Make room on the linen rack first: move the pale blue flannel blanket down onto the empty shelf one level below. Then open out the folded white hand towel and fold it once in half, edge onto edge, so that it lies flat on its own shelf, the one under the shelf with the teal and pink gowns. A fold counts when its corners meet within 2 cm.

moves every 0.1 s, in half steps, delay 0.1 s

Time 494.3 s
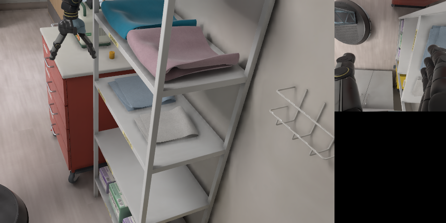C536 R414698618501600500589500545152t500408676i530590678m500590678r470590678e357550554

hold
R500500500
R499504502502504501500
R494508508507508502500
R491514513509514504500
R490520517514522504500
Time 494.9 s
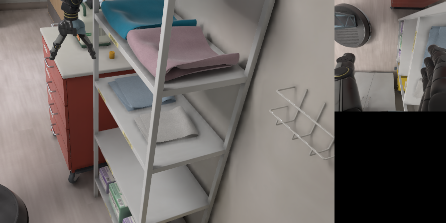C536 R413699620499600504592499540152t500408676i530590678m500590678r470590678e358551554

R488526524519528507500
R489528528521534509500
R490528530524540510500e532520472
R493528533526546511500e536522465
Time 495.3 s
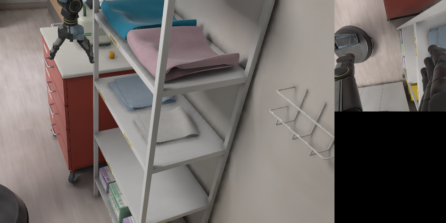C536 R411705626496598519599501516152t500408676i530590678m500590678r470590678e363554551

R497528532529552513500e537524462
R502526530529558515500e537526460
R508524527530564517500e539530454
R516522520528568519500e540532449
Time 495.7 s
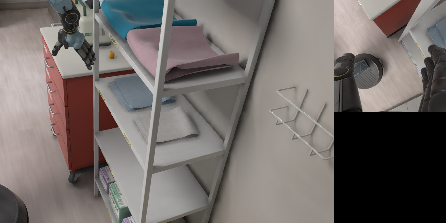C536 R411711633498592539596512476152t500408676i530590678m500590678r470590678e370559544

R524520510528574519500e540534445
R530518502526578520500
R533518491524580520500
R535520478523580523500
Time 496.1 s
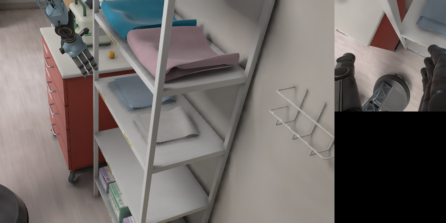C536 R417715635511584553566533433152t500408676i530590678m500590678r470590678e378566534

R538522464521580523500
R534522453519580522500
R528524446517580522500
R520524440513578523500
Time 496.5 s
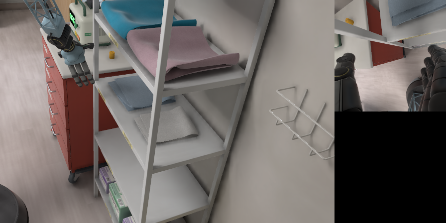C536 R425720625529580552511551415152t500408676i530590678m500590678r470590678e384574520

R515526435510574522500e518536441
R509524435508568521500e516538439
R502524433506564521500e511534445
R494522435504560520500e508528454
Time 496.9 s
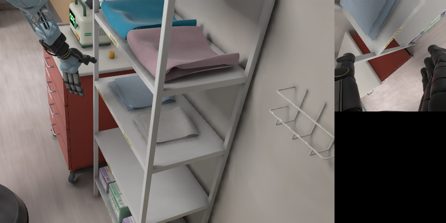C536 R428726609540584538454554429152t500408676i530590678m500590678r470590678e387581508

R487520441503554518500e507526460
R485516446500546515500e505522465
R484516451499540513500e504518470
R482512459499534513500e502514477
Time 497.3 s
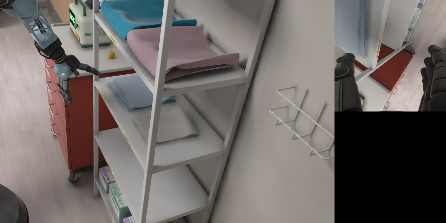C536 R425729598541587526430548448152t500408676i530590678m500590678r470590678e388587499

R487508468499526511500e501510483
R489506476498518507500e501508489
R491504484499512504500
R496502493
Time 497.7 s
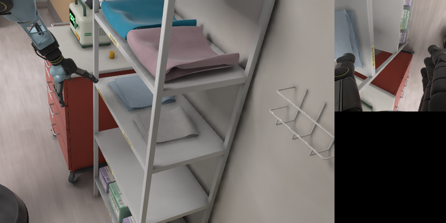C536 R423731593539590520420544460152t500408676i530590678m500590678r470590678e388589495

hold
hold
hold
R503502503
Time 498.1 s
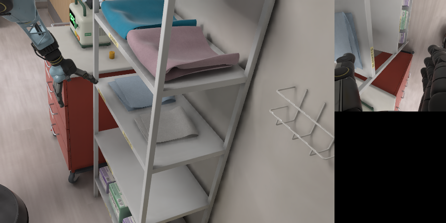C536 R423731593539590520420544460152t500408676i530590678m500590678r470590678e388589496

R529512523
R557522546
R571530559
R571528559
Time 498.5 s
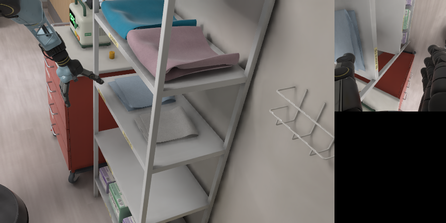C536 R433735601539590520419543460152t500408676i530590678m500590678r470590678e393594503

R570526555499500498500
R572526556
R571530559
R570530557
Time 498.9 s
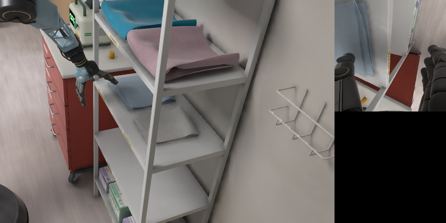C536 R448741613539590519419543459152t500408676i530590678m500590678r470590678e400603515

R562530549
R556534542
R547540534
R536542525
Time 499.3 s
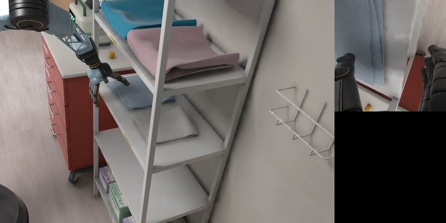C536 R461749623539590519419543459152t500408676i530590678m500590678r470590678e405614524

R520526513
R507508504
hold
hold
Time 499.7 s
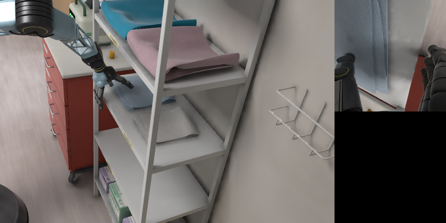C536 R463752625539590520420544460152t500408676i530590678m500590678r470590678e406618526

hold
R499504498
R498508499
R498510501
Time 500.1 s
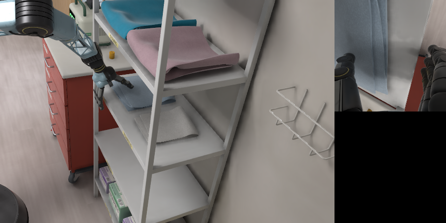C536 R463753625539590520420544460152t500408676i530590678m500590678r470590678e406618526

R500510500
R500512500
R499512498
R498512501
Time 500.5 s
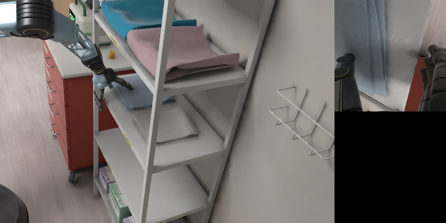C536 R463756625539590520420544460152t500408676i530590678m500590678r470590678e406620527

R498510501
R498510501
R499512498
R499514498
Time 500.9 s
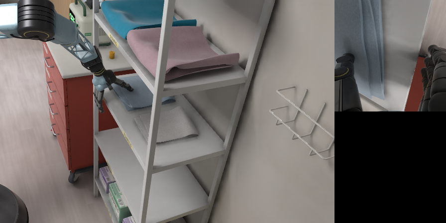C536 R463758625540590520420544460152t500406675i530590678m500590678r470590678e407622527

R500496500
Rt500503501
hold
Rt500503501
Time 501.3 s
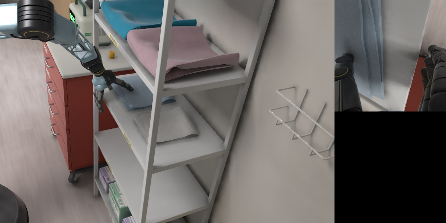C536 R463757625540590520420544460152t500406675i530590678m500590678r470590678e407622527

hold
Rt500503502
R490500494
R473500487
R461500480t500504502
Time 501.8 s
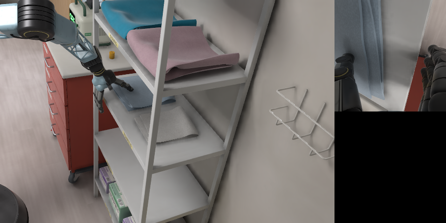C536 R462757624540590520420544460152t500406675i530590678m500590678r470590678e406621526

R457502479
R459502479t500504502
R459502480
R459502480t500504502
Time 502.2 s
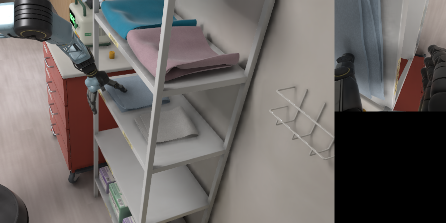C536 R452758619540590520420545460152t500406676i530590678m500590678r470590678e406619521

R459502479
R459500479t500505502
R457500479
R457502481t500505501
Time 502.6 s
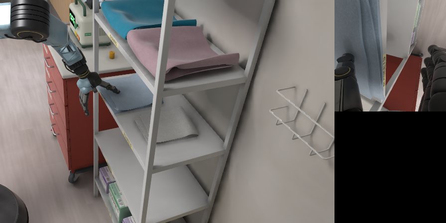C536 R443758615540589520420545460152t500407676i530590678m500590678r470590678e405617516

R459502480
R459502480
R459500480
R466500485
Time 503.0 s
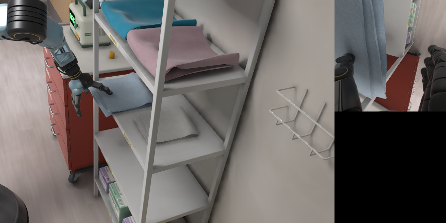C536 R435758611540589520420545460152t500408676i530590678m500590678r470590678e404617512

R483502490
hold
hold
Rt500502502
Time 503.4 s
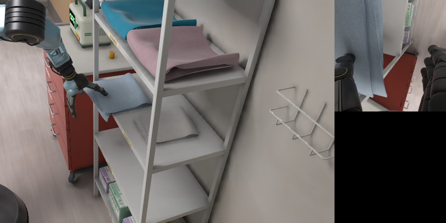C536 R433758610540590520420545460152t500409676i530590678m500590678r470590678e404617511

hold
hold
hold
Rt500502501
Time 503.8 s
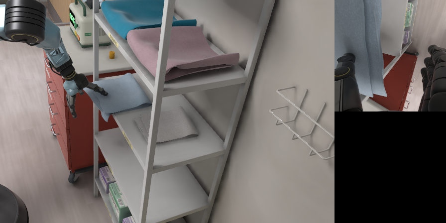C536 R433758610540589520420545460152t500408677i530590678m500590678r470590678e404617511

hold
hold
Rt500501500
hold
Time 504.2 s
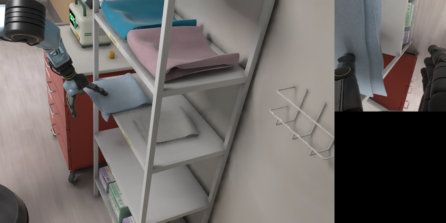C536 R433758610540589520420545460152t500408677i530590678m500590678r470590678e404617511

hold
hold
hold
hold
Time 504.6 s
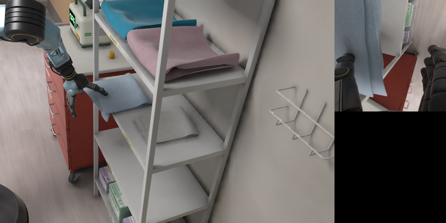C536 R433758610540590520420545460152t500407676i530590678m500590678r470590678e404617511

hold
hold
hold
hold
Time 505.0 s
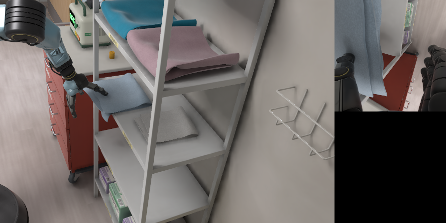C536 R433758610540590520420545460152t500407676i530590678m500590678r470590678e404617511

hold
hold
hold
hold
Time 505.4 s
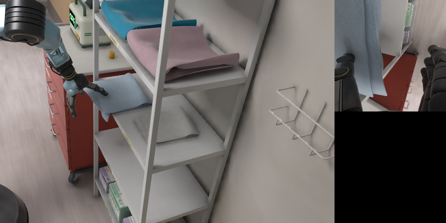C536 R433758610540590520420545460152t500407676i530590678m500590678r470590678e404617511

hold
hold
hold
hold
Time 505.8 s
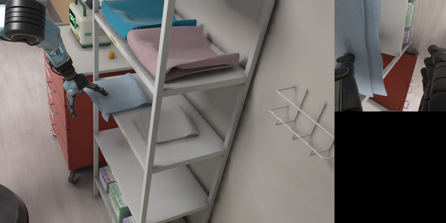C536 R433758610540590520420545460152t500407676i530590678m500590678r470590678e404617511

hold
hold
hold
hold
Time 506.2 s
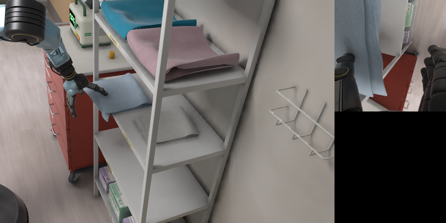C536 R433758610540590520420545460152t500407676i530590678m500590678r470590678e404617511

hold
Rt500501500
hold
hold
hold
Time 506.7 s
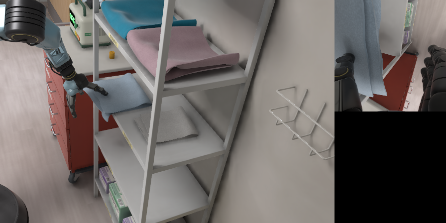C536 R433758610540590520420544460152t500407675i530590678m500590678r470590678e404617511

Rt500502501
hold
hold
R509496504505500488500t500503501i500499500m500499500r500499500
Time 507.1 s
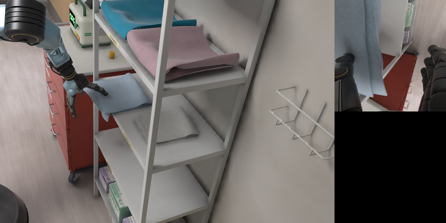C536 R433758610540590520420544460152t500407675i530590678m500590678r470590678e404617511

R519494509511500474500t500506501i500496500m500496500r500496500
R526502511515500466500t500508500i500492500m500492500r500492500
R529510515517500466500t500510500i500490500m500490500r500490500
R530514518519498465500t500510499i500490499m500490499r500490499
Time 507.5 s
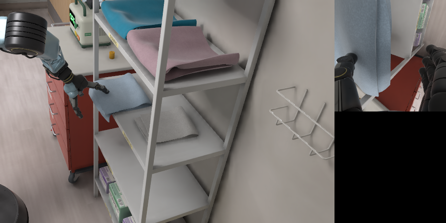C536 R438758612557577528431563465143t500416676i530582679m500582679r470582679e406630504

R532516518519498465500t500509499i500490499m500490499r500490499
R532516518519500463500t500507500i500490500m500490500r500490500e501606475
R534514517519500463500t500506500i500489500m500489500r500489500
R535508519518498468500t500506500i500489500m500489500r500489500
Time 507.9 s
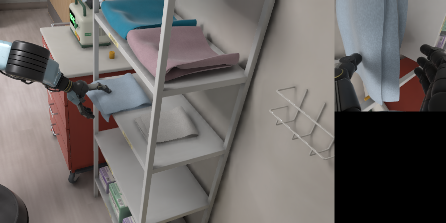C536 R447761617575555538452584475119t500426676i530568678m500568678r470568678e406651499

R537500519515498473500t500507500i500495500m500495500r500495500
R541494520512498478500t500508499i500495500m500495500r500495500
R541490520511496480500t500508499i500497500m500497500r500497500
R526492511t500498500e498520501
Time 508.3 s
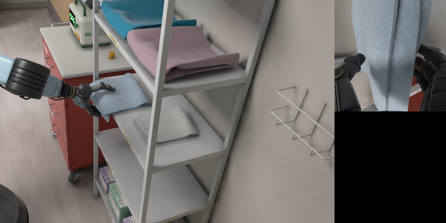C536 R454760621580541543464591480106t500433676i530562678m500562678r470562678e405663498

R509496504503500495500t500502501i500494500m500494500r500494500e501504504
R500498500501500498500t500499500i500499500m500499500r500499500
R500498500t500506500
Rt500506500i500499500m500499500r500499500
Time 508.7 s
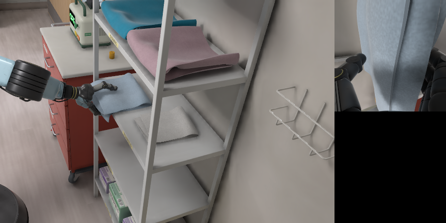C536 R456759621581538544466592481102t500435676i530560678m500560678r470560678e405663498

Rt500504500i500501500m500501500r500501500
hold
Ri500498500m500498500r500498500
R495498497t500504500i500495500m500495500r500495500
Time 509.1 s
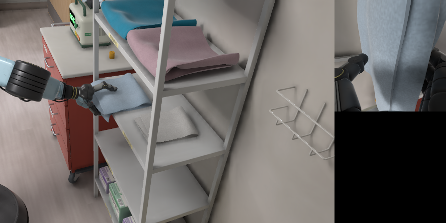C536 R456759621581538544466592481099t500437676i530560678m500560678r470560678e405663498

R493498496t500505500
R493496496i500495500m500495500r500495500
R493496496t500503500i500495500m500495500r500495500
R491496496t500502500i500495500m500495500r500495500
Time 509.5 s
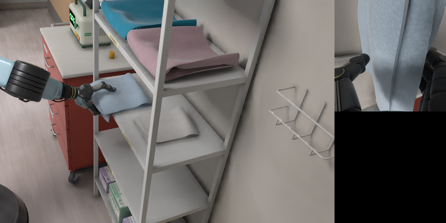C536 R454758620581538544466592481088t500442676i530553678m500553678r470553678e405663497

R490496494t500503499i500495500m500495500r500495500
R492496494t500503499i500495500m500495500r500495500
R493496496t500504500i500495500m500495500r500495500
R491496498501500498500t500505500i500495500m500495500r500495500
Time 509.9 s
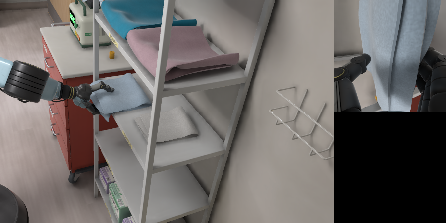C536 R452758619581538544466592481080t500444676i530548678m500548678r470548678e404663496

R491496496t500505500i500495500m500495500r500495500
R491496496t500505500i500495500m500495500r500495500
R493494496t500505500i500495500m500495500r500495500
R493494496t500505500i500495500m500495500r500495500
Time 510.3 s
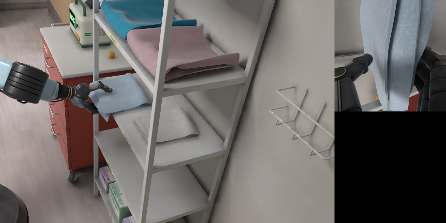C536 R451757618582537544467593482069t500450676i530542678m500542678r470542678e404663495

R493494496499500502500t500505500i500495500m500495500r500495500
R493494498t500505500i500495500m500495500r500495500
R493492498499500502500t500505500i500495500m500495500r500495500
R495492497t500505500i500495500m500495500r500495500
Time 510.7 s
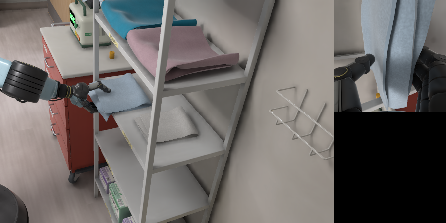C536 R449756618581539544466592481059t500455676i530538678m500538678r470538678e404661494

R495492497499500502500t500505500i500495500m500495500r500495500
R495492497t500505500i500495500m500495500r500495500
R495492497t500505500i500495500m500495500r500495500
R497494497501500502500t500505500i500495500m500495500r500495500
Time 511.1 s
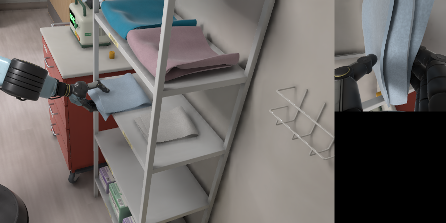C536 R448754617581540544465592481049t500460676i530532678m500532678r470532678e404659494

Rt500505500i500495500m500495500r500495500
Rt500505500i500495500m500495500r500495500
Rt500505500i500495500m500495500r500495500
Rt500505500i500495500m500495500r500495500
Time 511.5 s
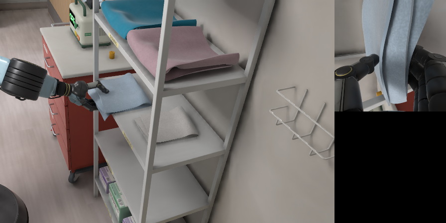C536 R448754617580541544464591481038t500465676i530527678m500526678r470527678e404659493

Rt500505500i500495500m500495500r500495500
Rt500505500i500495500m500495500r500495500
R498500501t500505500i500495500m500495500r500495500
Rt500506500i500495500m500495500r500495500
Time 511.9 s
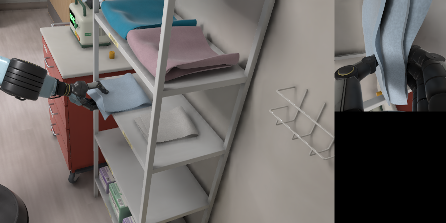C536 R448754617580541544464591481029t500468676i530521678m500521678r470521678e404659493

Ri500495500m500495500r500495500
Rt500507499i500495500m500494500r500495500
Rt500506500i500495500m500495500r500495500
Rt500506500i500494500m500494500r500495500
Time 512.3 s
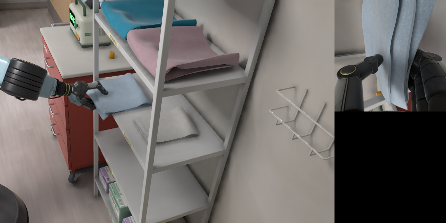C536 R448754617580541544464591481020t500473676i530517679m500516678r470516678e404659493

Rt500506500i500494500m500494500r500494500
Rt500502499i500493499m500494499r500494499
Ri500492499m500493500r500494500
Ri500491498m500493499r500494499
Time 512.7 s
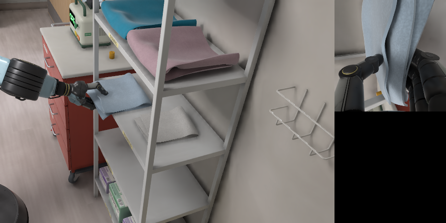C536 R448754617580541543464591481017t500472677i530515679m500513679r470512678e404659493

Ri500492499m500493499r500494500
Ri500492499m500492499r500493500
Ri500492499m500492499
Rt500504499i500491499r500494499
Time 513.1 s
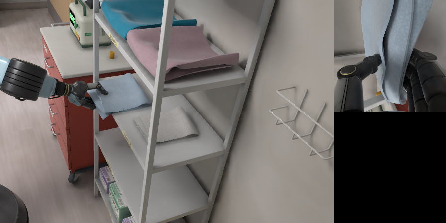C536 R447754617580541543463591481015t500471677i530511680m500510680r470507680e404659493

Rt500507498i500494498m500495498r500496498
Rt500512496i500492496m500492496r500493497
R507498504499498498500t500518494i500489495m500490495r500491496
Rt500519494i500489495m500489495r500491496
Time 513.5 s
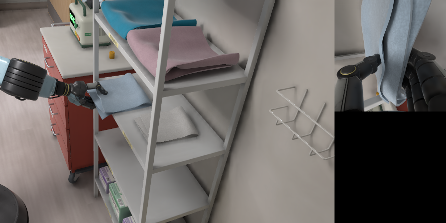C536 R447754617580542543463591481013t500472677i530509679m500508679r470505679e404659493

hold
hold
hold
hold
hold
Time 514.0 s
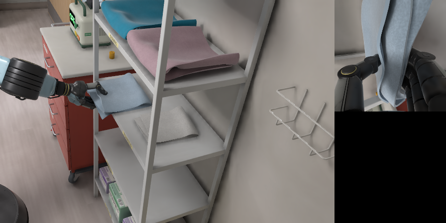C536 R447754617580542543463591480012t500472677i530508678m500508679r470504678e404659493

R504494501e501494502
R502490499e500492500
R499488498501498498500e499492496
R497484497
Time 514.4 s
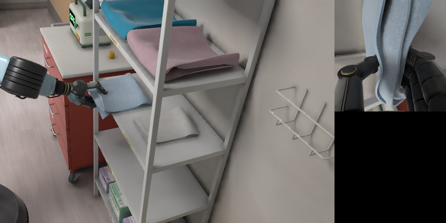C536 R447753617580541544464591480012t500472677i530506678m500507679r470504678e404657493

R490476493499500498500
R485470492500504500500
R483464492
R483462492499504502500
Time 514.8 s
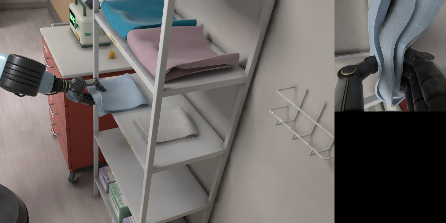C536 R444746615581541542464591481012t500472677i530505678m500507678r470504678e404653491

R490474494498504501500
hold
R500500500
hold
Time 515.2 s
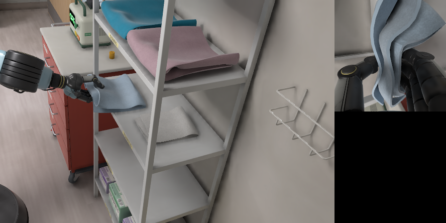C536 R443744614581542541463591480011t500472677i530505678m500507678r470504678e404651491

hold
hold
hold
hold
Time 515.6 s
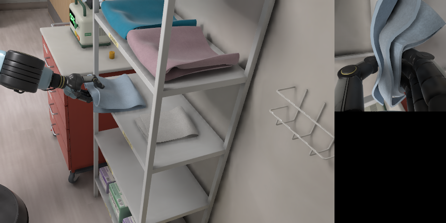C536 R443744614581542541463591481011t500472677i530505678m500507678r470504678e404651491

hold
hold
hold
hold
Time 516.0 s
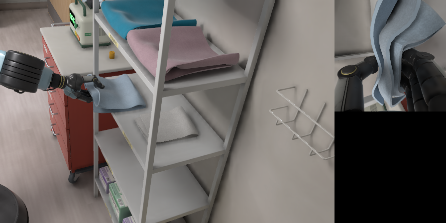C536 R443744614581542541463591481011t500472677i530505678m500507678r470504678e404651491

hold
hold
R478462490502504499500
R458428477502508501500e494448485
R449412467502508499500
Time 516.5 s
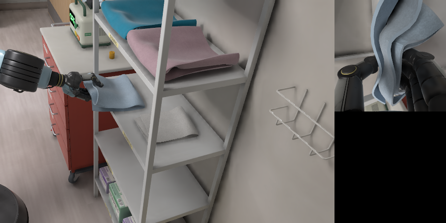C536 R438734611582542539462591483011t500472677i530505678m500507678r470504678e403646489

R451414466503506495500
R453418466502506493500
R455422465504506493500e485460477
R471450477
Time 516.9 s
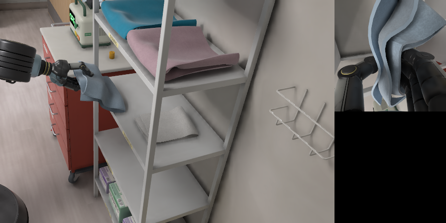C536 R429719605585539537464592485011t500472677i530505678m500507678r470504678e400635483

hold
R500498500499502498500
hold
hold
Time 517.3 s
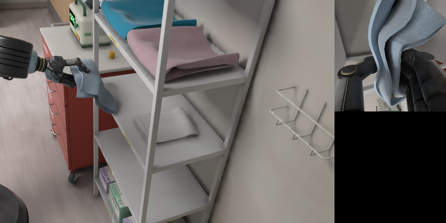C536 R428717604585538536465593486011t500472677i530505678m500507678r470504678e399634483

hold
hold
R500500500
R500504500
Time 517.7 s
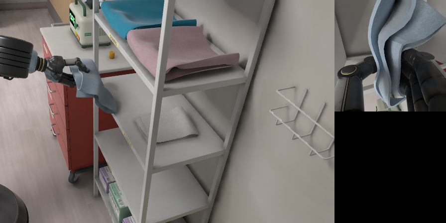C536 R428717604585538536465593486011t500472677i530505678m500507678r470504678e399634483

R499510498e499514498
R500520500e499524498
R498528501e499532498
R498536501e500538500
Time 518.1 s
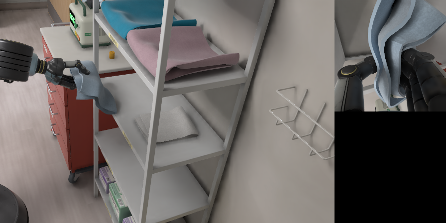C536 R428721604585538536465593486011t500472677i530505678m500507678r470504678e399638483

R499544498e500546500
R499552498e502552499
R500552500e502554501
R498546501e500548500
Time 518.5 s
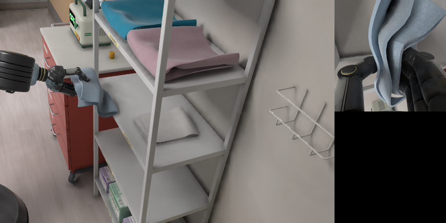C536 R428733604585538536465593486011t500472677i530505677m500507678r470504678e400649483

R500542500e500546500
R500538500e499542498
R500540500e499542498
R498542499e500544500
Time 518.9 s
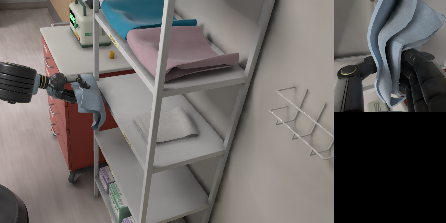C536 R428742604585538536465593486011t500472677i530505678m500507678r470504678e400658483

R498540499e500542500
R500540500e500542500
R500544500e500546500
R500544500e500548500
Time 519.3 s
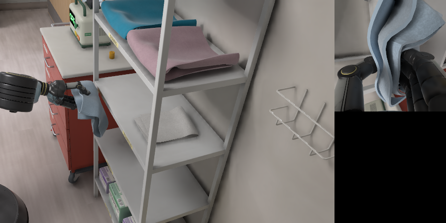C536 R428750604585538536465593486011t500472677i530505678m500507678r470504678e400667483

R498542501e500544500
R500542500e499544498
R500546500e499548498
R499546498e500550500
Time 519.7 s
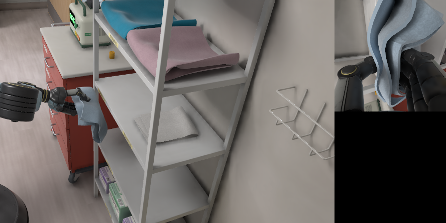C536 R428761604585538536465593486011t500472677i530505678m500507678r470504678e400677483

R498540499e500544500
R498538501e500542500
R500542500e500544500
R500542500e500544500
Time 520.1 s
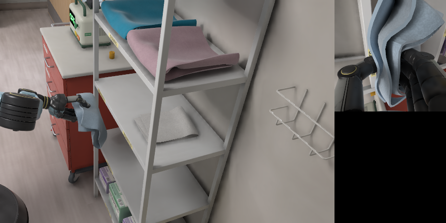C536 R428771604585538536465593486011t500472677i530505678m500507678r470504678e400686483

R500540500e500544500
R498540501e500542500
R500542500e500544500
R499542498e499544498
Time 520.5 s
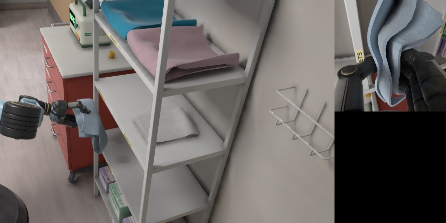C536 R428778604585538536465593486011t500472677i530505678m500507678r470504678e400696483

R499538498e499542498
R498532501e500536500
R498526501e498528501
R500516500e498520501
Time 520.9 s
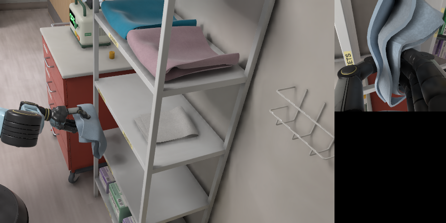C536 R428786604585538536465593486011t500472677i530505678m500507678r470504678e400703483

R500506500
hold
hold
hold
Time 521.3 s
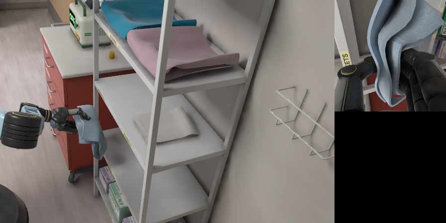C536 R428787604585538536465593486011t500472677i530505678m500507678r470504678e399704483

hold
hold
hold
hold
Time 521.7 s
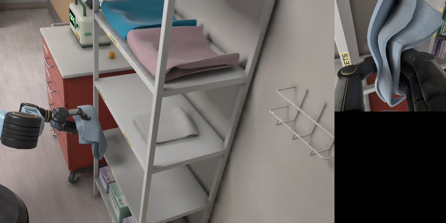C536 R428787604585538536465593486011t500472677i530505678m500507678r470504678e399704483

hold
hold
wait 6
R541510505506500486500
R584518509512500476500
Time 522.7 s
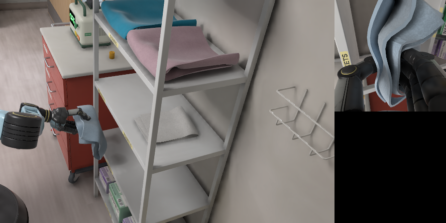C536 R431787604587534536469594487011t500472677i530505678m500507678r470504678e400706483

R604524516511500474500e509552510
R600520522509500479500
R597518533505500488500
R598516539e514516534
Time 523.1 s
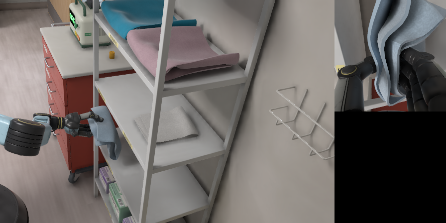C536 R450791608590520538481598493011t500471677i530505677m500506678r470504678e402716486

R597512543e515504539
R594514544e515508546
R595516542
R596514543
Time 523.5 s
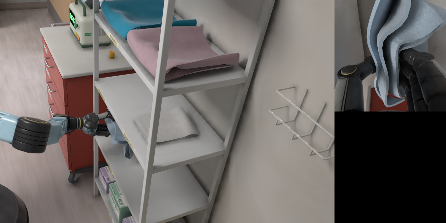C536 R473795619591519538482598493011t500471677i530505677m500506678r470503678e405718496

R596508543
R594512544e514512556
R592516545
R587518542499500502500
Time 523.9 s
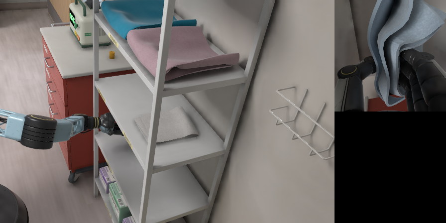C536 R491797627591519538482598493011t500471677i530505677m500506678r470503678e408722507

R571526532497500505500
R555534524498500507500
R531548514496500514500
R512558505491500519500
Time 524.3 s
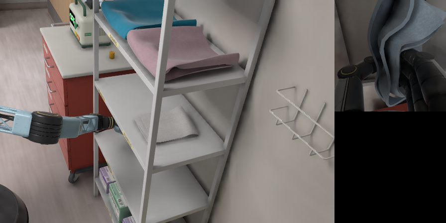C536 R505804633590524537478597492012t500471677i530505677m500506678r470503678e409726516

R495562497490500524500e503484524
R485562492490500524500
R478560488491498521500
R473560487491496521500
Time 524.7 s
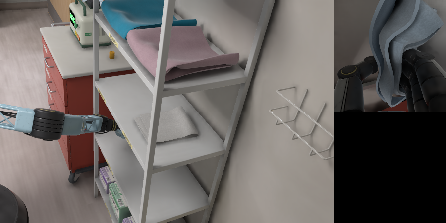C536 R503820632584542535461591484011t500472677i530505678m500507679r470504678e409725520

R470552483491496519500
R466546485492496517500
R464544483492496517500
R465544481493496519500
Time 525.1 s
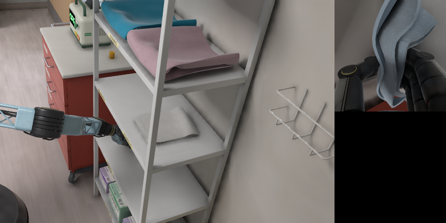C536 R496831629577554535451584477012t500473676i530506678m500508679r470505679e409723519

R463544481493494519500e502474506
R468540482492494517500e503478510
R480526489e500484508
Re502494506
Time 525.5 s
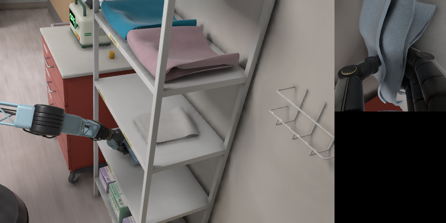C536 R490839626569563535444578472012t500474676i530506678m500509680r470505679e410720520

hold
R500498500499500502500
hold
hold
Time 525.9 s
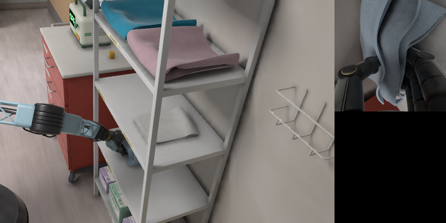C536 R490840625569564535443577472012t500474676i530507678m500509680r470505679e410719521

R500498500
hold
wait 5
R496498499t500514495i500494497m500490495r500493496
R491498496t500507497i500504499m500500497r500504498
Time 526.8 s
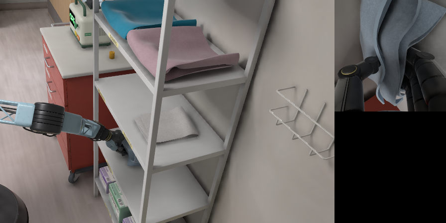C536 R489840625569564535443577472012t500474676i530507678m500510680r470506679e410719521

R488498493499500502500t500497499i500518500m500512498r500517499
R483500490t500492500i500516499m500519498r500523499
R468498484501502498500t500490501i500518499m500519498r500521499
R454498478502504493500i500514500m500515499
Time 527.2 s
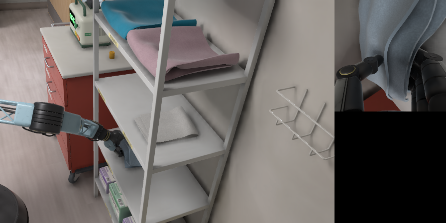C536 R484839622569563534443577472036t500469675i530526677m500528677r470528678e409718517

R442492471504504491500t500496500i500512500m500506500r500506500
R434488467505504488500t500499500i500508500r500501500
R427480463506504490500i500502500m500499501
R424474461504504493500i500498500e489496447
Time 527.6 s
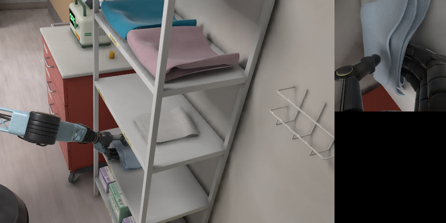C536 R471837616574558534447581476042t500466676i530535678m500532678r470532678e407722505

R426468459502504493500i500496500e491486453
R425470457502504493500m500499500e488492451
R425470457504502493500e487496448
R431470461504502493500
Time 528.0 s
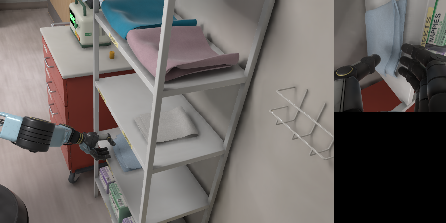C536 R456830607577554533451584479042t500466676i530531678m500531678r470531678e405719494

R456482475
R483494490499502498500
hold
R501500502
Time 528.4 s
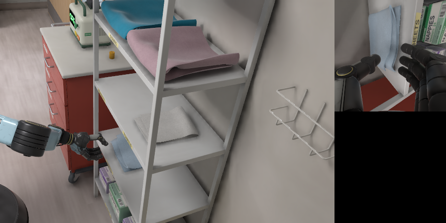C536 R450828604579552533452585480041t500466676i530531678m500531678r470531678e404719491

R499492498
R499456488498508507500
R498412478496514516500e492396494
R496390472495518520500e485368500
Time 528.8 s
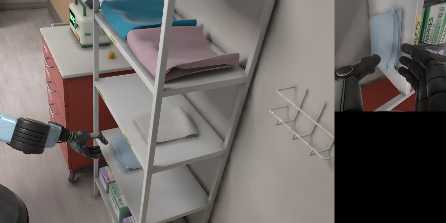C536 R450819601578556528447583482041t500466676i530531678m500531678r470531678e403709490

R496388470495520520500e478366502
R496390472495520520500
R496388472493518519500
R499388469493518519500
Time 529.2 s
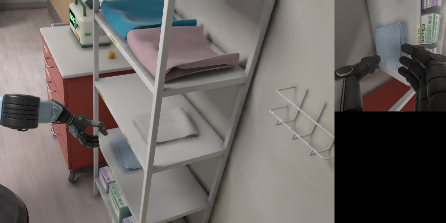C536 R448796595572567516434574487041t500466676i530531678m500531678r470531678e397682489

R505392467495520518500
R512396463498516513500
R521398459498512507500
R528400452499512502500
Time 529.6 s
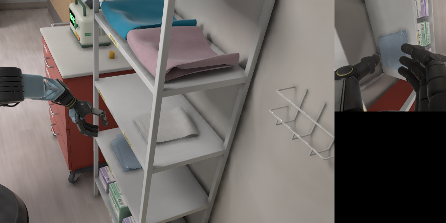C536 R451774587567574507426567493041t500466676i530531678m500531678r470531678e385659487

R534402451500512500500
R534404453500510500500
R536406452500508500500
R542412457500510500500
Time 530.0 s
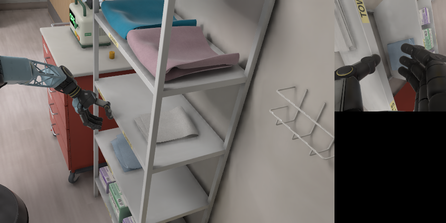C536 R458753577567574502426567498041t500466676i530531678m500531678r470531678e372645483

R551424459500508500500
R568444470500496500500
R588464479499484498500
R602480487499478498500e523540477
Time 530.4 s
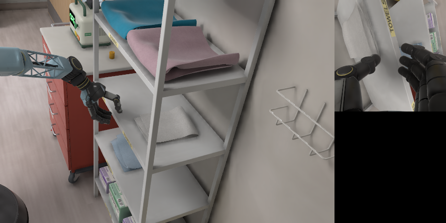C536 R472740570567574503426567497041t500466676i530531678m500531678r470531678e368642480

R608490492501478498500
R610492494501478498500
R610492494501476496500
R611492495501476496500
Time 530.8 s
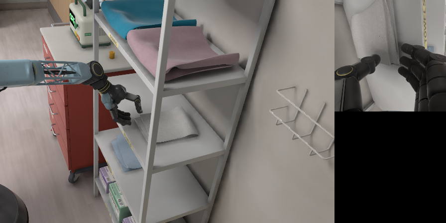C536 R495738569566574514428567485041t500466676i530531678m500531678r470531678e376653477

R611494495501478498500
R604498500500478500500
R593502505500480500500
R580508512499484502500
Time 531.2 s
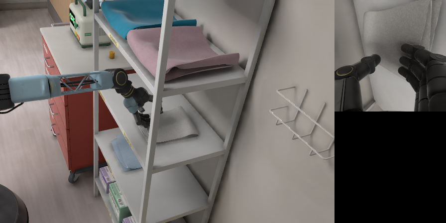C536 R520737569561575525430566472041t500466676i530531678m500531678r470531678e386668479

R566514519497488505500
R538512516499492502500
hold
hold
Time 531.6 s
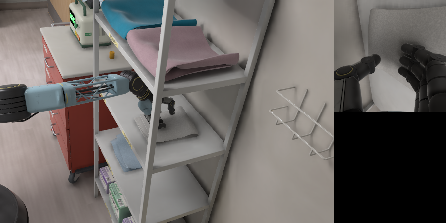C536 R527739571558577527430564468041t500466676i530531678m500531678r470531678e393677484

hold
hold
hold
R499500498
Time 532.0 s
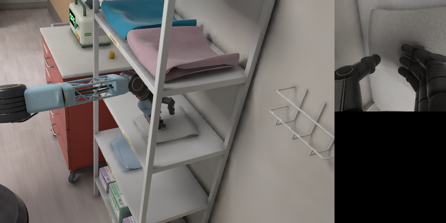C536 R526739571559576527431565468041t500466676i530531678m500531678r470531678e393677484

R500506500
R500510500
R498512501
R498512501
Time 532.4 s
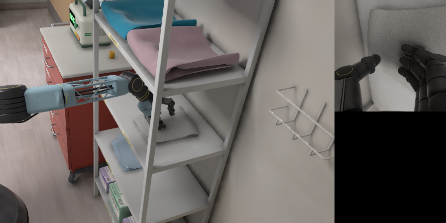C536 R526741571559576527431565468041t500466676i530531678m500531678r470531678e393678484

R500512500
R500510500
R500498500r500501501
R500496500i500501501
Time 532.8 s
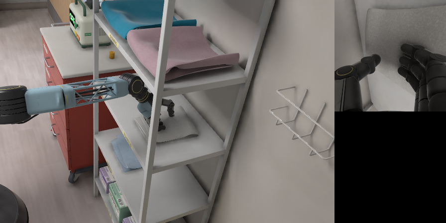C536 R526742571559576527431565468040t500466676i530530677m500530678r470530677e393678484

Rm500501500
hold
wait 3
R489500512
R469502532
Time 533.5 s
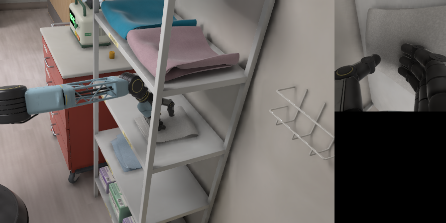C536 R526742571559576527431565468041t500466676i530531678m500531678r470530678e393677484

R457500547
R455500552498500501500i500501500r500502501
R456502550r500503501
R456500550
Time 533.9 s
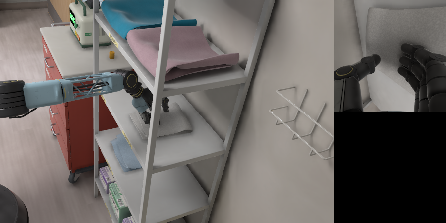C536 R517742582559577526431564468041t500466676i530530678m500531678r470530678e391671487

R454500551501498502500
R454502551i500502500r500503500
R456500550
R456500550
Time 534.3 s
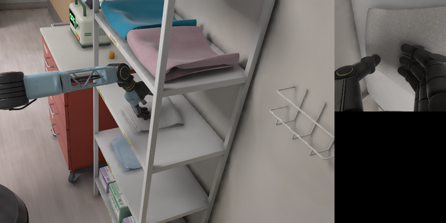C536 R507742593558577527430564467041t500466676i530531678m500531678r470530678e390666490

R456502550r500504500
R455502548
R454502549
R455500548499500502500
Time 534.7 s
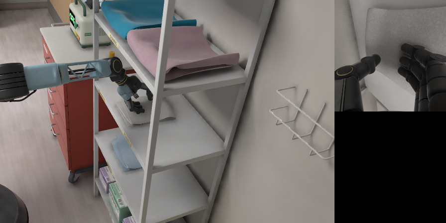C536 R497742603558577527430564467041t500466676i530531678m500531678r470531677e389661495

R456500550r500503501
R454502551
R453500547500498500500
R450500543
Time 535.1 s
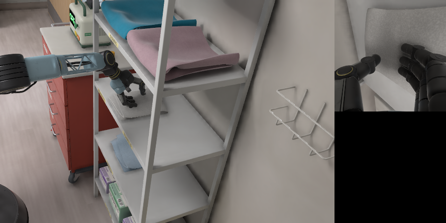C536 R489742612557578526430563467041t500466676i530531678m500531678r470531678e389657501

R449500540r500503501
R447500534
R444500530501498502500i500502501
R441500527r500503501
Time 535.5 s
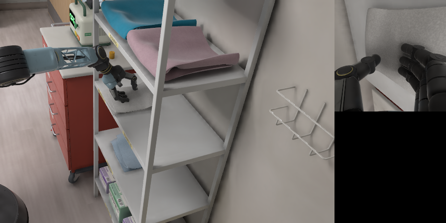C536 R478742620557578527430563466041t500466676i530531678m500531678r470531678e387653504

R438500522499498502500
R435500521
R437500518
R436500516
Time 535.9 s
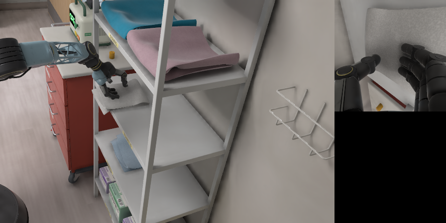C536 R463742626556578527430562465041t500466676i530531678m500531678r470531678e384647506

R451500512499498502500i500501500r500503501
hold
hold
hold
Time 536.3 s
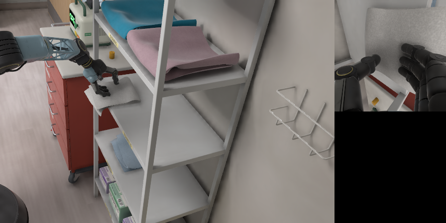C536 R457742627555579527430561464041t500466676i530532678m500531678r470532679e382645507

R500500500
hold
Ri500500501r500502500
hold
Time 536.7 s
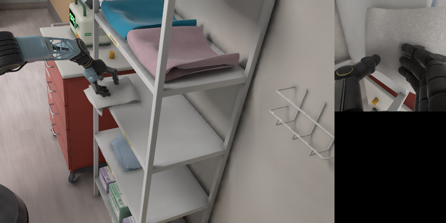C536 R457742627555579527429561464041t500466676i530532678m500531678r470532679e382645507

Rr500501500
Ri500500499
Ri500500499
hold
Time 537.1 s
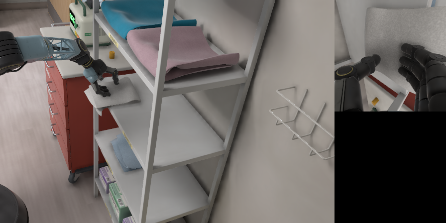C536 R457742627555579527429561464041t500466676i530531678m500531678r470532678e382645507

hold
Rr500501500
hold
hold
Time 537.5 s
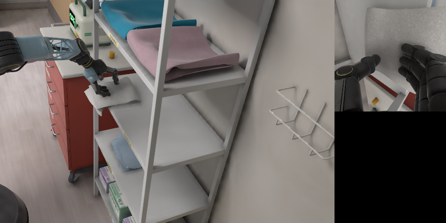C536 R457742627555579527429561464041t500466676i530531678m500531678r470532678e382645507

Rr500501500
hold
hold
Ri500499500
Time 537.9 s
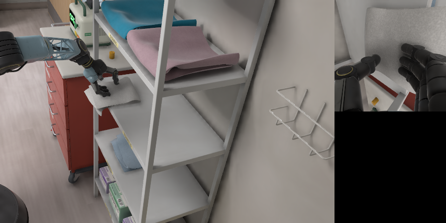C536 R457742627555579527429561464041t500466676i530531678m500531678r470531678e382645507

hold
hold
Rr500500501
hold
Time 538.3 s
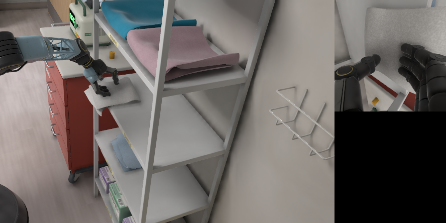C536 R457742627555579527429561464041t500466676i530531678m500531678r470531678e382645507

hold
Ri500500501
hold
hold
Ri500501500r500500499
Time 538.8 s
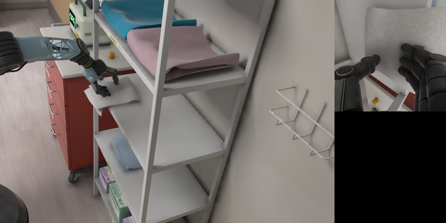C536 R457742627555579527429561464041t500466676i530531679m500531678r470531679e382645507

hold
hold
Rr500501500
hold
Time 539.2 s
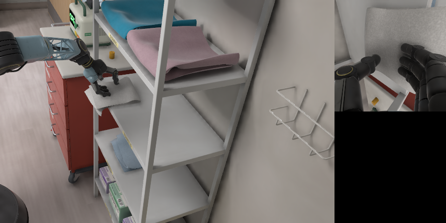C536 R457742627555579527429561464041t500466676i530531678m500531678r470531678e382645507

hold
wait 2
Rr500501501
hold
hold
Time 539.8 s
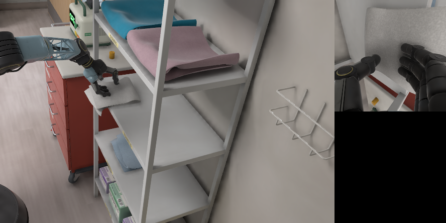C536 R457742627555579527429561464041t500466676i530531678m500531678r470531678e382645507

hold
R488480489505500495500t500498500i500503499m500502500r500503500
R475462478507502490500t500495500i500508499m500506500r500508500
R459466466508504485500t500491500i500510500m500509500r500511500
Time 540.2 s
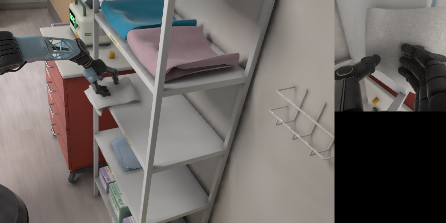C536 R454738625558576529432565466044t500465676i530533678m500533678r470533678e378641504

R450486462508504483500t500489500i500511500m500511500r500511499
R444498458508504483500t500488500i500510500m500512500r500510499e466478460
R442500456508504483500t500488500i500511500m500512500r500510500
R442500458508504483500t500487500i500511500m500512500r500511500
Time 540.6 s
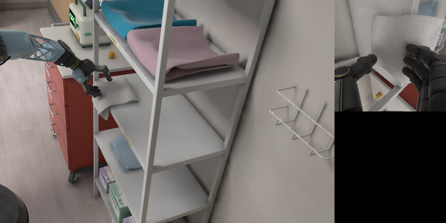C536 R443736616568567531439575472069t500453676i530546678m500546678r470546678e371636496

R445502460508506483500t500487500i500512500m500512500r500512500
R450508462508506483500t500490500i500509500r500509500
R461522465507504481500
R476540476507504479500
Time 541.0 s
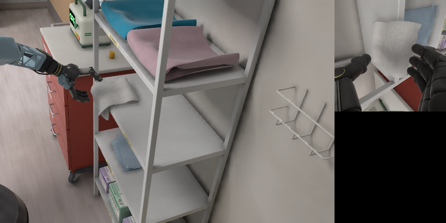C536 R434737609575557532447582478091t500442676i530557678m500556678r470557678e370638488

R491556482509504479500
R499568490510502476500
R506572490510502476500
R511574495509504474500
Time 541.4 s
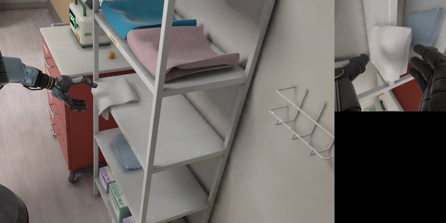C536 R432751605585540535463592486094t500440676i530558678m500558678r470558678e384658486

R514568498509506474500
R509544502505504482500
hold
hold
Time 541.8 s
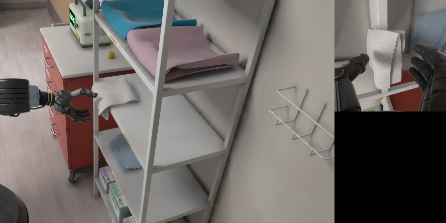C536 R434759605590527534474596491094t500440676i530558678m500558678r470558678e394674489

hold
hold
R500500500
hold
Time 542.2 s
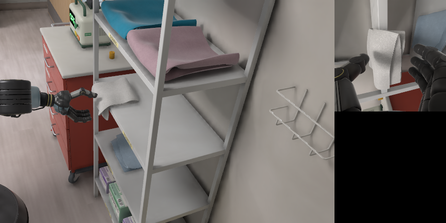C536 R434759605590527534474596491094t500440676i530558678m500558678r470558678e394674489

hold
hold
R515512502503500495500
R532522503504500491500
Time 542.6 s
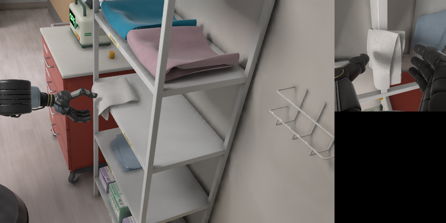C536 R435760605590527534475596491094t500440676i530558678m500558678r470558678e394676489

R540522507502500491500
R538512510502500493500e510518507
R537502512e505504511
R535492515
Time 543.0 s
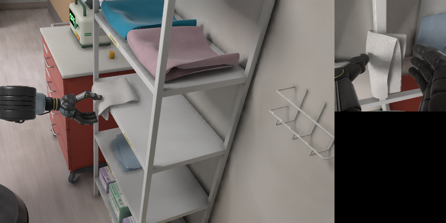C536 R444763607592521534480598493094t500440676i530558678m500558678r470558678e397681491

R525478514
R513468509
R505460503
R500454500
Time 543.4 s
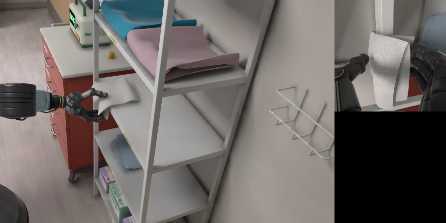C536 R448759609592521534480598493094t500440676i530558678m500558678r470558678e395677491

R499452498
R499456498e480458495
R498474501
R499490502
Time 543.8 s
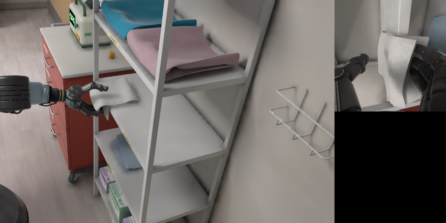C536 R448749609592521534480598493094t500440676i530558678m500558678r470558678e392669490

hold
hold
hold
hold
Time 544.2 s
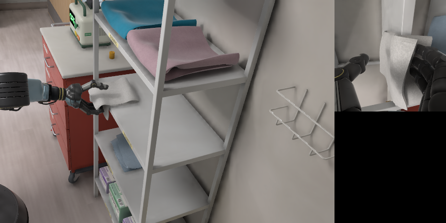C536 R448749609592521534480598493094t500440676i530558678m500558678r470558678e392669490

hold
hold
hold
hold
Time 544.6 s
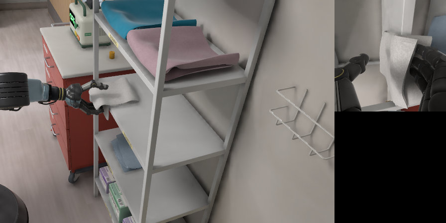C536 R448749609592521534480598493094t500440676i530558678m500558678r470558678e392669490

hold
hold
hold
hold
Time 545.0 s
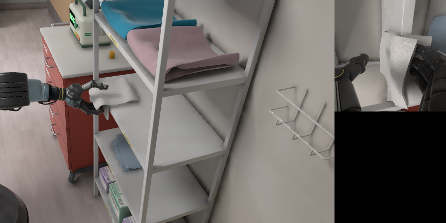C536 R448749609592521534480598493094t500440676i530558678m500558678r470558678e392669490

hold
hold
R500496500t500504500i500496500m500497500r500497500
R501492502t500506500i500495500m500495500r500495500
R499490502i500495500m500495500
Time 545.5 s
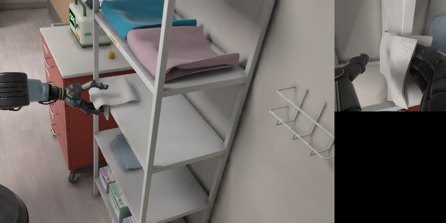C536 R448748609592521534480598493090t500442676i530555678m500556678r470556678e392669490

R499492502499500502500t500503500i500495500m500495500r500495500
R499492502t500504500i500495500m500495500r500495500
R501492502t500504500i500495500m500495500r500495500
R501492502t500505500i500495500m500495500r500495500
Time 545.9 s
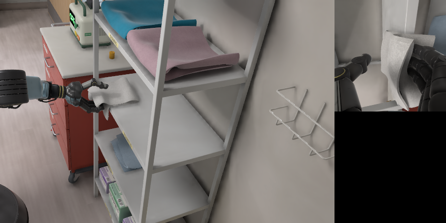C536 R448746610591522534479597492079t500447676i530549678m500550678r470550678e391667490

R499492502t500505500i500495500m500495500r500495500
R499492502t500505500i500495500m500495500r500495500
R499492502499500502500t500505500i500495500m500495500r500495500
R501492502t500505500i500495500m500495500r500495500
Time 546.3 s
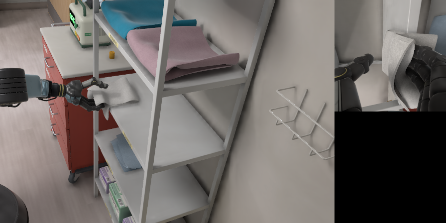C536 R448745611591523534478597492070t500452676i530545678m500545678r470545678e390665491

R499492502t500505500i500495500m500495500r500495500
R501494502t500505500i500495500m500495500r500495500
R501496502499498502500t500505500i500495500m500495500r500495500
R501496504499498504500t500505500i500495500m500495500r500495500
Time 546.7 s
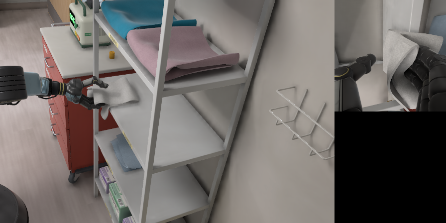C536 R448744611591524534477597491059t500457676i530539678m500540678r470541678e389664491

R501496504499500504500t500505500i500495500m500495500r500495500
R503498503499500504500t500505500i500495500m500495500r500495500
R503498503497500505500t500505500i500495500m500495500r500495500
R503500503498500507500t500505500i500495500m500495500r500494500
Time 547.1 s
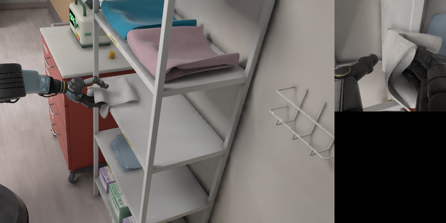C536 R449744612590528534474596490047t500463676i530533678m500533678r470536678e388662491

R504500505t500505500i500495500m500495500r500494500
R505500503499500504500t500505500i500495500m500495500r500494500
R504500505497500505500t500505500i500495500m500495500r500494500
R504500505497500505500t500505500i500495500m500495500r500494500
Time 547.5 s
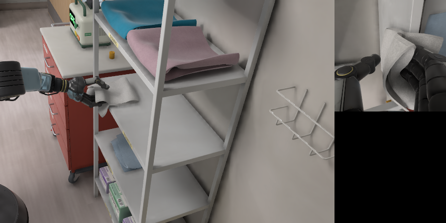C536 R450744613589532534470595489038t500467676i530528678m500528678r470530678e388660492

R504502505498500507500t500505500i500495500m500495500r500494500
R505502503t500505500i500495500m500495500r500494500
R504500505499500504500t500505500i500495500m500495500r500494500
R505502505497500505500t500505500i500495500m500495500r500494500
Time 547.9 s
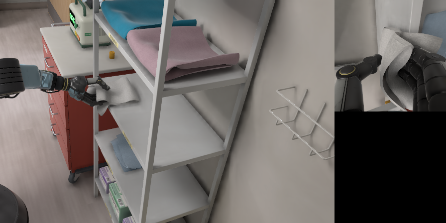C536 R451745614587536533466593488025t500474676i530521678m500522678r470523678e387659493

R505502505497500505500t500505500i500495500m500495500r500494500
R503504503498500507500t500505500i500495500m500495500r500494500
R503504503t500505500i500495500m500495500r500494500
R505504505499500504500t500505500i500495500m500495500r500494500
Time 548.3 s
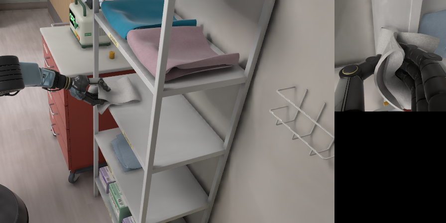C536 R451745615586539533463592486017t500478676i530517678m500518678r470517679e387657494

R505504505497500505500t500505500i500495500m500495500r500494499
R505502503497500505500t500505500i500495500m500494500r500493499
R503502503497500505500t500506500i500495500m500494500r500494500
R503502503499500504500t500502499i500495500m500493499r500494500
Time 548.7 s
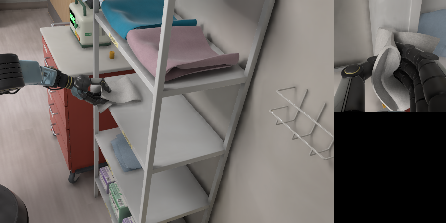C536 R452746616584543532460590485011t500479677i530512678m500514679r470512678e386656495

Ri500494500m500493499r500494500
Ri500494499m500493499r500493499
Ri500494499m500494499r500493499
Rm500494500
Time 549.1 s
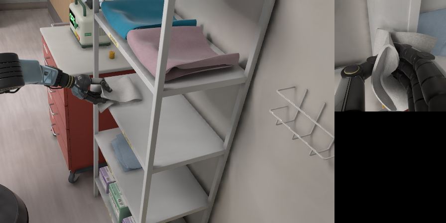C536 R453746616584544532459590485007t500478677i530506678m500508679r470506679e386656495

Rt500504498i500499499m500499499r500498499
Rt500508497i500498499m500497498r500497498
Rt500512496i500496498m500495497r500495497
Rt500513495i500495498
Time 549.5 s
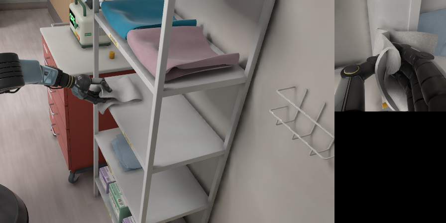C536 R453746616584544532459590485006t500479676i530505678m500508678r470505678e386656495

Rm500494498r500495498
Rt500512496
hold
hold
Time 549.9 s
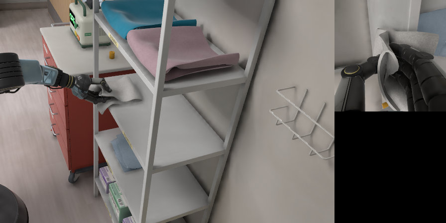C536 R453746616584544532459590485005t500479676i530504677m500508678r470504678e386656495

hold
hold
hold
hold
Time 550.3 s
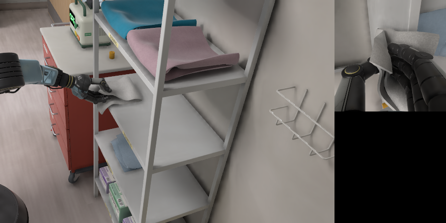C536 R453746616584544532459590485005t500480676i530503677m500509679r470504677e386656495

hold
hold
hold
R508468506503500495500
R518438512504500491500
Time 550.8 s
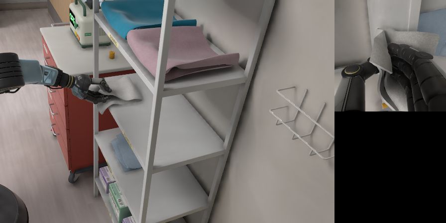C536 R453746616584544532459590485005t500480676i530503677m500509679r470504678e386655495

R523426516503502489500e480464512
R524430518503502489500
R529434521505500488500
R535440519505500488500
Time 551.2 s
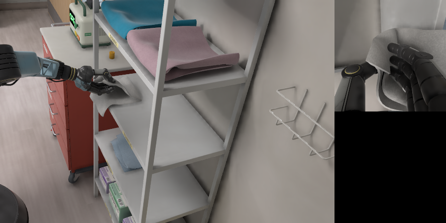C536 R458730620588536532467593487005t500480676i530503677m500509678r470504677e382649497

R542450523504500491500
R548458528502502493500
R554466530502502493500
R561474532502502493500
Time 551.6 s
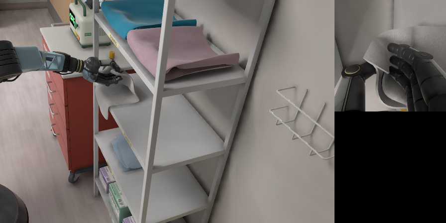C536 R468720625590530532472595490005t500480676i530503677m500509678r470503677e384649501

R566480533503502495500
R568486535503502495500
R568492533502502493500
R568498528501504496500
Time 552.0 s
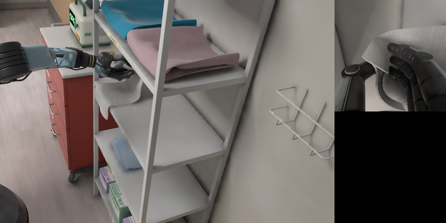C536 R482716632591526531475596491005t500480677i530503677m500509678r470503677e389655509

R570504526500508500500
R569508524499512504500
R570516520498514509500
R571520515498514509500
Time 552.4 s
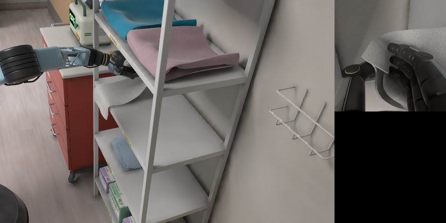C536 R497717638593528525473596493006t500480677i530503677m500509678r470504677e395661520

R569522509498516509500
R568526504499516511500
R562524493499516511500
R557522480498518509500
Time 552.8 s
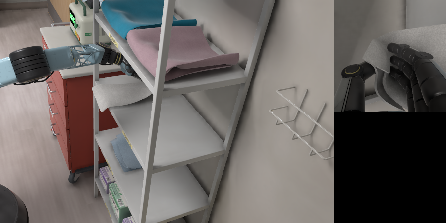C536 R512722639592535515465594495006t500480677i530503677m500509679r470503677e398667530

R549518469500522508500
R544516458501524510500
R540516445501526510500
R536512436501526510500
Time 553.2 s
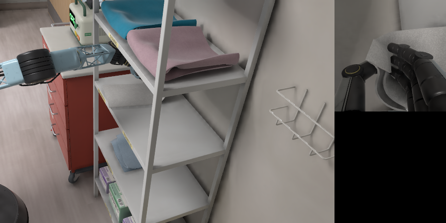C536 R523726631591542500458591501006t500480676i530503677m500509679r470503677e401672536

R533510434501526510500
R530510431501526510500
R528512430501526510500
R525510428500526508500
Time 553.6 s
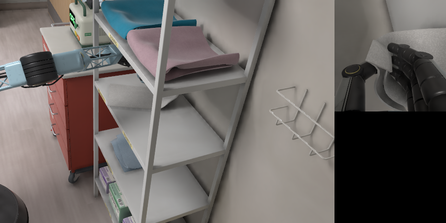C536 R531730615585550482452587511006t500480676i530503677m500509679r470504677e402676538

R521512429503524510500
R515514429505522511500m500492497
R510514424506522513500
R505514424506520513500
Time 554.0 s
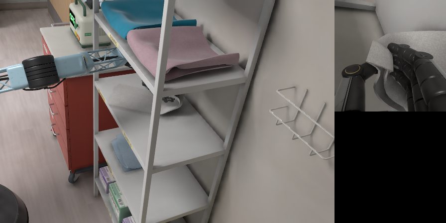C536 R534733601578556471448583521006t500481676i530503677m500510679r470504678e403678536

R501516425506520513500
R499516423508520512500
R499516423508520512500
R497518424508520514500
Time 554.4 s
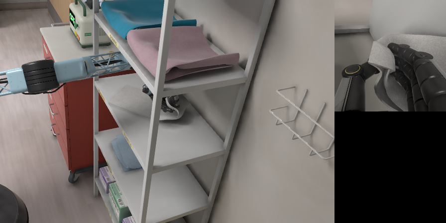C536 R535737582566565463444576534005t500481676i530503677m500510679r470504678e404680530

R497518424508520514500
R499518423508520514500
R499516423506520513500
R498516428506518513500
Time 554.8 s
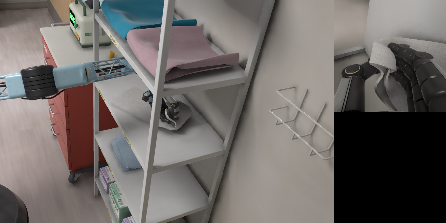C536 R534741566553574459443567547005t500481676i530503677m500510679r470504678e404683526

R498510455504512507500
R497502482
hold
hold
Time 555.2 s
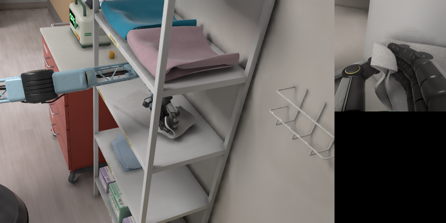C536 R534742560549576458443565551005t500481676i530503677m500510679r470504678e405684524

R500500500
Rt500496499
Rt500490502
hold
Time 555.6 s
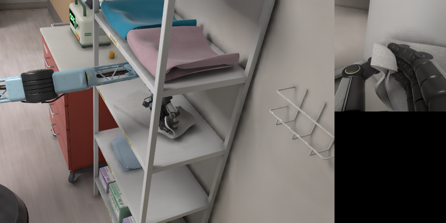C536 R534743560549576457443565551006t500479676i530502677m500509679r470503677e405684524

Rt500491502
Rt500490502
Rt500490502
Rt500490502
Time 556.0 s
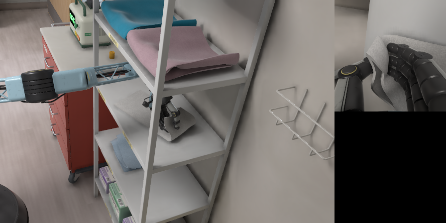C536 R534743560549576457443565551011t500468678i530501676m500502676r470500676e405684524

Rt500490501
Rt500490501
Rt500490501
Rt500490500
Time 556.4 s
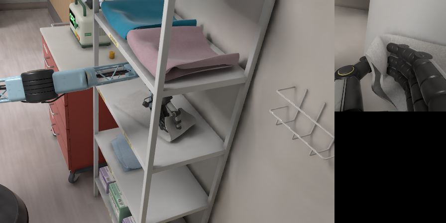C536 R534743560549576457443565551023t500456680i530501676m500502676r470500676e405684524

Rt500490500
Rt500490500
Rt500490500
R500498500t500490499
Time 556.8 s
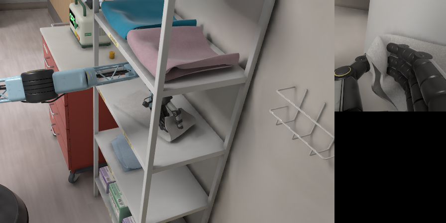C536 R534743560549576457443565551032t500446680i530501676m500502676r470500676e405684524

R505488495498500499500t500490499
R513476486495500495500t500490499
R519472480494500493500t500490499
R524476474494500493500t500490499
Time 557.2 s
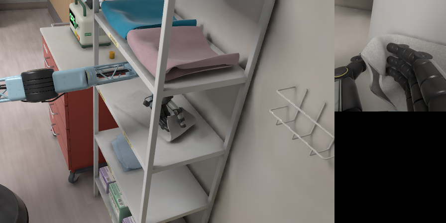C536 R536739558550574455444567549043t500436679i530501676m500502676r470500676e404683525

R526482474494500493500t500490498
R527486471494500493500t500492498
R529492471496500495500t500493499
R529496469496500495500t500495499
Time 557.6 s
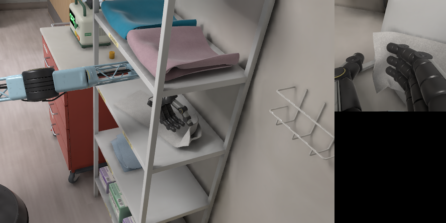C536 R542736552553570453447571546053t500426678i530501676m500502676r470500676e405685527

R529500469496498495500
R527500470496498495500t500496500
R521500477497500497500t500497500
R508500491t500497500
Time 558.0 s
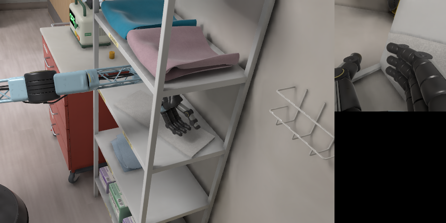C536 R548736546555568451449573545057t500421677i530501676m500502676r470500676e406688529

Rt500496500
Rt500496499
Rt500496499
Rt500495499
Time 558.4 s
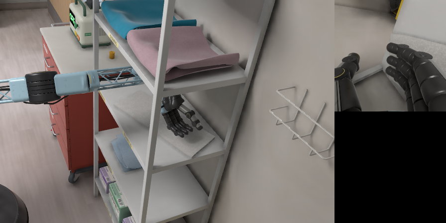C536 R548736545555567451449574544062t500416677i530501676m500502676r470500676e406688529

R495498505498496501500
R482500524492486509500
R470500540485476515500t500496499
R464500550482470518500t500496499
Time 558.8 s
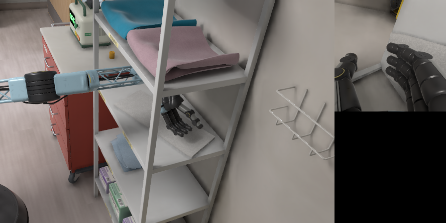C536 R546736549556568452443573538066t500412676i530501676m500502676r470500676e405685527

R464500548480470518500t500496499
R465502545482470518500t500496499
R466502547482472518500t500496499
R466500547483472519500t500496498
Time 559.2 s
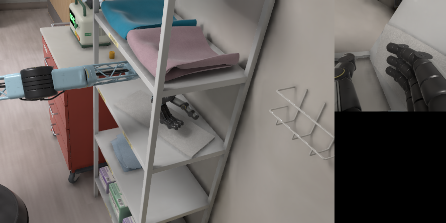C536 R539737559558568455429569513071t500407675i530501676m500502676r470500676e403680525

R465502552483470519500t500495498
R466500547482470518500t500495498
R466500543482472518500
R468502542482472518500t500496499
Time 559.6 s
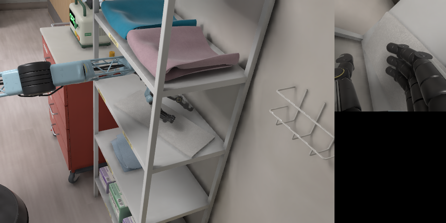C536 R530737571558570458420558484077t500401672i530501676m500502676r470500676e402676525

R472504539482470518500t500496498
R472504533482470518500t500495497
R473504530484470515500t500492495
R474504532484470515500t500494497
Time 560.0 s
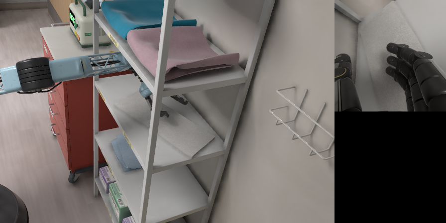C536 R524738579559571462420544458082t500396670i530501676m500502676r470500676e401673526

R475504530482470516500
R475504530482470516500t500496498
R475506530482470516500t500495497
R473504530482470516500
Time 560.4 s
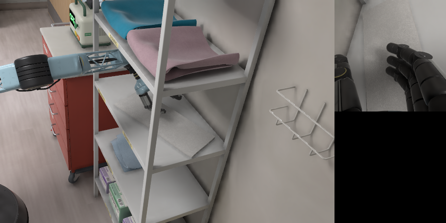C536 R520739585559573465427530439087t500392667i530501676m500502676r470500676e400671526

R473504530484470515500t500497498
R473504530484470517500t500498499
R475504528482470518500
R476506532482470516500
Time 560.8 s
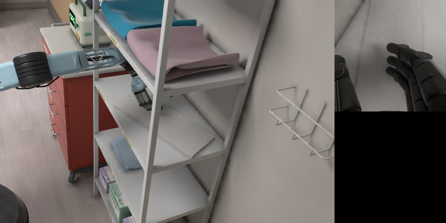C536 R514740591558575468440512421090t500388665i530501676m500502676r470500676e399669527

R479504527485474513500
R485502515492486509500
R495500504497496503500t500499499
hold
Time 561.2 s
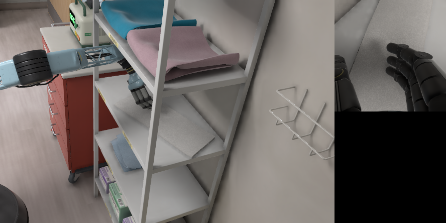C536 R511741596557576470453500412091t500387664i530501676m500502676r470500676e399669529

Rt500500501
Rt500501501i500502501m500501500r500502501
Rt500505503i500524508m500517506r500524508
Rt500511507i500569509m500541510r500569509
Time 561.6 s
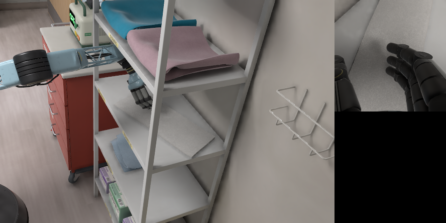C536 R511741596557576469453500412093t500388665i530505678m500504677r470504678e399669529

Rt500515509i500598494m500564507r500606490
Rt500516509i500597476m500565500r500599476
Ri500563473
Rm500532492r500527482
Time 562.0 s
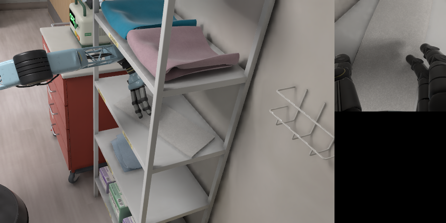C536 R511741596557576469452500412147t500404674i530610668m500574684r470614666e399669529

Ri500513490r500509493
Ri500507494r500505496
R500500500501500502500t500503500m500501498r500506495
R500504500504500505500t500506500m500495499
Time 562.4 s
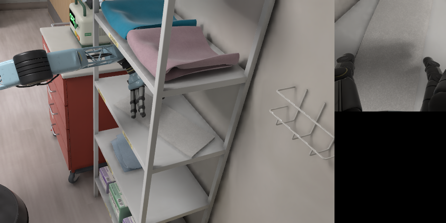C536 R511741596556577469453500412152t500408676i530624657m500590678r470623659e399669529

R499510498505500509500t500509500m500492500
R499512496506500513500t500510500m500490500
R498512499506500513500t500506500m500499500
R499510498505500511500t500502501i500498502m500494501r500499501
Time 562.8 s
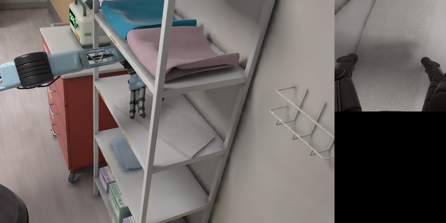C536 R511744595551582472452499412139t500417676i530624657m500580678r470624658e400672528

R499510496505500511500t500497500i500501500m500499500r500501499
R499512496506500513500t500501500m500496500
R499512496505500511500t500504499m500497499r500501499
hold
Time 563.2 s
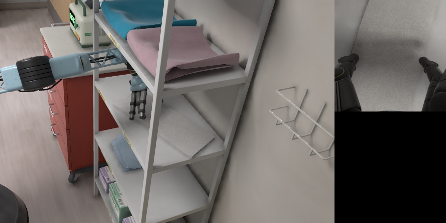C536 R510747595543587476453499412134t500419676i530625656m500576678r470624658e402675528

Rt500501500i500499501m500500499
Rt500504501i500498502m500493501r500500499
Rt500501500i500499500m500501500r500502498
R500500500t500501500m500501500r500503497
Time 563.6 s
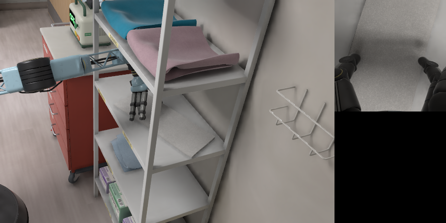C536 R510747595542587476453499412128t500421676i530625657m500573678r470622660e402675528

R500504500502500501500t500500499i500501499
R502508501503500503500i500505496
R504510499i500505496r500504496
R502510499i500503497
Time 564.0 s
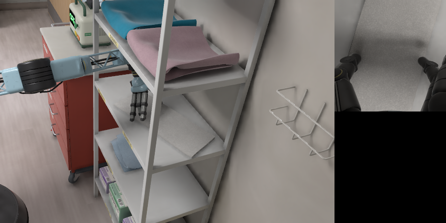C536 R511748595541588477453499412130t500422676i530625657m500575678r470622659e402677528

R498508501
R498508501r500503497
R500512500i500503497
R500498500r500503497
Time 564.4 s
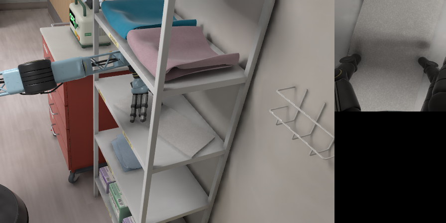C536 R511750595541588477452500412130t500422675i530622659m500575678r470622660e402677528

Rt500500501
hold
hold
Ri500503497r500503497
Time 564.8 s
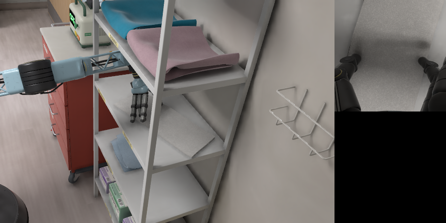C536 R511749595541588478453500412130t500422676i530623659m500576678r470621660e402677528

hold
R496502501
R485502513498506501500r500503497
R472502527499512502500
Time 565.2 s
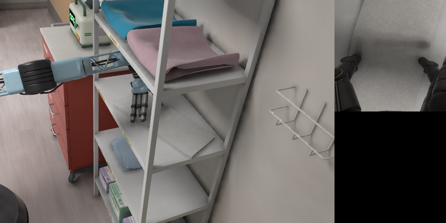C536 R510749596541588477451500413130t500422676i530622659m500576678r470620661e402676528

R465504537499514502500r500503497
R463504538498514501500t500501500r500503497
R464504535498514501500r500503497
R463504538497514503500r500507494
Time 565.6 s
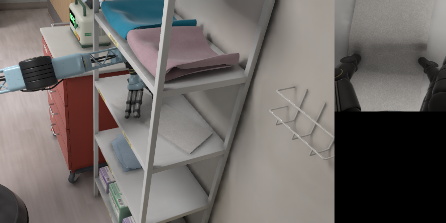C536 R502749603538588473442500419130t500422676i530622659m500576678r470617663e402675534

R463504538497514503500t500500499
R462504536497514503500r500507494
R462504536497514503500
R464504535497512503500t500501500
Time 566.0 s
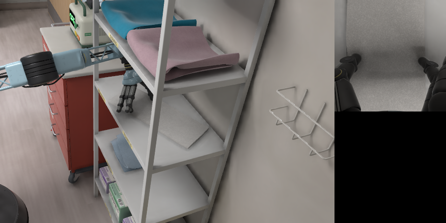C536 R496750610535588469434500425130t500422675i530622659m500576678r470624658e401675541

R463504538497512503500
R462504536499514502500
R462504536499514502500
R466504533497512503500t500502501
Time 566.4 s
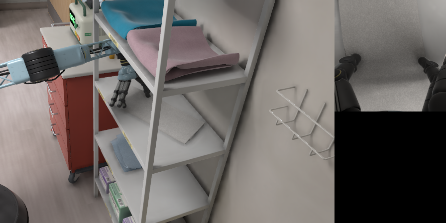C536 R488750617532588466427500432130t500422675i530622659m500576678r470625657e400674547

R477504523497508503500
hold
Rt500502501
hold
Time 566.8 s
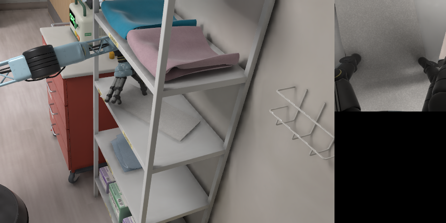C536 R485750621530588464423500436131t500422675i530622659m500576678r470625657e400675550

R501502498497498503500
R510490493494490500500t500502501
R523480485491480498500
R534484474495474497500t500502501
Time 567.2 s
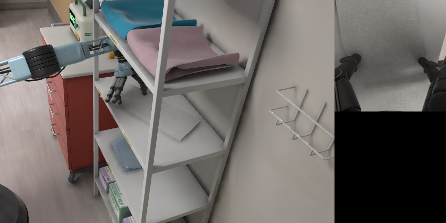C536 R487748620534587463428499430129t500423676i530622659m500576678r470625657e400673549

R540492466499470498500t500500501
R545498462502468499500t500499500
R546498464502468501500
R546500464504468501500t500499499
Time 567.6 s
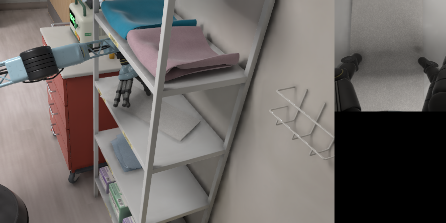C536 R496747613541586471443499418129t500423677i530622659m500576678r470625657e400672539

R546500464504468499500
R545500462504470499500
R543500467504472501500
R527498478502482499500
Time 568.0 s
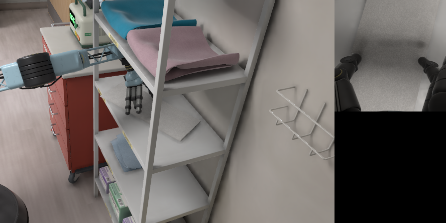C536 R507747605546587484466500406130t500422676i530622659m500576678r470625657e401674528

hold
hold
hold
hold
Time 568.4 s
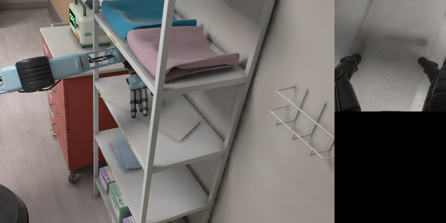C536 R508747604547587485469501405130t500422676i530622659m500576678r470625657e401674527

hold
R498502501502500501500
R499506498505500503500
R499510498505500505500
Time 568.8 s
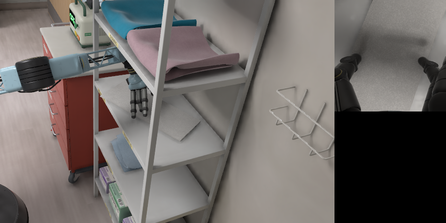C536 R508747604546588486469501405130t500422676i530622659m500576678r470625657e401674526

R500510500
R499510502
R498510501
R498510499
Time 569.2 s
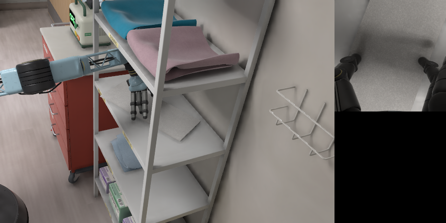C536 R508749604545589488469503405130t500422676i530622659m500576678r470625657e402675525

R500498500
R500498500
hold
hold
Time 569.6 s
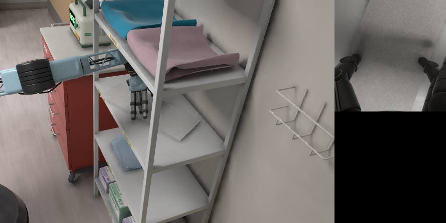C536 R508749604545589488469502405130t500422676i530622659m500576678r470625657e402675525

hold
hold
hold
R498502501
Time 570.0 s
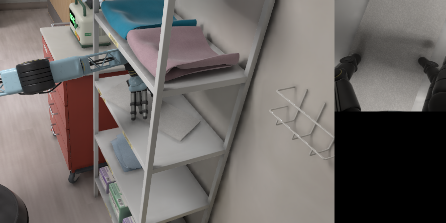C536 R508749604545589488469503405130t500422676i530622659m500576678r470625657e402675525

R498504499499502498500
R496504499499504498500t500501501
R493504498500506500500
R487504499500512500500
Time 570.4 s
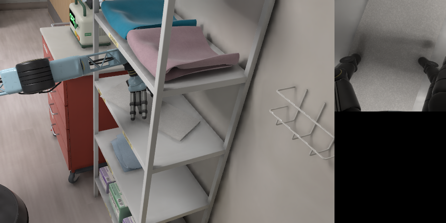C536 R507750604545588486466502406131t500421676i530622659m500576678r470625657e402675526

R481504499500518500500m500500501
R477504500501520502500
R479504498501520502500t500502500
R480504495500520500500m500499500
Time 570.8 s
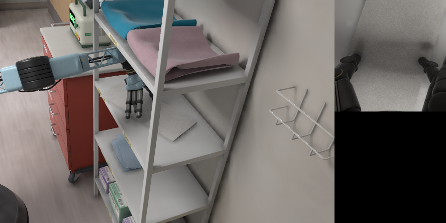C536 R503750604543588480454502411130t500422676i530622659m500576678r470625657e401673528

R479504498500520500500i500502498m500501500
R479504498500520500500t500504501i500501499m500496501r500499501
R479504500500522500500t500505501i500497502m500494501r500495504
R479504498501522502500t500504501i500496503r500493506
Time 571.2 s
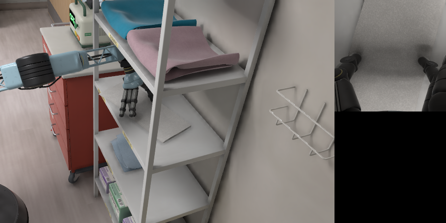C536 R499749603540588474442502418127t500423676i530620661m500574679r470623658e400672531

R479506498501520502500i500496503m500497500r500493506
R479506498500520500500t500502500r500494505
R479504500500520500500i500504497r500497502
R485504500500514500500i500506495m500501500r500501499
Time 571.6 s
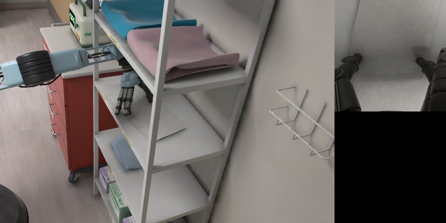C536 R494750603535588469430502428122t500425676i530614666m500570679r470615665e400671534

Ri500507494
Rt500502500i500506495r500502498
R499504498501502502500i500506495r500502498
Ri500507494r500502498
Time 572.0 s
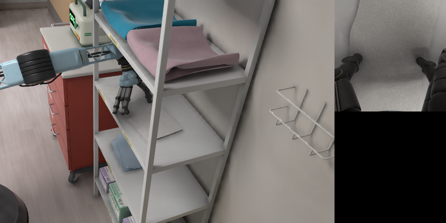C536 R494750603534588468429502429122t500425676i530617664m500571679r470618662e400671534

Ri500506495r500503498
R500500500500500500500t500502500r500503498
R501494502497502497500t500506501m500495501r500501500
R502490501496506493500t500509501i500499500m500488501r500497503
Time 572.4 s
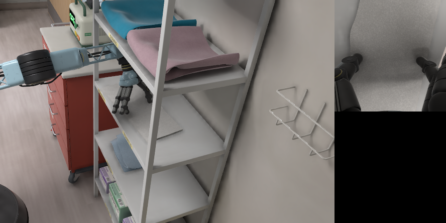C536 R494749603535588467429502429121t500426676i530621661m500571679r470621660e400671535

R507490504496508493500t500511501i500494505m500484501r500493505
R514492504497508497500t500510501i500492506m500487501r500492507
R517496508498506499500t500509500i500494505m500490500r500492506
R516498506499506498500t500495499i500510491m500504498r500510492
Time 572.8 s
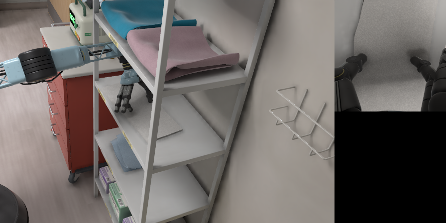C536 R497748604536586463425503433094t500437677i530612667m500555680r470613666e400672540

Rt500496499m500504498
R502500499t500499499
Rm500500499
R502498508500502500500t500507500i500501500m500494500r500500499
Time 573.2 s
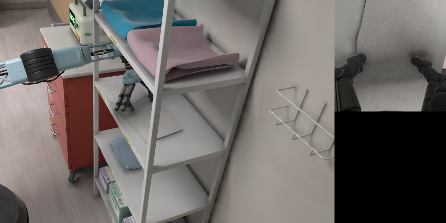C536 R498748605535586463424503435099t500436676i530624657m500558678r470624657e400673541

R506498521502506501500t500504500i500501499m500501500r500501499
R509500533503510503500m500501500r500501499
R512500534503510503500m500503500
R514500534504510501500
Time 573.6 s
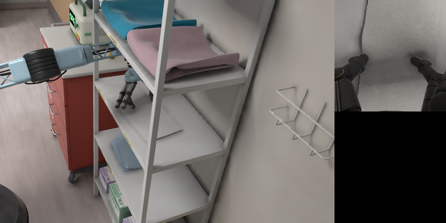C536 R500748611531588463420503440096t500439676i530624657m500558678r470625657e401678550

R513500532504510501500
R509498524502508499500
hold
hold
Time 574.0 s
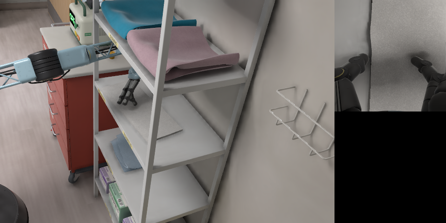C536 R502748616529588463417503444096t500439676i530625657m500558678r470625657e401682558

hold
hold
hold
hold
R499498502
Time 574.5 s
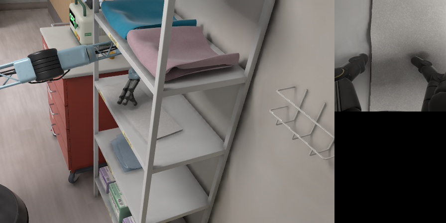C536 R502748615529588463417504444096t500439676i530625657m500558678r470625657e401682558

hold
hold
hold
R499498498501500502500
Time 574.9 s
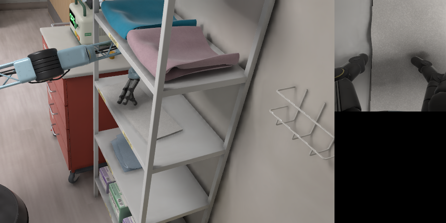C536 R502747616529588463417504444096t500439676i530625657m500558678r470625657e401682558

R499500498503500503500
R499502498505500505500
R501504498505500505500
R500504500505500503500
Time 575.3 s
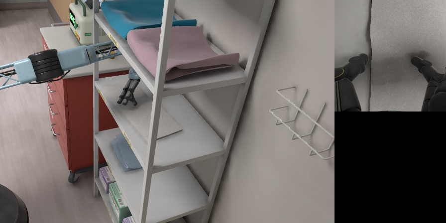C536 R502748615527590465417503444096t500439676i530625657m500558678r470625657e401683558

R498506501
R498506501
R500506500
R500498500
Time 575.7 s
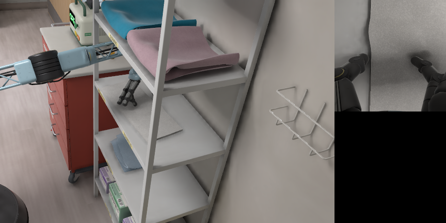C536 R502749615526590466417503444096t500439676i530625657m500558678r470625657e402683557

hold
hold
hold
hold
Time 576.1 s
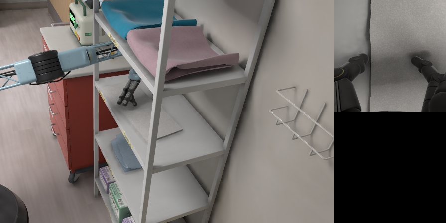C536 R502749616526590466417503444096t500439676i530625657m500558678r470625657e402683557

hold
hold
R495502497t500501500m500499501
R493502496502500499500t500504499m500496500
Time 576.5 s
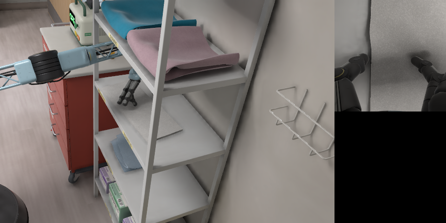C536 R501749615526590466417503444094t500439676i530625657m500557678r470625657e402683557

R492500494t500508500m500493500
R495502495t500511500m500491500
R495502495t500510500m500489500
R495500495m500495500
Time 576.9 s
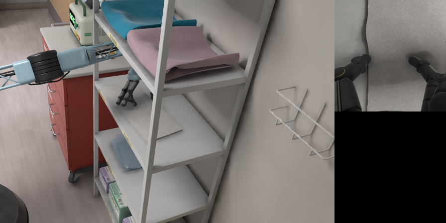C536 R500749614526591467417503444076t500449676i530625657m500549678r470625657e402681554

R495500495m500495500
R495502495t500504500m500495500
R495502495t500500499m500499500
R495500495502500499500t500508499i500498503m500488499r500497503
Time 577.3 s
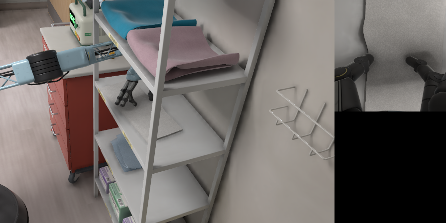C536 R499749614526591467417503444069t500452676i530625657m500544678r470625657e402680552

Rt500516498i500495505m500477496r500493506
Rt500519497i500493506m500473494r500493506
Rt500515498i500492506m500482496r500492506
Rt500510499i500492506m500493500r500492506
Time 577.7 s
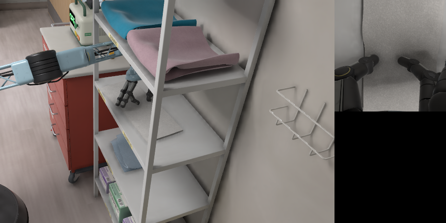C536 R498749613526591468417504444028t500469673i530617663m500520673r470617664e402680551

Rt500496502i500507494m500514505r500507494
Rt500489503i500509493m500518505
Rt500483503m500520503r500510491
Rt500484502m500518502r500504496
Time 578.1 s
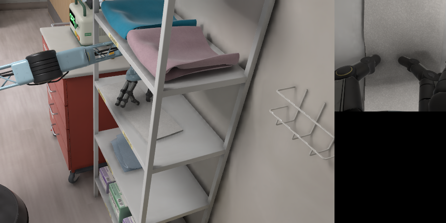C536 R498749613526591468417504444052t500459676i530625657m500535677r470624657e402680551

Rt500487501m500516501r500501499
Rt500491500m500513501
Rt500497499m500510500
Rt500503499
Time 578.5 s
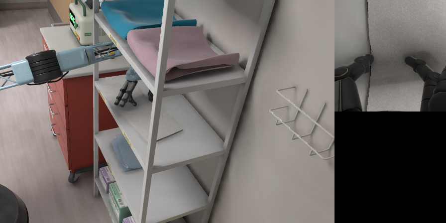C536 R498749613526591468417504444073t500450676i530625657m500547678r470625657e402680551

Rt500505499
Rm500502501
Rm500501501
Rm500500501
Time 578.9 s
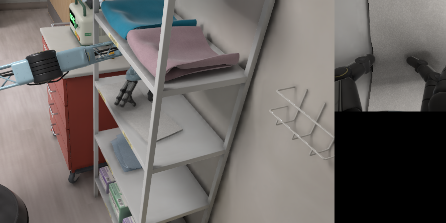C536 R498749613526591467417504444070t500454676i530625657m500547678r470625657e402680551

Rm500499501
Rm500498500
Rt500497500m500502500
R500500500499500498500t500493500m500506500
R501496502497500497500t500490500m500510500
R501492504495500497500t500488500m500515500
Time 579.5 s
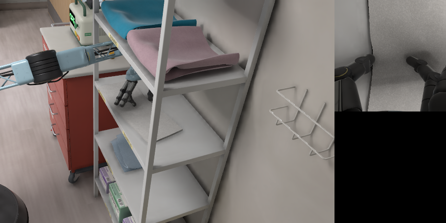C536 R498748613526591467417504444074t500451676i530625657m500548678r470625657e402679552

R501492504493500498500t500490500m500516499
R501494502m500510499
R501496504m500501500
R503498503m500496500
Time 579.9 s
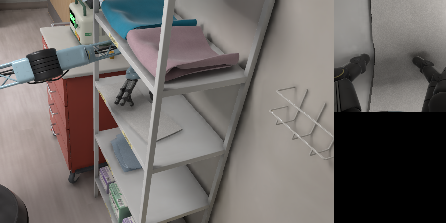C536 R499747614527589464417503444100t500441676i530625657m500564678r470625657e401680554

R503500503
R502500501
R502498501m500498500
R501500504
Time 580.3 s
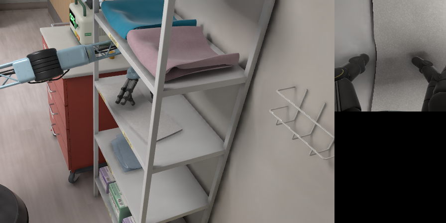C536 R500747615527589464417503444096t500440676i530625657m500560678r470625657e401680556

R503500503
R502500501
R502498501
R503500503
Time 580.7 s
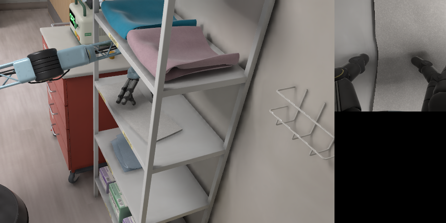C536 R500747615527589464417502444095t500440676i530625657m500559678r470625657e401681557

hold
R501500504
R503498503
R503498503
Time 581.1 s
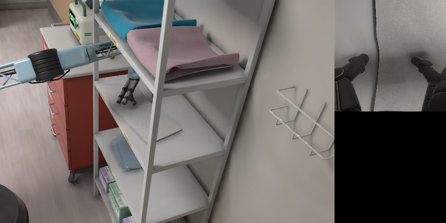C536 R501747616527589464417502444095t500440676i530625657m500559678r470625657e401682559

R502498501
hold
hold
R500500500
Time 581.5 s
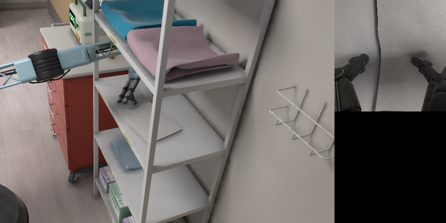C536 R501747617527589464417503444095t500440676i530625657m500559678r470625657e401682559

hold
R496500499
R488500493501500502500
R482498488503500503500
R480498487503500503500
R482500488503500503500
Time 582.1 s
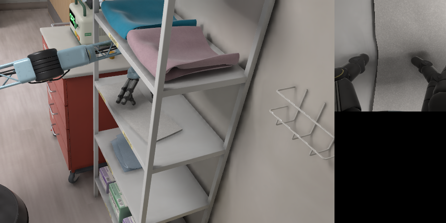C536 R498747615526590465417502444095t500440676i530625657m500559678r470625657e401680554

R490500494
hold
hold
hold
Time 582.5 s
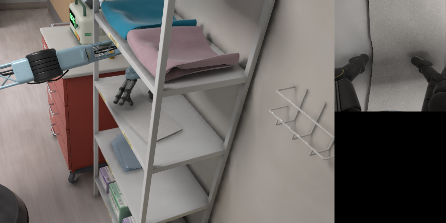C536 R497747614526590465417502444095t500440676i530625657m500559678r470625657e401679553

hold
hold
R499500498
hold
R499500498
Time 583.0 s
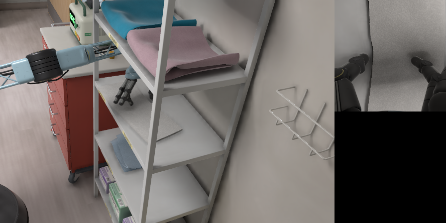C536 R497748614525590465417502444095t500440676i530625657m500559678r470625657e401679553

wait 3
R500502500
R500506500
R500506500
R498506499
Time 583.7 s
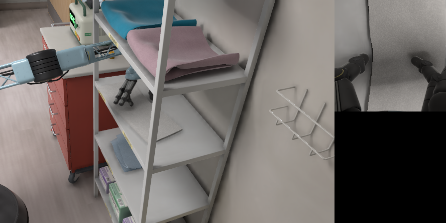C536 R497749614525590465417502444095t500440676i530625657m500559678r470625657e402680553

R498506499
R500506500
R500506500m500501501
R500500500
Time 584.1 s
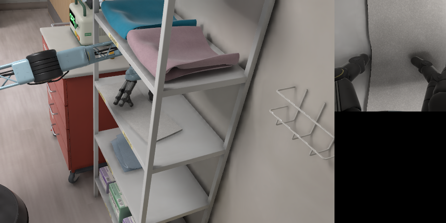C536 R497749614525590465417501444095t500440676i530625657m500558677r470625657e402680553

hold
R500500500
hold
hold
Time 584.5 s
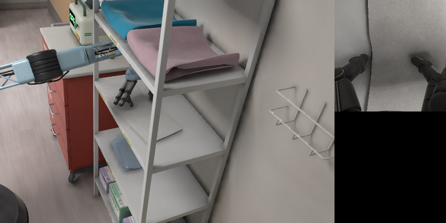C536 R497749614525590465417501444095t500440676i530625657m500558678r470625657e402680553

hold
Rt500508500
Rt500518500
hold
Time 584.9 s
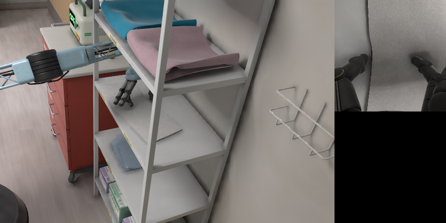C536 R497749614525590465417501444090t500445676i530625657m500558678r470625657e402680553

Rt500515500
Rt500514500
Rt500513500
Rt500513500
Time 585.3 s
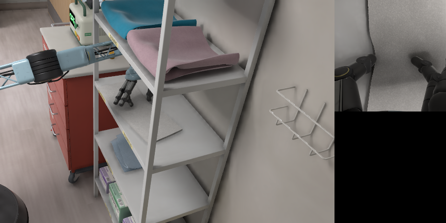C536 R497749614525590465417501444075t500460676i530625657m500559678r470625657e402680553

Rt500511500
hold
hold
hold
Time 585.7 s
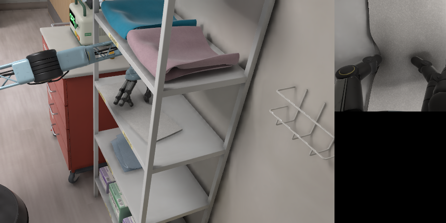C536 R497749614525590465417501444063t500472676i530625657m500559678r470625657e402680553

hold
hold
Rt500515497
Rt500519494
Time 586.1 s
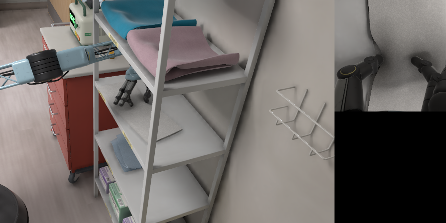C536 R497749614525590465417501444057t500478675i530625657m500559678r470625657e402680553

Rt500519493
Rt500517493
Rt500515494
Rt500514495
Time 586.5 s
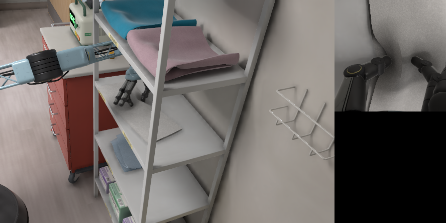C536 R497749614525590465417501444038t500497668i530625657m500559678r470625657e402680553

Rt500512495
hold
Rt500504498
hold
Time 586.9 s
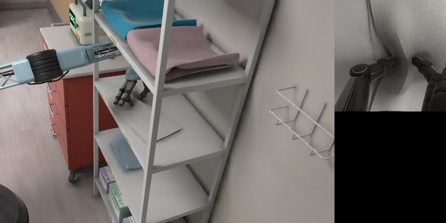C536 R497749614525590465417501444029t500506665i530625657m500559678r470625657e402680553

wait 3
Rt500494505
Rt500488508
hold
hold
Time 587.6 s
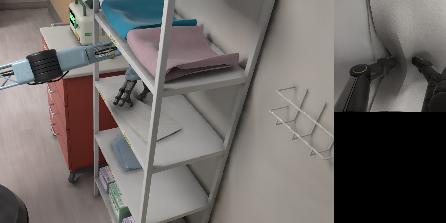C536 R497749614525590465417501444035t500500669i530625657m500559678r470625657e402680553

hold
hold
hold
hold
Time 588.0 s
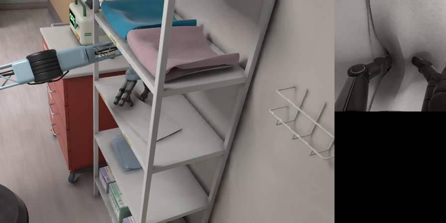C536 R497749614525590465417501444041t500494672i530625657m500559678r470625657e402680553

hold
R497498497500500500500
R495496495499500502500
R493494496497500503500
R495494497
R496494499498500501500
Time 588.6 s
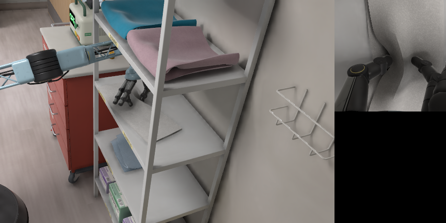C536 R496748613524590464417499444041t500494672i530625657m500559679r470625657e401680553

hold
hold
R500500500
hold
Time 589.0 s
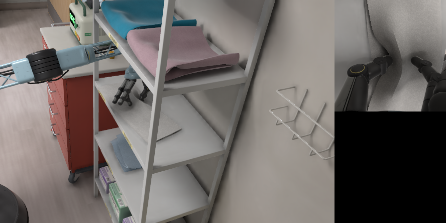C536 R496748613523590463417499444041t500494672i530625657m500559679r470625657e401680553

Rm500488500
R498498501m500489500
Rm500488500
Rm500488499
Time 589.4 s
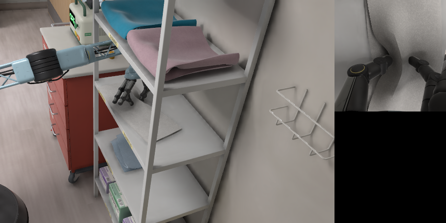C536 R496748613523590463417499444031t500494672i530625657m500549679r470625657e401680554

Rm500488499
Rm500488498
Rm500488498
Rm500488498
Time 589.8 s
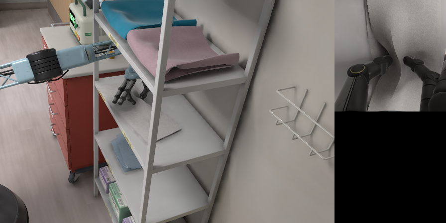C536 R496748613523590463417499444016t500494672i530625657m500534677r470625657e401680554

Rm500488497
Rm500488497
Rm500489496
Rm500489496
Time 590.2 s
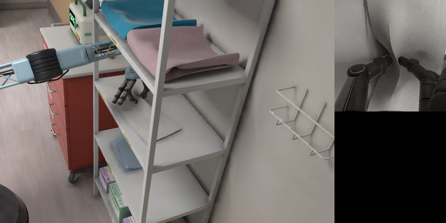C536 R496748613523590463417499444008t500494673i530625657m500525675r470625657e401680554

Rm500489496
Rm500489496
Rm500489496
Rm500489496
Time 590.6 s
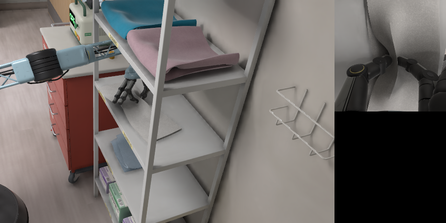C536 R496748613523590463417499444005t500493673i530625657m500522674r470625657e401680554

Rm500489496
hold
Rm500489496
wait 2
R499502498
R499504498
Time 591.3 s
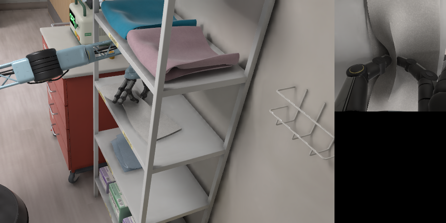C536 R496748613523590463417499444005t500492673i530625657m500520674r470625657e401680553

R499508498
R500510500
R500512500
R500498500
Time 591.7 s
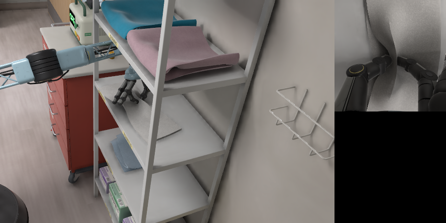C536 R496749613524590463417499444005t500492673i530625657m500520674r470625657e401680553

Rm500489496
hold
hold
hold
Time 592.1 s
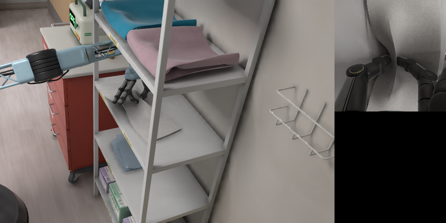C536 R496748613523590463417499444005t500492673i530625657m500520674r470625657e401680553

hold
R502502501
R512502507500496500500
R522502510500494500500
R526502511500492500500
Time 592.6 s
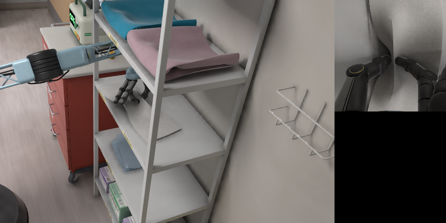C536 R498748614524590464419498442005t500491673i530625657m500520674r470625657e401682556

R528502511499492498500
R529502513499492498500
R527502513499492498500
R527502513501492498500
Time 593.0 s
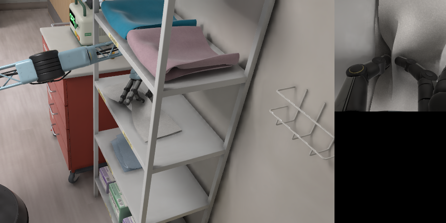C536 R504748617526590465422498437005t500491674i530625657m500520673r470625657e401686562

R527502513501492498500
R528502511499494498500m500489496
R527502513499494498500
R527502513499492498500
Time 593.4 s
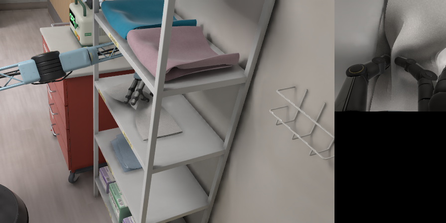C536 R510748620528590467426498433005t500491674i530625657m500519673r470625657e400691570

R524502510499492498500
hold
Rm500489496
hold
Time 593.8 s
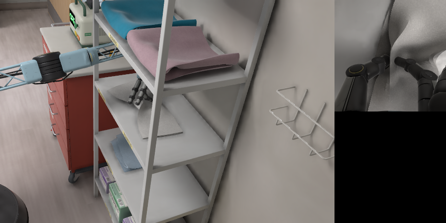C536 R512749621529590467428498431005t500490674i530625657m500519673r470625657e399694575

R502502501
hold
hold
R495488497495500491500
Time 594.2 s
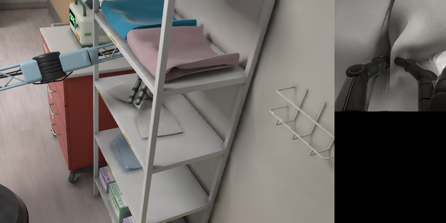C536 R512749621529590467428498431005t500490674i530625657m500519673r470625657e399694575

R490476494491500482500
R485468492489500476500
R481466491490502474500m500489496
R479464491492502471500
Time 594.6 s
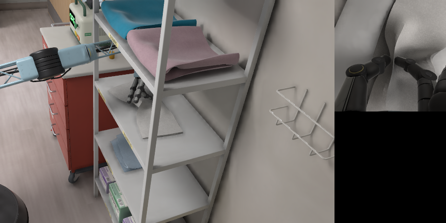C536 R510743620543581460427505431005t500490674i530625657m500518673r470625657e399682564

R475462486498502470500
R471462485502504470500m500489495
R470462483504504470500
R468466484504504472500
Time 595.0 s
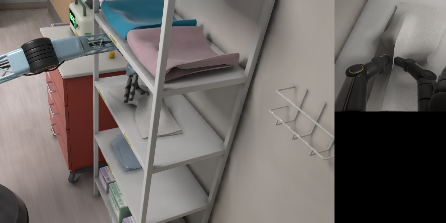C536 R505735617560569459429522433004t500489674i530625657m500517673r470625657e396667553

R465468479507504475500
R460470478512504478500
R456474477515504481500
R454476476516502485500m500489495
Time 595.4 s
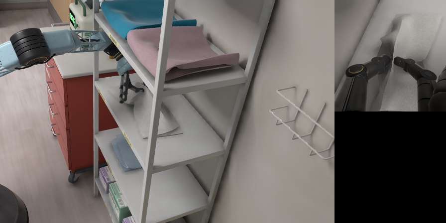C536 R497729612570560463433539437004t500489675i530625657m500517673r470625657e391655543

R452478472516502485500
R452482470517502487500
R451486472517502487500
R451492472518502489500
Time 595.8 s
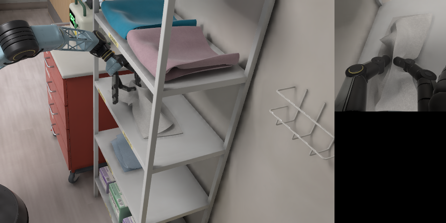C536 R487725607577556469438555444004t500489675i530625657m500517672r470625657e385644531

R451496472516502491500
R450502471515500494500
R450504471515500494500
R449506469515500494500
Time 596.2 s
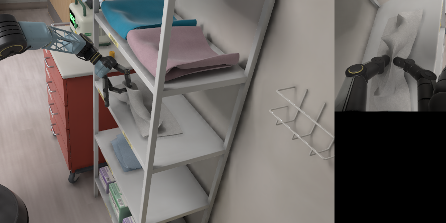C536 R476725601581554476442565451004t500489675i530625657m500516672r470625657e378637522

R450508471515500494500
R459508474511500495500
R480502487
Rm500489495
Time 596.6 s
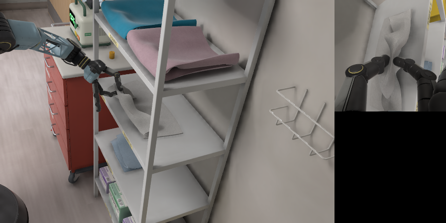C536 R468726596583552481445571456004t500488675i530625657m500516672r470625657e373633516

hold
hold
hold
hold
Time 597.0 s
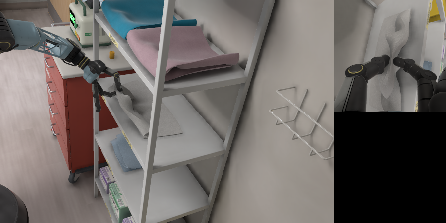C536 R468726596583553480445571456004t500488675i530625657m500516672r470625657e373633516

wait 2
R483508490505498496500e497500482
R465516481509498493500
R457518475510498493500
R460518478511498495500
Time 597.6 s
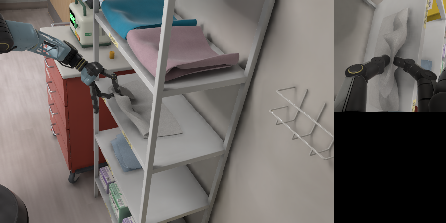C536 R464729593584551483447574458004t500488675i530625657m500516672r470625657e372632512

R463524479511498495500
R465526479509500493500
R468530482509500493500
R470532483509500493500
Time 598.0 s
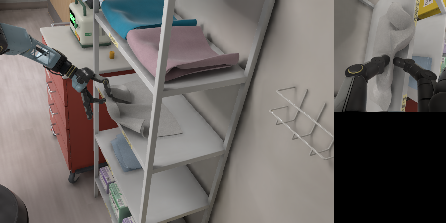C536 R455735589587548488452580464004t500488675i530625657m500516672r470625657e371632507

R472536481508500491500
R473540485510498491500
R473542487510498491500
R477536486509500493500
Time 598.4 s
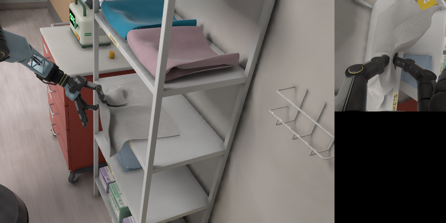C536 R450742586590543492457585469004t500488675i530625657m500516671r470625657e375637504

R485522492505500496500
hold
hold
R498500501
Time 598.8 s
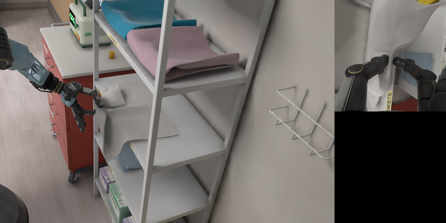C536 R448745584591541494459587472004t500488675i530625657m500516671r470625657e377640503

hold
hold
R500500500
hold
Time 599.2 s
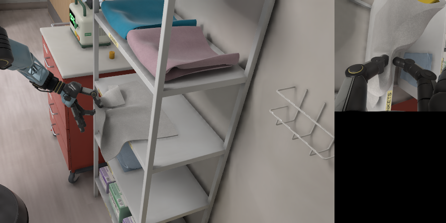C536 R448746584591541494459587472004t500488675i530625657m500516671r470625657e377640503

hold
hold
hold
hold
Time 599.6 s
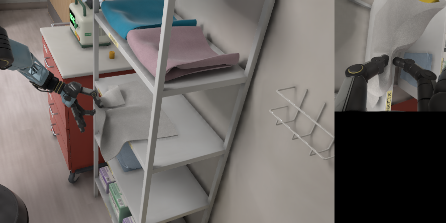C536 R448746584591541494459587472004t500488675i530625657m500516671r470625657e377640503

hold
hold
hold
hold
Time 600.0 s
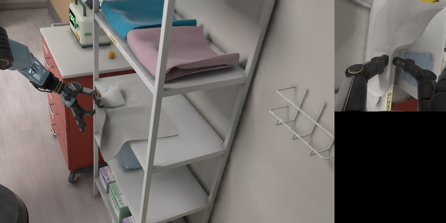C536 R448746584591541494459587472004t500488675i530625657m500516671r470625657e377640503

hold
hold
hold
hold
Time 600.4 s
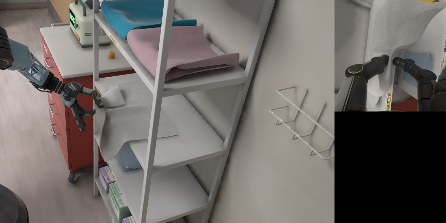C536 R448746584591541494459587472004t500488675i530625657m500516671r470625657e377640503

hold
hold
hold
hold
hold
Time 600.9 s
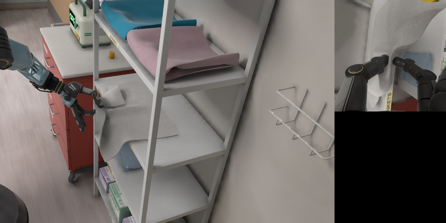C536 R448746584591541494459587472004t500488675i530625657m500516671r470625657e377640503

hold
Rt500490501m500495501
Rt500489501
Rt500482505m500495501
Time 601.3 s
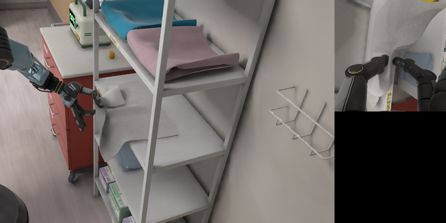C536 R448746584591541494459587472006t500484676i530625657m500514672r470625657e377640503

Rt500482504m500495501
Rt500481503m500495501
Rt500481502m500495501
Rt500481501m500497501
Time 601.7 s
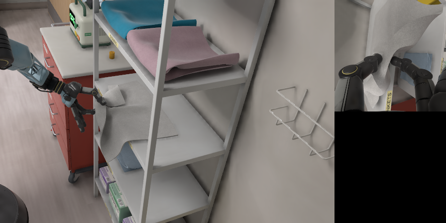C536 R448746584591541494459587472020t500465680i530625657m500509674r470625657e377640503

Rt500481500m500500502
Rt500483500m500501502
Rt500487500m500502502
Rt500491500m500502502
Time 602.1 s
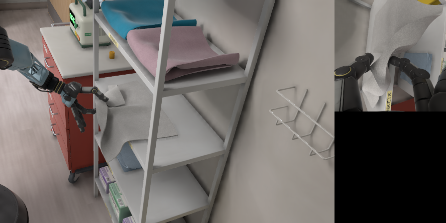C536 R448746584591541494459587472040t500445680i530625657m500509676r470625657e377640503

Rt500492500
R500500500498500501500t500493500
R509500502493502510500t500494500
R518500503485502521500t500494500
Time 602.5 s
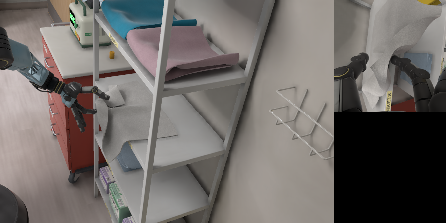C536 R449746584590544492456585470052t500435680i530625657m500511678r470625657e376639504

R523500506483502528500t500495500
R523500506482502530500t500495500
R523500506482502530500t500495500
R523500506482502530500t500495500
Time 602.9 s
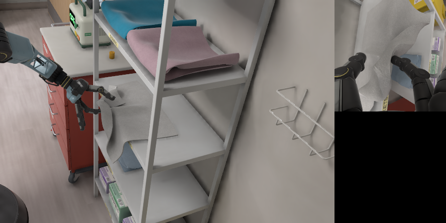C536 R453747585579559483440569460058t500430680i530625657m500511678r470625657e374635508

R523502508483502530500t500495500
R523502508484502532500t500495500
R523504506484502532500t500495499
R523506506484504532500t500494499
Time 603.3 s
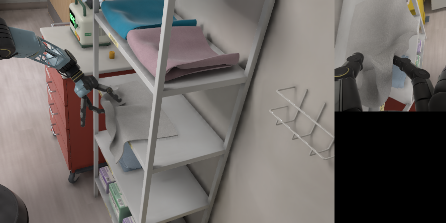C536 R457747587565572475427551454063t500424680i530625657m500511678r470625657e377637513

R523508508484504532500t500494499
R523506508483504530500t500495499
R523508506485502529500t500495499
R523508506485502529500t500495499
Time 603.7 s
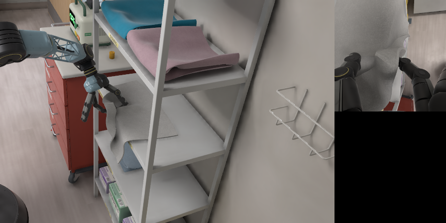C536 R462749588544582464416524451069t500418679i530625657m500511678r470625657e384645519

R516506504491502519500t500495499
Rt500495499
Rt500494498
R499498498499500498500t500493498
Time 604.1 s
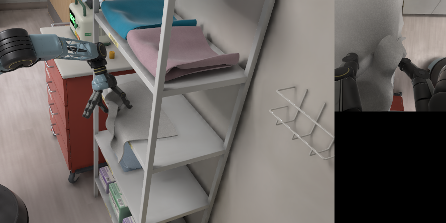C536 R464750589536584460414514451075t500413678i530625657m500511678r470625657e387648522

Rt500493497
R500502500t500494497
R499506498t500497499
R500510500t500498499
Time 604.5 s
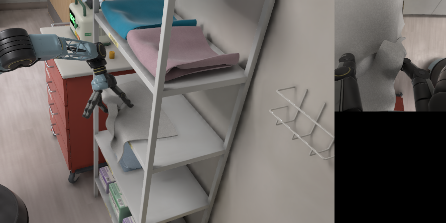C536 R464751588537584460414514451083t500405675i530625657m500511678r470625657e387649522

R500510500
R498508501t500501500
R498510501t500501500
R500510500t500499500
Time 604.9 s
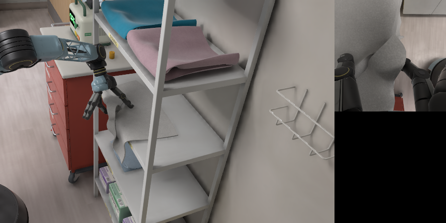C536 R464752589537584460414514451082t500405675i530625657m500510678r470625657e388649523

R500510500
R500500500t500499500
Rt500501501
hold
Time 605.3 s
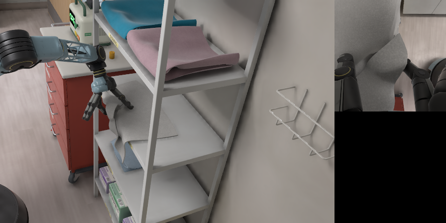C536 R464753589537584460414514451084t500403675i530625657m500511678r470625657e388650523

Rt500502500
Rt500502500
Rt500501500
Rt500498499
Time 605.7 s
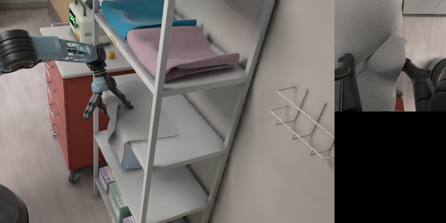C536 R464753589537584460414514451081t500406675i530625657m500511678r470625657e388650523

hold
hold
R500502500
hold
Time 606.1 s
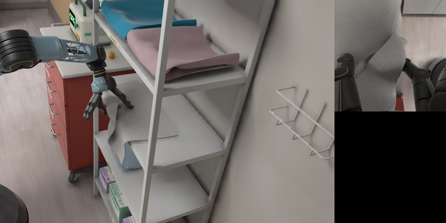C536 R464753589537584460414514451084t500403674i530625657m500511678r470625657e388650523

hold
hold
Rt500517504m500546501
Rt500529502m500566497
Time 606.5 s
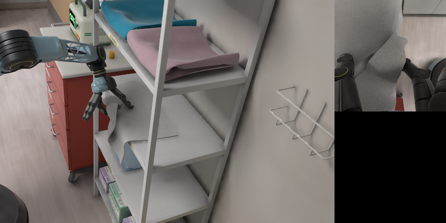C536 R464754589537584460414514451088t500406675i530625657m500517679r470625657e388650523

Rt500521501m500571492
Rt500511498m500536495
Rm500511500
Rt500497498m500501503
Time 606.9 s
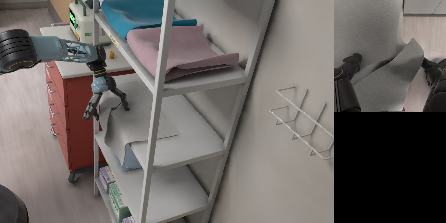C536 R464753589537584460414515451132t500424676i530625657m500580675r470625657e388650523

Rt500494500m500503503
Rt500487499m500507501
Rt500482499m500509501
Rt500488500m500508500
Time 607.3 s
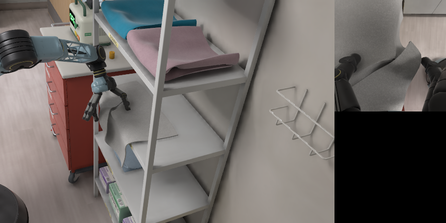C536 R464754589537584460414515451149t500414675i530625657m500586678r470625657e388650523

Rt500496502m500504500
Rt500501502
Rt500500501
hold
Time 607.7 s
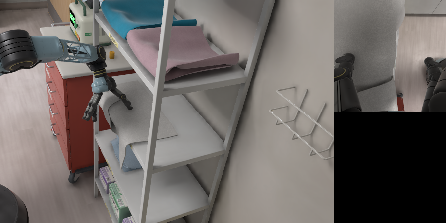C536 R464754589537584460414514451152t500408676i530625657m500590678r470625657e388650523

hold
hold
hold
hold
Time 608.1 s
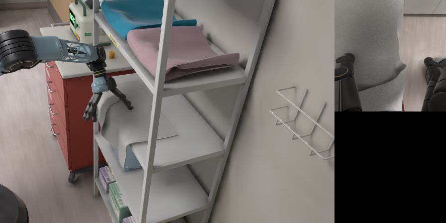C536 R464754589537584460414514451152t500407676i530625657m500590678r470625657e388650523

hold
hold
hold
hold
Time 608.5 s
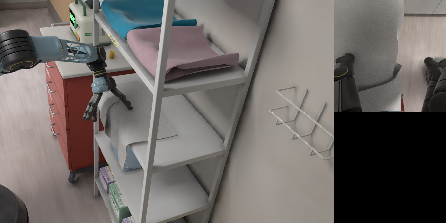C536 R464754589537584460414514451152t500407676i530625657m500590678r470625657e388650523

hold
hold
hold
hold
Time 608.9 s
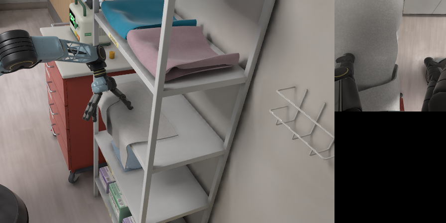C536 R464754589537584460414514451152t500407676i530625657m500590678r470625657e388650523

hold
hold
hold
hold
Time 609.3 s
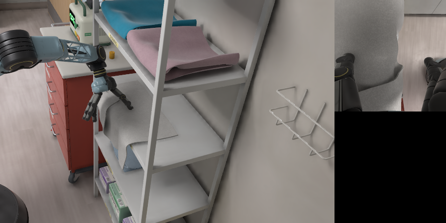C536 R464754589537584460414514451152t500407676i530625657m500590678r470625657e388650523

hold
hold
hold
hold
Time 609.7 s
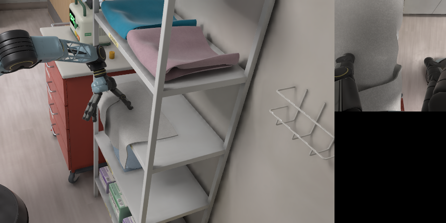C536 R464754589537584460414514451152t500407676i530625657m500590678r470625657e388650523

Rt500500501
hold
hold
hold
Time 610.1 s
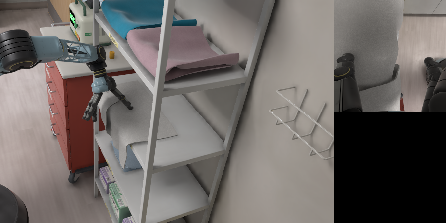C536 R464754589537584460414514451152t500406676i530625657m500590678r470625657e388650523

Rt500501500
Rt500501500
hold
hold
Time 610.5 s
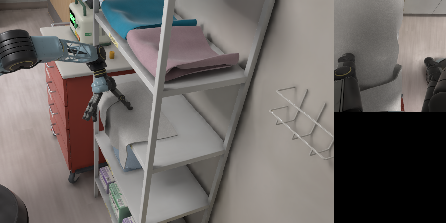C536 R464754589537584460414515451152t500407676i530625657m500590678r470625657e388650523

hold
hold
hold
Rt500501499
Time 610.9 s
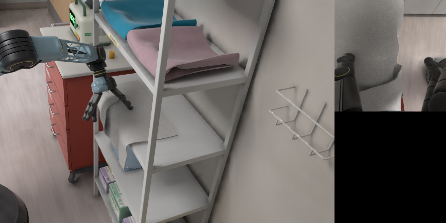C536 R464754589537584460414514451152t500407676i530625657m500590678r470625657e388650523

hold
hold
R501466502485496498500
R501436504472490498500
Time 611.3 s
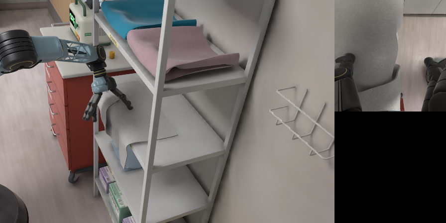C536 R464753588537583459414514451152t500408675i530625657m500590678r470625657e388649525

R505432511472482496500t500499500
R513450509478476496500
R520470511486472496500
R522482519493466496500
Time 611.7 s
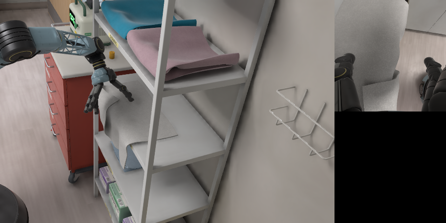C536 R467741590546574451423506437152t500407675i530625657m500590678r470625657e384644530

R524486520493464498500
R524488518495464497500
R526490520495464497500
R526488518495464497500
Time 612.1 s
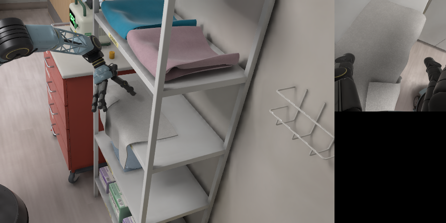C536 R472738595559571461442503419152t500407675i530625657m500590678r470625657e383642527

R526488518496464499500
R526488518498464499500
R528492517498464499500
R530498518498464501500
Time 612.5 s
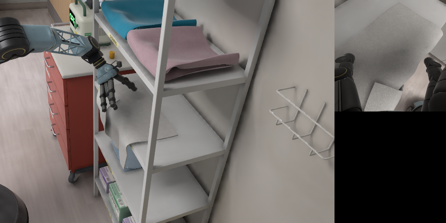C536 R479735600569569477469500405152t500407675i530625657m500590678r470625657e382641522

R533504520501464502500
R535510519504464505500
R535512519502464506500
R535514521502462508500e519534457
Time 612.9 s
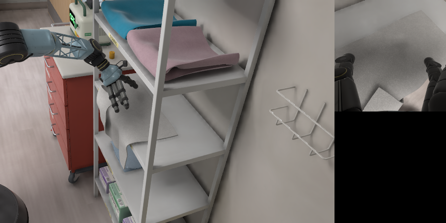C536 R486737605570571495494498400152t500407675i530625657m500590678r470625657e383644516

R535514519504462507500
R536514517504464507500
R537514519504464505500
R538514523502464508500
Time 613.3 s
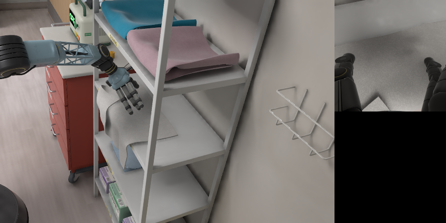C536 R494740610565575514522499402152t500407675i530625657m500590678r470625657e388652509

R534516517501468510500
R529518515500472515500
R522522512493478521500
R517526510488484524500
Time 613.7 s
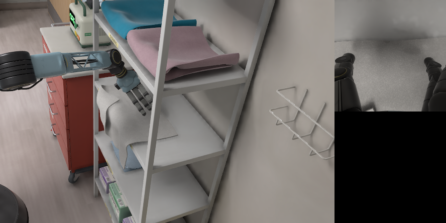C536 R499744613554581524540501408152t500407675i530625657m500590678r470625657e395665507

R507518510492492517500
R501506504498498507500
hold
hold
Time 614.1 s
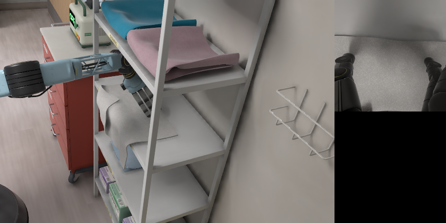C536 R501747614544587523545501410152t500407675i530625657m500590678r470625657e398669510

R500500500
hold
R499502498
R500506500
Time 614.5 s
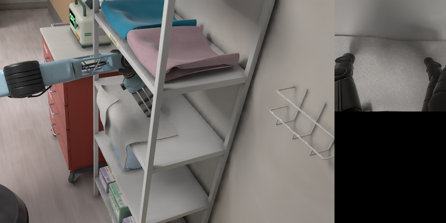C536 R501747614544587523544501410152t500407675i530625657m500590678r470625657e398669510

R498508501
R498508501
R499510498
R499510498
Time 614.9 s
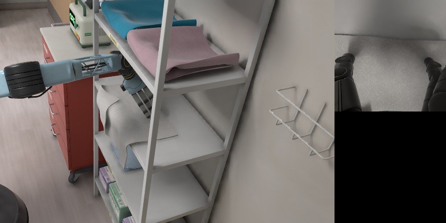C536 R501750614544587523544501410152t500407675i530625657m500590678r470625657e398670510

R500510500
R498508501
R498510499
R500500500t500500501
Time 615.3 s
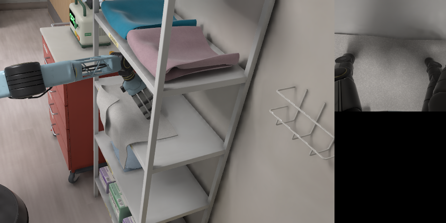C536 R501751614545587523545500410152t500407675i530625657m500591677r470625657e398670510

Rm500499501
R500500500
hold
Rm500499501
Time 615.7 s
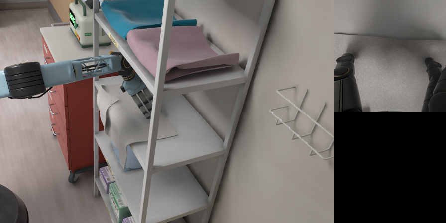C536 R501750614544587523544501410152t500407676i530625657m500591678r470625657e398670510

Rm500499501
R499502498
hold
R497504497502498501500
R489504491502494501500t500501500m500499500
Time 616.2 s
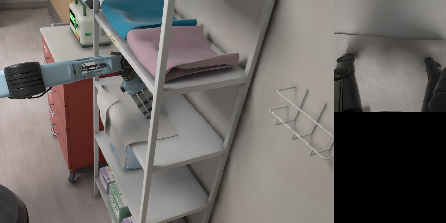C536 R501750614544587523545500410152t500407676i530625657m500591678r470625657e398670510

R480504487502492501500
R473504485501492502500
R468504484501492502500
R468504482502490501500m500497501
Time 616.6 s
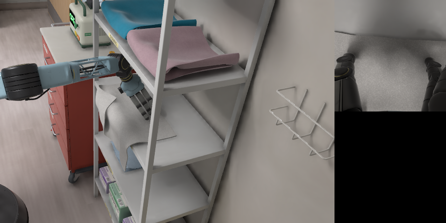C536 R496751611543587525550500413152t500407676i530625657m500592678r470625657e396669504

R466504483502490501500
R468504482501490502500
R469504486501490502500
R480504489
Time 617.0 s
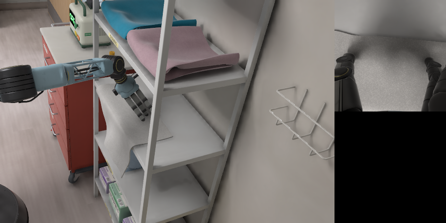C536 R489751608542586528556500417152t500407676i530625657m500591678r470625657e393667497

hold
hold
hold
hold
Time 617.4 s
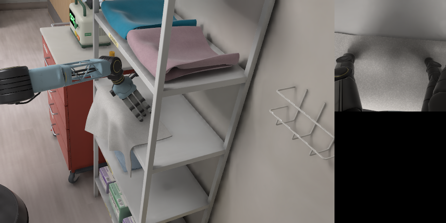C536 R488751607541586529557500418152t500408676i530625657m500591678r470625657e393667496

Rt500499500
hold
hold
Rt500501500
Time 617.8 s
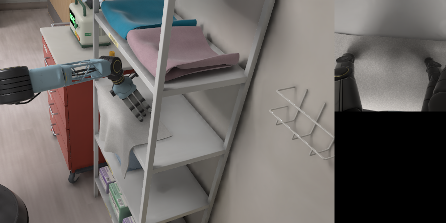C536 R488751607541587529557500418152t500406676i530625657m500591678r470625657e393667496

Rm500497501
hold
Rt500501500m500497502
hold
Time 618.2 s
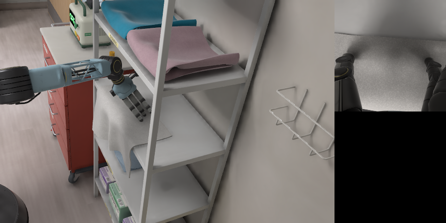C536 R488751607541587529557500418152t500407675i530625657m500591678r470625657e393667496

hold
Rt500501501
hold
hold
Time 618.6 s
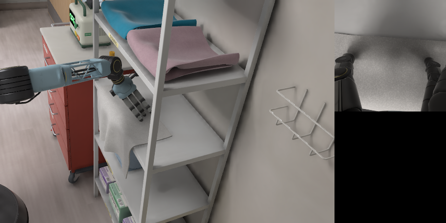C536 R488750607541587529557500418152t500407675i530625657m500591679r470625657e393667496

Rt500502501m500497501
hold
hold
Rm500497500
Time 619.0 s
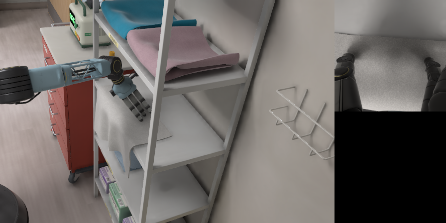C536 R488750607541587529557500418152t500407676i530625657m500591678r470625657e393667496

hold
Rt500501500
hold
hold
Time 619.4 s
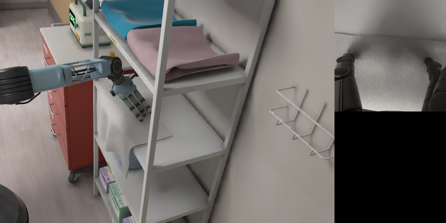C536 R488751607541587529557500418152t500407676i530625657m500591677r470625657e393667496

R500504500m500497502
hold
hold
hold
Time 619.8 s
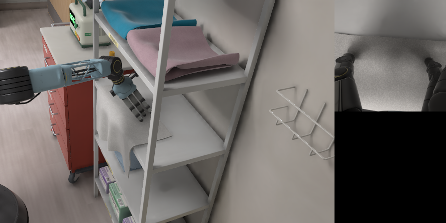C536 R488751607541587529557500418152t500407676i530625657m500591678r470625657e393667496

hold
Rt500501501
hold
hold
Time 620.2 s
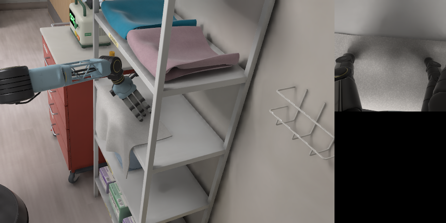C536 R488751607541587529557500418152t500407676i530625657m500590678r470625657e393667496

hold
hold
hold
hold
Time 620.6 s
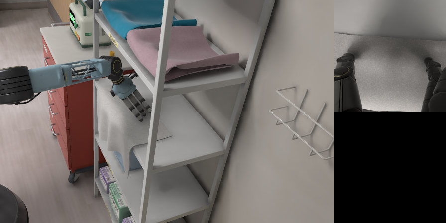C536 R488750607541587529557500418152t500407676i530625657m500590678r470625657e393667496

Rt500501500
hold
hold
hold
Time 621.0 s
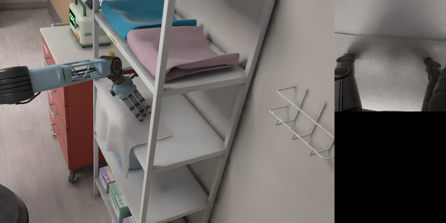C536 R488751607541587529557500418152t500407676i530625657m500590678r470625657e393667496

hold
hold
hold
R502506501
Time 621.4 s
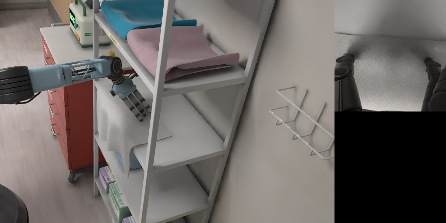C536 R488751607541587529557500418152t500407676i530625657m500590678r470625657e393667496

R505506503
R515506510501502502500
R526506518501504502500
R534508524502506501500
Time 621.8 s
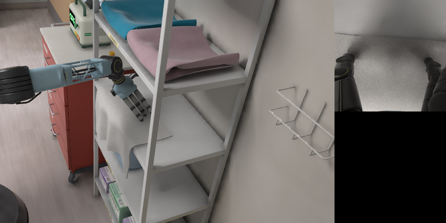C536 R491751609541587528556500417152t500407676i530625657m500591678r470625657e394668499

R537508527502506501500m500497501
R539506528502504501500
R542508532502504501500
R542508530502506499500m500495502
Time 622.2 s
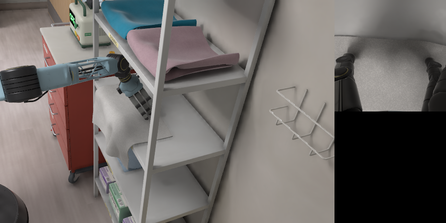C536 R498751614542587527553501415152t500408676i530625657m500592677r470625657e398672507

R539508528
R541508528502504501500m500494502
R541508528t500500501
R542508530502502499500m500494503
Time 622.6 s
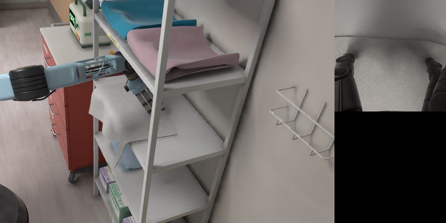C536 R506751619542587525549501413152t500407676i530625657m500592677r470625657e402677517

R543508527m500493503
R543508527
R543508527502500499500t500503501
R543508527
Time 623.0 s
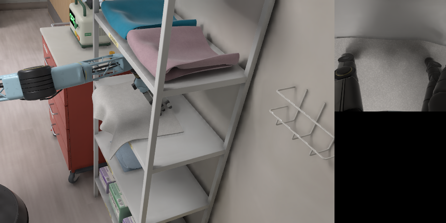C536 R516750625543587524549500413152t500406676i530625657m500590678r470625657e404683527

R543508527504500499500t500503500
R543508527
R541508526
R541508528501502498500
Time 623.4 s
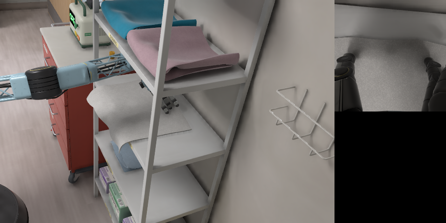C536 R525750630543587525549501413152t500409676i530625657m500590678r470625657e406689539

R538508524
R523508514
Rt500500501
Rt500500501m500496502
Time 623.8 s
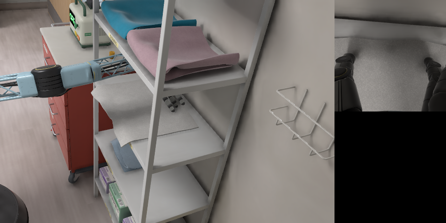C536 R530750633545586524548500412152t500408676i530625657m500589678r470625657e406693547

Rt500500501
Rt500501500
Rm500498502
Rm500498501
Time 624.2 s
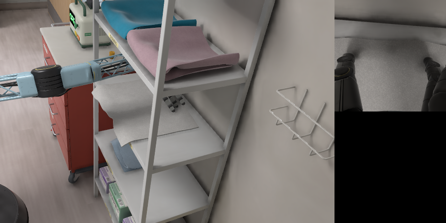C536 R530750633545586524547500412152t500407676i530625657m500589679r470625657e406693547

Rm500498501
hold
hold
R501508502m500498500
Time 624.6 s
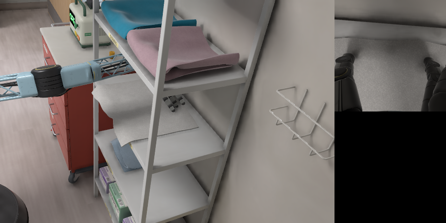C536 R530750634545586524547500412152t500407675i530625657m500590679r470625657e406693547

hold
Rm500499500
hold
hold
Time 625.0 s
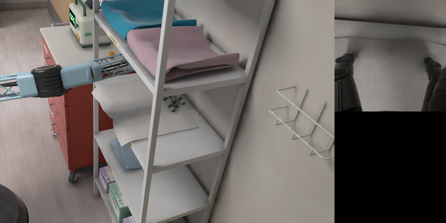C536 R530750634545586525548500412152t500407676i530625657m500590678r470625657e406693547

R500508500
Rt500501501
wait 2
R505508503
R512508505502498501500
R517508510502498499500m500499501
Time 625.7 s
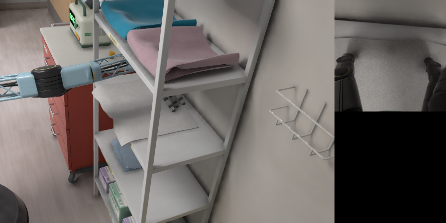C536 R531750634545586525548501412152t500407676i530625657m500591678r470625657e406694549

R517508510
R513500509503500497500
R507490504505502495500t500502501
R502482501506502492500m500496502
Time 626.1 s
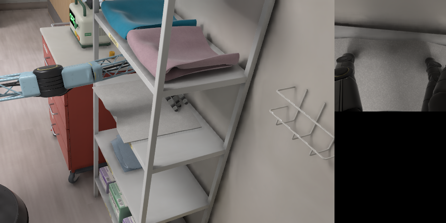C536 R533750635547585526548501412152t500407676i530625657m500591678r470625657e406695551

R498474501506502492500t500501500m500497501
R498478499t500499500m500500499
Rt500499499
Rm500502499
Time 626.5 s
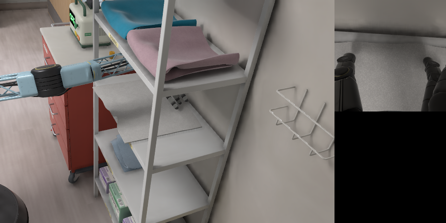C536 R533746636550582528547501412152t500408676i530625657m500589678r470625657e406692547

hold
hold
hold
R495496476501516496500t500502500m500498500
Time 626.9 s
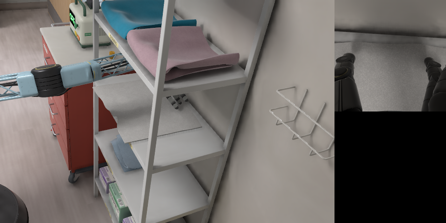C536 R533746636550582528547501412152t500408676i530625657m500590678r470625657e406693547

R491492453502530491500t500506500m500494500
R489486439502534491500t500509500m500491500
R487488441500534494500t500511500m500490500
R489490447500536494500t500510500m500490500
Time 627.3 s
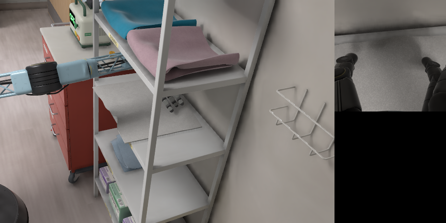C536 R532744624560579516525500403141t500416676i530625657m500581678r470625657e404682537

R490492444500536492500t500509500m500490500
R490490444500536492500t500507500m500489500
R490492444500536494500t500506500m500489500
R491496446499536496500t500506500m500489500
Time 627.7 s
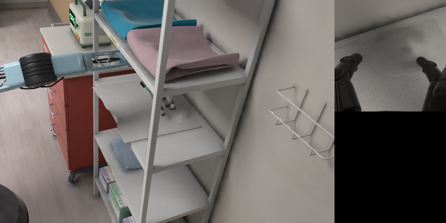C536 R530742612567575500498501400119t500426676i530625657m500568678r470625657e401672534

R489498447500536500500t500507500m500489500
R490498449501536502500t500507500m500489500
R490504449499538504500t500508500m500489500
R492504450499538504500t500508500m500496500
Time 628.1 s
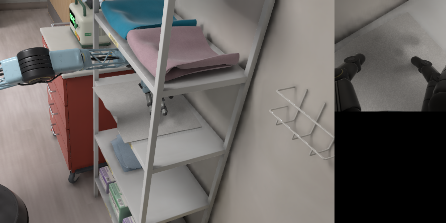C536 R528743599563575480468502405097t500434677i530625657m500554678r470625657e400670536

R490504451499536504500t500509500m500496500
R490504449501536504500t500509500m500496500
R491504446501538504500t500509500
R492504448499538504500t500499500m500499500
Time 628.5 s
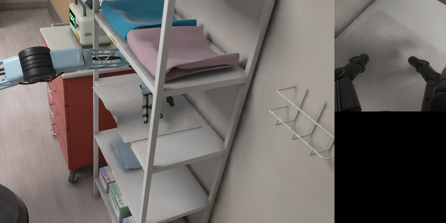C536 R526743589555577467447502415085t500442677i530625657m500551678r470625657e400671538

R492504450499536504500t500503499i500499501m500491499r500498502
R492504450501536504500t500498499i500499500m500499499r500500501
R492506450501536504500t500503500
R494508458507534509500t500504500i500500499m500503500
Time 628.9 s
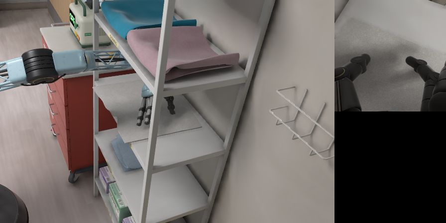C536 R524745576541579454424501435081t500443676i530620661m500548678r470624658e401675542

R496510466513530511500t500505500
R500512471518526513500t500501500m500500501r500501499
R501514475518524513500t500507499i500503497m500489499r500499500
R501508487511514509500t500502500m500501500r500502498
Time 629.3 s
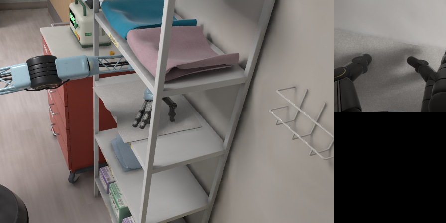C536 R524747571526587458414501449077t500447676i530619662m500547678r470622659e404684544

R499502496i500503497m500502500r500503497
R498498501500500500500i500503497
Ri500503497
Rr500504496
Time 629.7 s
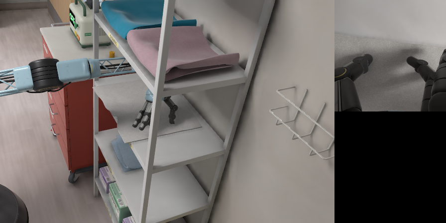C536 R524748571524588459413501451077t500448676i530616665m500549678r470622660e404686545

R499502496i500505496
R501502496501500498500i500506495
R503506495r500503497
R501506496i500505496
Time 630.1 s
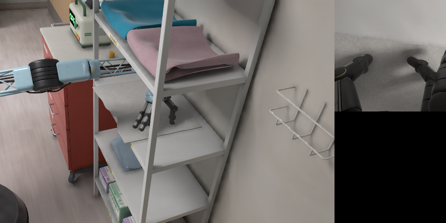C536 R524749570525588460413502451077t500448676i530618663m500549678r470622660e405685544

R499508498i500505496
R498508499i500505496
R498508501i500504497r500503497
R500500500
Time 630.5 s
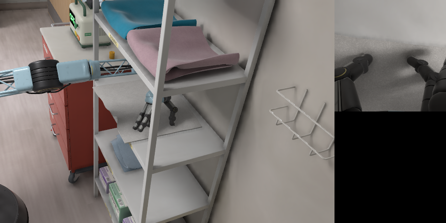C536 R524750570525588460413502451077t500448676i530623659m500548678r470621660e405686544

R500498500
Rm500502501r500503497
hold
Rr500503497
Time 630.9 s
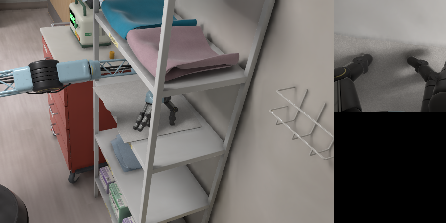C536 R524750570524588460413502451078t500448676i530624658m500549678r470619662e405686544

Rr500503497
Rm500501500r500503497
R501502496r500506494
R503504489500498500500
R506502484500496500500r500508492
R508502483m500501500r500509492
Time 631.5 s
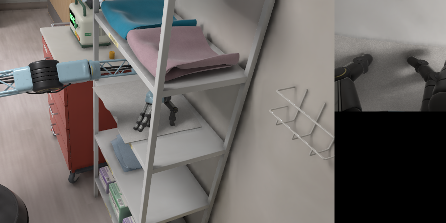C536 R524750569524588460413501450078t500448676i530624658m500550678r470619662e405686543

R508504485502496499500r500504496
R508504485r500504497
R507502488499498498500r500501499
R502502493499498498500
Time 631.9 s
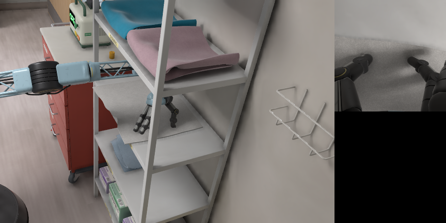C536 R526750565525588460414501448078t500448676i530624658m500550678r470624657e405686541

R501502498
hold
hold
hold
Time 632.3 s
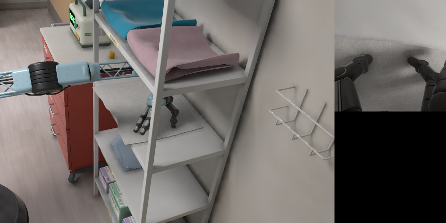C536 R526750565525588460415501448078t500448676i530624658m500550678r470625657e405686541

R500502500502500499500
R502504499505500505500
R504504499509498508500
Rm500500501
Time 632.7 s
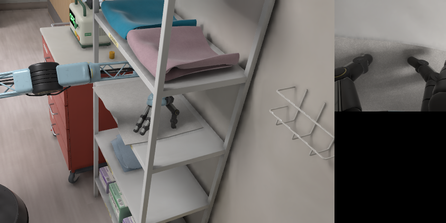C536 R526750565522591464415500447078t500449676i530624658m500550678r470625657e405688542

hold
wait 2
Rt500504500m500496500
Rt500505500m500495500
hold
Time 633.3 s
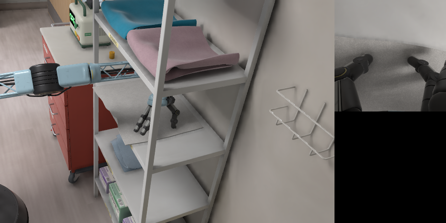C536 R526750565522591464415500447076t500450676i530624658m500549678r470625657e406688542

R500502500t500505500m500495500
Rt500505500m500495500
Rt500505500m500495500
Rt500505500m500495500
R500504500t500505500m500495500
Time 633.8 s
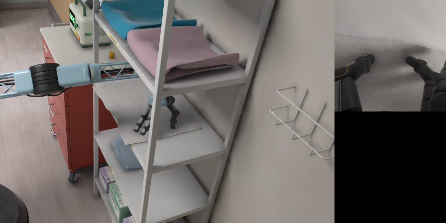C536 R526750565522591464415500447066t500455676i530624658m500545678r470625657e406688542

Rt500505500m500495500
Rt500505500m500495500
Rt500505500m500495500
Rt500505500m500495500
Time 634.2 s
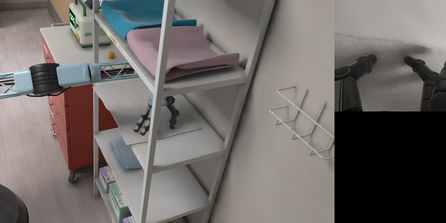C536 R526750565522591464415500447060t500459676i530624658m500542678r470625657e406688542

Rt500506500m500495500
Rm500495500
Rt500506500m500495500
R501502502t500506500
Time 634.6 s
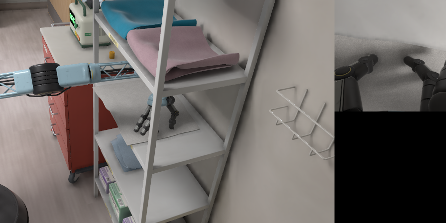C536 R526750565522591464415500447055t500461676i530624658m500540678r470625657e406688542

Rt500506500m500495500
R500504500t500506500m500494500
Rt500506500
Rt500506500m500494500
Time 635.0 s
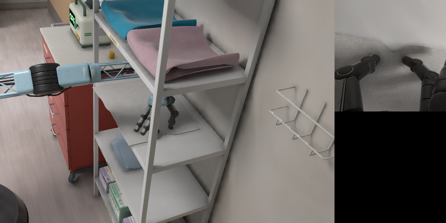C536 R526750565522591464415500447044t500467677i530624658m500535678r470625657e405688542

Rt500507500m500494500
Rt500507499
Rt500507499m500494499
Rt500507499m500494499
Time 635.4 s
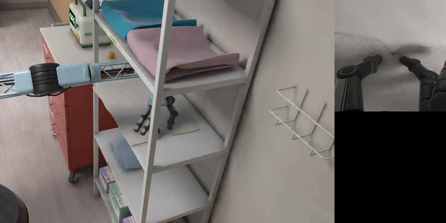C536 R526750565523591464415500447034t500473676i530624658m500530678r470625657e405688542

Rm500494500
Rt500506500
Rt500505500m500495500
Rt500505500m500494500
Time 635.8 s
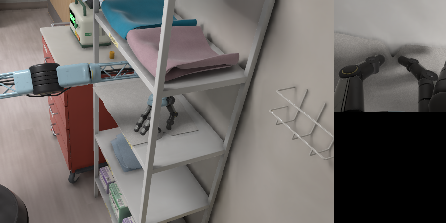C536 R526750565522591464415500447026t500477676i530624658m500527678r470625657e405688542

Rt500506500
Rt500506500m500494500
Rt500506500m500494500
R500502500t500506500m500494500
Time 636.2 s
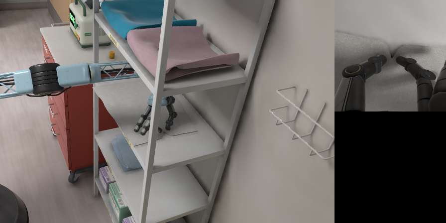C536 R526750565522591464415500447015t500483676i530624658m500521679r470625657e406688542

Rt500506500m500494500
R500504500t500506499m500494499
Rt500506499m500493499
Rt500506499m500493499
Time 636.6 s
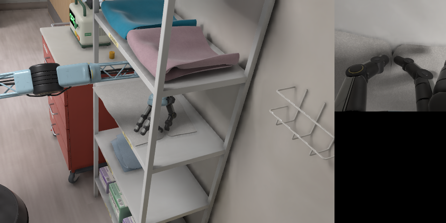C536 R526750565522591464415500447006t500487676i530624658m500517678r470625657e406688542

Rt500506500
Rt500505500m500494500
Rt500505500m500494500
hold
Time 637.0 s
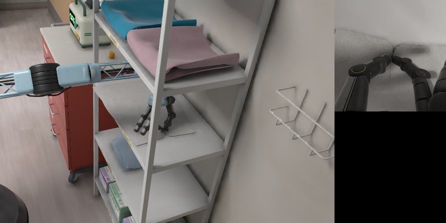C536 R526750565522591464415500447000t500492677i530624658m500512679r470625657e405688542

Rm500493499
Rt500503499m500496498
R500504500t500510495i500499501m500484493r500497503
Rt500518491i500495504m500474486r500493506
Rt500522488i500491507m500468482r500493506
Ri500491507r500492506
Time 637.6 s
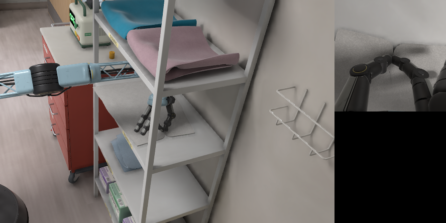C536 R527750565522591464415500447000t500493676i530621661m500510678r470621660e406688542

Ri500492506r500492506
Ri500492505r500492506
Ri500492505r500492505
Ri500492505r500492505
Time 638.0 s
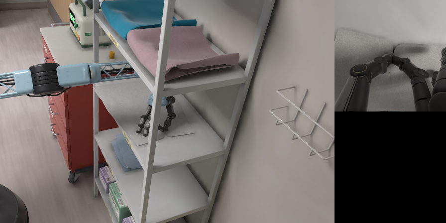C536 R526750565522591464415500447000t500493676i530609669m500510678r470613667e406688542

Ri500492505r500492505
Ri500492505r500492505
R498498501498500499500t500520490i500493503m500470484r500492505
R493492498487500489500t500518490i500496502m500472485r500492505
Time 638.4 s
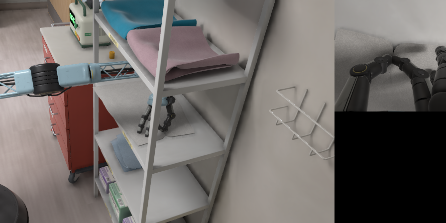C536 R526750565522591464415499447000t500494676i530601674m500510678r470609669e406689543

R486484496476498482500t500517491i500497501m500473486r500492505
R479476493469498478500t500517492i500496501m500474487r500492504
R474474491469498478500t500516492m500475488
R465470487469498480500i500498501m500476488r500497501
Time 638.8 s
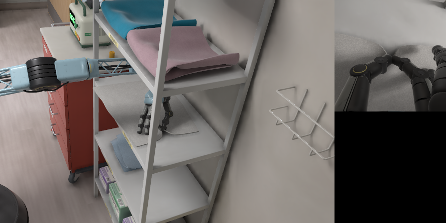C536 R523746564533579448416500446000t500494676i530595676m500510679r470600674e402676539

R455466482472496481500t500515492r500496502
R445462480477494484500t500515493r500495502
R437458474480492487500m500477489r500496502
R429454468482492488500t500504497i500503499m500489495r500501499
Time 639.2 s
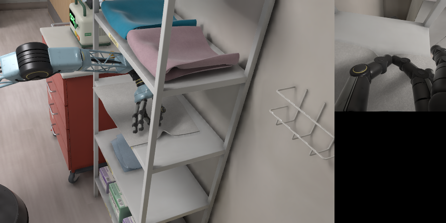C536 R514738559545562436418501443000t500493676i530595676m500510679r470596676e395659533

R425456469482494488500t500503498i500508496m500489496r500508496
R423458470483494490500t500504497i500511494m500488495r500511494
R421458472485494492500i500497501r500498501
R421456471493494496500t500501499i500495502m500495498r500495502
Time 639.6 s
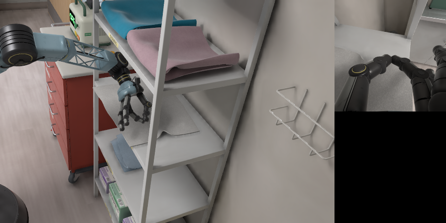C536 R498729553555549432422501437000t500491676i530603672m500510679r470603672e383642527

R420458473498494499500i500501500r500501500
R420460475501494502500t500502499i500508496r500508496
R421458477501494502500t500502498i500510495r500510495
R426454480501494502500i500507496r500507496
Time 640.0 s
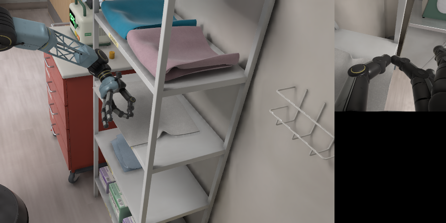C536 R481721547560547435426501433000t500490676i530604672m500510679r470604672e368627521

R431448482501494502500i500505497
R438440488504498505500r500503498
R446430493504502507500m500496498
R456422500506502507500i500501499
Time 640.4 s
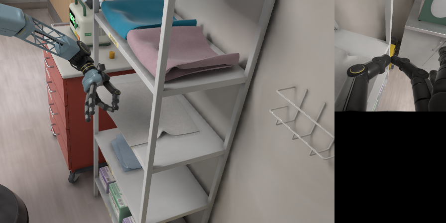C536 R466709543562548437429501430000t500490675i530609669m500510678r470609669e351614519

R464416504506504507500
R468412505506504507500t500502499
R471412506506504507500
R475410507506504507500
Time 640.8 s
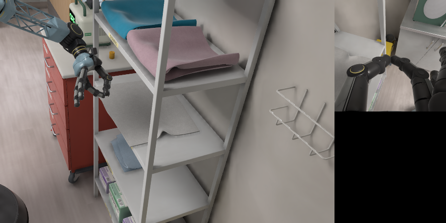C536 R458692544558553438427500431000t500490675i530610668m500510678r470610668e335606520

R477408508505504505500
R486408508
R491408511501502502500
R493410512501502502500
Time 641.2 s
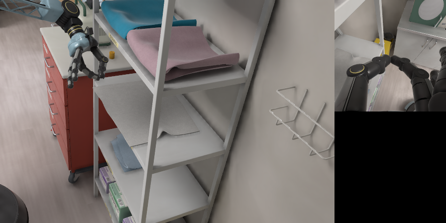C536 R454672546556556439426500433000t500490675i530610668m500509678r470610668e325601523

R497410511502502501500
R498408513502504501500t500502499m500497499
R498408513
R498410513501502502500
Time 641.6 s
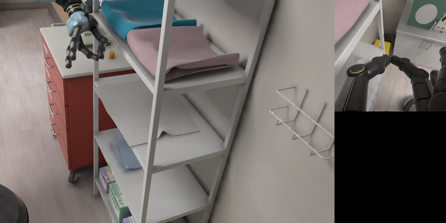C536 R453650549553559439425500434000t500490675i530610668m500510678r470610668e322600524

R497414511
R498446507500502500500
hold
hold
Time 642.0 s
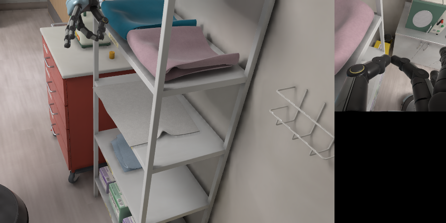C536 R452639551552559439424500435000t500490675i530610668m500510678r470610668e322601525

hold
R502546493499498498500t500501499m500498499
R504592486498498499500t500490501i500504497m500508501r500504497
R507612481498498499500t500472502i500510493m500529502r500510493
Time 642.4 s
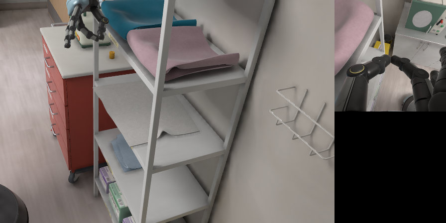C536 R453645550553559439424500434000t500489675i530610668m500510678r470610668e322601525

R508610485497496497500t500459501i500513490m500540501r500514490
R506610486t500467500i500511491m500535499r500511491
R507610488499496498500t500476498
R515610487498496499500r500502498
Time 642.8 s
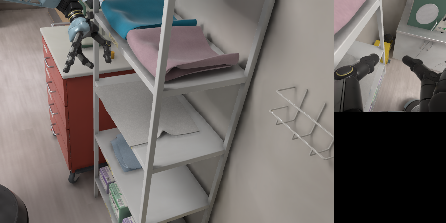C536 R455669546555556438426500433069t500454677i530623658m500547679r470622659e327602523

R520608488497496497500t500494499e559526479
R529606492496498495500t500498500r500503497e571532480
R535604492494498493500m500499500r500505496
R541602497492496494500m500499500
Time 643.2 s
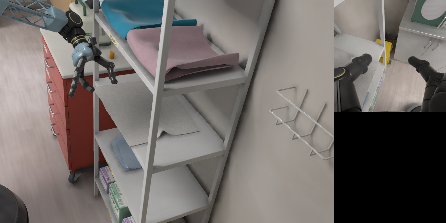C536 R460692544558552438427500432082t500446676i530624657m500552678r470621660e342609519

R546598499494496493500t500501500r500504496
R555588503495498495500m500499500r500501499
R565578511497502497500
R578568519498506499500
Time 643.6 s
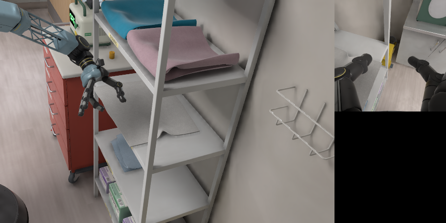C536 R473714545560547436427500431081t500447676i530624657m500551678r470625657e361621520

R588558525499508498500
R594550529499508498500
R594546531502508499500
R595544533505508503500
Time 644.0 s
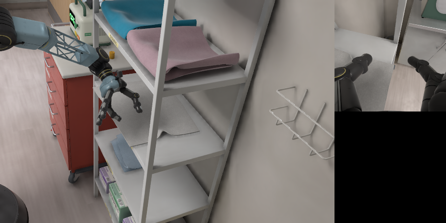C536 R490724550556547432423500436081t500447676i530624657m500551678r470625657e381639526

R595542535512510507500
R591538534517510510500
R586532532520508511500
R575526531517506510500
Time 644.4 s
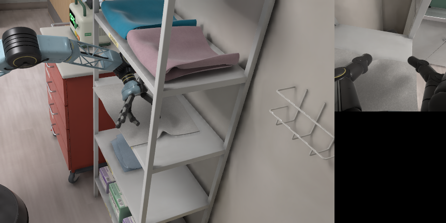C536 R510734557547557433418500443081t500447676i530624657m500551678r470625657e394659535

R566522527515506508500
R559520525514506506500
R551518519512504507500
R530510510
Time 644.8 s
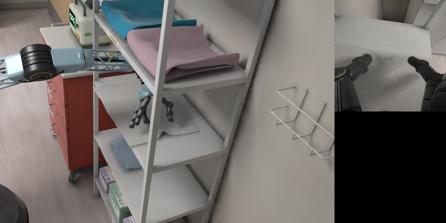C536 R524740563537569437415499448081t500447676i530624657m500551678r470625657e402677545

hold
R498492499501498498500
hold
R499500498504500501500t500502500m500498500
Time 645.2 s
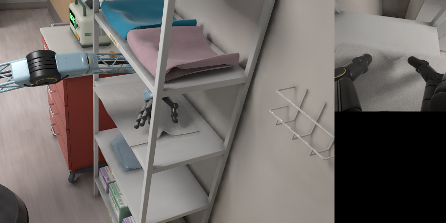C536 R525740563538569438415500448081t500447676i530624657m500551678r470625657e402678545

R498512492515502508500t500505500m500495500
R494518487525502514500
R495522483530502517500t500505500m500495500
R496526487530500518500t500501500m500498500
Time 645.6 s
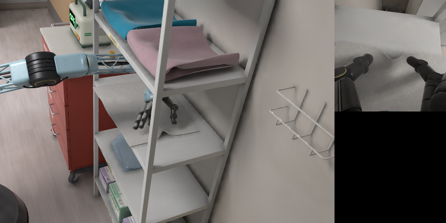C536 R525743562532578447414500448073t500450676i530624657m500547678r470625657e403679540

R500526492530500518500t500506500i500498502m500491499r500497503
R500522494525500516500t500502500i500501500m500498500r500500499
R499512496515500508500t500504500i500500501m500495500r500499501
Rt500501500i500501499m500502500r500501499
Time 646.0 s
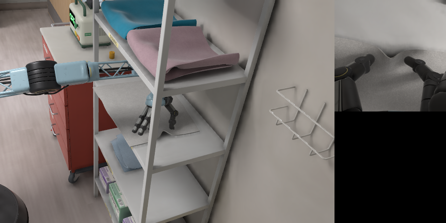C536 R525749561522590463414500449064t500454676i530625657m500542678r470623659e405684536

Rr500504496
R500500500i500501499r500503497
Ri500503498
R500502500r500503497
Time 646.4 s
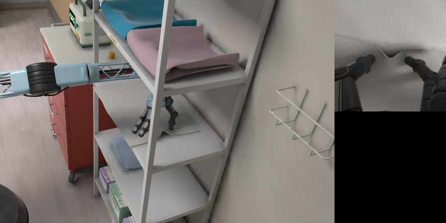C536 R525749561522591464414500449065t500455676i530622660m500543678r470622659e405684536

R498502501
Rr500504496
hold
hold
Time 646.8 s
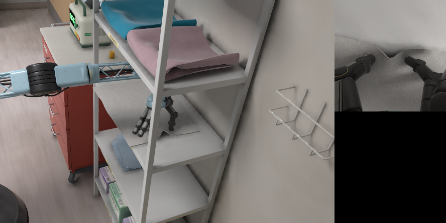C536 R524749561522591464414500449065t500455676i530624657m500543678r470622659e405684536

hold
Rr500503497
R500502500501500502500
R500506500
R500508500r500503497
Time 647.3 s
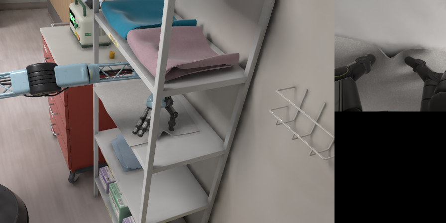C536 R525750561521591464414500449065t500455676i530625657m500543678r470621660e405685537

R498508501499500502500r500505496
R496508507t500499500r500503497
R494506514r500504496
R490506517r500501499
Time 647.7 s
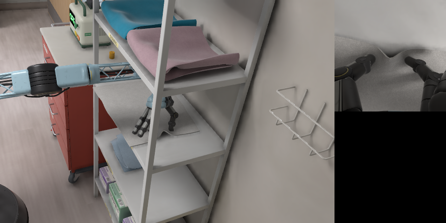C536 R524750562521591464414499449065t500455676i530625657m500543678r470624658e405686538

R489504520
R489504520501500502500m500500501
R488504518
R493504512
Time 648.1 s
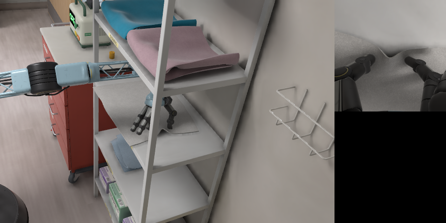C536 R523750565521591464414499449066t500454676i530625657m500543678r470625657e405684538

hold
hold
hold
Rt500503500m500496499
Rt500505500m500495499
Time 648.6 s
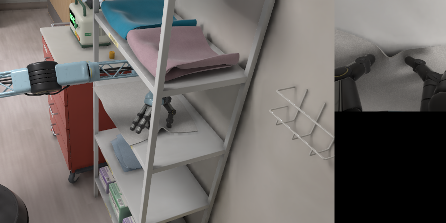C536 R522750566520591464414499449066t500454676i530625657m500543678r470625657e405685539

Rm500495500
Rt500505500m500495500
Rt500505500m500495500
Rt500505500m500495500
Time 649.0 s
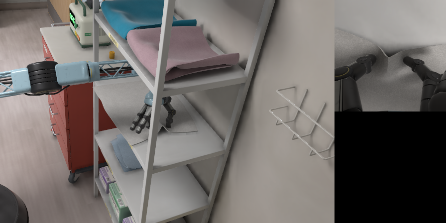C536 R522750566520591464414499449058t500458676i530625657m500539678r470625657e405685539

R498504501t500505500m500495500
Rt500505500m500495500
Rt500505500m500495500
Rt500505500m500495500
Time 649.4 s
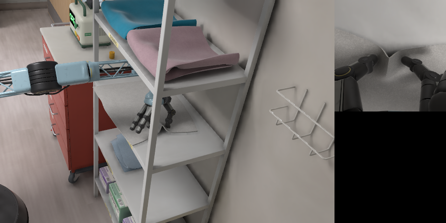C536 R522750566520591464414499449048t500462676i530625657m500533678r470625657e405684539

Rt500505500m500495500
Rt500505500m500495500
Rt500505500m500495500
Rt500505500m500495500
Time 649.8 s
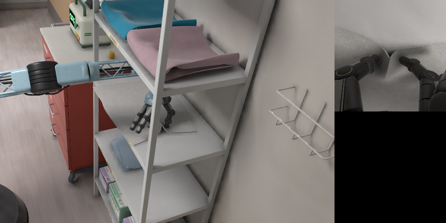C536 R522750566520591464414499449040t500466676i530625657m500529678r470625657e405684539

Rt500505500m500495500
Rt500505500m500495500
Rt500505500m500495500
Rt500505500m500495500
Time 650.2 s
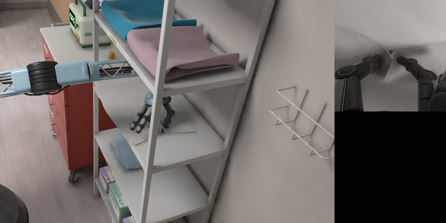C536 R522750566520591464414499449030t500470676i530625657m500524678r470625657e405684539

Rt500505500m500495500
Rt500505500m500495500
Rt500505500m500495500
Rt500505500m500495500
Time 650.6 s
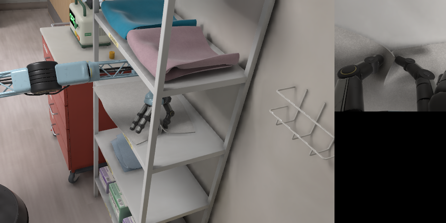C536 R522750566520591464414499449021t500475676i530625657m500519678r470625657e405684539

Rt500505500m500495500
Rt500505500m500495500
Rt500505500m500495500
R499504498t500505500m500495500
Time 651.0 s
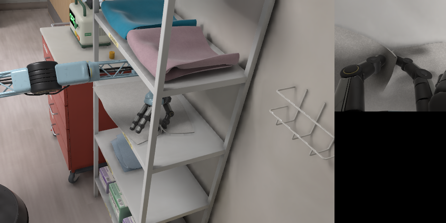C536 R522750566520591464414499449011t500479676i530625657m500514678r470625657e405685539

Rt500505500m500494500
Rt500505500m500494500
Rt500502499m500497499
Rt500510496i500497503m500486493r500497503
Rt500518493i500493506m500474487r500493506
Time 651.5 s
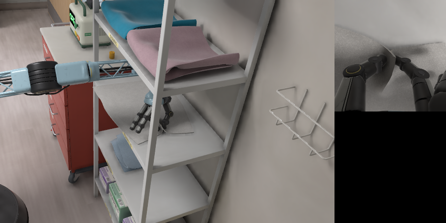C536 R522750566520591464414499449007t500481676i530624657m500512679r470624657e405685539

R498504501t500523490m500467482r500493506
Ri500492506r500492506
Ri500492506r500492506
Ri500492506r500492506
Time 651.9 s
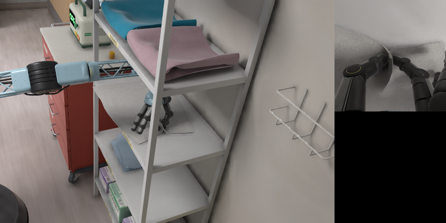C536 R522750566520591464414499449004t500483676i530614665m500510678r470614666e405684539

Ri500492505r500492505
Ri500492505r500492505
R498496499493500496500t500520491i500492505m500471485r500492505
R493488498480498487500t500519492i500492505m500472486r500492505
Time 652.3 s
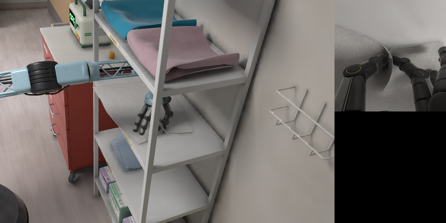C536 R522749566522589461414499449003t500483676i530605671m500510678r470607670e405684539

R487480498470498482500i500492505m500474487r500492505
R481474493467498478500t500518492i500494503
R476470490469496478500m500475487r500496502
R466466485472494481500t500517493m500475488
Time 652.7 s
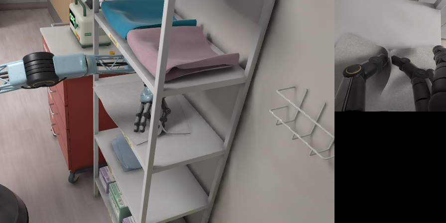C536 R518743564536573443415500447004t500483676i530598675m500510678r470600675e401673538

R455462480474494482500i500498501
R442460473477492484500i500497501r500498500
R434456467477490486500m500476488r500498501
R430454466478490488500r500497501
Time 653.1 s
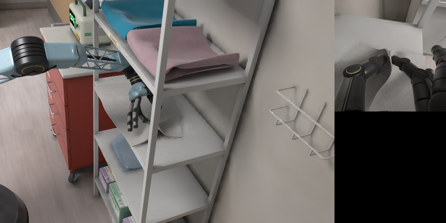C536 R507736559548559435419501442004t500482676i530595676m500509678r470598675e392656532

R428456466480492489500r500497501
R427456469485492490500
R425456469490492494500
R423458470496494499500
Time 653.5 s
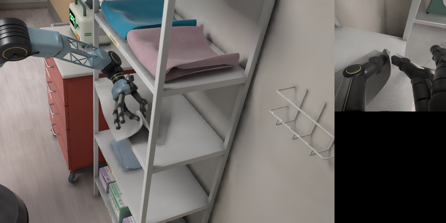C536 R490725551558547433424500435004t500482676i530594676m500509677r470594676e380639527

R423460472498494501500
R421460472501494502500
R423456476501494502500
R429450479501494502500
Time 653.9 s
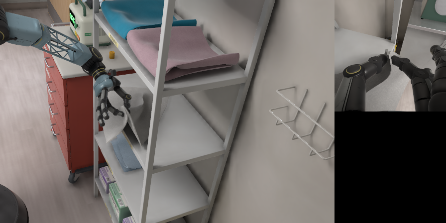C536 R473716545562546436428500431004t500482676i530594676m500509677r470594676e365624521

R437442485503496503500
R445434491505500505500
R455426496506504507500
R463418500504504507500
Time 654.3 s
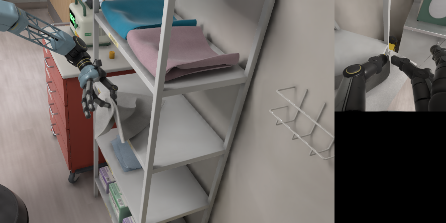C536 R463704544561549438428500430004t500482676i530594676m500509677r470594676e348612519

R468414503506504507500
R468412505506504507500
R473412506506502507500
R477412507505502505500
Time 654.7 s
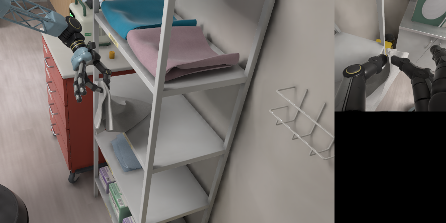C536 R456686544558554439427500431004t500482676i530594676m500509677r470594676e333605521

R483410507503504503500
R489410512503504503500
R493410512
R495410512501502502500
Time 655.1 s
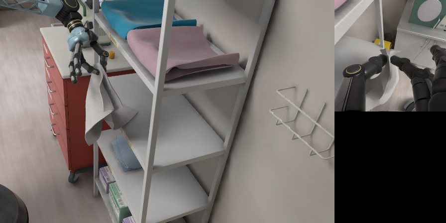C536 R453665547555557439426500433004t500482676i530594676m500509677r470594676e324601523

R497408511501502502500
R499410513501502502500
R498410513500502500500
R496410514502504499500
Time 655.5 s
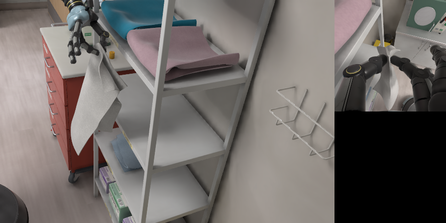C536 R453645550553558439425500434004t500482676i530594676m500509678r470594676e322600525

R497430511
R499466504
hold
hold
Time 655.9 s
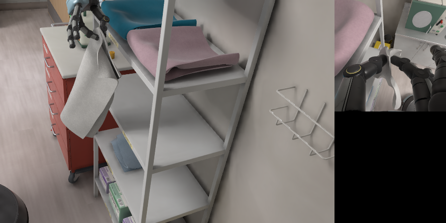C536 R452639551553559439424500435004t500482676i530594676m500509678r470594676e322600525

hold
hold
hold
hold
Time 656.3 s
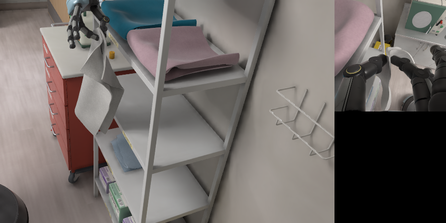C536 R452639551553558438424500435004t500482676i530594676m500509678r470594676e322600525

hold
hold
hold
hold
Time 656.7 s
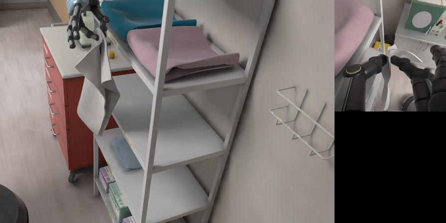C536 R452639551553558438424500435004t500482676i530594676m500509678r470594676e322600525

hold
hold
hold
hold
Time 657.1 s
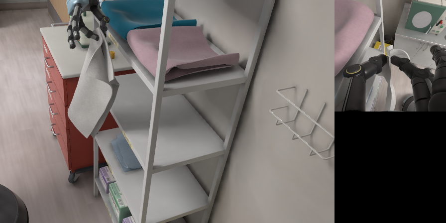C536 R452639551553558438424500435004t500482676i530594676m500509678r470594676e322600525

hold
hold
hold
hold
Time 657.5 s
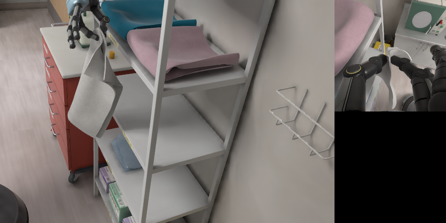C536 R452639551553558438424500435004t500482676i530594676m500509678r470594676e322600525

hold
hold
hold
hold
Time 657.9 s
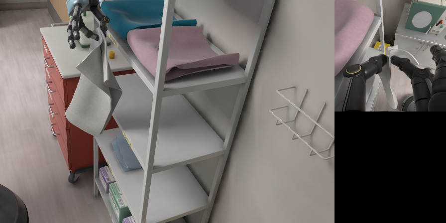C536 R452639551553558438424500435004t500482676i530594676m500509678r470594676e322600525

hold
hold
hold
hold
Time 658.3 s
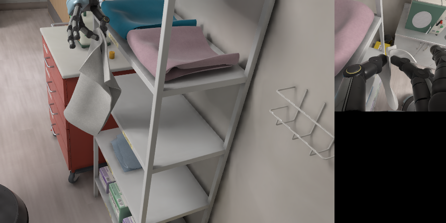C536 R452639551553558438424500435004t500482676i530594676m500509678r470594676e322600525

hold
hold
hold
hold
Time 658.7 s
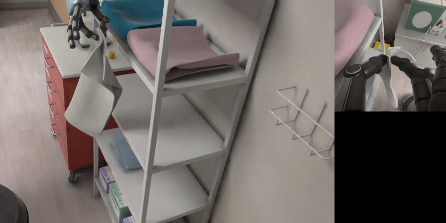C536 R452639551553558438424500435004t500482676i530594676m500509678r470594676e322600525

hold
hold
hold
hold
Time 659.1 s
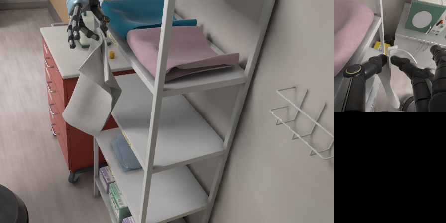C536 R452639551553558438424500435004t500482676i530594676m500509678r470594676e322600525

hold
hold
hold
hold
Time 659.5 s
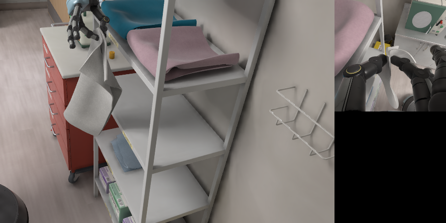C536 R452639551553558438424500435004t500482676i530594676m500509678r470594676e322600525

hold
hold
hold
hold
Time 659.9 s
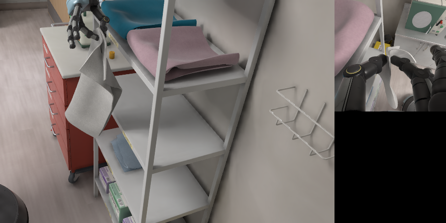C536 R452639551553558438424500435004t500482676i530594676m500509678r470594676e322600525

hold
R501532498497498503500
R505566495493494506500
R506582492491494507500
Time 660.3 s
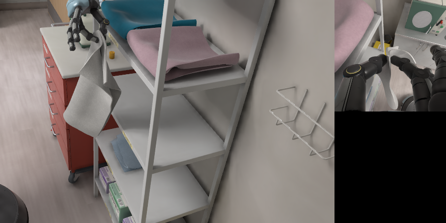C536 R453646550553558438425497434004t500482676i530594676m500509678r470594676e323601525

R504580493491494507500
R503578495492494509500
R505578495492492509500
R507580494491492507500
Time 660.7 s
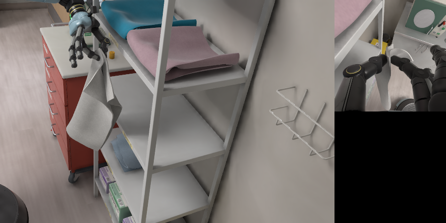C536 R454663549553557437429488431004t500482676i530594676m500509678r470594676e328602523

R505580495491494507500
R505580495491494507500
R505580495491494507500e542518486
R505578495491494507500
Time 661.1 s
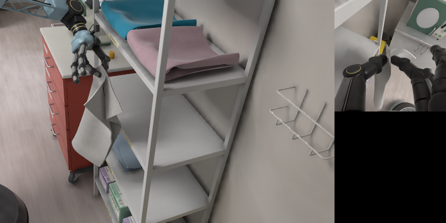C536 R456682547553554435433479428004t500482676i530594676m500509678r470594676e335606521

R507578494492494509500
R507576494492494509500
R507574494492492509500
R511570495487490512500
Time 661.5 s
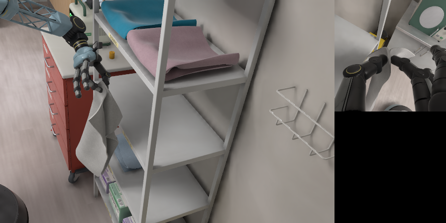C536 R457697546553553434437472427004t500482676i530594676m500509678r470594676e345610520

R514566498482486516500
R516562498478484519500
R518558497477482521500
R518558499476480524500
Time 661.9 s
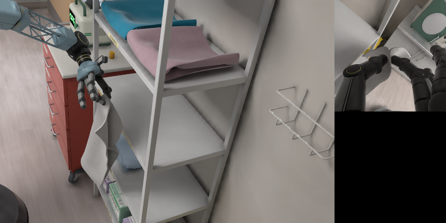C536 R462712545553550432453450427004t500482676i530594676m500509678r470594676e356617520

R520558498476480524500
R520556498475482522500
R520552498477482521500
R525550501477482521500
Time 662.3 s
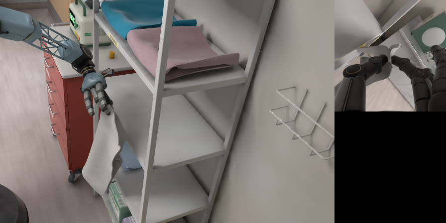C536 R466724545555546430473431433003t500482676i530594676m500509678r470594676e366624522

R530546504477482521500
R541540511479482521500
R549532517482482518500
R558522521484484517500
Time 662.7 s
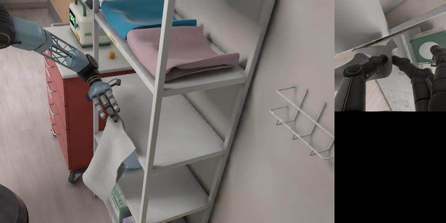C536 R476732548557544430492419442003t500482676i530594676m500509678r470594676e375633525

R565516525486484516500
R570514528486484516500
R571512530486484516500
R571510532488484516500
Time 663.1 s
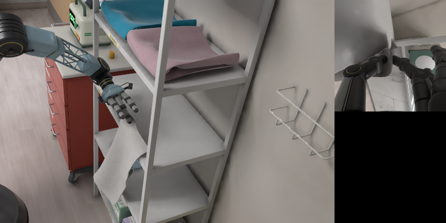C536 R491735554558544432509413451003t500482676i530594676m500509678r470594676e383642529

R572508534487484514500
R571506532490484509500
R572506534495484505500
R572504534499484504500
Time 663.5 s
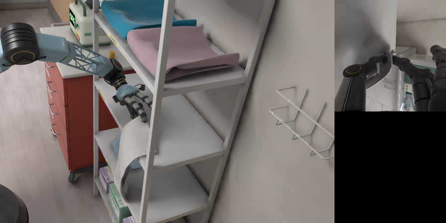C536 R505737560561544434520411458003t500482676i530594676m500509678r470594676e390651535

R571502536499484504500
R571502536499484504500
R571504538499484502500
R571502538499482502500
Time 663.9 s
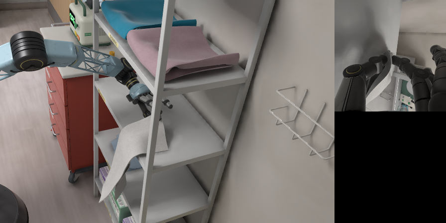C536 R522738569566547441529412462003t500482676i530594676m500509678r470594676e395660539

R569502539499480502500
R567502539499478502500
R565502540500474500500
R568502541499472498500
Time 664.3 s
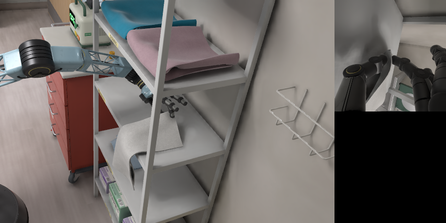C536 R535739576572548449536412468003t500482676i530594676m500509678r470594676e399669544

R566500542499470498500
R566502543500470500500
R566502542500472500500
R566500542498472499500
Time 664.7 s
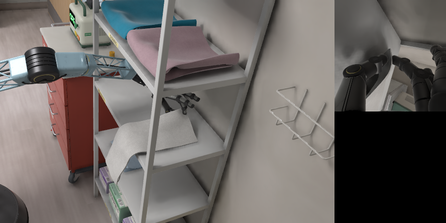C536 R549740585580548464542412477003t500482676i530594676m500509678r470594676e402678547

R563500538498472499500
R540498524499482498500
hold
hold
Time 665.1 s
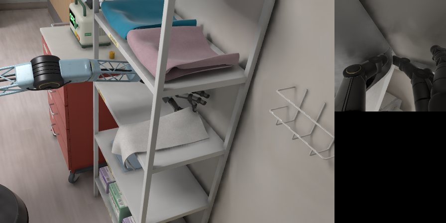C536 R558740591584548473545412483003t500482676i530594676m500509678r470594676e404685550

R498496499501498498500
hold
R500498500
hold
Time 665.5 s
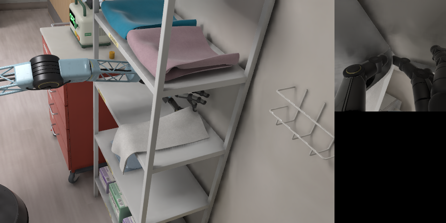C536 R558740591584547474544412483003t500482676i530594676m500509678r470594676e404685549

hold
R501500502
hold
R499498502
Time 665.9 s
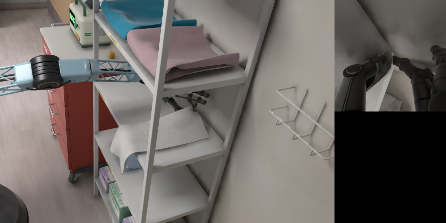C536 R558740591584547474544412483003t500482676i530594676m500509678r470594676e404685549

hold
hold
R500500500
hold
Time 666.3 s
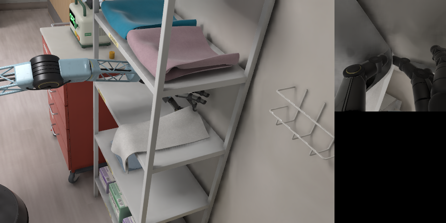C536 R558740591584547474544412483003t500482676i530594676m500509678r470594676e404685549

hold
hold
hold
hold
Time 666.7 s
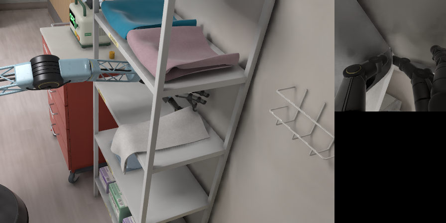C536 R558740591584547474544412483003t500482676i530594676m500509678r470594676e404685549

hold
hold
hold
hold
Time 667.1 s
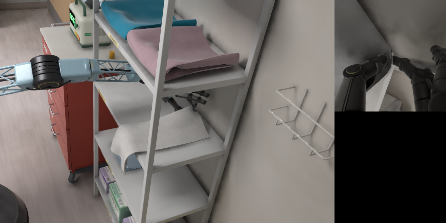C536 R558740591584547474544412483003t500482676i530594676m500509678r470594676e404685549

hold
hold
hold
hold
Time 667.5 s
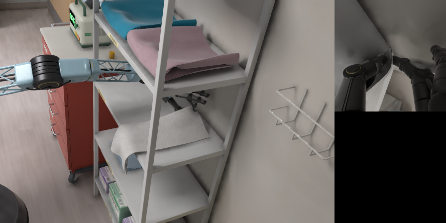C536 R558740591584547474544412483003t500482676i530594676m500509678r470594676e404685549

hold
hold
hold
R485498527499492502500
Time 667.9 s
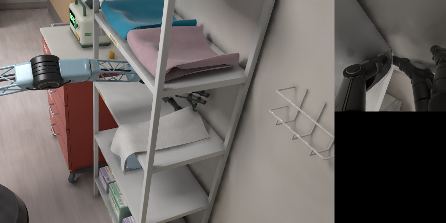C536 R558740591584547474544412483003t500482676i530594676m500509678r470594676e404685549

R470500556497484505500
R461498569497480505500
R463502567497480505500
R462500563499480504500
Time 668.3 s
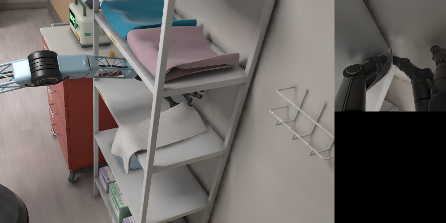C536 R552740605586549484548413491003t500482676i530594676m500509678r470594676e402679549

R458502564501482504500
R455500563501482504500
R455502563501482504500
R455500561501482504500
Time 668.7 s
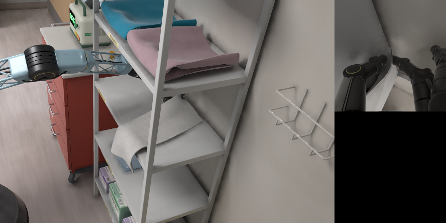C536 R542741618586551495551414497003t500482676i530594676m500509677r470594676e400673548

R455500561499484504500
R455502561499484504500e495488497
R458502558501484504500
R474500534501490502500
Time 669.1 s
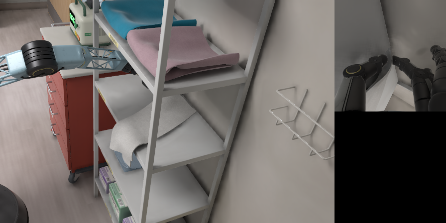C536 R532741632585553506553415504003t500482676i530594676m500509677r470594676e398670548

hold
hold
hold
hold
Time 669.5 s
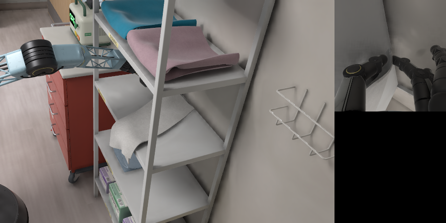C536 R532741633584553506553415504003t500482676i530594676m500509677r470594676e398669548

hold
hold
hold
hold
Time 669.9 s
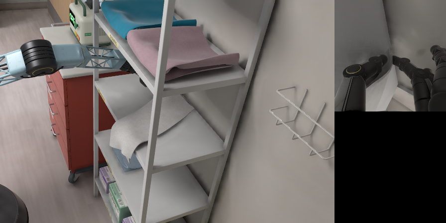C536 R532741633584553506553415504003t500482676i530594676m500509677r470594676e398669548

hold
hold
hold
hold
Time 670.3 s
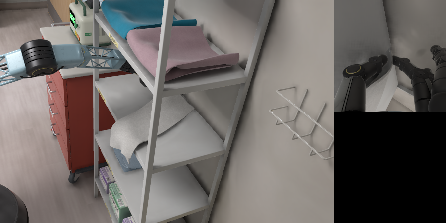C536 R532741633584553506553415504003t500482676i530594676m500509677r470594676e398669548

hold
hold
hold
hold
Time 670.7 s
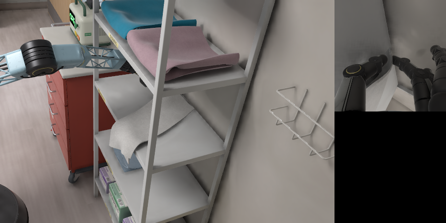C536 R532741633584553506553415504003t500482676i530594676m500509677r470594676e398669548

hold
R481498520500492500500
R464498541500486500500
R454498551502484499500
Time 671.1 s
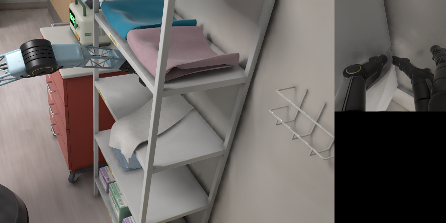C536 R528741637584553511553415507003t500482676i530594676m500509677r470594676e398668548

R456500550500484500500
R457500546500484500500
R455498546500484500500
R452498545501484502500
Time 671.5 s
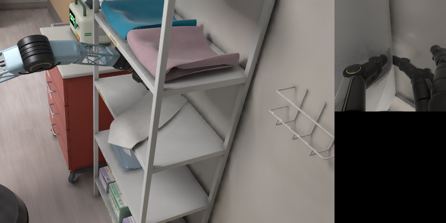C536 R517741649582553521551415513003t500482676i530594676m500509677r470594676e396664548

R452500545501482502500
R451500541500482500500
R448500538500482500500
R446498538500482500500
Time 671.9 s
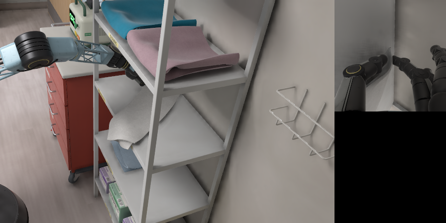C536 R507741658579553532549415520003t500482676i530594676m500509677r470594676e394660547

R446500538501480502500e496492485
R448500536501480502500
R452500530500482500500
R467498522
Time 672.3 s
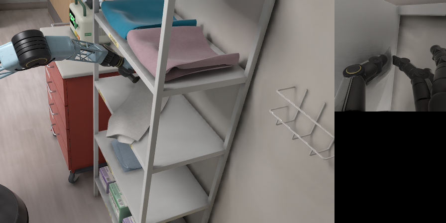C536 R497741665574553541546415526003t500482676i530594676m500509677r470594676e393658545

hold
hold
hold
R498498501
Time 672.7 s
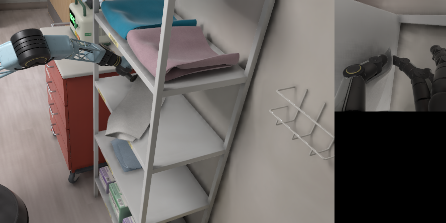C536 R495741666574553542546415526003t500482676i530594676m500509677r470594676e393658545

hold
hold
hold
R500496500m500477489
R498496499t500510495i500507497m500487493r500507497
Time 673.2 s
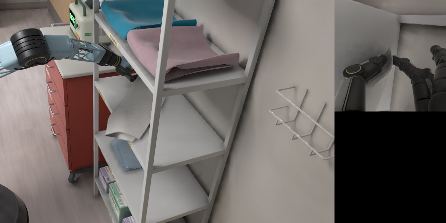C536 R495741666574553542546415526003t500482676i530594676m500509677r470594676e393658545

R498494499t500494499i500519490m500507499r500520489
R496494499502498501500t500482500i500520488m500524501
R489494499505498503500t500480500i500517489m500527501r500520487
R479494500508500506500t500482500i500513490r500515488
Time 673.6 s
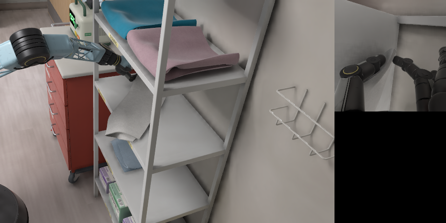C536 R494740666573553543547415525032t500470676i530614666m500526678r470614665e392657543

R469492501511502509500t500491500i500511491m500510500
R461490503515502510500t500497500
R457492502517500510500r500503497
R457492502518500512500m500499500r500503497
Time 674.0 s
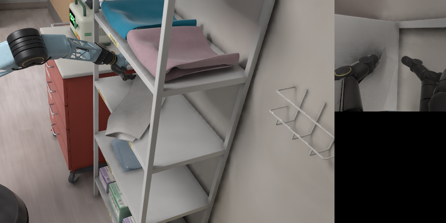C536 R486739667570553548553416516051t500462676i530624657m500536678r470620661e392655538

R457492504516500512500r500503497e504502463
R459492503515500510500r500503497
R475496501510500507500r500503497
R492498500r500503497
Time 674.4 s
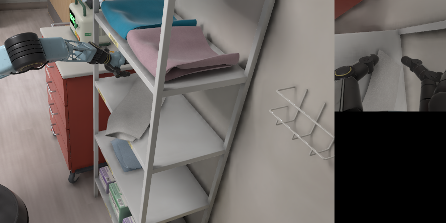C536 R479737667566553553559419507050t500462676i530624657m500535678r470617663e393656531

hold
hold
hold
Rr500506495
R500496492503506503500t500497500m500504500
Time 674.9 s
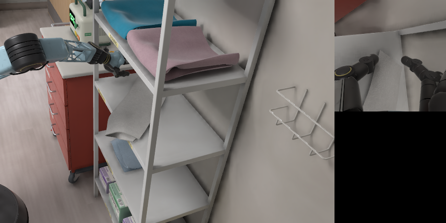C536 R479737667566553554559420507050t500462676i530624657m500535678r470616665e393656531

R500486479509518508500t500493500m500507500
R499478469512528513500t500490500m500510500r500505496
R499476467515532515500t500488500m500511500r500505496
R499478469515532515500t500488500m500512500r500505496
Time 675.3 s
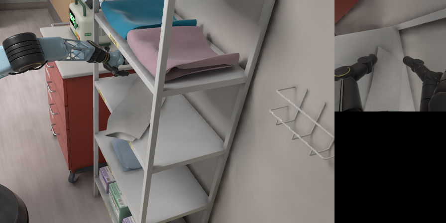C536 R479734662570554546565425489067t500454676i530624657m500544678r470620661e391654529

R499478469513532515500t500487500m500512500r500504496
R501480468513532515500t500487500m500512500r500503497e493490496
R501484466512532513500t500487500m500512500
R502492464514532513500t500487500m500512500
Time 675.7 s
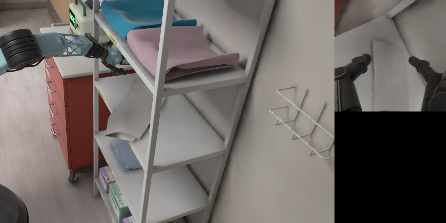C536 R479730656573558537568434469091t500442676i530624657m500556678r470624658e390651528

R502496464515532510500t500487500m500512500
R502502462515532510500t500487500m500512500
R502506462513532509500t500488500m500512500
R501506460513534509500m500512500
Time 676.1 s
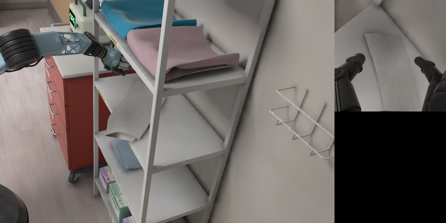C536 R480730646576560524562445443123t500426677i530624657m500573679r470624657e389651527

R501508460515534508500t500491500m500512500
R503508460515532510500t500488500m500511500e505508495
R504508462513532511500t500486499m500510499e507510494
R503506460513532511500
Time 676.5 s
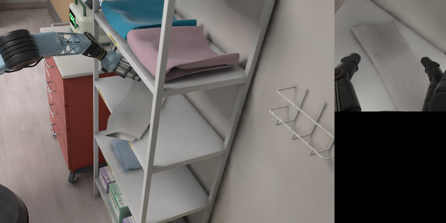C536 R480732638576563514551456426147t500416677i530624657m500586678r470625657e390652525

R501506460515534508500m500503500
R503508460515534508500
R504508462513532509500
R504508462513532511500
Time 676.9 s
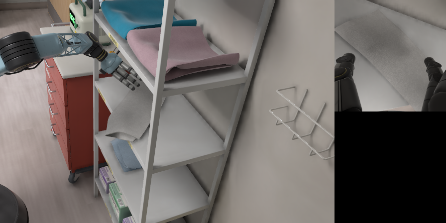C536 R481734629573568502531470410152t500408675i530624657m500591678r470625657e390652524

R501506460515532510500
R503508460515532508500
R503512460513534509500
R504516462513534511500
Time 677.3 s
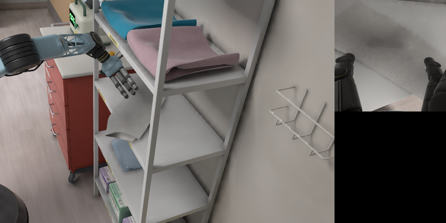C536 R482736620568573493509482402152t500407675i530624657m500591678r470625657e391653522

R504518462515532510500
R505520459515532508500e511520487
R505522459515534508500
R506522461515534508500
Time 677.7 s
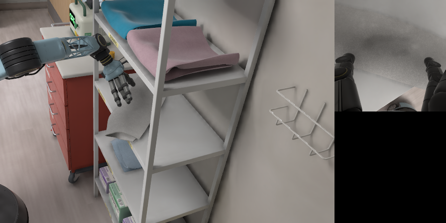C536 R482740612561578487489492401152t500407675i530624657m500591678r470625657e392657519

R503520460513532509500
R501516468510524507500
R502510485505512505500
hold
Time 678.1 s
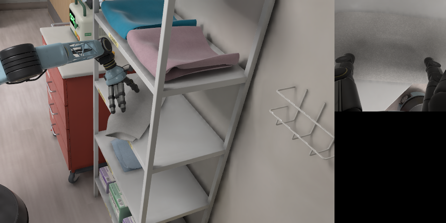C536 R483744605554583483469501405152t500407675i530624657m500591678r470625657e394659517

hold
hold
hold
R499498498
hold
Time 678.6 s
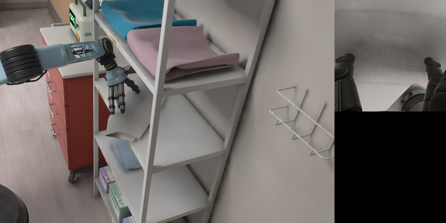C536 R483744605553583483469500405152t500407675i530624657m500591678r470625657e394659517

R499498498
hold
hold
R499504498501500502500
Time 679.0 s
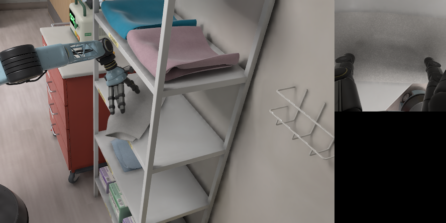C536 R483744605553583483469500405152t500407675i530624657m500591678r470625657e393659517

R499512498502500508500
R500518500505500511500
R500522500506500513500
R498518501503500512500
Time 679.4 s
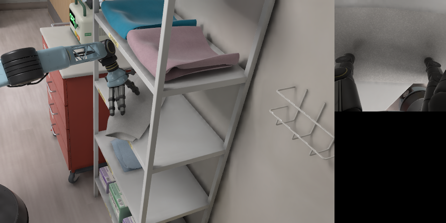C536 R483748604547587485469501405152t500407675i530624657m500591678r470625657e395662516

R498510501
R498506501
R498506501
hold
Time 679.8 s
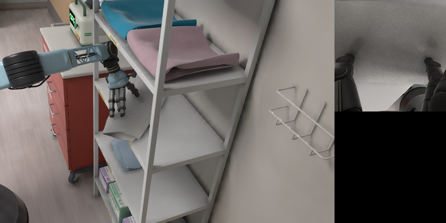C536 R483749605545588485469500405152t500407675i530624657m500591678r470625657e396664516

Rt500500501
hold
hold
hold
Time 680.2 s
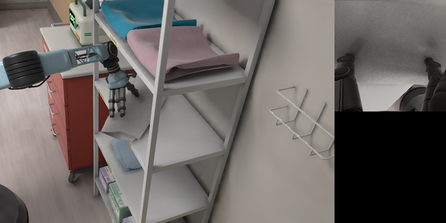C536 R483749605545588486469500405152t500407676i530624657m500591678r470625657e396664516

hold
hold
hold
Rt500500499
Rm500499500
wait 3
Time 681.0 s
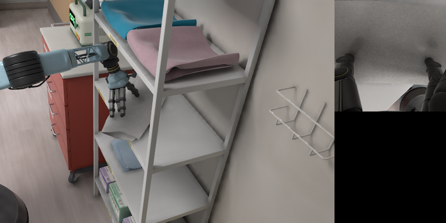C536 R483749605545588485469500405152t500407675i530624657m500591678r470625657e396664516

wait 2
Rt500501501
R507504494500496500500
R524504483500486500500m500498501
R538504473500478500500t500502501
R545506467500476500500
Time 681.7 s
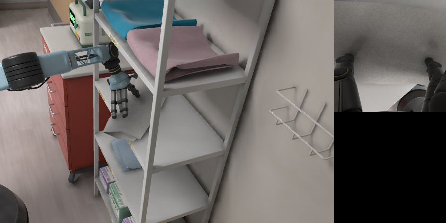C536 R487750602546588489477500403152t500406676i530624657m500590678r470625657e396665513

R547504468502476499500
R548504470502476499500
R550506471500476500500
R550506478500474500500
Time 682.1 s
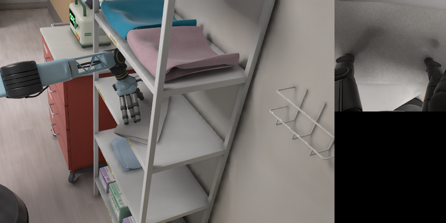C536 R497750596547588498495500400152t500407676i530624657m500591678r470625657e397669506

R552506479500474500500t500503501
R552506479502476499500
R553506481501476498500
R554506485501476498500
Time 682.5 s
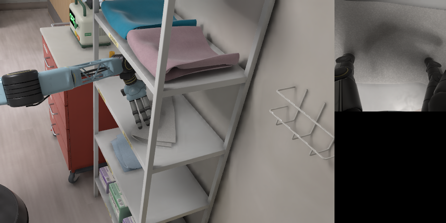C536 R507749593546588507513500401152t500408676i530624657m500591678r470625657e399676502

R554506487500476500500
R554506491500474500500
R554506493501474498500
R554506493501476498500m500498501
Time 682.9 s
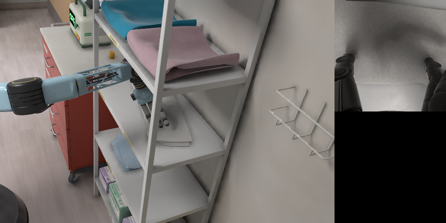C536 R520749591544588516534500406152t500408676i530624657m500591678r470625657e402684503

R546506495500480500500
hold
R508506500501498498500
Rm500498502
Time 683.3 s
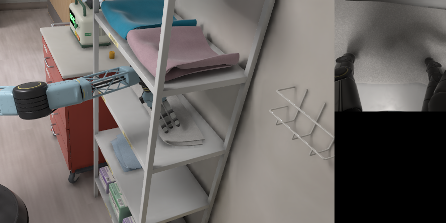C536 R524749590543588519540500408152t500408676i530624657m500591678r470625657e403688506

Rt500501501
hold
Rm500497501
hold
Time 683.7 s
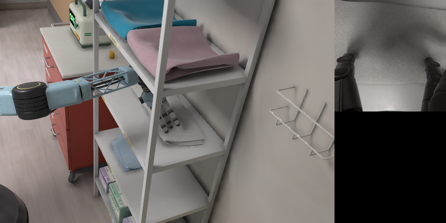C536 R524749590543588519540500408152t500408676i530624657m500591679r470625657e403688505

hold
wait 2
Rm500497500
hold
R504506493
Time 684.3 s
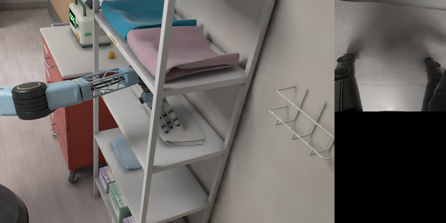C536 R524749590543588519540500408152t500407676i530624657m500591678r470625657e403688505

R508506485t500501500
R511506480
R512506478
R512506476m500500501
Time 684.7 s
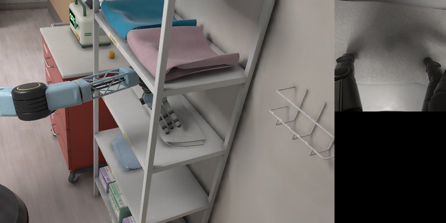C536 R526749588543588519540500408152t500407676i530624657m500588678r470625657e403689505

R512506476
R512506476m500501500
R510506478m500501500
R508506483t500502501m500502499
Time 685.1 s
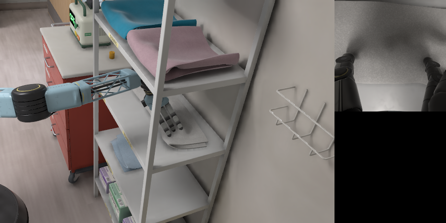C536 R528749584543588519540500408152t500407675i530624657m500588679r470625657e403690503

hold
R503506495m500502499
hold
Rm500502500
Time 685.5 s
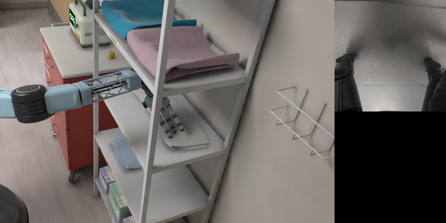C536 R528749582543588519540500408152t500407675i530624657m500590678r470625657e403690503

hold
R500498500t500503501
R499492498503500495500
R496486495504500491500t500502501
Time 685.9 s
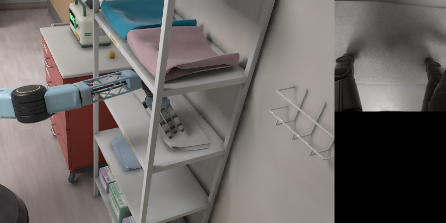C536 R528749582545587520540500408152t500409676i530624657m500592678r470625657e403689502

R487480491506500490500
R476480490506500490500t500499500m500499500
R466486483504500493500
R456492477t500498499
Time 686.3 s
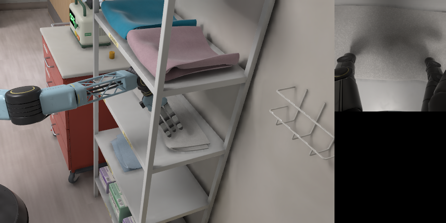C536 R525746580550584522540500408152t500409676i530624657m500591678r470625657e399685492

R452494476501498498500
R454496478501498498500
R471496485
R490500494
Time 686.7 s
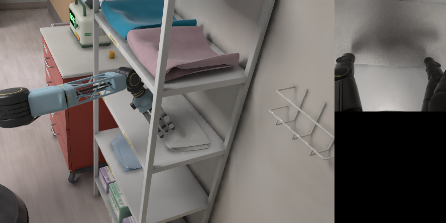C536 R516744576552582523540500408152t500407676i530624657m500591678r470625657e393680482

hold
R500500500
R499498496
R505500482501504502500
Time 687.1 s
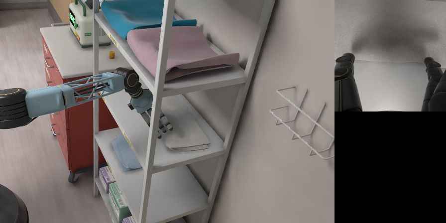C536 R515744575552582523541500409152t500407676i530624657m500591678r470625657e393681482

R511500466499506504500
R513502459497506505500
R512504463497506505500
R511508474498504507500
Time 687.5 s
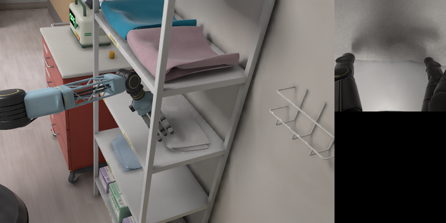C536 R518745568550584520536500407152t500407676i530624657m500591678r470625657e393681481

R506514484496502509500
R502518493496500509500
R501516498496500507500
R501510498497500505500
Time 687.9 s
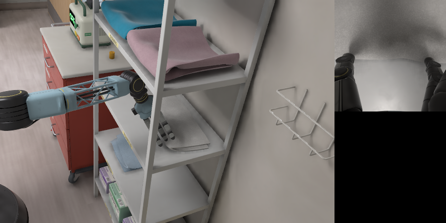C536 R519748565545587518536501407152t500407676i530624657m500591678r470625657e395684484

hold
hold
R500498500
hold
R500500500
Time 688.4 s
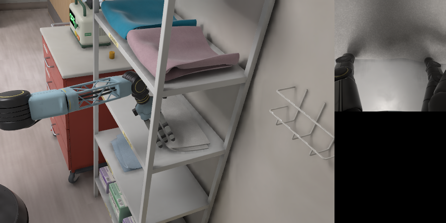C536 R519749565544588517536501407152t500407676i530624657m500591678r470625657e396684485

R500502500
R498504501
R498504501
R499504498
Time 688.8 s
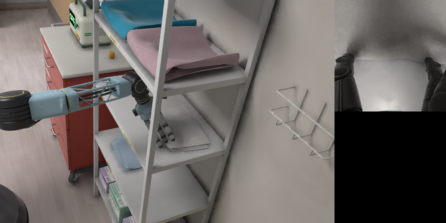C536 R519750565544588517536501407152t500407676i530624657m500591678r470625657e396684485

R499504498
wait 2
R500502500
hold
R500504500
R499504498
R497504497t500501501m500499500
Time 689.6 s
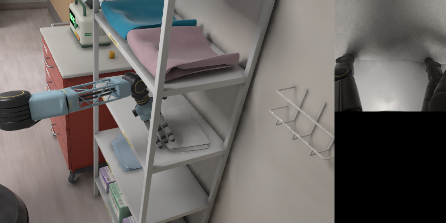C536 R519750565544588517536500407152t500407676i530624657m500591678r470625657e396684485

R493504490
R489504482
R487504477
R488502474
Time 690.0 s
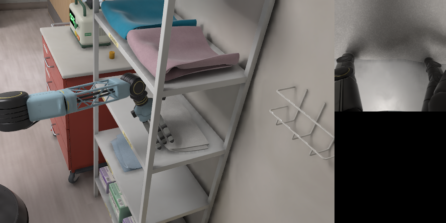C536 R517750562544588517536500407152t500406676i530624657m500590678r470625657e394684481

R487504477
R487504477
R487502477t500502500
R487504477
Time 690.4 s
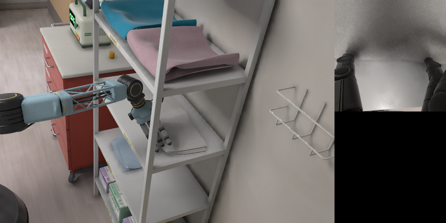C536 R515750557544588517536500407152t500407676i530624657m500590678r470625657e391683477

R487504477t500502500
R487502477
R488504479t500502501
R488504479
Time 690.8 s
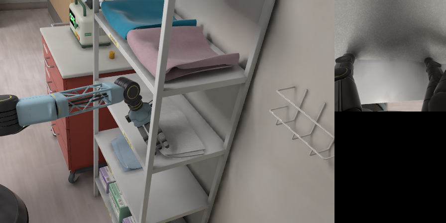C536 R512750553544588517536500407152t500407676i530624657m500590678r470625657e389682473

hold
Rm500500501
Rt500501501
R499502498
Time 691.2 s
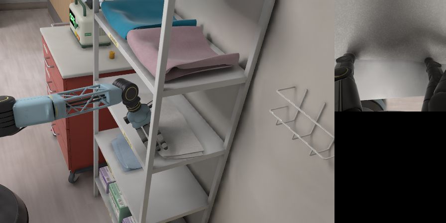C536 R511750552544588517536500407152t500408676i530624657m500591678r470625657e388681471

R498504501
R486504516
R472504533
R463504544
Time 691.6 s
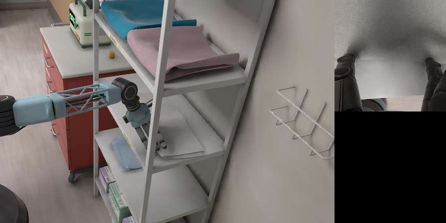C536 R508750556544588517536500407152t500409677i530624657m500593678r470625657e388680471

R463504546t500499500m500497501
R463504546t500499499
R463504546498500501500m500496501
R463504546t500499499m500496501
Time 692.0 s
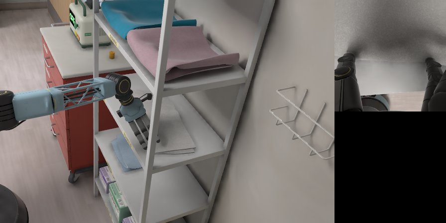C536 R501750564544588517535500406152t500408676i530624657m500592678r470625657e387676473

R463504546m500496501
R465504543501500502500
R463504544
R463504546m500497501
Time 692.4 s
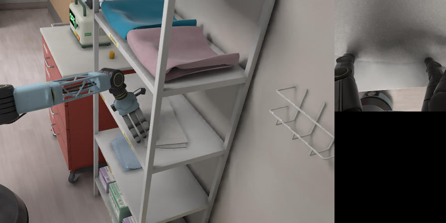C536 R494751573544588517535500406152t500408676i530624657m500591678r470625657e387672476

R463502546t500499499
R463504546m500496501
R466504543t500498499
R477502527
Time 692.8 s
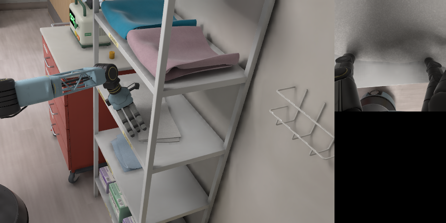C536 R487751582544588516535500406152t500407675i530624657m500591677r470625657e387669480

R491502511
hold
Rt500500501m500498502
hold
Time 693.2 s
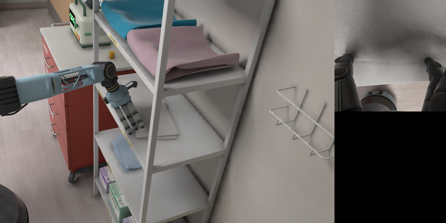C536 R486751583544588516535500406152t500405675i530624657m500590678r470625657e387668481

Rt500501501
hold
Rt500502501
Rt500502500
R500494500501500496500
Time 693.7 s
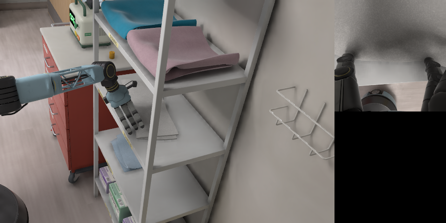C536 R485750583544588516535500406152t500407676i530624657m500590679r470625657e387668481

R503482503501500489500
R510474507501498483500m500499500
R522470512503500480500t500499500m500501499
R536470517502502479500m500502499
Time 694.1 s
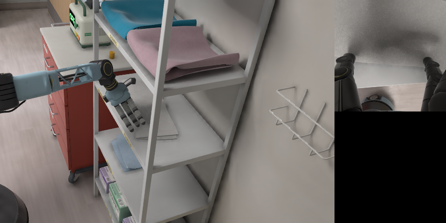C536 R488746585553583517535497406152t500408676i530624657m500588679r470625657e385665481

R546472524500502479500
R554476528498502480500
R560480529499504482500
R563484530500504485500
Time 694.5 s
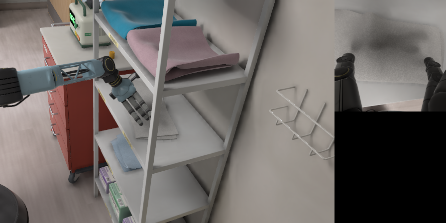C536 R502740591565574515532491406152t500407676i530624657m500590678r470625657e388664488

R563490530499504490500e530524546
R565494531498504492500e533530551
R565496529498504492500
R551496525498504494500
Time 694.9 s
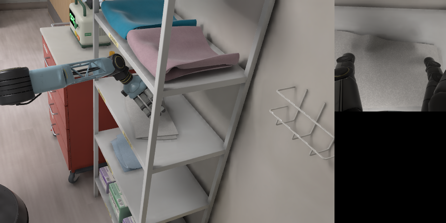C536 R515739597569571513529489405152t500407676i530624657m500590678r470625657e395669499

R527498513499502496500
hold
hold
hold
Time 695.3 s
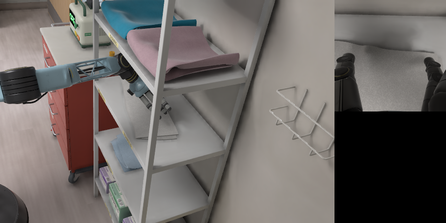C536 R517738598570571512529488405152t500407676i530624657m500590678r470625657e396670502

hold
R513502494
R528506490
R534510488499502502500
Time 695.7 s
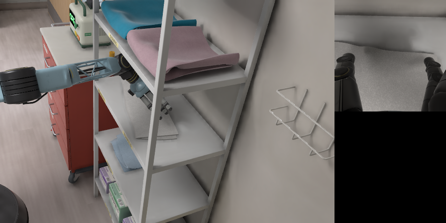C536 R521739597570571512529488405152t500407676i530624657m500590678r470625657e397672502

R528508488
R518506489
R509510489500500500500
R505512488501500502500
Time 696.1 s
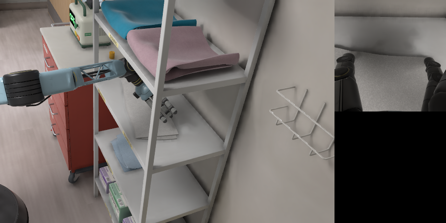C536 R525741595569572511528488405152t500407676i530624657m500590678r470625657e398675504

R503512489499500502500
R501512489
R502512491
R503512489501500502500
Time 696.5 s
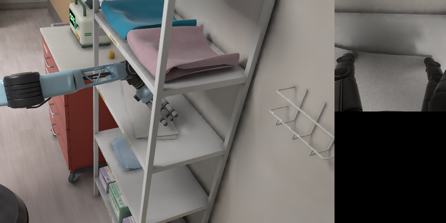C536 R525744593568572511528488405152t500407676i530624657m500590678r470625657e399676503

R503510489
R503510489499500502500
R501510489
R500506494
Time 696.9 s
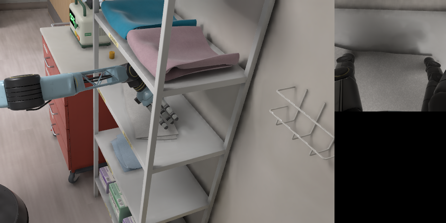C536 R526746591567574511529488405152t500407676i530624657m500590678r470625657e399677502

hold
hold
hold
R499500498
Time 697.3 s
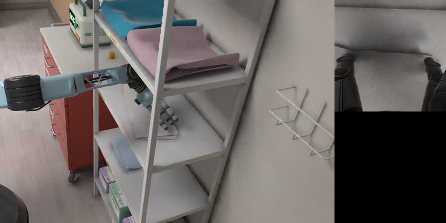C536 R526747590567574511529488405152t500407676i530624657m500590678r470625657e399678502

Rt500501500
hold
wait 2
R501496496
R502492491
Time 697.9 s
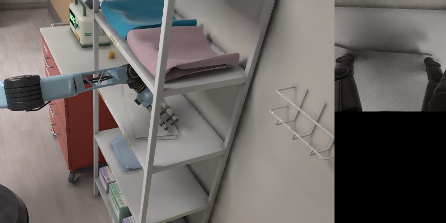C536 R526746590567574511529488405152t500407676i530624657m500590678r470625657e399678502

R505492480
R506496471
R509498466501502502500
R509498466
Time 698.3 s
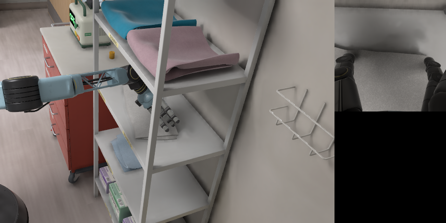C536 R528745584566574510528488405152t500407676i530624657m500590678r470625657e398677499

R509498466500500500500
R508500462
R509500464
R509500466
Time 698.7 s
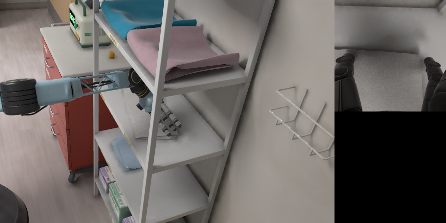C536 R530745576566574510528488405152t500407676i530624657m500590678r470625657e397678495

R509500464
R508500462
R509500464e496512478
R509500466
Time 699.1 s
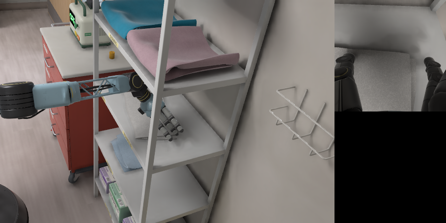C536 R532746568566574510528488405152t500407676i530624657m500590678r470625657e396679490

R509500464
R509498464
R507498467
R509500464500502500500
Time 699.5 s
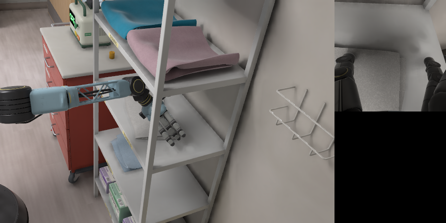C536 R534746561566574510528488405152t500407676i530624657m500590678r470625657e395681487

R509498464
R509498464500502500500
R509498464
R507500465500502500500
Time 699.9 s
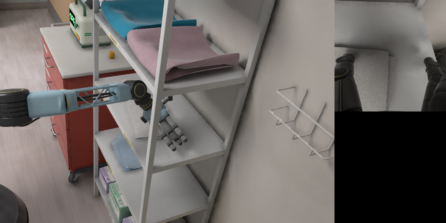C536 R536746554566574509527488405152t500407676i530624657m500590678r470625657e394681484

R507500465
R509500464
R509498464500502500500
R509500464
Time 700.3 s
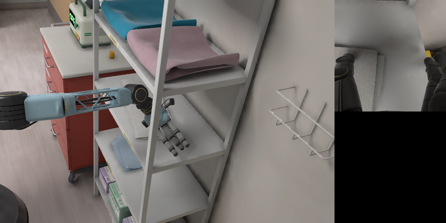C536 R538746546567574508526488404152t500407676i530624657m500590678r470625657e393682481

R507500465
R507500467
R504498478
hold
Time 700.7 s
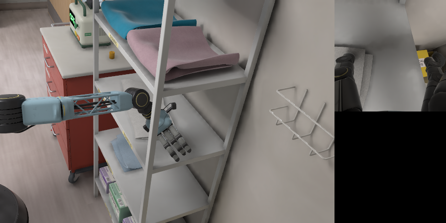C536 R539746540566574508526488404152t500408676i530624657m500590678r470625657e392683478

hold
hold
R500500500
R504498501499502498500
R511496501
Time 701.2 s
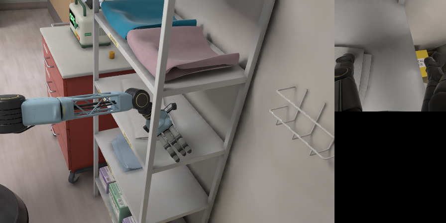C536 R540746540567574508525488404152t500407676i530624657m500590678r470625657e392683479

R516494499
R522498498
R524500497
R523502500
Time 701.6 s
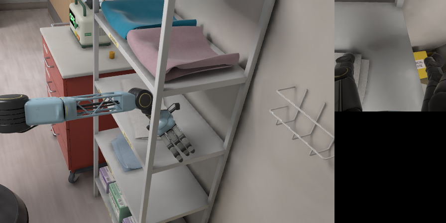C536 R544745540567574508525488404152t500408676i530624657m500590678r470625657e395686482

R516504499
R508506498
R502508499
R500508500
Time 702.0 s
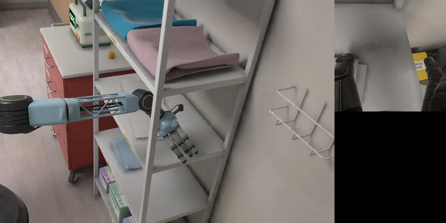C536 R546747540567574508525488404152t500407676i530624657m500590678r470625657e396688484

R500508500
hold
hold
hold
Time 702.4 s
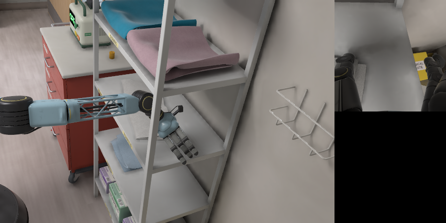C536 R546748540567574508525488404152t500407676i530624657m500590678r470625657e396688484

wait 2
R499500496t500500501
R500500492
R501500489
R501500489
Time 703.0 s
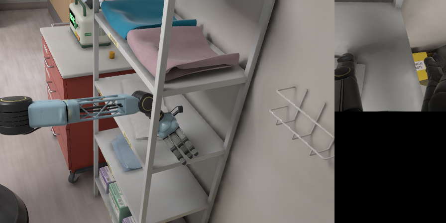C536 R546748539567574508525488404152t500406676i530624657m500590678r470625657e396688483

R501500487t500502500
R501500487
R502500487
R503500489
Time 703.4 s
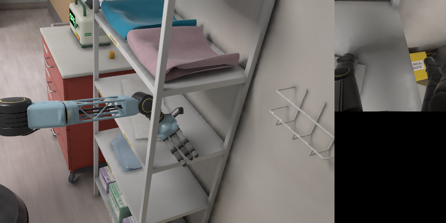C536 R547748536567574508525488404152t500407676i530624657m500590678r470625657e396689482

R501500487
R501500487
R500500492
R501502498500498500500
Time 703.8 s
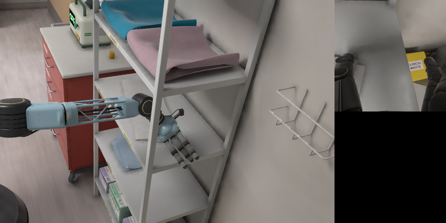C536 R547748534567574508525488404152t500407675i530624657m500590678r470625657e395689481

R500500500
hold
hold
R498490501501502502500
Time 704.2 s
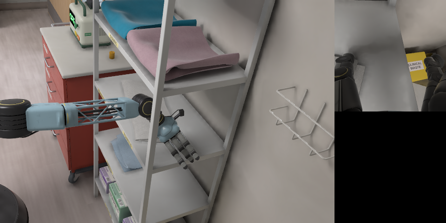C536 R547748534567574509525488404152t500407675i530624657m500590678r470625657e395689480

R496482501501506504500
R494482510501512504500t500501501
R493490521504520505500
R491496527506528507500t500500501
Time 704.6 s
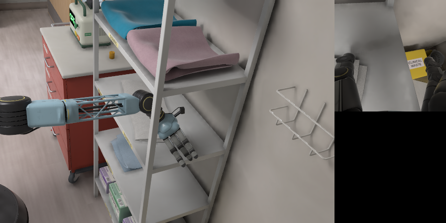C536 R546745536565576503514492401152t500407676i530624657m500590678r470625657e396686484

R490500532506534507500t500499500
R489500534506536507500t500500499
R488500537507536509500t500501500
R489500534507536509500
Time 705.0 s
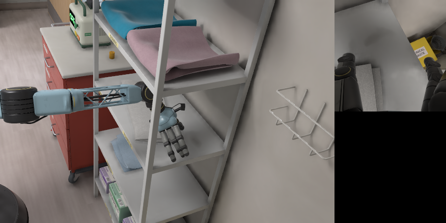C536 R543745543560580491488498401152t500408676i530624657m500590678r470625657e399683495

R489502534507536509500
R490502536507536509500
R490500536507536509500
R490500536507536509500
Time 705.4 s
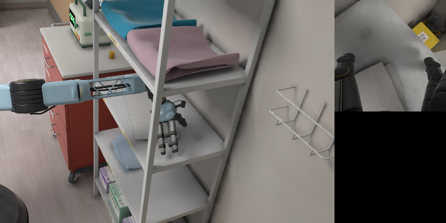C536 R541746550553583483466502406152t500408676i530624657m500590678r470625657e402683508

R490502532506534507500
R493502521503520503500
hold
hold
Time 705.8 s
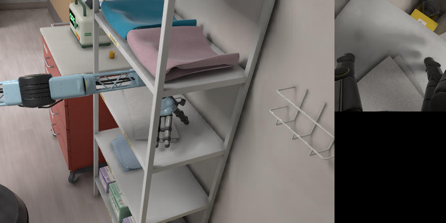C536 R540746554547585477451504413152t500408676i530624657m500590678r470625657e404685518

hold
hold
hold
Rt500493496i500502498m500502498r500502498
Rt500502501m500490504
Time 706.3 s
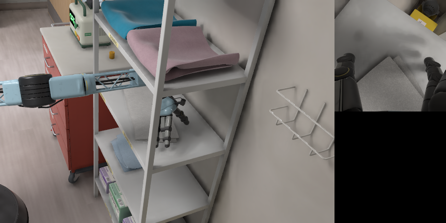C536 R540746554547585477451503413152t500407676i530625657m500590678r470625657e404685518

Rt500515506m500490504
Rt500515506m500490503
Rt500515506m500490503
Rt500515505m500492502
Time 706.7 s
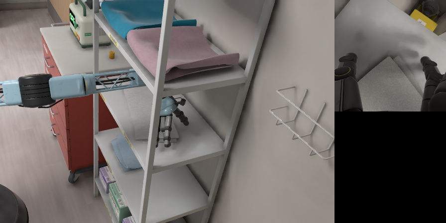C536 R540746554547585477451503413140t500417680i530626655m500580682r470626655e404685518

Rt500515505m500492502
Rt500515504m500494501
Rt500516503
Rt500516503m500496500
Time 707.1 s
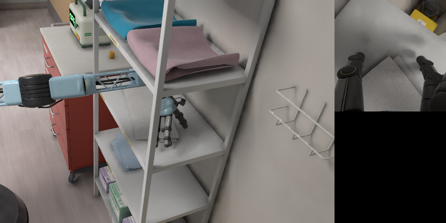C536 R540746554547585477451503413114t500434685i530626655m500571684r470626655e404685518

R500498500500502500500t500516502m500496500
Rt500515501
Rm500496500
Rt500497498m500504498
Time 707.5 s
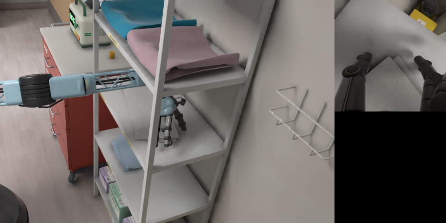C536 R540746554547585477451503413095t500449687i530626655m500567684r470626655e404685518

Rt500493498m500490501
Rt500494498m500490501
Rt500494498
Rt500496498m500490501
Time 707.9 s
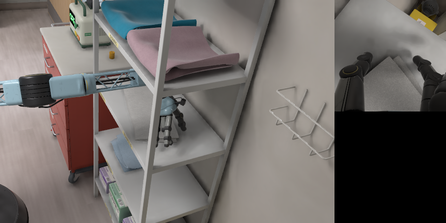C536 R540746554547585477451503413090t500445685i530626655m500558684r470626655e404685518

Rt500498498m500490500
Rt500501498m500490500
Rt500503499m500490500
Rt500505499m500490500
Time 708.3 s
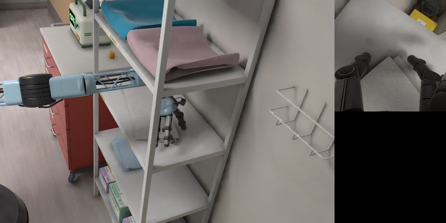C536 R540746554547585477451503413080t500444683i530626655m500548684r470626655e404685518

Rt500506499m500490499
Rt500506499m500490499
Rt500506499m500490499
Rt500506498m500490498
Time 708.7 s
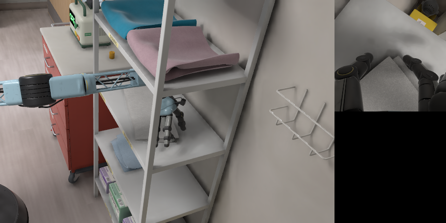C536 R540746554547585477451503413064t500450682i530626655m500537684r470626655e404685518

R498500499t500506498m500490498
R497500497501498502500t500506498m500490498
R496500493t500507498m500490498
R498500492501498502500t500507498m500490498
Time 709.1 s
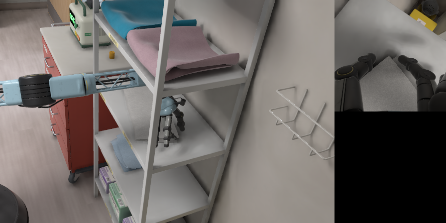C536 R540746553546586477451503413043t500457680i530626655m500524681r470626655e404685517

R498502492501498502500t500507498m500491498
R496502493501498502500t500506498m500494498
R495502491501498502500t500506497m500496498
R495500491501498502500
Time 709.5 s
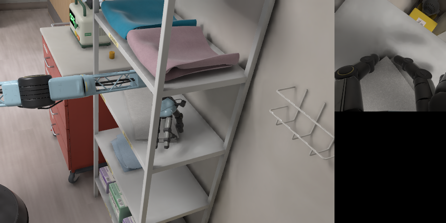C536 R539747552545587478453503412027t500465677i530626655m500516679r470626655e404685515

R496500493501498502500
R496500493501496502500
R496500493
R497502490501498502500
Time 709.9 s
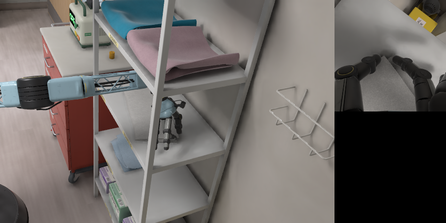C536 R539747550545587479454502411024t500468676i530626655m500515678r470626655e404685513

R496502495
R497500497
hold
hold
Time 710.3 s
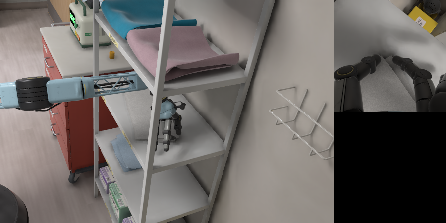C536 R538747549544587480455502411023t500468676i530626655m500515678r470626655e404685512

hold
R500504500
R500508500501498502500
R500514500
R498514501501500502500
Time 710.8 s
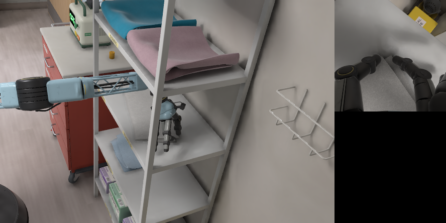C536 R538749549543588480456502410023t500468676i530626655m500515678r470626655e404686513

R498512501
R500508500501500502500
hold
R500504500
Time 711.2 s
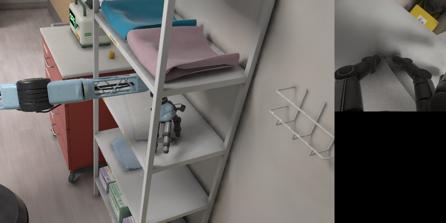C536 R538750550543588481456502410023t500468675i530626655m500514678r470626655e404687513

hold
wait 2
R500504500500502500500
R498506501502502499500
hold
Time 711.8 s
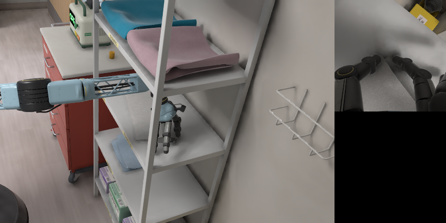C536 R538750550543588481455503411023t500468675i530626655m500514678r470626655e404687512

R499504498
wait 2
Rt500506502
hold
Rt500506502
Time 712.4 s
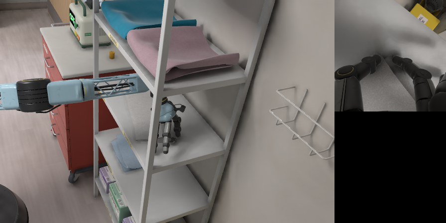C536 R538750550543588482455503411020t500471677i530626655m500514678r470626655e404686512

Rt500509500
Rt500510499
Rt500510499
Rt500509499
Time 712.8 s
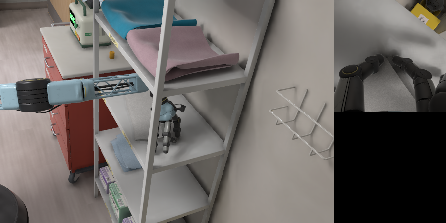C536 R538750550543588482455504411014t500477677i530626655m500515678r470626655e404686512

Rt500507499
hold
hold
R499502498500500500500
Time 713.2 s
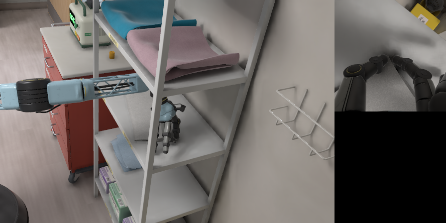C536 R538750550543588482455504411008t500483676i530626655m500515678r470626655e404686512

R499506498501500502500
R499506496
hold
R499498496498500499500
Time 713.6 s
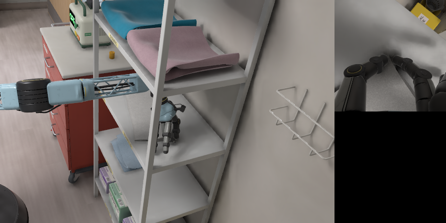C536 R538750550543589482455504411008t500484676i530626655m500515678r470626655e404687512

R499492498495500497500
R499486498493500496500
R496480501491500492500
R484474501490496486500
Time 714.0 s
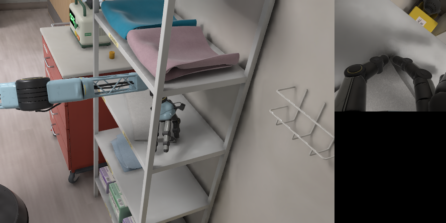C536 R538747550547585478455501411006t500485676i530626655m500515678r470626655e403684512

R468472499488490480500
R468476499491490482500
R482486501
hold
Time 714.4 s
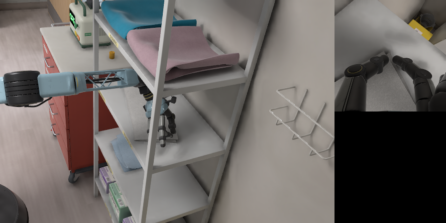C536 R533743550557579476460500408006t500485676i530626655m500515678r470626655e398674503

hold
hold
R488486501496496493500
R478478502494492485500
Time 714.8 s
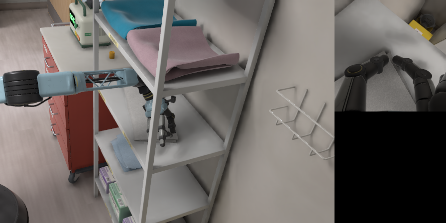C536 R532741550559577476462500408006t500485676i530626655m500515678r470626655e397672502

R480480502495494489500
hold
hold
hold
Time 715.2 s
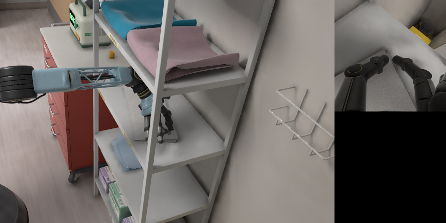C536 R530740550562574475464500407006t500485676i530626655m500515678r470626655e395669500

hold
hold
hold
R498500501
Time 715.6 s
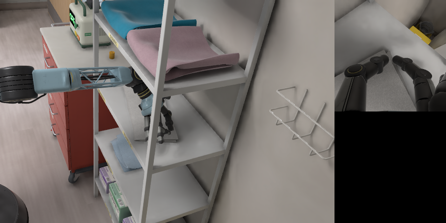C536 R530740550562574475463500407006t500485676i530626655m500515678r470626655e395669500

hold
hold
hold
Rt500493499
hold
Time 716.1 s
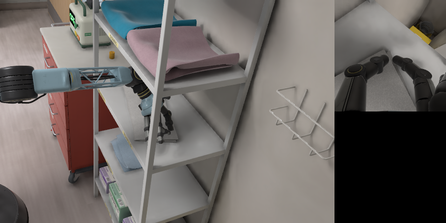C536 R530740550562574476463500407007t500485676i530626655m500515678r470626655e395669500

Rt500493499
Rt500491500
Rt500490501
Rt500489501
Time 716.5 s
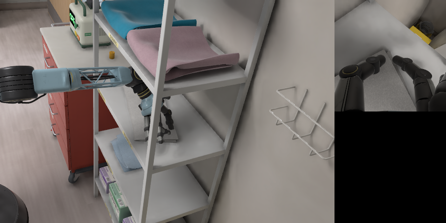C536 R530740550562574476464500407017t500475675i530626655m500515678r470626655e395669500

Rt500490501
hold
Rt500496500
hold
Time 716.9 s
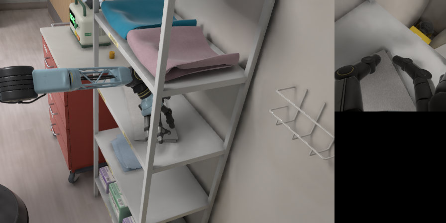C536 R530740550562574476463500407026t500465676i530626655m500515678r470626655e395669500

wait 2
R513508494504490507500
R526518490509480516500
R534524486512478521500
R532522489512478521500
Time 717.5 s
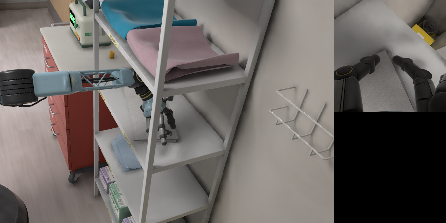C536 R535743549556581486474501404026t500465676i530626655m500515678r470626655e397676498

R531520491512476521500
R530520489512478520500
R519514495507486510500
hold
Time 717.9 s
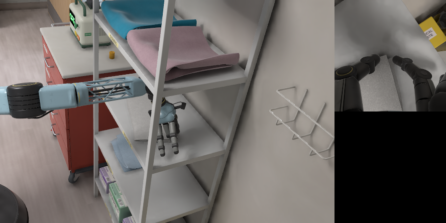C536 R540748548546589500488506401026t500465676i530626655m500515678r470626655e402687502

hold
R498496499500500500500
hold
hold
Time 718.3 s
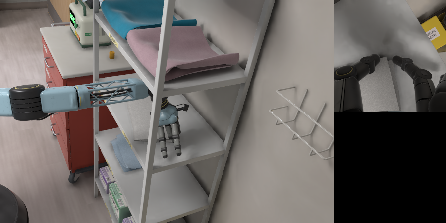C536 R540747548546589500488506401026t500465676i530626655m500515678r470626655e402687501

R500500500
R500506500501500504500
R498512499502500508500
R498514501500500508500
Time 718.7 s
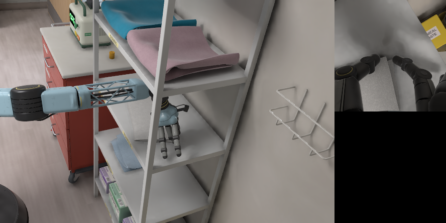C536 R540749548543590501488507401026t500465676i530626655m500515678r470626655e403689503

R498514501500500508500
R498510501
R498508499
R498506499
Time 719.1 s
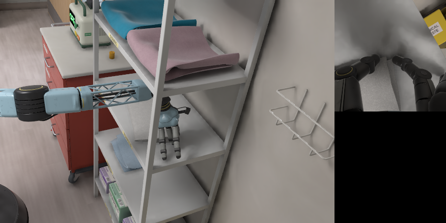C536 R540750548540592501488507401025t500465676i530626655m500513677r470626655e404691505

R498504501m500502501
Rm500503502
Rm500504502
hold
Rm500505502
Rm500506502
R500504500497500503500
R500506500495500504500m500507502
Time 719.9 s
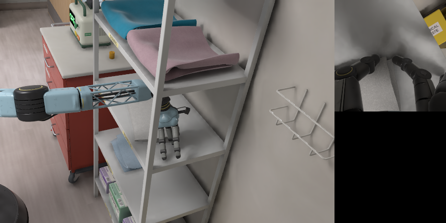C536 R539750548540592500488506401026t500465676i530626655m500515678r470626655e404691506

hold
R499506498
hold
hold
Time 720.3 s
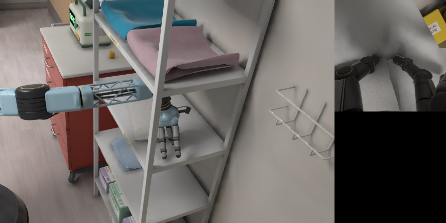C536 R539750548539592499488504401027t500465676i530626655m500516678r470626655e404691508

Rt500506502
hold
Rt500507502
Rt500509500
Rt500510499m500504501
Rt500511499
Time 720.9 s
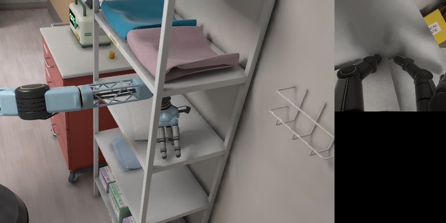C536 R539750548539592500488505401022t500473678i530626655m500518679r470626655e404691507

Rt500511499m500504502
Rt500510499m500505502
hold
Rt500505499
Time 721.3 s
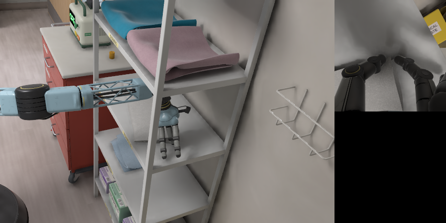C536 R539750548539592500488505401014t500481677i530626655m500519679r470626655e404690507

hold
hold
R501508496t500508497
hold
Rm500506502
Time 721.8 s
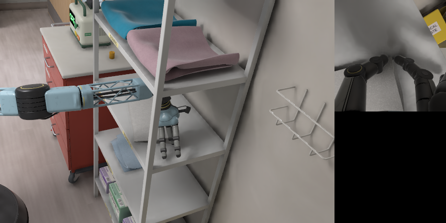C536 R539750548539592499488504401008t500487675i530626655m500519679r470626655e404691508

hold
Rm500506502
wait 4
R499492498500500494500
R495482497498500486500
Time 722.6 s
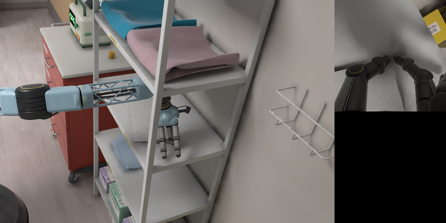C536 R539750548539592499488504401006t500490674i530626655m500519679r470626655e404690506

R482474497496500480500
R468472503496500478500
R455474504495498476500
R457480502496498478500
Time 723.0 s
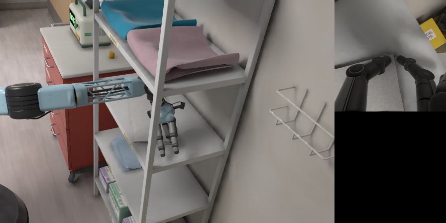C536 R534744548554584496488502401010t500491674i530626655m500524681r470626655e397678493

hold
hold
R502502501
hold
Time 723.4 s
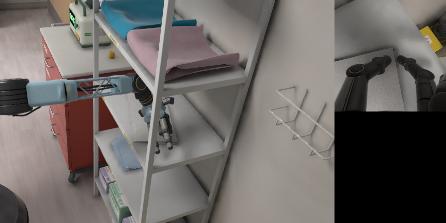C536 R531743548559581495489502401010t500491674i530626655m500525681r470626655e394674489

hold
R490496501498500494500
R478488502497498488500
R466478504496498485500
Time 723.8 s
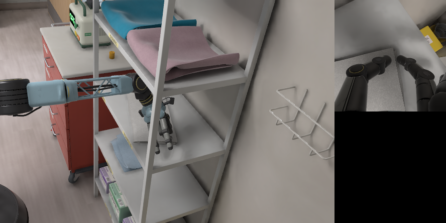C536 R530743549561579495489502401010t500491674i530626655m500525681r470626655e392671488

R466480504496498485500
R476488503497498488500
R489494499
hold
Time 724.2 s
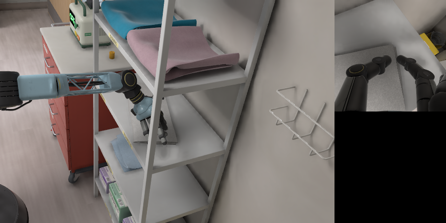C536 R524739549568573493491500400010t500491674i530626655m500525681r470626655e387665485

hold
Rt500492502i500498502m500490497r500498502
R498500501t500489502m500494497
Rt500486502m500498497
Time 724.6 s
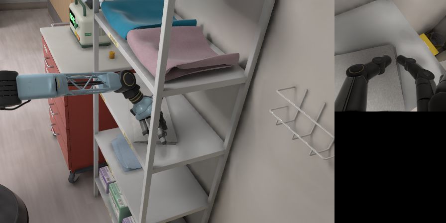C536 R524739549568573494491500400009t500488674i530626656m500521680r470626656e387665485

Rt500486501m500506499
Rt500487501m500510500
Rt500487500m500512500
Rt500487500m500512500
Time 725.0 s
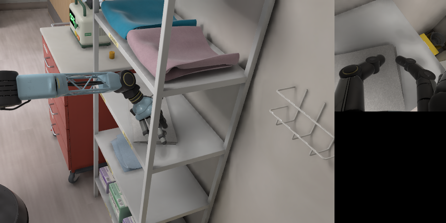C536 R524739549568573494491500400028t500473676i530625657m500525678r470625657e387665485

Rt500487500m500512500
Rt500487500m500512500
Rt500487500m500512500
R498498515500498500500t500500499m500499500
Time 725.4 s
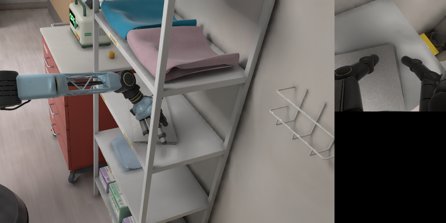C536 R524739549568573494491500400060t500457676i530625657m500541678r470625657e387665485

R490498553500494500500t500500499m500499500
R483498586500490500500t500498500m500501500
R482496599500486500500t500493500m500508500
R484496596500486500500t500489501m500511500
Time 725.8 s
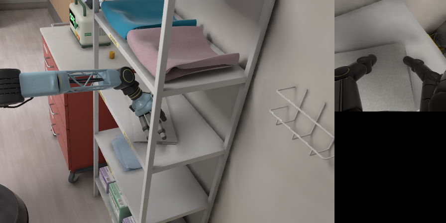C536 R522739562568573497496500400061t500456676i530625657m500541678r470625657e390664491

R484496596500488500500t500488500m500512500
R482496599500486500500t500487500m500512500
R482496599500486500500t500488500m500511500e517512539
R482498597502488501500t500492500
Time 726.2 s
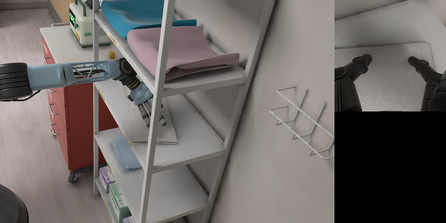C536 R518738586568573505507499400091t500442676i530625657m500556678r470625657e393665500

R482502599501488502500
R484502598501490502500
R484502598501492502500
R484502598501492502500
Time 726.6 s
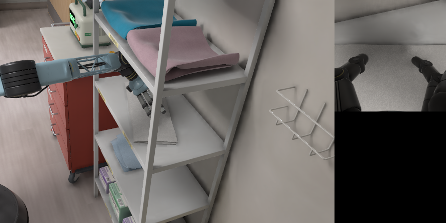C536 R515738607566574510515500401099t500438676i530625657m500560678r470625657e397668511

R485502600501492502500
R487504599500492500500
R486504598498490501500
R484504598499490502500
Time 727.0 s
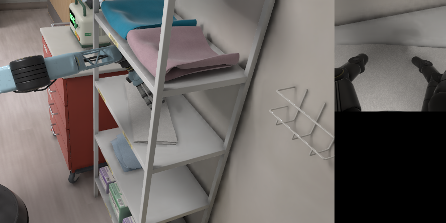C536 R512739626565575513520500402099t500438676i530625657m500560678r470625657e400671526

R484502598501492502500
R485504600501492502500
R486504598501492502500
R486502583500494500500
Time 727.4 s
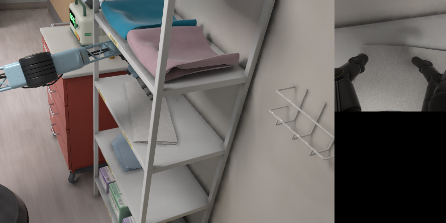C536 R509740650562577517527500404099t500438676i530625657m500560678r470625657e402676542

R492502546500496500500
hold
hold
hold
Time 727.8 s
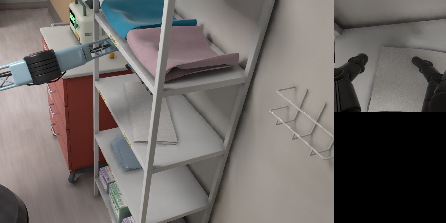C536 R508741655561577518528500404099t500438676i530624657m500560678r470625657e402678547

hold
R514504490497500497500
R529512479493500496500
R539516476489500497500
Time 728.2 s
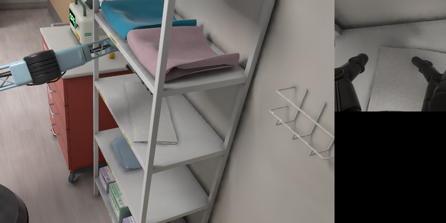C536 R511742654562576516529497404099t500438676i530624657m500560678r470625657e402679547

R539516476489500497500
R537516475489500497500
R535514476490500494500
R521508486
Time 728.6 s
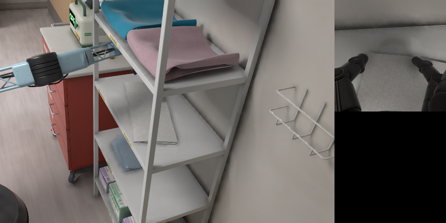C536 R518745649563577511529490405099t500438676i530624657m500560678r470625657e403683551

hold
hold
hold
hold
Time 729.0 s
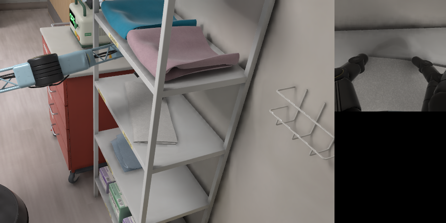C536 R520746648565576510529488405099t500438676i530624657m500560678r470625657e403683551

R500502500
R499506498498500501500
R499510498
R499510498
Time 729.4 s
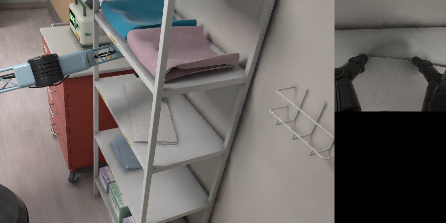C536 R520747648564576509529487405099t500438676i530624657m500560678r470625657e403684551

R500506500500502500500
R500502500
R498502501
hold
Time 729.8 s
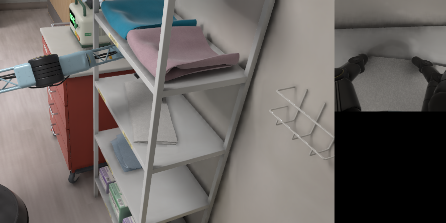C536 R520748648565576509528487405099t500438676i530624657m500560678r470625657e403684552

R499502498
hold
hold
hold
R496480485504498501500t500497500m500503500
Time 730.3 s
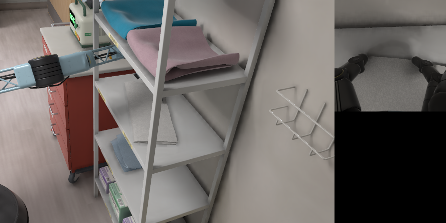C536 R520748647564576509528488405099t500437676i530624657m500560678r470625657e403684552

R491464467509498502500t500492499m500506500
R489468447507500502500t500489499m500510499
R489484439503502503500t500488500m500511500
R492496434504502505500t500490501m500512500
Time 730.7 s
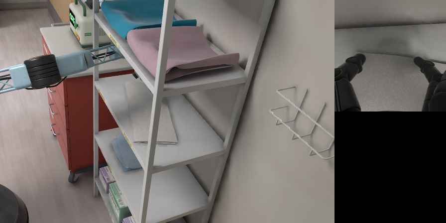C536 R518743638564576512528492404117t500428676i530624657m500569678r470625657e403678539

R490498430504502505500t500490501m500512500
R489494430502504506500t500489500m500511499
R490496434502504506500t500487500m500511500
R492500434502502506500m500511500
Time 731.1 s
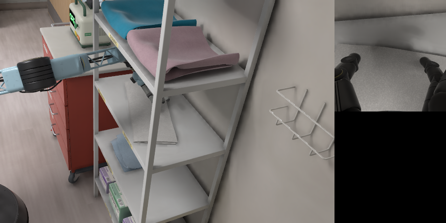C536 R516743622561578512525495403148t500413676i530624657m500585678r470625657e401674526

R492498429504502505500t500494501
R491498432502502508500
R492502434502504508500t500497500
R495506433500504508500t500498499
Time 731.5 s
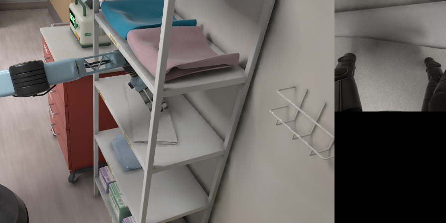C536 R514743609558580513524498403152t500409677i530624657m500591678r470625657e399672514

R495506433499502511500
R497506432499502511500
R497508432499504511500
R498508434499504511500
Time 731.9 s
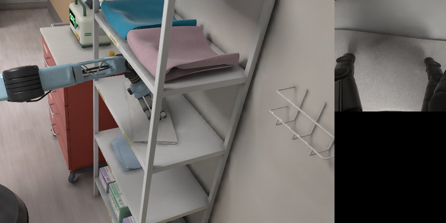C536 R514745593552585511521499402152t500408676i530624657m500591678r470625657e397672504

R497508438499502511500
R497506461
hold
hold
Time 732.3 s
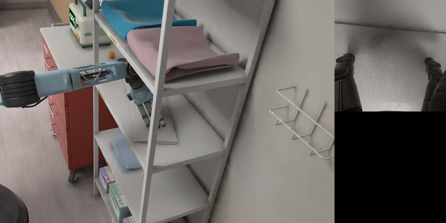C536 R513746586549587510521500402152t500408676i530624657m500591678r470625657e396673499

hold
hold
hold
R500502500
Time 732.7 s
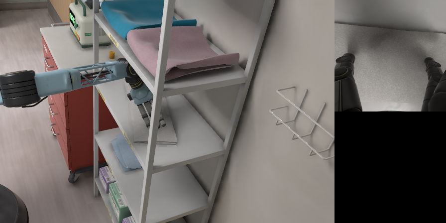C536 R513746586549587510521500402152t500408676i530624657m500591678r470625657e396672500

R499506498
R499508498
R498508501502502501500
R498510501
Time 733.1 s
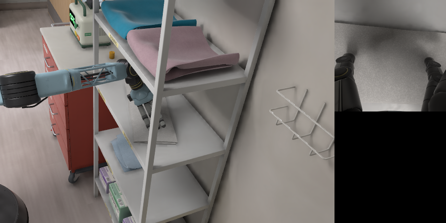C536 R513748586548587510520500402152t500408676i530624657m500591678r470625657e397673499

R500510500
R499508498
R498508501
R498512501
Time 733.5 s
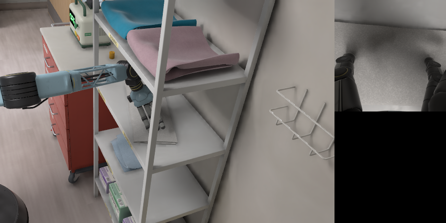C536 R513750586549587510520500402152t500407676i530624657m500591678r470625657e397674499

R500498500
Rm500499500
hold
Rm500499500
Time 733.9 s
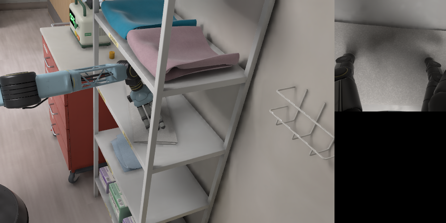C536 R513749586548587510520500402152t500407676i530624657m500591678r470625657e397674500

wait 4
R498504501m500498501
hold
R499504502499500498500
R497506505
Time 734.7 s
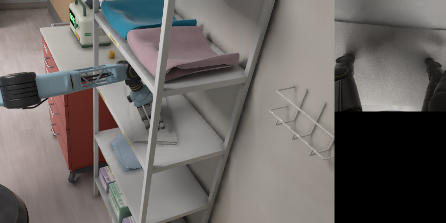C536 R513749586549587510520500402152t500407676i530624657m500591678r470625657e397674500

R492504517
R490504530
R485504542t500499500
R484504546m500497501
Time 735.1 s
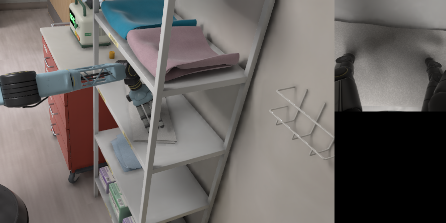C536 R511750591549586510520500402152t500407676i530624657m500592677r470625657e397673502

R484504546m500496502
R484504546
R482504547
R482506545m500495502
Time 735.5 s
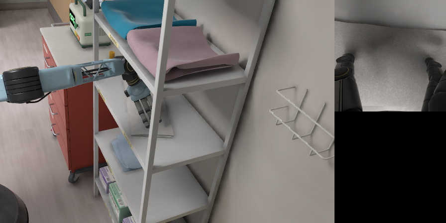C536 R508749601549586510520500402152t500407676i530624657m500592678r470625657e398672508

R482506547t500500501
R484504546
R484506546
R482506547
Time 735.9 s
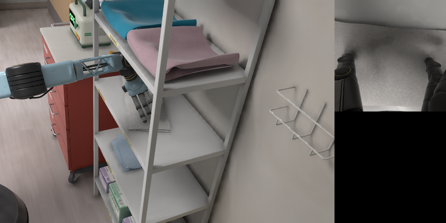C536 R505749609549586510520500402152t500406676i530624657m500591678r470625657e399671514

R482506547t500501500
R485506542
R491506526m500495501
Rt500499499
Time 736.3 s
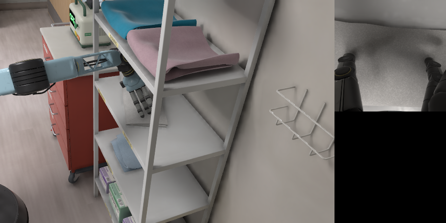C536 R502749617549586510520500402152t500408677i530624657m500591678r470625657e399671518

hold
Rm500496502
R498506507
R491506521
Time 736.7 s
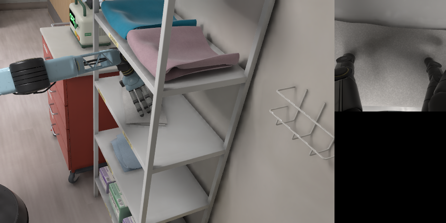C536 R501750618549586510520500402152t500408676i530624657m500591678r470625657e399671519

R487504535
R485504542
R484506540
R482506540
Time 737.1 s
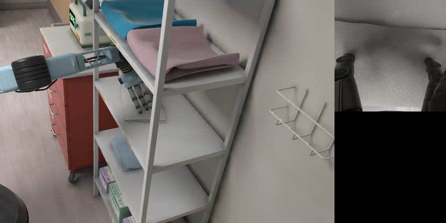C536 R498750625549586510520500402152t500407676i530624657m500591678r470625657e400671524

R483504542
R483504542
R483504542
R483504542
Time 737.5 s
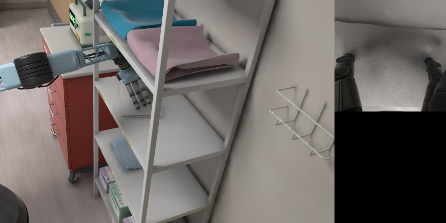C536 R495749634549586510520500402152t500407676i530624657m500590678r470625657e400671530

R483506542t500499500
R483504542
R482504540
R483506542
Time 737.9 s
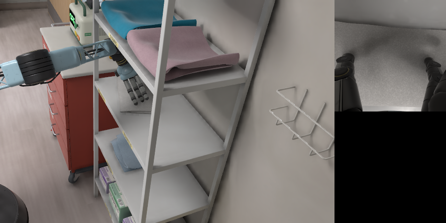C536 R491749642549586510520500402152t500406676i530624657m500590678r470625657e400671536

R484506540
R485504542t500501500
R486504537
R488506524
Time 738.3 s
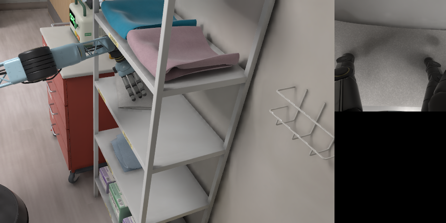C536 R488749650549586510520500402152t500407676i530624657m500590678r470625657e400672542

hold
hold
hold
Rt500501500
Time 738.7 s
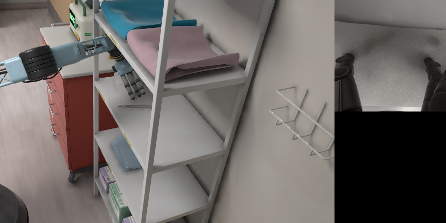C536 R488749650549586510520500402152t500407675i530624657m500590678r470625657e400671543

Rm500497501
hold
Rt500501501
hold
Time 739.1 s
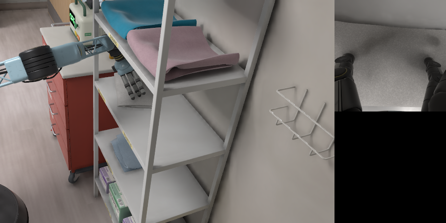C536 R488749650549586510520500402152t500407675i530624657m500590678r470625657e400671543

hold
Rt500502501
hold
hold
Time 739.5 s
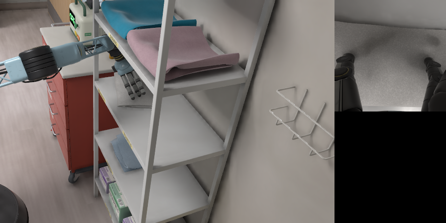C536 R488749651549586510520500402152t500407676i530624657m500590678r470625657e400671543

hold
hold
Rm500497502
hold
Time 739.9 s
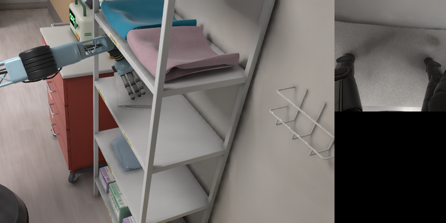C536 R488749651549586510520500402152t500407676i530624657m500590678r470625657e400672543

hold
Rm500497501
hold
hold
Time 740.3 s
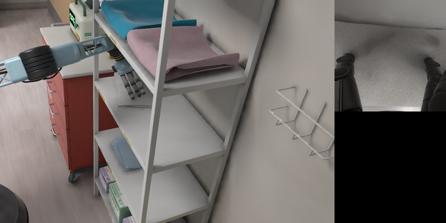C536 R488749651549586510520500402152t500407676i530624657m500590679r470625657e400671543

hold
Rm500498501
hold
R499506504501496502500
R497506511501490502500m500498500
R496506514501486502500
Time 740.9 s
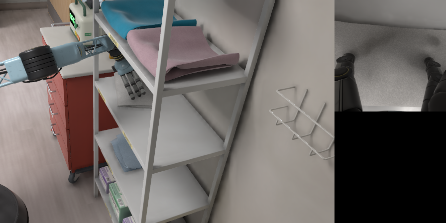C536 R488749651549587512523500403152t500408676i530624657m500592678r470625657e400672543

R496506516500484500500m500496501
R496506516500484500500
R497506518500482500500t500501500
R496506516500482500500t500499500
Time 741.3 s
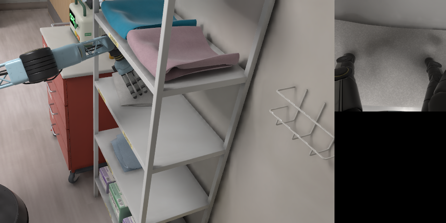C536 R487749654547587516532500405152t500408676i530624657m500591677r470625657e401674542

R498506515500484500500t500499500
R498506513501488502500m500496502
hold
R499506502500496500500t500501500
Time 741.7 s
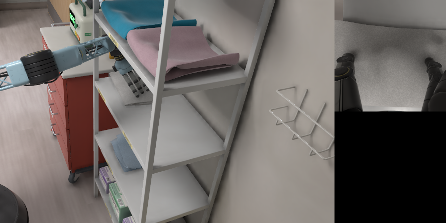C536 R486750657545587521541500409152t500407676i530624657m500592678r470625657e401675541

Rm500495502
hold
Rm500495502
hold
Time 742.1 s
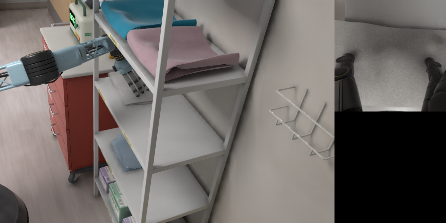C536 R486750657545587521542500409152t500407676i530624657m500591678r470625657e401675541

Rm500495502
hold
Rm500494502
hold
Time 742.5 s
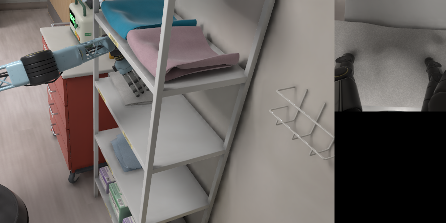C536 R486750657545587521542500409152t500407675i530624657m500591678r470625657e401675541

Rt500502501
Rm500495502
hold
hold
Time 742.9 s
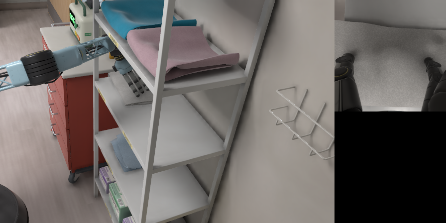C536 R486750657545587521542500409152t500407676i530624657m500590678r470625657e401675541

hold
hold
hold
Rt500502501
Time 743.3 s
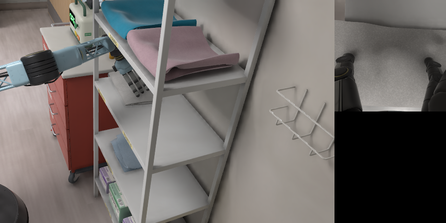C536 R486750657545587521542500409152t500407676i530624657m500590678r470625657e401675541

hold
hold
hold
hold
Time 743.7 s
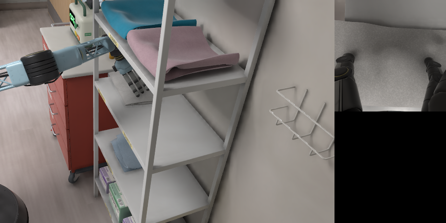C536 R486750657545587521542500409152t500407676i530624657m500590678r470625657e401675541

hold
hold
hold
Rm500495503
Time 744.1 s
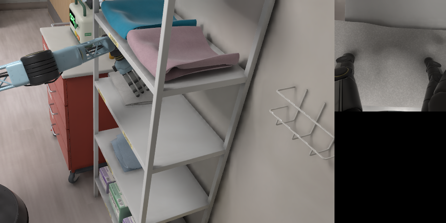C536 R486750657545587521542500409152t500407676i530624657m500590678r470625657e401675541

Rt500503501
hold
hold
Rt500502501
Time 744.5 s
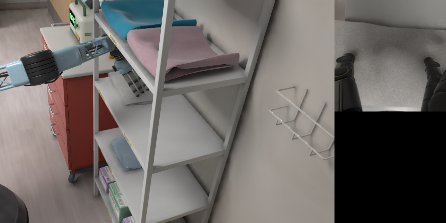C536 R486749657545587521542500409152t500408676i530624657m500590679r470625657e401675541

Rm500495501
hold
Rm500496501
Rt500502501
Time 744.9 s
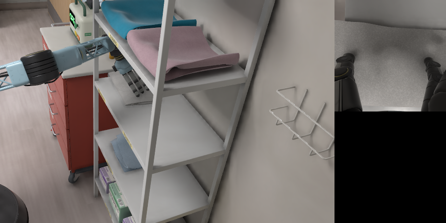C536 R486749657545587521542500409152t500407676i530624657m500590678r470625657e401675541

hold
hold
hold
hold
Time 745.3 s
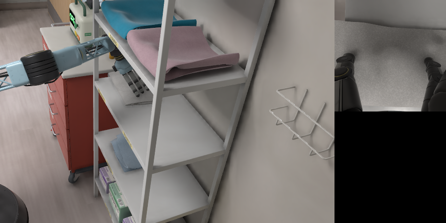C536 R486749657545587521542500409152t500408676i530624657m500590678r470625657e401675541

hold
hold
hold
hold
R502506499
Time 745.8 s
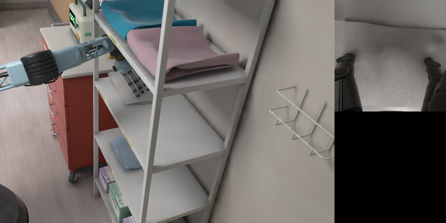C536 R486749657545587521542500409152t500408676i530624657m500590678r470625657e401675541

R507506488
R513506473
R519506463
R521506463m500499500
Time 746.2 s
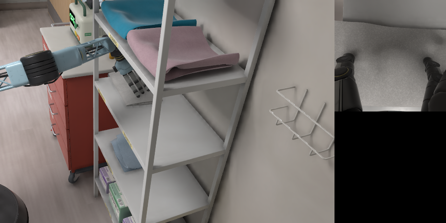C536 R488749654545587521542500409152t500407676i530624657m500587679r470625657e401675538

R521506463m500501500
R520508461t500503501m500502499
R520508461m500504499
R520506461m500505498
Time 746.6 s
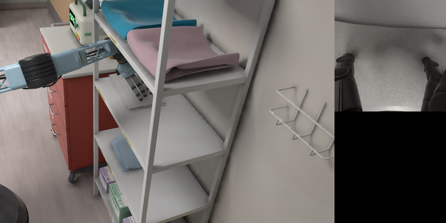C536 R491749647545587521542500409152t500407676i530624657m500586680r470625657e402675533

R520506461t500503501m500505498
R520506461t500503501m500505498
R520506461m500505498
R521506463t500503502m500505498
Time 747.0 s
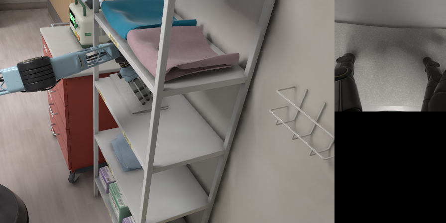C536 R496749638545587521543500410152t500409676i530624657m500589679r470625657e402675527

R521506463m500505498
R518508462t500503502
R518508462m500505498
R518506462t500502501m500505498
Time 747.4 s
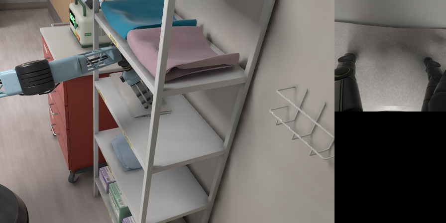C536 R499749631545587522543500410152t500409677i530624657m500590678r470625657e402676522

R522506460m500505498
R521508463t500501500
R521506463
R520506461
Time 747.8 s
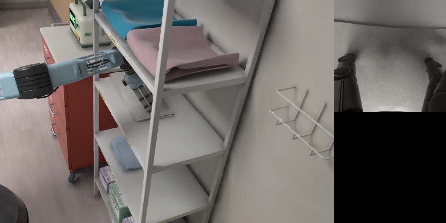C536 R503749625545587522543501410152t500409677i530624657m500591678r470625657e402677518

R520506461t500501500
R520506461t500500499
R520506461m500503499
R520506461
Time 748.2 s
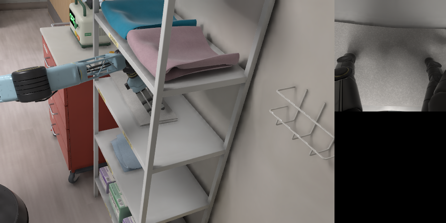C536 R507749617545587521542500409152t500409676i530624657m500591678r470625657e401678513

R522506460t500500501
R523506456t500501501
R523506456t500502502
R523506456t500504502m500502500
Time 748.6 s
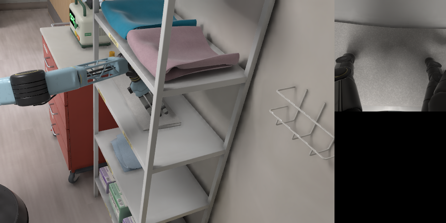C536 R511750609545587521542500409152t500408676i530624657m500592678r470625657e401679509

R524506454m500501500
R526506451
R524508452
R524506454t500502501m500501499
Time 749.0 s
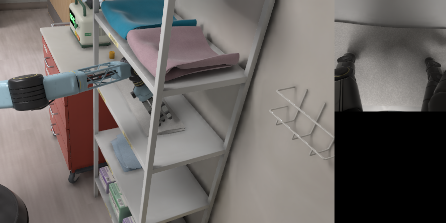C536 R516749600545587521543500410152t500409677i530624657m500592678r470625657e401681505

R526506451
R526506453m500500499
R516506468
hold
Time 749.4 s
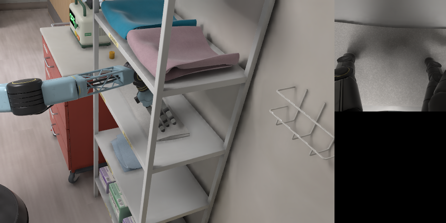C536 R520749590545587521543500410152t500408676i530624657m500591677r470625657e401683501

Rt500502500
Rm500500501
hold
Rt500501501
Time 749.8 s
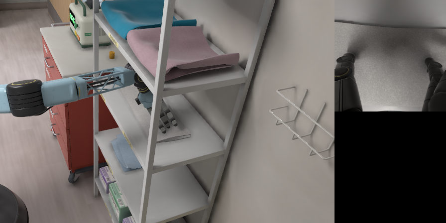C536 R520750590545587521542500409152t500408676i530624657m500592677r470625657e401683501

hold
R497494503501500498500t500502501m500499500
R491478511506502490500
R482468526506502486500
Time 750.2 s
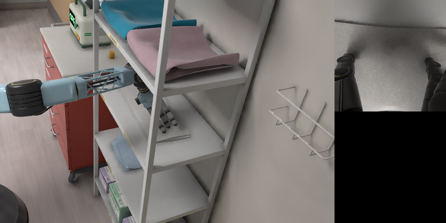C536 R520748590546586522542500409152t500409677i530624657m500591678r470625657e399681500

R473474545505500488500t500499499
R468488561504498493500t500498499
R467496566503498495500t500497499
R467492566503498495500
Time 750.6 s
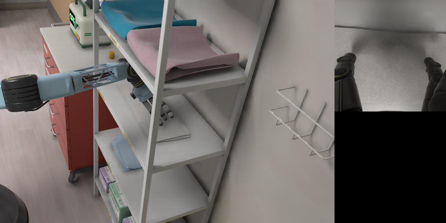C536 R515744601553581525542500409152t500409676i530624657m500590678r470625657e398675501

R465494568503498495500t500499500
R467496566503498495500
R467494566503498495500
R467494566503498495500
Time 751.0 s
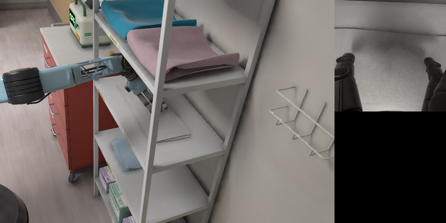C536 R508743615555579527543500410152t500407676i530624657m500590678r470625657e398672508

R467496566503498495500
R470496556501498496500
R482496530
hold
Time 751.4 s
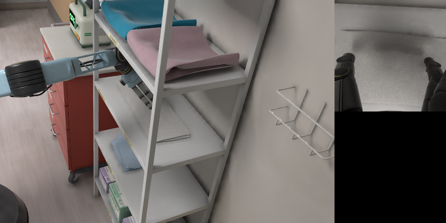C536 R501742628558577528544500410152t500407676i530624657m500590678r470625657e398669514

R501500498
hold
R494498510502498499500
R487498533502494499500
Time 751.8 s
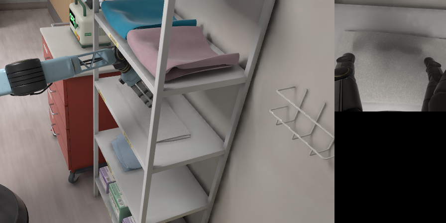C536 R501742628558577528545500410152t500407676i530624657m500590678r470625657e398669514

R478498554500492500500
R472498564500490500500
R472498562500490500500
R474498562500490500500
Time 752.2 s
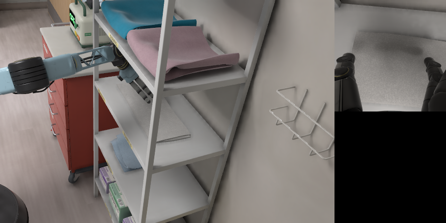C536 R496742640556576532550500413152t500407676i530624657m500590678r470625657e399670520

R474498563500490500500
R474498563500490500500
R477498552502492499500
R485500529
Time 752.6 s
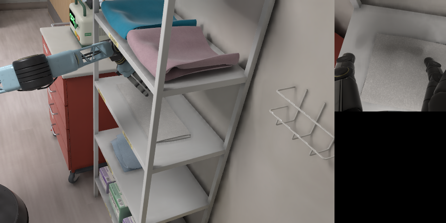C536 R490742654553577537557500418152t500407676i530624657m500590678r470625657e400671528

hold
R499498498
hold
R488498489e499500484
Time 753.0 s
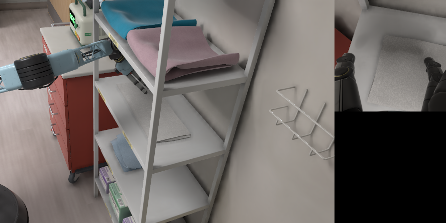C536 R490742655553576537557501418152t500407676i530624657m500590678r470625657e400672528

R462496461
R436494437501500498500
R425490428
R424492430499502498500
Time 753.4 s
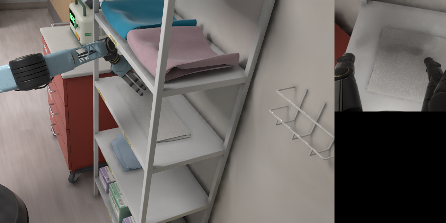C536 R481741646554575538557500418152t500407676i530624657m500590678r470625657e395664515

R426494430500502500500
R423490433e457456431
R423488433497502505500e457458437
R423488435495504505500e454456447
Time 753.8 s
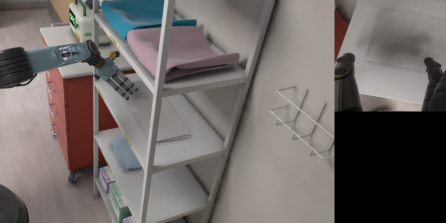C536 R463739629555575536555500416152t500407676i530624657m500590678r470625657e386653500

R424486436496504507500e450454450
R424484436496504507500e446454451
R420482439496504507500e446454455
R418480444494504508500e442456458
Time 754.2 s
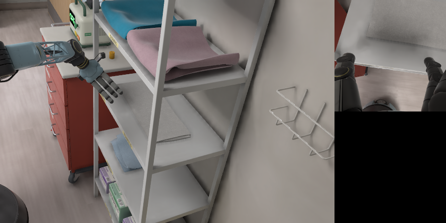C536 R446736616554578533552500415152t500407676i530624657m500590678r470625657e375643490

R416476447493504510500e442458465
R415474451493504512500
R415472456492504515500
R427476463493504512500
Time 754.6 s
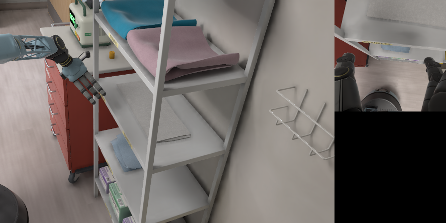C536 R428731605549583528549500413152t500407676i530624657m500590678r470625657e362634482

R459486480496502507500
hold
hold
hold
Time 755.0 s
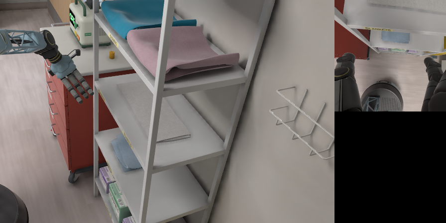C536 R423729603546585526548500412152t500407676i530624657m500590678r470625657e358632481

hold
hold
hold
hold
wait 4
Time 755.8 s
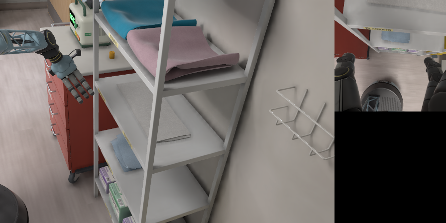C536 R423729603546585526548500413152t500407676i530624657m500590678r470625657e358632481

hold
hold
hold
hold
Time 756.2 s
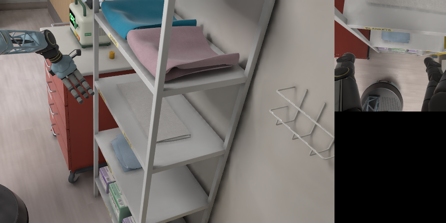C536 R423729603546585526548500413152t500407676i530624657m500590678r470625657e358632481

done
